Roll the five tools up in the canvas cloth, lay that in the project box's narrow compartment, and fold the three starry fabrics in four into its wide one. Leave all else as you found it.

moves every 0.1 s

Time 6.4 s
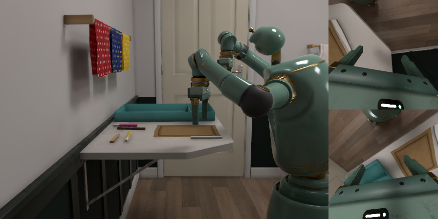C510 R576534628500600500462501407110e609492691 L531560519501600500461500408110e566533462

L501499500500500500487
R501500500 L503503508500498500500
R501499500 L506509520500494500486
L507513529500491500500e481506513
L508514531500491500487e480504515
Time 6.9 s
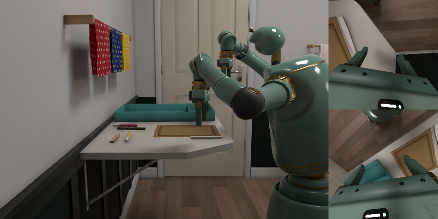C510 R576534628500600501462501407110e610492691 L533564528501600500470500405072e561535465

L508513532500491500500e479503516
L509513532501491500487e479503519
L509513532501491500500e480504518
L508513531501491500488
L508513531500491501500
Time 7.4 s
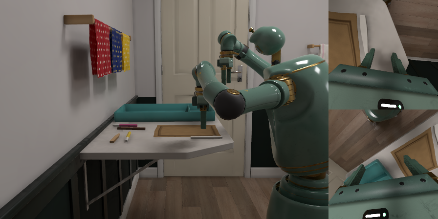C510 R576534628500600501462501407110e609492691 L537571544501600500487500401047e549537475

L508513532500491501487
L508513532501491500500
L508514531501491500500
L507510522501493500500
L504504510
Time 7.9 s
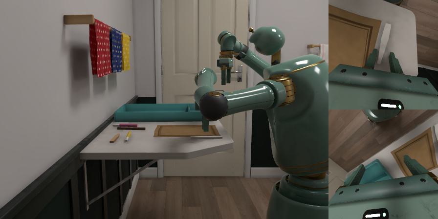C510 R576534628500600500462501407110e609492691 L541578559501600500501500400034e539540489

L501500502
hold
L500499500500500500497
L501501500
L501503500
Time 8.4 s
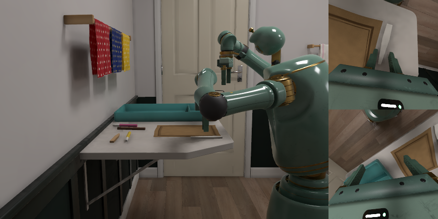C510 R576534628500600500462501407110e609492691 L541578559501600500501500400031e539540489

L501505500
L501505500
L501505500
L501505500500500500503
L501506500
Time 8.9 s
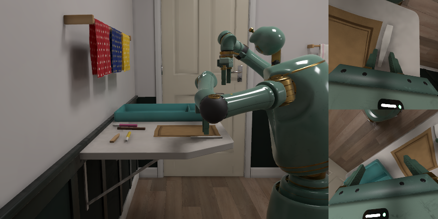C510 R576534628500600500462501407110e609492691 L541581559501600500501500400034e539542489

L501506500500500500497
L502505500
L502505500
L501505500
L501505500
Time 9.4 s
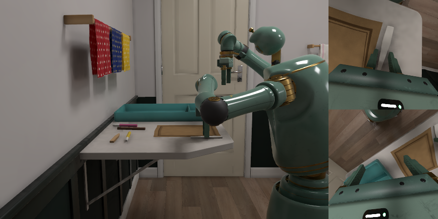C510 R576534628500600500462501407110e609492691 L542584559501600500501500400029e540545489

L501504500
L501504500
L501504500
L500504500
L500503500
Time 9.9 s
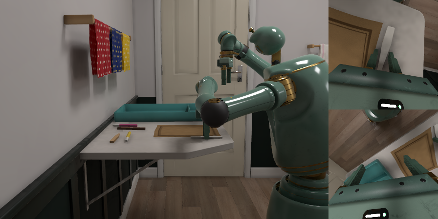C510 R577534628500600500462501407110e609492691 L542586559501600500501500400029e540546489

L500499500
hold
hold
hold
hold
hold
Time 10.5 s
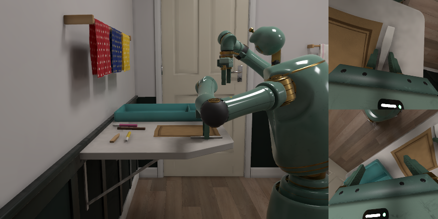C510 R576534628500600500462501407110e609492691 L542586559501600500501500400029e540546489

L501500499500500500495
L501499499
L500499499500501500495
hold
L500499500500500500495
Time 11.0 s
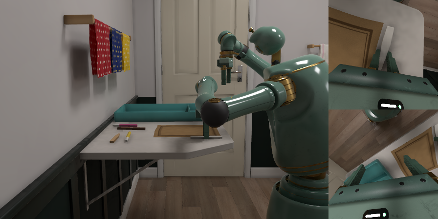C510 R576534628500600500462501407110e609492691 L542586559501600500500500400019e540546488

hold
L501500500
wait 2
L500500500500500500505
hold
L500496501500501500500
L498488504500503500500
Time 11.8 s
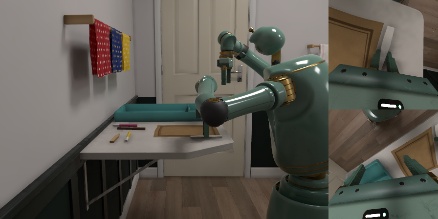C510 R576534628500600500462501407110e609492691 L541585559501600500500500400018e540545489

L495483508500507500500
L493484510500513500500
L492488511500517500500
L490491512500519500500
L490494513500519500500
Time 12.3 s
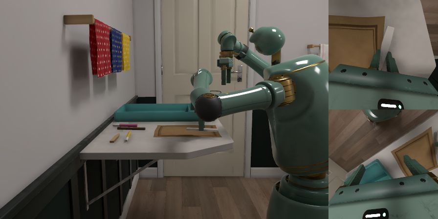C510 R576534628500600501462501407110e609492691 L537578565502600500473500404018e536542495

L489496514501518500500
L489498514501518501500
L489498515500519501500
L489497515500519501500e494500516
L489497514500519500500e495497514
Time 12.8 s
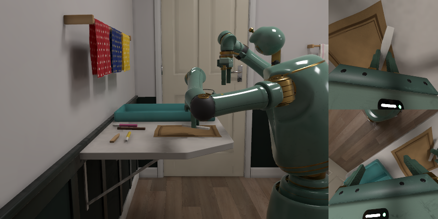C510 R576534628500600501462501407110e609492691 L531577573501600500442500419018e533544503

L490497513500518500500e496495513
L490497514500519500500e496495513
L489497515501519501500e496497514
L489497515501518501500e496499515
L489497514500518500500e496499515
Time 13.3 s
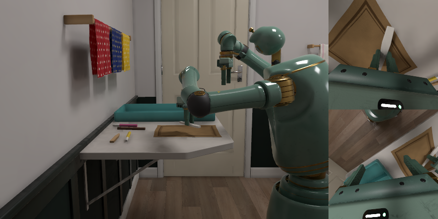C510 R576534628500600501462501407110e609492691 L525576581501600499417501444018e530542511

L489497514500519500500e497498515
L489497514500519501500e497499515
L490497514501518501500e498499514
L489499514501518500500e498500514
L489501514500519500500e499503515
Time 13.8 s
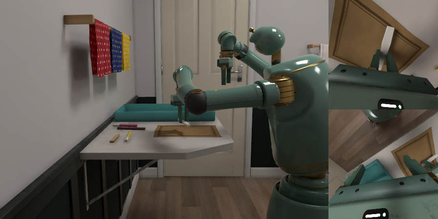C510 R576534628500600501462501407110e610492691 L518575589501600499403501475018e529541519

L489505513500518501500e499505515
L488507513500515501500e500507513
L488510512500513500500e500510514
L488513512500512500500e501514515
L490513510501510501500e502514512
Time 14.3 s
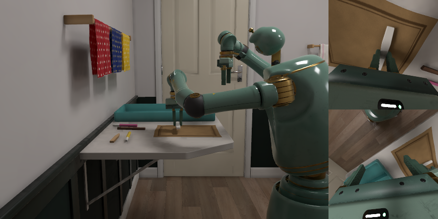C510 R576534628500600501462501407110e609492691 L512581596501600498400501502018e529545527

L495507505e502508506
L499501501e501503502
hold
hold
L501503500
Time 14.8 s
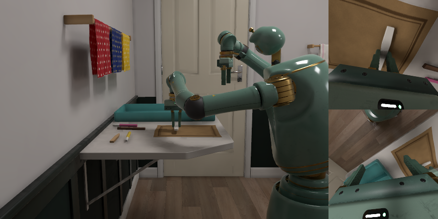C510 R576534628500600500462501407110e610492691 L511582596500600499400500504018e529548529

L502506500
L502508501
L501507501
L501504500
hold
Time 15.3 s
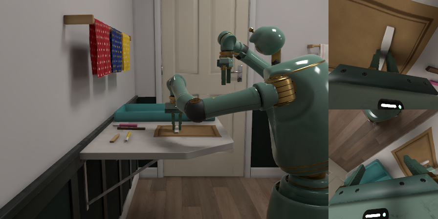C510 R576534628500600500462501407110e610492691 L512585597500600499400500504018e530550529

hold
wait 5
L500499500500500500515
L501499500500500500512
L501499500
hold
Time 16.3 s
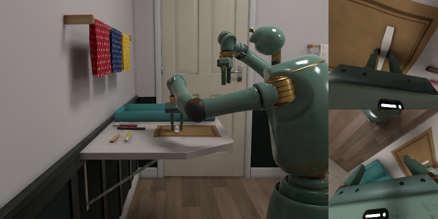C510 R576534628500600500462501407110e610492691 L512585597500600499400500504030e530550529

L500492499
L500480499
L501470499500500500504
L501467499
L500474500
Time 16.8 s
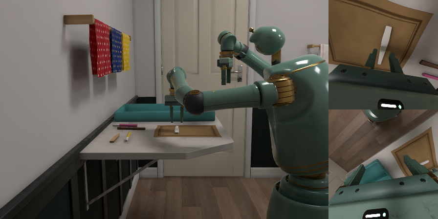C510 R576534628500600500462501407110e610492691 L512575596500600499400500504034e528541529

L500487500
hold
hold
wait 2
B501500501
B502500503
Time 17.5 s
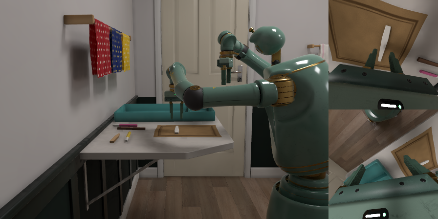C510 R576534628500600500462501407110e609492691 L511572596500600499400500504034e528538529

B504499507
B507499511
B509499514
B511499517
B513499520
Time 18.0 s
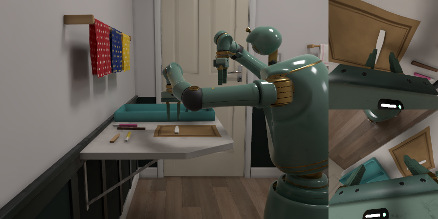C510 R571534626500600500466501406110e601492691 L507572592500600499400500500034e526539525

B515499523
B517499526
B518498528
B519498529
B519498529
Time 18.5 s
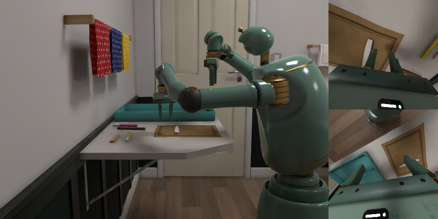C510 R558534621500600500475501403110e581492688 L498572581501600499401500490034e523539516

B520498530
B520499531
B519499530
B518498529
B518498528
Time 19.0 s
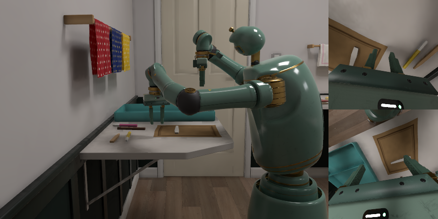C510 R543534614500600501486501401110e560492683 L488572567501600499402501479034e521539506

B517499525
B516499523
B514499521
B512499519
B509499515
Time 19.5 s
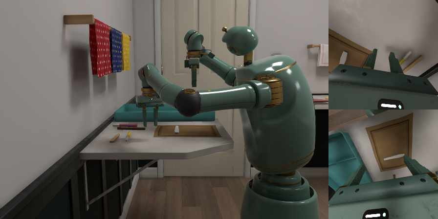C510 R533534607500600501495501400110e544492677 L482572556501600499404501471034e520539498

B507499511
B505499508
hold
hold
hold
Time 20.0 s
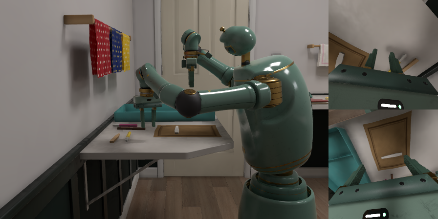C510 R530534605500600501497501400110e539492676 L480572553501600500405501469034e520539495

hold
hold
R484510500500501500489
R467521500500501500478
R459527500500501500500
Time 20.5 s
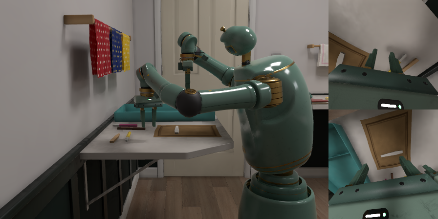C510 R524538605501600501496501400088e537495675 L481572553501600499405500469034e520538495

R459526499500501500490
R459524499500502501500
R459524499500502501489
R459525499
R459525499500501501489
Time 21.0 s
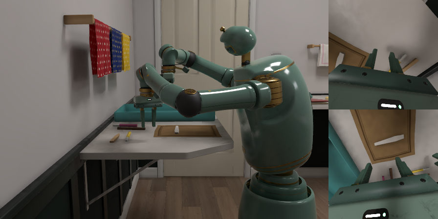C510 R502552605501600501494501400067e531502670 L481572553501600499405500469034e520538495

R460525499
R460525499500501501489
R460525499500502501500
R461524499500502501496
R462523500
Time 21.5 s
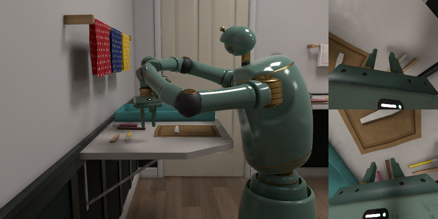C510 R481565604502600501491501400041e524510661 L481572553501600499405500469034e520538495

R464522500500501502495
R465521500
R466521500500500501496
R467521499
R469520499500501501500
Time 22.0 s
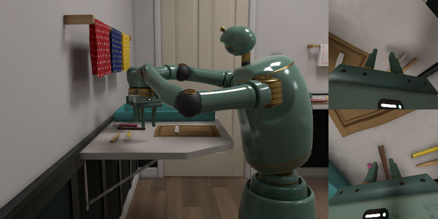C510 R462577604502600501490501401032e520520646 L481572553501600499405500469034e520538495

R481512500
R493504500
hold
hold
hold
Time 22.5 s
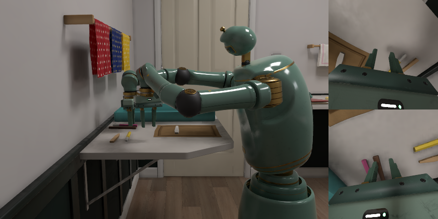C510 R457580604501600501489501401032e520523639 L481572553501600499405500469034e520538495

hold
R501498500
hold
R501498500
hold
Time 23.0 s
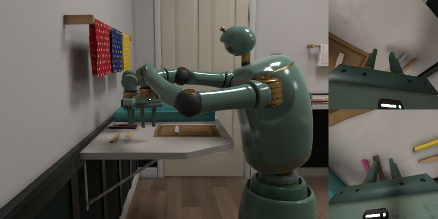C510 R457580604500600501489501401032e520523639 L481572553501600499405500469034e520539495

hold
hold
R495500503500500505500
R490500506501500509500
R488500507501500511500
R489500507501500511503
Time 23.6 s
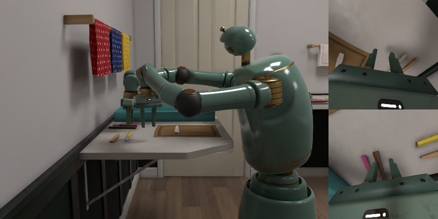C510 R453580606490599502489501401032e520522644 L481572553501600499405500469034e520539495

R489499507501500511500
R488499508501500511495
R488499508501500511500
R490500507501500510500
R494500504501500506500
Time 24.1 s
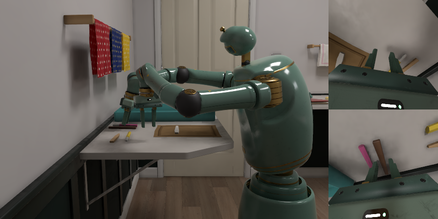C510 R447580610471596504489500401031e520522652 L481572553501600500405501469034e520539495

hold
R500499500
hold
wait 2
R499503501500500500503
R498508502500500500497
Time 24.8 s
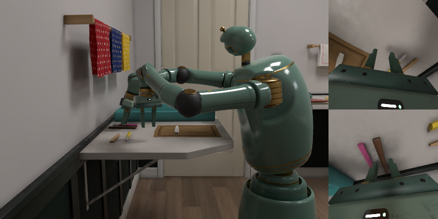C510 R446581610469595504489501401034e520523652 L481572553501600499405500469034e520538495

R498511502
R498509501
R499505500
hold
hold
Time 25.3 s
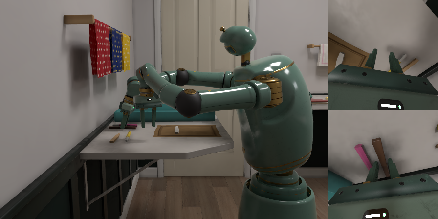C510 R445585611469595504489501401028e520525651 L481572553501600499405500469034e520538495

hold
R501499500500500501495
hold
R501499500500500500495
hold
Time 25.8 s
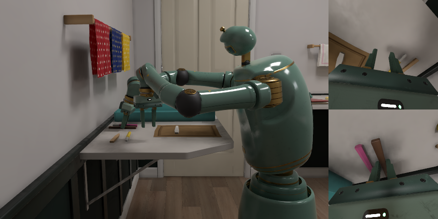C510 R445585611469595504489501401017e520525652 L481572553501600499405500469034e520538495

R500499500500500500495
hold
R501499500
hold
R501499500500500500495
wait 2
R507492499500501500500
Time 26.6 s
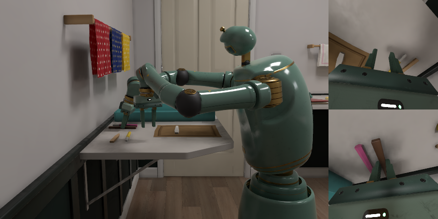C510 R445585611469595504489501401016e520525652 L481572553501600499405500469034e520538495

R513486499500503500500 L500499500
R517483499499504500500 L499499501
R519486498499504499500 L498500501
R518489498500508499500 L497501501500501501500
R518492497500512499500 L496501501500503501500
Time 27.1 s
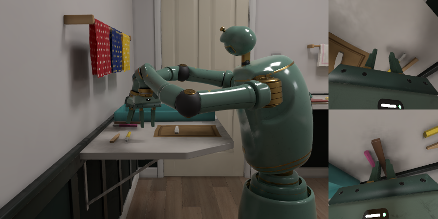C510 R453579610470595506480500402016e522519657 L479572553500600499405500469034e520539496

R519494497500514500500e501496503 L495501501500503502500
R520496498500514500500 L494501502500503502500
R521497498500514500500 L494501502500503502500
R522497498500514499500 L493501502500503502500
R523497497500514499500 L493501502500503502500
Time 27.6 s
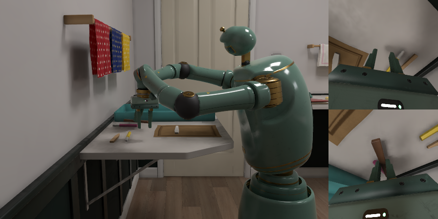C510 R464577609472595514456500410016e522516659 L476573554497600499403497475034e519541498

R523498497500515500500 L493502502500503502500
R524498497500516500500 L492502502500503502500
R525498497500516499500 L492501502500503502504
R527497497500516499500 L491501503500504502500
R528498497500517500500 L490502503500504502497
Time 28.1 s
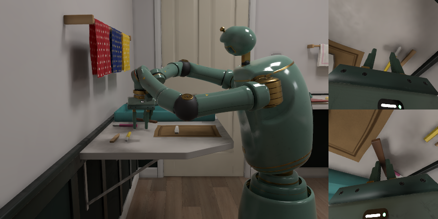C510 R477576607478595521432500427016e523513659 L471574555494600500402494481038e518543502

R528498495500518500500 L489502503500504502500
R528499494500518499500 L488502503500504503500
R529499493500517499500 L487502503499504503500
R529500491500516500500 L486503505499505503500e499509515
R528500491500516500500 L485503505499505503500
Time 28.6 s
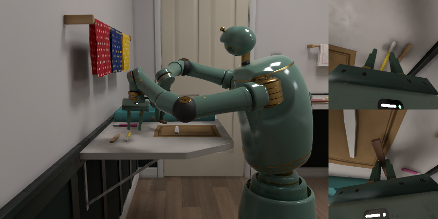C510 R491575604485595527412500452016e523512657 L464576557491600500401491489035e517546508

R528501491500516499500 L484503505500504503500
R528502490500515499500 L483503506500504503500
R528502489500515500500 L483503507499505503500
R528502490500516500500e496510491 L483503506499505503500
R527503491500516499500 L483502505500505504500
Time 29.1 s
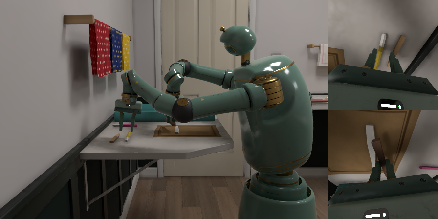C510 R506577598493595530402500480016e522514653 L455578560487599500401487497035e516548517

R524504491500515499500 L483503505500505504500
R522505491500514500500 L483504505499504503500
R518507493500511500500 L483503504
R513509495500507500500 L485503503
R507506497 L491501501
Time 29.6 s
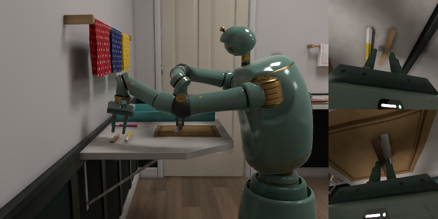C510 R516580594501595531400500502016e520519650 L446580562484599500401484503035e516545526

R503502499500501500500
hold
R501499500 L500499500500500501500
hold
L501500500500501500503
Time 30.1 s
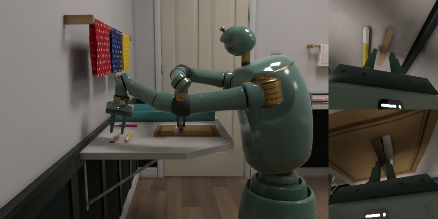C510 R517581594501595531400500503016e520520649 L445580562483598500402483503035e516545526

R500501499 L500501500500501498500
R500502499 L498502499500501496495
R501503499 L498502499500501496500
L498502500500502497500
R501502499 L499502500500502497500
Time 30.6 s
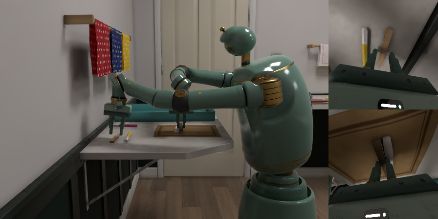C510 R517582594501595531400500503016e520521649 L444582562489599500401489505033e516541531

L499501500500501497496
R501502500 L499502499500501498500
L499501500500501498500
L500503499
L500504500
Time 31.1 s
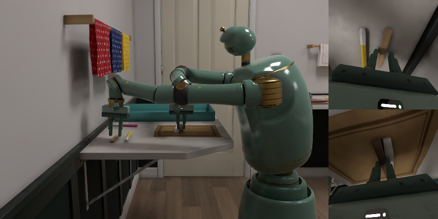C510 R517583594501595531400500503016e520521649 L444583562493600501401493507029e516535537

L500506499
L500505500
L500503501
hold
hold
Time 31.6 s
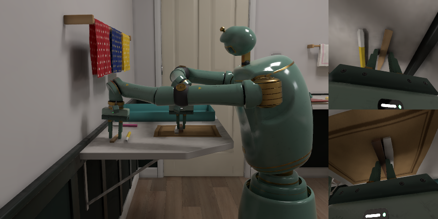C510 R517583594501595531400500503016e520521649 L443586562493600500401493507029e516536538

hold
R501500500500500500514 L501499500500500500495
R501500500500500500510
L501499500500500500495
hold
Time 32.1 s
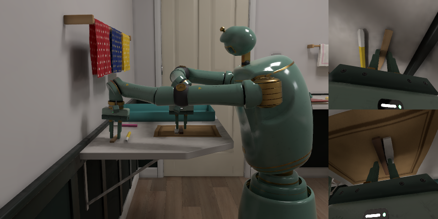C510 R517583594501595531400500503026e520521649 L444586562493600500401493507021e516536537

L500499500500500500495
hold
L501499500500500500495
hold
hold
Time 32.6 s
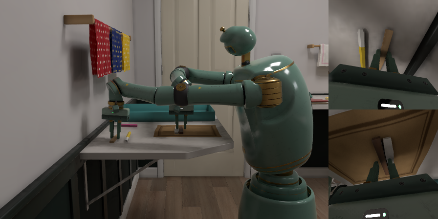C510 R517583594501595531400500503026e520521649 L443586562493600500401493507017e516536538

hold
R500495501 L502497500
R499491502500500500505 L504495500
R498490503 L506494500
R498490504 L507494499
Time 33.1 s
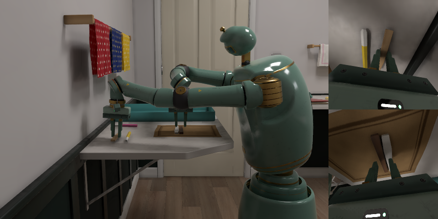C510 R516580595501595531400500503031e520519650 L445584562493600500401493507017e516539534

R496491506500499500500 L508493500
R495491508500497500500 L509493500
R492492511500493500500 L511494500
R490493514500489500503 L512495500
R487495518500486500500 L513495500499499500500
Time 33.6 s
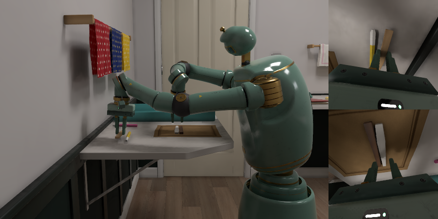C510 R512576600497595530400500490034e522515654 L450581562493600500401493507017e516544528

R485496521501485500497 L514495500
R482497523500485500500 L515495500
R481497523500485500500 L516495500
R482497524500484500500 L516495500
R482497524501484501500 L516495501
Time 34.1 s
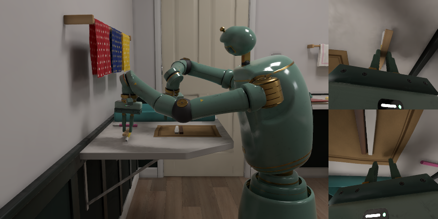C510 R502575613489595528408501462031e526511665 L458579562492600499401492506017e516549521

R481497523500484501500 L516495501500499499500e500495485
R480498522500484500500 L516495502e499490483
R478498520500485500505 L518495504
R476499517501485500500 L522496507
R475500511501484500496 L524496510
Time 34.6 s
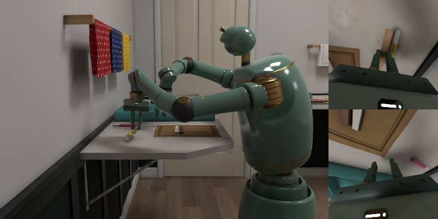C510 R490574623482595525422501437036e529510675 L467577564492600499400492506017e516547513

R474500506500483501500 L526496512500499499500
R473501502500484501500 L528497515
R472502500500484500500 L529498517
R471502498500484500500 L530498518
R471502497500484501500 L531498519
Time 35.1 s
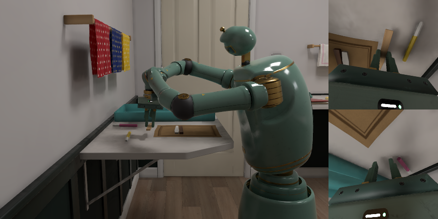C510 R475575624475595518445501417032e528512674 L482576573493600499400493505017e516544510

R472502497500485501500 L530499519e499497505
R472502497499485501500 L529499519e499497507
R473502496499485501500 L528499518e499495508
R475501496500485500500e494510492 L527498517500499500500e498494508
R477501496500485500500 L526499517
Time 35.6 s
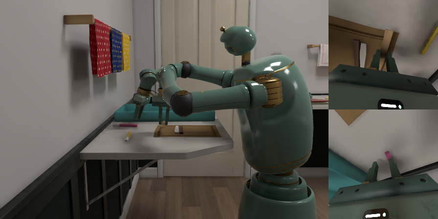C510 R460577622472595510470501405032e526516670 L497576582492600499400492504017e516541514

R478502496500486501500 L524500517
R480502497500491501500 L522501517
R482502498500495501500 L521503516
R485503498 L518504515
R488503498500499501500 L515505515
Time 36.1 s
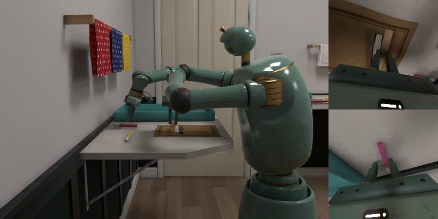C510 R450579621470595506482501402032e523520664 L507577591493600499400493504017e515540520

R489502499500499501500 L514505515
R491502499500498500500 L513506513
R495502499 L508503508
L503501503
R500499500
hold
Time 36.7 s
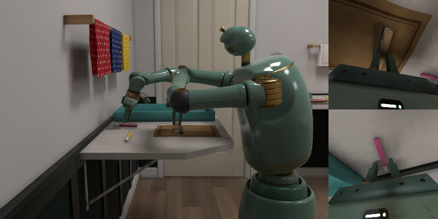C510 R447580620470595506484501401032e522521660 L511579595493600499400493504017e515540525

R500500500500500501503
R500502500 L500501500e501506501
R499505500500500500497 L500504500
R498507500 L500505501
R499508500500500500495 L500505501
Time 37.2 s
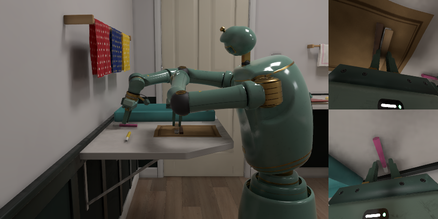C510 R446582620470595506484501401029e521523659 L511581596493600499400493504017e515543525

R499508501 L500505501
R499508501499500501500 L500505500
hold
hold
R501499500 L501499500
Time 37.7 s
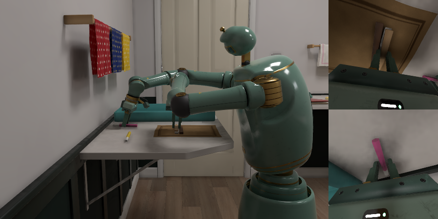C510 R446585621469595505484500401027e521525660 L511583596493600499400493504017e516544525

hold
R500500500500500500495 L501500500500500500515
L501500500500500500510
R501499500500500500495
L500499500
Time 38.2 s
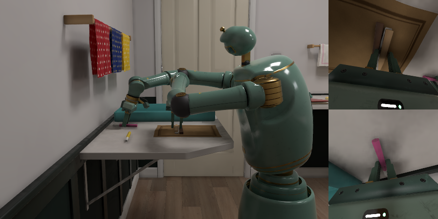C510 R446585621469595505484500401018e521525660 L511583596493600499400493504027e516544525

R501499500500500500495
hold
R501499500500500500495
hold
R500499500
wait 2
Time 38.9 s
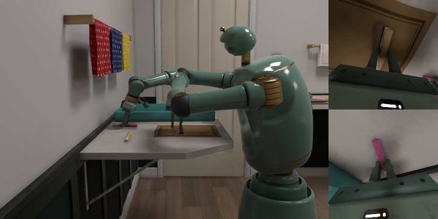C510 R445585621469595505484500401015e521525660 L511583596493600499400493504027e516544525

hold
R505494499 L500493499500500500504
R509489499 L498486496500500500503
R512487499 L495484492
R513488499500501500500 L490487489
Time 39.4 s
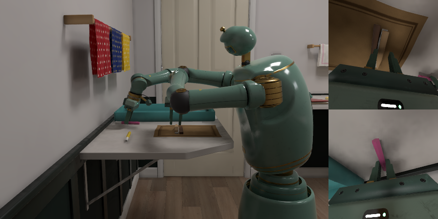C510 R449581620469595505484500401015e522522662 L509578594493600499400493504030e515541523

R516490501501506500500 L484490482
R520490502501510499500 L479491476500499499500
R524490502500512499500 L473493471e502503477
R526490502500513499500 L469496469500499499505e503507478
R527493502500514499500 L468498468500499499500
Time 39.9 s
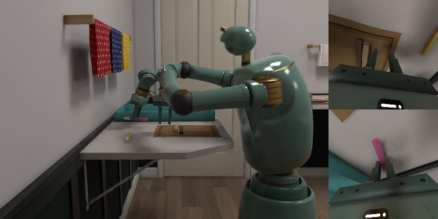C510 R461576621471595511465500406015e525516668 L495575580495600499400495503035e516540513

R527493502500513499500 L467498467500499499500
R527493500500513500500 L469499469500499499500
R528494498500514500500 L471500473500499499500
R528496494500516499500 L476500480
R526496492500517499500 L479500487500500500500
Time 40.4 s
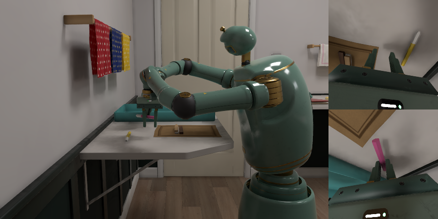C510 R475574620475595518442500419015e527512671 L480575566497600500400497501035e517542506

R526497489500518499500 L482501493500500500503
R526498487500519499500 L484501497
R526498486500519500500 L486501500500499500495
R526498485500518500500e496501489 L487502501
R526498485500518499500 L487502501
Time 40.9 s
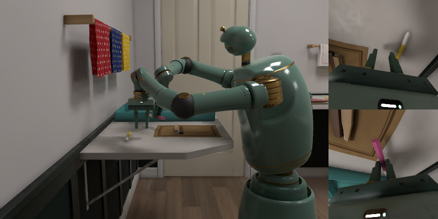C510 R488573613483595526418500443015e526510666 L472576564499600500400499501033e517543510

R526499485500518499500 L486502501500500500500
R527499484500518500500 L486501501
R527499484500518500500 L487501501500500500500
R526499485500519500500 L487501501
R526499485500519500500 L487502501500499500500
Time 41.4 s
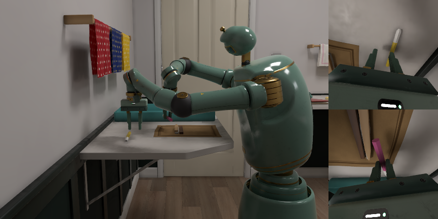C510 R502573605492595530403500474015e524510659 L464577565500600500400500501033e516543516

R525501486500518499500 L488502501
R523503486500517499500 L489502501500500500500
R520505486500513500500 L490503501
R519507487500509500500 L491504501
R517509488500507500500 L493504502
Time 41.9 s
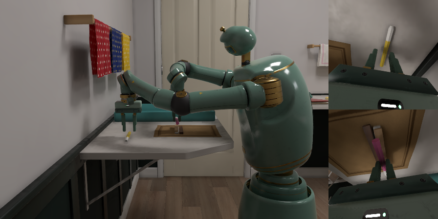C510 R513575598500595531400501499015e522514653 L458579565501600500400501500033e515542523

R514510489500506500500 L494504501
R508506493
R503502498 L499500500499500500500
R501500500
hold
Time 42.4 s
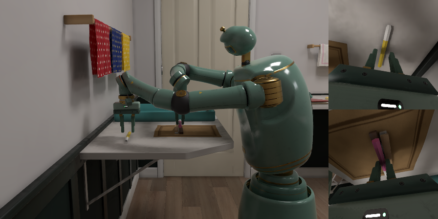C510 R516578595502595531400501503015e521517650 L457580566501600499400501500033e515542526

L501500500500500500503
R501501500 L501503500
R501504500 L500506499500499501495
R501506500 L500508499501499501495
R501506500 L500509498
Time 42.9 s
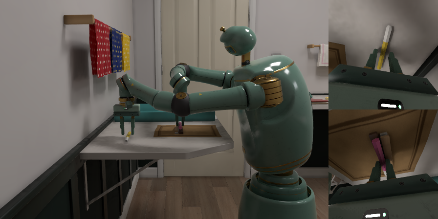C510 R516580595502595531400501503015e521518650 L457583565500600500400500499031e516544525

R501505500 L501509498500500500496
R501504500 L501507499
R501503500 L500504500
L500501500
L501500500
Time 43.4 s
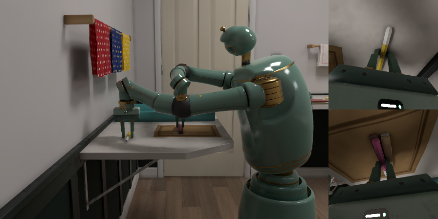C510 R516581595501595531400500503015e521519650 L457586565500600500400500499027e516546524

hold
hold
hold
hold
R501499500500500500500
hold
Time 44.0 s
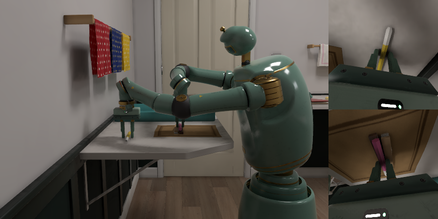C510 R516581595501595531400500503015e521519650 L457586565500600500400500499027e516546524

hold
hold
R500500500
R500500500500500500515 L500499500500500500495
R501500500500500500509
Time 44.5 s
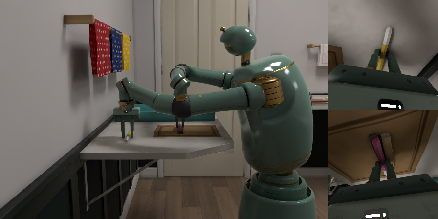C510 R516581595501595531400500503030e521519650 L457586565500600500400500499022e516546524

hold
L501499500500500500495
R500500500
L501500500500500500495
hold
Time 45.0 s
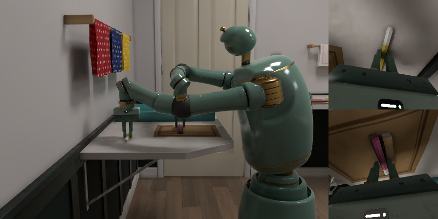C510 R516581595501595531400500503024e521519650 L457586565500600500400500499014e516546524

L500499500500500500496
L500499500
L501499500500500500496
L501500500500500500505
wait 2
R500499501500500500505 L501498500
R500494502 L502494500
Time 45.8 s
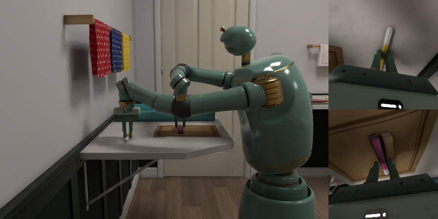C510 R516581595501595531400500503029e521519650 L457586565500600500400500499014e516546524

R500488504500500499500 L504489500
R499485508 L508487501
R497485513499500500500 L511488502
R494488520497500500500 L514489503
R491490526496500500506 L517489503
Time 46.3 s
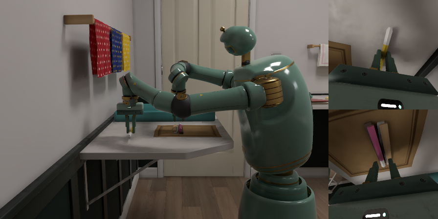C510 R514575601502596529400501503029e522514657 L461580566500600500400500499014e516544520

R489491533495500500500 L520490504500501500500
R488492537494500500504 L522492505
R488493540494500500500 L524492505
R487494540494500500506 L525492506500501499500
R487494538495500501500 L527493508
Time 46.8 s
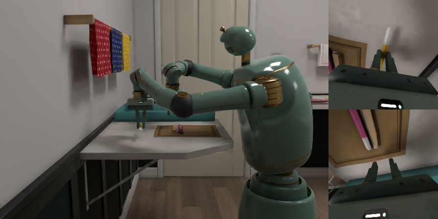C510 R507571620502598518400502502034e530514679 L473576568499600500400499501014e516542513

R487494535495500501500 L528494511
R488495529495500500500 L531495516500501499500
R488496524495500500500 L533496520
R489496520496500500500 L534496523e499495508
R490496517496501500504 L535496526500501499500e498496512
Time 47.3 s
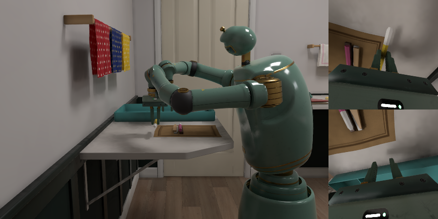C510 R500569635502600509400502502035e539515692 L489574577499600499400499502014e516539512

R490496514496501501500 L536498527e498495515
R489497513496500501500 L535499527e498494516
R491497511495500501500 L533501525500501500500e499496517
R493498509496500500500 L530503523
R494498507497500500500 L525506521
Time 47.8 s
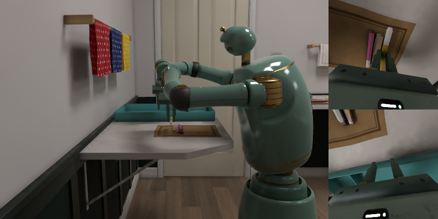C510 R495567642501600501400501503039e542517696 L506574591499600499400499503014e515537521

R496499506499500500504 L520508518
R498499503 L512506511
R500499501500500500497
hold
hold
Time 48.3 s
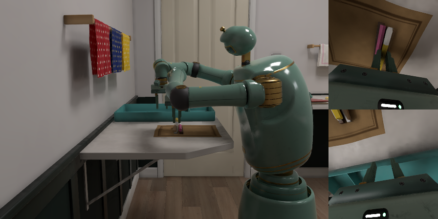C510 R494567643502600499400502502040e543517697 L511577596500600499400500503014e515538525

L501499500
hold
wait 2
L500502500
L500505500
L501507500
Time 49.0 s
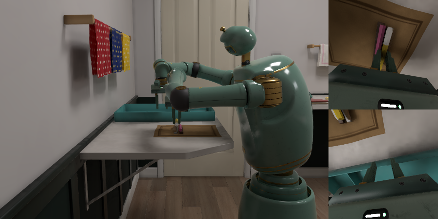C510 R494567643502600499400502502040e543517697 L511578596500600499400500503014e515538525

L501507500
hold
hold
hold
L501499500500500500515
L501500500500500500508
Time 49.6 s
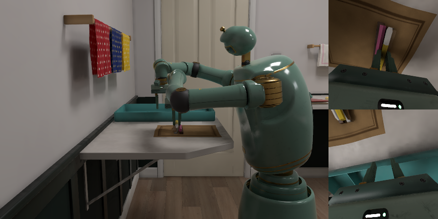C510 R494567643502600499400502502040e543517697 L511580596500600499400500503021e515540525

hold
hold
L501497500500500500504
L500489499
R500500498501500501503 L498481496500500500503e499488498
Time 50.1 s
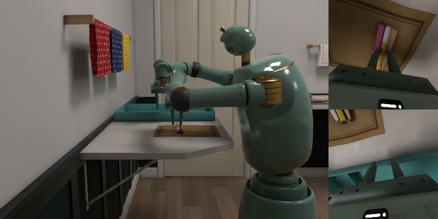C510 R494567643502600499400502502040e543517697 L511578596500600499400500503026e515538525

R499502486 L490485488
R498506474500500500495 L480495480500500500503
R498509468500500500500 L474500475
R498509469 L473500476500500500503
R499508471500500501497 L476501478
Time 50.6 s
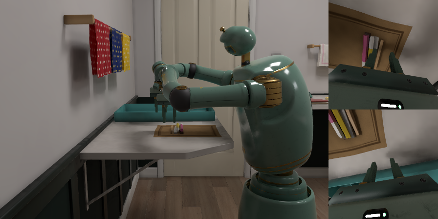C510 R493571631501600500400501502038e536518689 L501574586500600499400500503035e515538517

R499510473 L479504480
R499512476 L481507482
R498514479 L483509486e502513493
R498515481 L486511489e502515496
R499515483 L489511492
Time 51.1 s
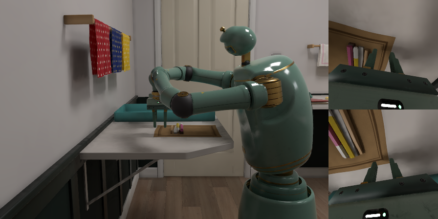C510 R492578619501600500400501503035e529522681 L491579578500600499400500503035e516543512

R499509490 L494507495
R500503497 L499502498
hold
hold
R503503500500500500503 L502503500500500500503
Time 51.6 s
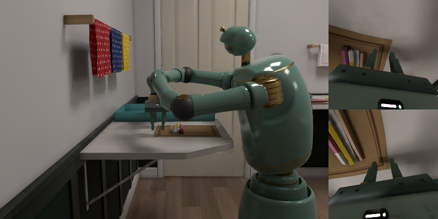C510 R491580616500600500400500503035e528523679 L490581576500600499400500503035e516545511

R504506500500500500497 L503506500500500500497
R505508500 L503508500
R505508500 L503508499500501500500
R505509500 L504508499
R504508500 L504507499
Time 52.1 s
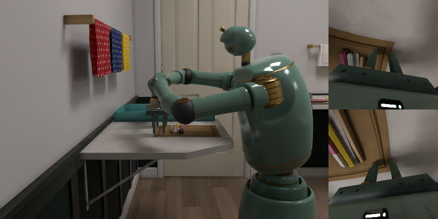C510 R493585616500600500400500503032e528526680 L491585576500600499400500504032e517548510

hold
R501501500499500500503 L501501500500500500503
hold
R501500500500500500495 L501499501500500500497
hold
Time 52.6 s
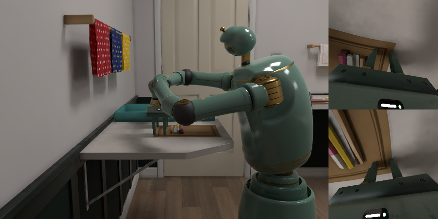C510 R494586616500600500400500503032e528527680 L491586576500600499400500504030e517549510

L501499500
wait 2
L500500500
R501501500 L500501500
R501502500 L501502500
R501503500 L501503500
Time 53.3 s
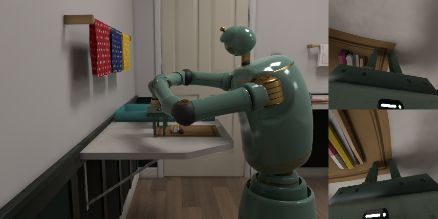C510 R494586616500600500400500503030e528527680 L491586576500600499400500504030e517549510

L501503500
hold
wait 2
R501503500500500500497 L501503500500500500496
R501503500500500500497
R502502500500500500496 L502503499500500499496
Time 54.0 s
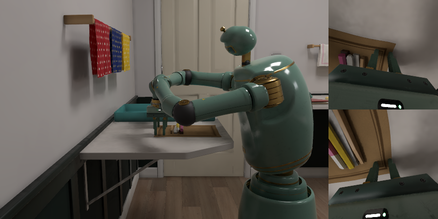C510 R494586616500600500400500503028e528527680 L492586576499600499400499504026e517550510

L502502499
R502502500500500499497 L502502500500500500496
R503502500 L503502500
R503502500500501500496 L503503500500500499497
hold
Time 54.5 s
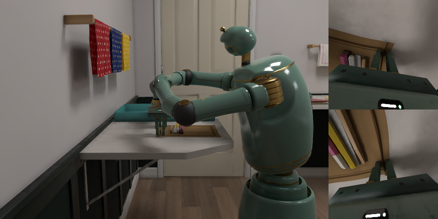C510 R495586616500600500400500503017e529527681 L492586576500600500400500504017e517549510

R502503500500500499497 L502502500499500500496
L503502499
R503502500500500500496 L503502500500500500497
hold
R503502499500500499497 L502503500500500499497
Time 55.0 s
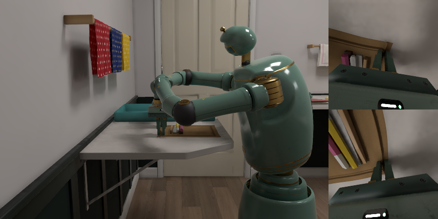C510 R495586616499600500400499503010e529527681 L493586576499600499400499504010e517549509

L503503500
R502503500 L503502499500500499497
R503503500
R503502500500500500497 L502503500
R503502500 L502503500
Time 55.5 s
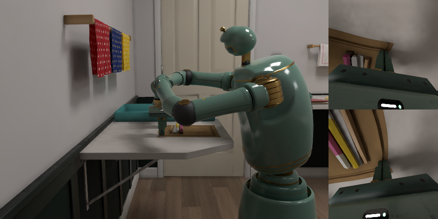C510 R496586616500600500400500503002e529527681 L494586576500600500400500504002e518549509

hold
R501503500 L502502499500500500504
R501503500
R501503500500500499504 L501503500
hold
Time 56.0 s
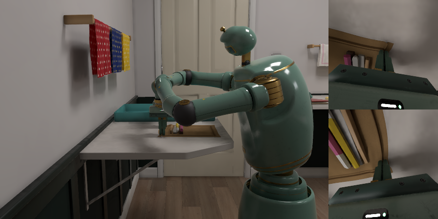C510 R496586616500600499400500503002e529527681 L494586576500600500400500504002e518549509

hold
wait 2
R502499500501500501500 L502499500499500501500
R504495500501500503500 L504495500499500503500
R505491500501500504500 L505491500500500504500
R506489500500500505528 L506488499500499505528
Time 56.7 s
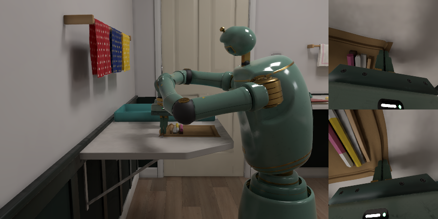C510 R498584616495600501400495503007e529526682 L496584576495600499400495504002e517547508

R506489500500500507500 L507488499500499507500
R507489500500500510538 L508489500500500510540
R510489500501500512500 L510489500501500511529
R511489500501500512500 L511490500501500512500
R512491499501500512500 L511491499500500513500
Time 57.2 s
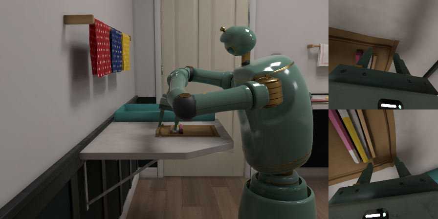C510 R502578616476597501403476503061e532522686 L500578576476597500403476503059e517543505

R513492499500500513500 L512492500500500513500e500493498
R513493500500500514500 L513493500500500513500e500494499
R514495500501500514500 L514494500500500514500
R514497499501500513500 L515496500500500513500
R514498499500500512500 L515498499500500512500
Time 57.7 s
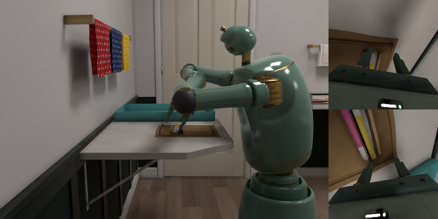C510 R509576615453588502412452503061e534519687 L507575576452588500412452503059e517538505

R514498499500500511500 L515498499500500511500
R512500499501500508500 L514499500501500510500
R506500499501500504500 L509499500500500507500
hold
hold
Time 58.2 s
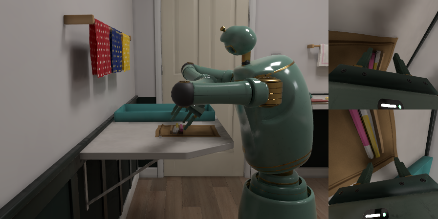C510 R513576615444583502417444502061e533517685 L512575576441581500419441503059e516532508

hold
R496498500500500496493 L495499500500501495493
R491497501499500492500 L489498500500501490500
R488497501499500490500 L486499500500500488500e502516491
R487497501499500489493 L486499500500500487493
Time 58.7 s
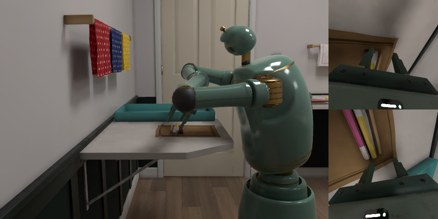C510 R509575615454589502411454503046e534518687 L507575576454589500411454504045e517536505

R487499501499500488500 L485500500500500487500
R486500501499500488493 L485501500500500487493
R486502501500500488500 L485504500500500487500
R487503501500500488493 L485504500500500488493
R487505501499500488500 L486506500500500488500
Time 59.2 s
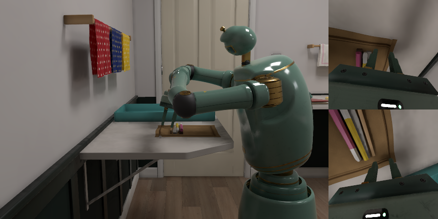C510 R501576616476597501403476503033e533520686 L499576576476597500403476504031e517541505

R487507501499500488495 L487506500500500488495
R488507501500500488500 L488507500500500489500
R488507500500500489500 L489508500500500490500e499509508
R488507500499500490500 L489508500500500490500e499508510
R490507500499500490500 L489507501500500490500e499505510
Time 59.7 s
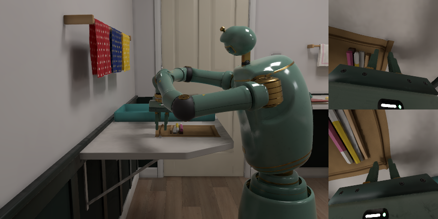C510 R495580616497600500400497503028e530523682 L492581576497600500400497504026e517544508

R494503500500500494500 L494503500500500494500
R499501500500500498503 L499501500
hold
R501499501500500501495
R500499500
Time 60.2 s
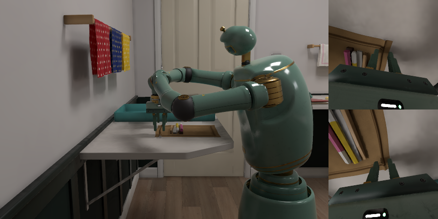C510 R494580616500600500400500503026e529523680 L491581576501600500400501504026e517545510

hold
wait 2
R499499500 L499499500
R498499501 L497499500 B498500500
R495500501 L495499500 B495500500
R493499501 L494499501 B492500501
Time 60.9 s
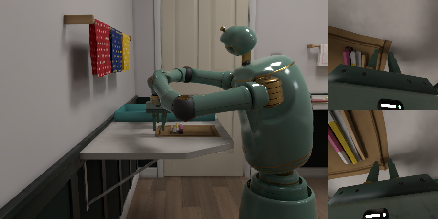C510 R493581616500600500400500503026e530523680 L491581576501600500400501504026e518545510

R491499500 L491499501 B490500501
R489499501 L488499501 B488500501
R488500501 L487499501 B486500501
R487499502 L487499502 B485500501
R486499501 L486499501 B485500500
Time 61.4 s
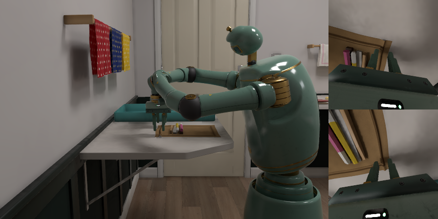C510 R493581616500600500400500503026e535523676 L491581576501600500400501504026e524545513

R485499501 L485500501500501500500 B485500500
R486500501 L486500502 B485500501
R488499502 L487499501 B486500501
R489499501 L489499501 B487500501
R490499501500501500500 L491499501 B490500501
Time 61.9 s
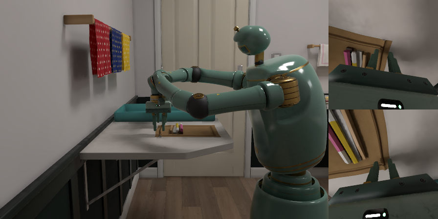C510 R494580616500600500400500502026e540523672 L491581576502600500400502504026e531545518

R493500501 L493500501 B492500500
R495500500 L495500501 B494500500
L498499500
hold
hold
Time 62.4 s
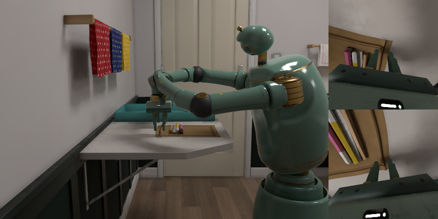C510 R494580616501600500400501503026e542523670 L491581576501600500400501504026e534544519

hold
hold
R501504500500500500503 L501504500500500500497
R501510500500500500496 L501508501500500501495
R501512500 L501510501
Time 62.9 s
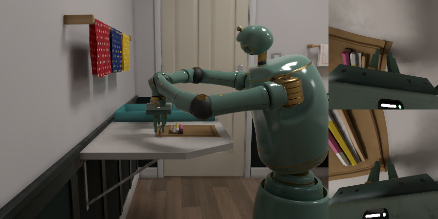C510 R494583616501600500400501503022e542524671 L491584576500600500400500504021e534546519

R501511500 L501509501
L501506501
R501502500
hold
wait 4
R501500499 L501501500
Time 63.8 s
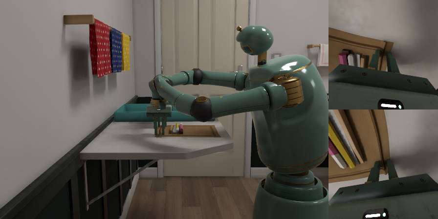C510 R494586616501600500400501503022e542526671 L491586576500600500400500504021e534548519

R501502500 L501502500
R501503500 L501502500
R500503500 L500503500
hold
R501503500500500500497 L501502500499500500497
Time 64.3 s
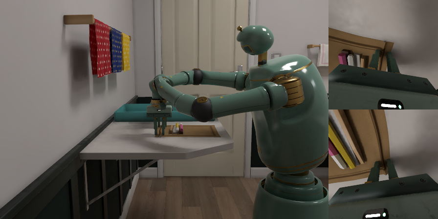C510 R494586616500600500400500503022e542526671 L492586576500600500400500504021e534548519

hold
R501502500500500500497 L502502500500500499497
hold
R501502500
L501502499500500500500
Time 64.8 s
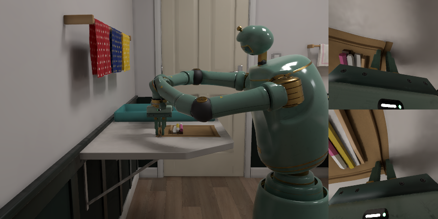C510 R494586616500600500400500503016e542526671 L492586576500600499400500504016e534548519

R501502500500500499497 L502502499500500500497
R502502500
R502502500500500500497 L502502500500500499497
hold
R501502500500500499497 L501502500500500500497
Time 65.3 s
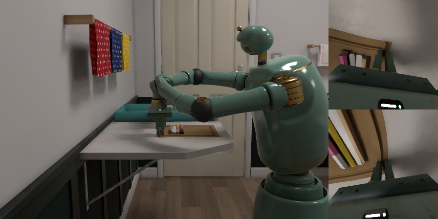C510 R494586616500600500400500503010e542526671 L492586576500600500400500504010e534548519

hold
R501503500500500500503 L501502499
hold
R501502500500500500497 L502503500500500500497
L502502500
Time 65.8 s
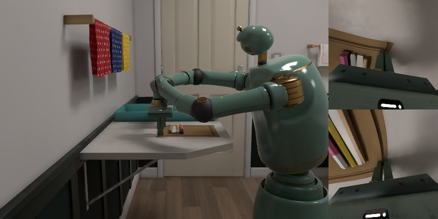C510 R495586616500600499400500503007e542526671 L493586576500600500400500504002e534548518

R502502500
R502502499500500499504 L502503500
hold
L502502499499500499504
R501503500500500500504
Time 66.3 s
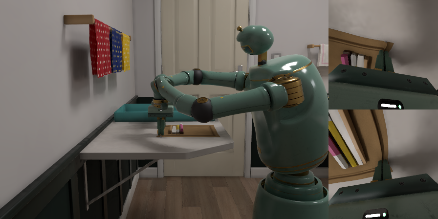C510 R495586616500600500400500503003e542526671 L493586576500600499400500504002e534548518

L501503500
hold
R501502500
hold
R501503500 L501502500
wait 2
R502499500500500501500 L501498500500500501500
R504495500501500503500 L502494500501500503500
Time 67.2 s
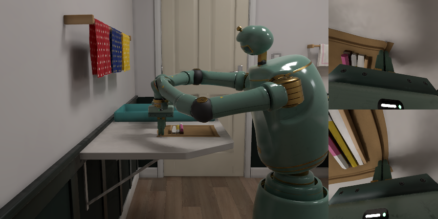C510 R495586616499600500400499503002e542526672 L493586576499600499400499504002e534548518

R505491500501500504500 L504491499501500504500
R507489500500500504500 L506489499500500505500
R508489500500500507500 L507489500500500507500
R508490500500500510500 L508490500501500510500
R509489500500500511500 L509490500501500511500
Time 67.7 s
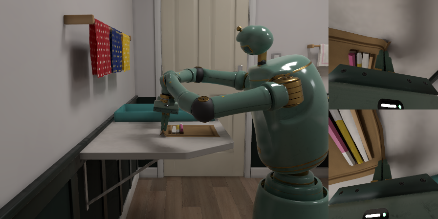C510 R499581616485599500401485503002e545523677 L496580576484599501401484504002e535547512

R511490499501500511500 L510491500500500511500
R511492499501500510500 L510492500500500510500
R511494500500500509500 L510494499500500509500
R510495500500500508500 L510495499500500508500
R510495500501500507500 L511495500500500507500
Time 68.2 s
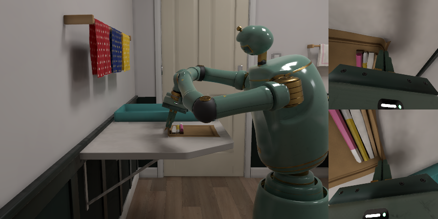C510 R504577616468595501405468503002e548521683 L502577576468595501405468504002e535546507

R511496500501500507500 L512496500500500507500
R512497500500500508500 L512497500500500508500
R513498500500500509500 L512497500500500508500
R514498499500500509500 L513497499500500509500e501502496
R515499499500500509500 L514498499501500509500
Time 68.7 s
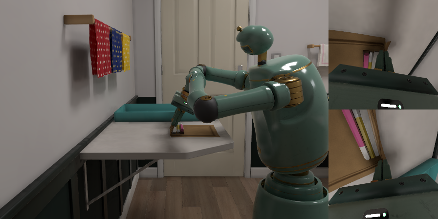C510 R510576615454589501411454503002e550520686 L508575576453588501412453504002e536545504

R514499500501500508500 L514499499501500508500
R509499500501500505500 L510499500500500505500
R504499499500500502500
hold
R500500500
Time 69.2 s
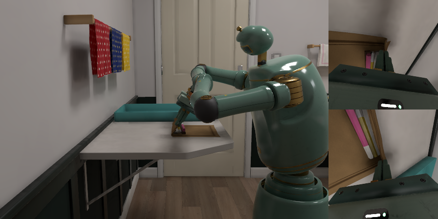C510 R513576615448585501415448502002e551520686 L511575575448585501415448503002e536545503

hold
hold
hold
R501500501
hold
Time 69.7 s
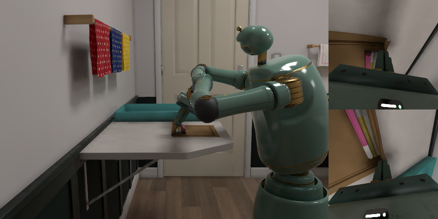C510 R513576616448585501415448502002e551520687 L511575575448586501415448503002e536545503

R501500500
hold
hold
hold
hold
R504499500500500501500 L504499499500500502500
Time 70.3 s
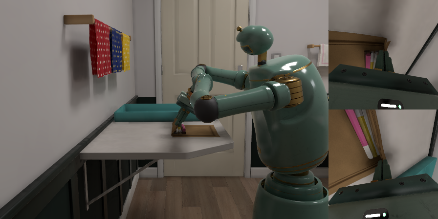C510 R513576616448585501415448502002e551520687 L511575575448586501415448503002e536545503

R507498500500500502500 L508499499500500503500
R509497500501500503500 L509499499500500503500
R509497499501500503500 L509499499499499503500
R508498499500501503500 L509499499499499503500
R509498500500501503500 L510499500500500503500
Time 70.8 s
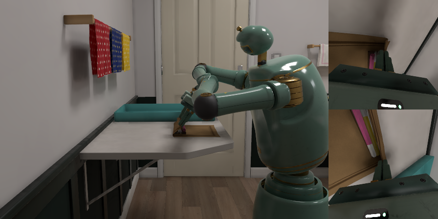C510 R517575615444583502417444502002e551519686 L515575575443582501418443503002e535542504

R509499500 L510500500500500502500
R510500499500500502500 L510500499500500502500
R510501499500500502500 L510501500500500502500
R511502500500500503500 L510502500500500502500
R510502500 L510502500500500502500
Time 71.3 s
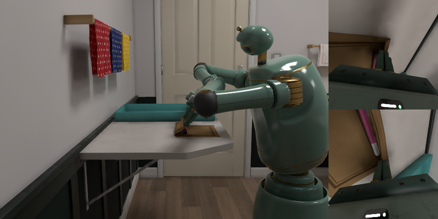C510 R522575615440580502420440503002e551518685 L520576575440580501420440503002e535540504

R509502500500500502500 L509501499500500502500
R506501500 L506501499500500502500
R503500500 L503500500
hold
hold
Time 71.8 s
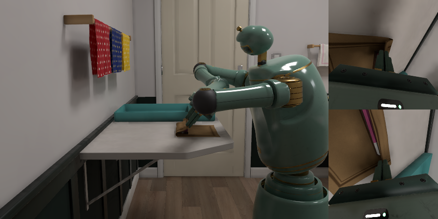C510 R525576615439579502421439503002e550518685 L523576575438579501422438503002e535538505

hold
hold
R503501500501500499500 L503501500500500498500
R505503500501499498500 L505503499500500497500
R506505500500499497500 L506505499500500496500e501505500
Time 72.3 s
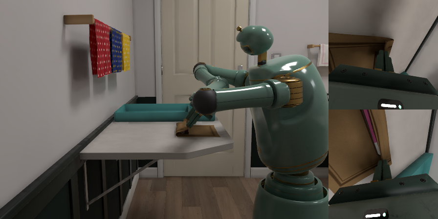C510 R526577615440580502420440502002e550518685 L524577575440580501420440503002e535538505

R505506500500500496500 L506505499500500496500e501506500
R504506500500500496500 L505506500500500496500e501506500
R504506500500500496500 L504507500500500496500e501506500
R504507500500500496500 L503507500499500495500
R503507500500500496500 L503507500499500495500
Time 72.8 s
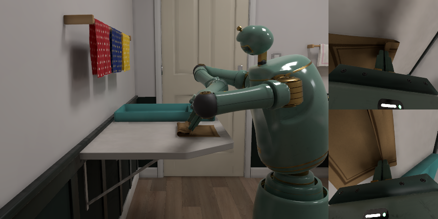C510 R528580615446584502416446502002e550520685 L526581575447585501416447503002e535542505

R502504500500500497500 L502505500
hold
hold
hold
hold
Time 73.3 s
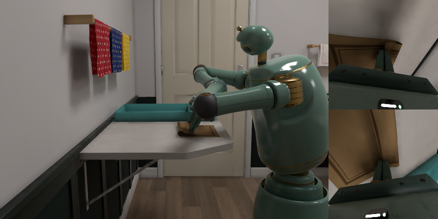C510 R528582615449586502414449502002e550521685 L526582575449586500414449504002e535543505

R500499500499500500515 L500499500500500500514
R500499500499500500514 L500498500
L501497500
R500499500500501500500 L501496500501500500500
R503494500499501498500 L504493500501500499500
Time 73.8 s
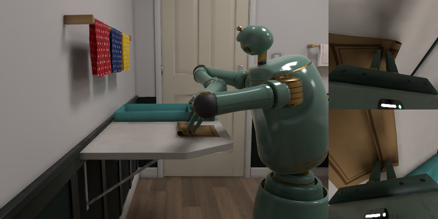C510 R528581615449586502414449503016e550521686 L526581575449586501414449503016e535542504

R506489499499500497504 L506490499500500497504
R507487498500500497500 L507487496500500496500
R505489496500500496507 L505488492500500496500
R502491492500500493500 L502490484500500494500
R498493490500500491508 L499492477499500491505e507500475
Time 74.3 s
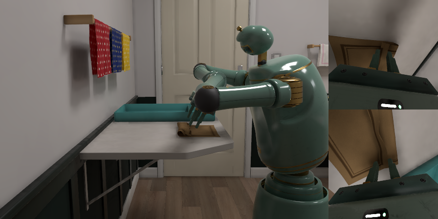C510 R530576613457590501410457503036e550518685 L528575570457590501410457503025e536536500

R495495487500500490500 L496494471499500489500e510504470
R493496485499500489507 L494494467499500489500e513504467
R492495485499500489500 L494494466500500490500
R493495485500500490508 L495494465500500490505
R493495485500500490500 L494494465499499489500
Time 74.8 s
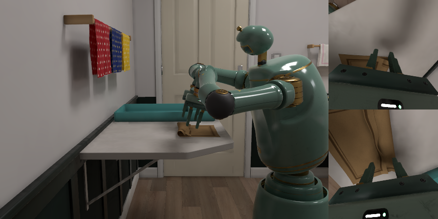C510 R526573605476597501403476503051e546518678 L526572552475597501403475504030e543538483

R493496486499500491500 L494494468499499490500
R496497492499500494500 L497496481499500494500
hold
L500499500
hold
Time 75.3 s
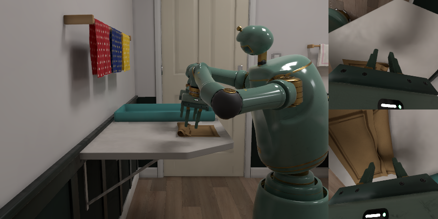C510 R525573602483599500401483503051e544518674 L524571545483599500402483504030e547537476

R500500499500500500506
R497502495500500496500
R495505491500499492512
R494506489500499490500
R494506489500500490506
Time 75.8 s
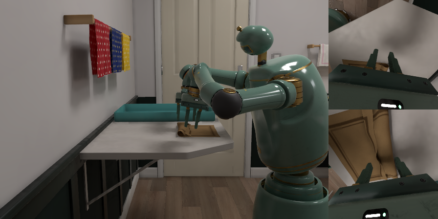C510 R522575598495600500400495503070e542520670 L524571545483599499402483504030e547537476

R495506490500500491500
R496506491500500491500
R498508494499500494500
R499510497499500497500
R499511499500500499500
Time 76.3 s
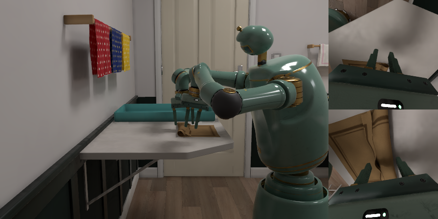C510 R521579595507600500400507503070e540523665 L524571545483599499402483504030e547537476

R499511500500500499503
R500511500500500499500
R501510500500500499495
R501507500
hold
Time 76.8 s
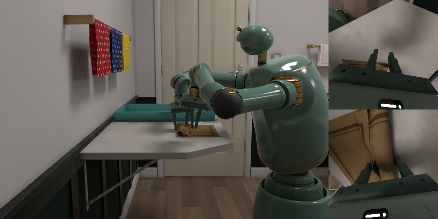C510 R521584595509600500400509503068e539526664 L524571545483599500402483504030e547537476

hold
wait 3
R500500499500500499497
R499501498
R499501498499500499497
hold
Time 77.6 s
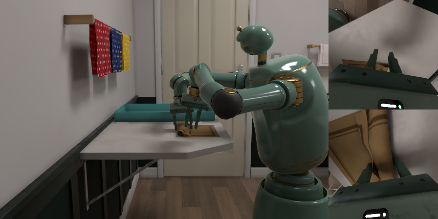C510 R520585594510600500401510503062e539527663 L524571545483599500402483504030e547537476

R501499500500500500497
R501499500
R500499500500500500497
hold
R501500500500500500497
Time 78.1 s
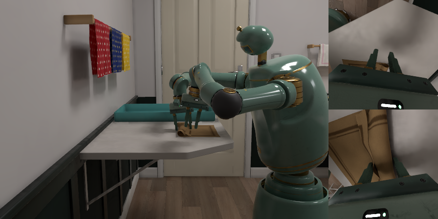C510 R520585594510599499401510503056e539527663 L524571545483599500402483504030e547537476

R501500500
R501499500500500501497
hold
R500499500500500500497
hold
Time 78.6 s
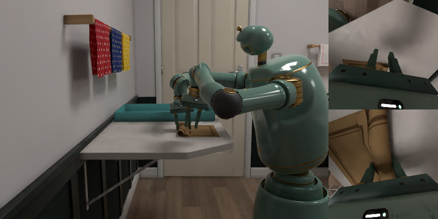C510 R520585594510600499400510503047e539527663 L524571545483599500402483504030e547537476

R501500500500500500497
hold
R501499500500500500497
hold
R500500500500500500497
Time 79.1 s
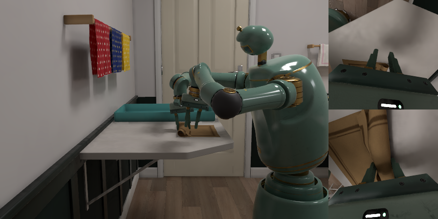C510 R520585594510600499401510503042e539527663 L524571545483599500402483504030e547537476

hold
hold
hold
hold
hold
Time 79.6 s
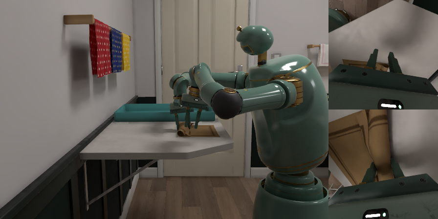C510 R520585594510599499401510503041e539527663 L524571545483599500402483504030e547537476

hold
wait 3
R501500500500500500497
hold
R500501501500500501500
hold
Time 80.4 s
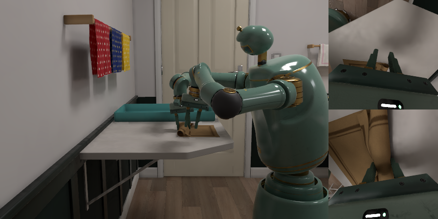C510 R520585595510600499401510503041e539527664 L524571545483599500402483504030e547537476

R500502501
hold
hold
R501501500
hold
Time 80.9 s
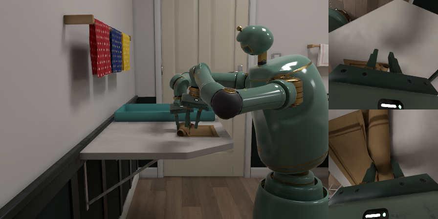C510 R520585595509600499400510503041e539527664 L524571545483599500402483504030e547537476

hold
hold
hold
hold
R499498500501500508500
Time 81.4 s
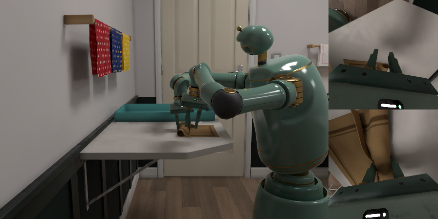C510 R520585595510600499400510503041e539527664 L524571545483599500402483504030e547537476

R497495500501500515500
R497494500501500518500
R498494500501500518500
R498494500501501517500
R497494500500500516500
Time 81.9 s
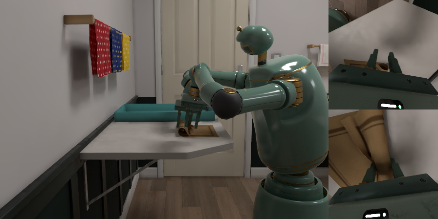C510 R519583595480598501402480503040e540523666 L524571545483599500402483504030e547537476

R497495500500500515497
R497496500501500514500
R497496500501500514500
R497496500501500515500
R497495500500500515500
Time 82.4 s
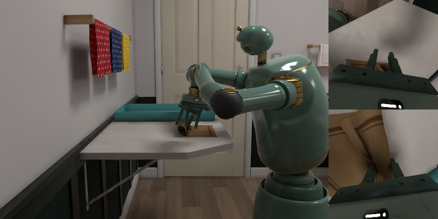C510 R516581595454589502411454503040e541520666 L524571545483599500402483504030e547537476

R497496500500500515500
R496497500501500516500e500485489
R495497500501500517500e501477483
R495496500501500516500e501479483
R496497500501500514500e501481481
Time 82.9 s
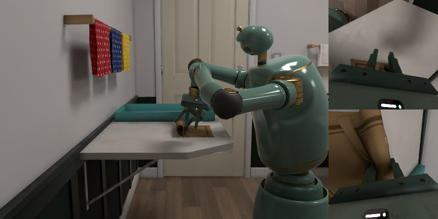C510 R514580595430572502428430502040e541512660 L524571545483599500402483504030e547537476

R497498500500500513500e505471472
R497497500500500513500e510460461 Le500500500
R497496500501500512500e514460455
R498498500501500511500e516466452
R498498500500500509500e518473453
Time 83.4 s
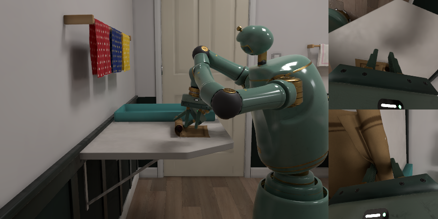C510 R511579595416554502446416501040e547494639 L524571545483599499402483504030e547536476

R499497501500501508500e518480457
R499497501501501507500e517488460
R498498501501500507500e517491462
R499498500500500505500
hold
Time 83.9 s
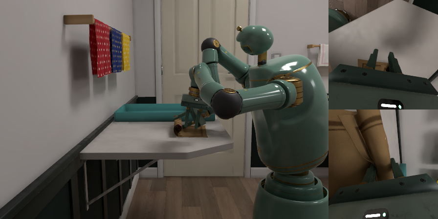C510 R510578595409542503458409501040e555487620 L524571545483599500402483504030e547537477

hold
hold
hold
hold
hold
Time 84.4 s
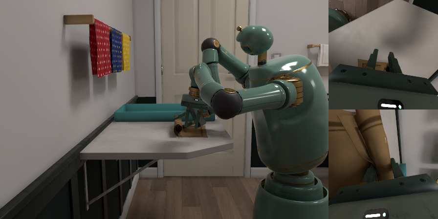C510 R510578595409542503458409501040e555488620 L524571545483599500402483504030e547537476

hold
hold
hold
hold
hold
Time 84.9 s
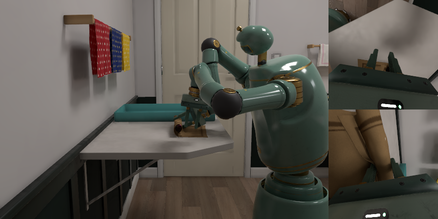C510 R510578595409542503458409501040e555488620 L524571545483599500402483504030e547537476

hold
hold
hold
hold
hold
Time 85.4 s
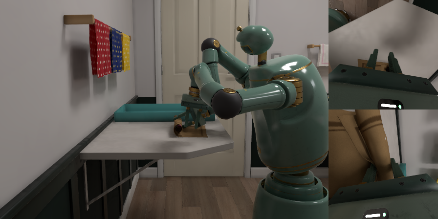C510 R510578595409542503458409501040e555488620 L524571545483599500402483504030e547537476

hold
hold
hold
hold
hold
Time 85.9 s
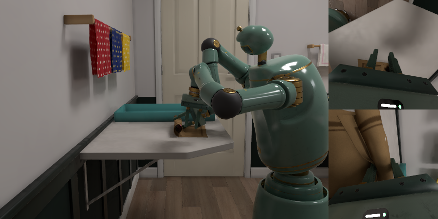C510 R510578595409542503458409501040e555488620 L524571545483599500402483504030e547537476

hold
hold
hold
hold
hold
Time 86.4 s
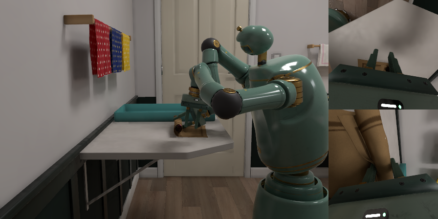C510 R510578595409542503458409501040e555488620 L524571545483599500402483504030e547537476

hold
hold
hold
hold
hold
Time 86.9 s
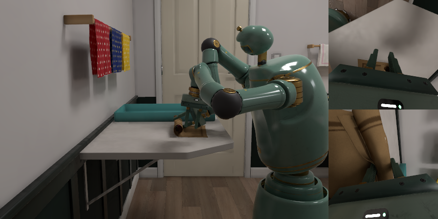C510 R510578595409542503458409501040e555488620 L524571545483599500402483504030e547537476

hold
hold
hold
hold
hold
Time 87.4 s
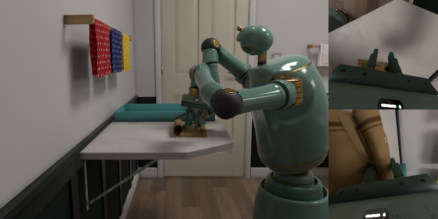C510 R510578595409542503458409501040e555488620 L524571545483599500402483504030e547537476

hold
hold
hold
hold
hold
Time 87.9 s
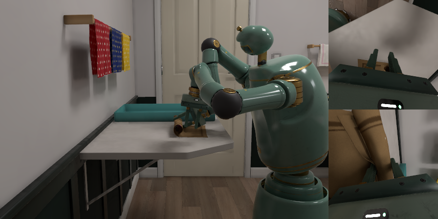C510 R510578595409542503458409501040e555488620 L524571545483599500402483504030e547537476

hold
hold
hold
hold
hold
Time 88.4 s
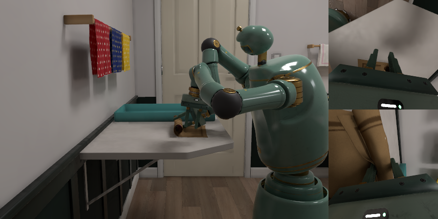C510 R510578595409542503458409501040e555488620 L524571545483599500402483504030e547537476

hold
hold
hold
hold
hold
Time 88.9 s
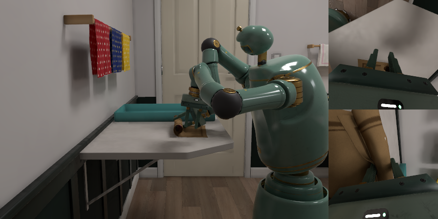C510 R510578595409542503458409501040e555488620 L524571545483599500402483504030e547537476

hold
hold
hold
hold
hold
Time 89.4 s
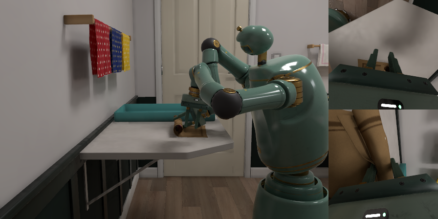C510 R510578595409542503458409501040e555488620 L524571545483599500402483504030e547537476

hold
hold
hold
hold
hold
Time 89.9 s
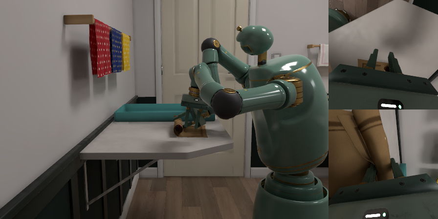C510 R510578595409542503458409501040e555488620 L524571545483599500402483504030e547537476

hold
hold
hold
hold
hold
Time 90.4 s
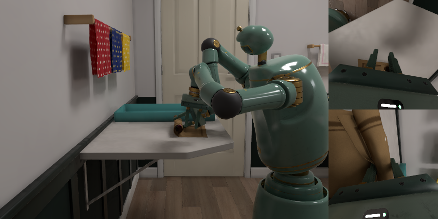C510 R510578595409542503458409501040e555488620 L524571545483599500402483504030e547537476

hold
hold
hold
hold
hold
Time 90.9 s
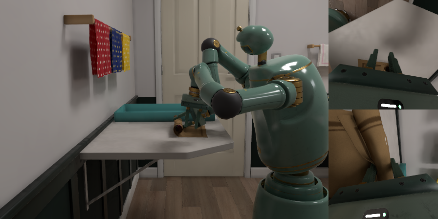C510 R510578595409542503458409501040e555488620 L524571545483599500402483504030e547537476

hold
hold
hold
hold
hold
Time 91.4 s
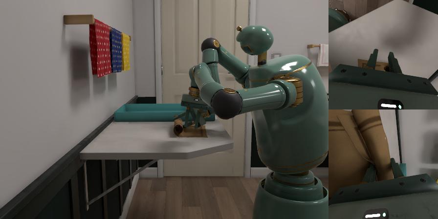C510 R510578595409542503458409501040e555488620 L524571545483599500402483504030e547537476

hold
hold
hold
hold
hold
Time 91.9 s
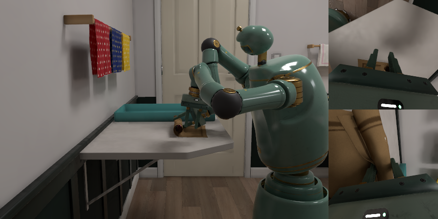C510 R510578595409542503458409501040e555488620 L524571545483599500402483504030e547537476

hold
hold
hold
hold
hold
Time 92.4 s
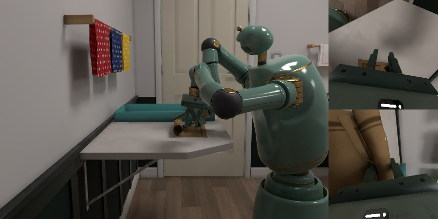C510 R510578595409542503458409501040e555488620 L524571545483599500402483504030e547537476

hold
hold
hold
hold
hold
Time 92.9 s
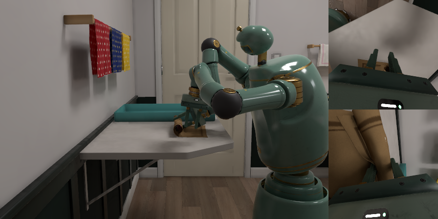C510 R510578595409542503458409501040e555488620 L524571545483599500402483504030e547537476

hold
hold
hold
hold
L500499501501500499505
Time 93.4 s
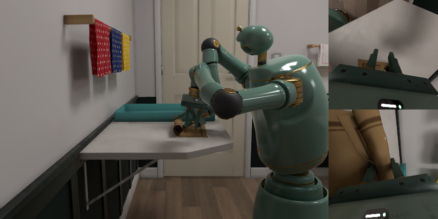C510 R510578595409542503458409501040e555488620 L524571545483599500402483504030e547537476

L494498506503500496500
L488497511505500493504
L485496514506500491500
L485495515506500491504e491506515
L486495515506500492500e491506516
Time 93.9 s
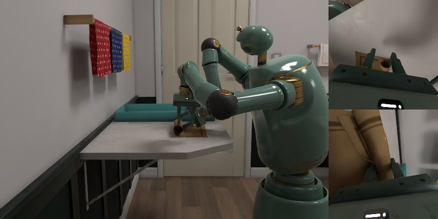C510 R510578595409542503458409501040e555488620 L518570551496600508400495503043e544538481

L486495515506500492504e492503516
L486494514505500492500e492501515
L487494513505500492505
L487496514506499492500
L488496515506499492504
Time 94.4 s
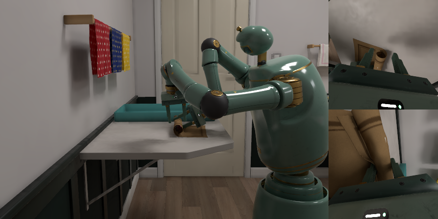C510 R510578595409542503458409501040e555488620 L510567558511598518401511503052e540539490

L490497516506500492500
L491498517506500492500
L495501522505499490500
L499504527505498488500
L502507530504498488500
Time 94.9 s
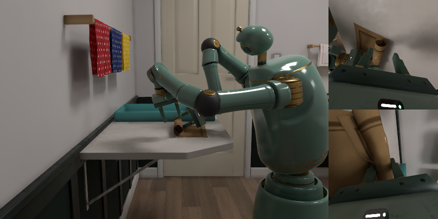C510 R510578595409542503458409501040e555488620 L507567569529592528404529504056e536540501

L505509531505498487500
L507509530505498487500
L508509527504498488500
L508509520503498493500
L507509514502499497503
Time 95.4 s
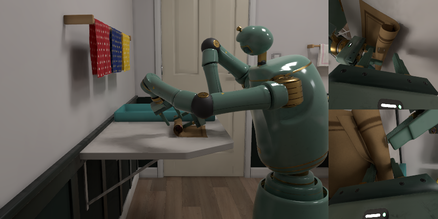C510 R510578595409542503458409501040e555488620 L510573584547581535413549503056e534544513

L507510509
L507510506500500500500
L506510504500500500495
L506510504
L507510505
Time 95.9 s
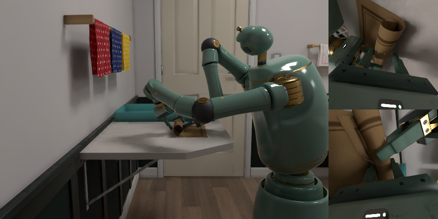C510 R510578595409542503458409501040e555488620 L513578587547580536413550504054e535549514

L507509504e503511502
L504505502500500499500
L502501501
hold
hold
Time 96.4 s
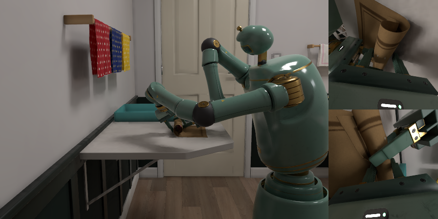C510 R510578595409542503458409501040e555488620 L514581589548580536414550504054e535551515

hold
hold
hold
hold
hold
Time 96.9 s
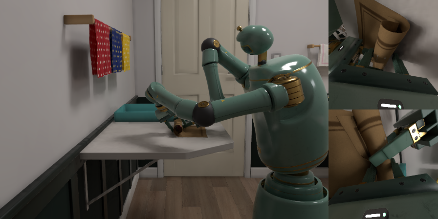C510 R510578595409542503458409501040e555488620 L514581589548580536414550504054e535551515

hold
hold
L501499500500500500497
hold
L501500500
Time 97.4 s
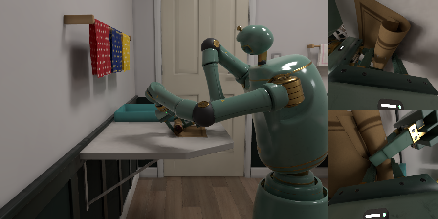C510 R510578595409542503458409501040e555488620 L515581589548580536414550504051e535551515

L501500500500500501497
hold
L501499500500500500497
hold
L500499500500500500497
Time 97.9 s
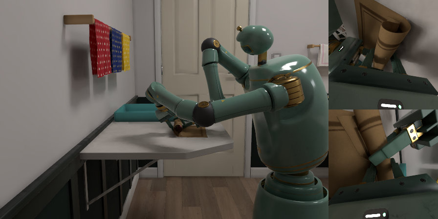C510 R510578595409542503458409501040e555488620 L515581589548580536414550504045e535551515

hold
L501500500500500500497
L501500500
R501499500500500500497 L501499500500500500497
hold
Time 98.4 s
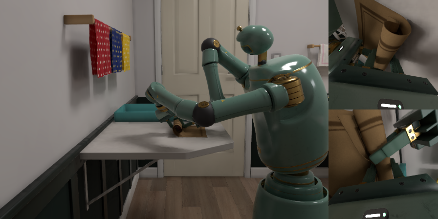C510 R510578595410543503457409501040e555488620 L515581589548580536414550504036e535551515

L501499500500500500497
hold
L501500500500500500497
hold
hold
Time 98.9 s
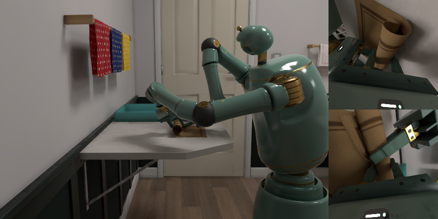C510 R511578595410543503457410501039e555487620 L515581588548580536414550503034e535551514

hold
L502500501
hold
hold
hold
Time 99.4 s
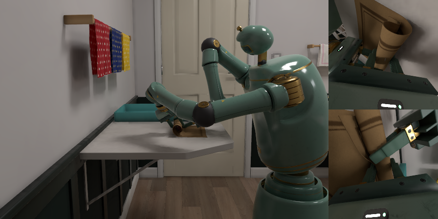C510 R511578595410543503457410501039e555487620 L515581589548580536413550503034e535552514

hold
hold
hold
hold
hold
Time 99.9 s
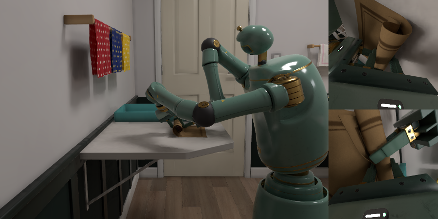C510 R511578595410543503457410501039e555487620 L515581589548580536413550503034e535552514

hold
hold
hold
hold
hold
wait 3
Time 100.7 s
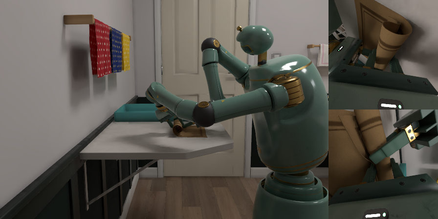C510 R511578595410543503457410501039e555487620 L515581589548580536413550503034e535552514

hold
hold
hold
hold
hold
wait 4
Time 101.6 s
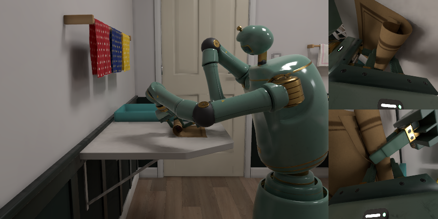C510 R511578595410543503457410501039e555487620 L515581589548580536413550503034e535552514

hold
hold
hold
hold
hold
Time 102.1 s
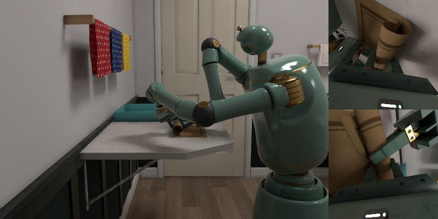C510 R511578595410543503457410501039e555487620 L515581589548580536413550503034e536552514

hold
hold
hold
L502500500
hold
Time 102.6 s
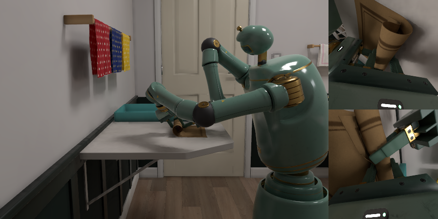C510 R511578595410543503457410501039e555487620 L515581589548580536413550503034e536552514

hold
hold
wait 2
L502499501
hold
hold
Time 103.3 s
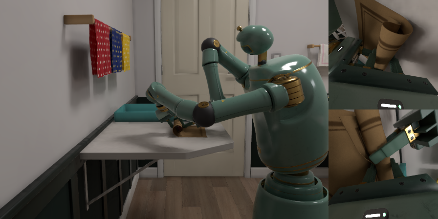C510 R511578595410543503457410501039e555487620 L515581589548580536413550503034e536552514

hold
hold
hold
hold
R500499500500500500511
R500500500
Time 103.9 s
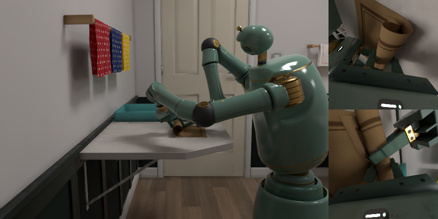C510 R511578595410543503457410501039e555487620 L515581589548580536413550503034e536552514

hold
hold
hold
hold
hold
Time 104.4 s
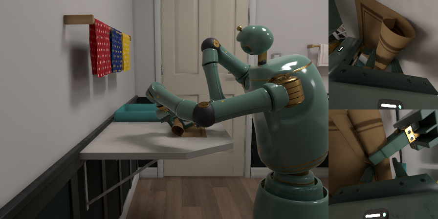C510 R510578595410543503457410501050e555487620 L515581589548580536414550503034e536552514

R504498501
R510495503500500499500e500497508
R514493504500500498500e500495513
R514493505499500498500e502493511
R513493506499500498500
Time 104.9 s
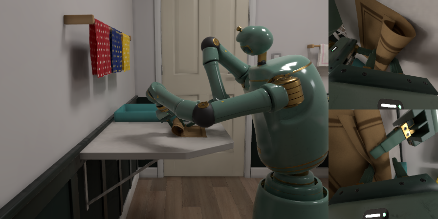C510 R515576597411545503455411502051e555485624 L515581589548580536414550504034e535552514

R512492508500500498500
R510493511500500496500 L501500500500500500497
R506494514500500493504 L500500500500500500508
R504495516500500492500 L500499500500500500508
R503495516500500492500
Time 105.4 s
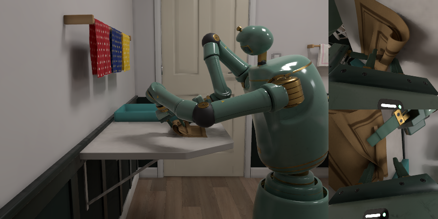C510 R519573603415553502447415502054e557480636 L515581589548580536414550504034e535552514

R503495515500500492500e501498542
R503495516499500492500e500503547 L501500500
R502496517499500493500e500506547
R501496516500500493500e502508544 L501499500
R500496516500500493500e505510541
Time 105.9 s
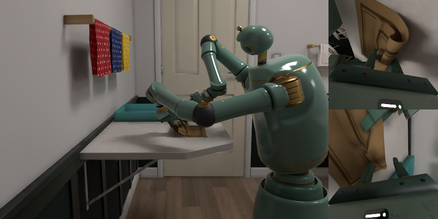C510 R520571611424565502436424502054e558481659 L515581589548580536414550504034e536552514

R500496516500500493500e507510542
R501496516500500492500e508513541 L501499500500500501500
R501496515500500492500e508515539 L501499500500500502500
R499496515499500492500e510515535 L500499500500500503500
R498496515499500491500e511515532 L500499500500500504500
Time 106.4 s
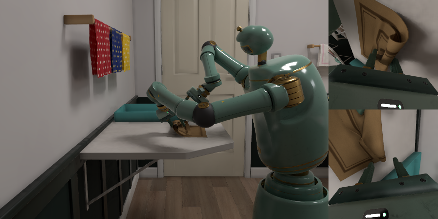C510 R520569620434575501425434502054e562488680 L515581589546581536412548504034e536552514

R498496515500500490500e510516529 L500500500500500504500
R498497514500500490500e508517525 L500500500500500504500
R497497514500500490500e508515522 L500499500500500504500
R497497514500500490500e506516518 L500498500500500504500
R496497514500500489500e506512515 L500499500500500505500
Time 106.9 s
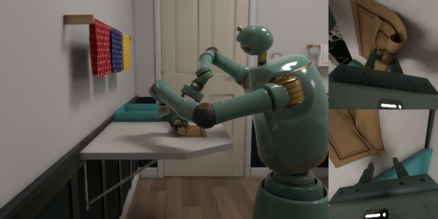C510 R519567627449586501414449502054e567497693 L515581589540585536409541503034e536553512

R496497513500500489500 L500499500501500506500
R497497509499500492500 L500499499501500505500
R499497503499501496500 L500499499500500502500
hold
hold
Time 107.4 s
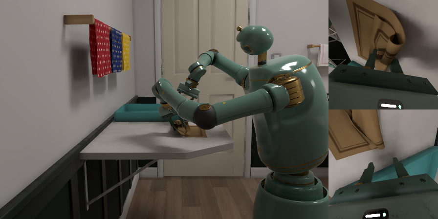C510 R517566631460592500408460503054e568499696 L514581589534587536407536504034e536553511

hold
R500500501501500499500 L501499500500500501500
R498499503501500494500 L500499500500500507500
R496498504500500489500 L498499500501500513500
R494497503499500486500 L498498500501500515500
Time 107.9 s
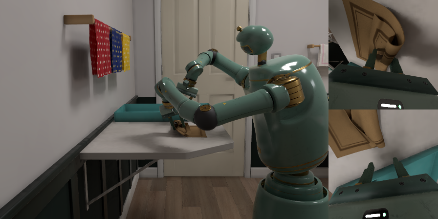C510 R516566632468595501405468503054e567498695 L514581589526589536404526504034e537554509

R494497501499500486500 L499498500501500515500
R494498500500500486500 L499498500500500515500
R494498500500500487500 L499498500500500514500
R494497500500500487500 L498497500501500514500
R495497500499500487500 L498497500501500514500
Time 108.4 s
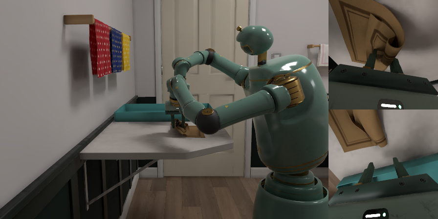C510 R512565633493600500400493503054e562498688 L513580589501593537400500504034e538557506

R495497499499500488500 L498497500500500514500
R495497499500500488500 L499498500500500514500e504509497
R495497497500500488500 L499498500501500514500
R495497495500500489500 L498497500501500515500
R495497494500500490500 L498497500500500516500
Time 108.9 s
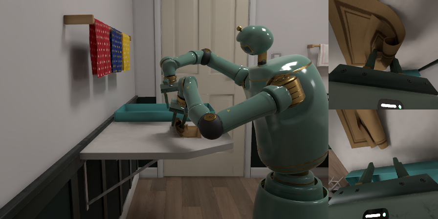C510 R510564631516599499401516503054e555498680 L512579589477590538404474504034e540561504

R496497494500500490500 L499497500500500517500
R496498493499500489500 L499497500501500517500
R495498493499500490500 L498496500501500517500
R496497493500500490500 L498496500501500516500
R496497494500500490500 L499496500501500515500
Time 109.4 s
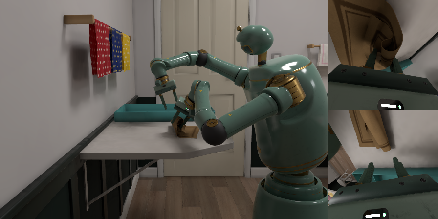C510 R507562628534594499406534503054e548500668 L510577589451578538416446503034e543566502

R497497493500500490500 L499496500501500515500
R497498491500500491500 L499496500500500515500
R498498488500500493500 L499496500500500515500
R499499487500500495500 L499496500501500516500
R500499485500500497500 L499496500501500516500
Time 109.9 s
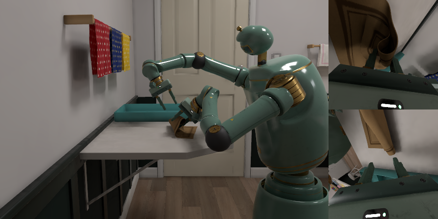C510 R505561622548588498412548503054e543504656 L509576589432562539434425503034e546571500

R500499484500500498500 L500495500501500516500
R500499483500500498500 L500495500501500515500
R501499483500500498500 L500495500501500515500
R501500483500500498500 L500496500500500515500
R501500484500500497500 L500496500501500514500
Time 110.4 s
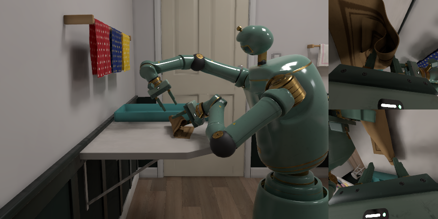C510 R505561614552586498415552503054e541506648 L509573589417540539457410503034e550575498

R501500484 L500495500501500514500
R500499484500500498500 L500496500501500513500
R501499490 L501497500500500509500
hold
hold
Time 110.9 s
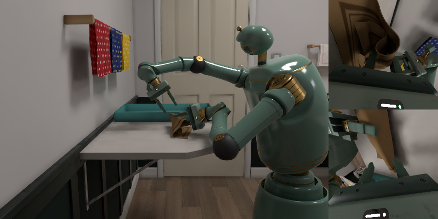C510 R505561608555584499416555503054e540508641 L509572589411524539474403502034e551577496

hold
hold
hold
hold
hold
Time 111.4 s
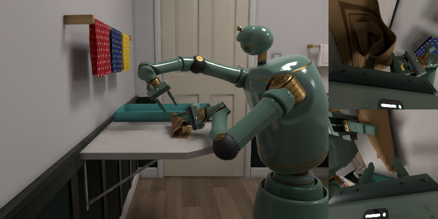C510 R505561608555584498416555503054e540508641 L509572589411524539474403502034e551577496

hold
hold
hold
hold
hold
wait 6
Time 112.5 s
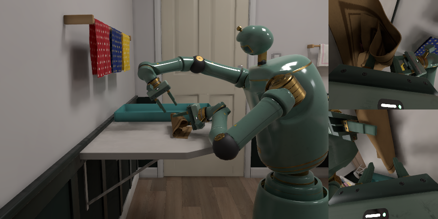C510 R505561608555584498416555503054e540508641 L509572589411524539474403502034e551577496

hold
hold
hold
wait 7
R502499505500500502500 L500499500500500498500
R504498510500500504500 L499500500500500496500
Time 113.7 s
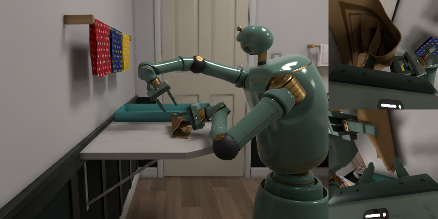C510 R506562608554584499416554503054e540508643 L509572589412525539473404502034e551577496

R506497513500500505500 L499499501500500495500
R506498512500500505500 L499500500500500494500
R505498512500500505500 L499500500500500494500
R505497512500500505500 L498500500500500495500
R507497514500500505500 L498499500500500494500
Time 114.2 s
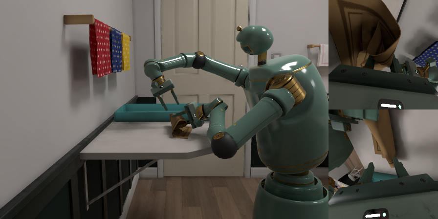C510 R508561615546589499411546503054e543502655 L508572589415534540464407502034e550576497

R508498515500500506500 L498499500500500493500
R507497516500500507500e511490524 L498499500500500493500
R507497517500500507500e511490522 L498499500499500493500
R507497516500500507500 L497500500499500492500
R508497516500500507500 L497500500500500491500
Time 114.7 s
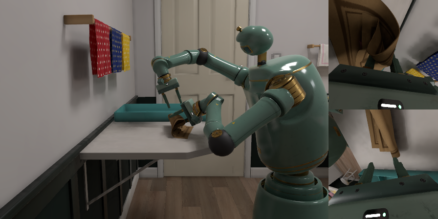C510 R511560623534594499406534503054e550498668 L506573589420546539451413503034e548574499

R509497516500500507500 L498499500500500491500
R509497516500500508500 L497500500500500490500
R509498514501500507500 L496501500500500489500
R510498512501500506500 L495502500499500487500
R511499509500499506500 L494502500499500485500
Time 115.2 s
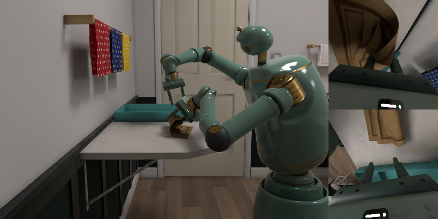C510 R516559631522598499402522503054e557495680 L504573589431561539435424503034e545570501

R513499507500499507500 L493502500499500484500
R513499507500500507500 L494502500500500484500
R513499507500500507500 L494502500500500484500
R513500506500500506500 L494502500499500483500
R512499506501500507500e511507517 L494502500499500483500
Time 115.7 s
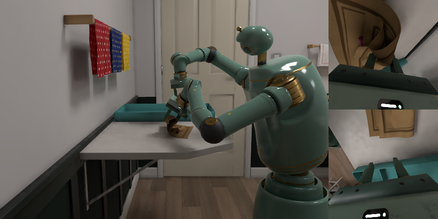C510 R522559635509600499400509502054e565495690 L500575589452579538415447504034e541563503

R511499506501500507500 L494502500500500484500
R510499505500500506500 L494502500500500485500
R508499503500500505500 L495502500500500485500
R507499502500500503500 L495502500499500486500
R505499501500500502500 L495503500499499487500
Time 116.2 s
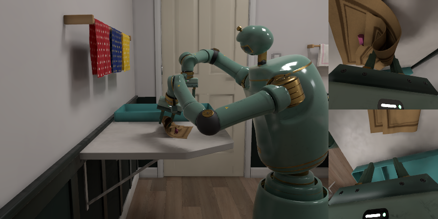C510 R527559637499600500400499502054e570498696 L497577589477590538404474504034e538557508

R503499501500500502500 L496504500500499488500
R503499500500500502500 L496503500500500488500
R503499500500500502500 L496503500500500489500
R503500500500500502500 L497503500500500489500
R502500500500500502500 L497502500500500490500
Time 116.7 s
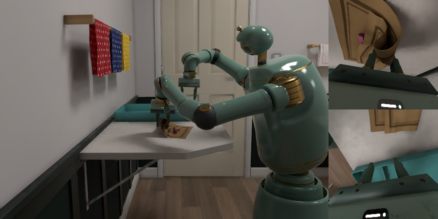C510 R528559637495600500400495502054e572498698 L495579589497593537400496504034e536553513

R502499499500500502500 L497502500499500490500
R502499500 L497502500499500490500
R502500500500500501500 L497502500500500491500
R502500500500500502500 L497502500500500492500
L497503500499500492500
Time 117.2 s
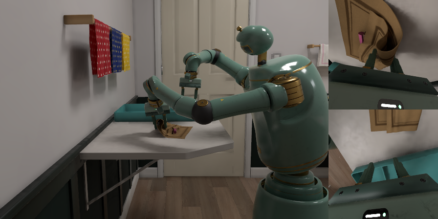C510 R529559637492600500400492502054e573498699 L493581589514592537401514504034e535550519

L498502500499500492500
R501499500 L498502500500499493500
L498503500500499493500
L498503500500500493500
L498502500499500494500
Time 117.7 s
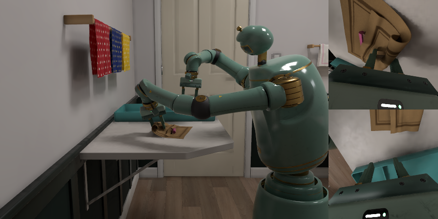C510 R529559637491600500400491502054e573498699 L491583590527589537404528504034e534546526

hold
hold
hold
L501499499500500500508
L501499500
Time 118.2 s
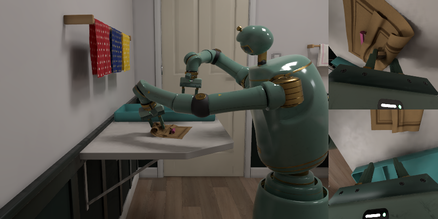C510 R529559637491600500400491502054e573498699 L491583589530589536405530503033e534545528

hold
hold
hold
hold
hold
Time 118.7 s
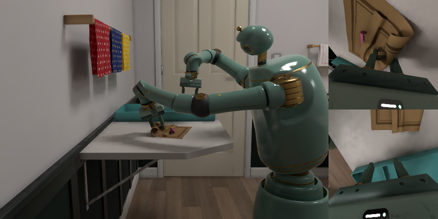C510 R529559637491600500400491502054e573498699 L491583590530589536405531503033e534545528

hold
hold
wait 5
L500498499501500500514
L500498500501500500503
L501498500500500500510
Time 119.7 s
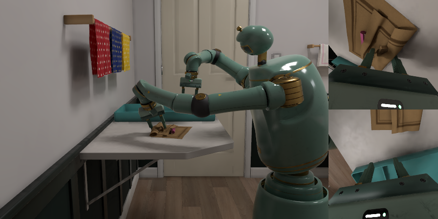C510 R529559637491600500400491502054e573498699 L491583589530588537405531503045e534545528

hold
hold
hold
L500498499
L499494497
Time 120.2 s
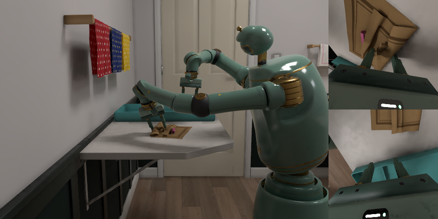C510 R529559637491600500400491502054e573498699 L491582589530588536405531503047e534545528

L497490495500500500505
L497487495
L497486495
L497487495
L498487496500500500497
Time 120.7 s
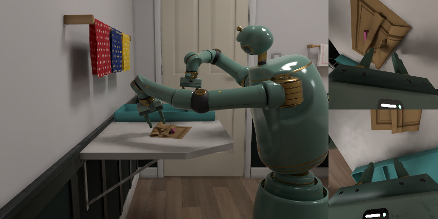C510 R529559637491600500400491502054e573498699 L489576587530588536405531503052e533541528

L501488498496501503500
L503489498492502507497
L505490499490502509500
L506490500490502509500
L507490501490502508500
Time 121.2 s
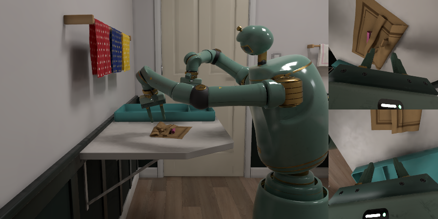C510 R529559637491600500400491502054e573498699 L490571586520595524402520503046e533537527

L507490501490501508497
L507490501491501508500
L507489500491502509497
L507489500490502509500
L506489500490502508500
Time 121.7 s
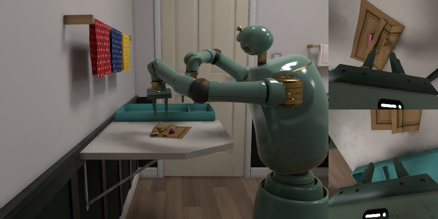C510 R529559637491600500400491502054e573498699 L494566586505600506400505503040e533531527

L504493501494501505500
hold
hold
R493506490500503499497 L501504494499503500503
R485512480500505498500 L502508488499505500497
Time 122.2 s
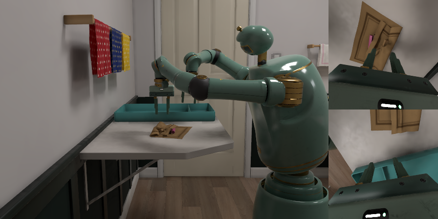C510 R528560636492600500400492504052e571498698 L495565586500600499400500505041e533529527

R481515475500506497497 L502512484500506499500
R481514475500506497500 L503511485500506499497
R482514475500506498497 L504510486500506500500
R482514475500506498500 L503510486500506500500
R481515475500507498497 L502511486500506500500
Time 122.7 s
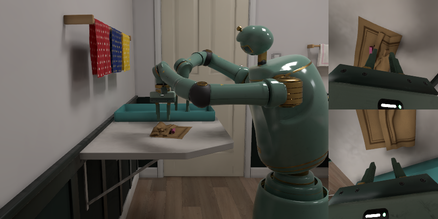C510 R518568623498600501401497515046e557500684 L496571578501600499401501516034e533535518

R481515475499507498500 L502511486500506500497
R481515476499506499497 L503511486500506500500
R482514477500505499500 L504510487499506500500
R489509485500503499497 L502506492
L501502497
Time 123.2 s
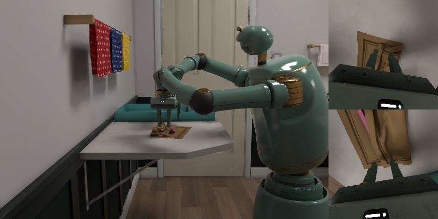C510 R509575611502600501403501525036e547505671 L497576572500600499403501526031e534540512

R500499500499501501497 L501499500500500500500
L501499500500500500503
R501500500500500500497
R501500501500499500500 L501500500
R502503506500496500500 L503503500500500500497
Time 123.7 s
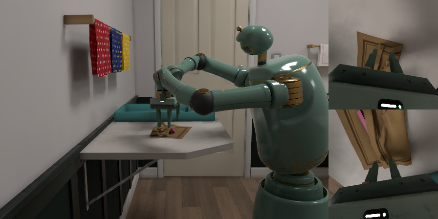C510 R509575611501600500403501525030e547505671 L497576571500600499403501526034e534540512

R504507511500492500504 L505507500
R504510513500490500500 L506509500e502511497
R504510512500490501500 L506509501501500500500
R503509507 L504508501
R502508503500498500500 L502507500
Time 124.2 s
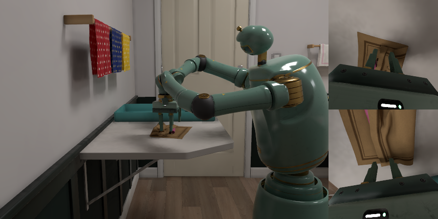C510 R510580617500600500401500511034e549507676 L499581572500600499403500526031e534544510

R501508500 L501507500
R501508500 L501507500
R501508500 L501507500
R500507500 L501506500
R500505500 L500504500
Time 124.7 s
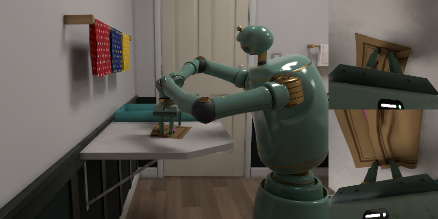C510 R510585617501600500401501510034e548510676 L500585572501600500403501526031e535547510

hold
R501499500 L501499500
hold
hold
hold
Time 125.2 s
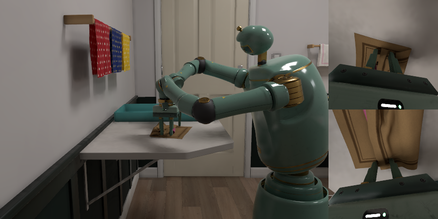C510 R510585617501600500401501510034e547510676 L500585572500600500403501526031e535548510

R500499500500500500496 L500499500500500500496
L499499500
R500499499500500500496 L499499500500500500496
L499499500
R499499500500500500496 L499499500500500501496
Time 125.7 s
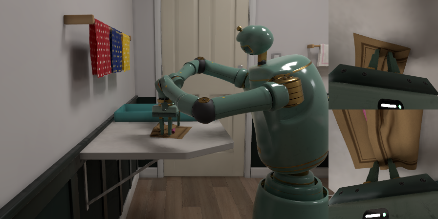C510 R510585617501600500401501510022e547510676 L499585572500600500403501526019e535547511

L499499500
R500500500500500500496 L499499501500500500496
R500500499 L499499501
R499499499500500501496 L499499500500500500496
L499499500
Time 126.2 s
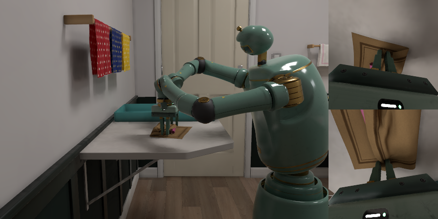C510 R509585616500600500401500510014e547510675 L498585572500600499403500526011e535547511

R500499500500501500496 L499499500500499500497
R499499500
R499499500499500500497 L499499500499500500497
hold
R500500500500500500497
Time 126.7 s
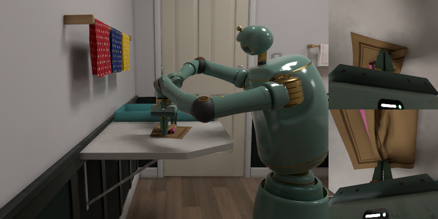C510 R509585617500600499401500511003e547510675 L497585572500600499403501525002e535547512

hold
L500500500
L500500500500500501506
hold
R501499500500500500506 L501499500
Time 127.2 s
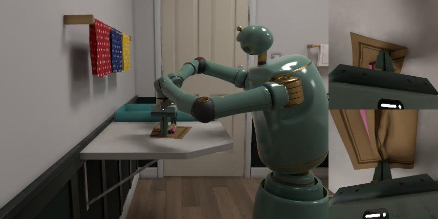C510 R508585616501600500401501511003e547510675 L497585572500600499403500525002e535547512

hold
hold
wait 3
R499495501 L500495500
R498491501500501500500 L499490501501500499500
R497488501500502500500 L498487501
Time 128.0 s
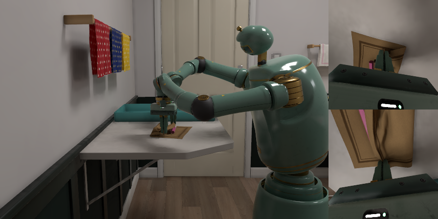C510 R508583617501600500401501512003e547509675 L497583572500600499403501525002e534546512

R498488500 L498488501
R498489500500501500500 L498489501
R497489500500502501500 L498489501
R496488501 L497488502
R496488501500502500500e502491497 L497488502
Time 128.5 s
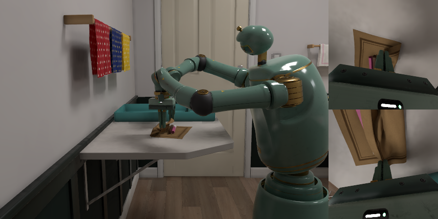C510 R506577617500600500401500515003e548507675 L495577573501600500403501525002e534541514

R496489501 L496489502
R496489501500502500500 L496489501
R495489502 L496489501
R495489502500502500500 L496489502
R495490501 L496490502
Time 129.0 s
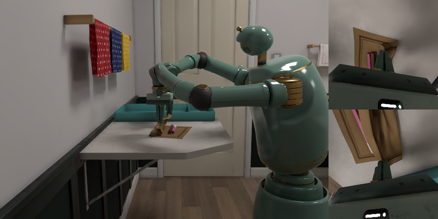C510 R503571618500600500402501518003e549503673 L493571574501600499403501525002e533537516

R496490501501502500500 L497490502
R497493501 L498493500
hold
hold
R501500500
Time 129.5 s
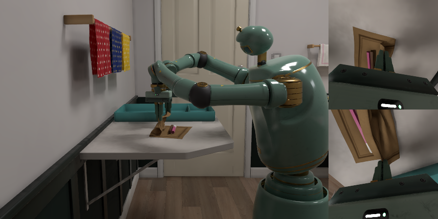C510 R502569618501600500402500520003e549502672 L492569574500600500403501525002e533535518

hold
hold
R498495500 L498495501
R496491500499500500500 L496490501
R495488501 L496488502
R496488501500501500500 L496489502
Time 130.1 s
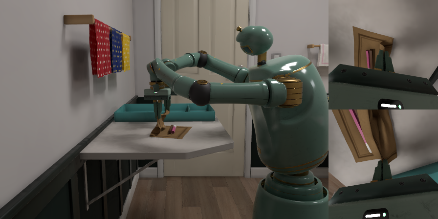C510 R500566618501600499402501519003e549501672 L490566575501600499403501526002e533532519

R496489501 L495489502
R495489500 L494488501500501501500
R495489501 L494488502
R495489501500501500500 L495489501
R495490501 L495489501
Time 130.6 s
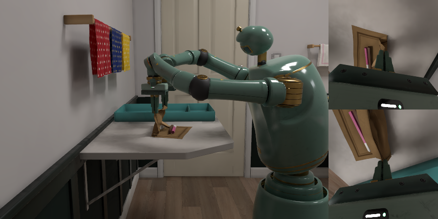C510 R497561619501600500402501521003e549499669 L487561575500600499404500526002e533528523

R496490501500501501500 L496489502
R495489502 L496490502
R495489502500501500500 L495489502
R495490502 L494490501
R496491501500501500500 L495491501
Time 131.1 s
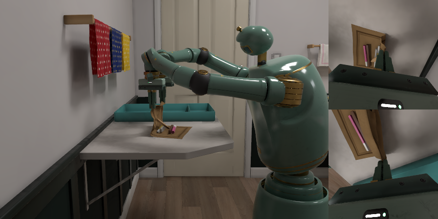C510 R494556620501600500403501522003e549497667 L484555576500600499403500526002e534524528

R498494500 L498493501
R500497500
hold
hold
hold
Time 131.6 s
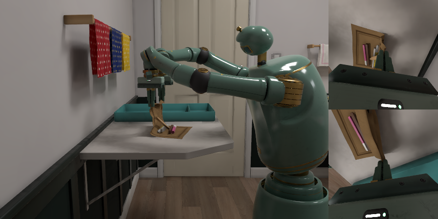C510 R494554620500600500403501523003e549497667 L483554576500600499404500526002e534522530

hold
hold
hold
hold
R492501502501500504500 L491502500501500504500
R482504504502501508500 L481505501502500507500
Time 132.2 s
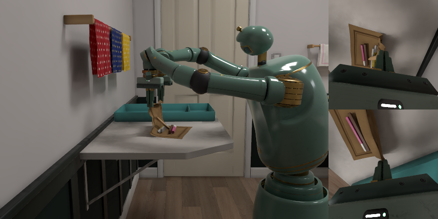C510 R491555620497600501403497523003e549497667 L480555576497600500404497526002e534523530

R478506505502501509500 L477507503502500509500
R478505506502501509500 L476506503502500510500
R480505506503501510500 L477506503502499510500
R481507505503501510500 L479507503503499510500
R482509504502500509500 L481509503503500510500
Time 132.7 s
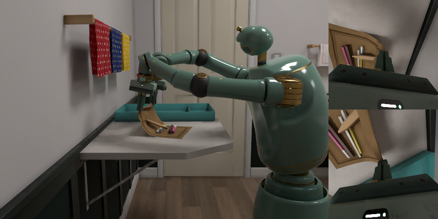C510 R480559623480598505405480524003e548499666 L468559578481598504405480525002e534527533

R484511504502500508500 L483511503502501509500
R486512504502500508500 L485513503502500509500
R488513503502500509500 L486514503502500509500
R488514503502500509500 L486514502502500509500
R488514503502500508500 L487513502503500508500
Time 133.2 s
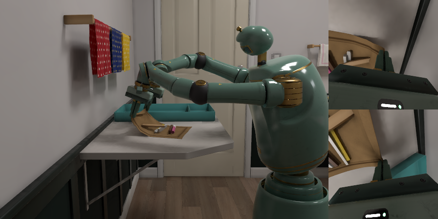C510 R472566625466594509409465523003e546504667 L460566579466594507409465524002e533533530

R488513503502500508500 L488513503503500508500
R489513502502500508500 L488513502502500508500
R490513502502500507500 L489513502502500507500
R492513502502500506500 L491513501502500506500
R493514502501500505500 L493513501501500505500
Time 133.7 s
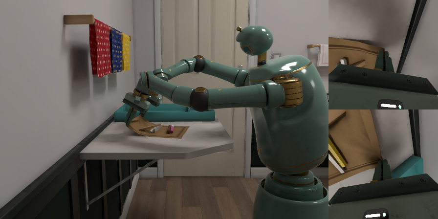C510 R466574626455589512414454522003e544508667 L454574580455589511414454522002e533540528

R494513502501500505500 L494513501501500505500
R494514501501500505500 L493513501501500505500
R494513500501500505500 L493514500501500505500
R494513501501500505500 L494513500501500505500
R494512502501500505500 L495512501502500505500
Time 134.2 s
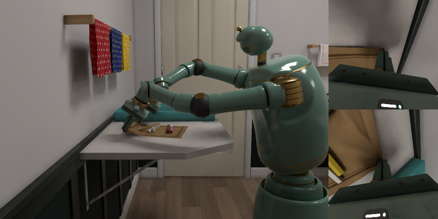C510 R463581627448584513418446521003e543512667 L450581581448584512419446522002e534545526

R497508501501500503500 L497507501
hold
R501499500
hold
hold
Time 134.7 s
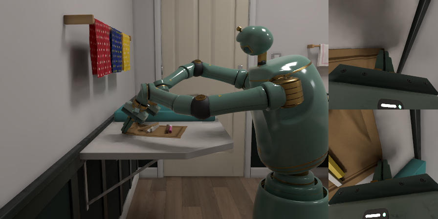C510 R462583627446583514419445521003e542514666 L450582581446583513419445521002e534547525

hold
R500498500500500500514 L500499500500500500515
R500498500500500500513 L500498500500500500513
R501498500
R502497500 L501497500
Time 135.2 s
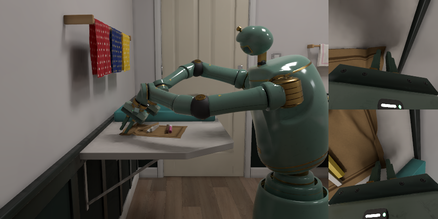C510 R462582627447583514419445521016e542514666 L449582581446583513419445521015e534547526

R504491500 L504491499
R507485498500500500504 L507485498500500500504
R509483496 L511483495
R510484495500500499505 L513484491
R510488493499501495500 L516488486498499495500
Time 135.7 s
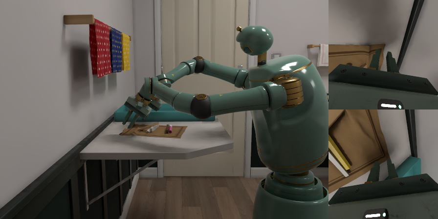C510 R466575625448584513419446521022e544509668 L454575578447584513419445521019e534546520

R511491490497502490500 L520491483497498489504
R512493489496503488500 L522492480498497487500
R513493488496503488504 L522494478498497487500
R513493487496502489500 L523494476497497488500
R512493487496502489500 L523494477497497488500
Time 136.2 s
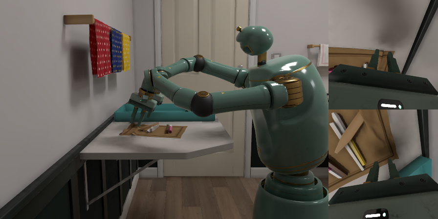C510 R472572619467594509410465528026e543507663 L466572567465593507408464519023e534542514

R512493489496502489500 L522494477498498488500
R512494489497502489504 L521494478498498488504
R511494489497502490500 L521494478497498488500
R511493489497502490500 L522494478497497488504
R511493489497502490500 L522494479498497489500
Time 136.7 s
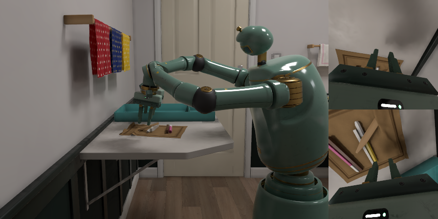C510 R478569613486599504407485533030e542507657 L477569555484599502402484515029e534537506

R511493489497502490504 L521494479498498489500
R511494489497503490500 L521494479498498488500
R511494490497502490500 L520494480498498489500
R507496494498501494500 L513496488498498493500
R503498498 L506498495499499497504
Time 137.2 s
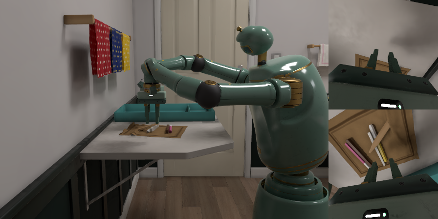C510 R483566609501600500407501536034e541507651 L485567547500600499401500512030e536532498

hold
L501499500500500499497
hold
hold
hold
R502499500 L501500500
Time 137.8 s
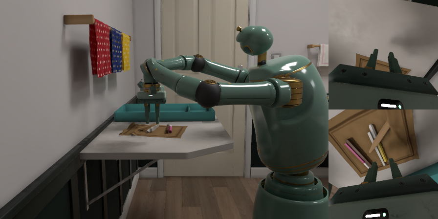C510 R482566609501600500407501536034e541507651 L485567547501600499401501512030e536531499

R503499499 L503500499 B502500500
R505499499 L506499499 B505499500
R507500498 L507499498 B507499500
R510500498 L509500498 B509498500
R512499497 L512499497 B511498499
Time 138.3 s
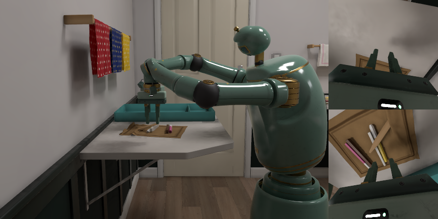C510 R483566608500600500407500536034e539506654 L486567547500600499401500512030e534531496

R513499497 L514499497 B513498499
R514499497 L514500497500500500500 B514498500
R515499496 L515500497 B514497500
R515499497 L516499497 B515497499
R516499497 L516499497 B515498499
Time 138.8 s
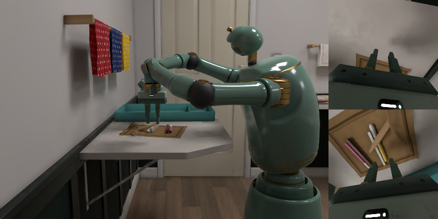C510 R483566609500600500407500536034e534504660 L486567547500600499401500513030e529531492

R514500497 L514500496 B515498500
R514499496 L513499496e504502492 B513498500
R513499497 L512498498 B512498500
R511499498 L511499498 B510498499
R508499498 L509500497 B509498500
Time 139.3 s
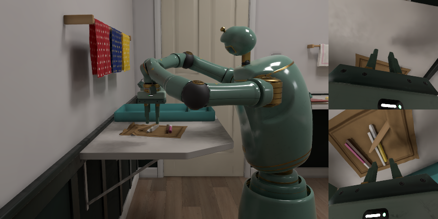C510 R482566609500600500407500536034e528502665 L485567547500600499401500513030e525531489

R506499499 L507500499 B506499500
R504499499 L504499499 B504499500
hold
hold
R501500500
L501499500
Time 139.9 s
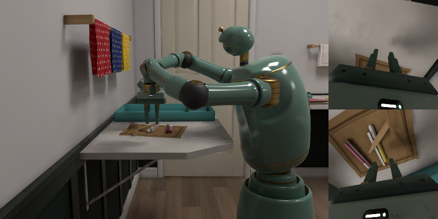C510 R482566609501600500407500536034e527502666 L485567547500600499401500513030e524531488

hold
hold
R506498511500498500500 L500498505499493500500
R512498521500497500500 L500497511499485500500
R514497526500496500500 L500496515499482500500
R514497525500496500500 L500497514498482500500
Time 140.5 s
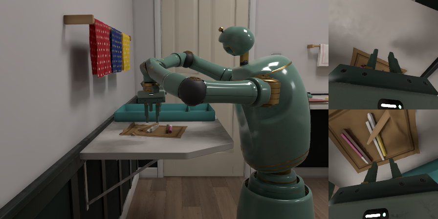C510 R486566616500600500406500533034e530501673 L485566551501600498400501496030e522528491

R513497524500496500500 L499497512498482500500
R513497525500496500500 L500497513499483500500
R513497525500496500500 L500496514499483500500
R514498524500497500500 L500497514499483499500
R514498524500497499500 L500497514499482499500
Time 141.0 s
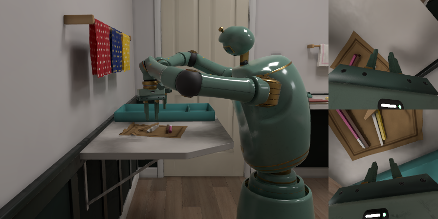C510 R493565629500600500403500526034e537500686 L484565558503600495407501464030e520521498

R514498523500496499500 L499498513499482500500
R512497521500496500500 L499499514499482500500
R510498518501496500500 L499499514499483500500
R508499515 L498501515499483499500
R507499511 L497502515499482499500
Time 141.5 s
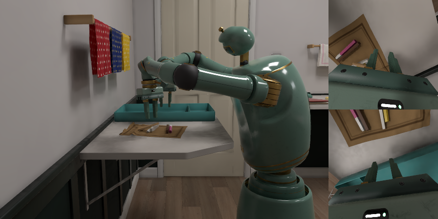C510 R498564639500600500402500520034e544501695 L483565565506600494424501435030e518517506

R505499507 L496503516499482499500
R505499505 L496504515500482499500
R504499503 L496505515500482499500e497502515
R503499503 L495505515500482499500
R503499503 L495505516500482499500
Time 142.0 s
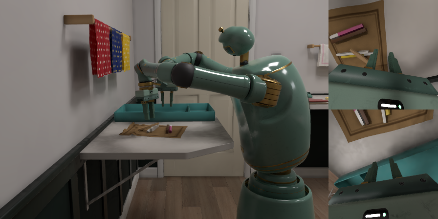C510 R500564642500600500402500520034e546501698 L480568573510599496450502414030e516516515

R503499502 L495504516500482500500
R504499502 L496504516500482500500
R504500502 L496505516500482499504
R503500502 L495506516500482499500
R503499502 L495505516500482499497
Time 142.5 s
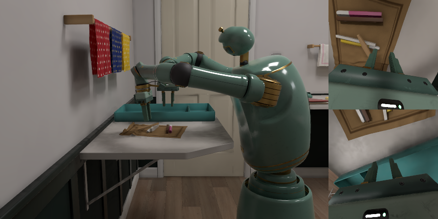C510 R502564643500600500402500520034e548501699 L478570582513599499481502402034e516516525

R503499503 L495505515499482499500
R503499503 L496505516500482499500
R503500503 L496505517500482499500
R504500502 L495505516500482499500
R504499502 L495505516500482499500e500511518
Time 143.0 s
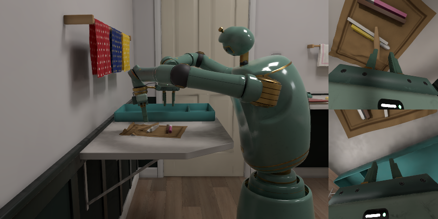C510 R503564645500600500402500520034e549502701 L475574590516599503515501401031e516518535

R503499502 L496504515500483499500e500513516
L498503509500490500500e500508510
Le500501502
hold
L500499500500500500500
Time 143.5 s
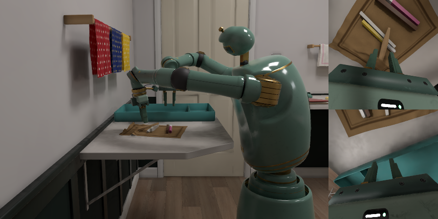C510 R504564645500600500402500520034e550502701 L474575594516599505530500405031e516521540

hold
hold
L501504499
L500508499500500500503
L500510499
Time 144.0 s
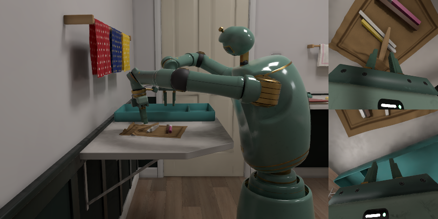C510 R504564645500600500402500520034e550502701 L473577594516599505531500405034e516522540

L500510499500500500496
L500510499
L500510499
L500510499
L500509499
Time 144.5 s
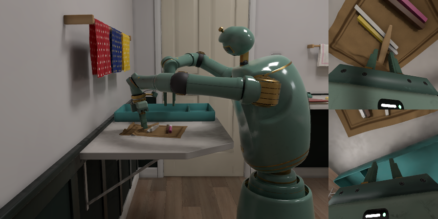C510 R504564645500600500402500520034e550502701 L473583593516599505531500405030e515525539

L500505499
L500502500500500501503
L500500500500500501503
L501499500500500500496
hold
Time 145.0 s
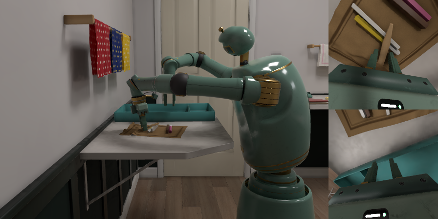C510 R504564645500600500402500520034e550502701 L473584593516599505531500405029e515526539

hold
L500499499500500500496
hold
L501499500500500500496
L501500500
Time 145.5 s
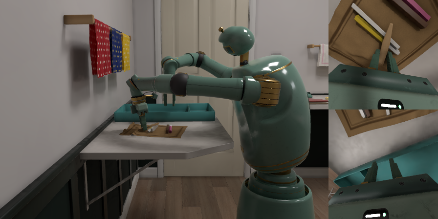C510 R504564645500600500402500520034e550502701 L473584593516599505531500405021e515526539

L501500500500500500496
hold
L500499500500500500496
hold
hold
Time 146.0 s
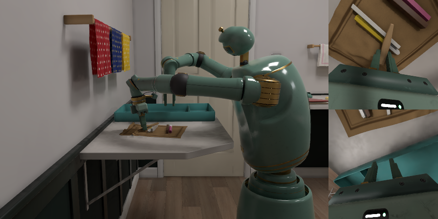C510 R504564645500600500402500520034e550502701 L473584593516599505531500405017e515526539

hold
L503498501
L506496501
L506495501
L506495502
L507496503
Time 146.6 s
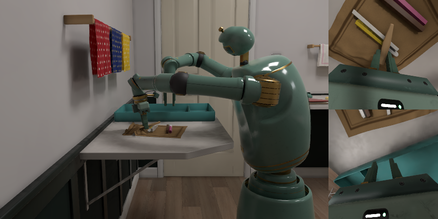C510 R504564645500600500402500520034e550502701 L475583594516599505531500405017e515525538

L509496503
L510496502
L511496503
L511496503
L510496503
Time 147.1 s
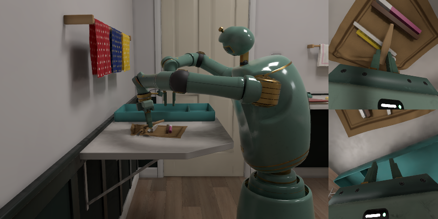C510 R504564645500600500402500520034e550502701 L480581596516599505531500405017e515523535

L510496502
L509496503
L506497502
hold
hold
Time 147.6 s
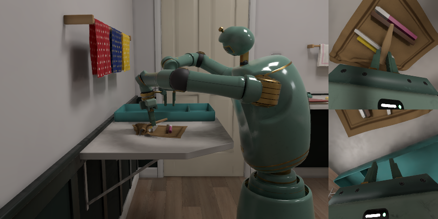C510 R504564645500600500402500520034e550502701 L483580597516599505531500405017e515521534

hold
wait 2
R499500499499500500500
R487501495498500500500
R474503491496500500503
R469505489495500500500
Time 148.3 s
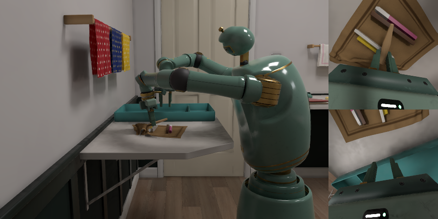C510 R496565643501600496402502520037e546503699 L483580597516599505531500405017e515521534

R469505489495500501496
R471504490495500501500
R472504489495500501500
R472504490496500501500
R473503491496500501500
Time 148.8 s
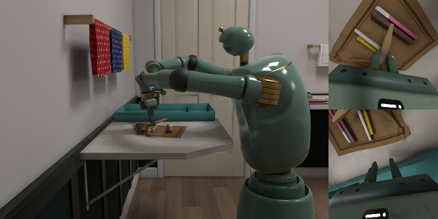C510 R481568638501599488402503520034e537507691 L483580597516599505531500405017e515521534

R474503491496500501500
R475503491496500501497
R476503490496500501500
R477503491496500501500
R478503493497500501500
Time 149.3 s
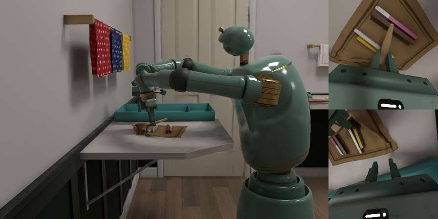C510 R468570633500598481402504520031e530511682 L483580597516599505531500405017e515521534

R480502493497500501500
R488501495
hold
hold
R501499500500500500500
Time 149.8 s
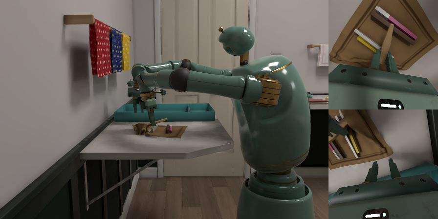C510 R463570631500598479402504519031e527513678 L483580597516599505531500405017e515521534

hold
hold
hold
R500504496503496501503
R499508491506491501500
R498511488507489501496
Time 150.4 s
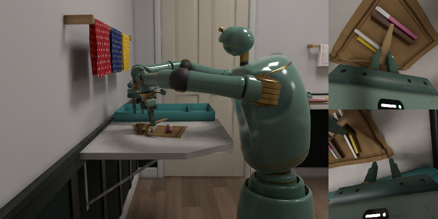C510 R463572630501599483401503513034e526513675 L483580597516599505531500405017e515522534

R498511488507489501500
R498511489507490501500
R498510489507490501500
R498511488507489501500
R498511489507490501500
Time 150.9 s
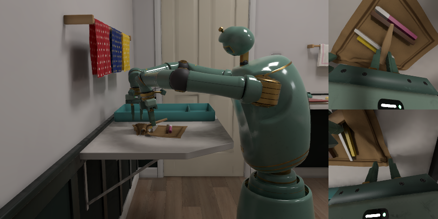C510 R462578623501600496400501494030e522515664 L483580597516599505531500405017e515521534

R499511493504494501503
R500511498
R501512500
R501512500500500501496
R500507500
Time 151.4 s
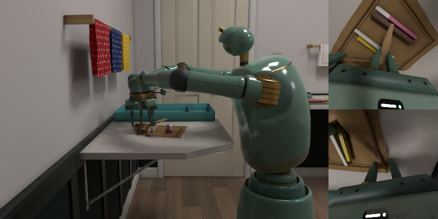C510 R461585622500600500401500488029e521518662 L483580597516599505531500405017e515522534

hold
R501499500500500500500
hold
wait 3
R500500500
R500501500
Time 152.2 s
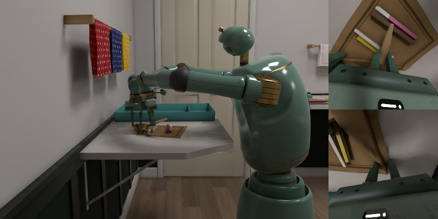C510 R461586622500600500401500488029e521518662 L483580597516599505531500405017e515522534

R501502500
R501502500500500500496
hold
R500502500
R500502500500500500497
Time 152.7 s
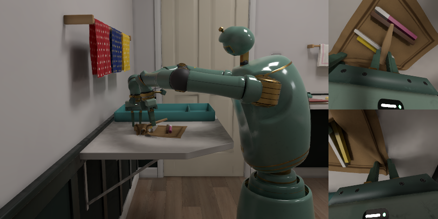C510 R461586622500600500401500488022e521518662 L483580597516599505531500405017e515522534

R501502500500500500490
R501502500
R501502500500500500505
hold
hold
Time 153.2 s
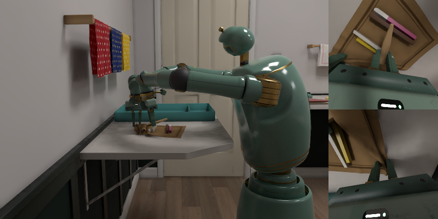C510 R461586622500600500401500488020e521518662 L483580597516599505531500405017e515522534

R500501500
R500501500500500499497
hold
R501502500
R501502500500500500497
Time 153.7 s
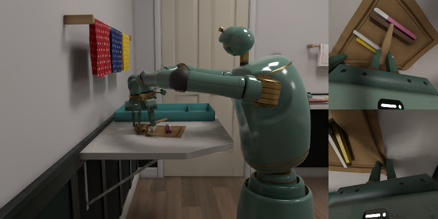C510 R461586622500600500401500488014e521518661 L483580597516599505531500405017e515522534

hold
hold
R501502500500500500497
hold
R501502500500500500497
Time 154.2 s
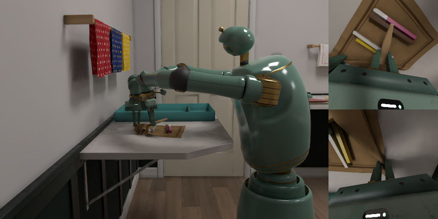C510 R461586622500600500401500488007e521518662 L483580597516599505531500405017e515522534

hold
R500501500500500499497
hold
R500502500
hold
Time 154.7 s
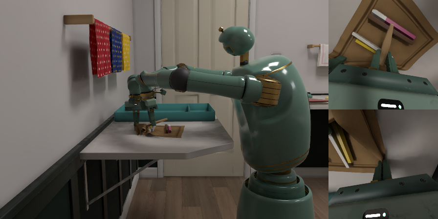C510 R461586621501600500401501488003e520519661 L483580597516599505531500405017e515522534

R501502501500500500497
hold
hold
R500502501501500500504
hold
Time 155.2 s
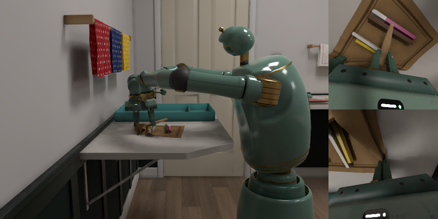C510 R461586621501600500401501488003e520519661 L483580597516599505531500405017e515522534

R501502500500500500500
hold
hold
hold
R500501501 L501498498500507500504
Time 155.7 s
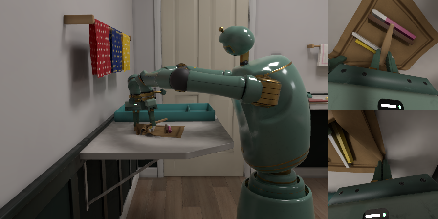C510 R461586621500600500401500488003e520518661 L483580597516599505530500404017e515522534

R500499501 L501498497500513500500
R501498501 L500498496500516500500
R501497501 L500497496500516500500
R501497501 L501497496500517501500
R501496501 L501498496500517501500
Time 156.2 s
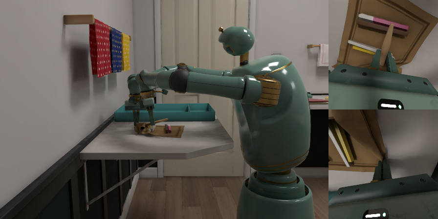C510 R461585622501600500401501488003e521518661 L483579595516599501500501400017e515523534

L501498496500516500500
R501497500 L501497496499516500500
R501496500 L501498496499516500500
L500498496500516500500
L500499495501517501500
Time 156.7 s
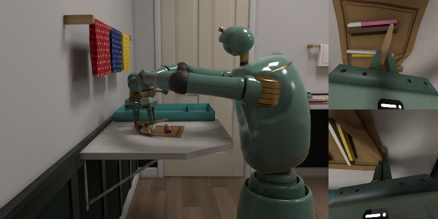C510 R461584622501600500401501488003e521517662 L483578593516599496470501405017e515524535

R500499500 L499499495502517502500
L499500495502517503500
L498500496502517503500
L498500496502517503500
L499500495502517503500
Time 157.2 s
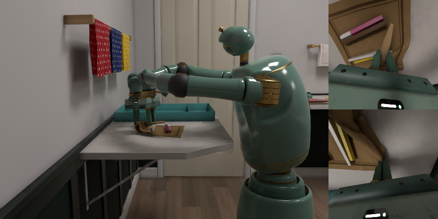C510 R461584622501600500401501488003e521517661 L482578590509599496442502419017e514526531

R501499500 L499500495502517503500
L499500496503517503500
L498500496502517503500
L499500496502517503500
L499500496502517502500
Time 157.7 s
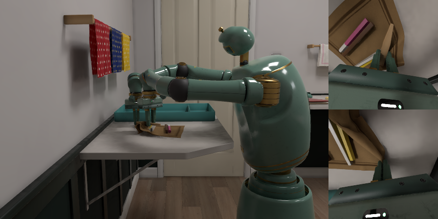C510 R461584622501600500401501488003e521517662 L481578588502600498419501441017e514530526

L499499496502516502500
L499499497501510502500
hold
hold
hold
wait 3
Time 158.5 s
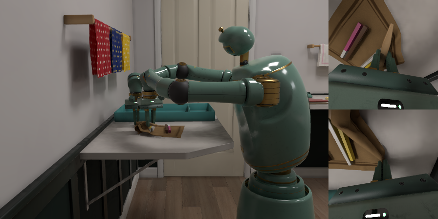C510 R461584622501600500401501488003e521517662 L480578588500600499413500451017e514532524

L502499499
L503499497
L503499495
L504499495
L504498495
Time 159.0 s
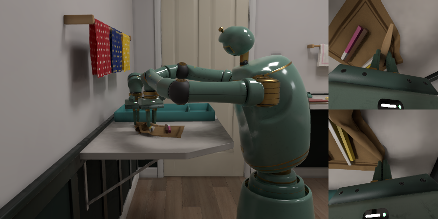C510 R461584622501600500401501488003e521517662 L482578586500600499413500452017e514531521

L503498494
L503499494
L504499495
L504499495
L503498494
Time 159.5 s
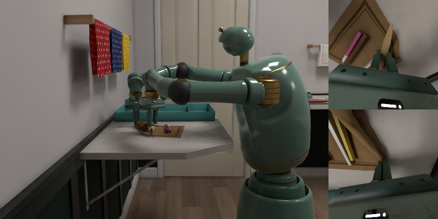C510 R461584622501600500401501488003e521517662 L483578583500600499413500451017e514531518

L503499494
L503499495
L504499495
L504498495
L504498495
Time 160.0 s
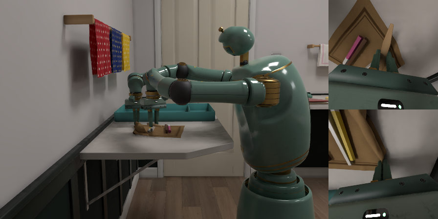C510 R461584622501600500401501488003e521517662 L485578580500600499413500451017e515531515

L503499495
L503499495
L504499495
L504498495
L503498495
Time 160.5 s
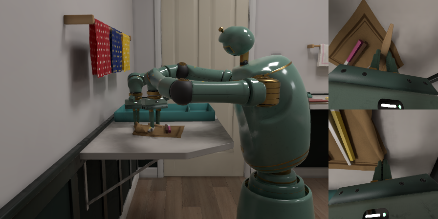C510 R461584622501600500401501488003e521517662 L486577577500600499413500451017e515530511

L503499495
L504499495
L504499495
L503498495
L503499495
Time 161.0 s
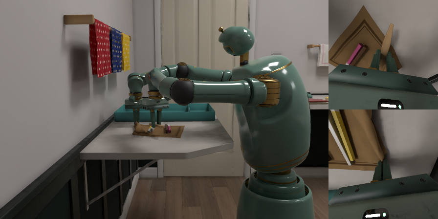C510 R461584622501600500401501488003e521517662 L488577575500600499413500451017e516530508

hold
hold
hold
R499500501500503500500 L499497495500505500500
R497500502500505500500 L497494490501511500500
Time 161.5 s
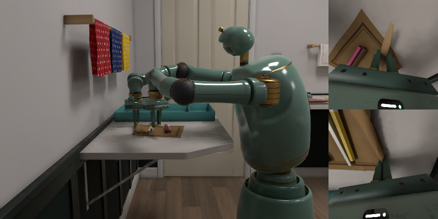C510 R460584622501600500400501491003e521517661 L487576573500600499410500456017e516530507

R496500502501506500500 L495494488501513500500
R496500503501506501500 L495495488500512500500
R496500503500506501500 L495495488499512500500
R496500503500506500515 L495495487500513500500e501506495
R498500501500504500507 L494494486500515500500
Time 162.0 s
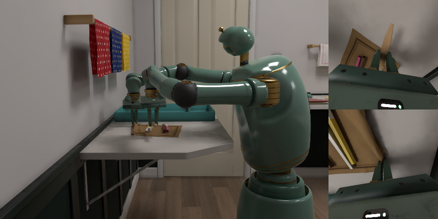C510 R458584624501600500400501502017e520518660 L484574566501600500402501479017e517532503

R500500500500502500514 L492494483500516500500
L491493483499517500500
R501497500500500500508 L492494483500517500500
R503490498 L493495485500514500500
R506481496500500500504 L494496487500510500500
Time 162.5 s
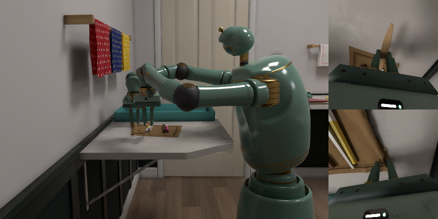C510 R459582623501600500400501503026e520518660 L480571558501600500400501507017e519534499

R508478494 L495496490500509500500
R510481492500500500504 L496497492500508500500
R514487488 L497499494499505501500
R518493484500500500503 L498499496
R521498480
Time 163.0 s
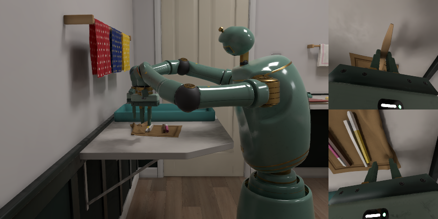C510 R466575617500600500400500503032e522511661 L478570554500600499401500517017e519534498

R523501478500500500504
R524502477 L501499500
R524502478500500500504
R525502477
R523502478
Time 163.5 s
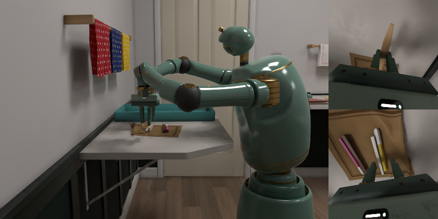C510 R478576605500600501400500503040e523509661 L478570554500600499401500517017e519534497

R515501486
hold
hold
hold
R500505500499500500503
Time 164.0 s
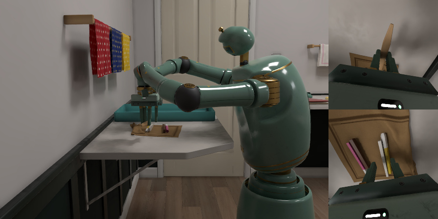C510 R480577603500600500400500503041e523509660 L478570554500600499401500517017e519534497

R499511500499501500497
R498513500
R497512499500501500497
R498512499500502499500
R498512499
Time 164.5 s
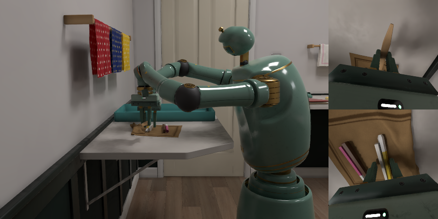C510 R479584602501600500400501505036e521513660 L478570554500600499401500517017e519534497

R499508500
hold
L501499500501500500500
hold
hold
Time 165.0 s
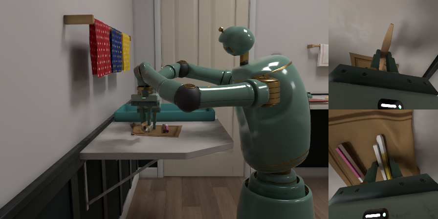C510 R479585602501600500400501505036e521515659 L478570554500600500401500517017e519534497

hold
hold
R501498500
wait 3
R501499500500500500497
hold
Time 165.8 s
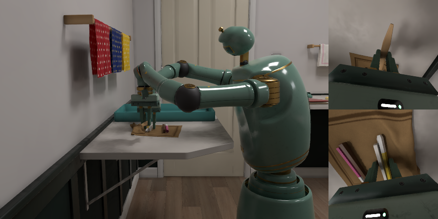C510 R479585602501600500400501505033e521514659 L478570554500600500401500517017e519534497

R500499500500500501497
hold
R501500500500500500497
hold
R501499500500500500497
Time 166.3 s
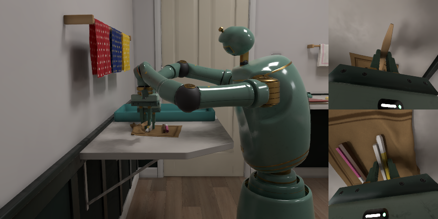C510 R479585602501600500400501505024e521514660 L478570554500600500401500517017e519534497

hold
R501499500500500500497
hold
hold
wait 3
R500499500500500500497
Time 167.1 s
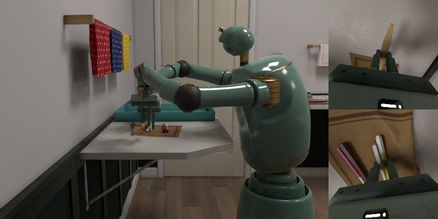C510 R479585602501600500400501505024e521514660 L478570554500600500401500517017e519534497

hold
hold
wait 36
R502498499500501500500
R503496498500502501500
R503495497
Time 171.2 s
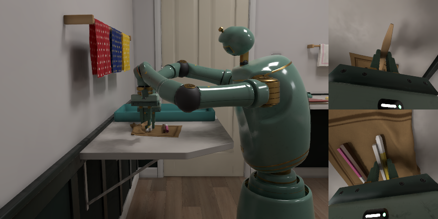C510 R479584602501600500400501507023e521514660 L478570554500600500401500517017e519534497

R504496497500501500500
R506497495500503500500
R507499493500504500500
R508500492500505500500
R508500492500504500500
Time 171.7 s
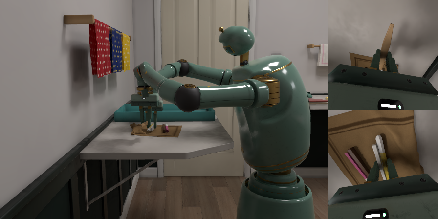C510 R482584599500600500401500512023e521513659 L478570554500600500401500517017e519534497

R506501495500503500500
R503502498
R502503499
R502502499
R501501500
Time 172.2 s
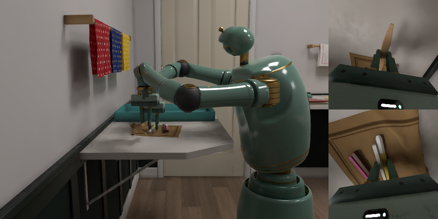C510 R484585597500600500401501515023e521514658 L478570554500600500401500517017e519534497

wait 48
R501500500500500500509
hold
hold
hold
hold
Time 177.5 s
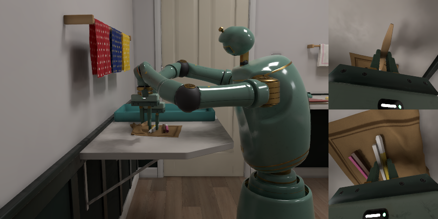C510 R484585598501600500401501515026e521514658 L478570554500600500401500517017e519534497

hold
hold
hold
R501498500
R501492500
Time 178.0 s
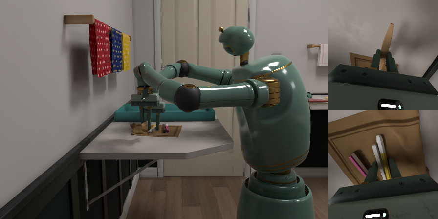C510 R484585598501600500401501515032e521514658 L478570554500600500401500517017e519534497

R501487500
R501484500
R502484500500499500506
R510489501500496500500
R519496502500493500500
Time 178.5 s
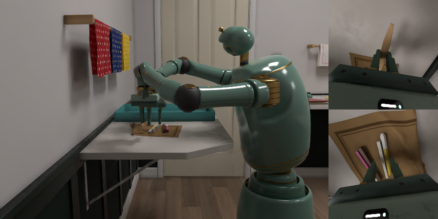C510 R486578598500600500401501511038e522510659 L478570554500600500401500517017e519534497

R524498503500492501500
R524498503500492500500
R524499503500492499500
R522499502500492499500
R514499501500495500505
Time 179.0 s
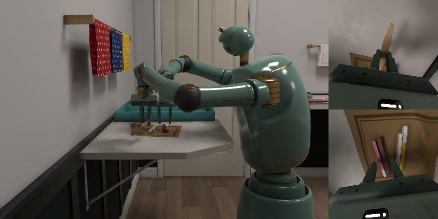C510 R498578599500600500400500497042e524507665 L478570554500600500401500517017e519534497

hold
R501500500500500500497
hold
hold
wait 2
R501504501
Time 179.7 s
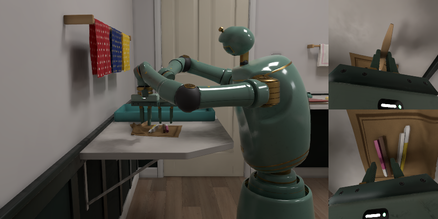C510 R499578599500600500400500496040e525507666 L478570554500600500401500517017e519534497

R500508501500500499503
R500510501
R500510501500500500497
R501510501
R501509501500500500497
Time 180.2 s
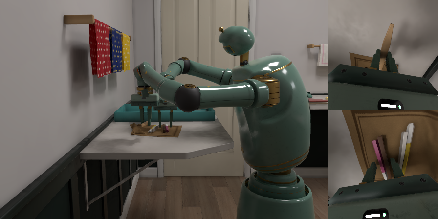C510 R498583600501600500400501496041e524510666 L478570554500600500401500517017e519534497

R500506501
hold
hold
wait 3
R501499500500500500497
hold
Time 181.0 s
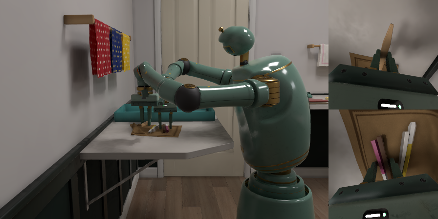C510 R498585600501600500400501496034e523511666 L478570554500600500401500517017e519534497

R501499500500500500497
hold
R501500500500500500497
hold
R501500500500500500497
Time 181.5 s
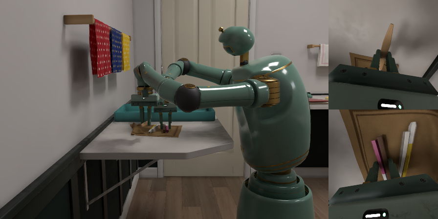C510 R498585600501600500400501496028e523511666 L478570554500600500401500517017e519534497

R500499500
R500499500500500500497
hold
hold
hold
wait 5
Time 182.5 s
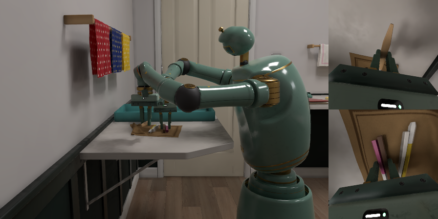C510 R498585600501600500400501496026e523511666 L478570554500600500401500517017e519534497

hold
hold
hold
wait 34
R500496499500501501500
R498494498500503501500
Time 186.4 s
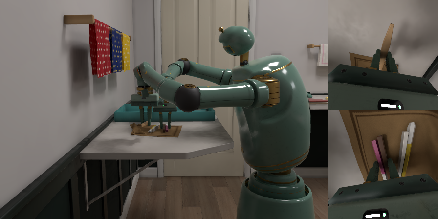C510 R498584600501600500400500497026e523511666 L478570554500600500401500517017e519534497

R496495496500506501500
R494498494500509500500
R493499493500510500500
R494500494500510500500
R496501496500507500500
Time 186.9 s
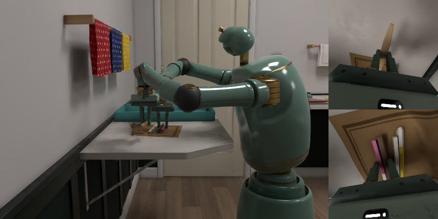C510 R495584597501600500401501514026e523511662 L478570554500600500401500517017e519534497

R498502498
R500502499
R500502500
R500501500
hold
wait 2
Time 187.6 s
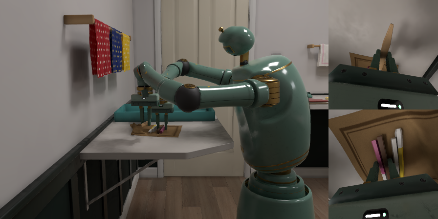C510 R494585597501600500401501515026e522512662 L478570554500600500401500517017e519534497

hold
hold
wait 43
R501500500500500500508
hold
hold
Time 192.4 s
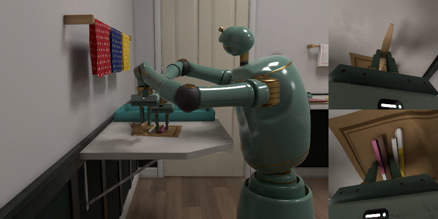C510 R494585597501600500401501515034e522512662 L478570554500600500401500517017e519534497

hold
R501498500
R501492500
R501486500
R501482501
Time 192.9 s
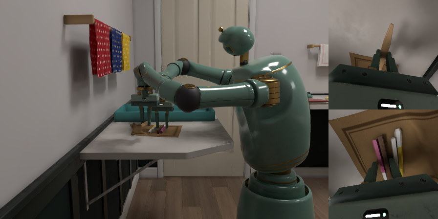C510 R494582597500600500401501515034e523511662 L478570554500600500401500517017e519534497

R502483501
R501490500
R501497500
hold
hold
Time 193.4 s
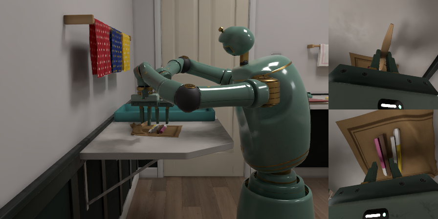C510 R495578597501600500401501515034e523508662 L478570554500600500401500517017e519534497

R508496516 L504500511
R514493532500499501503 L506500522
R516492540 L508500528
R517492540501499500497 L508500527
R517492539 L507501526
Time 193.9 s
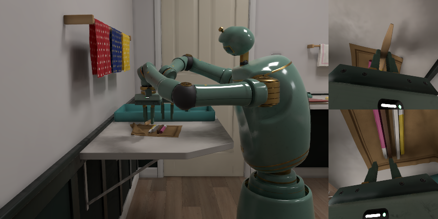C510 R501575614499600500401499513033e529506677 L481571566500600499401500517017e517533504

R518492539 L507500526e495502520
R517492537 L507500527
R515492533 L507502527
R512493527500499499500 L507503527500500500500
R510494521500499499503 L508504528
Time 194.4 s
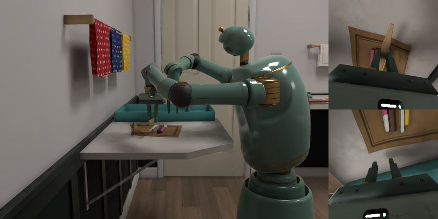C510 R509571631500600500401500512035e541504694 L484572580501600499401501517017e515534515

R508496516e513495511 L508504529
R506497513501500500497e511497510 L508505529
R506496512e509499508 L508505529
R505497512 L508505530
R505496511 L508504530
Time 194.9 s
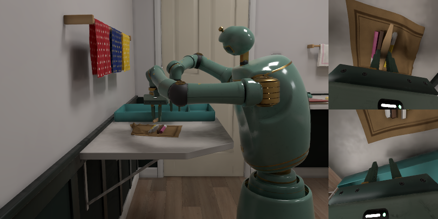C510 R512570638500600500401500512033e547504700 L488575596501600499401501517017e514534528

R506497511 L508505527500499500500
L505503517
R501499502500500500503
hold
R501499500500500500497
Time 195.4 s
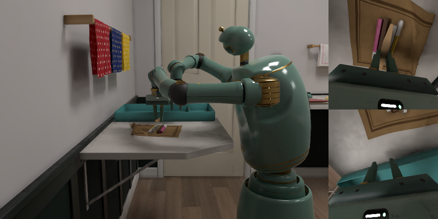C510 R513569640500600500401500512035e549504702 L490576602501600499401501516017e515534535

R501499500
hold
hold
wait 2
R501499500500500500503 L504502498
L508505497500501501500
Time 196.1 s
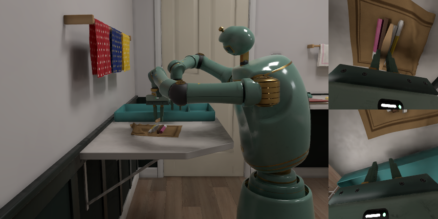C510 R513569640500600500401500512034e549504702 L490577602501600499401501516017e515535535

R500499500500500500497 L510506496
L509506496
R501500500 L505506498e500508497
L502506499
L501506500
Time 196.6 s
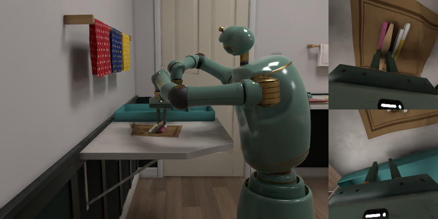C510 R513569640500600500401500512031e549504702 L494580601500600499401500517017e514538532

L501505500
hold
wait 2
L501500500500500500506
hold
L500499500500500500515
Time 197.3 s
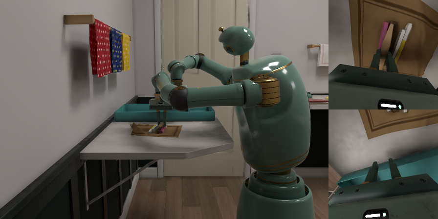C510 R513569640500600500401500512031e549504702 L494582601500600499401500517017e515539532

L500499500500500501509
hold
L501500500500500500500
L501496499
L501490498
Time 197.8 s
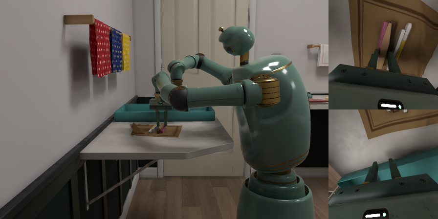C510 R513569640500600500401500512031e549504702 L494581601500600499401500517026e514539532

L501485498
L502484498
R500501495500500500503 L504488492
R500503486 L509494481
R500505479500500500497 L512498473500499500503
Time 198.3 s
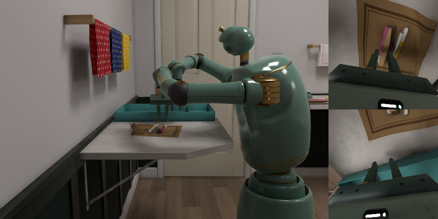C510 R513570638500600500401500512034e547504700 L496575597499600499401500517026e514534527

R501505478 L513499471
R501505479500501500497 L513499472500499499495
R501505478 L514499472e503501472
R500506478500500501497 L513500473499499500500e504502473
R501506480 L512502475499499500500
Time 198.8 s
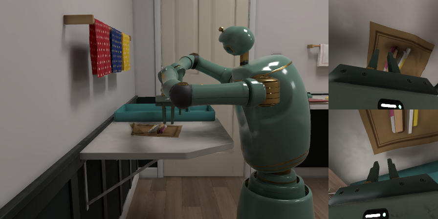C510 R513573626500600501401500513025e539504692 L502575582499600499401499515024e515534511

R501507482499500500500 L511503480
R500508484 L508505486500499499500
R499510486 L505507491
R499511488 L504508494
R500511488500500500503 L503509496
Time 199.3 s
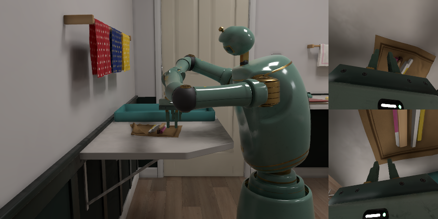C510 R512578618501600500401501513025e534506685 L506578575500600499401500514024e517536504

R500511489 L503509497
R500508491500500500497 L503507497
R500504496
hold
hold
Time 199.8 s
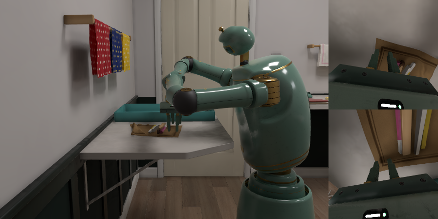C510 R512581614501600500401501513025e531508682 L507581574500600499401500514024e518538503

R501499500
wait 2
R501504500500500501503 L502504501500500500503
R502508500500500501497 L503508501
R503510501500500500497 L504510500500500500494
R502509501 L504508500
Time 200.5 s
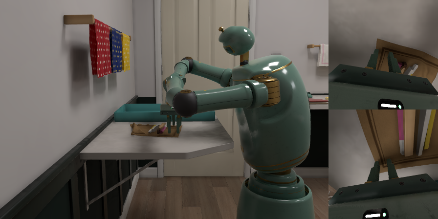C510 R513584614500600500401500513022e530510682 L508584574500600499401500514021e518540503

R501505500 L503505500
R501501500500500500497
hold
hold
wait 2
R501500499 L501500500
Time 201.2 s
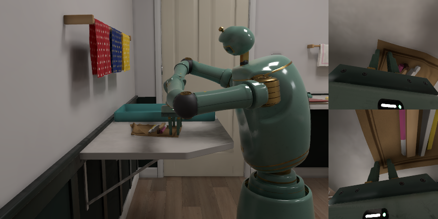C510 R513586615500600500401500513022e530511682 L508586574500600499401500514021e518541503

R501501499 L500501500
L500502500
R501501500 L500502500
R501502500499500500500 L500503500
hold
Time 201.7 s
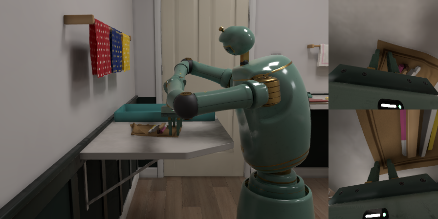C510 R513586614500600500401500513022e530511682 L508586574500600499401500514022e518542503

R501502500500500500497 L499502500501500500497
R500502500
R499502500500500500497 L498502500500500500497
R498502500
R498501500500500500497 L498502500500500500496
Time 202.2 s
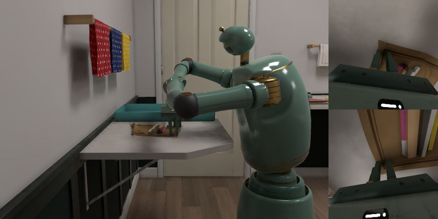C510 R513586614500600499401501513016e530511682 L508586574500600500401500514016e518542503

R498502500
R498502500500500500497 L498502500500500500497
R498502501
R498501501500500500497 L498502500500500500497
R498502501
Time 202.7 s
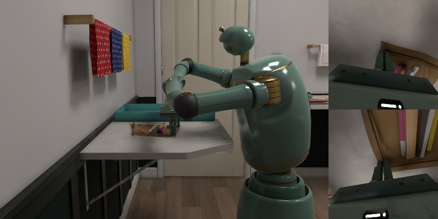C510 R512586614501600499401501513006e530511682 L507586574500600500401500514003e518542503

R498502500500500501497 L499502500
R498502500 L499503500
R498502501 L498502500500500500497
R498502501 L498502500
R498502501
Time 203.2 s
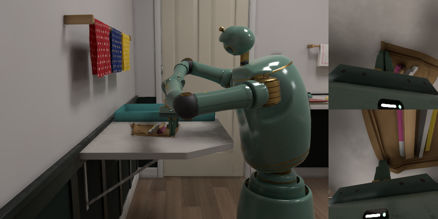C510 R511586614500600499401500513000e530511682 L506586574500600500401500514002e518542503

L499503500
hold
L500503500500500500504
hold
hold
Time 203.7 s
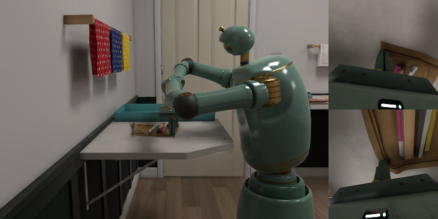C510 R511586614500600499401500513000e530511682 L506586574500600500401500513002e518542503

hold
hold
R499494500501500500506
R499488500501500499517
R497490500
R495496501500500500515
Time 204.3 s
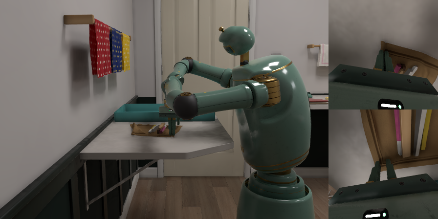C510 R511583614501600500401501513017e530510682 L506586574500600500401500513002e518542503

R494500501
R495501501
R497503500
R499505500
R499507500
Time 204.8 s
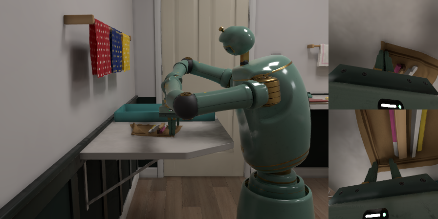C510 R508584615501600500401501513032e530510681 L506586574500600500401500513002e518542503

R500507500
R500504500
hold
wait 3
R499500500
hold
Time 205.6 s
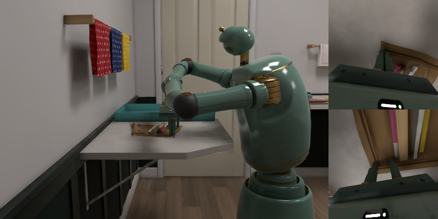C510 R508586615501600500401501513032e529511681 L506586574500600500401500513002e518542503

R500501500
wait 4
R500501500
R500502500
R500502500500500500496
hold
hold
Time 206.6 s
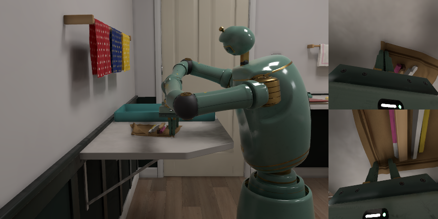C510 R508586615501600500401501513028e529511681 L506586574500600500401500513002e518542503

hold
R500502500500500500496
hold
R500502500500500500496
hold
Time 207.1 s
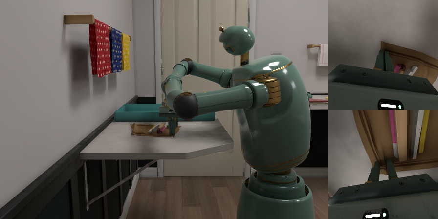C510 R508586615501600500401501513021e529512681 L506586574500600500401500513002e518542503

R500501500500500500497
hold
R500502500500500500497
hold
R500502500500500500497
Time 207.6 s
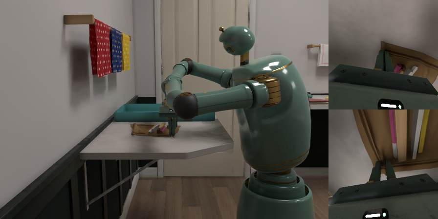C510 R508586615501600500401501513013e529512681 L506586574500600500401500513002e518542503

hold
R500502500500500500497
hold
R500501501500500500497
R500502501
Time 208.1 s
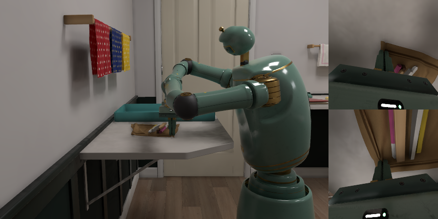C510 R508586615501600500401501513003e529512681 L506586574500600500401500513002e518542503

R500502500500500500506
hold
R500502500500500500497
hold
R500502500500500500497
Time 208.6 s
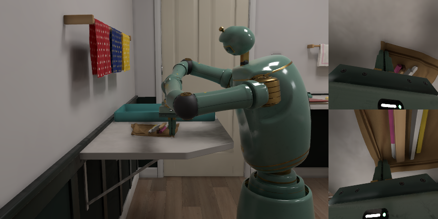C510 R508586615501600500401501513002e529512682 L506586574500600500401500513002e518542503

hold
hold
R499502500500500500504
hold
hold
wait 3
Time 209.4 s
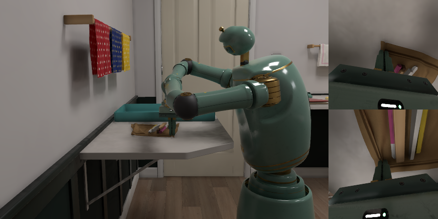C510 R508586615501600500401501513002e529512681 L506586574500600500401500513002e518542503

R499498501500502500500 L498498500499502499500
R498495501500503499500 L497494501499504498500
R498492500500503498500 L496491502499504498500
R498491500500503498500 L496489501500503498500
R497492500500502497500 L495490501500502497500
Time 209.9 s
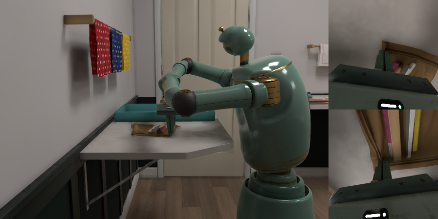C510 R507583615503600500402503518002e530511681 L504583575503600499402503519002e517539505

R496494501499501497500 L494491501499501497500
R496494501499500497500 L494491501499500497500
R496494501499500497500 L494492501499500497500
R496494500500500497500 L493492501500500497500
R495495501500500497500 L492493501500500497500
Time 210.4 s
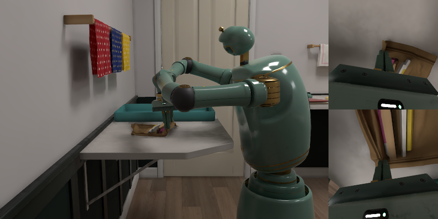C510 R504580615509600498402509518002e530510681 L500579575509600498402509519002e516535507

R494495501499500497500 L491494501499500497500
R494496501499500497500 L491495502499500497500
R494496501499500496500 L490495503499500497500
R494496501499500496500 L490495502499500496500
R494496501500500496500 L490496502500500496500
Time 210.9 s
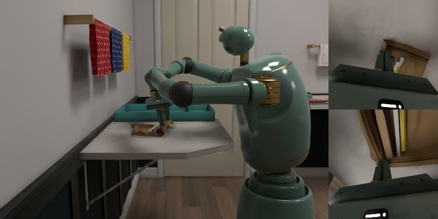C510 R501578616516599497403516518002e529510679 L495576576516599496403516519002e515532512

R494497501500500496500 L489497501500500497500
R494497501499500497500 L489498501499500497500
R493498501499500497500 L491499502499500497500
R493499501500500497500 L491500502499500497500
R493499501500500497500 L491500501500500497500
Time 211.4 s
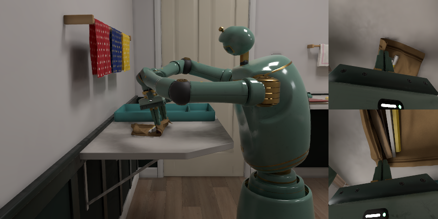C510 R497577616522597496404522518002e527510676 L489575577522597495405523519002e514531517

R493499501499500498500 L490500501500500498500
R494499501499500498500 L491501502499500498500
R494500501500500498500 L492502502499500498500
R493501501500500498500 L492502502
R493501501500500498500 L492503501500500499500
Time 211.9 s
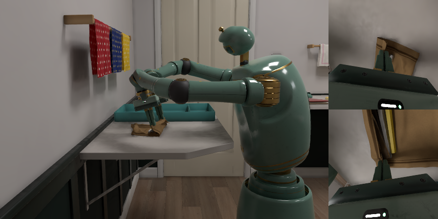C510 R493577617526596495405527518002e526512674 L484576578526596494406527519002e514531523

R493501501 L492503502500500498500
R493501501500500499500 L492503501
R494501501499500499500 L493502501499500499500
L496501501
R499499500500500500500 L499500501
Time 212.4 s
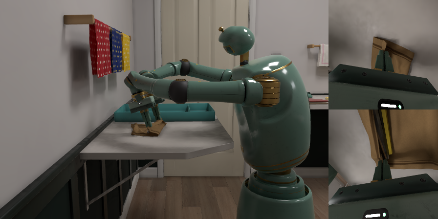C510 R490578617528596494406529517002e525513672 L480578579529595493406530519002e514532529

R500499500
hold
hold
hold
hold
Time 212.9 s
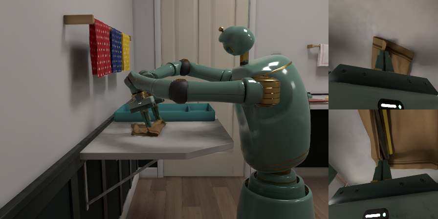C510 R490578617528596495406529518002e525513671 L480578579529596493406530519002e514532529

hold
hold
hold
hold
hold
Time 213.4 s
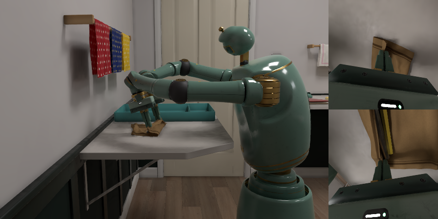C510 R490578617528596495406529518002e525513671 L480578578529596493406530519002e514532529

hold
hold
hold
hold
hold
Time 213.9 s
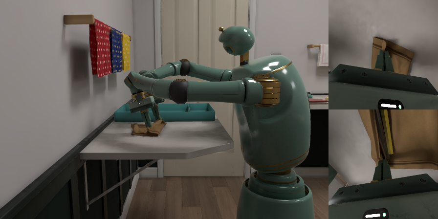C510 R490578617528596495406529518002e525513671 L480578578529596493406530518002e514532529

hold
hold
hold
hold
hold
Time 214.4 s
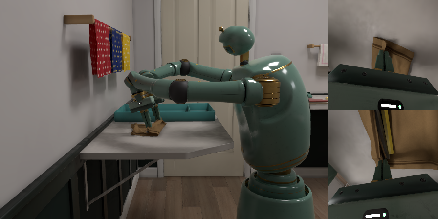C510 R490578617528596495406529518002e525513671 L480578578529596493406530518002e514532529

hold
hold
hold
hold
hold
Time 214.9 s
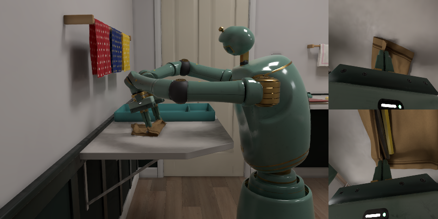C510 R490578617528596495406529518002e525513671 L480578578529596493406530519002e514532529

hold
hold
hold
hold
hold
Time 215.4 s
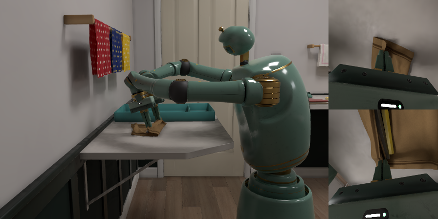C510 R490578617528596495406529518002e525513671 L480578578529596493406530519002e514532529

hold
hold
hold
hold
hold
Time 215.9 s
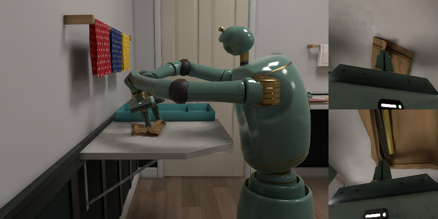C510 R490578617528596495406529518002e525513671 L480578578529596493406530519002e514532529

hold
hold
hold
hold
hold
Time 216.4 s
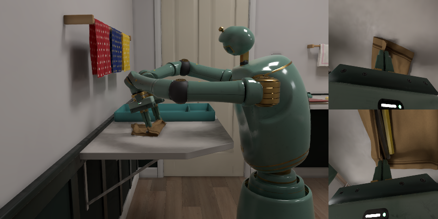C510 R490578617528596495406529518002e525513671 L480578578529596493406530519002e514532529

R497499500500500499500 L498499500
R493499501 L495500500
R491500501 L494500501
R492500501 L494500501
R493500501 L494500501
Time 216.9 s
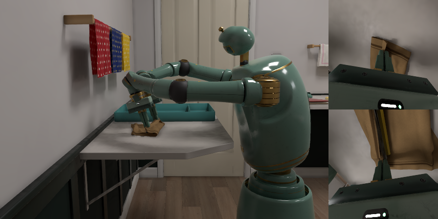C510 R486578618530595495406530518002e524513669 L478578579529595493406530519002e514532532

R493500501 L494501501501499500500
R493502502 L495502501
R494503502 L496503501
R494503501 L496504501
R494503501 L496504501
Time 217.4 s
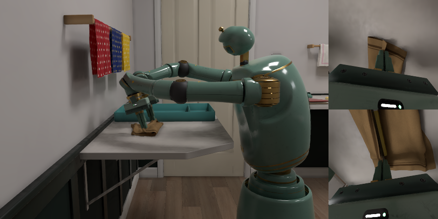C510 R482579618529595495406530518002e523515666 L475580579529595494406530518002e515533536

R495504501 L496505501
R495503501 L496504501
L498502500
R500500500 L500500500
R501500500
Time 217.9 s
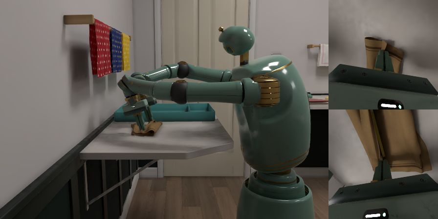C510 R480581619529595495406530518002e522516664 L473582579529595494406530518002e515533539

hold
hold
hold
hold
hold
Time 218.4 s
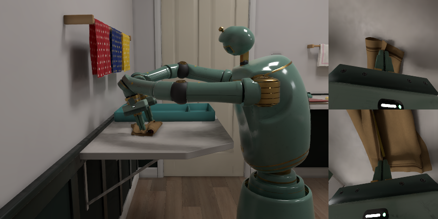C510 R480581619529595495406530518002e522516664 L473582580529595494406530518002e515534539

hold
hold
hold
hold
hold
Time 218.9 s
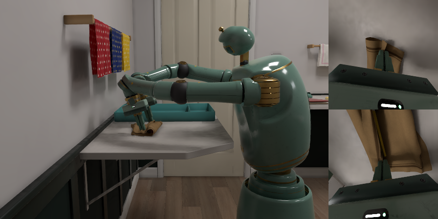C510 R480581619529595495406530518002e522516664 L473582579529595494406530518002e515533539

hold
R501499500500500500514 L501500500500500500515
R501499500500500500507 L501500500500500500506
hold
hold
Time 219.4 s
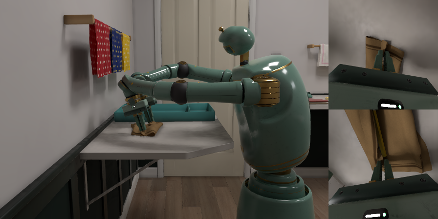C510 R480581619529595495406530518009e522516665 L473582580529595494406530518006e515534539

R500499500500500500507 L500499500500500501508
hold
L500498500
R499494500 L499493500
R496488501500500500503 L496488500500500500503
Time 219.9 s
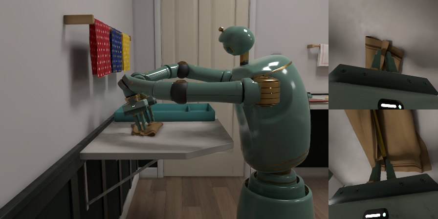C510 R480580619530595495406530518016e522516664 L472581580529596494406529518014e515533539

R493486501 L495486500
R492488502 L495487499
R491493502500499502500 L496491497500500502500
R490497502501497505504 L497495496500499505504
R490499502501497506500 L497496495501499506500
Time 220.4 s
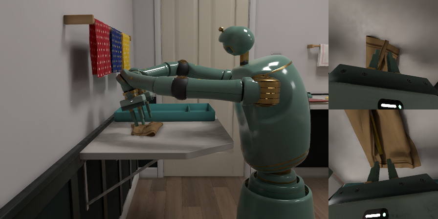C510 R475575620527596495405527516023e522514661 L470576579526596495405526517021e515530540

R489499502501498507500 L497496496501499507503
R488499503501497507500 L497496495501498507500
R486500503501497508505 L497497494501498508500
R484501503501497509500 L497497493501498508500
R483501504501496509503 L497497493501498508505
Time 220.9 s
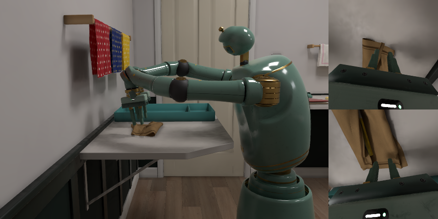C510 R468576621514599498402514511028e522513661 L468574576512599497402513515024e514530528

R482501505501496510500 L497496492502498509500
R482501504501496510500 L497496491502498510500
R489500503501497507500 L498497494501498507500
R496499501
hold
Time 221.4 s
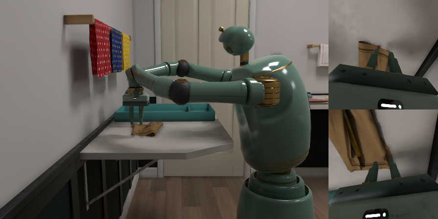C510 R461576623501600500400501505031e522514661 L466573573499600499401500512029e514531519

hold
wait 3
R502499500
hold
R501499500
hold
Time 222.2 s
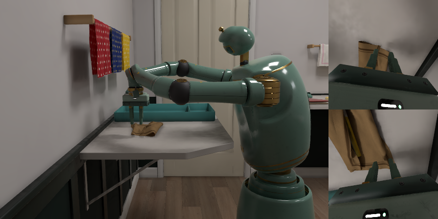C510 R461576623501600500400501505031e522514662 L466573573500600499401500512029e514531519

hold
R507498497500501500500 L500499498
R514496493500503500505 L499499497
R518495492500503500500 L499499496
R519494492500503500500 L499499496
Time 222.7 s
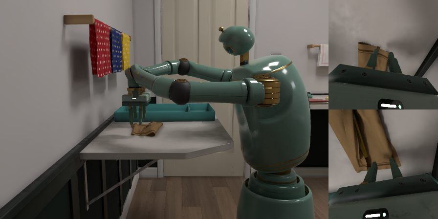C510 R466575620501600500400501509036e523512664 L466573571500600499401500512029e514531519

R520495492500503500500 L499498496
R521494492500504500500 L498498496
R523493490500504500500 L498498495e500504499
R526493488499505499500 L498498494e500504498
R527493487499505499500 L497498494
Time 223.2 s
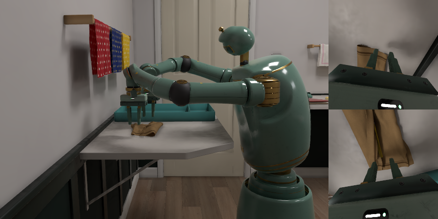C510 R478572615501600500401501517036e525508669 L464572569500600499401500512029e514532518

R526493488500504500500 L497498495
R516495493
R506498497500501499500
hold
hold
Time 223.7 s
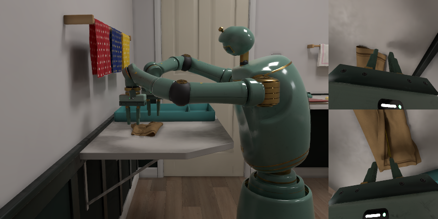C510 R484571612501600500402501520036e527506670 L463572568500600499401500512029e514532518

hold
R502502500500501500500
R502504501500503500500
R502505501500503500500
R502505500500503501500
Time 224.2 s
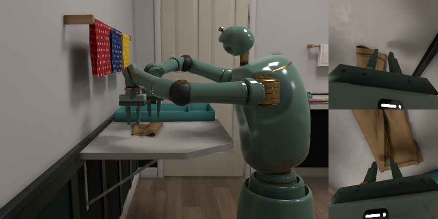C510 R484573612501600500403501523036e526507671 L463572568500600499401500512029e514532518

R502505500500503501503 L501499499
R502505500500503500500
R502505500500503500500
R502505500500503500496
R502505500500503500500
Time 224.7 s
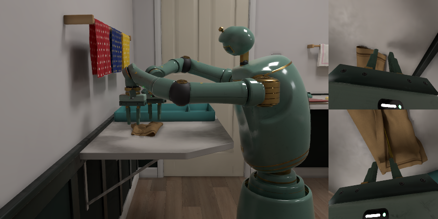C510 R485576612501600500404501529035e526508671 L463572568500600499401500512029e514532517

R502505500
R501505500
R501505500
R501505500
R501505500
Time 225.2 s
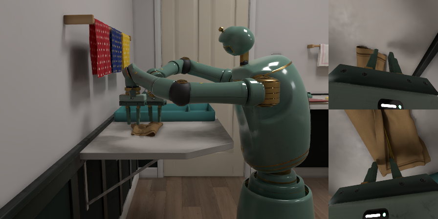C510 R485579612501600500404501530035e526510672 L463572567500600499401500512029e514532517

R501504501
R501502500
hold
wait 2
R500500501500500500496
R499500501
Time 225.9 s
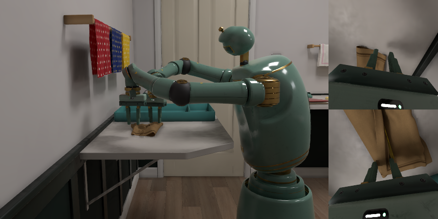C510 R485580613501600500404501530035e525511672 L463572568500600499401500512029e514532517

R499499500
R499499500500500500496
hold
R499499500500500500496
hold
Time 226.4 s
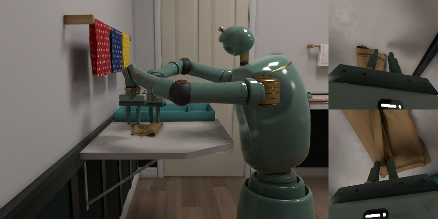C510 R484580613501600500404501530023e525511671 L463572568500600499401500512029e514532517

R500499500500501500496
R500500500
R499500500500500500496
R499499500
R499499500500500500496
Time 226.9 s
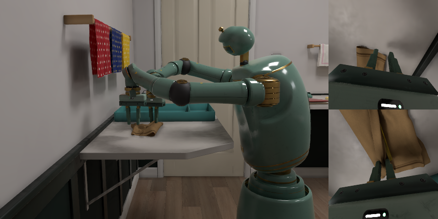C510 R484580613501600500405501530015e525511671 L463572567500600499401500512029e514532517

hold
R500499500500500500497
hold
R500499500500500501497
hold
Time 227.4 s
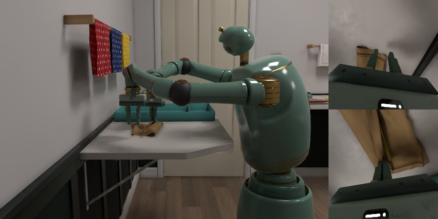C510 R483580613501600500405501530003e525511671 L463572568500600499401500512029e514532517

hold
hold
hold
R500496500500498497506
R498494499499497495500
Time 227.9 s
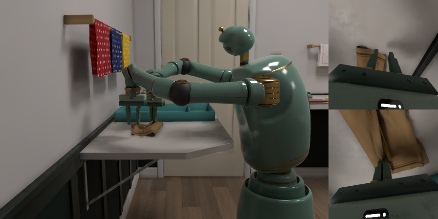C510 R483579613502600500404502529003e525511670 L463572568500600499401500512029e514532517

R497493499499496495500
R497494500498496494500
R495496501498497493500
R494498501498498493500
R493500501499498493500
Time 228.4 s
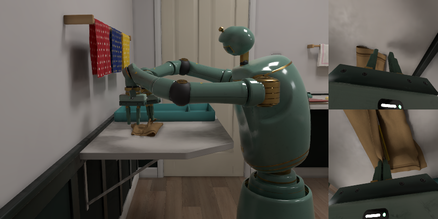C510 R480577613514599497404514523003e523512666 L463572568500600499401500512029e514532518

R493502501499497493500
R493502501498498493500
R494502501498498494500
R495503501499498494500
R496503501499499495500
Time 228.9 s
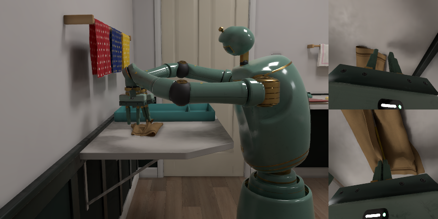C510 R477578613527596495406527519003e521515658 L463572568500600499401500512029e514532518

R496503501499500495500
R496504501499499495500
R497504500499499494500
R498503500499499495500
R498503501499500496500
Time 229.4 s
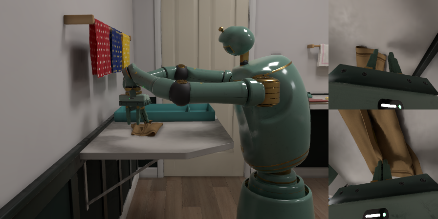C510 R475581614536593493409537517003e519520651 L463572567500600499401500512029e514532517

R498503501500500496500
R498503500500500496500
R498503500499499497500
hold
R501500500500500499500
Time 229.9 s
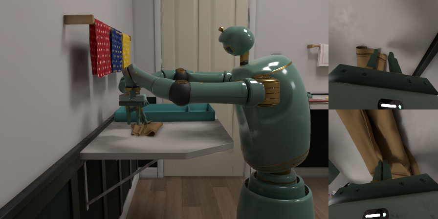C510 R473582614542591492411542516003e518525644 L463572567500600499401500512029e514532517

hold
hold
hold
hold
hold
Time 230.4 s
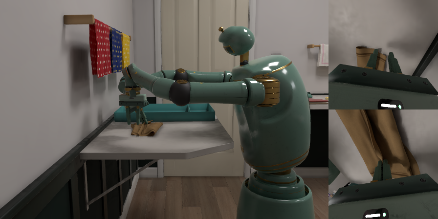C510 R473582614542590492411543516003e518525643 L463572568500600499401500512029e514532517

hold
hold
hold
hold
R499500501500500502500
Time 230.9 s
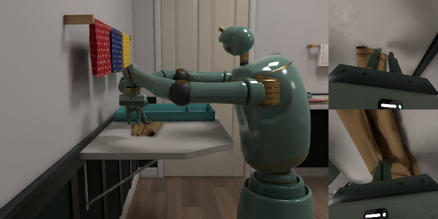C510 R473582614542590492411543516003e518525643 L463572567500600499401500512029e514532517

R497501501501500505500
R497501501501500506500
R497501501501500507514
R497501501501500508506
R497499501502500509511
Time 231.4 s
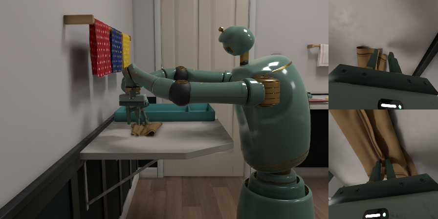C510 R472583614532595494407533517017e519522650 L463572567500600499401500512029e514532517

R497498501502500509500
R497498501501500509500
R494498501501500510500
R492498502502500510500
R491498502502499510500
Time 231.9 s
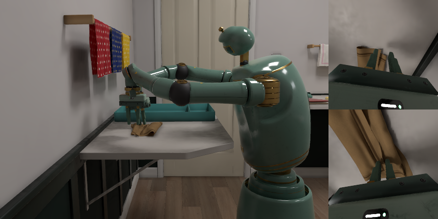C510 R468583615515599498403515518014e520518657 L463572568500600499401500512029e514532517

R490497502501498510503
R491492504501498508500
R494488505501497505503
R495487505501496504500
R495488506501496504504
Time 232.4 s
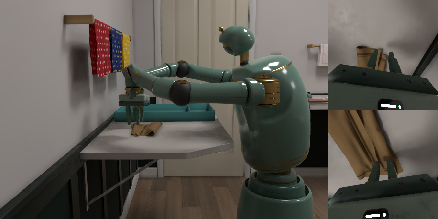C510 R464579617502600500401502513020e521514660 L463572567500600499401500512029e514532517

R493493510500495502500
R490499515500493500504
R488502517500492500500
R489502515500492500500
R494501510
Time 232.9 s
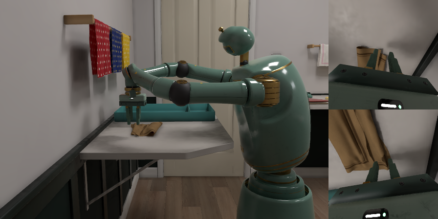C510 R459578624501600500400501500028e521515660 L463572568500600499401500512029e514532517

hold
hold
hold
R500504500500499501500
R500509500500498501500
R501511501500498500500
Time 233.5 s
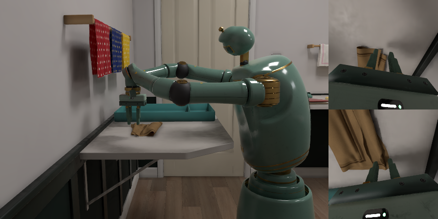C510 R458580625500600500400500498028e521516661 L463572567500600499401500512029e514532517

R501511501500498500500
R501511501
R501510500500498500500
R501506500
hold
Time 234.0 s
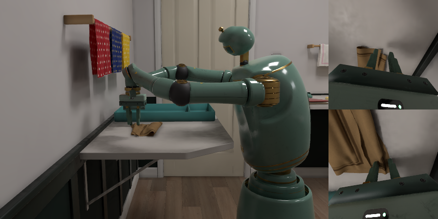C510 R458586625501600500400501495028e520519661 L463572568500600499401500512029e514532517

hold
R501500500
hold
R501501500
hold
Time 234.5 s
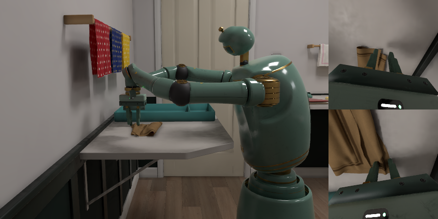C510 R458586626501600500400501495028e520519661 L463572568500600499401500512029e514532517

R500501500500500501496
R500501500
R501502500500500500496
hold
R501501500500500500496
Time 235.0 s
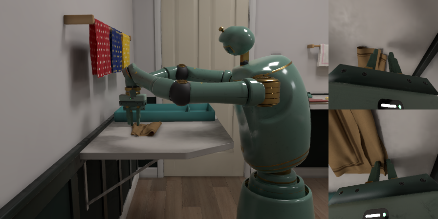C510 R458586625500600500400500495020e520520662 L464572567500600499401500512029e514532517

hold
R501501500500501500496
hold
R501501500500500500497
hold
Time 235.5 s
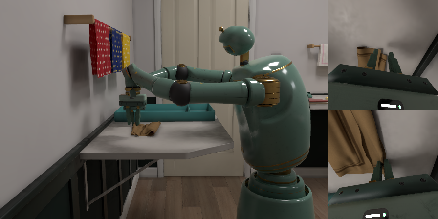C510 R458586625500600500400500495009e520519662 L463572567500600499401500512029e514532518

R501500500500500499497
hold
R500501500500500500497
hold
hold
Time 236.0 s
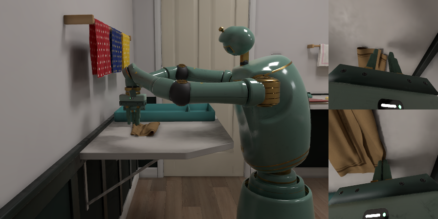C510 R458586625500600500400500495003e520520662 L464572568500600499401500512029e514532518

R501501500500501500504
hold
R501501500500500500500
hold
hold
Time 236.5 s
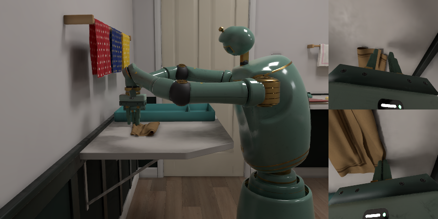C510 R458586625500600500400500496003e520520662 L463572567500600499401500512029e514532517

hold
hold
hold
hold
R500496500 L499498499
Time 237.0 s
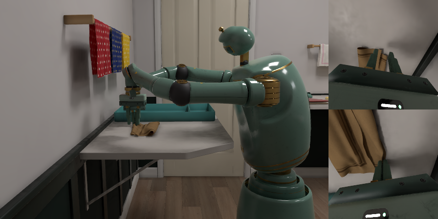C510 R458586625500600500400500496003e520520662 L463572567500600499401500512029e514532517

R501491500500501500500 L497496497
R500488500500502500500 L496495496
R501488500 L497495497
R501488499500502499500 L497495497
R502488499 L498496497
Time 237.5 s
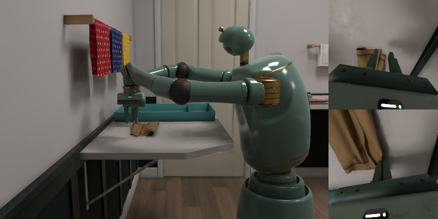C510 R458581625501600500400501498003e521517661 L461570566500600499401500512029e514531518

R504488499500502500500 L499497498
R506489499500502500500 L499498498
R507489499500502500500
R508490498500502500500
R508490498500503500500
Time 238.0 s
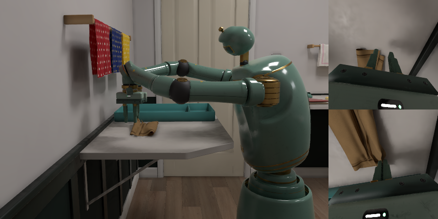C510 R461576625501600500400501502003e522513663 L461569565500600499401500512029e514530518

R508489498500503500500
R508489498500502500500
R508490498500502500500
hold
R502497500
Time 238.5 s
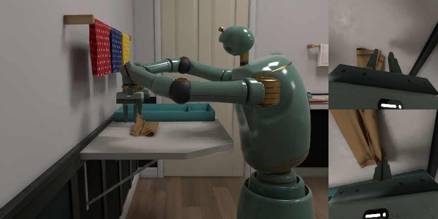C510 R464571624500600500400500506003e524509665 L461569565500600499401500512029e514530518

hold
hold
hold
hold
hold
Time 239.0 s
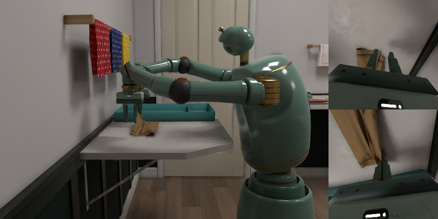C510 R464571624501600500400501506003e524509665 L461569565500600499401500512029e514530518

hold
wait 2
L500504508
L499509516500499500500
L499511520
L499510520500499500500
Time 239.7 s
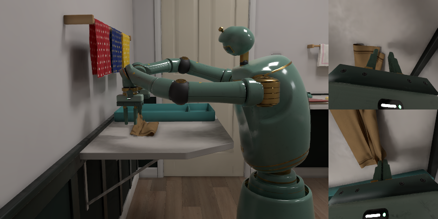C510 R464571624501600500400501506003e524509665 L460573572500600499401500511029e514532523

L499510520
L499511520500499500500
L499511520
L499510518501499500500
L500509512
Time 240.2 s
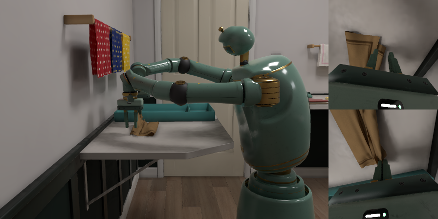C510 R464571624501600500400501506003e524509665 L459579582501600499400501509029e515534535

L500509504
L500509500
L501509500
L501508500
L501508500
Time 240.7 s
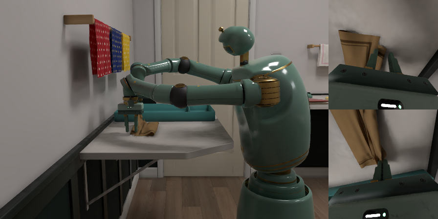C510 R464571624501600500400501506003e524509665 L459584582501600500400501509029e515537535

L501505500
hold
hold
hold
L501499500500500500495
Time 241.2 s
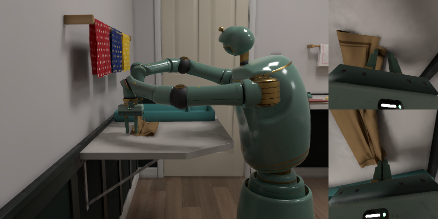C510 R464571624501600500400501506003e524509665 L459585582501600500400501509029e515538535

hold
L501499499499500501497
L502499499
L502500500500499500495
hold
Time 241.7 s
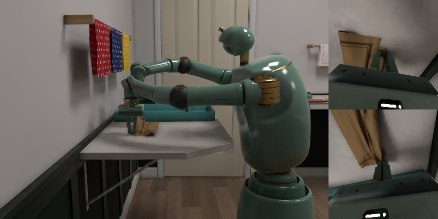C510 R464571624500600500400501506003e524509665 L460585582500600499400500508016e515538535

L501499500500500500496
L502499500
L502499499500500500497
hold
L501499500500500500497
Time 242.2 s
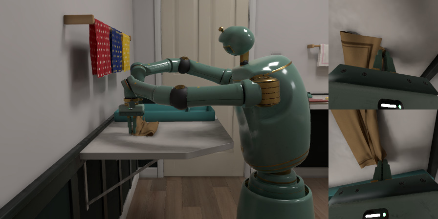C510 R464571624501600500400501506003e524509665 L460585582500600499400500508002e515538534

hold
L502499500500500501497
hold
hold
L501500500500500500504
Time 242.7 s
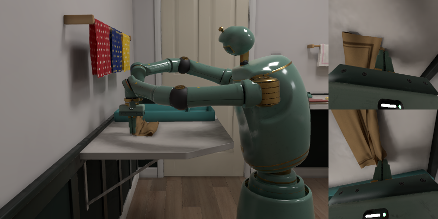C510 R464571624501600500400501506003e524509665 L460585582500600499400500508002e515538533

hold
hold
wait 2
R502499500 L502495500
R503498499500500501500 L504491499500499501500
R504497499500500502500 L505489499
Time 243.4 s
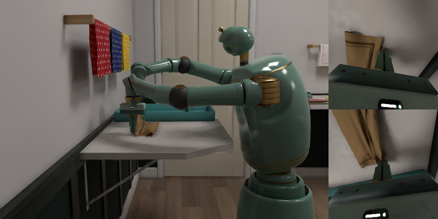C510 R465571624500600500400500506003e524509666 L461583582499600499400499508002e514538532

R505497499501500502500 L505489500
R505497500501500502500 L505490500500500501500
R505497500 L505490499
R506497499500500502500 L506490499500499502500
R508497499500500503500 L508491500500499503500
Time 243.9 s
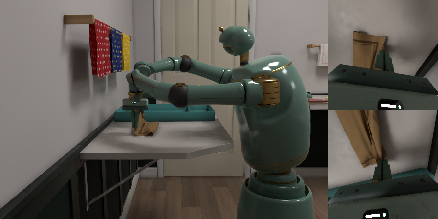C510 R468570623496600501400496506003e526507669 L464578581496600499400496507002e514535528

R509497499500500504500 L509492499501500504500
R510497499500500504500 L510492499501500503500
R510497499500500503500 L509493499500500503500
R510497499500500503500 L509493499500500503500
R510498499500500503500 L510493499500500503500
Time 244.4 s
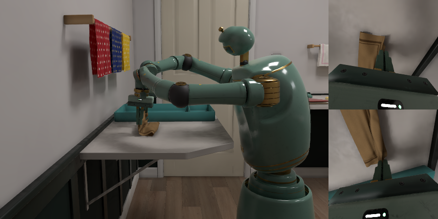C510 R472569623489599501401489506003e528505674 L468575581489599500401489507002e514534522

R510498499500500503500 L510493499500500503500
R510498499500500504500 L510495499500500504500
R511499499500500504500 L511496499500500504500
R511500499501500504500 L511496499501500504500
R511500499501500504500 L511497500501500504500
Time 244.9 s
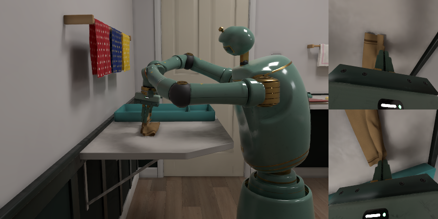C510 R478568622482598502402482505003e531504679 L474572581482598500402482507002e515533516

R511500499500500504500 L511498499500500504500
R511499499500500504500 L511498499500500503500
R511499499500500504500 L511497499500500503500
R510500499500500504500 L510497498500500504500
R506500500 L507498499
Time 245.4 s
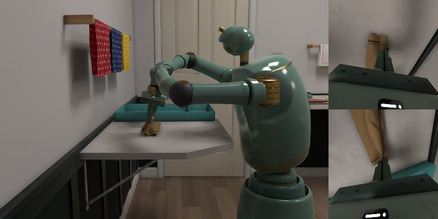C510 R483569622475597501403475505003e533503683 L479571580475597500403475507002e515532512

R503500500
hold
hold
hold
R504500499501501502500 L503500500501501502500
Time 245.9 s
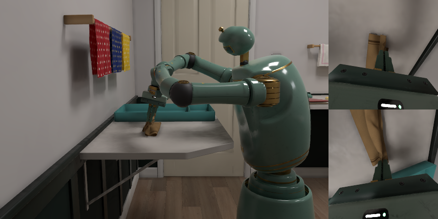C510 R483569622475597502403475506003e534503683 L479571580475597500403475507002e515532511

R508502499501501504500 L506501500501501504500
R510502499500500504500 L508501500501500505500
R510502500500500504500 L509501500500500504500
R510503500500500504500 L508502500500500504500
R510503499500500504500 L508502499500500504500
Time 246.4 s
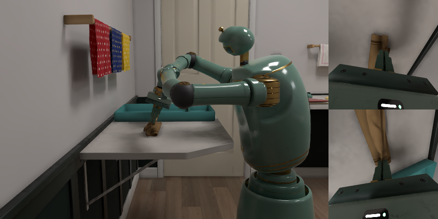C510 R488571622467594502406467506003e535503685 L483572580467594502406467507002e516533509

R510503499500500504500 L508502500500500504500
R510503499501500504500 L508501500501500504500
R509503499501500504500 L508502500501500504500
R509504499500500504500 L508502499500500504500
R509505499500500504500 L507502499500500504500
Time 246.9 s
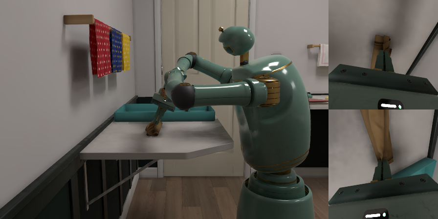C510 R493573621460592503408460506003e536503687 L487574580460592502409460507002e516534507

R509505499500500503500 L507502500500500503500
R508505499501500503500 L507503499500500503500
R508505500501500503500 L507503499500500504500
R508505500500500504500 L507503499500500504500
R507505499500500504500 L507503500500500503500
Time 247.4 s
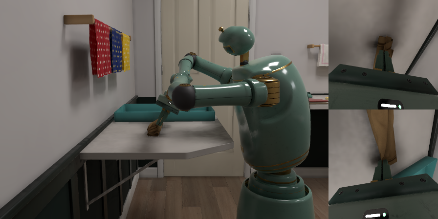C510 R497576621454589503411454506003e536503687 L490576580454589502411454507002e517534505

R506506499500500503500 L507503500500500502500
R506506499 L506503500500500502500
R505506500500500501500 L506502499500500502500
R505506500500500502500 L506503499
R505506499500500502500 L505503499500500502500
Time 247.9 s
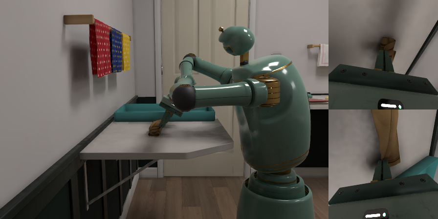C510 R499579621451587503413451506003e535505686 L493577579451587502413451506002e517535505

R504505499 L505503500
R503503500500500501500
hold
hold
hold
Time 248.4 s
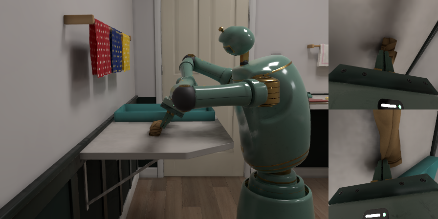C510 R500581621451587503413451506003e534505686 L494578579450587502413450507002e517535505

L501500500501500501515
L501500500501500501507
L500499500500500500500
L500499500
L501499500500500500507
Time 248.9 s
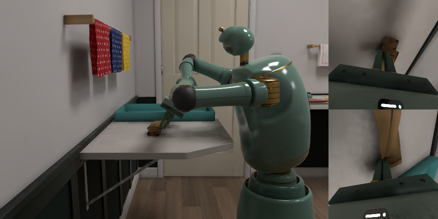C510 R500581621451587503413451506003e534505686 L494578579450587503414450506008e517535505

hold
hold
hold
L501497500
L504493500
L506489500500500500503
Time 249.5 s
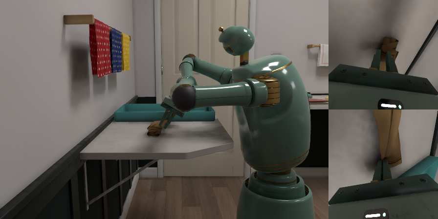C510 R500581621451587503413451506003e534505686 L495577579450587503414450506015e517534505

L507488499
L505488499500500500504
L502489500
L499492502499500497503
L496494503499500491500
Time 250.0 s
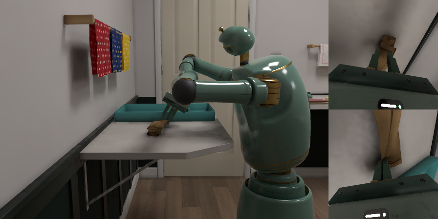C510 R500580621451587503413450506003e534505686 L496571580451587503413451506022e517529505

L493496503499500486503
L491497503499500486500
L491498503499500487500
L491498503500500488500
L491497503500500489504
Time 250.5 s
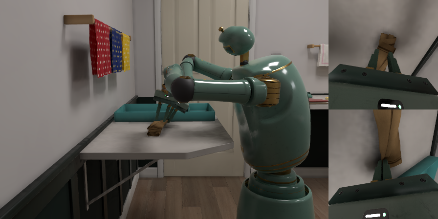C510 R500581621451587503413450506003e534505686 L492570581474597501404474507025e516528509

L491498503499500489500e498502510
L492498503499500490500
L492498503499500490500
L492497502499499491504
L493497502500499491500
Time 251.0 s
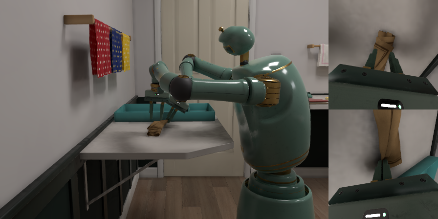C510 R500581621451587503413450506003e534505686 L487569583494600500400494507033e515527515

L494498502500500493500
hold
L500499500
hold
hold
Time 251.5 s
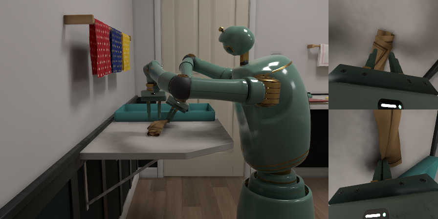C510 R500580621451587503413450506003e534505686 L485569583500600500400500507033e515527517

L498503500499503496500
L496506501499506493503
L495507501499507492500
L495506501498507492495
L497506501498506492500
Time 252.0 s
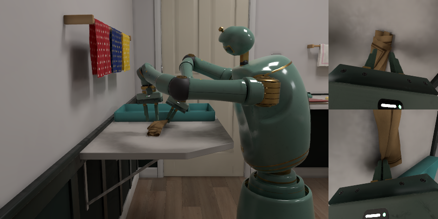C510 R500581621451587503413450506003e534505686 L483572583511599497402512516031e514528523

L497505501499505493500
L497505500499505495500
L497504500499505495500
L497504500499504495500
L497503500499504495503
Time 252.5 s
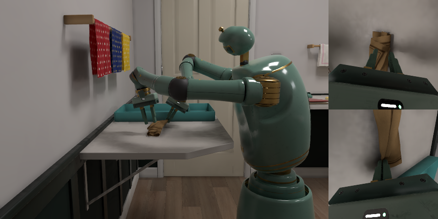C510 R500581621451587503413450506003e534505686 L481575584522597494406523525031e514530530

hold
L500500500500501500497
hold
L500499500500500500500
hold
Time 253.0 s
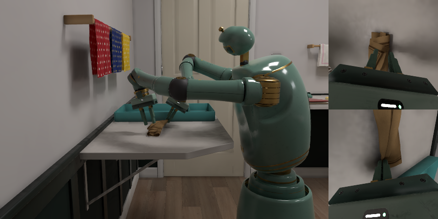C510 R500581621451587503413450506003e534505686 L481575584525597493407526527030e514530532

hold
hold
L501501500
L501503500
L501503500
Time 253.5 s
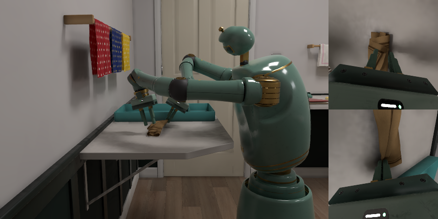C510 R500581621451587503413451506003e534505686 L481576584525597493407526527030e514530532

L501503500
L501504501
L500504501
L500504500
L501503500
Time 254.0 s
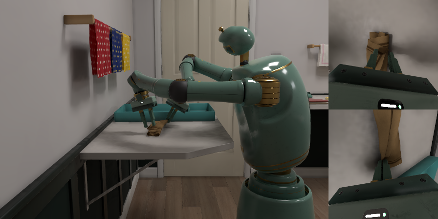C510 R500581621451587503413451506003e534505686 L481578584525597493407526527030e514532532

L501503500
L501503500499500500500
L501503500
hold
hold
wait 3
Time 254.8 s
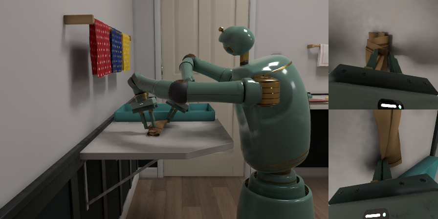C510 R500581621451587503413450506003e534505686 L481580584525596492407526527030e514533533

L502499500500500500496
hold
L502499499500500500497
L502498499
L503498499500500500496
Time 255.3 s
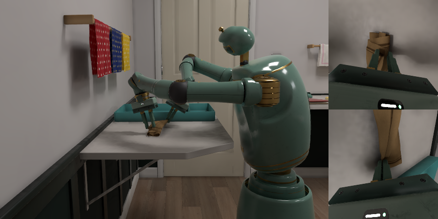C510 R500581621451587503413451506003e534505686 L482580584525596492407526527023e514533532

hold
L502499499500500500496
L503499499
L503499499500500500496
hold
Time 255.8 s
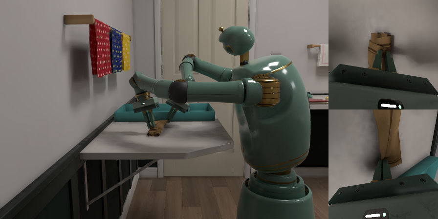C510 R500581621451587503413451506003e534505686 L483579583525596492407526527011e514532531

L502499500500499500497
L503498500
L503498499500500500497
L503499499
hold
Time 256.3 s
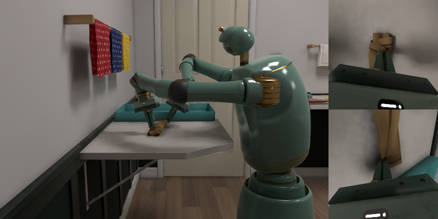C510 R500581621451587503413450506003e534505686 L484579583525596492407526526007e514532530

L502499500
hold
hold
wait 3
L501497499
L502495500
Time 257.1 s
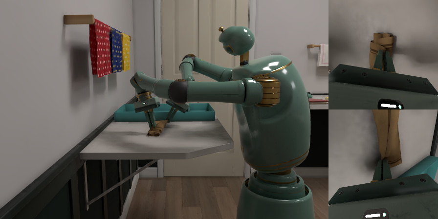C510 R500581621451587503413451506003e534505686 L484579583525596492407526526007e514532529

L502495500
L503495500
L502495500
L502494500
L502494500
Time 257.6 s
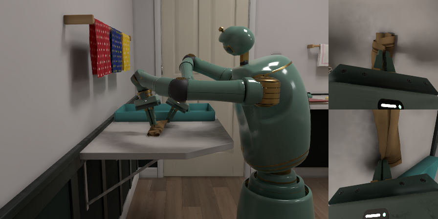C510 R500581621451587503413451506003e534505686 L485576583525596492407526526007e514530529

L502495499
L502495499
L502495500
hold
hold
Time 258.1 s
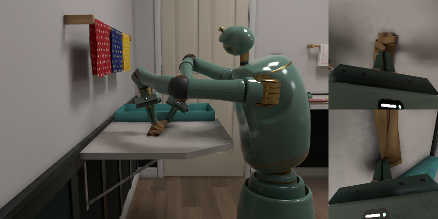C510 R500581621451587503413450506003e534505686 L486574583525596492407526526007e514528528

hold
L503498499501499504500
L506497498502498507500
L507497498503498509500
L507497498503498509500
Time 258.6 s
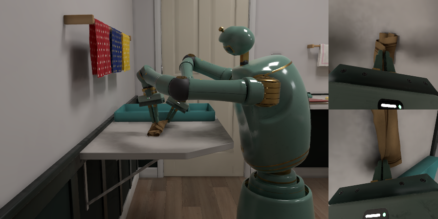C510 R500580621451587503413450506003e534505686 L488573582515599495404516524007e514529522

L506497498502498508500
L506496498502498508500
L506497498502498508500
L507497498502498508500
L507498498502498507500
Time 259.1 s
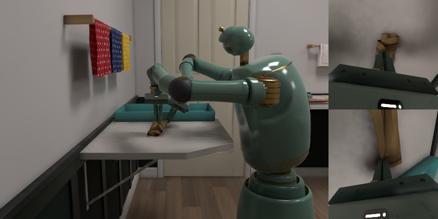C510 R500581621451587503413451506003e534505686 L491572581500600499402500521007e515529514

L507498498502498505500e501504491
L507499498501498504500
L506500498501498505500
L506500498501497505500
L507500498501497504500
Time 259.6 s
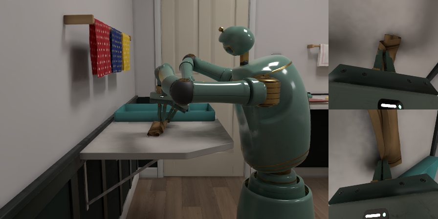C510 R500580621451587503413450506003e534505686 L494572580491600501402491516006e516530510

L507500499500498504500
L506500499500498504500
L504500499
hold
hold
hold
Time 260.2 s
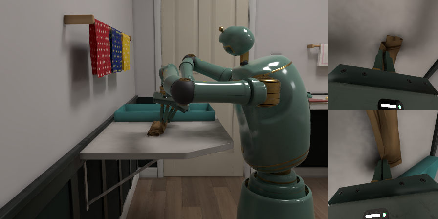C510 R500581621451587503413451506003e534505686 L496572580486599501402486514006e516530508

L504501499500499502500
R501500500501500499500 L507504498501498503500
L509505498501498504500
R502501499500500499500 L509505497500498503500
L508504497500498503500
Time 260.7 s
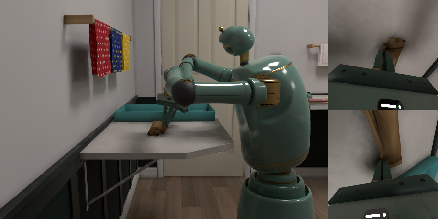C510 R500581621452588504413452505003e534505686 L499574579482598501402482511006e516531506

R502500500500500499500 L508504498500497503500
R501500500500500498500 L509505498500497504500
R501501500e500498499 L508506498500498504500
R501501500500499498500 L508507498500498503500
R502501499500499497500 L508508498500498503500
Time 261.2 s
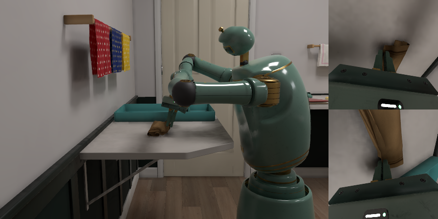C510 R501582621454589504411454505003e534505685 L503577578475597501403475506006e517531505

R502501500499500497500 L508508499500499503500
R502502500499500497500 L508509499500499503500
R501502500500500497500 L508509498501498503500
R501502500500500497515 L507508498501498502505
R502501500500500495506 L506505499500499500500
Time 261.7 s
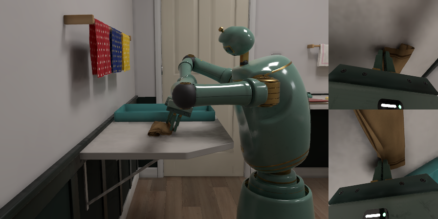C510 R501583620460591503409460505005e534506686 L506582577470595501405470503012e517533504

R503500500500500493509 L504502500499500497504
R503499500499500492500 L504500500500500495500
R505499499499500492500 L504499500500500495500
R508500499499500491500 L506500500500500495500
R511500499500500491500 L509500500500500494500
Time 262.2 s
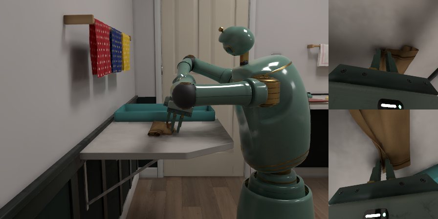C510 R503583620473596502404473505014e534507687 L509583577477597500403477503016e517533504

R512500500500500491500 L510500499499500493500e500503500
R513500500499500490500 L510500499499500493500e500503501
R513501500499500490500 L510500500500500493500e500501500
R512501500499500491500 L510500500500500493500
R508500499 L506500500
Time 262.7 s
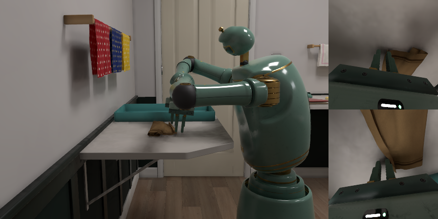C510 R510583620490600501401490505014e534508687 L514583577490599500401490503016e517534504

R504499500500500498500 L503500500500500498500
hold
hold
R500494498500500500506 L501493496500500500504
R500489496500500499511 L502487492500500499503
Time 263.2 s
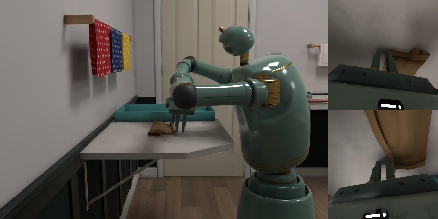C510 R510583620492600501400492505018e534508687 L514583577492600500400492503016e517533504

R500487495 L503484490
R500488496500501498505 L503485490500501499500
R498488495 L502485488499501498500
R495489493499500499510 L502486485499500498503
R491491490500500499500 L501487479
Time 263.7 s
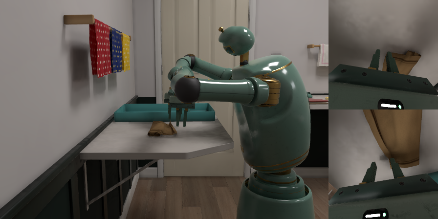C510 R509576617495600500400495506040e534505685 L515575570494600499400494504022e519527498

R487493487500500498509 L501488473500500498500
R484494484 L500489468
R482494483500500499509 L499490466500500498504
R481494483500500499500 L499490465e518501470
R480495482500500499509 L499490465499500499500
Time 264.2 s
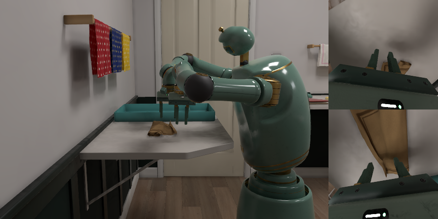C510 R501573609498600501400498506058e529504675 L515569554497600500400497504026e528525482

R480495482499500499500 L499491465499500498500
R480495483499500499510 L499490465499500498504
R481495483 L500490465
R482495483500500500500 L500491468500500499500
R489496489500500500500 L500494480
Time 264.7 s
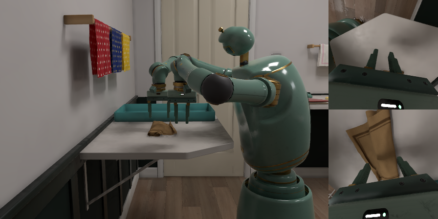C510 R490571600500600500400500506077e525505663 L515564535499600500400499504030e540524468

hold
R500499501 L500499500
hold
hold
hold
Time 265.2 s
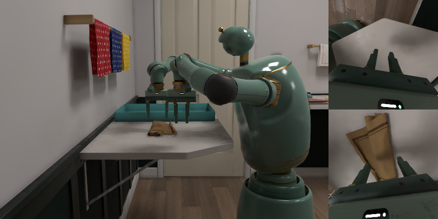C510 R489570599500600500400500506077e524505662 L515564533500600500400500504030e541524467

R500499501
R500499502 B500501500
R501500504 B500503500
R502500505 B500505500
R501499506 B501507500
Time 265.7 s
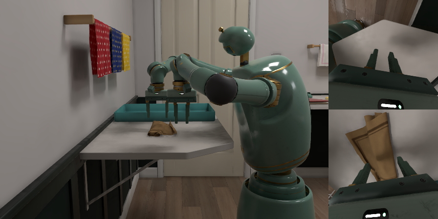C510 R489570599500600500400500506077e525505662 L515564532500600499400500504030e541524466

R501499508 B501508500
R501500510 B501509500
R502499512 B500511500
R502499512 B500512500
R503500512 B501513501
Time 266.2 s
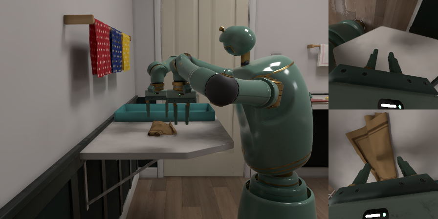C510 R489570599500600500400500506077e526505661 L514564526500600500400500504030e540524461

R502500515 B501514501
R502500516 B501515500
R502498516 B501516500
R502499516 B501516500
R502499516 B501517500
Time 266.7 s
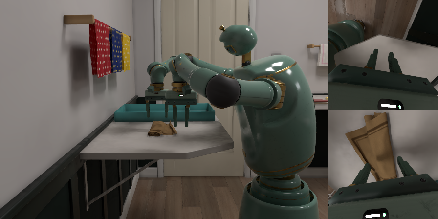C510 R489570599500600500400500506077e527505660 L513564518500600500400500504030e540524453

R503499517 B501517501
R503499517 B501517501
R502500517 B501517500
R502500517 B501516500
R502499516 B501516500
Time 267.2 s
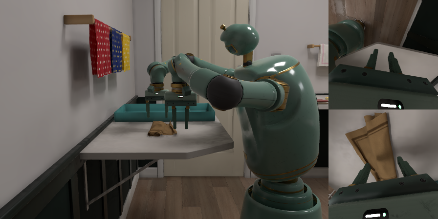C510 R489570599500600500400500506077e530505658 L513564509500600500400500504030e539524443

R502499516e507497509 B501515500
R502499514 B501514500
R502499513 B501513501
R502500513 B501513501
R502500511 B501512500
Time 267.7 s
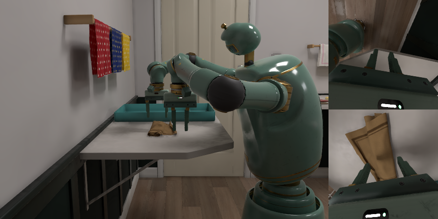C510 R489570599500600500400500506077e532504656 L512564502500600500400500503030e539524436

R502500510 B500510500
R501499509 B500508500
R501499507 B500507500
R501499505 B501505500
R501499503 B501503500
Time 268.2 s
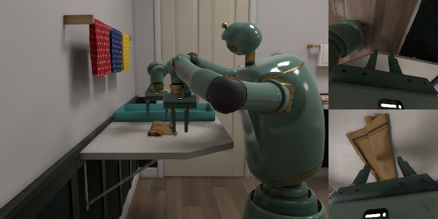C510 R489570599500600500400500506077e534505655 L512564498500600500400500503030e538524432

R501499503 B500502500
hold
hold
hold
R500500500
hold
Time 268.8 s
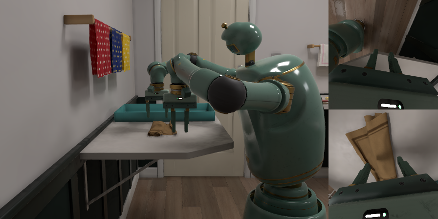C510 R489570599500600500400500506077e534505655 L512564498500600499400500503030e538524431

hold
R500508500
R500517501500500500504
R500521501500499500500
R500519501
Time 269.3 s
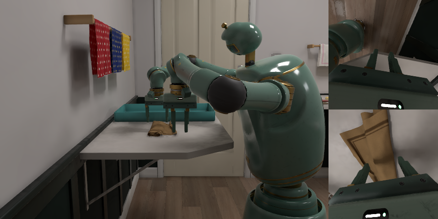C510 R488577599500600500400500505081e533507655 L512564498500600499400500504030e538524431

R500515500
R500511500
R501509500
R501509500500500500503
R501509500
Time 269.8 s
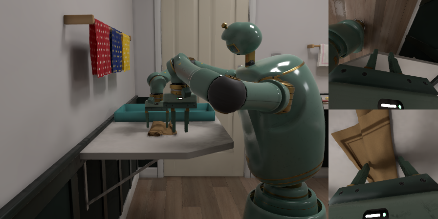C510 R488583599501600500400501505084e532511655 L512564498500600499400500504030e538524431

R500508500500500500496
R500505500
hold
hold
hold
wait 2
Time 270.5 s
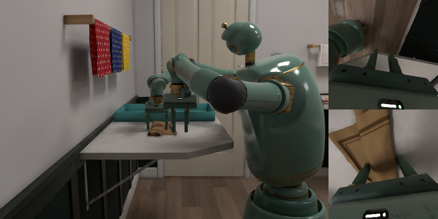C510 R488585599501600500400501505078e531512655 L512564498500600499400500503030e538524431

R501499500500500500497
R501499500500500500496
hold
R500500500500500501497
hold
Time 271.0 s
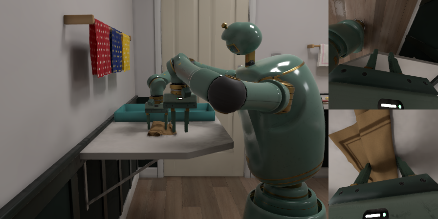C510 R488585599500600500400500505071e531512655 L512564498500600499400500503030e538524431

R501499500500500500497
R501499500
R501499500500500500497
hold
R500500500500500500497
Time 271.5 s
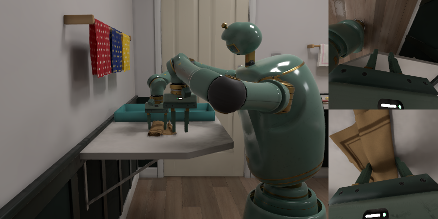C510 R488585599500600500400500505065e531512655 L512564498500600499400500504030e538524431

R500500500
R501500500500500500497
hold
R500500500500500500497
R500499500
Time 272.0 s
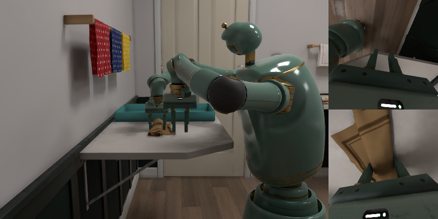C510 R488585599500600500400500505057e531512655 L512564498500600499400500504030e538524431

R501499500500500500497
hold
R501499500500500500497
hold
hold
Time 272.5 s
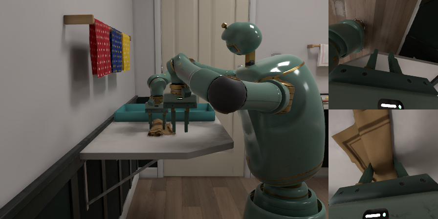C510 R488585599500600500400500505053e531512655 L512564498500600499400500503030e538524431

hold
hold
hold
hold
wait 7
R500499500
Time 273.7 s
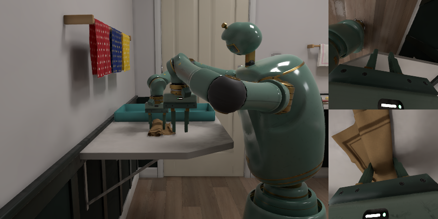C510 R488585599500600500400500505053e531512655 L512564498500600499400500504030e538524431

R501495500
R501491500
R501489499
R502490499
R502489500
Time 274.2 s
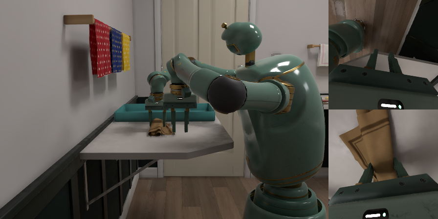C510 R489581599500600500400500505053e532510655 L512564498500600499400500503030e538524431

R502487501499500500500
R502486502
R503486502500500500497
R504485503
R500503500500500500497
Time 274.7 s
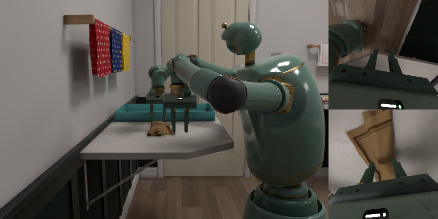C510 R490574600500600499400500505045e534507656 L512564498500600500400500504030e538524431

hold
R499506499500500500497
hold
R501498500500500500497
hold
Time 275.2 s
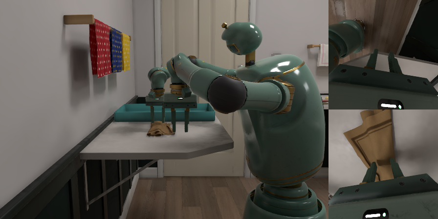C510 R489577599500600499400501505039e534508656 L512564498500600499400500504030e538524431

R500500500500500500497
hold
R501500500500500500497
hold
R501499500500500500497
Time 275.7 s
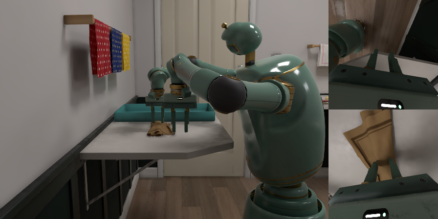C510 R489577599501600499400501505030e533509656 L512564498500600499400500504030e538524431

hold
R500499500500500500497
R500499500500500500525
hold
R500497499500500500537
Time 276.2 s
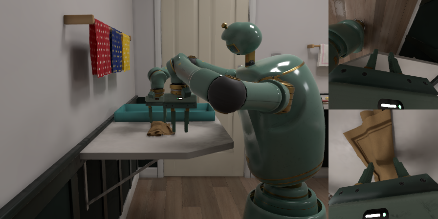C510 R489577599501600499400501505068e533508656 L512564498500600499400500504030e538524431

R500495499
R499495499500500500514
R499496499
R500496499501500500500
R500497500
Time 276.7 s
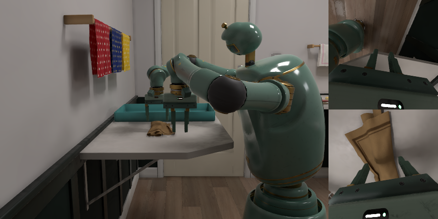C510 R489575599501600500400501505083e533507655 L512564498500600499400500503030e538524431

R500498500
hold
hold
R501505500
R501510500
R501512501
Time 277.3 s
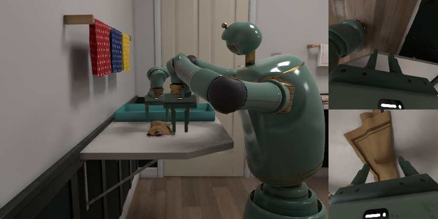C510 R489577599501600500400501505083e533508655 L512564498500600499400500504030e538524431

R501512501
R501512500
R500511500
R500509500
R501507500
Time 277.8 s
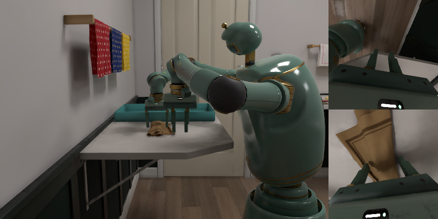C510 R488583599501600500400501505083e532511655 L512564498500600499400500503030e538524431

R501507500
R501506500
R500504500
hold
hold
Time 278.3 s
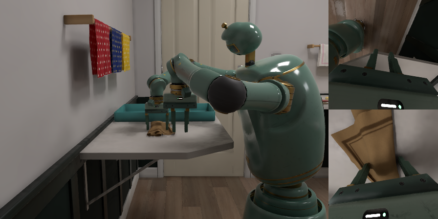C510 R488586599501600500400501505083e531513655 L512564498500600499400500503030e538524431

R501499500
R501499500500499500497
hold
R500499500500500500497
hold
R501499500500500500497
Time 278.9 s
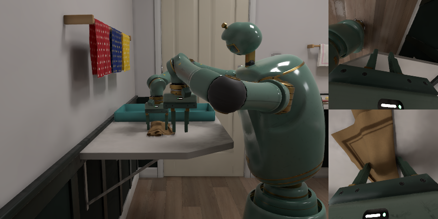C510 R488586599501600500400501504077e531513655 L512564498500600499400500504030e538524431

hold
R501499500500500500497
hold
R500500500500500500497
hold
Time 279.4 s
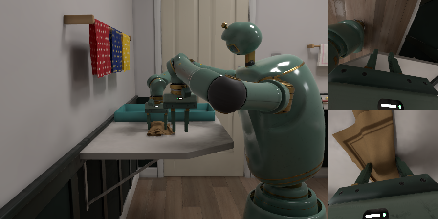C510 R488586599501600500400501504068e531513655 L512564498500600499400500504030e538524431

R501500500500500500497
R501499500
R501499500500500501497
hold
R500499500500500500497
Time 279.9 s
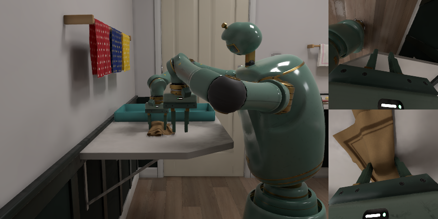C510 R489586599500600500400500504062e531513655 L512564498500600499400500504030e538524431

hold
R501500500500500500497
R501500500
R501499500500500500497
hold
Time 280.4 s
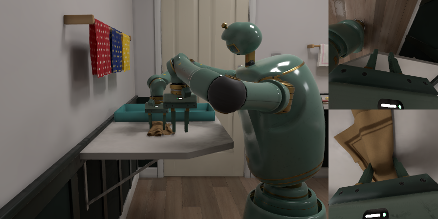C510 R488586599501600500400501504054e531513655 L512564498500600499400500504030e538524431

R501499500500500500497
hold
R500500500500500500497
hold
R501500500500500500497
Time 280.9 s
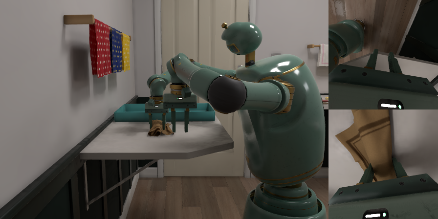C510 R488586599501600500400501504050e531513655 L512564498500600499400500504030e538524431

hold
R501500500500500500497
hold
R500500500500500500497
hold
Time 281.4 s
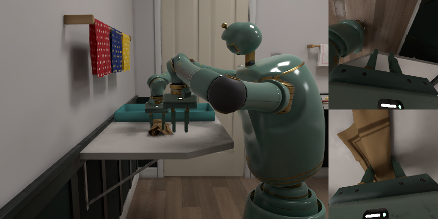C510 R488586599500600500400500504045e531513655 L512564498500600499400500504030e538524431

R501500500500500500497
hold
R500499500500500500497
R500499500
R501500500500500500497
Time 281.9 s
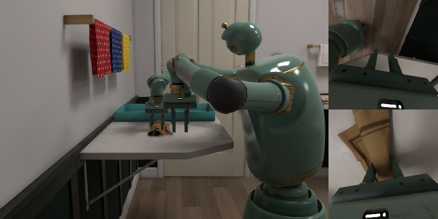C510 R488586599500600500400500504039e531513655 L512564498500600499400500503030e538524431

R501500500
R500500500500500500497
hold
R501500500
hold
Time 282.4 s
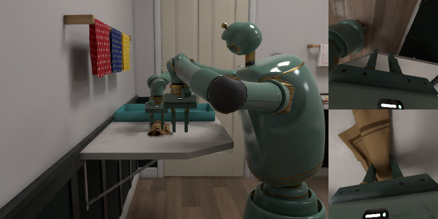C510 R488586599501600500400500504037e531513655 L512564498500600499400500504030e538524431

hold
hold
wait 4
R500497500
R500495500
R501493500
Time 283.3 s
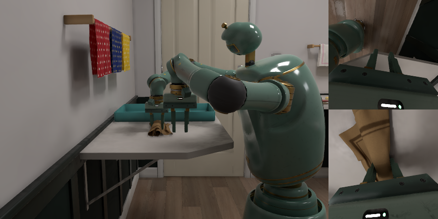C510 R488585599501600500400501504037e531512655 L512564498500600499400500503030e538524431

R501493500
R501492500
R501491500
R502490500
R502489501
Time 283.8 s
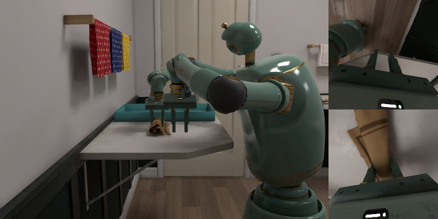C510 R489581599501600500400501504037e532510655 L512564498500600499400500504030e538524431

R503487501
R503486501
R503487501500500500497
R503487501
R503487501500500500497
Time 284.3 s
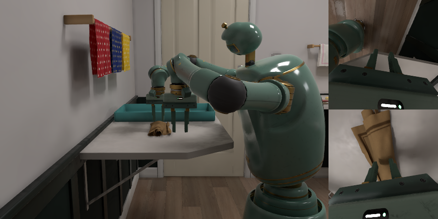C510 R490574600500600500400500504032e534507656 L512564498500600499400500503030e538524431

R501500500
R500505500500500500497
R500504500
R500499500500500500497
hold
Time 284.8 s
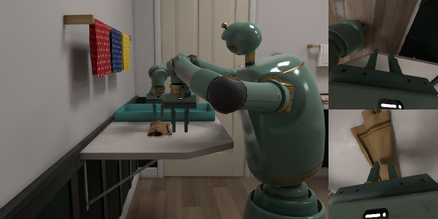C510 R490574600500600500400500504023e534507656 L512564498500600499400500504030e538524431

R500500500500500500497
hold
R501499500500500500497
hold
R501499500500500500497
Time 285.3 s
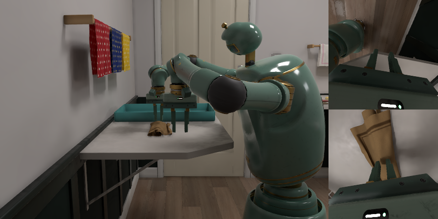C510 R490574600501600500400501504017e534507656 L512564498500600499400500504030e538524431

hold
R500500500500500500497
hold
R501499500500500500497
R501499500
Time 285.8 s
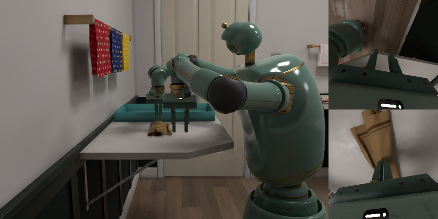C510 R490574600501600500400501504006e534507656 L512564498500600499400500503030e538524431

R501499500500500501497
R500499503500500500507 L497500509500500500506
R500497509500500500500 L491500525
R500496514500500500518 L487500538500500500508
R500495516 L486499543
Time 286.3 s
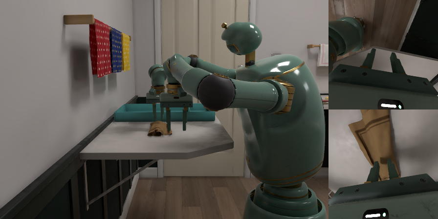C510 R490574603500600500400500504024e536507658 L508564507500600499400500503042e531523439

R500495515500499500512 L486499542500500500506
R499496515 L486500541
R499496515500500500512 L485500541501500501506
R499496515500500500500 L485500541
R500496514500499500512 L486500541500500500506e483502540
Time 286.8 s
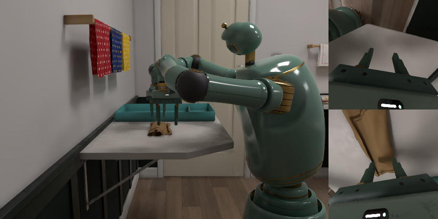C510 R489572611500600500400500503048e540507663 L500564528500600499400500503054e519521459

R500497513 L487501540
R500498512500500500505 L488503538501500501505
R500500511 L490505536501500501500
R500501509501500500505 L491507535501500501504
R500501509 L492508534
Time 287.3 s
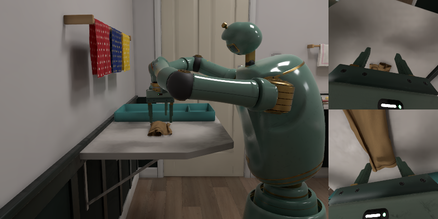C510 R489571617501600500400501503070e543507665 L494566548501600499400501503069e513522479

R501502508500500500505 L493509533500500501505
R501502508 L493508534
R500502507500500500505 L492508534501500500505
R500502507 L493508532
R500502506500500500505 L494507529501500501505
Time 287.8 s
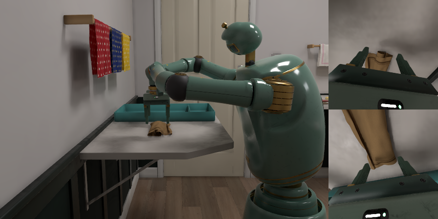C510 R489573621501600500400501503080e544508667 L489571566501600499400501503079e512525497

R501502506 L495506526
R501501505 L495505521
R501501503 L496504516
R500500502 L498502510
hold
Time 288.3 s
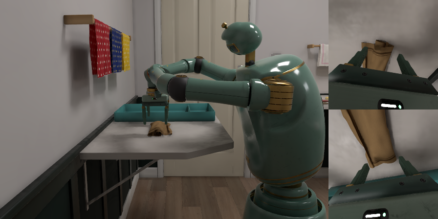C510 R489574624501600500400501503085e545509668 L487574576500600499400500503084e514527509

L500500501
hold
hold
R502507498500500500510 L501506501500500500503e499508503
R503514496500500501519 L501512501
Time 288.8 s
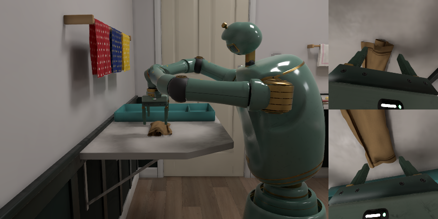C510 R489575624501600500400501503095e545510668 L487575577500600499400500503087e513528509

R503517496 L500516502500501500496
R503516497 L501515502
R503513498 L501512501500500500496
R502509499 L501509500
R501506499 L500507500
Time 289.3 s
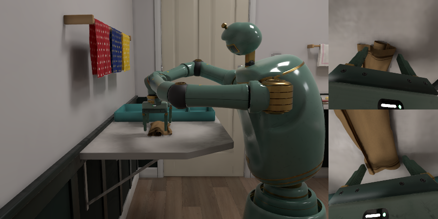C510 R490582622500600500400500503104e544513669 L487582577500600499400500504081e513534510

R501506499 L501507500
R501506500 L501507500
R501506500 L501506499
R501504500
hold
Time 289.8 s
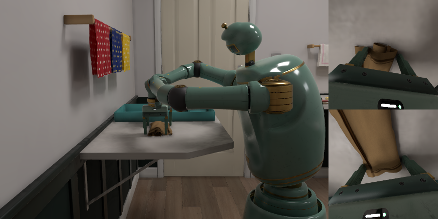C510 R490586622500600500400500503104e543515669 L487586577500600499400500504081e513536509

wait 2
R500499500
L500500500
hold
R501500500500500500495 L501501500500500500495
R501501500
R501501500500500500495 L501500500500500500495
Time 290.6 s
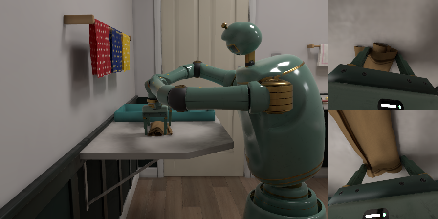C510 R490586622500600500400500503099e543515669 L487586577500600499400500504076e513536509

hold
R500500500500500500495 L500500500500500500497
L500501500
R500501500500500500497
L501501500
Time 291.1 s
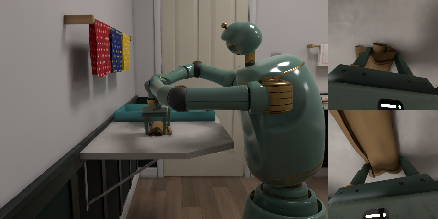C510 R490586622501600500400501503086e543515669 L487586577501600499400501504068e513536509

hold
hold
L500501500
hold
R500501500500500501504
hold
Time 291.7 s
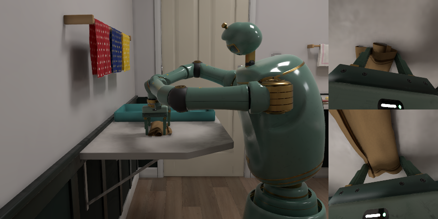C510 R490586622501600500400501503089e543515669 L487586577501600499400501504068e514536510

hold
R501501500500500500497
hold
hold
R500500500
hold
R500501500
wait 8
L500502500
hold
L500501500
hold
hold
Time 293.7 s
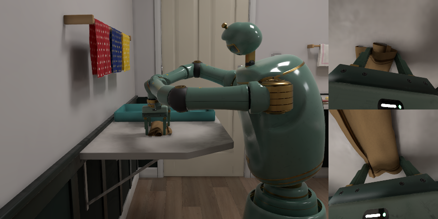C510 R490586622501600500400501503086e543515669 L487586577501600499400501504069e514536510

L500501500500500501497
L500501500500500501490
L500501500500500500505
L500501499500500500509
R500501500500500501495 L501501500500500501495
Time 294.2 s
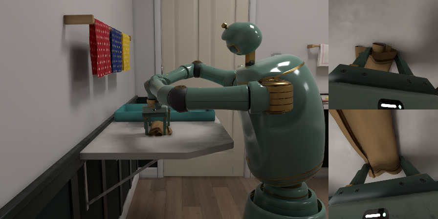C510 R490586622501600500400501503086e543515669 L487586577501600499400501504068e514536510

hold
L500501500500500500497
R500501500500500501497
hold
hold
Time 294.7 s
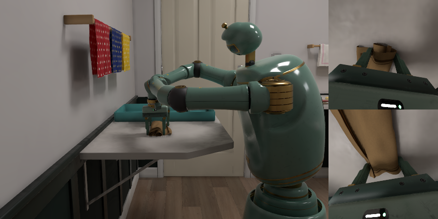C510 R490586622501600500400501502079e543515669 L487586577501600499400501504062e514536510

hold
hold
hold
L500502500
hold
L500501500
hold
hold
R500500500
R500501500
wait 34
R500500500500500500495 L500502500500500501495
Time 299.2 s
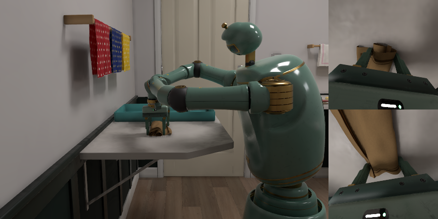C510 R490586622501600500400501502079e543515669 L487586577501600499400501504062e514536510

R500501500
R500501500500500501496 L499501499
L499501499500499500497
hold
L500501500500500501500
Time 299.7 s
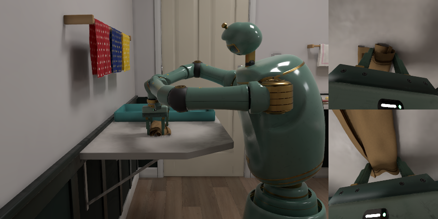C510 R490586622500600500400500502069e543515669 L487586577501600499400501504054e514536510

R500501500500500500495 L500501500500500501495
hold
R500501500501500500496 L500502500500500500497
L500501500
R500501500500500501495 L500501500500500501495
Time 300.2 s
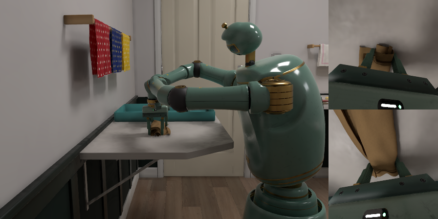C510 R490586622501600501400501502056e543515669 L487586577501600499400501504041e514536510

hold
R500501500500500500497
R500501500500500500500
R500501500500500500497
hold
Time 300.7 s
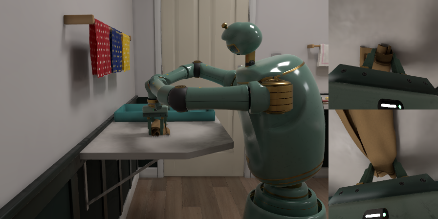C510 R490586622501600500400501502050e543515669 L487586577500600499400500504041e513536509

hold
R500501500500500501500
hold
hold
R499501501500500500505
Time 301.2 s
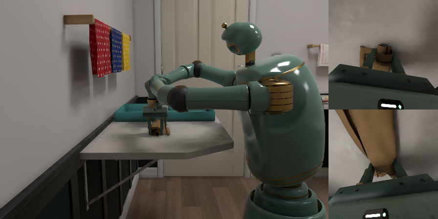C510 R490586622501600500400500502053e543515669 L487586577500600499400500504041e513536509

hold
R500501500500500500497
hold
hold
hold
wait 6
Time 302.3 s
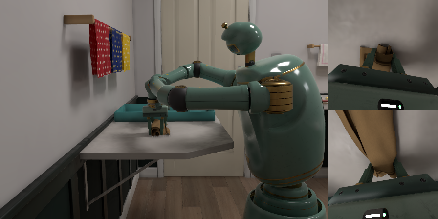C510 R490586622501600500400501502052e543515669 L487586577500600499400500504041e513536509

hold
hold
hold
hold
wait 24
R500501500500500501495 L500501500500500500495
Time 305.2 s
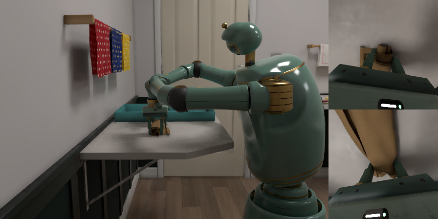C510 R490586622501600500400501502052e543515669 L487586577500600499400500504041e513536509

hold
R500501500500500501496
L500501499500500500497
R500501500500500500500
hold
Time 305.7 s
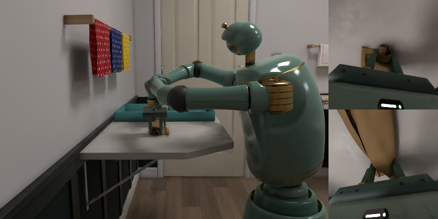C510 R490586622500600500400500502043e543515669 L487586577501600499400501504033e513536509

R500501500500500500495 L499502500500500501495
hold
R500501500500500500496 L500501500500500500497
hold
R500501500500500501495 L500501499500500500494
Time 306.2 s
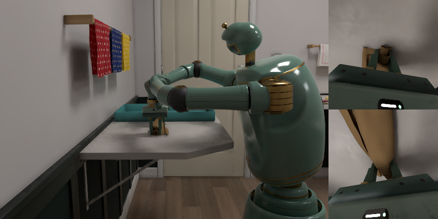C510 R490586622501600500400501502035e543515669 L487586577501600500400501504026e513536510

hold
R500501501500500500496
hold
R500501500500500500495 L500502500499500501495
hold
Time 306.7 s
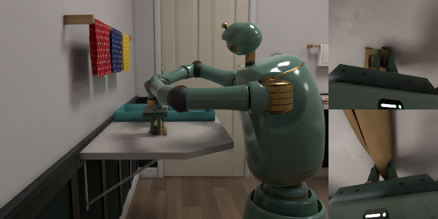C510 R490586622501600500400501502021e543515669 L487586577501600499400501504015e513536509

R500501500500500500496 L500501500500500500497
hold
R500502500500500500495 L499501499500500500496
R500501500
R500501500500500501497 L500501500500500500497
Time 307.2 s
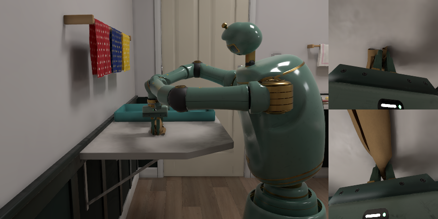C510 R490586622501600500400501502013e543515669 L487586577501600499400501504008e514536510

L500502500
R500501501500500500497
L500501500
R500501500501500500497
hold
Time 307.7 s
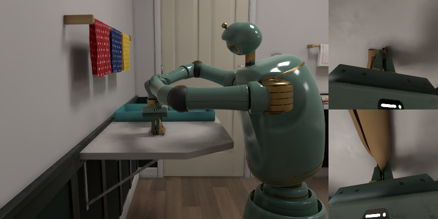C510 R490586622500600500400500502007e543515669 L487586577501600499400501504006e514536510

hold
hold
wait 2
R501498500 L500498499
R501494500499500500500 L500494499
R501490500 L501490499500499501500
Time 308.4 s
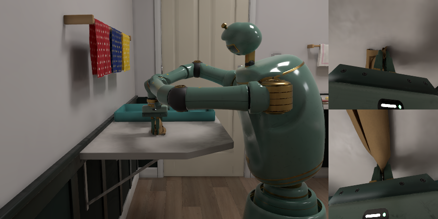C510 R490585622500600500400500502007e543515669 L487585577501600499400501504006e513536509

R502488500500501500500 L502488500
R502486499 L502486499
R502484498 L502485499
R504483498 L503483498
R505482497 L505482498
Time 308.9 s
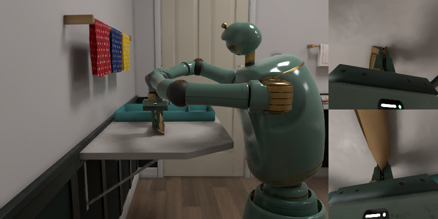C510 R491578622500600500400500503007e545512669 L488578577500600499400500503006e513531509

R506482496 L507482497
R508482495 L508483495
R511483492 L510483491
R513484490 L513483489
R515485488 L516484487
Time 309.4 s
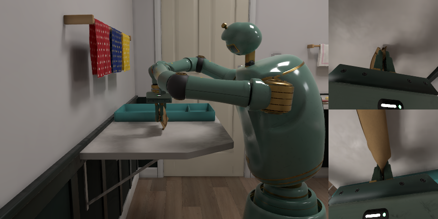C510 R496569618500600500400500503007e547508669 L492569573500600499400500503006e513524504

R517485487 L517486486
R518485486 L517486486
R518484486 L517485486
R517484486 L518485486
R516486487 L517486487
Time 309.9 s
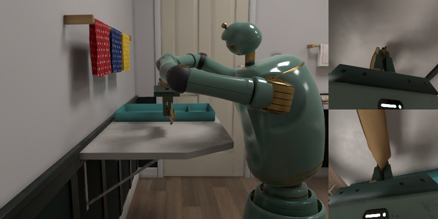C510 R504561611500600500400500503007e549504669 L501562566499600499400499503006e513517495

R511491492 L511490492
hold
hold
hold
hold
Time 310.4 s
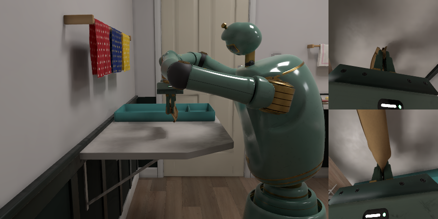C510 R507559609500600500400500503007e549503669 L504559564500600499400500503006e513515493

hold
hold
hold
hold
hold
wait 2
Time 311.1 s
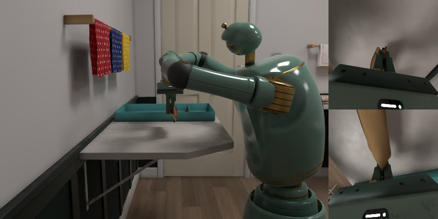C510 R507559609500600500400500503007e549503669 L504559564500600499400500503006e513515493

hold
hold
hold
hold
hold
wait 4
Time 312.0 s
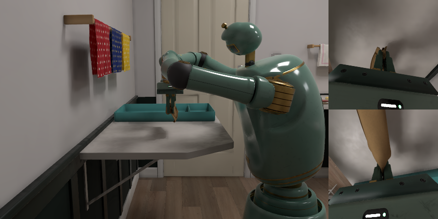C510 R507559609500600500400500503007e549503669 L504559564500600499400500503006e513515493

hold
hold
hold
hold
hold
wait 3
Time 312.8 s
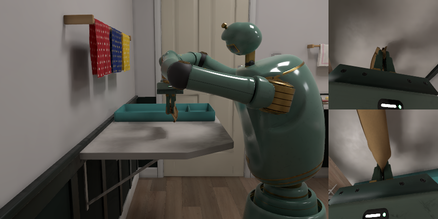C510 R507559609500600500400500503007e549503669 L504559564500600499400500503006e513515493

hold
hold
hold
hold
hold
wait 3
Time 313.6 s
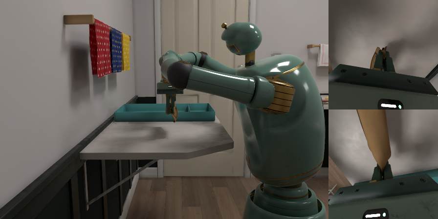C510 R507559609500600500400500503007e549503669 L504559564500600499400500503006e513515493

hold
hold
hold
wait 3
B500499500
B499498500
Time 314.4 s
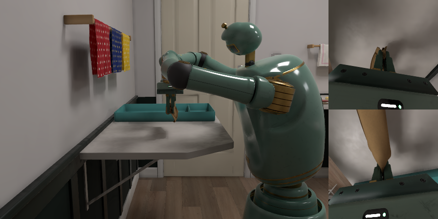C510 R507559609500600500400500503007e549503669 L504559564500600499400500503006e513515493

hold
B499498500
B499497500
B499497500
R501499500 B499497500
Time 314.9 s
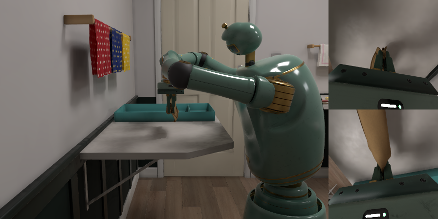C510 R508559611500600500400500503007e550503670 L505559566500600499400500503006e514515494

B499497500
B499496500
B498496500
B498496500
B498496500
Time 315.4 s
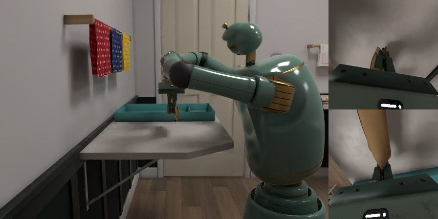C510 R509559613500600500400500503007e550503672 L506559568500600499400500503006e515515496

B499495500
B498495500
B498495500
B498495500
B498495500
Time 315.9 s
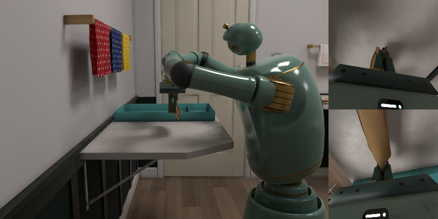C510 R510559615500600500400500503007e551503674 L506559570500600499400500503006e516515499

B498495500
B498495500
B498495500
B498495500
B498495500
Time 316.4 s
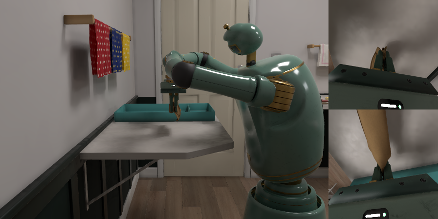C510 R511559618500600500400500503007e553503677 L508559573500600499400500503006e517515501

B498495500
B498495500
B499495500
B499495500
B498495500
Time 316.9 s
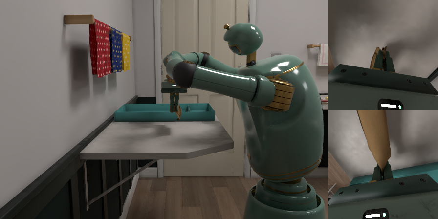C510 R511559621501600500400501503007e554503680 L508559576500600499400500503006e518515504

B498496500
B499496500
B499496500
B499497500
B499497500
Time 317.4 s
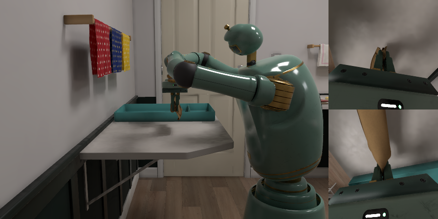C510 R512559623500600500400500503007e554503682 L509559578500600499400500503006e519515506

B499497500
B499498500
B499498500
hold
hold
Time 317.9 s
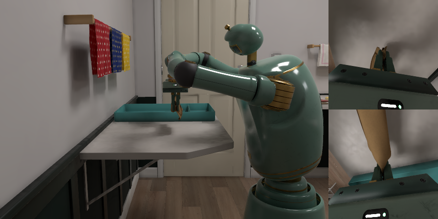C510 R513559624500600500400500503007e555503683 L510559579500600499400500503006e519515507

B499499500
hold
hold
hold
hold
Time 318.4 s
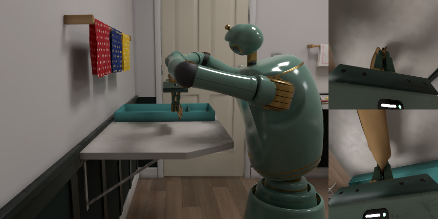C510 R513559624501600500400501503007e555503683 L510559579500600499400500503006e519515507

B500499500
B500498500
B499498500
B499498500
B499497500
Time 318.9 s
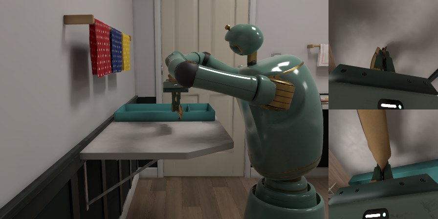C510 R513559625500600500400500503007e555503684 L510559580500600499400500503006e520515508

B499497500
B499497500
B499496500
B498496500
B498496500
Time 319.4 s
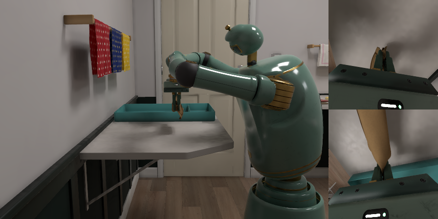C510 R514559627501600500400501503007e556503686 L511559582500600499400500503006e520515510

B498496500
B498495500
B498495500
B499495500
B499495500
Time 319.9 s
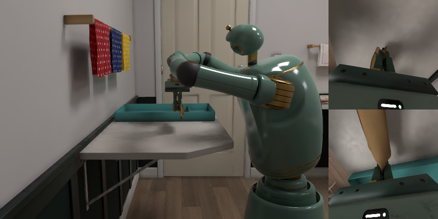C510 R515559629500600500400500503007e557503688 L512559584500600499400500503006e521515512

B498495500
B498495500
B498495500
B498495500
B498495500
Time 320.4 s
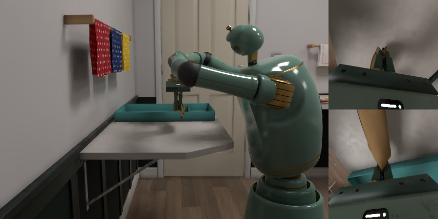C510 R516559632500600500400501503007e558503691 L513559587500600499400500503006e522515515

B498495500
B498495500
B498495500
B498495500
B498495500
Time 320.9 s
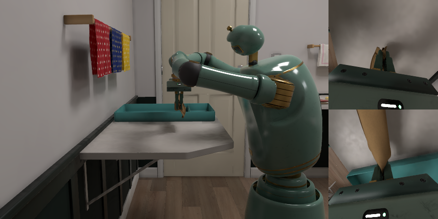C510 R517559634500600500400500503007e559503694 L514559590500600499400500503006e523515518

B498496500
B499496500
B499496500
B499496500
B499497500
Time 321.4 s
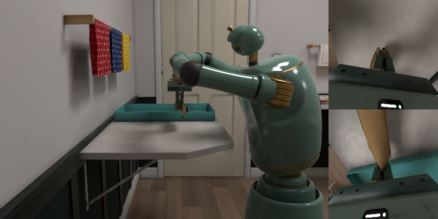C510 R518559637500600500400500503007e560503696 L515559592500600499400500503006e524515520

B499497500
B499497500
B499498500
B499498500
hold
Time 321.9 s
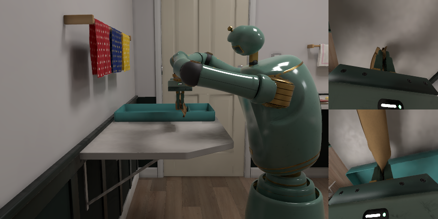C510 R519559638500600500400500503007e561503697 L516559593500600499400500503006e525515521

hold
hold
hold
B499499500
hold
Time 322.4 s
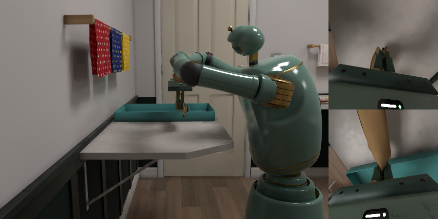C510 R519559638501600500400501503007e561503697 L516559593500600499400500503006e525515521

hold
B500499500
B500498500
B499498500
B499498500
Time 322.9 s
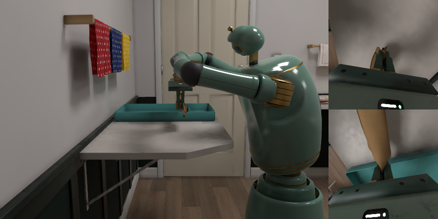C510 R519559639501600500400501503007e561503698 L516559594500600499400500503006e525515522

B499497500
B499497500
B499496500
B498496500
B498496501
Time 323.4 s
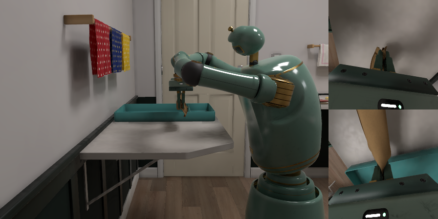C510 R520559641501600500400501503007e562503700 L517559596500600499400500503006e526515524

B499496500
B499496500
B498496500
B498495500
B498495500
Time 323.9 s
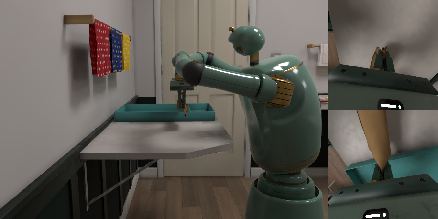C510 R521559643500600500400500503007e563503702 L518559598500600499400500503006e527515526

B498495500
B498495500
B498495500
B498495500
B498494500
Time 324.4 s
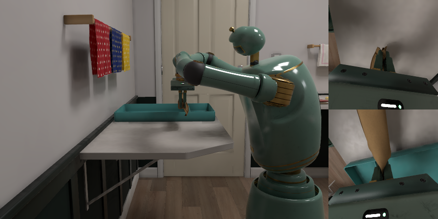C510 R522559645500600500400500503007e564503705 L519559601500600499400500503006e528515529

B498494500
B498495500
B498495500
B498495500
B498495500
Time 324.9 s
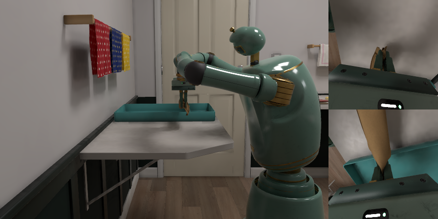C510 R523559648500600500400500503007e565503707 L520559603500600499400500503006e529515532

B498496500
B499496500
B499496500
B499496500
B498496500
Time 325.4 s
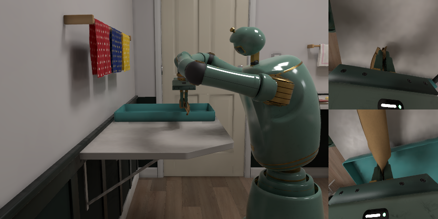C510 R524559650500600500400500503007e566503710 L521559606500600499400500503006e530515534

B498497500
B499497500
B499497500
B499497500
hold
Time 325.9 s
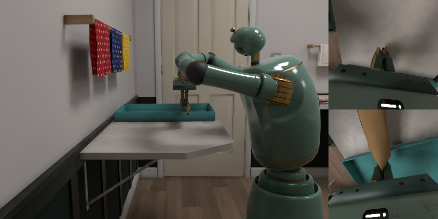C510 R525559652500600500400500503007e566503711 L521559607500600499400500503006e531515535

B500499500
hold
B499499500
hold
hold
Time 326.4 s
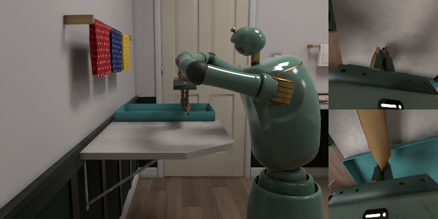C510 R525559652500600500400500503007e567503712 L522559608500600499400500503006e531515536

hold
B500499500
hold
B500498500
hold
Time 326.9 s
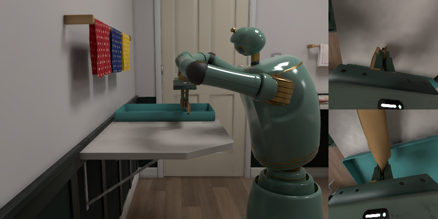C510 R525559653500600500400500503007e567503712 L522559608500600499400500503006e531515536

B499498501
B498497500
B499497500
B499497500
L500500499 B499496500
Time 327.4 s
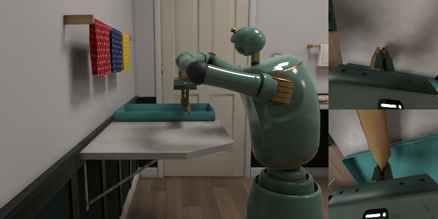C510 R525559654501600500400501503007e567503714 L522559609500600499400500503006e532515538

B498496500
B498496500
B498496500
B499495500
B499495500
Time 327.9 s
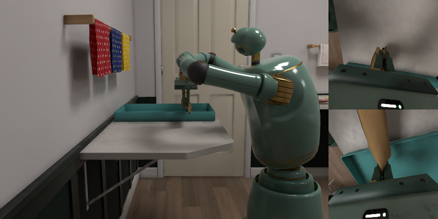C510 R526559657500600500400500503007e568503716 L523559612500600499400500503006e533515540

B498495500
B498495500
B498495500
B498495500
B498495500
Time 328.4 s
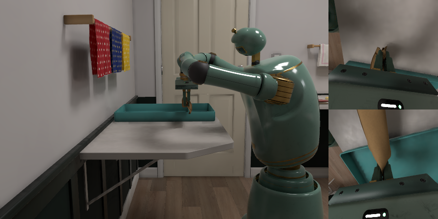C510 R527559659501600500400501503007e569503718 L524559614500600499400500503006e534515542

B498495500
B498495500
B498495500
B498495500
B498495500
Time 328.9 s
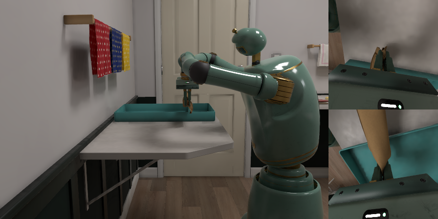C510 R529559662500600500400500503007e570503721 L526559617500600499400500503006e535515545

B498495500
B498495500
B498495500
B499496500
B499497500
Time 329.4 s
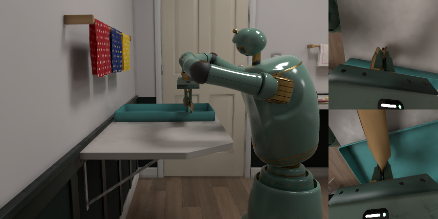C510 R529559664500600500400500503007e571503724 L526559619500600499400500503006e536515548

B499497500
B499496500
B499497500
B499497500
hold
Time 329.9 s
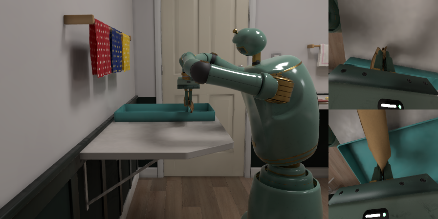C510 R530559666500600500400500503007e572503725 L527559621500600499400500503006e536515549

B499498500
hold
hold
B500499500
hold
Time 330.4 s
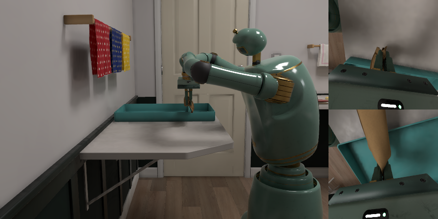C510 R530559666500600500400500503007e572503726 L527559621500600499400500503006e537515550

hold
hold
B499499500
hold
B499498500
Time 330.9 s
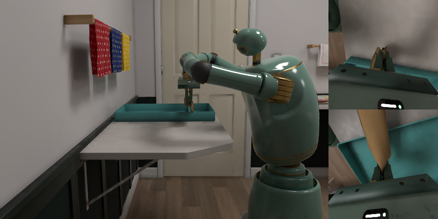C510 R531559667500600500400500503007e572503726 L528559622500600499400500503006e537515550

hold
B499498501
B499497500
B499497500
B499497500
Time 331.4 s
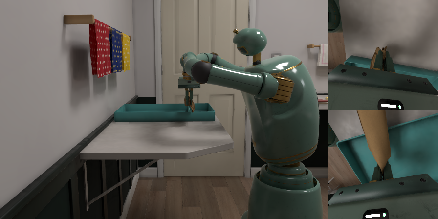C510 R531559668500600500400500503007e573503728 L528559623500600499400500503006e537515552

B499496500
B498496500
B498496500
B498495500
B498495500
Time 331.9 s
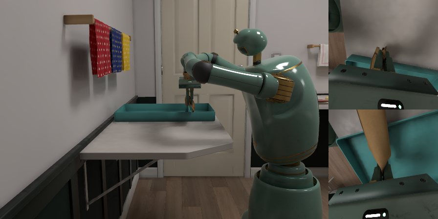C510 R532559670500600500400500503007e574503730 L529559625500600499400500503006e538515554

B498495500
B499495500
B499495500
B498495500
B498495500
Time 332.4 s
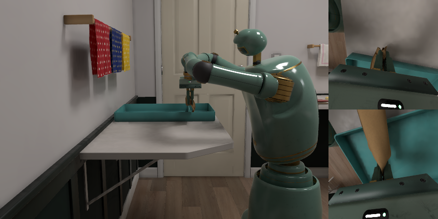C510 R533559673501600500400501503007e575503732 L530559628500600499400500503006e539515556

B498495500
B498495500
B498495500
B498495500
B498495500
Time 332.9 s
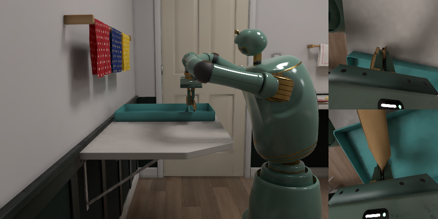C510 R534559676500600500400500503007e576503735 L531559631500600499400500503006e540515559

B498495500
B498495500
B498495500
B498496500
B499496500
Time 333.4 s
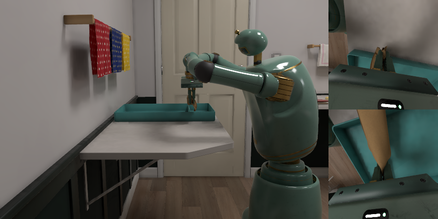C510 R535559678500600500400500503007e577503737 L532559633500600499400500503006e542515561

B499496500
B499496500
B498497500
B498497500
B499497500
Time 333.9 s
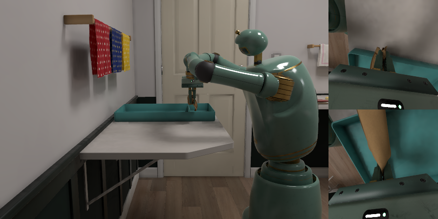C510 R536559680500600500400500503007e578503739 L533559635500600499400500503006e542515563

hold
B499498500
hold
hold
B500499500
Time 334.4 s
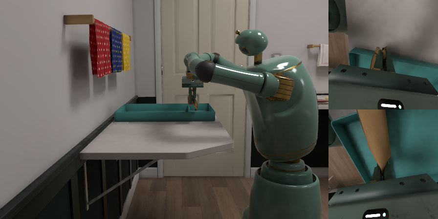C510 R536559681500600500400500503007e578503740 L533559636500600499400500503006e543515564

hold
hold
hold
B500499500
hold
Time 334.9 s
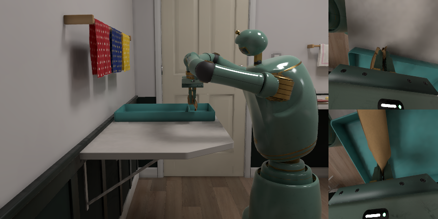C510 R536559681500600500400500503007e578503741 L533559636500600499400500503006e543515565

B499498500
hold
B499498500
B499497500
B499497500
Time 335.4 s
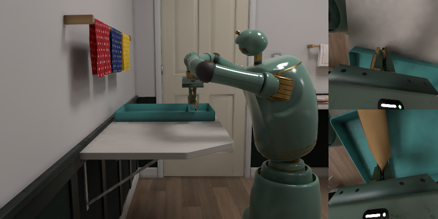C510 R537559682500600500400500503007e579503742 L534559637500600499400500503006e543515566

B499497500
B499496500
B498496500
B498496500
B498496500
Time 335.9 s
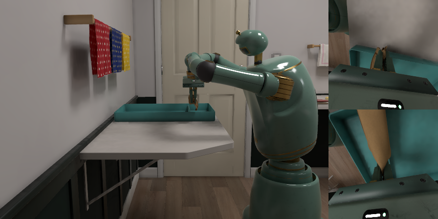C510 R538559684500600500400500503007e579503744 L535559639500600499400500503006e544515568

B498495500
B498495500
B499495500
B498495500
B498495500
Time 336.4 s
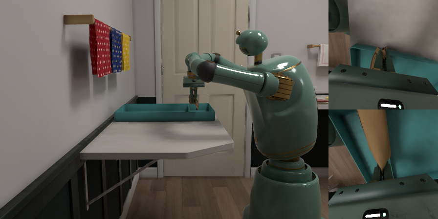C510 R539559687501600500400501503007e580503746 L536559642500600499400500503006e545515570

B498495500
B498495500
B498495500
B498495500
B498495500
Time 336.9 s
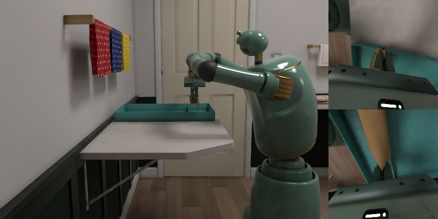C510 R540559690500600500400500503007e582503749 L537559645500600499400500503006e546515573

B498495500
B498495500
B498495500
B499495500
B499495500
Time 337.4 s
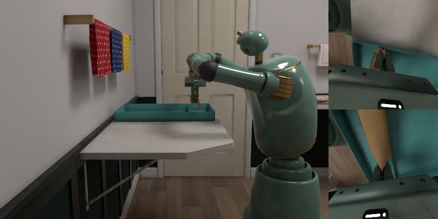C510 R541559692500600500400500503007e583503751 L538559647500600499400500503006e547515575

B498496500
B498496500
B499497500
B499497500
B499497500
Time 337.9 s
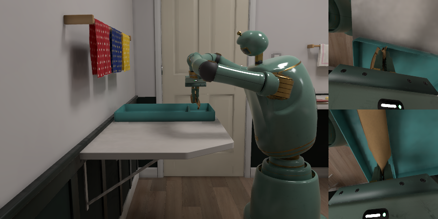C510 R541559694501600500400501503007e583503753 L538559649500600499400500503006e548515577

B499497500
hold
B499498500
hold
hold
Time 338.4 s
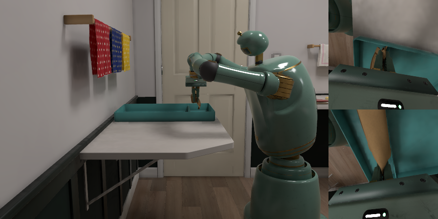C510 R542559695500600500400500503007e584503754 L539559650500600499400500503006e548515578

hold
B500499501
hold
hold
B499499499
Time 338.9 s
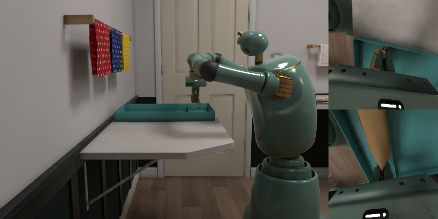C510 R542559695500600500400500503007e584503755 L539559650500600499400500503006e549515579

B499498500
B499497500
B499497500
B499497500
B498496500
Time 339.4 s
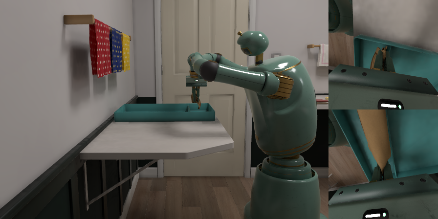C510 R543559697500600500400500503007e584503756 L540559652500600499400500503006e549515580

B498495500
B498495500
B498495500
B498495500
B499495500
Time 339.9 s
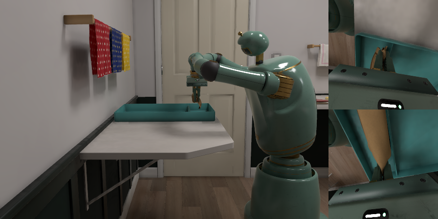C510 R544559699500600500400500503007e586503759 L541559654500600499400500503006e550515583

B499495500
B498495500
B498495500
B498496500
B498496500
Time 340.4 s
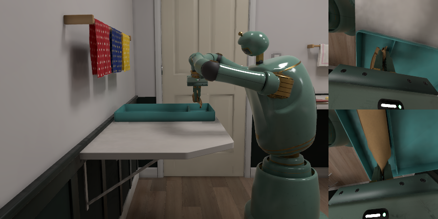C510 R545559702500600500400500503007e586503761 L542559657500600499400500503006e551515585

B498496500
B499496500
B499497500
B499497500
hold
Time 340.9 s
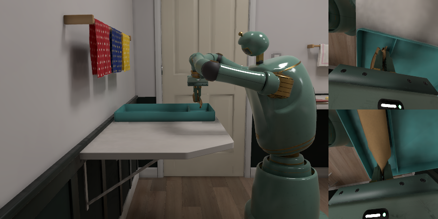C510 R545559704500600500400500503007e587503763 L542559659500600499400500503006e552515587

B499498500
hold
hold
hold
hold
hold
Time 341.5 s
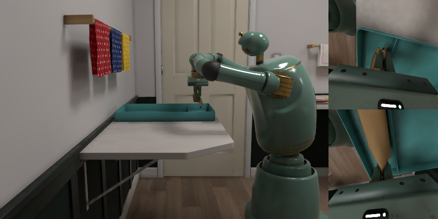C510 R546559704501600500400501503007e587503764 L543559659500600499400500503006e552515588

hold
hold
hold
hold
hold
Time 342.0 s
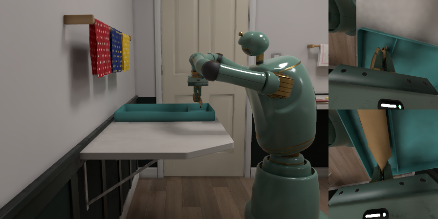C510 R546559704500600500400500503007e587503764 L543559659500600499400500503006e552515587

hold
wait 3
R500506503 L501506503
R500514507 L500513507
R500518509 L500517509
R500517509 L501517509500501500500
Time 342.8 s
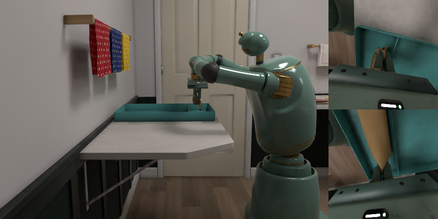C510 R545564706501600500400501503007e588506765 L543564661500600499400500503006e552518590

R501516507 L501516507
R501516506 L501516506
R501516505 L501516504
R501516503 L501516503
R502515501 L502515501
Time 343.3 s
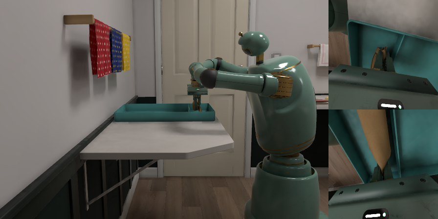C510 R545573709501600500400501503007e588510768 L543573664500600499400500504006e551524592

R503514500 L503514500
R505511499 L504512499
R507509499 L507510499
R507508500 L508508499
R507507500 L508507500
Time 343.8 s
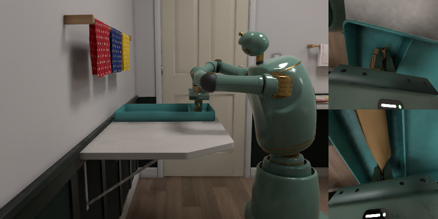C510 R548579709500600500400500503007e588514769 L545580664500600499400500504006e550529592

R507506500 L507506500
R508506499 L507505500
R507505499 L507504500
R507504499 L507504500
R507504500 L507504499
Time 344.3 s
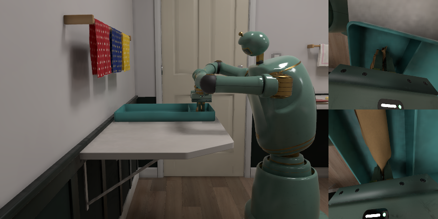C510 R551583709500600500400500503007e589515770 L549583664500600499400500504006e550530592

R506503500 L506504499
R504502500 L504502500
hold
L501500500
hold
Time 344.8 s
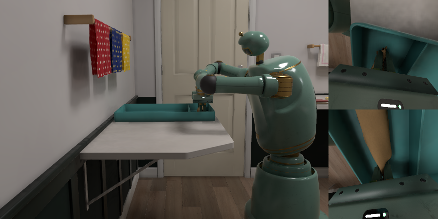C510 R553584709500600500400500503007e590516770 L550584664500600499400500504006e550531591

hold
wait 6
R501500500500500500505 L501499499500500500506
R501499500500500500517 L501498499500500500517
R500499499 L500498500
R500498499500500500512 L500497500500500500512e500503501
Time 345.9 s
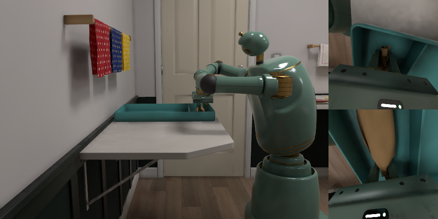C510 R553584709500600500400500503024e590516770 L550584664500600499400500504023e550531591

R500498499 Le500503500
R500497500500500500509 L500498500500500500509
R500496500 L500496500
R500495500500500500509 L500495500500500500509
R500495500 L500495500
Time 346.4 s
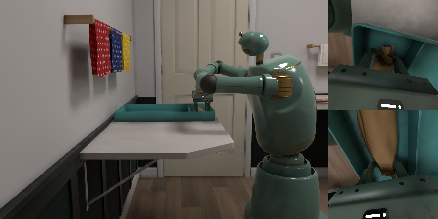C510 R552582709500600500400500503054e590515770 L550582664500600499400500504053e550530591

R500495500500500500509 L500496500500500500509
R500496500 L500496500
R500494500 L500493499
R500484500 L500484499
R500474499 L501474500
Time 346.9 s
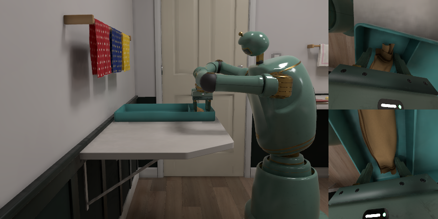C510 R552578709500600500400500503063e591514770 L550578664501600499400501504062e550527591

R500468499e504485497 L501468500
R499467500e505483497 L500467499
R496466500e503483495 L496466499
R493465500 L492465500
R491465500 L491465501
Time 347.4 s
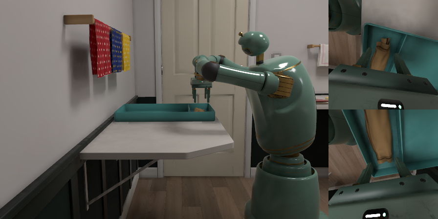C510 R550561709500600500400500503063e593505768 L548561664501600499400501504062e552515592

R491467500 L492467501
R495479499 L495479500
R498492499
R500499500
hold
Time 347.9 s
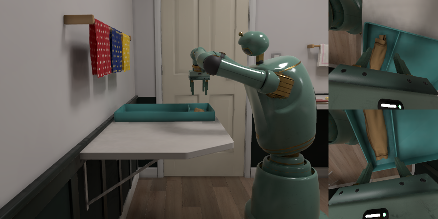C510 R548551709501600500400501503063e592501766 L545552664501600499400501504062e554509593

R500497499500500501503 L500496499500500501503
R493483494500500506503 L494483494500500506500
R486468489500500511495 L487468488501500512495
R484460485501500514500 L485460484501500515495
R485460484501500515495e495489490 L485459484500500515500e510479487
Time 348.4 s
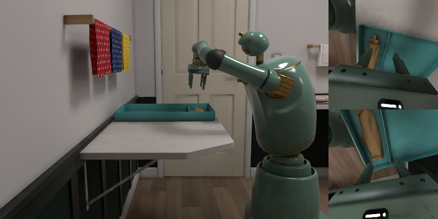C510 R543540705487599500401487503060e592496763 L541541660486599500401486504060e557501588

R484460485501500515500e494491490 L484459485500500515497
R483459486500500515500e495489488 L483458485500500515495
R483457484500500515500e494489487 L483457485500500515500
R484456484501500515497e493488485 L483456484501500515500
R482455484501500515500e495485483 L482455484501500515500
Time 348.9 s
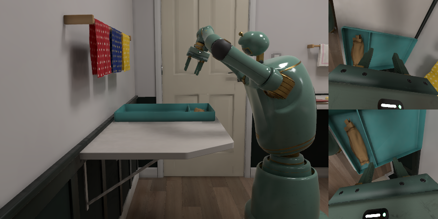C510 R534518697461592501408461502054e589490756 L532518652460592501408460504055e562491582

R481454483500500515500e496484481 L482454482500500515497
R480453482500500515500e495484479 L482453482500500515500
R480452482501500515497e492487478 L481452481501500515500
R480451482501500515507e493487477 L481451481501500515500
R481451483501500515500 L481452482500499515497
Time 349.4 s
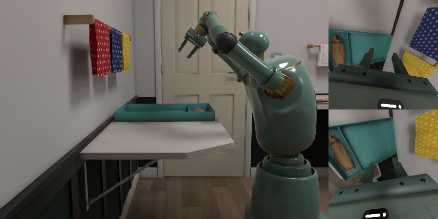C510 R523493687439579502421439502051e586482745 L521493642437578502422437503052e567485578

R481450483501500516500 L481451483500499515507
R482451482501500516500 L482451483500500515500
R484456483500500514500 L484456484501500514500
R485462486500500512497 L486462486501500512500
R486465488501500511500 L487465488500500511500
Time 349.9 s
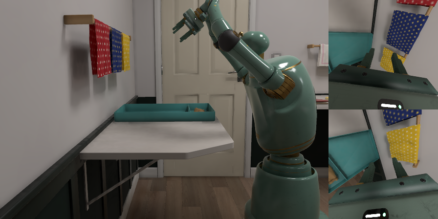C510 R514469678421561503439421502048e586474731 L512469633420561502439420502049e569483578

R488467489501500511500 L488466489500500510497
R489467488500500511500 L488467489500500510500
R490470489500499510500 L489470490500500510500
R493481493 L493482494500500507500
R498492498500500502503
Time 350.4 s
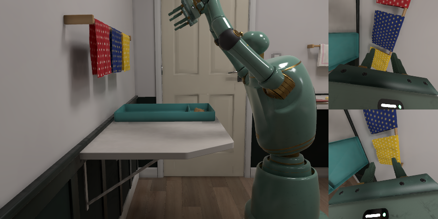C510 R508454673413549502451413501048e586471722 L506454627412548502452412502046e569482580

R500498500500500501500
R501500500500500501495
R501500500
L501499500
hold
hold
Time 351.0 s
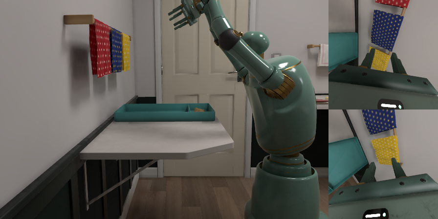C510 R508454673412548503452412501046e586471722 L506454628412547502453412502046e569482580

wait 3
B501501500
B504503500
B506506500
B509508500
B511510499
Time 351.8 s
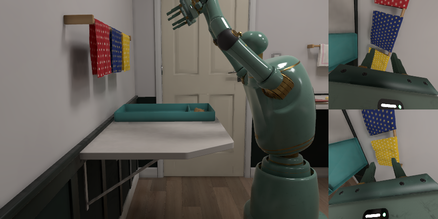C510 R506454671412548503452412501046e584471720 L504454625412547502453412502046e567482578

B513511499
B515513500
B517515500
B518517499
B520517499
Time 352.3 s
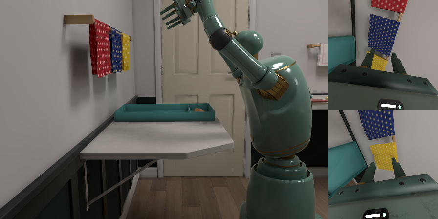C510 R497454664412548503452412501046e576471713 L495454619412547502453412502046e558482571

B521518499
B521518499
B520519499
B520518500
B520518500
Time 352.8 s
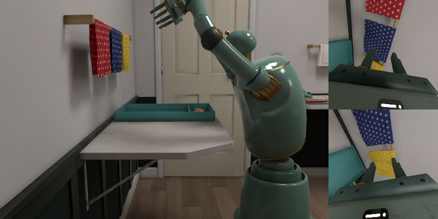C510 R486454655412548503452412501046e565471704 L484454610412547502453412502046e547482562

B520517499
B518516499
B516514500
B514513500
B513511499
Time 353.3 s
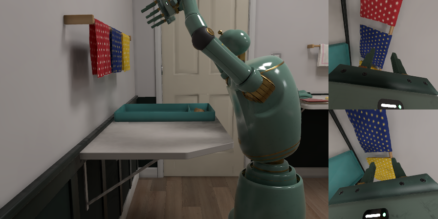C510 R477454647412548503452412501046e555471696 L475454602412547502453412503046e537482554

B510509499
B508507500
B505505500
hold
hold
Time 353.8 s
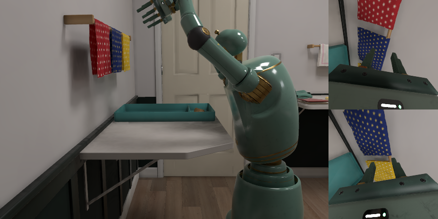C510 R473454644412548503452412501046e552471693 L471454599412547503453412503046e534482551

hold
hold
hold
R486503504 L486504501
R471507509500500501503 L471508503500500501503
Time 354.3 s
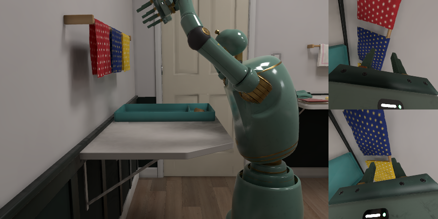C510 R472454645412548503452412501046e551472693 L469454599412547502453412503046e533483552

R462511511 L462511504
R463510511500500501500 L463510504500499501495
R469508509500500502500 L468508503
R472507508500500502503 L471507502501500502500
R474508507500500501495 L474508501
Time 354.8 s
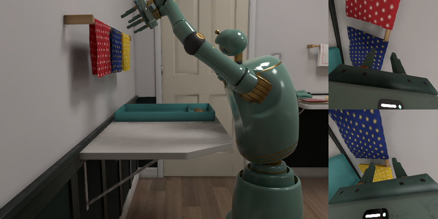C510 R453460650411546503454411501049e543478690 L451459601411546502454411502043e530487559

R477508504 L477508501
R482506503 L481507502
R486505502 L486506502
R492503501 L492504500
hold
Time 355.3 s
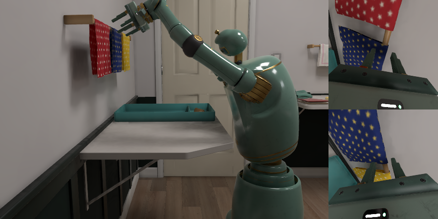C510 R443464652411546503454411502044e539481686 L441464602411546502454411502043e529489564

hold
hold
hold
hold
R495502500500499500503 L495501500500500500503
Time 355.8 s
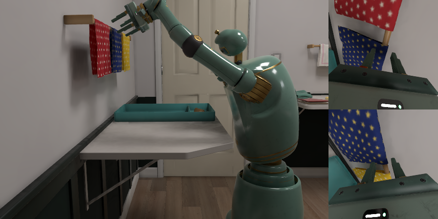C510 R443464652411546503454411501044e539481686 L441464601411545502455411502043e529489563

R490505500500499500496 L490504501500500500496
R487508501501500500495 L488506501
R488507501501500501496 L488506500
R488506500 L488505500500500500500
R489505500 L489504501
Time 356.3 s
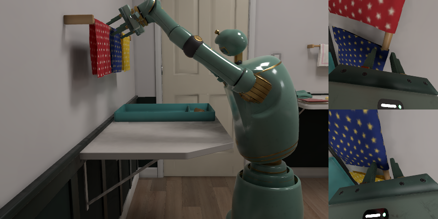C510 R436468652411546503454411500039e536484682 L434467602411546502454411502039e530489569

R493503500 L493502501
R499501500
L501499500500500500503
L501499500500500500503
L501499500500500500495
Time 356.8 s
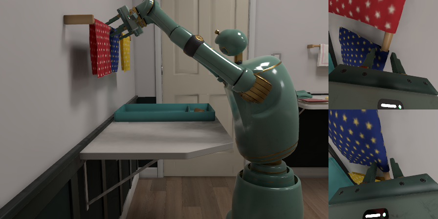C510 R435468652411546503454411500039e535485681 L432468602411546502454411502042e531488572

hold
hold
hold
R501499500500500500497 L501499500500500500497
R501499500500500500508
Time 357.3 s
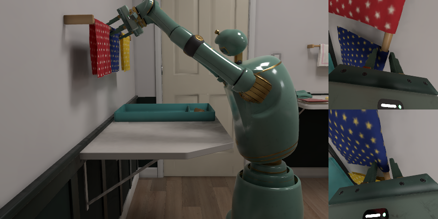C510 R435468652411546503454411500036e535485681 L432468602411546502454411502034e531488572

R501499500500500500497 L501499500500500500497
hold
R501499500500500500497 L501500500500500501497
hold
R501499499500500500497 L501500499500500500497
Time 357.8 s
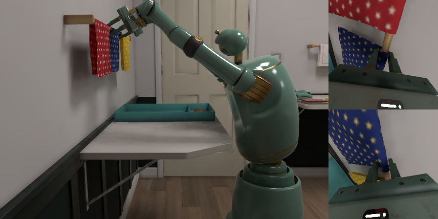C510 R435468652411546503454411500027e535485681 L432468601411546502454411502025e530489571

hold
R501499500500500500497 L502498501500500500497
hold
R501500500500500500497 L500499500500500500497
hold
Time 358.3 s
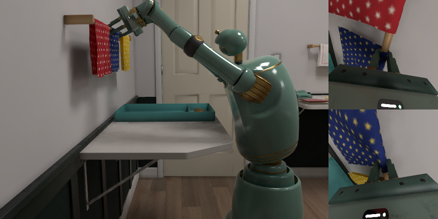C510 R435468652411545503455411500022e535485681 L432468602411546502454411502021e531488572

R501501500500500500497
hold
hold
hold
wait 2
R502501500 L502498500
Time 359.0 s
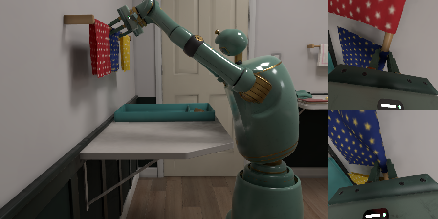C510 R435468652411545503455411500021e535485681 L432468602411546502454411502021e531488572

R504500500 L504497499
R505500499499500499500 L504497499500500501497
R505500499499500498500 L505497499
R506500499 L506496499
R507499499 L507496499
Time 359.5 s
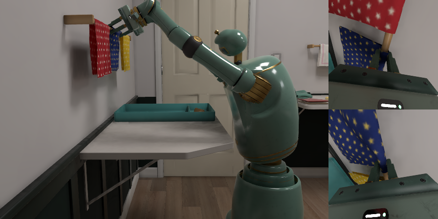C510 R436467652411546503454411501021e536484681 L434467601411545502455411502020e529489568

L506496500
R505500499 L505497500
R505500499
R505500499 L504498500
R505500499 L504497500
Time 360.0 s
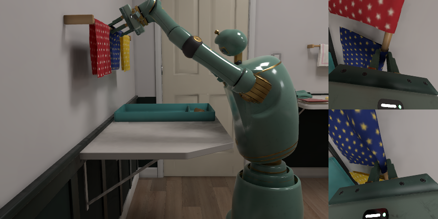C510 R437467652411546503454411501021e536484682 L435466601411545502455411502020e529489567

R505500499 L504497500
R505500500 L504497500
R505500500 L505497500
R505500500 L505497500
R505500500 L504498500
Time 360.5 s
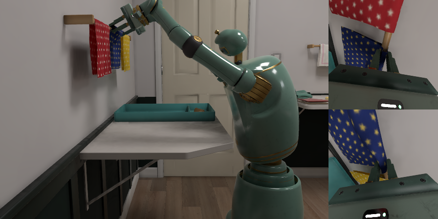C510 R438466652411546503454411501020e537483683 L437466601411545502455411502018e529489566

R503501500500500499497 L502499500500500500497
R502500500 L501500500
R502500499 L502499500500500500497
R502500500500500500497 L502499500
R502499500 L502499500500500500497
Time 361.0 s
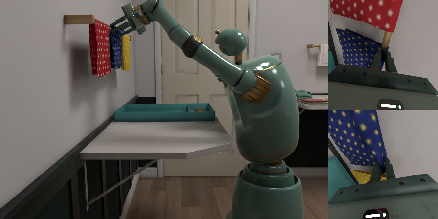C510 R439466652411546503454411501014e537483684 L437465601411545502455411502012e529489566

R502499500500500499497 L502499500
R502499500 L502499500
R501499500500500500497
R501499500 L501499500
R501500500500500500497
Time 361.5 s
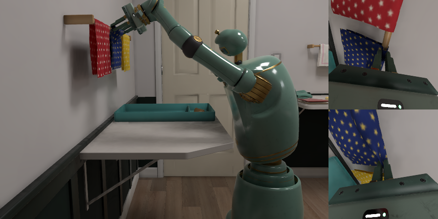C510 R440466652412547503453411501006e537483684 L438465601411545502455411502011e529489565

hold
hold
hold
hold
R501499500500500500508
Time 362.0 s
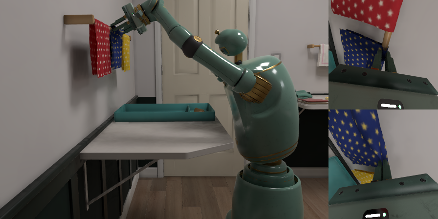C510 R440466652412547503453412501002e537483684 L438465601411545502455411502011e529489565

hold
hold
hold
hold
R501499500500500500506 L502499500500500500497
R502498500 L502498500
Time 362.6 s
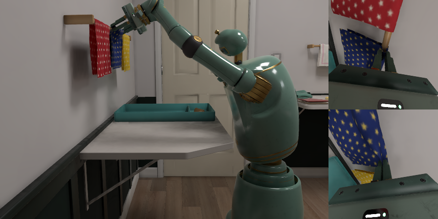C510 R440466652412547503453412501002e537483684 L438465601411545502455411502007e529489565

R503497500500500501500 L502498500500500500497
L502498500
R501498501 L501499500
R502498501 L502499500
R503497500 L503498500
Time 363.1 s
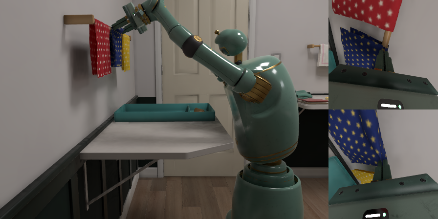C510 R441465652411546503454411501002e538482685 L439465602411546502454411502002e529489565

R503497500 L503498500
R503498500 L503498500
R503498500
R502498501 L502498500
hold
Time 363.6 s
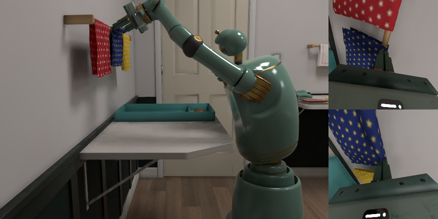C510 R441464652411546503454411501002e538482685 L440464602411546502455411502002e529489565

R501499500
hold
hold
R509492499500500501505 L509493499500500500497
R517486499 L517486499
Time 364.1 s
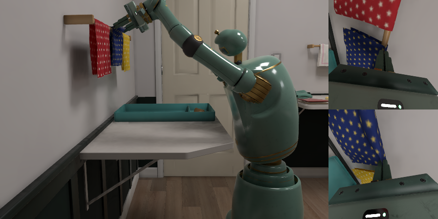C510 R443463652411545503455411501002e539481686 L441462601411546502454411502002e529488565

R522482499 L522482498
R522483499 L522483499500500500505
R521484499 L521485498e507490494
R523485499 L522485499
R527484498501500499500 L526484498500500499500
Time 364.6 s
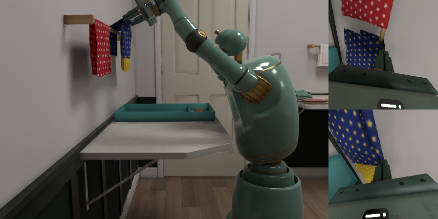C510 R455454651411545503455411501002e544476688 L453454601411545502455411502002e532484562

R528484497 L528484498
R528484497500500498500 L529485497499500498500
R529485498 L529485497
R530485498500501498500 L530485498500500498500
R531486497 L531486498
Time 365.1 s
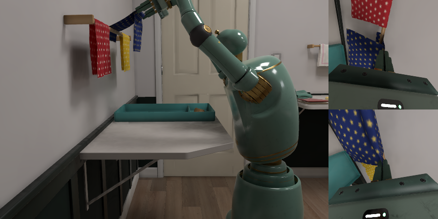C510 R470446650412548504452412501002e552470689 L468446600412548502452412503002e536479560

R531487496500500498500 L531487497500500498500
R529489497e510494502 L530488496
R527493497e505497504 L527493497500500498500
R524499496500500498500e505498505 L524499496500500498500
R520508494500500495500 L520509493499500495500
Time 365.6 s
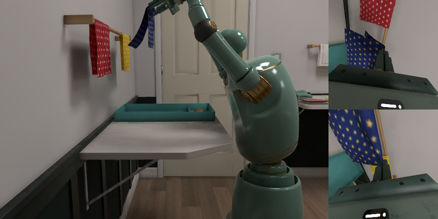C510 R484443648414550503450414501002e558467691 L482443598414550502450413503002e541475556

R516517492500500493500 L517517491499500493500
R512525491499500492500e495504504 L512525491500500491500
R509530491499500492500e491506505 L509530492500500491500
R505533490500500491500e490508505 L505533491500500491500
R503535491500500492500 L502535490500500491500
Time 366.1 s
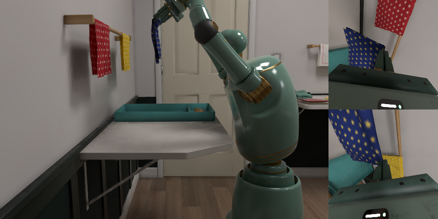C510 R489458643422562503438421501002e556469694 L487458593421562502438421503002e540477544

R499536491500500493500 L498536490500500492500
R494537493499500494500 L494537492500500494500
R490537493500500495500 L490537493500500495500
R489537493500500495500 L488537493499500495500
R487537493500500495500 L487537493499500495500
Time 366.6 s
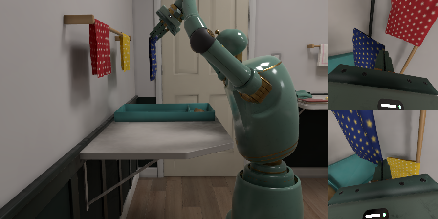C510 R485478639428569503431428501002e548475697 L483478589428569501431428504002e535485534

R486537494499500496500 L486537494500500495500
R485538494499500496500 L485537494500500495500
R485537494500500495500 L486537493500500496500e486528491
R486537493500499495500 L487537493500500496500
R487538492500499496500 L486538493500500495500
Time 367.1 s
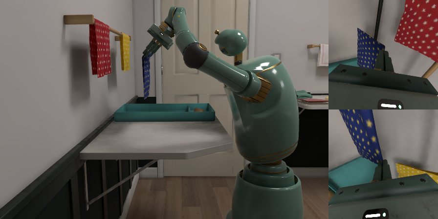C510 R477498636434575502425434502002e539484697 L475498585434575501425434503002e528499528

R487538493500500496500 L486537493499500495500
R486537494500500496500 L486537493499500496500
R486537493499500496500 L486537493500500496500
R486537493500500495500 L486537494500500495500
R486537493500500495500 L486537493500500495500e493530497
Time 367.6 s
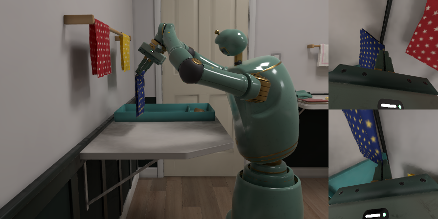C510 R469519632441580503420441502002e531494695 L467519582441581501419441504002e524513525

R488534494500500496500 L487534493500500496500
R493521496 L493522496
hold
R502499500
hold
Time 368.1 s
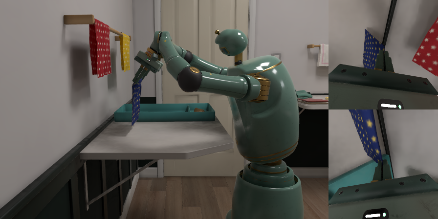C510 R466526631443582503418442502002e528499693 L464526580443582501418443504002e522521524

hold
hold
hold
hold
L500499500
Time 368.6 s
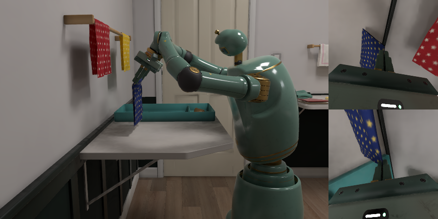C510 R466527631443582503418443502002e528499693 L464527580443582501418443504002e522521524

hold
hold
hold
hold
hold
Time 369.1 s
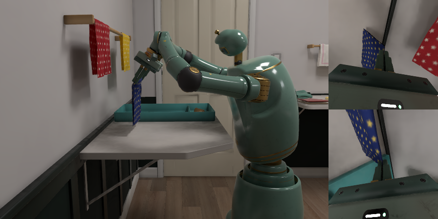C510 R466527631443582503418443502002e528499693 L464527580443582501418443504002e522521524

hold
hold
hold
hold
R487506501499500499500 L487506501500500499500
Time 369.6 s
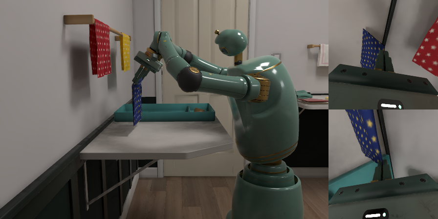C510 R466527631443582502418443502002e528499693 L463527580443582501418443504002e522521524

R474512502499500498500 L474512501500500498500
R472517502499500497500 L471516501500499497500
R479515501499500498500 L479515500
R492511500 L492512500500500500500
R503510499500500500500 L503510500
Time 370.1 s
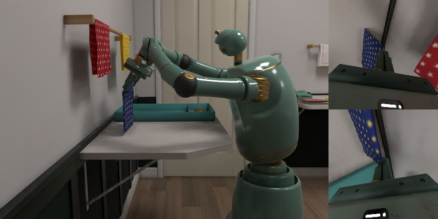C510 R455535631446584501416446503002e525505689 L453534580446584501416446503002e519526530

R512509499 L512510500
R518509500 L518510499
R520510500e501505512 L520510499
R520511499e500507510 L520511499
R520514499500500498500 L521514500500500498500
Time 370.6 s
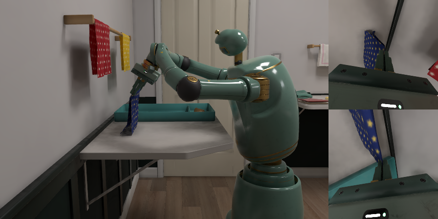C510 R464540631446584501416446503002e525508694 L462541580446584501416446503002e522529523

R521517499 L522517500500500497500
R521519500500500497500 L522518499500500497500e505509489
R521519500500500497500 L521519499500500497500
R521519500500500497500 L521520499500500497500
R521520499500500497500 L521520499500500497500
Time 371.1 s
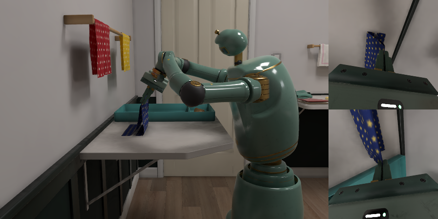C510 R475551631450586501414450503002e525512699 L473551580449586501414449503002e525533517

R522521499500500497500 L521520499500500497500
R521521500500500497500 L521520499500500497500
R521520500 L521520500500500497500
R521519499500500498500 L521520500499500497500
R521520498500500497500 L521520499499500497500
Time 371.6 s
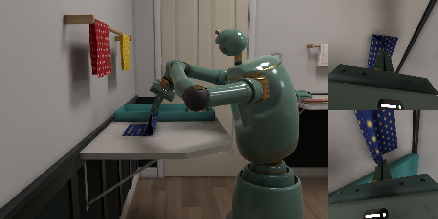C510 R486562630453588501412453502002e524516701 L484562580453588500412453503002e528537513

R521520499500500497500 L520520499500500497500
R522520499500500497500 L520521499
R522520499500500497500 L521520500500500498500
R521520499500500497500 L522520500500500497500e504511496
R520519500500500497500 L521519499500500497500
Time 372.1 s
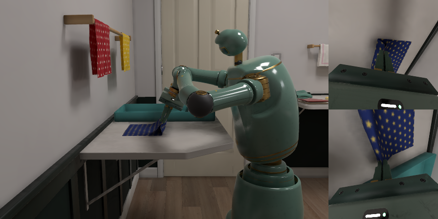C510 R497573630458591501409458503002e523522702 L495573579457590501410457503002e530541509

R520519500 L520518499500500497500
R519517499500500498500 L519516499
R517514499e498513499 L517515499500500498500
R514511499e499511499 L515512499
R513510500e499507499 L513509500
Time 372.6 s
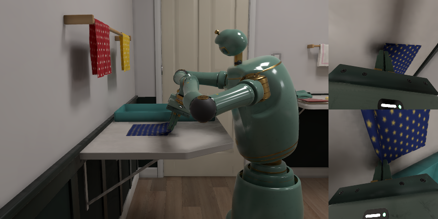C510 R506581630460592501409460503002e523528702 L504581579460592501408460503002e533545507

R511508500 L511507500
R507505500 L506505499
L502501500
hold
hold
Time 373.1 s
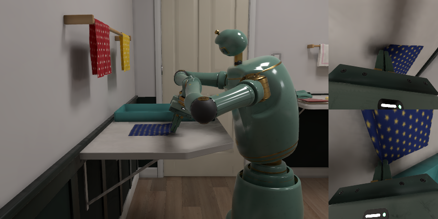C510 R508583630460592501408460503002e522528701 L506583579460592501408460503002e533546507

R501500499500500499515 L501500500500500499515
R503500499500500498514 L502500500499500499514
R504499499500500498500 L504499500499500498500
R505499499500500497500 L505499500500501498500
R508499499500500494500 L508500499500501495500
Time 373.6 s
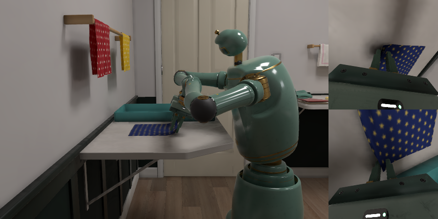C510 R510583629464593501407464503016e522529701 L508583579463593500407463504016e533546507

R510500499499500492500 L511501499500500492500
R512500500499500491500 L512500499499500491500
R513500500500500491505 L513500499499500490505
R514500499500500491500 L514500499500500490500
R513498499500500490508 L513498500500500491504
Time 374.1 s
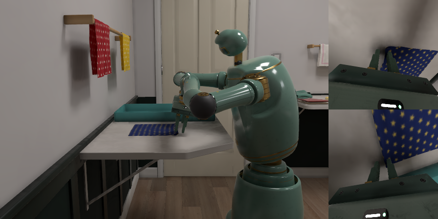C510 R517583629480598501402480503026e522531701 L514583578480598500402480504025e533543507

R508489500500500490500 L507488500499500491500
R502478500499500491507 L502477500499500490507
R499473500499500491500 L499472500500500490500
R499474500500500491500 L499474500500500491500
R500483500500500494500 L499484500
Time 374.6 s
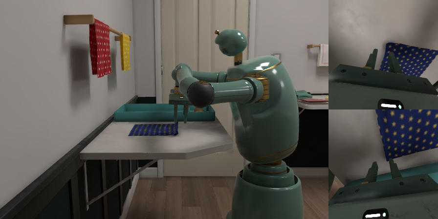C510 R517572629497600500400497503033e522526701 L515572578496600499400496504032e531533508

L500494501
R500499500
hold
L499499500
R501497499500505500500 L493497501500505499500e497504505
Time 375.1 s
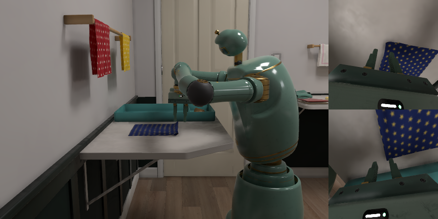C510 R517571629498600500400498504033e522525701 L514571579496600499400496505032e530531509

R502494498500510500504 L485494503500510499504e495505507
R502493497500513500500 L481494504500512499500e493504510
R502493497500513499500 L480494504500513499500
R501494497500513499500 L480493504500513500500
R501493497500513499500 L480492504500513500500
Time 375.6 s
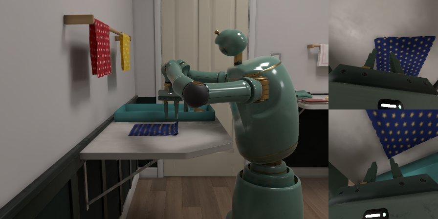C510 R517568627499600500404499527037e522525699 L504568581498600500404499528036e527533513

R502493497500513500500 L480492504499513500500
R502493497500513500500 L480493504499513500500
R502494497500513499500 L480493505500513499500e494494512
R501494495500514499500 L480494506500513499500e494492512
R500495494500514499500 L480495507500514500500e493496514
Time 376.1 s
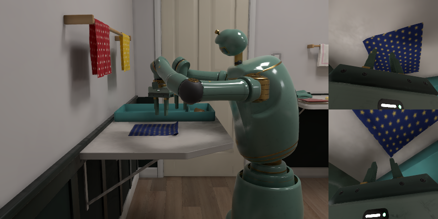C510 R518565625500600501413500550037e521524696 L493565583501600499414501551036e523531520

R499497493500514500500 L480497507500514500500e493498514
R497497492500514500500 L480497508500514501500e494497514
R497498492500515500500 L480497509500514501500
R497499491500515500500 L480498510500515501500
R497499491500515501500e497507490 L480500510500515501500e493503518
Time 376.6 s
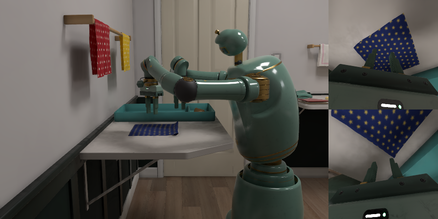C510 R516564621501600501430500571037e520525692 L482564588501600499431501572036e519531529

R496499490500515501500e497506489 L481500511500515501500e494500518
R496500490499515500500 L481499511500515501500e494501520
R496501490500515500500 L483500512500515501500e494504521
R495502490500515500500 L484501512500515501500e495503520
R495503488500516500500 L485502513501516501500e496502520
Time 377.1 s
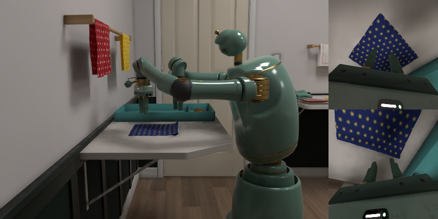C510 R513565615501600500453500588037e519527686 L472564594500600499453501588036e516531539

R495504487500517501500 L487503514501517501500e496504521
R494505487500518501500 L490506515500518501500
R493506487500518500500 L491507515500518501500
R493506486499517500500 L492507515500518500500
R494506486500517501500 L493507515500517500500
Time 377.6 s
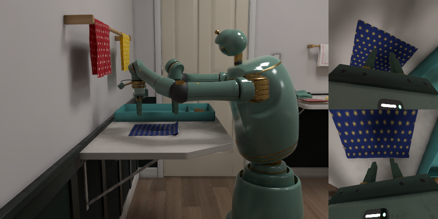C510 R510568608501600500484500599037e518531678 L467568601500600499485501599036e515535551

R494507486500517501500 L494507515500517501500
R494507487500516500500e500501488 L494506513500516501500
R496504492499510500500 L496504508500510501500
R499500497500504501500 L499501504500504501500
hold
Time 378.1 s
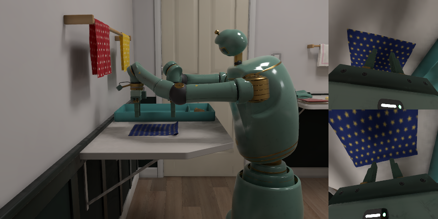C510 R507570604500600500503500600037e518532673 L465570606499600499504501600036e515538559

hold
R501510499499500500504 L503509498501500500505
R501521498 L504520497501500500504
R501525497499499500500 L505526497
R502523497 L505523498
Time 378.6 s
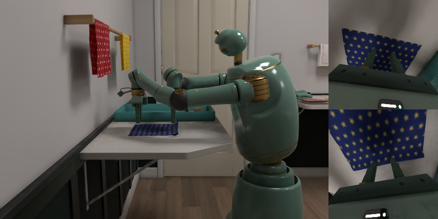C510 R508579603500600499502501600041e518537673 L466579605499600500504500600040e515543556

R502518498 L504517498
R501512499 L502512499
R501510500 L501510500
R501509501 L501509500
R501505500
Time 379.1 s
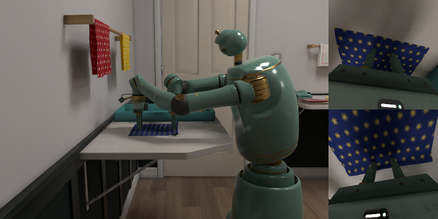C510 R508585603500600499502501600041e519542673 L467585604499600500504500600040e516549555

hold
hold
hold
R500500500 L500500500
R500501500 L500501500
R501502500 L501502500
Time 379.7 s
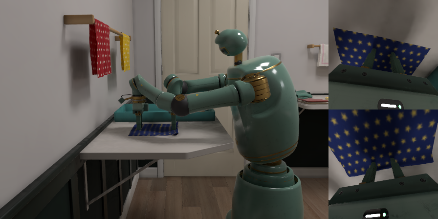C510 R508586603500600499502501600041e519542673 L467586604499600500504500600040e516549555

R501502500 L501502500
R501502500 L501502500
L501503501
R501501500500500500495 L501503500500500500495
R500502500
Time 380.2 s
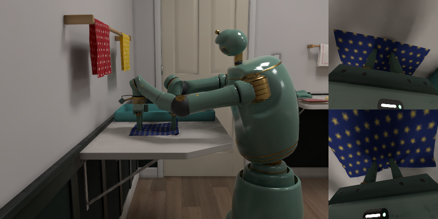C510 R508586603500600499502501600036e519542673 L467586604499600500504500600035e516550555

R500502500500500500497 L500503500500500500497
hold
R500502500500500500495 L500503500500500500495
hold
R500502500500500500496 L500503500500500500496
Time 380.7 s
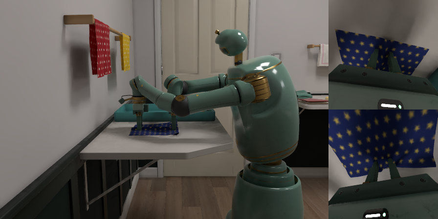C510 R508586603500600499502501600025e519542673 L467586604499600500504500600024e516550555

hold
R500502500500500500495 L500502500500499500495
hold
R500502500500500500496 L500502500500500500497
hold
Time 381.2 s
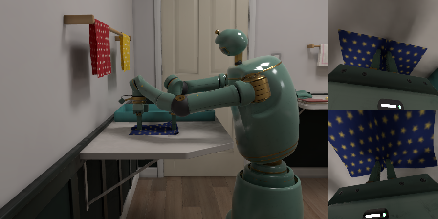C510 R508586602500600499502501600017e519542673 L467586605499600500504500600016e516550555

R500502501500501500497 L500503500500500500497
hold
R500502500500500500495 L500503499500500500496
hold
R500502500500500500497 L500502499500500500497
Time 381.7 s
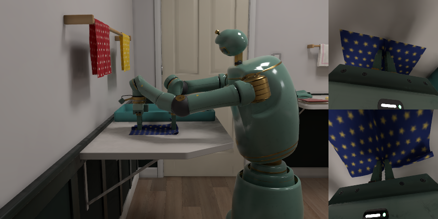C510 R508586603500600499502501600004e519542673 L467586605499600500504500600005e516550555

hold
R500502500500500500505 L500503500500500500504
hold
R501502500500500500497 L500503499500500500497
hold
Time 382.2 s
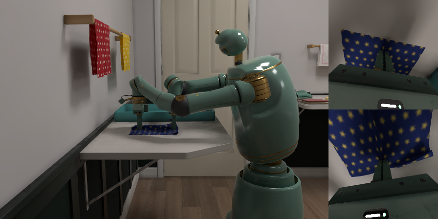C510 R508586603499600499502501600002e519542673 L467586605499600500504500600003e516550555

hold
R500503500
R500503500500500499497 L500503500500500500497
R501502500
hold
R500502500500500500504 L500503499500499500504
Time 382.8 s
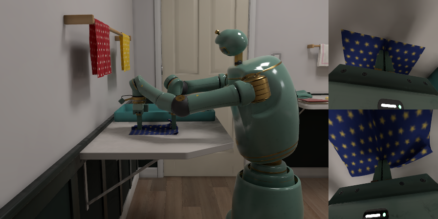C510 R508586603500600499502501600002e519542673 L467586605499600500504500600002e516550555

hold
L500503499500500500500
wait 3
R501501501 L500502500
R501497500 L501497499
R501491500 L501491499
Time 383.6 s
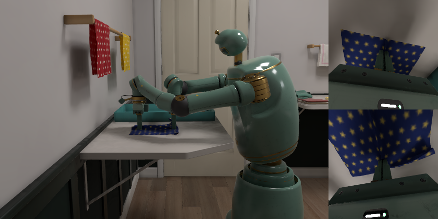C510 R508585603500600499502501600002e519542674 L467586604499600500504500600002e516550555

R501487500 L501485499
R502485500 L501483500499500500500
R501481500 L501480500
R501475500 L501476500
R502473500 L501473500
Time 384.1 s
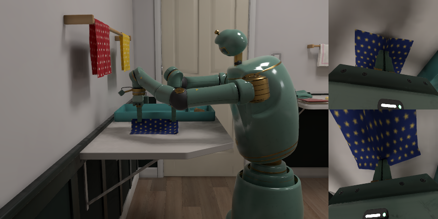C510 R508575603500600499502501600002e518536673 L467575604499600499504501600002e515542555

R503473500 L502473500
R503473500 L502473500
R502473500 L502472500e500475498
R502473500 L502472500e501474499
R502473500 L501473500
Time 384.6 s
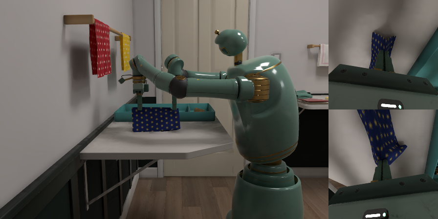C510 R509561603500600499503501600002e519525672 L468560604499600499504501600002e514530554

R502473500 L501473500
R502475500 L501475500
R502484500 L501483500
R501494500
hold
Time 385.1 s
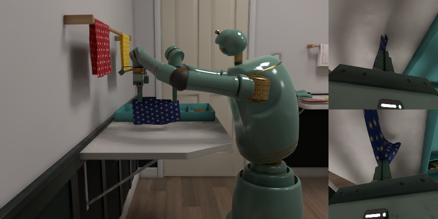C510 R509552603500600499502501600002e520518671 L468552604500600499504501600002e515522556

hold
hold
hold
hold
hold
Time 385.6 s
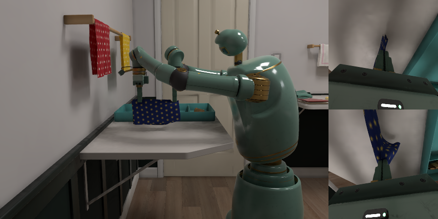C510 R509553603500600499502501600002e520518671 L468552604500600499504501600002e515522556

hold
hold
hold
hold
hold
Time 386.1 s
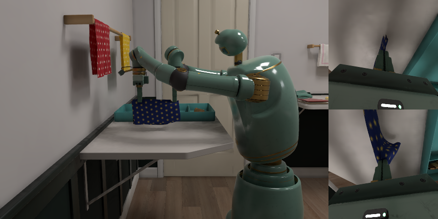C510 R509553603500600499502501600002e520518672 L468552604500600499504501600002e515522556

hold
hold
hold
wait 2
R501499501500499500500 L501499499500499500500
R500495506501494500500 L501495497501494501500
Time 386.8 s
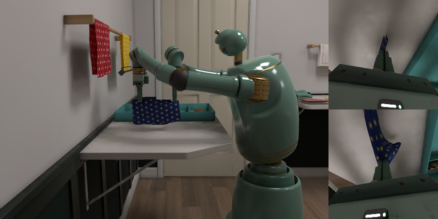C510 R509553603500600499502501600002e520518672 L468552604500600499503501600002e515522556

R499491511502489500500 L501491495502489501500
R498489514503486500500 L502489494503486501500
R498490516503485500500 L502489494503485500500
R497490516503485500500 L501490494502485500500
R497490515502486501500e503490511 L501491494502485500500
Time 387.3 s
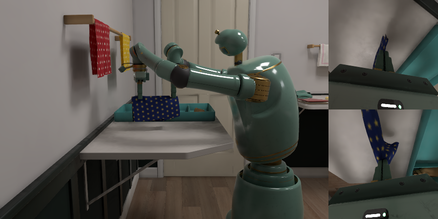C510 R508548610499600504477496597002e521511677 L468548601498600503479496598002e516519551

R496490515502486501500e503491510 L502491494503486501500
R495491515503485501500 L502492495503486501500
R494492514503485501500 L502492495502485501500
R492492514503485502500 L503492497503485502500
R490493515503485502500 L503493497503485502500
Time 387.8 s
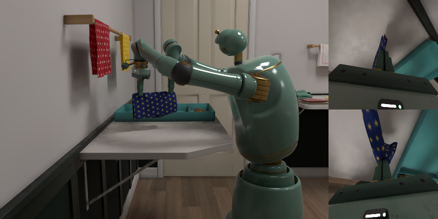C510 R504544618496600507452491587002e523506682 L469544599494600507453491588002e517516545

R490494515503485503500 L503494497503485502500
R489495515503485503500 L503494497503484502500
R489494515503484503500 L504494498503484502500
R489494515503485503500 L504494497503485502500
R490495514503485503500 L504495498503485503500
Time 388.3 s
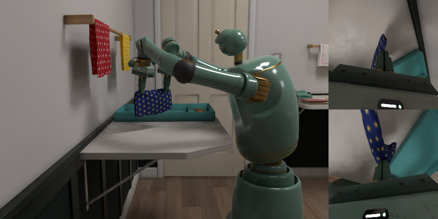C510 R498541626488599510430484570002e526501688 L470541598488599510431484570002e519513539

R489496514503485502500 L504495498503485503500
R488496513503484502500 L504495499503485502500
R488496513503485503500 L505496500502485502500
R487497512502485504500 L505497502501485503500
R487497512501485504500 L506497503501485504500
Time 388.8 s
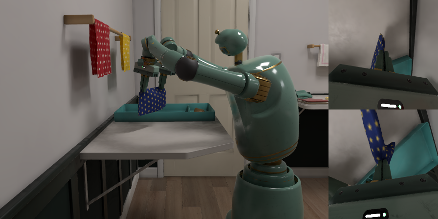C510 R492539632480597511414477546002e528498693 L472539597479597509415477548002e521510535

R486497512501485504500 L506498503501485504500
R486497511501485504500 L506498503501485504500
R486498510501485504500 L507498504501485503500
R486498510501485504500e500507511 L507498504502485503500
R486498511501485504500e501507513 L507498503501485504500
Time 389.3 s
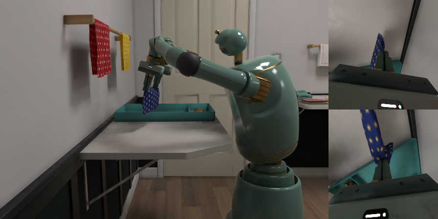C510 R484538638471596506407471521002e529500700 L475538599471595505407470522002e523506534

R486499511501486504500 L507498503501485503500
R488499509501487504500 L507498504501487503500
R493499506501491502500 L504499502501492502500
L501499500
R500499500
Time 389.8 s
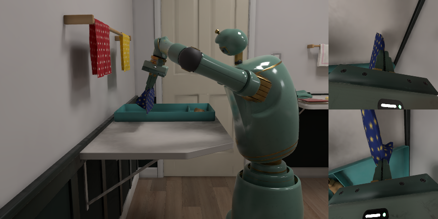C510 R479538642466594501406466502002e530502704 L477538601466594500406466504002e524502535

hold
hold
hold
B500495500
B500485500
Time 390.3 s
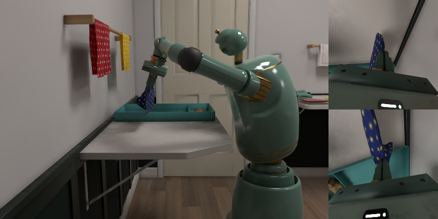C510 R479538642466594501406466502002e530502705 L477538601466594501406466504002e524502535

B500473500
B500461500
B501452500
B501444500
B500439500
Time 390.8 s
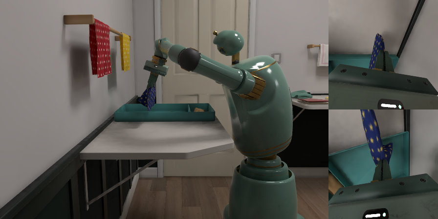C510 R479538664466594501406466503002e531502726 L477538623466594501406466504002e525502557

B500436500
B500435500
B501437500
B501440500
B500447500
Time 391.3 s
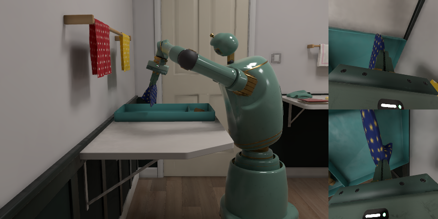C510 R480538698466594501406466503002e532502760 L478538656466594500406466504002e525502590

B500456500
B500466500
B500477500
hold
hold
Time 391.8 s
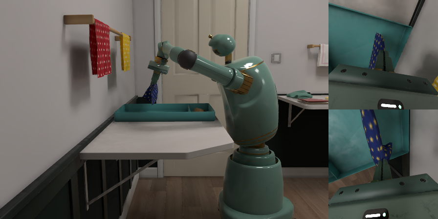C510 R480538714466594501406466503002e532502775 L479538672466594500406466504002e526502606

hold
hold
hold
R501499500
hold
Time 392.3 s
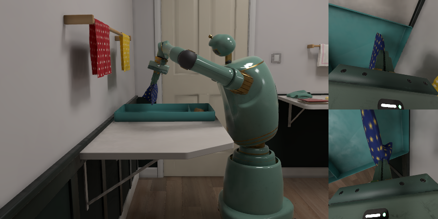C510 R480538713466594501406466503002e532502775 L479538672466594500406466504002e526502606

hold
hold
hold
hold
hold
R489505501 L489505500500500499500
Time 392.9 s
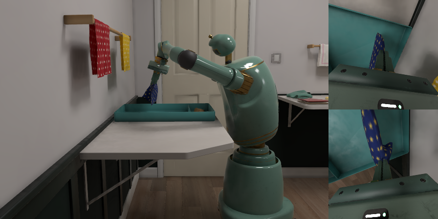C510 R480538713466594501406466503002e532502775 L479538672466594501406466504002e526502606

R477511501500500499500 L477511501
R471514500500500498500 L470514501500500498500
R472512500500500498500 L471513501
R475511500 L474510500500500500500
R476511500500500500500 L475510501500500500500
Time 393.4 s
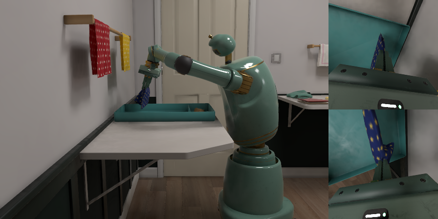C510 R467544713470595501405470503002e528506768 L465544672469595501405469504002e522509612

R476511500500500499500 L476510501499500499500
R478510500 L479510500
R480508500 L480509500500499500500
R481508500500499500500 L481508500
R482508500 L482508501500500500500
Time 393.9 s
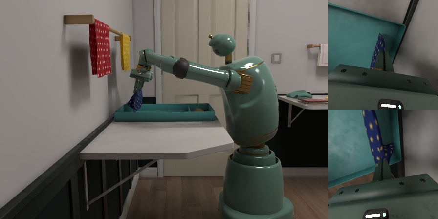C510 R455550713471596501404471503002e525510760 L454549672471596500404472504002e519514621

R483507500500500500500 L483508501
R485506500 L484507501500500500500
R486506500500500500500 L485506501500500500500
R487507501 L486507501
R488508501500500500500 L488508501
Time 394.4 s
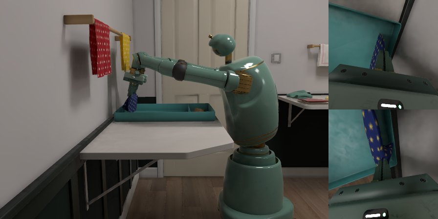C510 R447554713472596501404472503002e523513751 L445554672473596500404473504002e518517631

R493510501 L494510500
R499510500500500502500 L499510500500500502500
R505511500 L504510500500500503500
R509511500500500502500 L508510500
R510510500500500503500 L509510500500500502500
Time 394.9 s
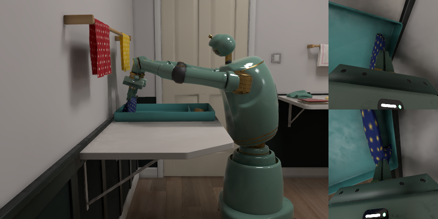C510 R446560713470595501405470503002e522516754 L444560672470595500405470504002e518520627

R510509500500500503500 L510510500500500503500
R510509500500500503500 L511510500500500504500
R511509499500500504500 L511510499501500504500
R512509499500500504500 L511510499501500503500
R512510499500500504500 L512510500500500504500
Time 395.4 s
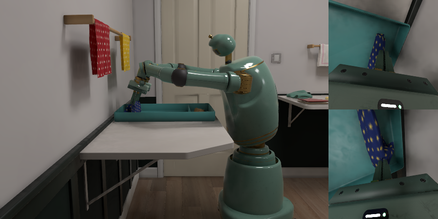C510 R452565713463593501407463503002e523519764 L450565672463593500407463504002e518524617

R513511500500500504500 L513511499500500504500
R515512500500500504500 L514512499500500504500e503502483
R515513500500500505500 L515512499500500505500
R515513500501500505500 L515512499500500505500
R515513500501500505500e503511513 L515513499501500505500
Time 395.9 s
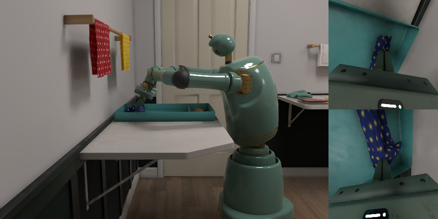C510 R459572713455589501411455503002e525523772 L457572672455589500411455504002e519526609

R515513499500500506500 L515513499501500505500
R515513500500500506500 L515513499500500505500
R514511500501500505500 L515512499500500505500
R513510499501500504500 L514510500500500505500
R513510499500500504500 L513509499500500504500
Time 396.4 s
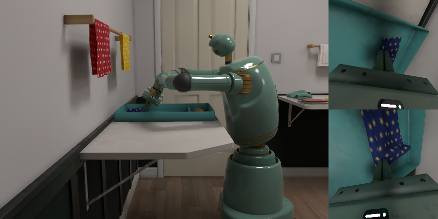C510 R466579712447585502415447502002e526527777 L464579672446584501416446503002e520529603

R512509500500500503500 L512508499500500503500
R511507500500500503500 L511507500500500503500
R507505499 L507504500
hold
R500501500 L500500499
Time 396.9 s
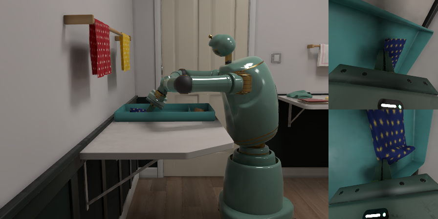C510 R470582712443582502418443503002e527529779 L468582672443582501418443503002e521531601

hold
L501499500
hold
hold
R501499500500500501514 L501499500500500501515
R501499500500500501507 L501499499500500501507
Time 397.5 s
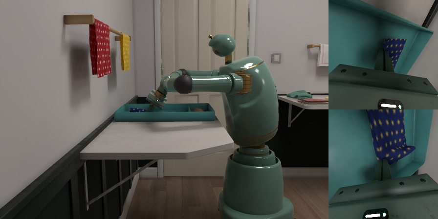C510 R470582712443582502418443502013e527529779 L468582672443582501418443503010e521531601

R502498500501500500503 L501499499500500501506
R503498499 L502499499
R505498499 L504499499
R507499499500500499500 L507499499500499498500
R509499500500500498500 L509499499500499497500
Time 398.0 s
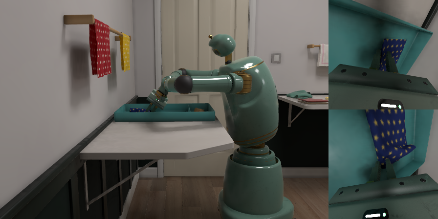C510 R472582712444583502417444502016e527528779 L470582671443582501418443503016e521531600

R510499499500500497500 L511500500499500496504
R511499499500500496500 L512500499499500496500
R512500500500500496505 L512500500500500496500
R511498500500500496500 L511498500500500496500
R505488500499500495497 L505488500500500495500
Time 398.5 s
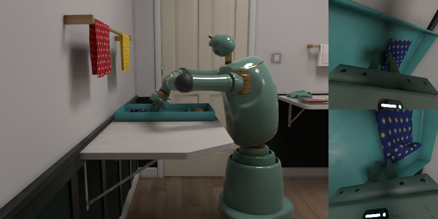C510 R478582712449586502414449502021e527527780 L476582671449586500414449503020e521529600

R499478500499500494500 L499477500500500494500
R496472500500500493500 L496472500500500494503
R495471500500500493500 L495471501500500494500
R495471499500500494500 L495471501500500493495
R496473499500500494500 L496472500499500494500
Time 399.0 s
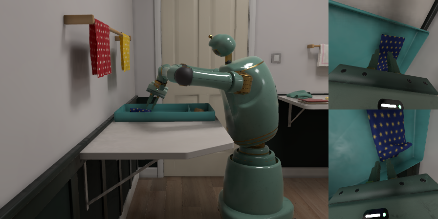C510 R476568712460591502409459502018e528519778 L474568671459591501409459503023e522520602

R498482500 L498482500499500497500
L500493500500500499500
L500499500
hold
hold
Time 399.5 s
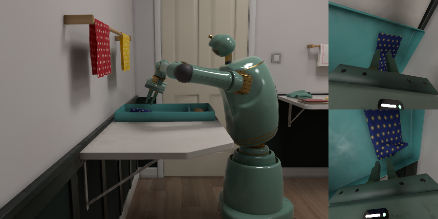C510 R475564712462593502407462502018e528516776 L473564671462593500408462503018e522518603

hold
R493503497500500498503 L503496496500500500504
R485506494499500496495 L505493491500500500503
R481508493499500496495 L506492489
R481507493500500496500 L506492490
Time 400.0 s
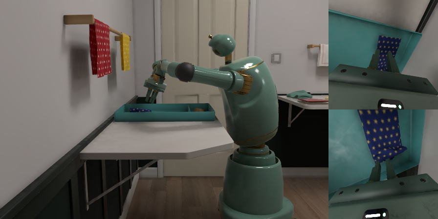C510 R469567710468595501405468503016e526518772 L475561668462592500408462503021e523516600

R482507494500500497494 L507491491
R484507494500500497500 L507491490500501501500
R485508494500500497500 L506491491
R486507494499500496500 L506491491500500500504
R486508495499500497500 L507490491
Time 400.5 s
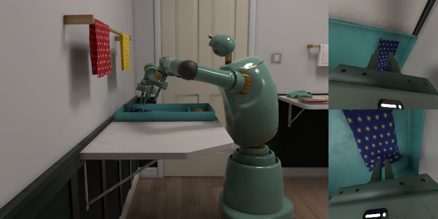C510 R460571706475597501403475503010e523520761 L478557663461592501408461504025e526514595

R486510494500500498500 L508488491500500501500
R485515493500500499500 L510483490
R484518492500500500503 L513479488500500501505
R485521493500500500503 L515474487500500502500
R488521494500500501496 L515473489500500502500
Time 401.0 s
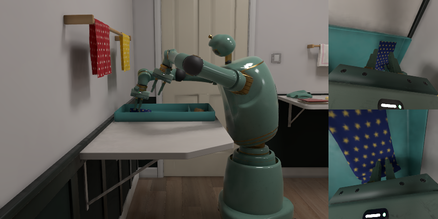C510 R452581703477597501403477503008e521526750 L484546657458591501409458504030e531509589

R494514503 L510482493
R498505512
R501500516
R501499517
R501499517500500500497
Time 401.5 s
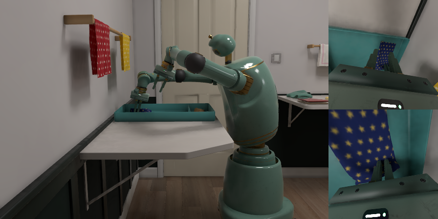C510 R451583709476597501403476503000e521528754 L486544656458591501409458504030e533506587

R501500516
R501500516500500500507
R501500516 L501499500
R501500514
R501500512
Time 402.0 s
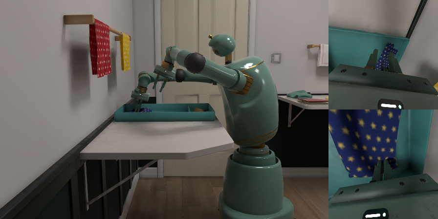C510 R451584717476597501403476503006e522528761 L486543656458591501409458504030e533506587

R501500511
R501500511
R501500511
R502498510500500500504
R507489502500500502500
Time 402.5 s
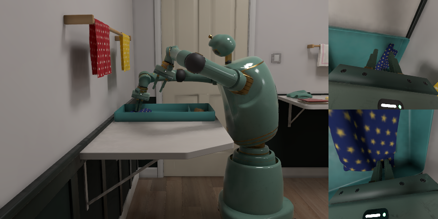C510 R451583722476597501403476503009e523528766 L485544656458591501409458504030e533506587

R513478495500500504503
R516472491500500504500
R516472491500500504503
R516473491500500504500e504488508
R515474492501500504500
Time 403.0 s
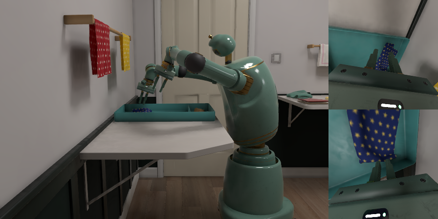C510 R459569718468595501405468503015e525521772 L486544656458591501409458504030e533506587

R510483495
R504494498500500501500
hold
hold
R510492504500500500504 L488507507500500501495
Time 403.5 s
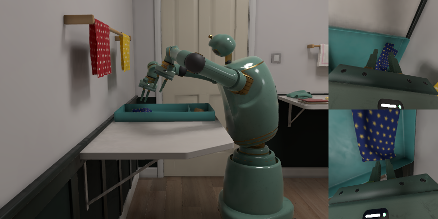C510 R461567717467594501406467503017e526519773 L485544656458591501409458504028e533506587

R519486508500500501500 L476514513
R523484511 L470518517500500501495
R524483511500500501500 L469518517500500502500
R524483510 L469517517500500502496
R523483510500500501500 L470516516500500502500
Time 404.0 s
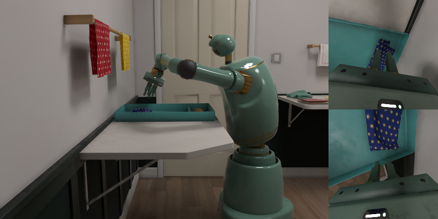C510 R473558723464593501407464503019e531514783 L469553664457590500410457504016e525513597

R521485510 L472516515500500502495
R520485509500500500504 L474516514500500502500
R519487508501500500500 L474516513
R517488507501500501500 L475516513501500502497
R514489506500500501497 L477515512
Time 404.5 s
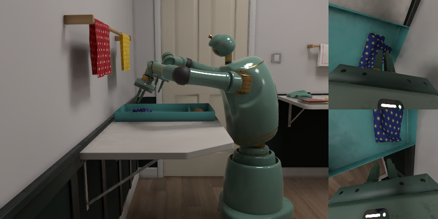C510 R483551727462593501407462502023e537510790 L455562672455589501411455504006e520521609

R511490505 L479515512
R509492504 L480515511
R507494502500500501500 L480516510500500501500
R506494502 L482514509
R506495502 L484512509500500501503
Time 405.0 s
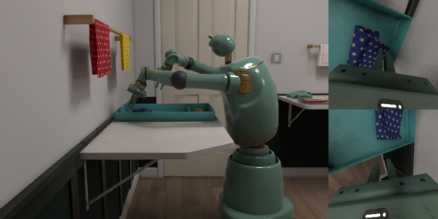C510 R486548729461592501408461503020e539508793 L444570677455589501411455503006e517527620

R505495502500500501500 L486511509500500501503
R504496501 L487511507
R504496501 L488510506500500501497
R504496501 L489509506
R503497501 L493505504
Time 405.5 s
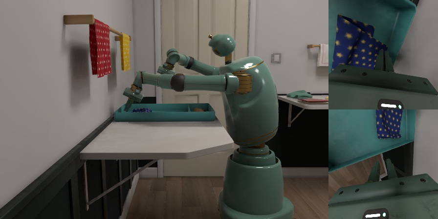C510 R488546730460592501408460503020e541507794 L438576681455589500411455504002e517531630

hold
R501499500
hold
hold
hold
L498503508500504500500
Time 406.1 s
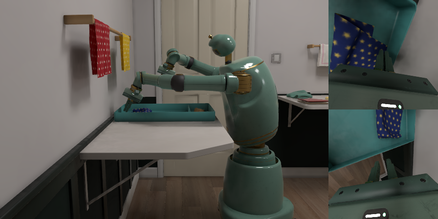C510 R488546730460592501408460503020e541507794 L437576681454589501411454504002e517531631

L495506516500507499500
R501500500500500501500 L494506518500507499500
R501499500 L495504514500506500500
L496503511501505501500
L497503510501504501500
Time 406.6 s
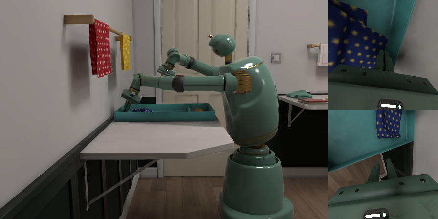C510 R489546730460591501409460503020e541507794 L434580689455589507412455514002e518533641

L498505506500503500500
L500507503
L500507500
L500506500
L500503500
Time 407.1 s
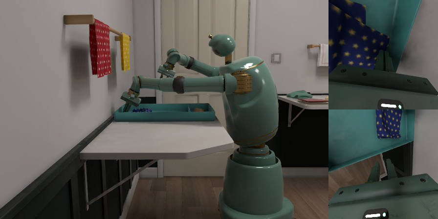C510 R489546730460592501409460503020e541507794 L434583690456589507412455516002e518535644

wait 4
L501500500
hold
hold
L500500499
L501500499
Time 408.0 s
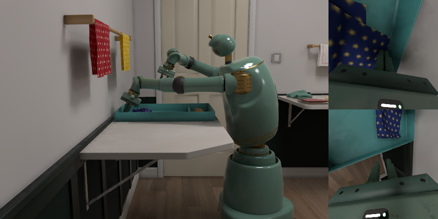C510 R489546730460592501409460503020e541507794 L434584690456589507412455516002e518535644

L504500496500497500500
L507500492500495500500
L508500489500494500500
L508500489500494500500
L508501489500493500500
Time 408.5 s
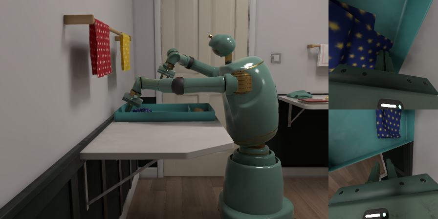C510 R489546730460592501409460503020e541507794 L437584686455589503411455509002e517536636

L508501490500493500500
L509501490500494500500
L509500491500494500500
L509500491500494499500
L509500491500494499500
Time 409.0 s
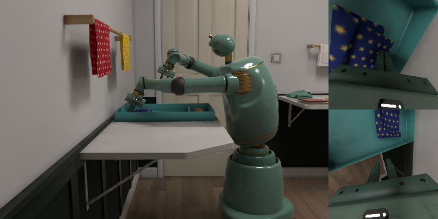C510 R489546730460592501409460503020e541507794 L441584681454589498411454498002e517535628

L509500491500494499500
L509500492500494499500
L506500495499496500500
hold
hold
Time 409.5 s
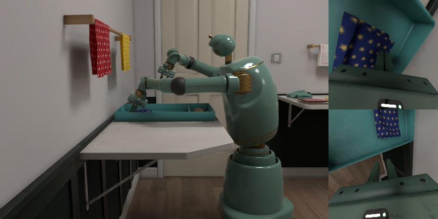C510 R489546730460592501409460503020e541507794 L444584678454589494412454491002e517535625

L500500500500500499500
hold
hold
hold
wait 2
L503500498500499500500
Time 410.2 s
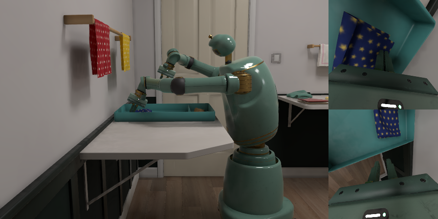C510 R489546730460592501409460503020e541507794 L444584678455589494411455491002e517535625

L506500497500498500500
L507499496500497500500
L507500496500497500500
L507500496500497500500
L507499496500497500500
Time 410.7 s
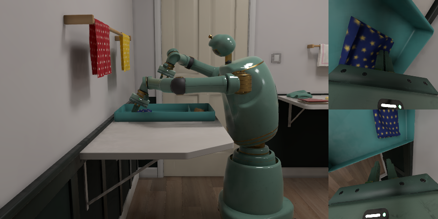C510 R489546730460592501409460503020e541507794 L447584676455589492412454486002e517534622

L507500496500497499500
L506500496500497499500
hold
L502500499
hold
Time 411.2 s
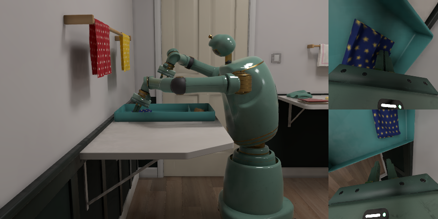C510 R489546730460592501409460503020e541507794 L449584675456589491412455483002e517534620

hold
hold
L501493500
L501487500
L500484500
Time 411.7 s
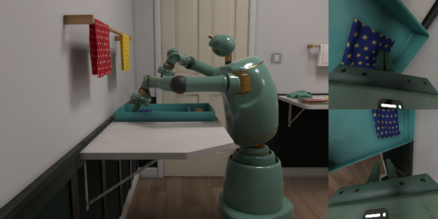C510 R489546730460592501409460503020e541507794 L449580675456589491412455483002e517533620

L501484500500500500506
L507483498500502500500
L513480495500504501505
L516478494500505501500
L518478494499505500505
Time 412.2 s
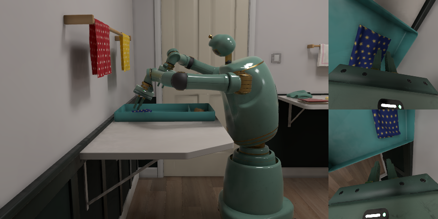C510 R489546730460592501409460503020e541507794 L455571673455589493412454488017e518528615

L518477494499505500500
L520475494500505500506
L523470493500506500500
L525467492500507500507
L526466492500508500500
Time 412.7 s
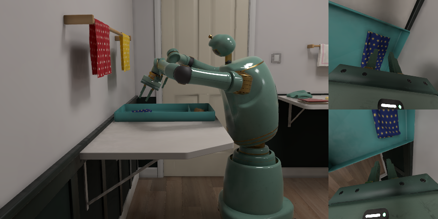C510 R489546730460592501409460503020e541507794 L466556669453588498412453498030e521520605

L524469492500507500500
L516480495499505500500
hold
L501499500
hold
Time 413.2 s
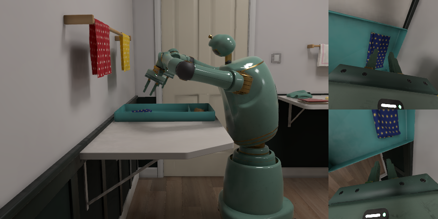C510 R488546730460592501408460503020e541507794 L471549668453588500412453504030e523515600

R500497499501500501504 L501496500500500500504
R497483497501500504500 L504481502501499503500
R494468494500500507508 L508464503501499506500
R493460492500500509500 L511455503500500507500
R492459492501501509503 L511455503500500507500
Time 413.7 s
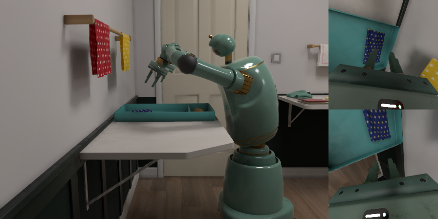C510 R486533727451587502413450502031e542502792 L474534669446584501416446503034e526507601

R491459493501500510500 L509455504501500507500
R491458494500500510504 L508455503501500507500
R492457494500500510500 L507454503500500507504
R492456494501500510500 L504453503500500507503
R491454495501500511500 L500452503501500509500
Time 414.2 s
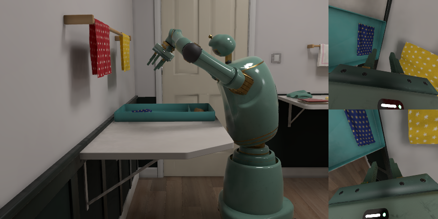C510 R481510724436577503423436502035e544491786 L477510671436577502423436503037e531494603

R490452497500500511504 L496450502501500511500
R490450497500500512500 L493449501500500512500
R489448498501500513500 L491448501500500512503
R488448498501500513500 L489448501501500512500
R488450498500500512503e502489487 L488449501501500513500
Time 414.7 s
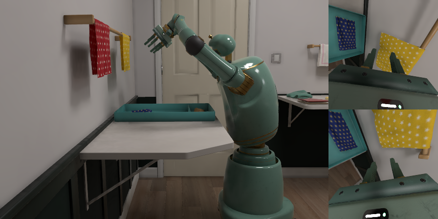C510 R474483723421561503439421501042e548482779 L473483671421562502438421502040e535486609

R486454499500500512500 L485453501501500513500
R484459500501500512500 L483458501500500512500
R482468500501500509500 L482469501500500509500
R482478500500500505500 L482478501500500505505
R481484500 L481484500500500503500
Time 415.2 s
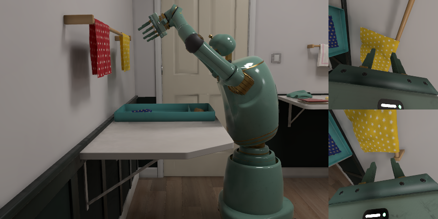C510 R465466722413550503450413501042e547479772 L463465672413550502450413502045e535483617

R480487500500500502500 L480488501500500503500
R480489500500500503500 L479490501501500503497
R480491500500500503500 L479491501501500503500
R480492501 L480492501500500503500
R482493501500500502500 L482493501
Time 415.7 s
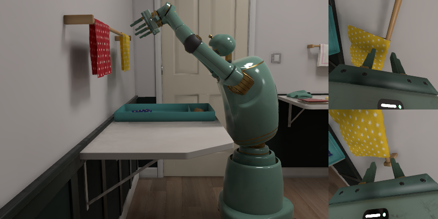C510 R454461723412547503453412501042e544479763 L452461672412547502453412502042e534483625

R489496500 L489496500
R497498500
L501499500
L501499500
hold
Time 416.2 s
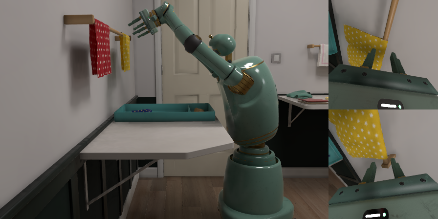C510 R452461723411546503454411501042e543479761 L451460672411546502454411502042e534483628

hold
hold
L501499501
hold
hold
L502499500
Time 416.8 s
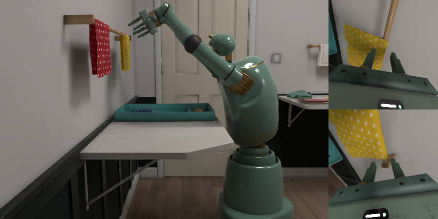C510 R452461723411546503454411501042e543479761 L450460672411546502454411502042e534483629

hold
hold
R493503498500500501503 L492504499500500501503
R484507497500500502496 L483509497500500502496
R479510495 L478512496
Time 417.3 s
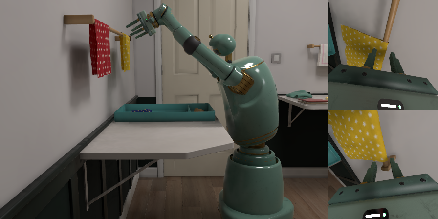C510 R447463722411545503455411501038e541480759 L446463672411545502455411502038e533485628

R481510495500499501500 L480511497
R486507498 L486508499499500501500
R489505500500500501500 L490505500
R490505501 L490505500
R491506500 L490506500
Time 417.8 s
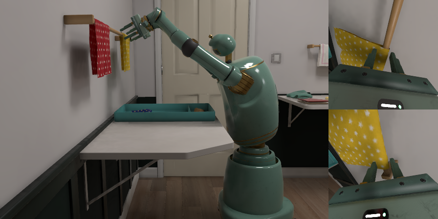C510 R440467721410544503456410501038e538484755 L438467671410544502456410502038e531488631

R490506500 L490506500
R490505501 L491505500
R490505501 L491505500
R491505500 L491505501
R495503500 L494503501
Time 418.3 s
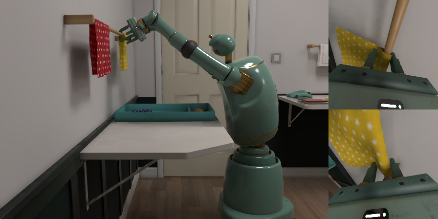C510 R434470721410544503456410501038e536486751 L433470671410544502456410502038e530489635

hold
hold
hold
hold
hold
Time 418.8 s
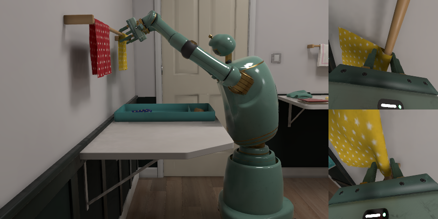C510 R434470721410544503456410501038e535487751 L432470671410544502456410502038e530489636

hold
hold
hold
hold
hold
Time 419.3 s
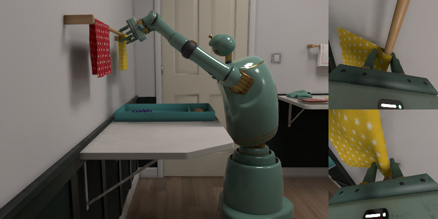C510 R434470721410544503456410501038e535487751 L432470671410544502456410502038e530489636

hold
L501500499
R502500500
L501500500
R501500500
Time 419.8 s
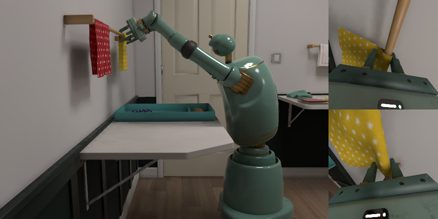C510 R434470721410544503456410501038e535487752 L432471671410544502456410502038e530490636

L502499500
R503499499 L503499499
R505498499 L505498499
R506497499 L506497500501500500500
R506497499 L505496500
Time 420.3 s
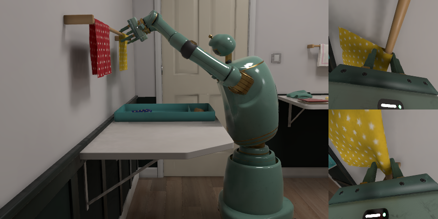C510 R436470721410544503456410501038e536486753 L434470671410544502456410502038e530490634

R506497499 L505497499
R505498500 L505497500
R505498500 L505497500
R505498500 L505497500
hold
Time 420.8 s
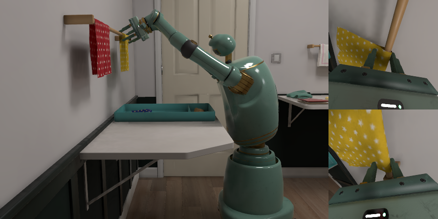C510 R438469721410544503456410501038e537485755 L436469671410544502456410502038e530489632

R502499499
hold
hold
hold
hold
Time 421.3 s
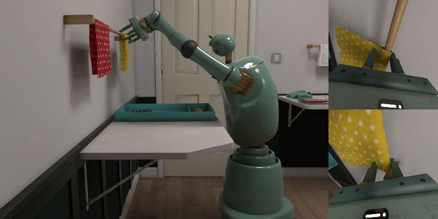C510 R438469721410544503456410501038e537485755 L436469671410544502456410502038e530489632

hold
hold
hold
hold
hold
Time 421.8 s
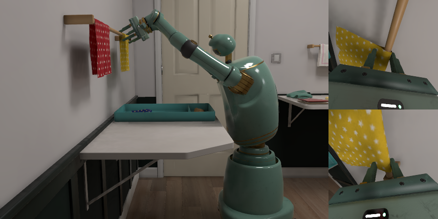C510 R438469721410544503456410501038e537485755 L436469671410544502456410502038e530489632

R500499500
R497498500 L498498500
R495497500501499500500 L495498500
R494499501 L494500501
R494502501500500500500 L495501501
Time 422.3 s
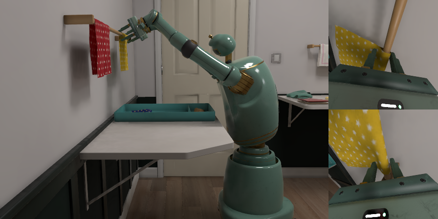C510 R436469721410544503456410500038e536486752 L434469671410544502456410502038e530489635

R494503500 L494502500
R495502500 L495503500
R498502501 L498503500
R501503500 L501502500
hold
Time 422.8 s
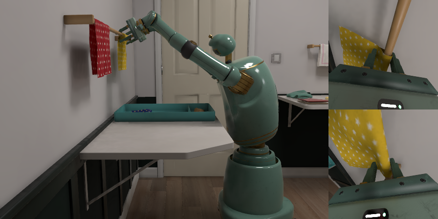C510 R434471721410544503456410500038e535487751 L432471671410544502456410501038e530490636

hold
L501500500
hold
hold
hold
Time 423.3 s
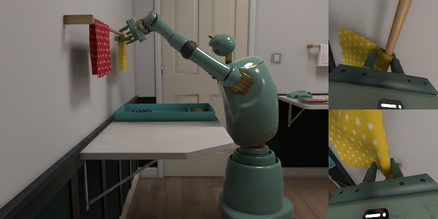C510 R434471721410544503456410500038e535487751 L432471671410544502456410502038e530490636

hold
hold
hold
R502500500
L502500500
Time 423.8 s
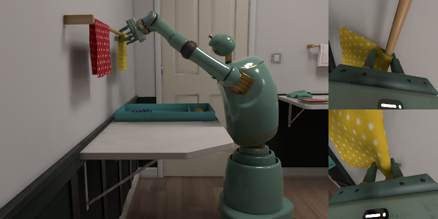C510 R434471721410544503456410500038e535487752 L432471671410544502456410502038e530490636

hold
R501501499 L501501500
hold
hold
R501500500 L501501500
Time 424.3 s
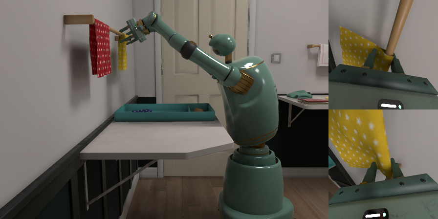C510 R434471721410544503456410500039e535487752 L432471671410544502456410501038e529490635

hold
L501500500
hold
R503500500 L503499500
R505499500 L504498500
R506498499 L506497500
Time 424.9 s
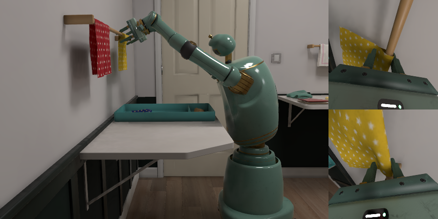C510 R435471721410544503456410500039e535487753 L433471671410544502456410502038e529490634

R506497499 L507497500
R506497499 L506497499
R506497500 L505497500
R506497500 L506497500
R506497500 L506497500
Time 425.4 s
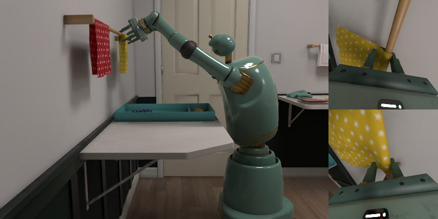C510 R437470721410544503456410500039e536486754 L435470671410544502456410502038e529490632

R505498499
hold
hold
hold
hold
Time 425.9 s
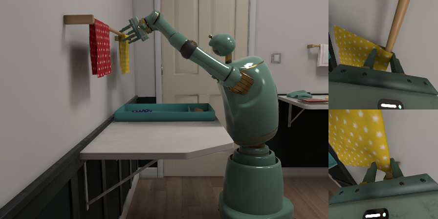C510 R438470721410544503456410500039e536486755 L436469671410544502456410502038e530490632

hold
hold
hold
hold
hold
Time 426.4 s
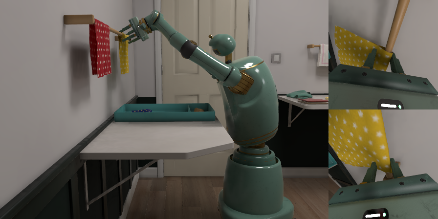C510 R438470721410544503456410500039e536486755 L436469671410544502456410502038e530490632

hold
hold
R501499500500500500497 L501498500499500500497
R500497499500500500508 L500497500499500500496
R500497499500500500497 L500498500
R500496500500500500500 L500497499500500500497
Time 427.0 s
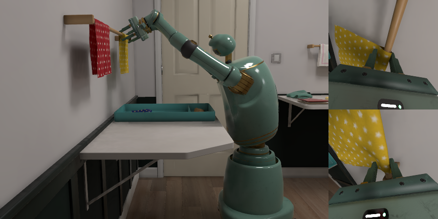C510 R437469721410544503456410500033e536485754 L435469671410544502456410502034e530489633

R500497500499500500497 L499496500
R500497500 L499496501500500500497
R500498500500501500497
L501498500500499500497
R501499499500500500497
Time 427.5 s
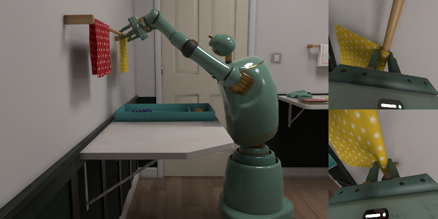C510 R437468721410544503456410501027e537485752 L435468671410544502456410502025e531488636

L501499500500500500497
R501499501500500500497
L501500499500500500497
R501500500500500500497 L501500500
hold
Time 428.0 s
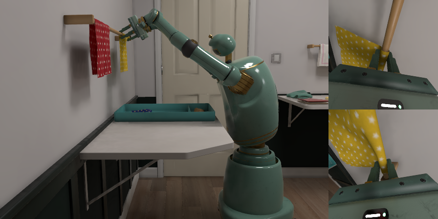C510 R437468721410544503456410501021e537485752 L435468671410544502456410502021e531488636

hold
hold
hold
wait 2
R503500500 L502499500
R505500500 L504498500
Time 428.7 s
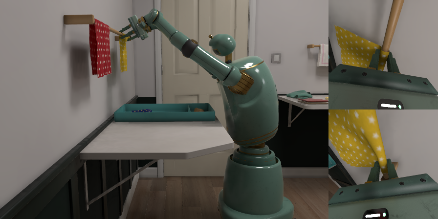C510 R437468721410544503456410501021e537485752 L435468671410544502456410502021e531488636

R506500500500500499500 L505498499
R507500500 L506498499500501500497
R507500500 L506498499
R507500500 L506498499
L506497500
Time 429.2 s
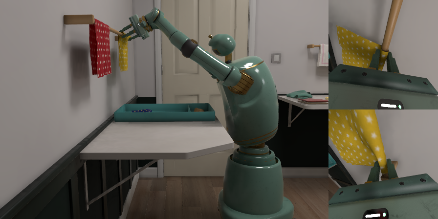C510 R439467721410544503456410501021e537484754 L436467671410544502456410502020e531488633

R506501499 L506498500
R505501499 L505498501
R506501499 L505498500
R506501499 L505498500
R505501499 L505498500
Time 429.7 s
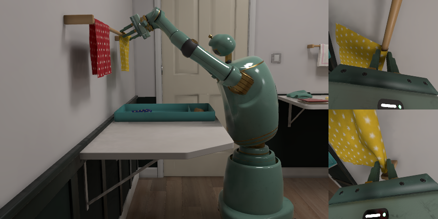C510 R440466721410543503457410501020e538484755 L438466670410544502456410502019e531488632

R503501500500500498497 L504498500
R502500500 L502499500500500500497
R502500500500500499497 L502499500
L502499500500500500497
R502499500500500500497 L502499500
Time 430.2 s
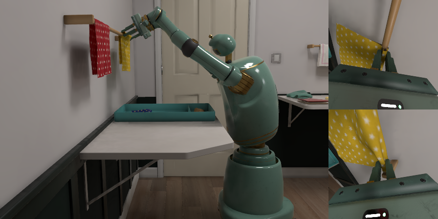C510 R442466721411545503455411501015e538483755 L439465670410544502456410502012e531488631

L503499500500500500497
R503498500500500500497 L503498500
R504498500 L503498500
R504498500 L503498500
R503498500 L503498500
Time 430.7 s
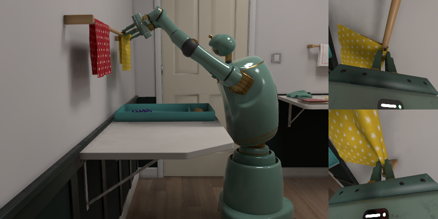C510 R443466721411545503455411501012e539483756 L440465671410544502456410502011e531487631

R502498500 L503498500
R503498500
R503498500 L503499500
R503498500 L503499500
L503498500
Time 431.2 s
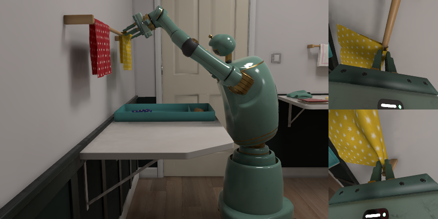C510 R444465721411545503455411501011e539482757 L441464671410544502456410502011e531487630

R503499500
L502499500
hold
hold
hold
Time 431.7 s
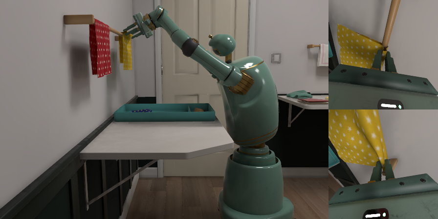C510 R444465721411545503455411501011e539482757 L442464671410544502456410502011e531487630

hold
R501498499500500500497 L502499500500500500497
R502497499 L502498500
L503498500
R502497500500500500497 L503498500501500500500
R502497500 L502499500
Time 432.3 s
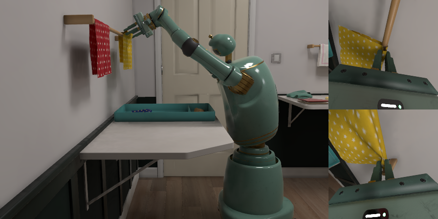C510 R444464721411545503455411501010e540482757 L442464671410544502456410502010e531487630

L502499500
R502499500
R502499500
hold
hold
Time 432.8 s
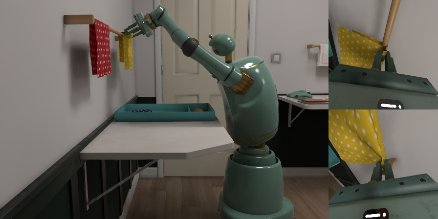C510 R445464721411545503455411501010e540482756 L443464671410544503456410501010e531487629

hold
hold
R501499500500500501496 L502498500500500500495
R502498500 L503498500
R503498500 L504497501
R503498500 L504497500
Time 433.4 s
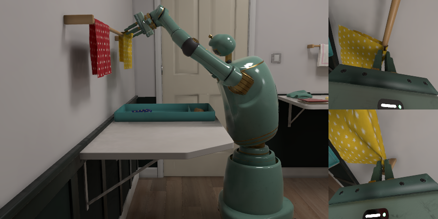C510 R445464720410544503456410501009e540481757 L443463671410544503456410501009e531487629

R503498500500501500500 L503497500499500500496
L503498500
R502498500
hold
hold
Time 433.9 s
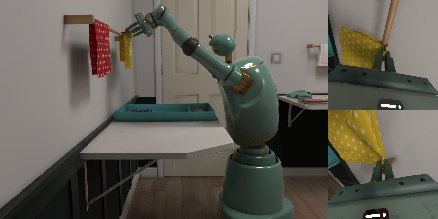C510 R446463721410544504456410501009e540481757 L444463671410544502456410502009e532486629

hold
hold
R511490499500500501505 L511489499500500500505
R521480498 L520479498
R528475498500499500500 L527475498
R529478498 L527477499
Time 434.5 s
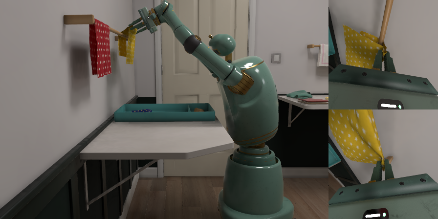C510 R453457720410543503457410501010e544477758 L451456670410544502456410502008e534483629

R527482499 L526481498500500499500
R527483499500500498500 L526483498
R528484498 L528484497500500498500
R528485497500500498500 L529485497
R528486498500500498500 L528486498500500498500
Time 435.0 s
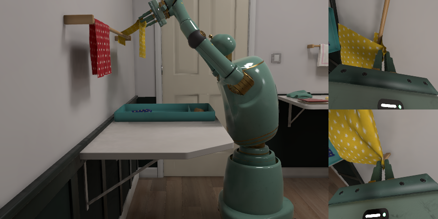C510 R467448719411546503454411501010e552471759 L465447669411546503454411502008e539477627

R529487497500500497500 L528487498500500497500e514487497
R529488497 L528488497e514487497
R528489497500500498500 L528489496500499498500
R524494498500500498500 L525495496500500498500
R521500498500500497505 L521500497500500497500
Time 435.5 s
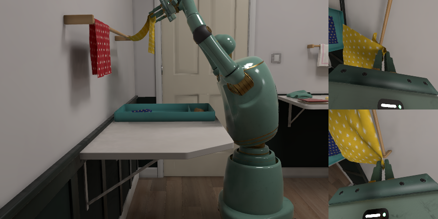C510 R481443718413549503451413501010e559466759 L479442668413549502451413502008e545472625

R518509497500500495500e501499505 L517509497500500494500
R514516497499500492500e496503504 L513517497499500492500
R508525496499500490500e494505505 L508525496499500490500
R504531496500500490500e493505506 L505531496500500490500
R502534496500500490500e491507507 L503534496500500490500
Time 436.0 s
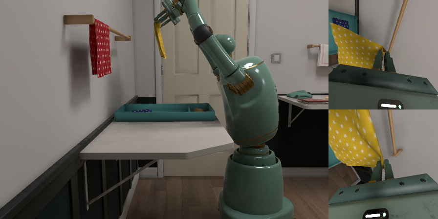C510 R488453716420560502440420501009e558467763 L485452666420560502440420502008e545473618

R499535496500500490500 L500536496500500490500
R495538495499500490500 L495537496499500489500
R492539494499500490500 L492538495499500490500
R489540495500500491500 L489539495500500491505
R487540495500500491500 L487539495500500491500
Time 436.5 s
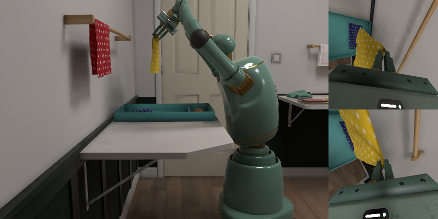C510 R484473713432573502427432502009e551473765 L482472664432573502427432503007e540479611

R485540495500500491500 L485540495500500490500
R485540495499500491500 L485540495499500490500
R485540495499500491500 L485540495499500491500
R486540496500500491500 L485540496500500491500
R486540497500500491500 L485540495500500491500
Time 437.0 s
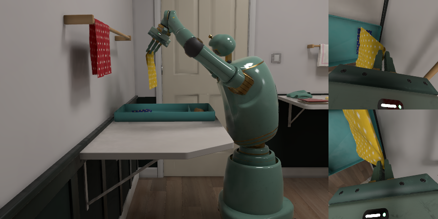C510 R476495711445584502416445502009e541482764 L474494661445584501416445503007e533489607

R485540496499500491500 L485540494500500491500
R485540495499500491500 L485540495500500491500
R486537496500500492500 L486537496500500492500
R492523497500500495500 L492523497499500495500e492516501
R498507499 L499508499
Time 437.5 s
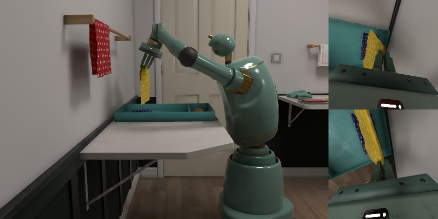C510 R468514709458591501409458503009e534491761 L466514659458591501409458503007e527500607

hold
hold
L500499500
hold
B500506500
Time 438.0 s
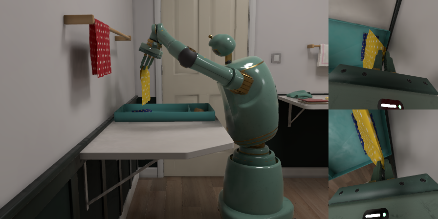C510 R469514709458591501409458503009e534491761 L466514659458591500409458503007e526500607

B500516500
B500528500
B500538501
B500547500
B500554500
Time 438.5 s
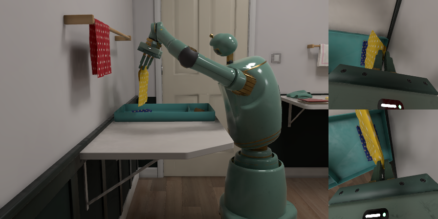C510 R468514693458591501409458503009e533491745 L466514643458591500409458503007e526500591

B500560500
B500564500
B500565500
B500565500
B500562500
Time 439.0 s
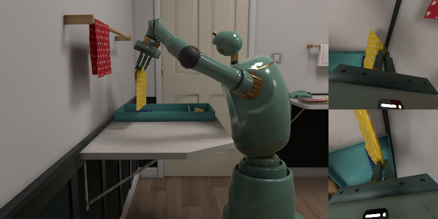C510 R467514659458591501409458503009e532491712 L465514609458591500409458503007e525500558

B499557500
B499551500
B500543500
B500534500
B500523500
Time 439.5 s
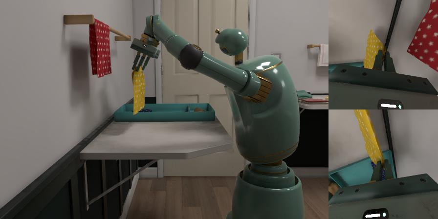C510 R467514634458591501409458503009e532491687 L464514584458591501409458503007e524500532

B500511500
hold
hold
hold
hold
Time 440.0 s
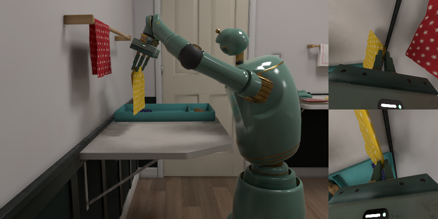C510 R467514631458591501409458503009e532491684 L464514581458591500409458503007e524500530

hold
hold
hold
hold
hold
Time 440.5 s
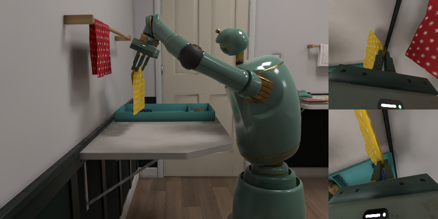C510 R467514631458591501409458503009e532491684 L464514581458591500409458503007e524500530

R492513500500500501500 L492513500500500501500
R483526500500500502500 L483526500500500502500
R477533500500500502500 L478533500500500503500
R479531500500500503500 L479531501500500503500
R484528500 L484528501500501503497
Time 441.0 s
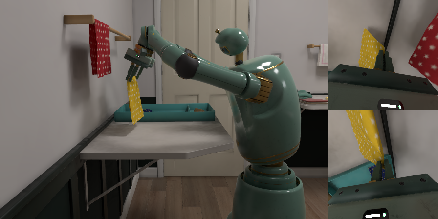C510 R458527631456590502410456503009e527498684 L456526582456590500410456503003e521510530

R489525501500499503500 L490526501500501503500
R497521500 L498521500
R506515499 L507516500
R514511499 L515511499
R518509500 L519510499500500500505
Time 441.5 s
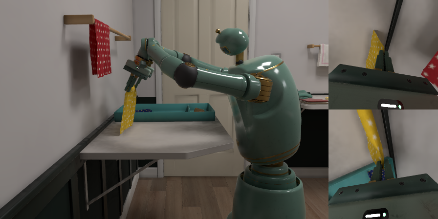C510 R458537631453588501412453502009e526504688 L456537582453588501412453504002e520517526

R520510500 L520510499
R521511499 L520511499
R521513499 L521513499
R521516499 L521516499
R520518500 L521518500
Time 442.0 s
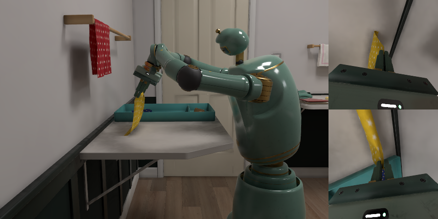C510 R468544631453588501412453502009e527507695 L466544581453588501412453504002e522519518

R520519499 L521519500500500500500
R521519499 L521519499
R521520499e499512507 L521520499
R521520499 L521520499
R521520499500500500500 L521520499
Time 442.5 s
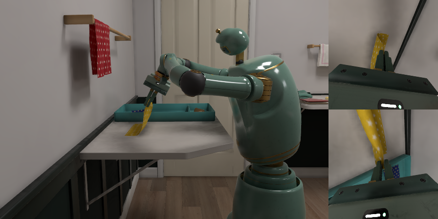C510 R479555631453588501412453502009e527512699 L477555581452588501412452504002e524523512

R521520499 L521520499
R521520500 L521519500
R521519500 L520519500500500500500
R521519499500500500500 L521520499
R521520499 L521520499e502512495
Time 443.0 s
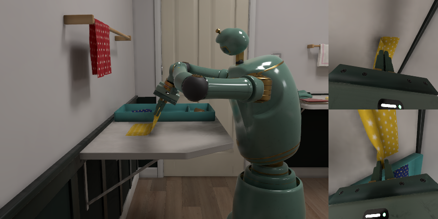C510 R490566630453588501412453502009e526517702 L488566581452588501412452504002e526527509

R521520499 L520520499500500500500
R521520499 L520520499
R520519499 L521519499
R520518499501500501500 L520518499
R519517500 L518516499
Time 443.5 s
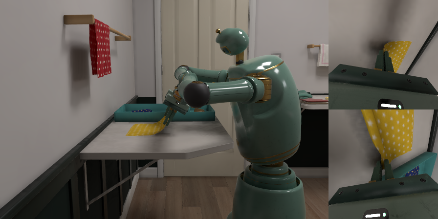C510 R500576630452588502412452502009e525521701 L499576580452588501412452504002e527533507

R516514500500500500500 L516514499
R514512500 L514511500
R513510499 L513509500
R511508499500500500515 L511508500500500500514
R508504500500500499500 L508504500500500499508
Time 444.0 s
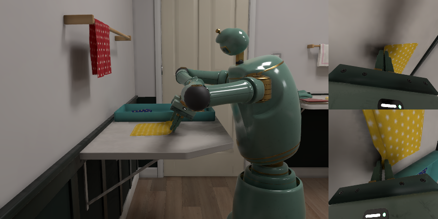C510 R508583630452588502412452502020e525524700 L506582580452588501412452504013e527536507

R505501500500500498500 L505501500500500498507
R503499500500500498496 L504500500500500498500
R504500500500500497500 L505500499500500497500
R507500500500500494500 L507500499500500494500
R509500500500500492500 L509500500500500492500
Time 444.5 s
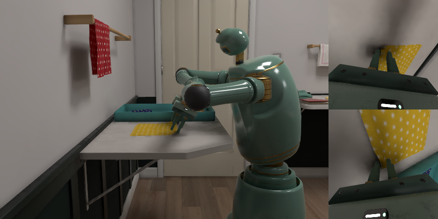C510 R510583630457590502410457502020e525525700 L508583580457590501410457504020e527535506

R511500500499500490500 L510500500499500490500
R512500500499500490500 L512500500499500490500
R512500499500500490500 L512499500500500490500
R511498499500500489506 L512498499500500490506
R507489499500500489500 L507488499499500489500
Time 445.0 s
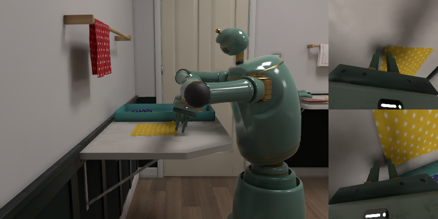C510 R516583629475597501403475502026e525527701 L514583580474597500403474504026e527532506

R502478501499500489506 L502477500499500488506
R500472500499500488500 L499472501500500488500
R500473500500500489500 L499474501500500489500
R500483499500500493500 L500483500500500493500
hold
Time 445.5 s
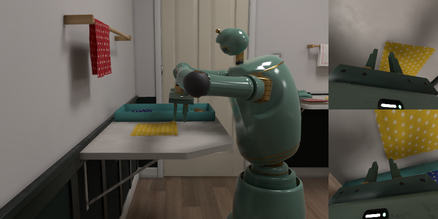C510 R516572629493600500400493502032e526522702 L514571580493600500400493504032e527523508

R501499500
hold
R500499500
hold
L500500500
L500500499
hold
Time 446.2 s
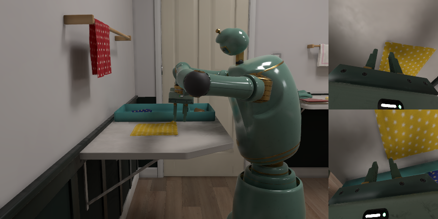C510 R516572629494600500400494503032e526522702 L514572580493600500400493504032e527523507

hold
hold
R501497499500506499500 L491497502499506499500
R502494498499512499504 L482494503499512499500e495506507
R503493497499514498500 L478492504499514498500e493507510
R503493497500515498497 L478492504500514498500
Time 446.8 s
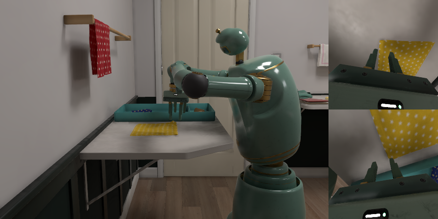C510 R517570629495600500401495516036e525522701 L508570581495600499402496518032e526525510

R502492497500515498500 L478493504500515499500
R502492496499515498500 L477493503499515499505
R503493496499515498500 L477493504499515499500
R502493496499515498500 L477493505499515499500
R501493495500515499500 L477494506500515499497
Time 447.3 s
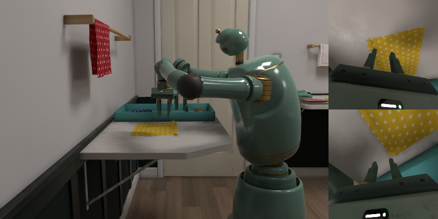C510 R517566627499600500410499543033e524521698 L496566583499600499410499544037e522526516

R501495494500516499500 L477495507500515499500
R499496492500516499500 L478496508500516500500
R498497492500516500500 L478497510500516501500
R497498491500516500500 L478498511500516501500
R497499490499516500500 L478498511500516501500
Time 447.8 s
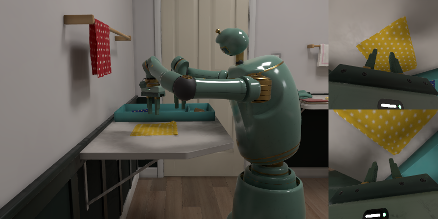C510 R517564623500600500426500568033e523522694 L484564587500600499427501568034e518529526

R496500489500516500500 L478499511500516501500
R496500489500516500500 L478500512500516501500
R496501489500517500500 L480500512500517501500
R495502489500517501500 L481501513500517501500
R495503487500517501500 L483503513500517501500
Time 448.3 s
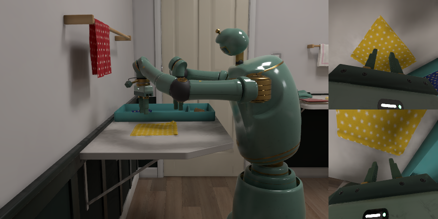C510 R514565617500600500451500587033e521523688 L473565593500600499451501587034e515532539

R495504486500517500500 L486504513500517501500e498505522
R495505485500517500500 L488505514500517502500e499505521
R494505485500517500500 L489506514500517502500
R494506485500518501500 L490506514500518501500
R494507485499518501500 L490507514500518501500
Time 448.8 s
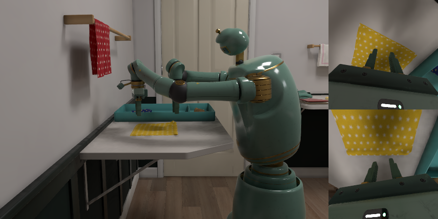C510 R510568609500600500481500598033e519526679 L466568600500600499482501598034e514535552

R494507485499517501500 L490506514500517501500
R495506486500516500500 L491506513500516501500
R497504491500510500500 L495503508500510501500
hold
hold
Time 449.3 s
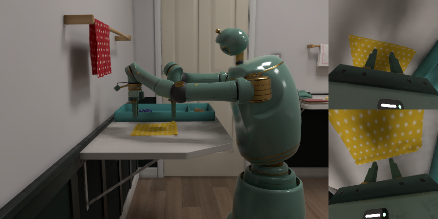C510 R508571604500600500503500600033e518529674 L462571605500600499504501600034e515536561

hold
hold
hold
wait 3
R501509501500500500505 L503509501501500500504
R502519503500500500503 L505520502
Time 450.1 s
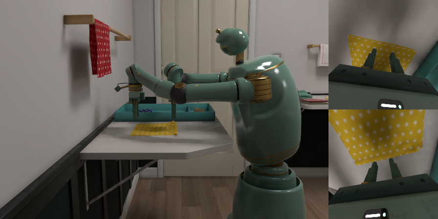C510 R508573604500600499503501600033e518530674 L463573605499600500503500600038e515537560

R502524504 L505526502
R502523504e501519505 L504524502
R503517502e501516503 L503518501
R502512501 L502512500500501500500
R500509500 L501509500500501500503
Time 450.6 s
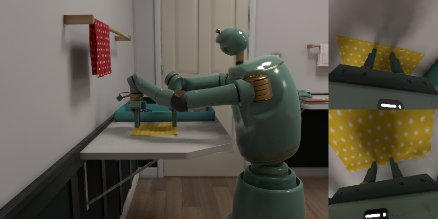C510 R509583605500600499503501600036e519538676 L464583606499600500504500600038e516545558

R500509500 L501508500500500500500
L501505500500500500495
hold
hold
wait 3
R501500500 L501500500
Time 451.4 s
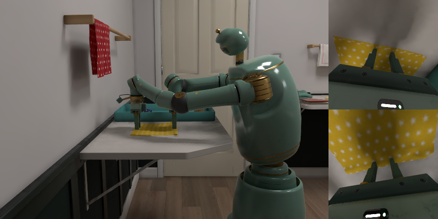C510 R509585605500600499503501600036e519540676 L464585606499600500504500600036e516547558

R501502500 L501501500
R501503500 L500502500
R500502500 L500503500
R500502500 L501503500
R501502500 L501503500
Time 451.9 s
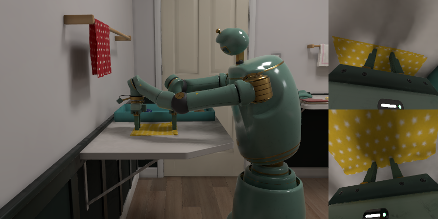C510 R509586605500600499503501600036e519541676 L464586606499600500504500600036e516547558

R501503500500500500495 L501503500500500500495
R500503500
R500503500500500500496
L500503500500500499497
R500502500
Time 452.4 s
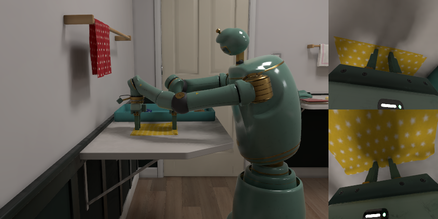C510 R509586605500600499503501600030e519541676 L464586606499600500504500600029e516547559

hold
R500502500500500500495 L500502500501500500495
hold
R500503500500500500497 L501503500500500500497
R500502500
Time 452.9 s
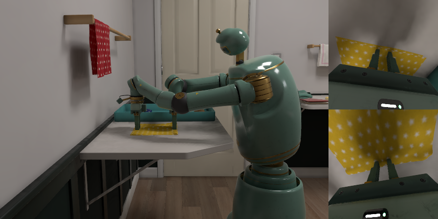C510 R509586605500600499503501600023e519541676 L464586606499600500504500600022e516547558

hold
hold
R500503500500500500495 L501502500500499500495
hold
R501502500500500500497 L500503500501500500497
hold
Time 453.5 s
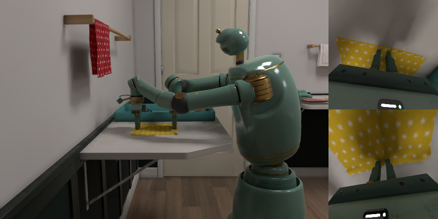C510 R509586605500600499503501600016e519541676 L464586606499600500504500600015e516548558

R500502500500500500497
L500502501500500499497
R500503500500500500496 L500502501500500499495
L501503501500500500496
R500502500500500500497 L501503500
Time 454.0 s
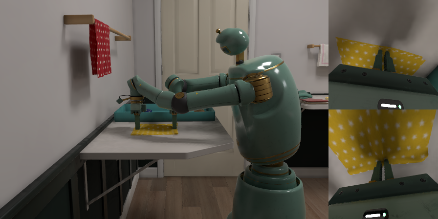C510 R509586605499600499503501600008e519541676 L464586606499600500504500600007e516547559

hold
R500503500500500500497 L500502500500500500497
hold
L500503500
R500502500500500499504
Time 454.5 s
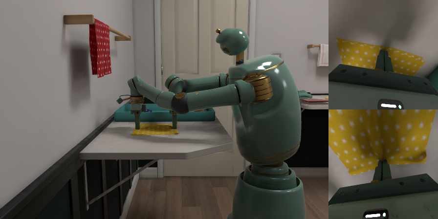C510 R509586605499600499503501600002e519541676 L464586606499600500504500600000e516548558

hold
R500503500500500500500
hold
hold
R500502500
hold
hold
R500503500
hold
hold
hold
R500502500
hold
R500503500
hold
L500502500
hold
R500502500 L500503500
hold
hold
R500503500
hold
hold
hold
hold
R500502500
hold
R500503500
hold
hold
hold
R500502500
hold
R500503500
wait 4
R500502500
hold
R500503500
hold
hold
hold
R500502500
hold
R500503500
hold
hold
hold
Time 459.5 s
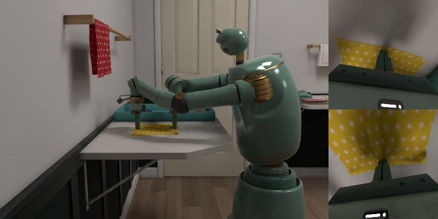C510 R509586605499600499503501600002e519541676 L464586606499600500504500600000e516547558

L501495501500500499509
L503488501500500499527
L505488501
L506492500500500500519
L506495500
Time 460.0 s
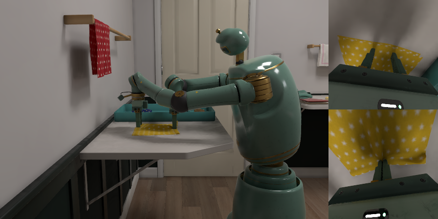C510 R509586605500600499503501600002e519541676 L466582606500600500504500600046e516546557

L506496500
L504500500
L503505500
L502507500
L502507500
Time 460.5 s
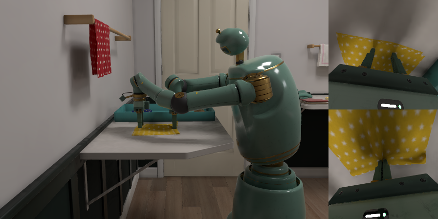C510 R509586605500600499503501600002e519541676 L468583606500600500504500600046e516547556

L502507500
L502507500
hold
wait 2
L500500500
L500502500
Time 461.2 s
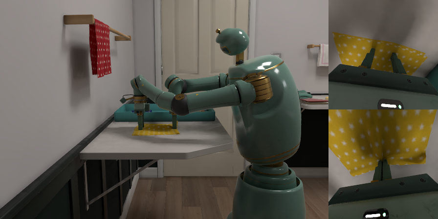C510 R509586605500600499503501600002e519540676 L469586606500600500504500600046e516549555

L500503500
L500503500
L500504500
hold
L500503500500500500495
hold
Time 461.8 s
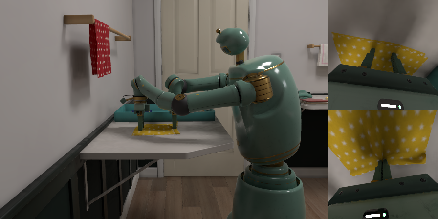C510 R509586605499600499503501600002e519541676 L469586606500600500504500600041e516549556

L500503500500500500495
hold
hold
hold
L500503500500500500495
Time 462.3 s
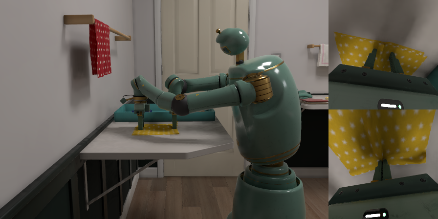C510 R509586605499600499503501600002e519541676 L468586606499600500504500600032e516549556

hold
L501503499500499500496
hold
L500503500500500499497
L500503500
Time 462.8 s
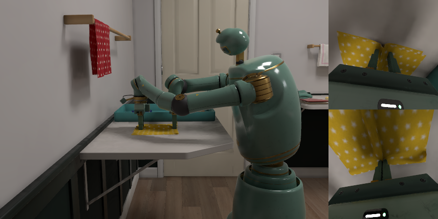C510 R509586605499600499503501600002e519541676 L469586606500600500504500600025e516549555

L500503500500500500495
hold
L500503499500500500497
hold
hold
hold
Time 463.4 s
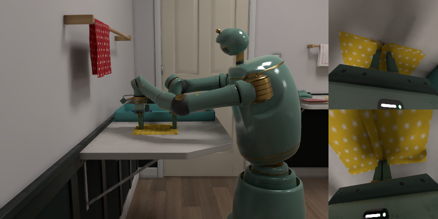C510 R509586605499600499503501600002e519541676 L469586606499600500504500600018e516549555

L500503500500500500495
hold
L500503500500500499496
hold
L500503499500500500497
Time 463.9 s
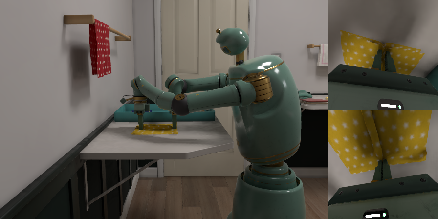C510 R509586605499600499503501600002e519541676 L469586606500600500504500600007e516549556

hold
L500503500500500500497
hold
hold
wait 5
R501497500 L500498500
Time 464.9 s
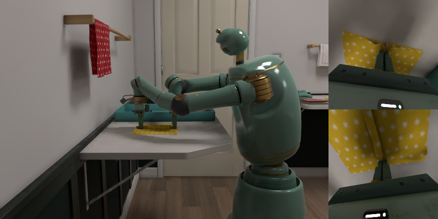C510 R509586605500600499503501600002e519541676 L469586606500600500504500600003e516549555

R501491500 L500492500499500500500
R501487499500499499500 L501487501
R502484499 L502484501
R501480499 L501481501
R500476499 L500476500
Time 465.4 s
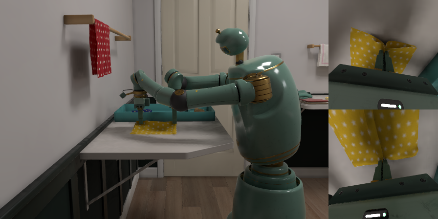C510 R509578605500600499502501600002e518536676 L468578607500600499504501600003e515544556

R501473500 L501473500
R501472500 L501472499
R501473500 L501473499
R501473500 L501474500
R501473500 L501473500e500475500
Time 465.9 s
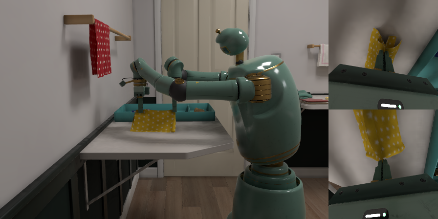C510 R509563605500600499502501600002e519525675 L469564607500600499504501600003e515534556

R501473499 L501472500
R501473499 L501473499
R501474500 L502475500
R502484501 L501484500
hold
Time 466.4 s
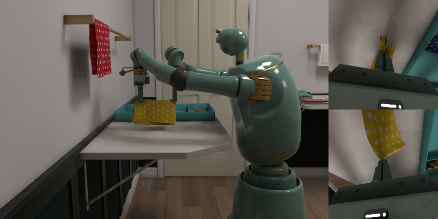C510 R510552605500600499502501600002e520516674 L469553606500600499504501600003e515523557

R500500500
hold
hold
hold
hold
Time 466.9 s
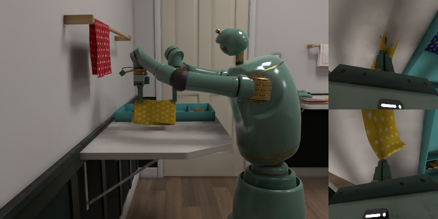C510 R509552605501600499502501600002e520516674 L469553606500600499504501600003e515523558

hold
L501499500
hold
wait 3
R499495505501494501500 L501495497501493501500
R498491510502488501500 L501491494502487501500
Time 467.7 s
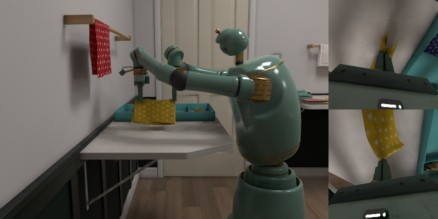C510 R509551606500600500496500600002e520515674 L469552606499600500497500600003e515522557

R497490513502485501500 L501488492503485501500
R496490513503485500500 L501489492503486500500
R496490512503486500500 L500489492502486500500
R496490512502486501500 L501489492502485500500
R496491512502485501500 L502490494502485501500
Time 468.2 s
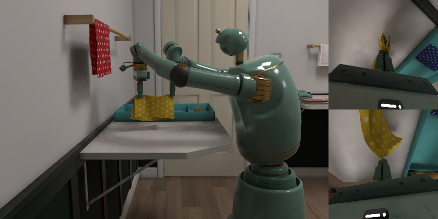C510 R507546613498600504470495595002e522508679 L469546602497600504470495595003e516518550

R494492513503485501500 L502491494502485501500
R493492513503485501500e504492507 L502492494503485501500
R492493512502485502500 L502492494503485501500
R490494512502485502500 L502493495502485502500
R490494513503485502500 L503493496502485502500
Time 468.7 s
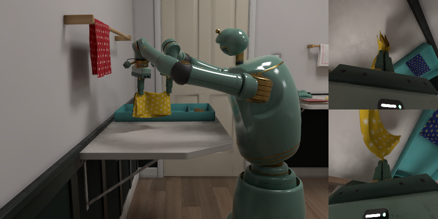C510 R502543619494600508445490583002e525504683 L469543599493599507445490583003e517515544

R490494513503485502500 L503494496502485501500
R490495513502485502500 L503494495502484501500
R489495513502485502500 L504495496502484502500
R489495512502484502500 L504495496502485502500
R488495512502484502500 L504495496502485502500
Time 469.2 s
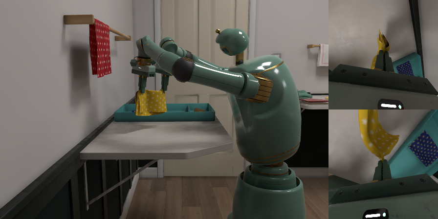C510 R496541626488599509424485563002e527500687 L471540597487599508424485564003e518512538

R488495511502485502500 L504496497503485502500
R488496510502485503500 L504497498502485502500
R488497509501485503500 L504497499501485502500
R487497509501485503500 L505497500501485502500
R486498509501485503500 L507497501501485503500
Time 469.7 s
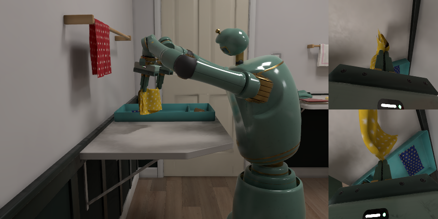C510 R489539631481598507410480539002e529498691 L473539596481598507410480540003e520509534

R486498508501485503500 L507498501501485503500
R486498508501485503500 L506498501501485502500
R486498508501485503500 L506498501501485502500
R486498507501485503500 L507497501501485503500
R487498507501485503500 L507497501501485503500
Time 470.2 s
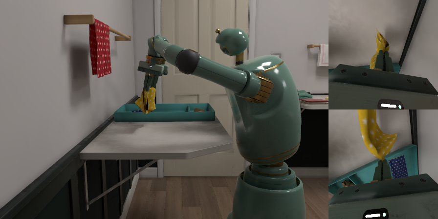C510 R481538635475597503404475512002e530499695 L476538597474597502404474513002e522504532

R488498507501487503500 L506498501501486502500
R492499505500492502500 L504499501500492501500
hold
hold
L501499499500500500500
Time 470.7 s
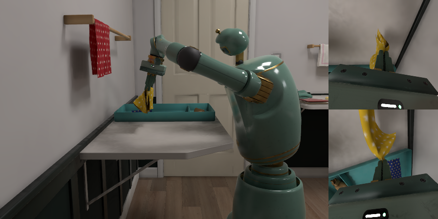C510 R478538637473596501404473503002e531500697 L477538597473596500404473503002e523502533

hold
hold
hold
B500498500
B500490500
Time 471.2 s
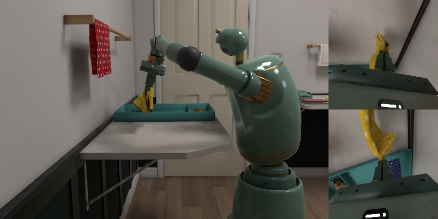C510 R478538637473596501404473503002e531500697 L477538597473596500404473503002e523502533

B500479500
B500468500
B500458500
B500449500
B500442499
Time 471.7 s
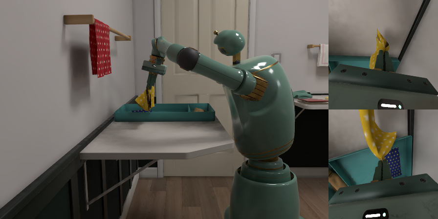C510 R479538658473596501404473503002e531500716 L477538618473596500404473503002e523502551

B499437499
B499434500
B500434500
B500436499
B500440499
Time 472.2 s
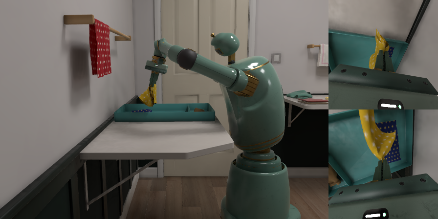C510 R480538693473596501404473503002e533500750 L479538653473596500404473504002e525502586

B500445500
B500453500
B500463500
B500474499
B500485499
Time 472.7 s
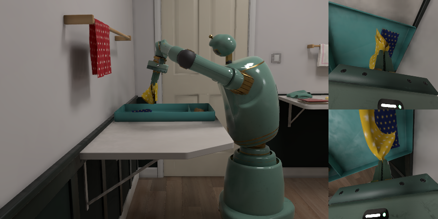C510 R481538714473596501404473503002e534500773 L479538674473596500404473504002e525502608

hold
hold
hold
hold
hold
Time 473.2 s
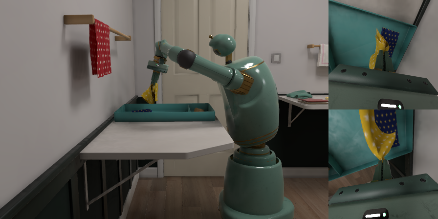C510 R481538714473596501404473503002e534500774 L479538674473596500404473504002e525502610

hold
hold
hold
R497503500500500496500 L497503500500500496500
R492506500500500492500 L493507500500500492500
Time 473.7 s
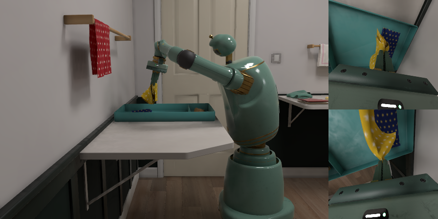C510 R480539714477597501403477503002e533500773 L479538674477597500403477504003e525502611

R490509500500500490500 L490509500500500490500
R491509501499500490500 L491509501500500490500
R492507501499500491500 L492507501499500491500
R492506500500499492500 L492506501499500492500
R493506500500499492500 L492506500500500493500
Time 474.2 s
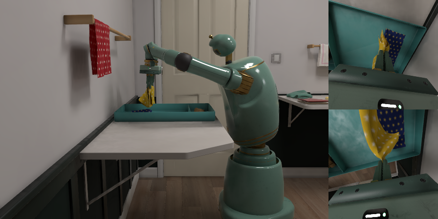C510 R475544714494600500400494503002e530502765 L473543675494600499400494504002e522505619

R494506500500500493500 L493507500500499493500
R494505501500500493500 L494506500499499493500
R495505501500500494500 L494505500499500494500
R495504500500500494500 L495504500500500494500
R495503500500500495500 L495504500500500495500
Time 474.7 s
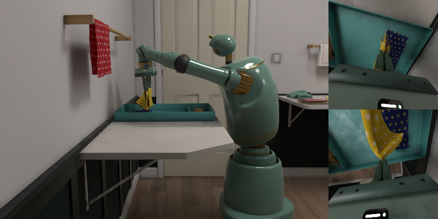C510 R471546715507600500400507503002e527504756 L470546674507600499400507503002e521508628

R496503500500500495500 L495503500500500496500
R497503500500500496500 L497503501500500496500
R497502500500500497500 L498502500500500496500
R498502500500500497500 L498502499
R498502500500500497500 L498501500499500498500
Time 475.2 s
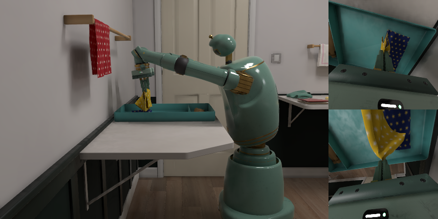C510 R469548715514599499401514503002e526506748 L468548674513599499401513504002e521510636

R498502500500500497500 L497501501499500497500
R498502501500500497500 L496501501500500497500
R498502500500500498500 L498502500500500498500
Le505504520
L501500499e503503512
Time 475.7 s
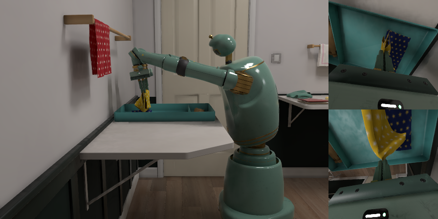C510 R468549714517598499402517503002e525508742 L466549674517598499402517504002e523512648

hold
hold
hold
hold
L501499500500500500500
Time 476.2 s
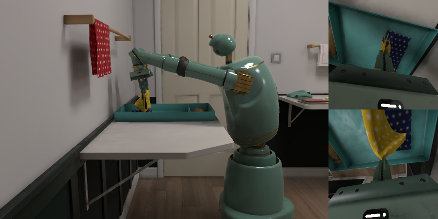C510 R468549715517598499402517503002e525508742 L467549674517598498402517504002e523513649

hold
hold
hold
hold
R502501500500500499500 L502502500e495500490
R503503500 L503505500e492502478
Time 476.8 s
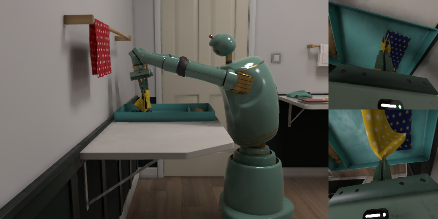C510 R468550715518598499402518503002e525508741 L467550675517598498402517504002e523513648

R504505500 L504506499
R504505500 L504506499
R505504500 L504505500
R505505500 L505505500
R505506500500499500500 L505506500
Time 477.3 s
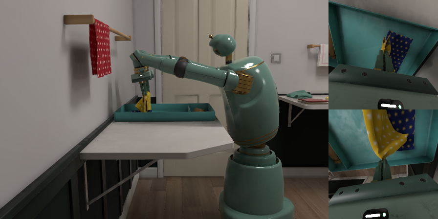C510 R470553715518598500402518503002e525508747 L468553674517598498402517504002e520514638

R506506500 L506507500
R508506500500500501500 L508507499500499501500
R509506500500500502500 L509506499
R510506500 L510506499501500501500
R510507500499500502500 L511507500501501502500
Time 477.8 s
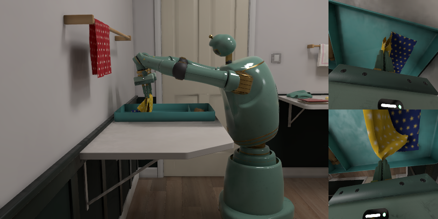C510 R474556715516599500401516502002e525509755 L472557674516599499401516503002e519516628

R510508500500500502500 L511508500500500503500
R511508500500500503500 L511508500500500503500
R511508499500500504500 L510508499500500503500
R510508499500500505500 L510508500501500504500
R510508500500500505500 L511509500501500505500
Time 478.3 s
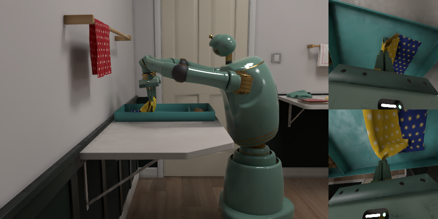C510 R479561715509600500400509502002e526511765 L477562674509600499400509504002e518519619

R512509499500500505500 L511510499500500505500
R512510499500500505500 L512510499500500505500
R512511500500500505500 L512511499500500505500
R513511500500500506500 L513512499501500506500
R513512500500500506500 L513512499501500506500
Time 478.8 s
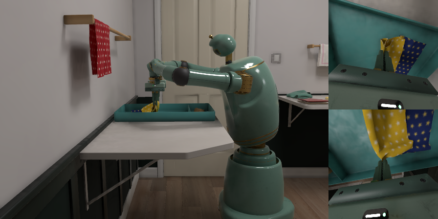C510 R485567714499600500400499502002e528515774 L483568674499600499400499504002e519523610

R512511500500500506500 L511510499500500506500
R510508500500500506500 L509509500500500507500
R508508500500500507500 L509508500500500507500
R508508499501500507500 L509508500500500507500
R509508499501500508500 L509508500500500507500
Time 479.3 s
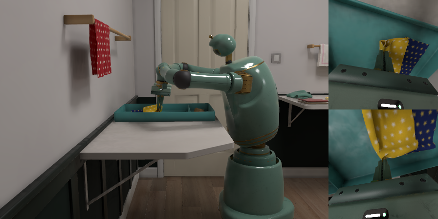C510 R490572714487599501401487503002e530518779 L488573674486599500401486503002e520526605

R509508500500500508500 L509508500500500507500
R510510500500500509500 L511509500501500509500
R511511499501500510500 L512511500501500510500
R512511499501500512500 L512511499500500511500
R512510500500500512500 L511510499500500512500
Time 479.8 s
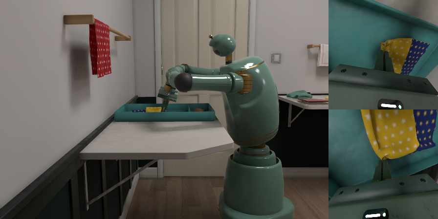C510 R495578714469595502405469502002e531521783 L493579673469595500405469503002e521529601

R512509500500500512500 L511510500500500513500
R512508499501500512500 L511509500501500512500
R508505499501500508500 L508505500501500507500
L503501500500500503500
hold
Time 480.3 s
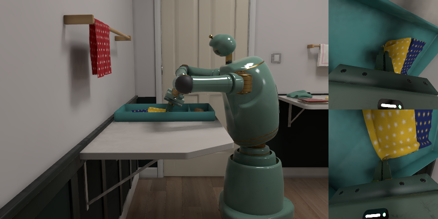C510 R499581714454589502411454502002e531522784 L497582673454589501411454503002e521531600

hold
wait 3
L501499501
hold
hold
hold
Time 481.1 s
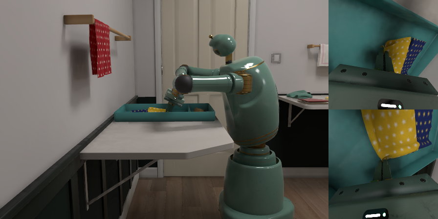C510 R499581714454589502411454502002e531522784 L497582674454589501411454503002e521531600

R502500500500500500514 L502499500500500500506
R504500500 L503499499500500499513
R505500501499500500500 L504499499
R505500501499500499500 L505498499500501499500
R507500500499500497500 L507499500500501497500
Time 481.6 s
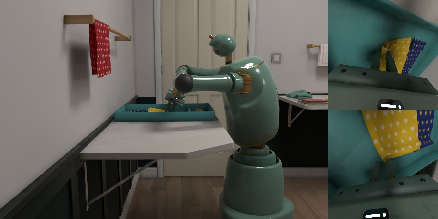C510 R501582714455589501411455503016e532522785 L499582673455589501411455504015e521530600

R509500499500500494500 L508499500500500494500
R509500499500500493500 L509499500500500493500
R510500499500499493505 L510499500500500493505
R511500500500500493500 L511500499500500493500
R510499500500500493500 L510498499499500493497
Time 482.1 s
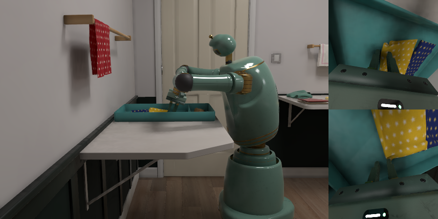C510 R506582714467594501406467502021e532522785 L504582673467594501406467504020e522529599

R505490500500500495500 L505490500499500495500
R499479500500500497500 L500480501500500496500
R497471501500500498500 L498472500
R496468501500500498500 L496467498500500498503
R493462502500500500500 L493461498500500500500
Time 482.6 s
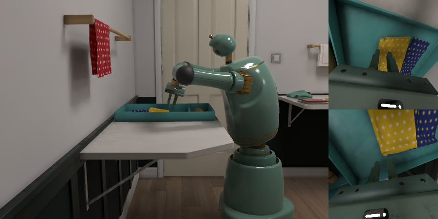C510 R505569714472596501404472502021e533516786 L503569673472596501404472504021e523520600

R491456503500500503504 L490457497500500503504
R491451505500500505500 L489452497500500505500
R491452505500500505500 L490452497500499505500
R494469503 L494468498
L498488499500500501500
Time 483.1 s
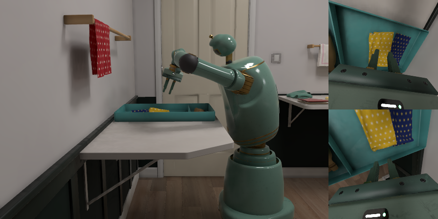C510 R501549716466594500406466502025e538504786 L499549672466594501406466503024e526507599

R499500500
hold
hold
R501499500
B500501500
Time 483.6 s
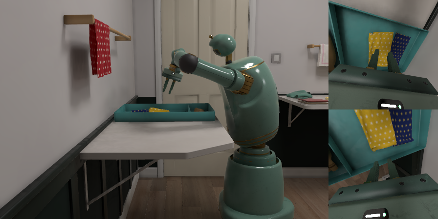C510 R501549716466594501406466502025e538504786 L499549672466594501406466504024e527507599

B500507500
B500515500
B500523500
B501530500
B501537500
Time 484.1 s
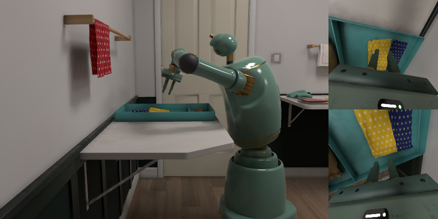C510 R500549705466594500406466502025e537504777 L498549661466594501406466504024e526507590

B500544500
B500551500
B501556500
B501561500
B501565500
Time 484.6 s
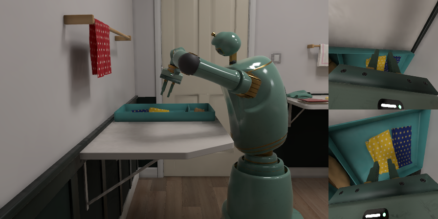C510 R499549676466594500406466502025e536504749 L497549632466594501406466504024e525507562

B501568500
B501570500
B501571501
B501572501
B501572500
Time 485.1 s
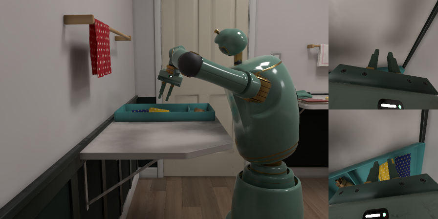C510 R497549638466594501406466502025e534504712 L495549594466594501406466503024e523507525

B501570500
B500567500
B500564500
B501560500
B501555500
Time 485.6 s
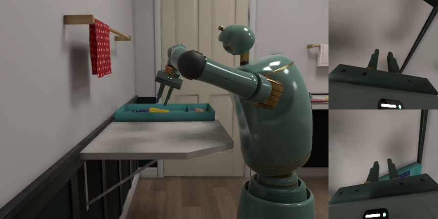C510 R495549604466594501406466502025e532504677 L493549559466594501406466503024e521507490

B501549500
B500543500
B500535501
B500528501
B501521500
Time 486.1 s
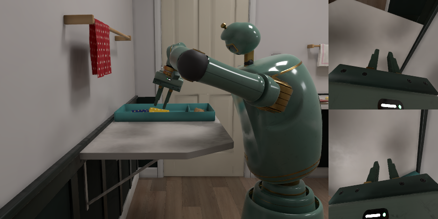C510 R495549584466594501406466502025e531504655 L493549540466594501406466503024e521507468

B501513500
hold
hold
R500496501500500501503 L500496501500500501503
R494482499500500505500 L495482498500500505500
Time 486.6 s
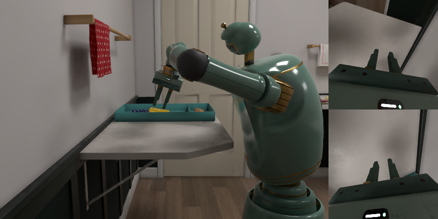C510 R494548582465594501406465502028e531504652 L492548538465594501406465503027e520506465

R489465499500500509504 L489465496500500509500
R487456500501500511500 L486456496500500512500
R485455500501501512500 L485456495500500512505
R484456499500501512500 L484456495501500512500
R484455499500500512505 L484455495501500512500
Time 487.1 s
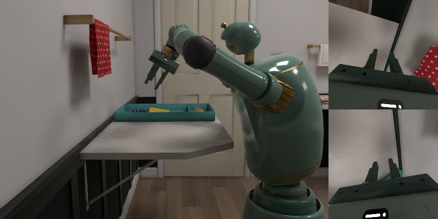C510 R486525582447585501415447503035e535494650 L484525535447585501415447503032e525498464

R485454500501500512500 L485454496500500512500
R485453500501501512500 L485453497500500512503
R484451500501500512500 L484452496500500512500e504491504
R484449500500500512500 L482450497500500513500e501494507
R484448499500500513500 L482449497500500513500e502492509
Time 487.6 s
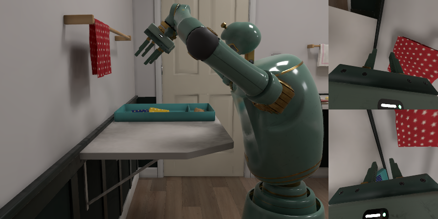C510 R477499582430572502428430502035e540484645 L475500533430571502429430503035e527491467

R484448499501500513505 L483448498501500512500
R483449500501500512500 L483448498501500512500
R482450500500500512500 L483449499501500513505
R481454501500500513500 L481454499500500513500
R480459501501500512500 L480460499500500513500
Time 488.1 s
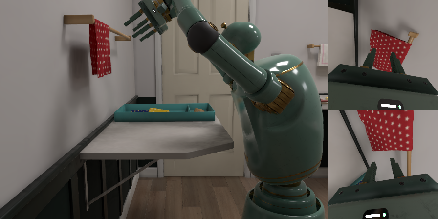C510 R467474582416555503445416502040e544477638 L465474532416555502445416503040e528487474

R479469501501500509500 L479469500501500509497
R480479500500500506503 L480478501500500506500
R479485501 L479485501500500504500
R478487501500500503495 L479487501500500503500
R478489501500500503500 L478490501500500503500
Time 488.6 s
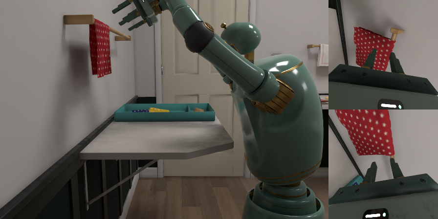C510 R455464582412548503452412501038e541476630 L453463532412548502452412502037e527486482

R478491501500500503500 L477491501500500504500
R478492501500500503500 L477492502
R480492500500500503500 L480493502501500503500
R489495501 L488496501
hold
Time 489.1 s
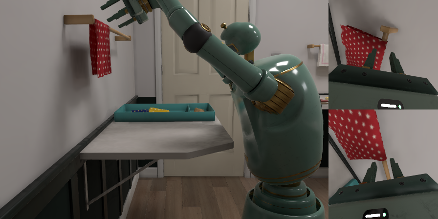C510 R446461583411545503455411502038e538478622 L444461532411545502455411502037e526486489

hold
hold
hold
hold
R501499499
hold
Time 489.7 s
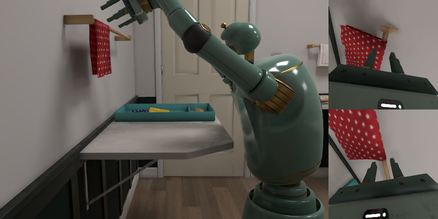C510 R446460582411545503455411502038e538478623 L444461532410544502456410502037e526486489

R501499499
hold
L501499500
hold
R497501499 L498501499
R491506498501500501500 L491505498
R485510497 L486509497
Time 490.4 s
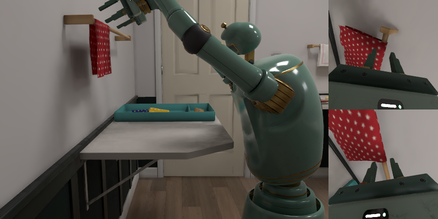C510 R444462582410544503456410501038e537479621 L441462532410544502456410502037e525487489

R483511497 L484510497500501501500
R485509497 L485509498
R487508498500499501500 L487507498
R488507501 L488507501
R488507502 L487508501
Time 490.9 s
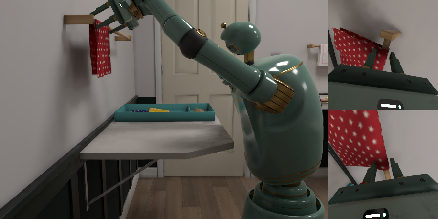C510 R435467581410544503456410501038e533483618 L433467531410544503456410502037e523490491

R487508500 L488507501
R487507500 L488507500
R491506501 L491506500
R497504500 L497504500
hold
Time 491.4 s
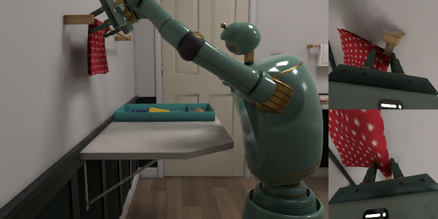C510 R430471581410544503456410501038e531485615 L429470531410544503456410502037e522492493

hold
R502499500
hold
hold
hold
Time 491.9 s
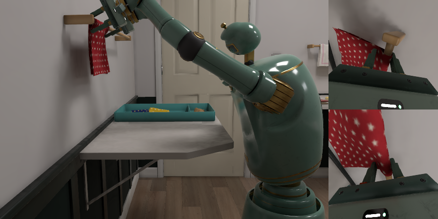C510 R431471581410544503456410501038e531485616 L429470531410544503456410502037e522492493

hold
hold
hold
hold
hold
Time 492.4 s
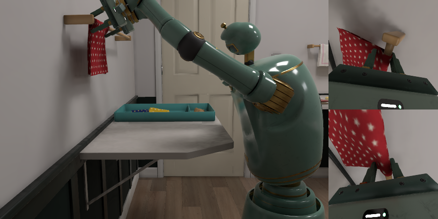C510 R431471581410544503456410501038e531485616 L429470531410544503456410502037e522492493

hold
R501500500 L501500500
hold
R501500500 L501501500
R502500500 L502500500
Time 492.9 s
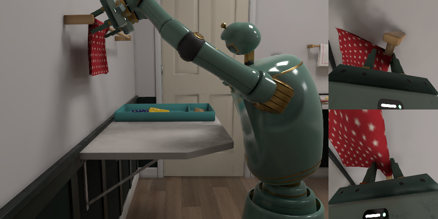C510 R431471581410544503456410501038e530485616 L429471531410544503456410502037e522492492

R502501500 L502500500
L502500500
hold
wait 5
R503499500 L503499500
R504498500 L505499500
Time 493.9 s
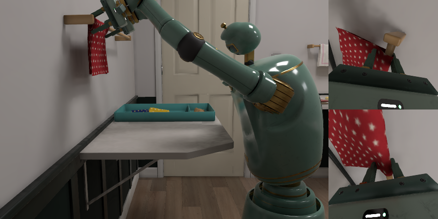C510 R431471581410543503457410501039e531485617 L429471531410544503456410502038e522493492

R506498500 L506498500
R506498500 L506497500
R506498500 L506497501
R505498499 L505498501
R504498499 L504498500
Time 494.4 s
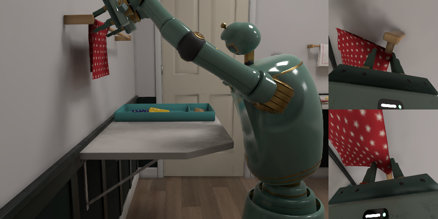C510 R433470581410543503457410501039e531484618 L431470531410543503457410502038e522492491

hold
hold
hold
hold
hold
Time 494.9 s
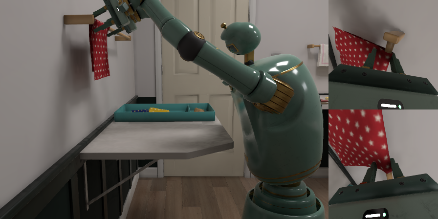C510 R433470581410543503457410501039e532484618 L431470531410544503456410502038e522492490

hold
hold
hold
hold
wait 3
R501499500500500499497 L500499500500500500497
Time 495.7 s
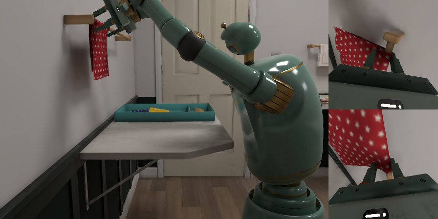C510 R433470581410543503457410501039e531484618 L431470531410544503456410502038e522492490

R500497501500500499508 L500498500500499500508
R500497500500501499497 L500496500
R500496501 L499496501500500500497
R500496500 L499496501
R500496500500500500497 L499496500499500500496
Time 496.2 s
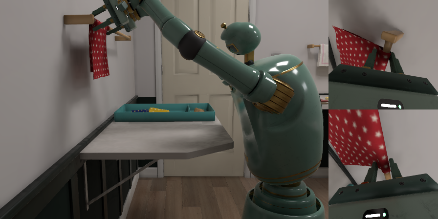C510 R433469581411545504455411501034e532484615 L431469531410544503456410502036e522491493

R500497500 L500497500499499500508
R500498501500500500497
L501499500500500500500
R501500500500500500497 L501499499500500500497
hold
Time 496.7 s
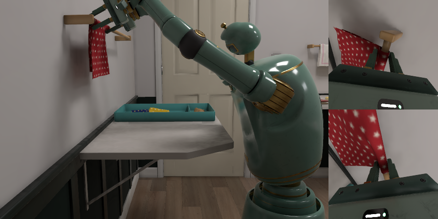C510 R432468581411545503455411501025e532484614 L430468531410544502456410502031e523491494

R501499500500500500497 L501499500500500500497
hold
R501500500500500500497 L501500501500500500497
hold
L501499500500500500497
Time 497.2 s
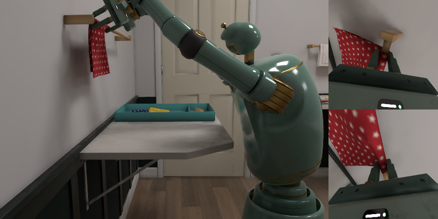C510 R432468581411545503455411501021e532484614 L430468531410544502456410502025e523491494

hold
L501499500500500500497
hold
hold
hold
hold
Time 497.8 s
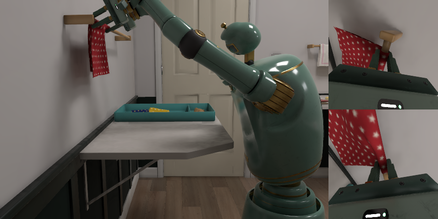C510 R432468581411545503455410501021e532484614 L430468531410544502456410502021e523490494

R503500500 L503498500
R504499500 L504497500
R506498499 L505497500500501500500
R507497499 L506496500500501500497
R507497499 L506496500
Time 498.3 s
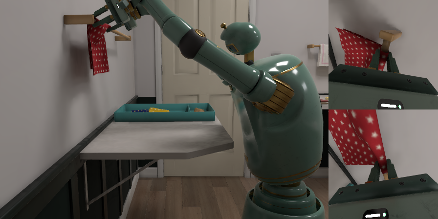C510 R434467581411545504455411501020e532483615 L432467531410544502456410502020e523490493

R506497500 L506496500
R506497500 L506495500
R506497499 L506495500
R506498499 L506496500
R505498500 L505496500
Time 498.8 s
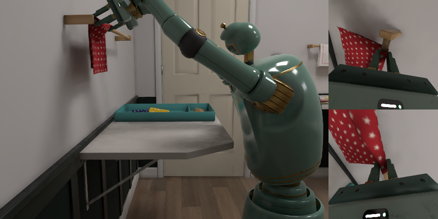C510 R435466581411545504455411501020e533482616 L433466531411545502455411502020e523490493

R505498500 L505496500
R505498500
R505498500500500500497 L505496500
L505496500
R503498500 L504496500
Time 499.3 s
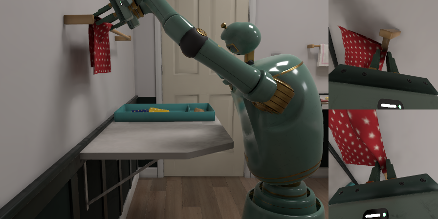C510 R437466581411545503455411501017e533482617 L435465531410544502456410502017e524490492

R503499500500500500497 L502498499500500501497
R503498500 L502500500
R503498500500500500497
R503498500 L502499500500500500497
R503498500500500500497 L503498500
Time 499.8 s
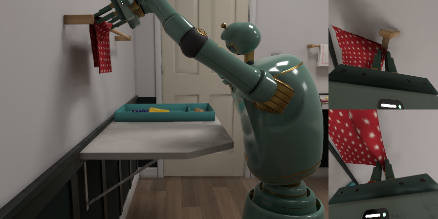C510 R438465581411545503455411501007e534481617 L436465531410544502456410502012e524490491

R503498500 L503498500500500500497
R503498500500500500497 L503498500
R503498500 L503498500500500500497
R503499500 L504498500
R503499500
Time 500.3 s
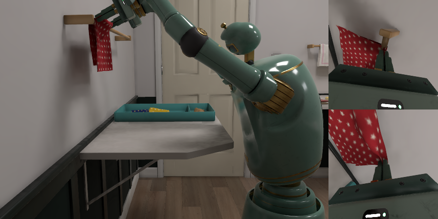C510 R439465581411545503455411501002e534481618 L437464531410544502456410502002e524489491

R503498500 L503498500
hold
hold
hold
hold
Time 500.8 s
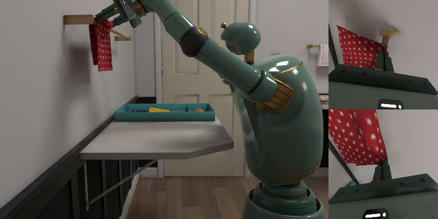C510 R439465581411545503455411501002e535481618 L437464531410544502456410502002e524489491

hold
hold
hold
R509492499 L509493499500500500497
R516486499 L517486498
R521481499499500501500 L521481498
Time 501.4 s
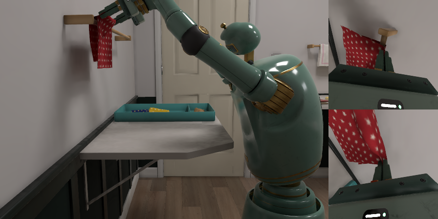C510 R443461581411545503455411501002e536479619 L441460531410544502456410502002e525488490

R521481499 L521482499501500500505
R520482499 L520484499
R521483499 L521484498
R525483499 L525484499500500499500
R527484499500500499500 L527484500499500498500
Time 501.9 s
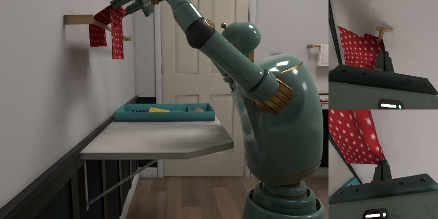C510 R455452580410544503456410502002e542473621 L453452530411545503455410502002e529483488

R528485499500500498500 L528485499
R528485499500500497500 L528485499500500498500e513486497
R529486498 L529486498500500498500
R530486498500500498500 L530486498500500497500
R529487499500500498500 L529487498
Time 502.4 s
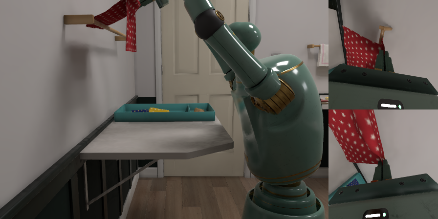C510 R470445580412548503452412501002e550467621 L468445530412548503452412502002e535476487

R528489499500500498500e509494501 L528489499500500498500
R526494499500500498500e506497504 L526494498500500498500
R523500499500500497500 L523500499500500497500
R519508498500500495500 L519509499500500495500
R515517498500500493500 L515517498500500493500
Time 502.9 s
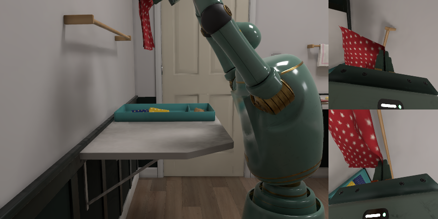C510 R482445579415553503447415501002e555465624 L480445529415552503448415502002e539473483

R510525498500500492500e494505511 L510524498499500492500
R506530498499500492500e489509512 L506529498499500491500
R503533498499500492500e488510511 L503533499500500491500
R500535498500500492500 L500535499500500491500
R496536499500500492500 L496536498500500492500
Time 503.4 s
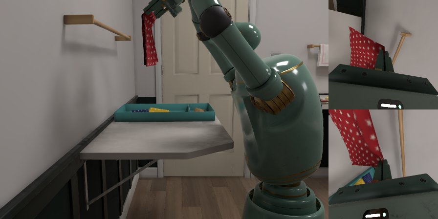C510 R484462578423564502436423502002e550469630 L482462528423564502436423503002e538476476

R492537500500500492500 L492537499500500493500
R488538500500500493500 L488537499500500493500
R485538499499500493500 L486538499499500493500
R484538499499500493500 L485538500499500493500
R483538499500500493500 L484537500500500493500
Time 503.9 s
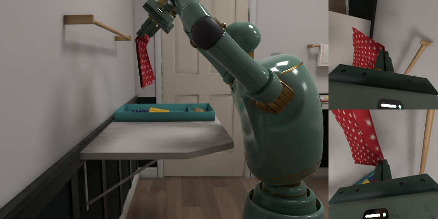C510 R476483578432573502427432502002e542477634 L474483528432573501427432503002e531484471

R483539499500500493500 L484538499500500493500
R483539499500500494500 L484538498500500494500
R484538500500500494500 L483538499500500494500e485525497
R484538500499500494500 L483538500500501493500e484525501
R483538499499500493500 L483538500500500493500
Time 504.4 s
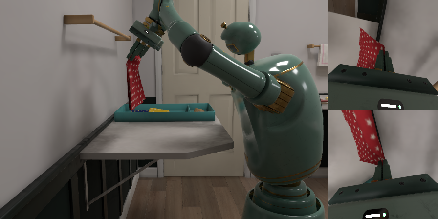C510 R467504577441581502419441503002e533487634 L465504527442581502419442503002e524496469

R483538499500500493500 L484538499500500494500
R484537498500500494500 L484538498499500494500
R484537499500500494500 L484538498499500494500
R485537500499500494500 L484537499500500494500
R486535500499500494500 L485535500500500494500
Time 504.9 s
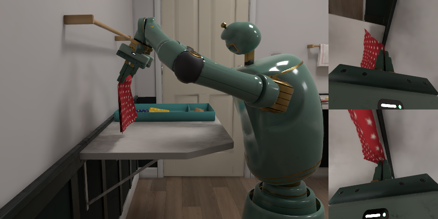C510 R458524577452588501413452503002e526497632 L456524526452588501413452503002e518508470

R491521500 L491522500
R497507500
hold
hold
hold
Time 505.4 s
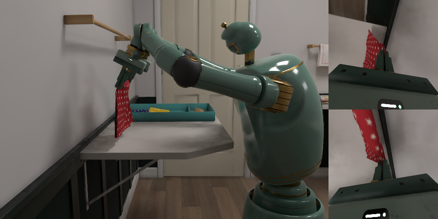C510 R456528577453588501412453503002e524500632 L454528527453588501412453503002e517511471

L500500500
L500499500
L500499500
hold
R501499500
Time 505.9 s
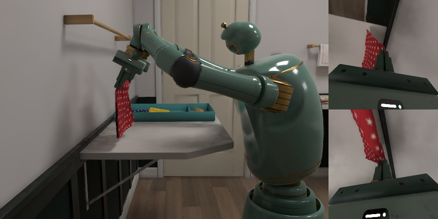C510 R456528577453588501412453503002e524500632 L454528527453588501412453503002e517511471

hold
hold
hold
hold
hold
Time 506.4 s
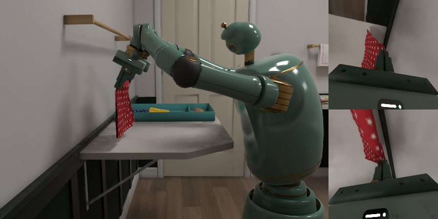C510 R456528577453588501412453503002e524500632 L454528526453588501412453503002e517511471

hold
hold
hold
hold
hold
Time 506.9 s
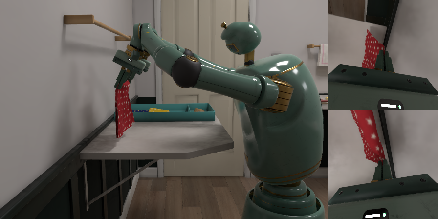C510 R456528577453588501412453503002e524500632 L454528526453588501412453503002e517511471

hold
R491506501500500501500 L491506501
R482512501501500502500 L482512502500500502500
R480516501501499502500 L481515502500500503500
R487514501501499502500 L488514502
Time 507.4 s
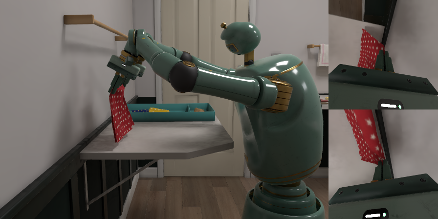C510 R449533577452588502413452502002e522503630 L447533527451587501413451503002e515515474

R498510501 L498511501
R507509500 L506509500
R514508499 L514508499
R518507498500500499500 L519508499500500499500
R520507499 L520507499
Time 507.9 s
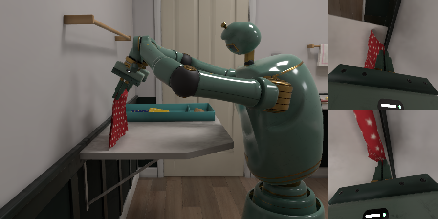C510 R455538577451587502413451502002e522505633 L453538527451587501413451503002e515518470

R521508499 L520508499
R520510500499500499500 L520510499500500498500
R520511499499500498500e500506508 L520511500
R519513499500500498500e500508508 L519512500500500498500
R519514499 L520514499
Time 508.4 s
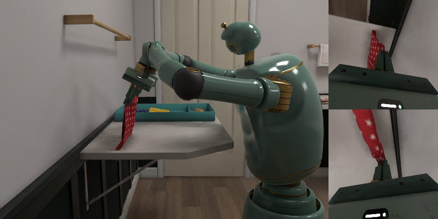C510 R465544576453588502412453502002e523508639 L463544527453588501412453503002e517520464

R520515499500500499500 L520515499
R521517499 L520516499e502509492
R521518499 L520518499
R521519499500500499500 L520519499500500499500
R521519499 L521519499
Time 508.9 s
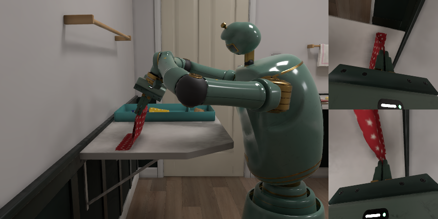C510 R475554576453588501412453502002e524512644 L473554526453588501412453503002e519524458

R521519500 L522520500
R521519500500500499500 L521520500500500499500
R521519499 L520519500
R520519499 L520519499
R520519499 L520519499499500499500
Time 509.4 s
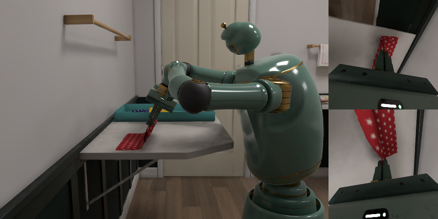C510 R486564576454589501411454502002e524516646 L484565526454589501411454503002e521528454

R520519499 L521519499
R520519499500500499500 L521519499
R521519499 L521519499
R521519499 L520519499
R520518499500500499500 L519518500500501499500
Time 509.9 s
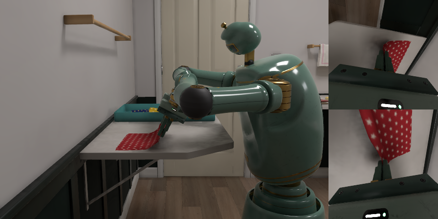C510 R497575575455589501411455502002e523521647 L495575526454589501411454504002e522532452

R519517499 L518516500
R516515499 L516513499
R514512500 L514512499
R512510500 L512510499
R510508500500500500507 L511508499500500500515
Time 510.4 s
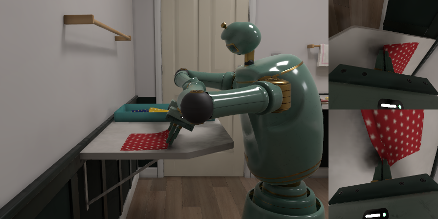C510 R504582575455589501411455503002e522525646 L502582525455589501411455504002e522535452

R508504500 L508504499500499499507
R505501500500500499514 L505501500500500499509
R503500500 L503500500500500499500
R504500499500500498500 L504500500500500498504
R507500499500500495500 L507500500500500495500
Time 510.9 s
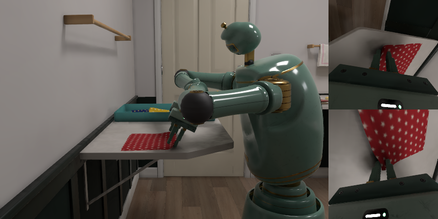C510 R507583575458591501410457502016e522526646 L505583525457590501410457504016e522535452

R510500500500500491500 L510500500500500491500e500500500
R512500500500500489500 L512500499499500489500
R512500500499500489505 L513500499499500489500
R513500499499500489500 L513500500500500489505
R512498499500500489504 L512499500500500489509
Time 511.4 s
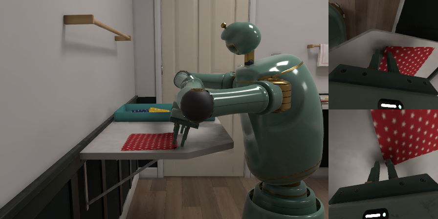C510 R513583575476597501403476503026e522528647 L511583525476597500403476504025e522534452

R507489500500500489500 L507489499499500489500
R502478500500500490507e501494501 L502477499499500490507
R500471500500500491500 L500471500500500491500
R500472500500500492500 L500472500500500491500
R500482500499500494500 L500482500
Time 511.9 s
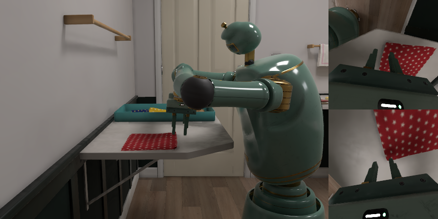C510 R514571575493600501400493503032e523523647 L512572525493600500400493504032e522525452

hold
hold
L500500500500500500500
R501499500501501500504 L499499500500501500500
R502497499500506500500 L492497502500506499500
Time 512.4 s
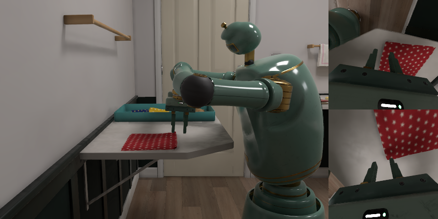C510 R514571575494600501400494504036e523523647 L511571525494600500400494506032e522524453

R503495497500511499500 L483494503499511499505
R503494497500514498500 L479493504499514498500
R503493497500515498500 L478493504499515498503
R503493496499515499500 L478493504500514499500
R503493496499515499500 L478492504500514499500e494507510
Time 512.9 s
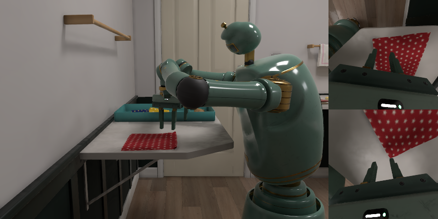C510 R515568573497600501405497530036e522523644 L500568527497600500405497531035e520525457

R503493496500515498500 L478493505499515499500
R502493495500515498505 L477494505499515499503
R501494494500515499500 L477494506499515499500
R500495493499516499500 L478494507500516499504
R500496493499516499500 L478496509500516500500
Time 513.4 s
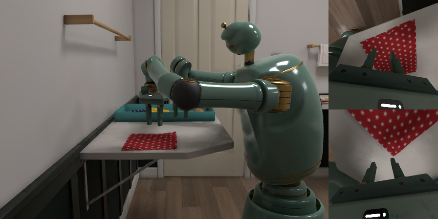C510 R515565570500600500417500556041e520523641 L488565530500600499418501557039e516527465

R499497492500516500500 L477498510500516501500
R497499490500516500500 L478499510500516501500
R496499490500516500500 L478499511500516501500
R496500490500516500500 L478499512500516501505
R496500489500516500504 L479500512500517501503
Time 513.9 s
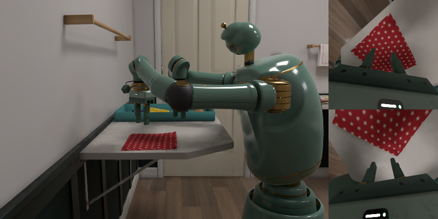C510 R513564565501600501437500578044e518524636 L476564536500600499438501579044e512530476

R496501489500517500500 L481501512500517501500
R495502489500517500497 L482501513500517501500
R495503488500517501500e496509487 L485503514500517501500e498504522
R495504487500517501500 L487504514500517501500
R496505486500517500500 L490505514500517501500
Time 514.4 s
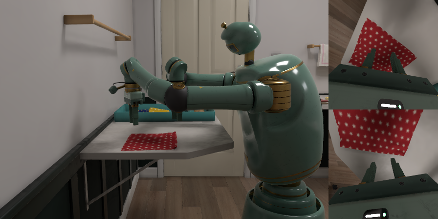C510 R510566558501600501465500594042e516527629 L467566543500600499466501594042e511533489

R495506486500517500500 L491505515500517501500
R495507486500518500500 L492506515500517501500e501503518
R495507486500518500505 L492506515501517501505e501502518
R495506486499517501500 L492506515501518501500
R496506487499516501500 L494506514500517501496
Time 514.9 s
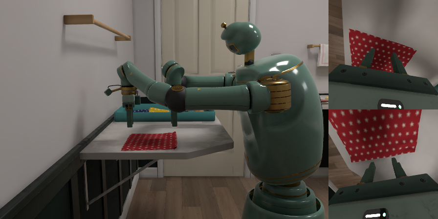C510 R507570551501600500497500600047e515531621 L463570550500600500499500600047e511535500

R497504492500510501497 L497504509500510501500
hold
R501499500500500500500 L500499500500500501500
hold
hold
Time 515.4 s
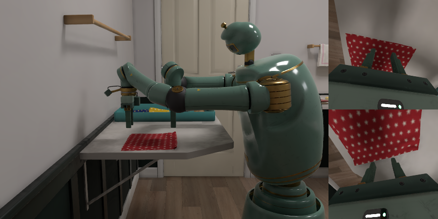C510 R507571550501600500503500600044e515532619 L462571552499600500504500600044e511536503

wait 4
L502498500
hold
hold
hold
R501509500500500500503 L504510499500500500504
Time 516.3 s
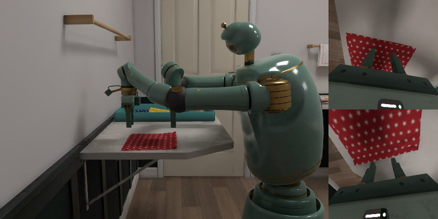C510 R507571550501600500503500600044e515532619 L462570552499600500504500600044e511536503

R501519500500500501500 L507521499
R501523500499500501495 L507526498
R500521500 L507524498
R500517501 L505518498
R501512500 L502513499
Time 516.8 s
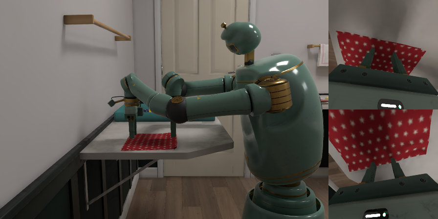C510 R507581550500600499503501600043e515540621 L465582551499600500504500600048e512545499

R501509500 L501509500500500500503
R501508500 L501508500
R501505500 L501505500500500500495
hold
hold
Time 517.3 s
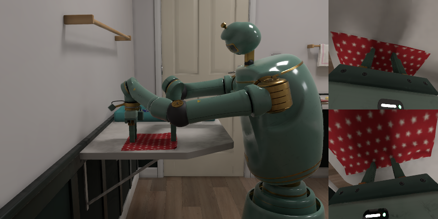C510 R507585550500600499503501600043e515542621 L465586551499600500504500600046e512548499

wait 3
R501500500 L501500500
R501501500 L501501500
R501502500 L501502500
R500502500 L500502500
R500503500 L500503500
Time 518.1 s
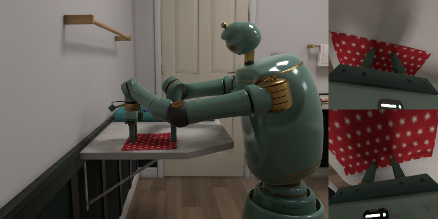C510 R507586550500600499503501600043e515542621 L465586551499600500504500600046e512548499

R500503500
R500503500500501500495 L501503500500500500495
R500503500
R501503500500500500496 L500503500500500500496
hold
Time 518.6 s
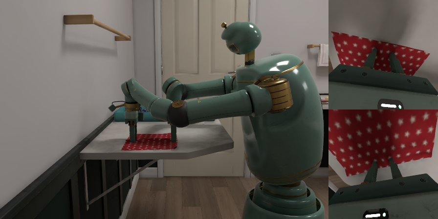C510 R507586550500600499504501600034e516543621 L466586551499600500504500600037e512548499

R500502500
L500502500
R500502500500500500495 L500502500500500500495
hold
R501502500500500500496 L500503499500500500495
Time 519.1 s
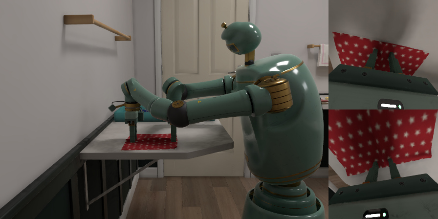C510 R507586550499600499503501600026e516543621 L465586551499600500504500600028e512548499

hold
L500502500
R500503500
R500503500500500499495 L501503500500500500495
R500502500
R500502500500500500495 L500502500500500499495
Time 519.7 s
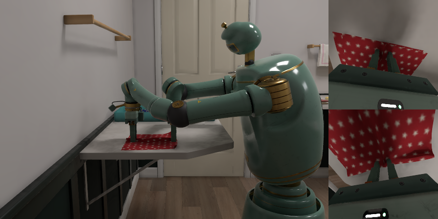C510 R507586550500600499503501600022e516543621 L466586551499600500504500600023e512548498

L500503500
L500503500500500500500
R501503500
R501503500500500500495 L500502500500500500495
hold
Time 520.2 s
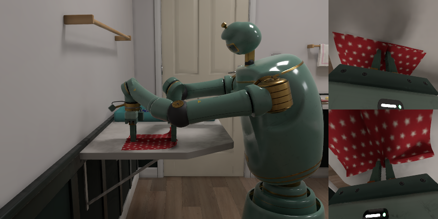C510 R507586550499600499503501600013e516543621 L465586551499600500504500600014e512548499

R500502500500500499496 L500503500500500500496
hold
L501503500500500500497
hold
R500503501501500500497 L500503500500500500497
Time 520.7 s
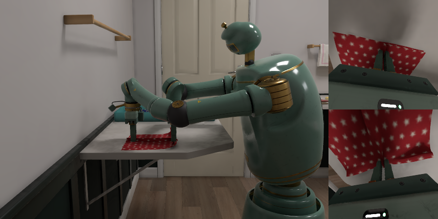C510 R507586550500600499503501600009e516543621 L466586551499600500504500600006e512548499

hold
R501503500500500500500 L500502500
hold
R500502500 L500503500
hold
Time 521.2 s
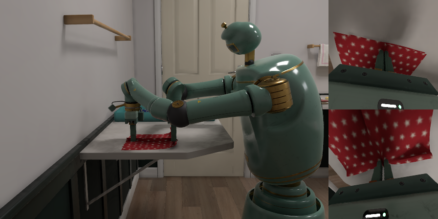C510 R507586550500600499503501600007e516543621 L465586551499600500504500600002e512548499

R501502500500500500497
hold
hold
hold
R501502500501500499497
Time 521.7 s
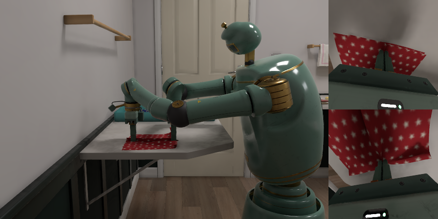C510 R507586550499600499503501600002e516543621 L466586551499600500504500600002e512548499

hold
hold
R501502500500500500504
L500503500500500500514
L500502500
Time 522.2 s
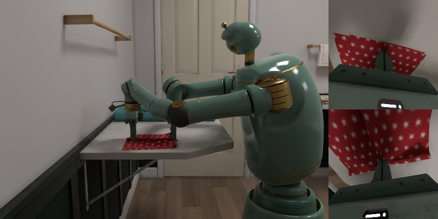C510 R507586550499600499503501600002e516543621 L466586551499600500504500600012e512548499

hold
hold
L500502500500500500516
hold
L500502500500500500517
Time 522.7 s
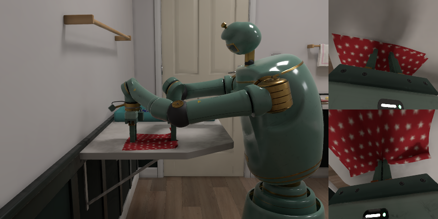C510 R507586550499600499503501600002e516543621 L465586551499600500504500600031e512548499

hold
L501501500
hold
hold
hold
R501499501 L500499500
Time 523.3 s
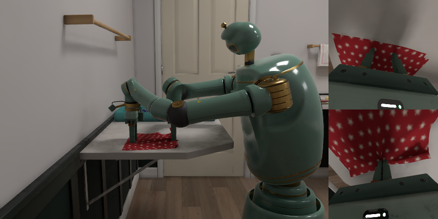C510 R507586550499600499503501600002e516543621 L466586551499600500504500600048e512548498

R502495501 L500496500
R502492500500500499500 L500493500
R501490500 L501491500500500500504
R501490500 L501492499
R501491501 L500492499
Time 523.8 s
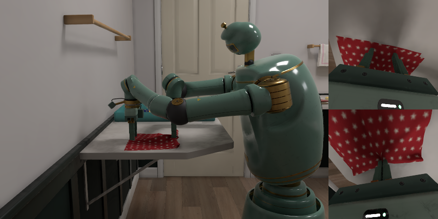C510 R507582550500600500503500600002e515540621 L465583551499600500504500600052e512546498

R501491500 L500492500
R501491500500499500500 L501493500
R501494500 L501496500
L500498500500500500503
hold
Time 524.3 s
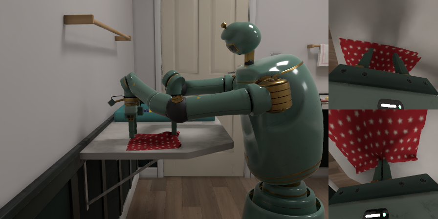C510 R507579550500600500502500600002e515538621 L465581551499600500504500600055e512544499

L501500500500500500495
hold
hold
hold
L501502500
L503505500
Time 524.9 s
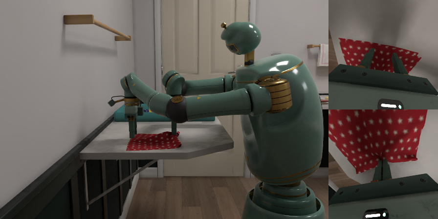C510 R507579550500600500503500600002e515538621 L466581551499600500504500600050e512544498

L504507500
L504508500500499500500
L503507500
L503506500
L502504500
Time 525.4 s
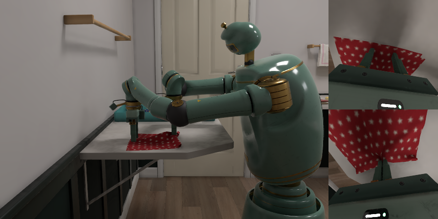C510 R507579550500600500503500600002e515538621 L467585551499600500503500600050e512547497

hold
hold
hold
L501500501
L501502501
L501504500
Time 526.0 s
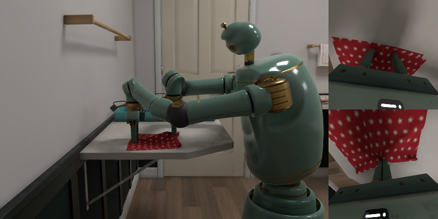C510 R507579550500600500503500600002e515538621 L467586551499600500503500600050e512548497

L500504499
L500505499
hold
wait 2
L500505500500500500493
L500504500
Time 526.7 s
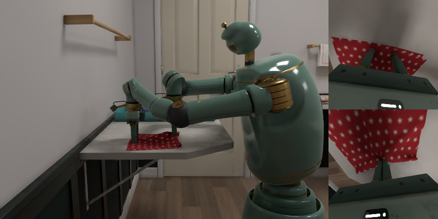C510 R508579550500600500503500600002e515538621 L467586551499600500503500600049e512548497

hold
L501504499500500500496
hold
hold
L500504500500500500493
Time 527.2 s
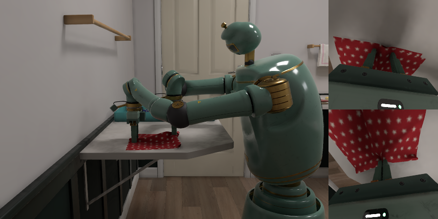C510 R507579550500600500503500600002e515538621 L467586551499600500504500600040e512548497

hold
L501505500500500499497
hold
L500504499500500500497
hold
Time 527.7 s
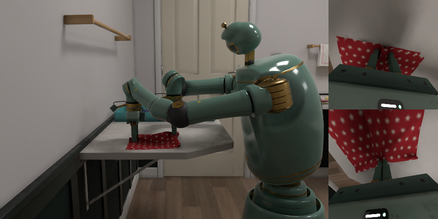C510 R507579550500600500503500600002e515538621 L467586551499600500504500600028e512548497

L501504500500500500493
hold
L501504500500500500497
hold
L500505500500500499493
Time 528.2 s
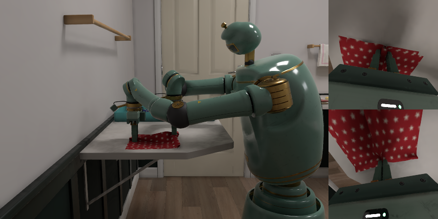C510 R507579550500600500503500600002e515538621 L467586551499600500504500600019e512549497

hold
L500504499500500500497
hold
L501504499500499500495
hold
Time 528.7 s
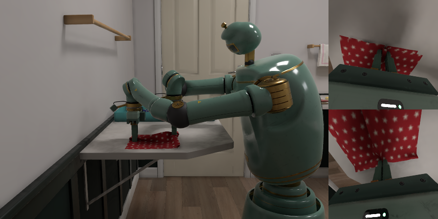C510 R507579550500600500503500600002e515538621 L467586551499600500504500600012e512548497

L500505500
hold
hold
hold
L500505499500500500515
L500504499500500500503
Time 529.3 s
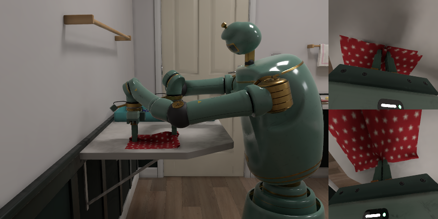C510 R508579550500600500503500600002e515538621 L467586551499600500504500600019e512548497

L501504499500500500510
hold
L501503500
hold
L500502500
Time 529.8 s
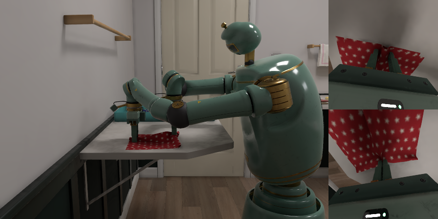C510 R507579550500600500503500600002e515538621 L467586551499600500504500600029e512548497

hold
hold
L500499499
L500496500500501500500
L501495502
L502497505
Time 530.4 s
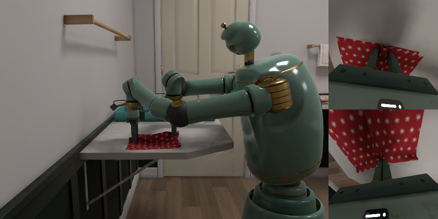C510 R507579550500600500503500600002e515538621 L467585551499600500505500600029e512548497

L501501504
L500504501
hold
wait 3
L501502500
L501503500
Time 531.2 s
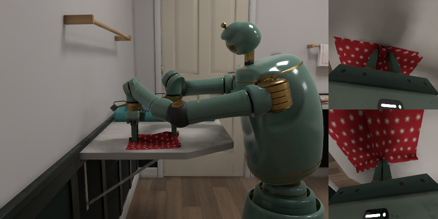C510 R507579550500600500503500600002e515538621 L467586552499600500504500600029e512548498

L501505500
hold
hold
L501504500500500499493
hold
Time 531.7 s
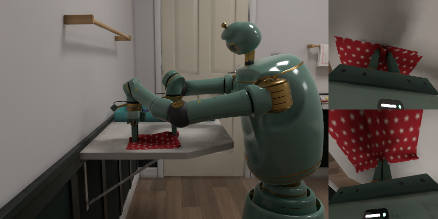C510 R507579550500600500503500600002e515538621 L467586552499600500504500600023e512548498

hold
hold
L500504500500500500493
hold
L500504500500500500497
hold
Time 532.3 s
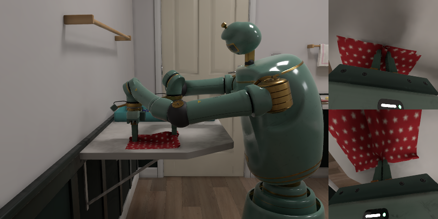C510 R508579550500600500503500600002e515538621 L467586552499600500505500600014e512548498

L501504500500500500495
hold
hold
hold
L500504500500500499496
hold
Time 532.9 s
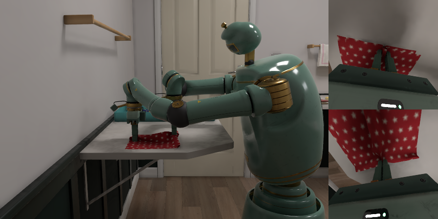C510 R507579550500600500503500600002e515538621 L467586552499600500505500600012e512548499

hold
L501504500500499500504
hold
hold
R500499500500500500490 L500499500499500500490
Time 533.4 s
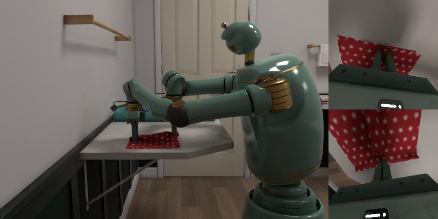C510 R507579550500600500503500600002e515538621 L467586552499600500504500600012e512548498

L500494500
L501491500
L501487500
L500486499
R501499500 L500487499
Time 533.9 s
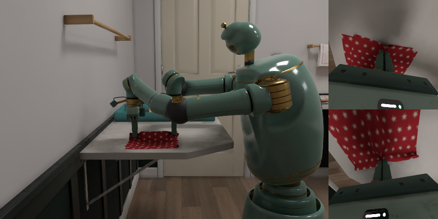C510 R507579550500600500503500600002e515538621 L467581552499600499504501600002e512544499

R501494500 L500487500
R501487500 L501485500
R500483500 L501485500
R500483501500501500500 L501485500
R501484501 L501486500
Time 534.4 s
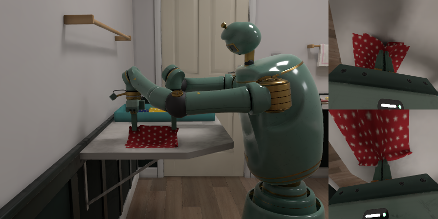C510 R507573550500600499503501600002e515533621 L467574552499600499504501600002e511539499

R501484500 L500486500
R501490500 L500491500
R500496500
hold
hold
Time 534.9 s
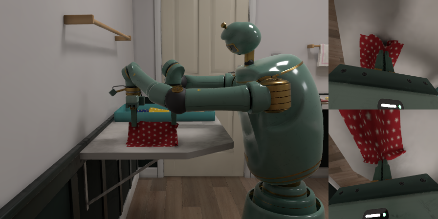C510 R507569551500600499503501600002e515530621 L467571552499600499504501600002e511536499

L501499500
R501497500500500500504 L501496500500501500504
R501488500 L501486500
R501477499 L501476500
R502473500 L501471500
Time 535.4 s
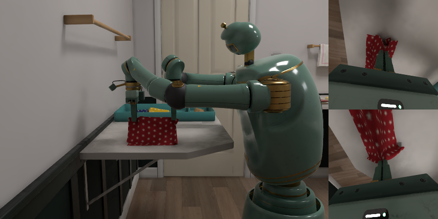C510 R507562550500600499503501600002e515527620 L467564552499600499505501600003e511532500

R501473501 L502471500
R500475502 L501473499
R500477503500498500500 L501476498501498500500e502478498
R500481506500493500500 L501479496501493500500
R499485508500488500500 L502482494500488500500
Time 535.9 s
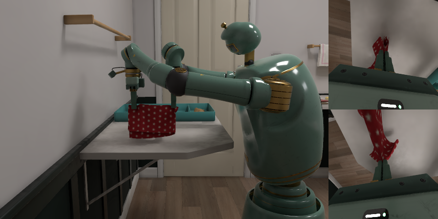C510 R507551552500600499496501600002e516517621 L467551551499600500498500600003e512521500

R499488510500486500500 L502486493500486500500
R498489512500485500500e503493510 L501489493500486500500
R498491513500485500500 L501490492500485500500
R498492512500486500500 L502491492500485500500
R497492512500486500500 L503492492500485500500
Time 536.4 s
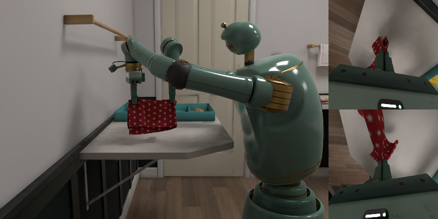C510 R506546558501600499470501595002e518513626 L468546547499600500471500596003e513515496

R496492512500485500500 L504492492500485500500
R495492512500485500500 L505492493500485500500
R494493511500485500500 L505493494500485500500
R494494511501485501500 L506494494500485499500
R494494512500484501500 L506495494500485499500
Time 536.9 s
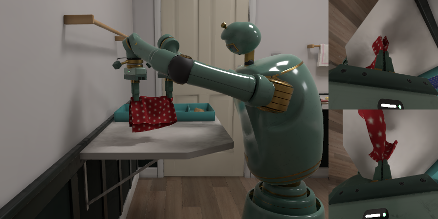C510 R502542565500600500444500583002e521508631 L470543544500600500446500584003e514510491

R493495512500484500500 L506494494500485500500
R492495512500485500500 L507494494500484500500
R492495511500485500500 L507494494500484500500
R492495511500485500500 L507494494500485500500
R492495510500485500500 L507495495500485500500
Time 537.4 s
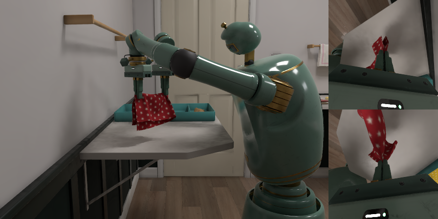C510 R498540571501600499423501564002e523505636 L473540541499600499424500565003e516505486

R491495510500485500500 L507496496500484500500
R491496509500484501500 L508497497500485499500e502497494
R490497508500484501500 L508497498500485499500
R490498507500485500500 L508498498500485500500
R489497507500485500500 L508497499500485500500
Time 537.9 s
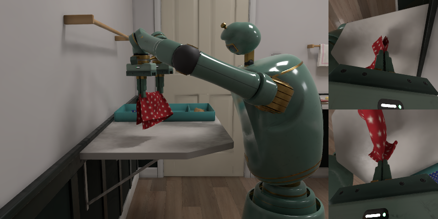C510 R492539575501600500408501540002e525502637 L477539539500600499409500541003e517502482

R489498507500485501500 L509497499500485500500
R489498507500485501500 L509498500500485500500
R489499506501486500500 L508498500500485500500
R489498506501486500500 L508498500500485500500
R489498506500485500500 L508498500500485500500
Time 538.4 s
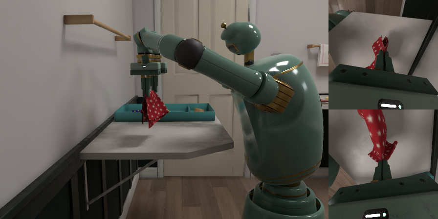C510 R486538578501600500401501513002e526500637 L481538539500600499401500514003e520498480

R490498506500486500500 L508498499500487500500
R494499504500492500500 L505499500500492500500
hold
L501499500
hold
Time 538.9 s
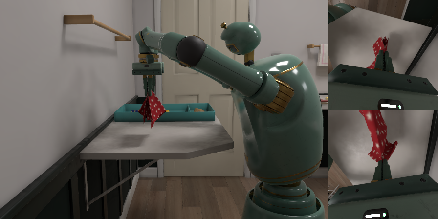C510 R484538580501600500400501503002e526499636 L482538539500600499400500504003e521496479

hold
hold
B500496500
B499490500
B499482500
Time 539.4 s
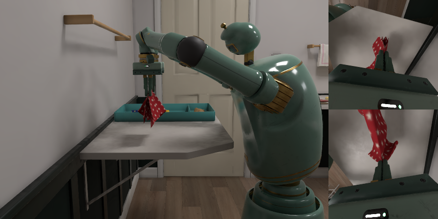C510 R484538582501600500400501503002e526499638 L482538542500600499400500504003e521496481

B498475500
B498468500
B498461500
B497455500
B497449500
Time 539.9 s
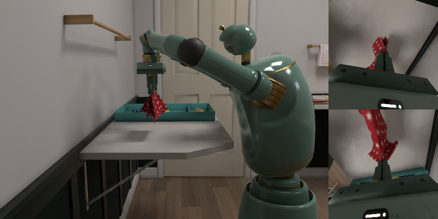C510 R486538602501600500400501503002e528499656 L484538562500600499400500505003e523496499

B496444500
B496440500
B496437499
B496434499
B496432500
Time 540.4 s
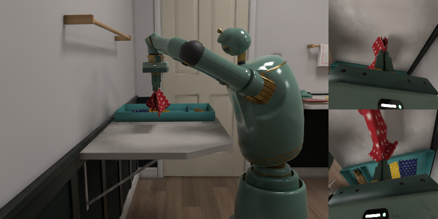C510 R489538636501600500400501503002e531499689 L487538595500600499400500505003e526496531

B496431500
B495431500
B495432500
B496433500
B496435499
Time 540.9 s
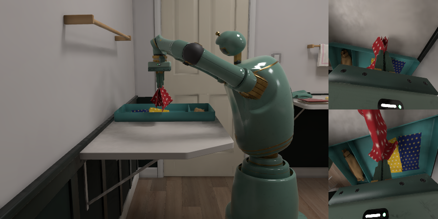C510 R493538672501600500400501503002e534499725 L491538631500600499400500505003e529496567

B496438499
B496442500
B497446500
B497451500
B497457500
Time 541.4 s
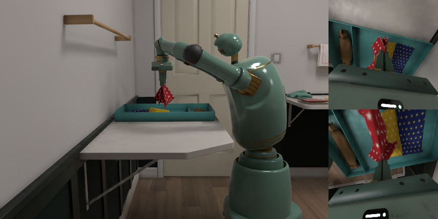C510 R496538701501600500400501504002e538499755 L494538661500600499400500505003e532496598

B498464500
B498470500
B498477499
B499484500
B500492500
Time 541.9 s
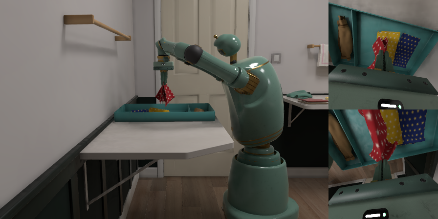C510 R497538714501600500400501504002e539499770 L495538674500600499400500505003e534496612

hold
hold
hold
hold
hold
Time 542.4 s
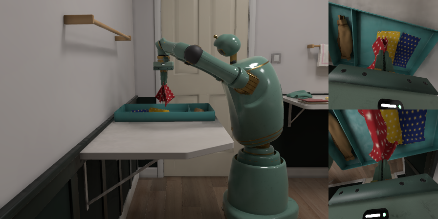C510 R497538714501600500400501504002e539499771 L495538674500600499400500505003e534496613

hold
hold
hold
hold
hold
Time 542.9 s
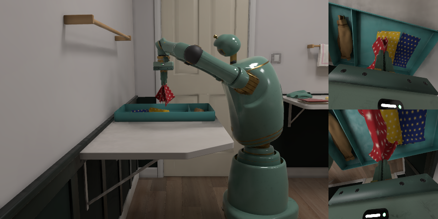C510 R497538714501600500400501504002e539499771 L495538673500600499400500505003e534496613

R496503500500500505500 L496503500500500505500
R491506500500500510500 L491506500501500510500
R488508500500500513500 L488508499501500512500
R488508499501500513500 L488508499501500513500
R489508500501500513500 L489508500501500513500
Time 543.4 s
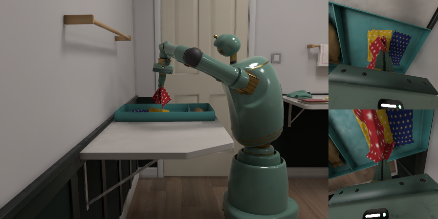C510 R492542714482598501402482504002e539502774 L490541673482598500402482505003e533499609

R489508499500500512500 L489507500501500513500
R489507499500500512500 L489507500500500512500
R489507500500500513500 L489507499500500512500
R489507500501499513500 L489507499501500512500
R490506499501499511500 L490506499501500512500
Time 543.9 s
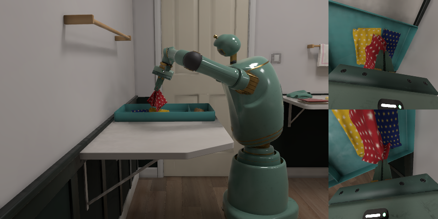C510 R485546714461592502408461503002e539506777 L483546673460592501408460504002e532504605

R494503499500500507500 L494504499500500508500
L499501500500500503500
hold
hold
hold
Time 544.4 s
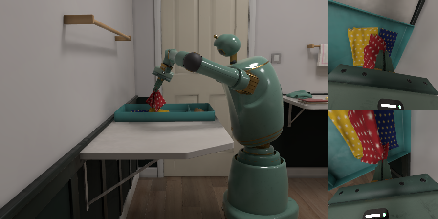C510 R484547713457590501410457503002e539507778 L482546673456590501410456504002e532505604

hold
R500499501
R500500502 L500500500
hold
hold
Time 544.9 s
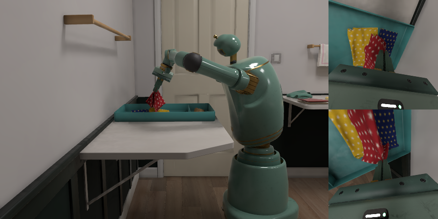C510 R484547714457590501410457503002e539508778 L482547673456590501410456504002e532505604

hold
hold
R501499500
R501499500500500501500 L501500501
R502500502501500504500 L501505503500500504500
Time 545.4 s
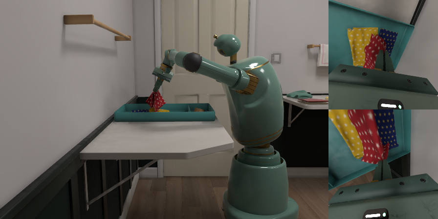C510 R484547714456590501410456503002e539508778 L482547673456590501410456504002e532505604

R502501504501500508500 L501510505501499508500
R503502505501500510500 L503513506501499509500
R506504505500500510500 L505513505501500509500
R509505503500500509500 L509513503500501509500
R512506501501501507500 L512513501500500508500
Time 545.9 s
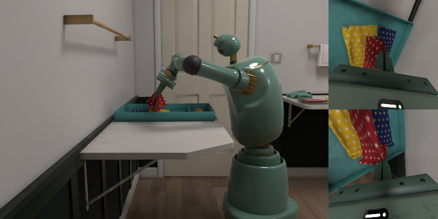C510 R487549716442581502419442503002e541509784 L485554676442581502419442504002e531509603

R515507500501501507500 L515512500500500507500
R516508500500500506500 L516511500500500506500
R517509500500500504500 L517510500500500504500
R517508499501500502500 L517509499500500502500
R516507498501500502500 L516509498500500502500
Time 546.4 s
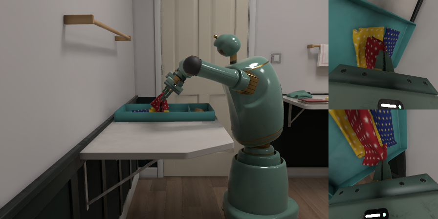C510 R495553716435576503424435502002e542510786 L493560675435576502424435504002e531509602

R515507499500500502500 L516508499
R515507500 L516507500500500501500
R515507500500500501500 L514506500500500501500
R510504499 L509504499
hold
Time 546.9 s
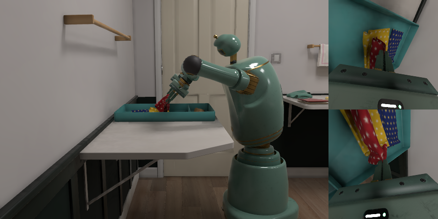C510 R501557716433575503425433503002e542510786 L499563675433575502425433503002e531509602

hold
hold
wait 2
R507502500 L508502500
R514505499500500499500 L515504499500500499500
R517507499499500498500 L518505499499500498500
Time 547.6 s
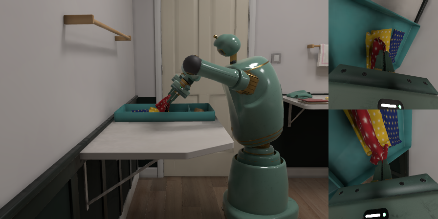C510 R504558715434575503425434502002e542510786 L502564675434575502425434503002e531508602

R517507499499500497500 L518507499499500497500
R517509500500500495500 L518508500500499495500
R518510499500500492500 L518508499500500493500
R518512499500500491500 L518509499500500492500
R516512500500500492500 L517509499499500492500
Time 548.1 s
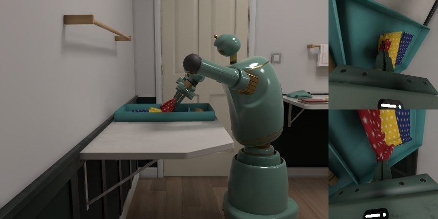C510 R513563715442582502418442503002e541512786 L511569675442581502419442504002e531507604

R510507500 L510506500499500495500
hold
L501500500
hold
L501499500
hold
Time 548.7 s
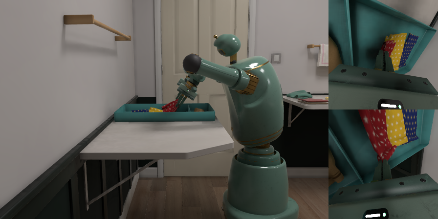C510 R515565715445584502416445503002e541513786 L514570675445584501416445504002e531507604

R503502500499499497500 L503501499500500498500
R509508500499499492500 L508504499500500492500
R513513500499500488500 L512507499500500488500
R514515500499500486500 L513509498500500487500
R513514500499500487500 L511508499500500487500
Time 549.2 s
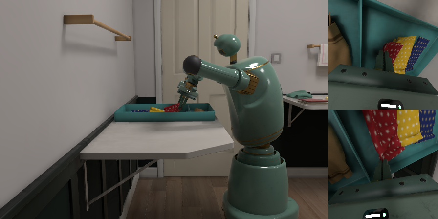C510 R521571715461592501408461503002e540517787 L519574674460592501408460504002e531509602

R509513500500500489500 L508507500500500488500
R506512500500500490500 L506507500500500490500
R505512500499500490500 L505508499500500491500
R504512500499500490500 L504508500499500491500
R504512500500500491500 L504507500499500491500
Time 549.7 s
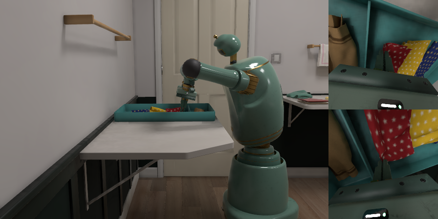C510 R523577715479598500402479503002e540523788 L521578674478597500403478504002e530513601

R504510499500500493500 L504506500500500492500
hold
hold
hold
hold
R501499501500500500515 L501500499499500500515
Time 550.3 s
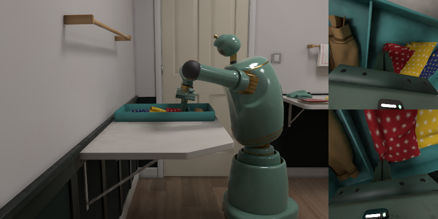C510 R524579715483599500401483503002e539525787 L522579674483599501402483504002e530514601

R502499501500500500511 L502500499499500500510
R503498500
R503497500501500500500e499501499 L502498499
R503495500 L503496499
R503493500 L503493499
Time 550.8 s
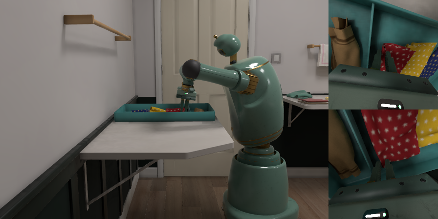C510 R525578715483599501401483503013e539525787 L523578674483599500402483505012e530514601

R503490500 L504491500
R503487500 L503488500499500500505
R499477500500500500505 L499478499
R494468501500500500507 L494467498
R488464501500500502500 L488463496501500502500
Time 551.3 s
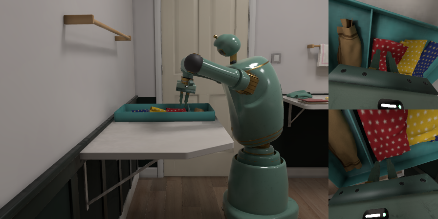C510 R524567715483599501401483503020e540518787 L522567673483598499402483505017e532507601

R483465502500500504505 L483465494501500504507
R478466502500500504500 L478467492500500505500
R476468503501500505505 L476469491500500505505
R475469503501500505500 L475469491500500505500
R477470503500500505500 L476470491500500505500
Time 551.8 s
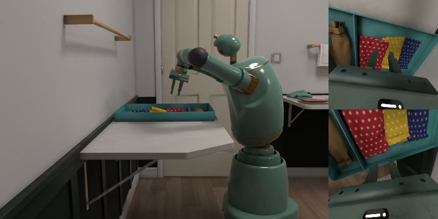C510 R512549717475597501403475503030e543508786 L510550668474597500403474505029e537500597

R486481502 L485481494
R496493501
R500499500 L500499500
hold
hold
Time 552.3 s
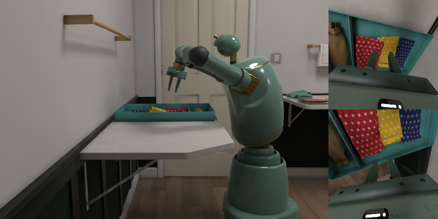C510 R509546717474596501404473503030e543505786 L507547667473596500404473505029e538499596

hold
R489510496500500498497 L506496491500500499508
R477519493500500496494 L512492483500500499516
R472524491500500495500 L515490479500500498500
R473523492500500495497 L515489480500500498507
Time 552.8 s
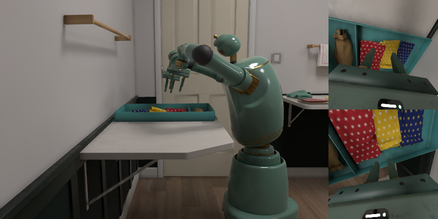C510 R500554714480598501402480503021e540509781 L512544661475597500403475505053e542497591

R474522493500500496500 L514490481500500498500
R475521492500500496500 L513491482500500498506
R476519492499500497500 L512492483
R478518493499500497495 L511492484499500498506
R479517495500500497500 L511492485
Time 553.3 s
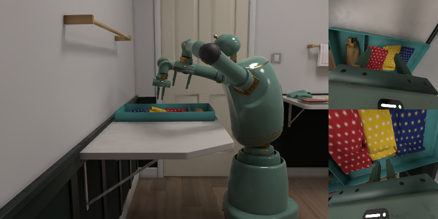C510 R487565710487599501401487503016e534515772 L518539652477597500403477505064e549496582

R480516495500500497500 L510492486500500499505
R482515495500500497500 L510493486500499499500
R484513495500500498500 L509494488500499498500
R490508497 L506497493
R496502499500500500503
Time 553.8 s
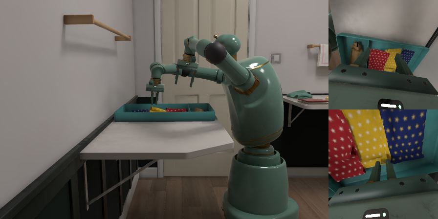C510 R479571708492600501400492503017e531519764 L522537646479598500402479504069e554496577

R500499500 L501499500
R501499500499500500495
hold
hold
hold
R501500500
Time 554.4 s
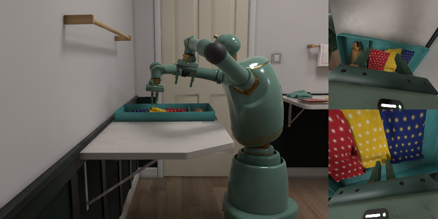C510 R479571708492600500400492503014e531519764 L522536646480598500402480504069e554496577

R501502501
R501505502
R501505502
R501505502
R501505502
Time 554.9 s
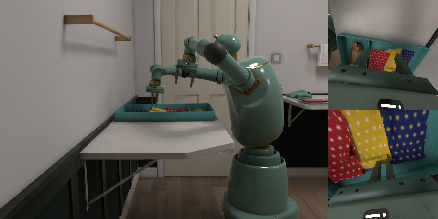C510 R480574709492600500400492503014e531521765 L522536646480598500402480504069e554496577

R501505502
R501505501
R501505501501501501500
R501505502
R501505502500500500500
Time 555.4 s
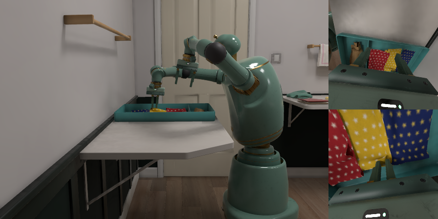C510 R480577710491600501400491504014e531522766 L522536646480598500402480504069e554496577

R501505502
R500505502
R500505501
R501505501
R501505501
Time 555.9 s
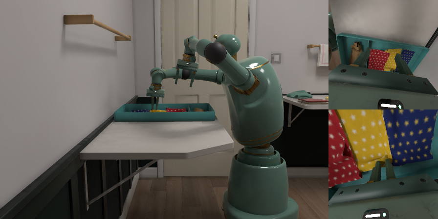C510 R480580710492600501400492504014e531524766 L522536646480598500402480504069e554496577

R501504502
R501504502
R501505501
R501505501
R501505501
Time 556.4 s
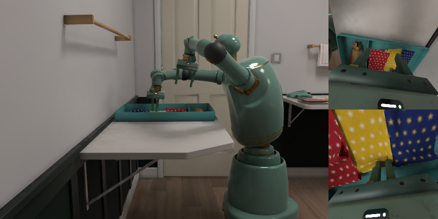C510 R480582711492600501400492504014e531526767 L522536646480598500402480504069e554496577

R500505502
R500504501
R500499500
hold
R501498500
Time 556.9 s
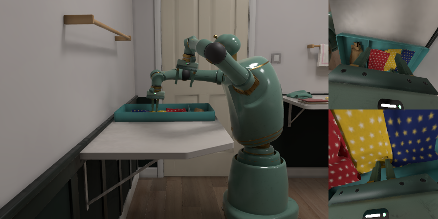C510 R480583711492600501400492504014e531526767 L522537646480598500402480504069e554496577

hold
hold
hold
R500491500
R500483500
R501478500
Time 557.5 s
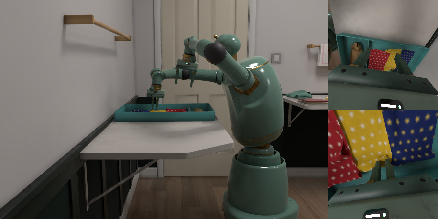C510 R480579711492600501400492504014e531524767 L522536646480598500402480504069e554496577

R502477501500500500508
R509473503500500502500
R516467505500500503508
R522465506500500503500
R525466506500500503510
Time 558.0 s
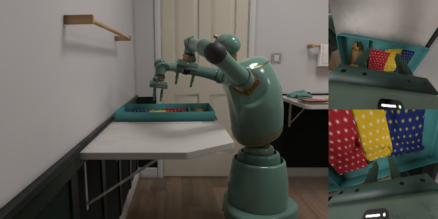C510 R485564713488599500401488504030e534515772 L522536646480598500402480504069e554496577

R528468505500500503500
R532468505501500502510
R536468504501500501500
R538469504500500502510
R539470504500500502500
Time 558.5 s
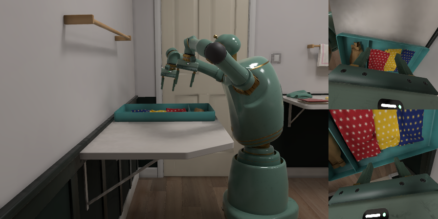C510 R502548716483598501402483504060e541505781 L522536646480598500402480504069e554496577

R538470504500500501510
R538470504501500501500
R536472504501500502500
R523483503
R509493502
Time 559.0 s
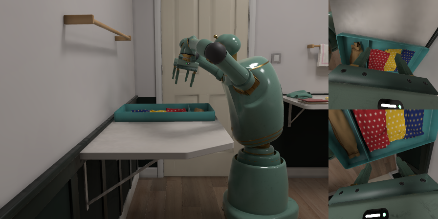C510 R520534718478598501402478503070e549496786 L522536646479598500402479504069e554496577

hold
hold
hold
hold
hold
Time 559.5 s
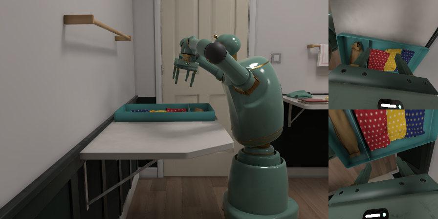C510 R520534718479598501402479503070e549496786 L522536646479598500402480504069e554496577

hold
hold
hold
hold
hold
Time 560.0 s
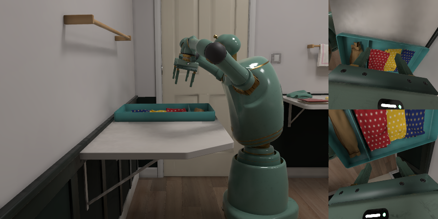C510 R520534718479598501402479503070e549496786 L522536646480598500402480504069e554496577

done
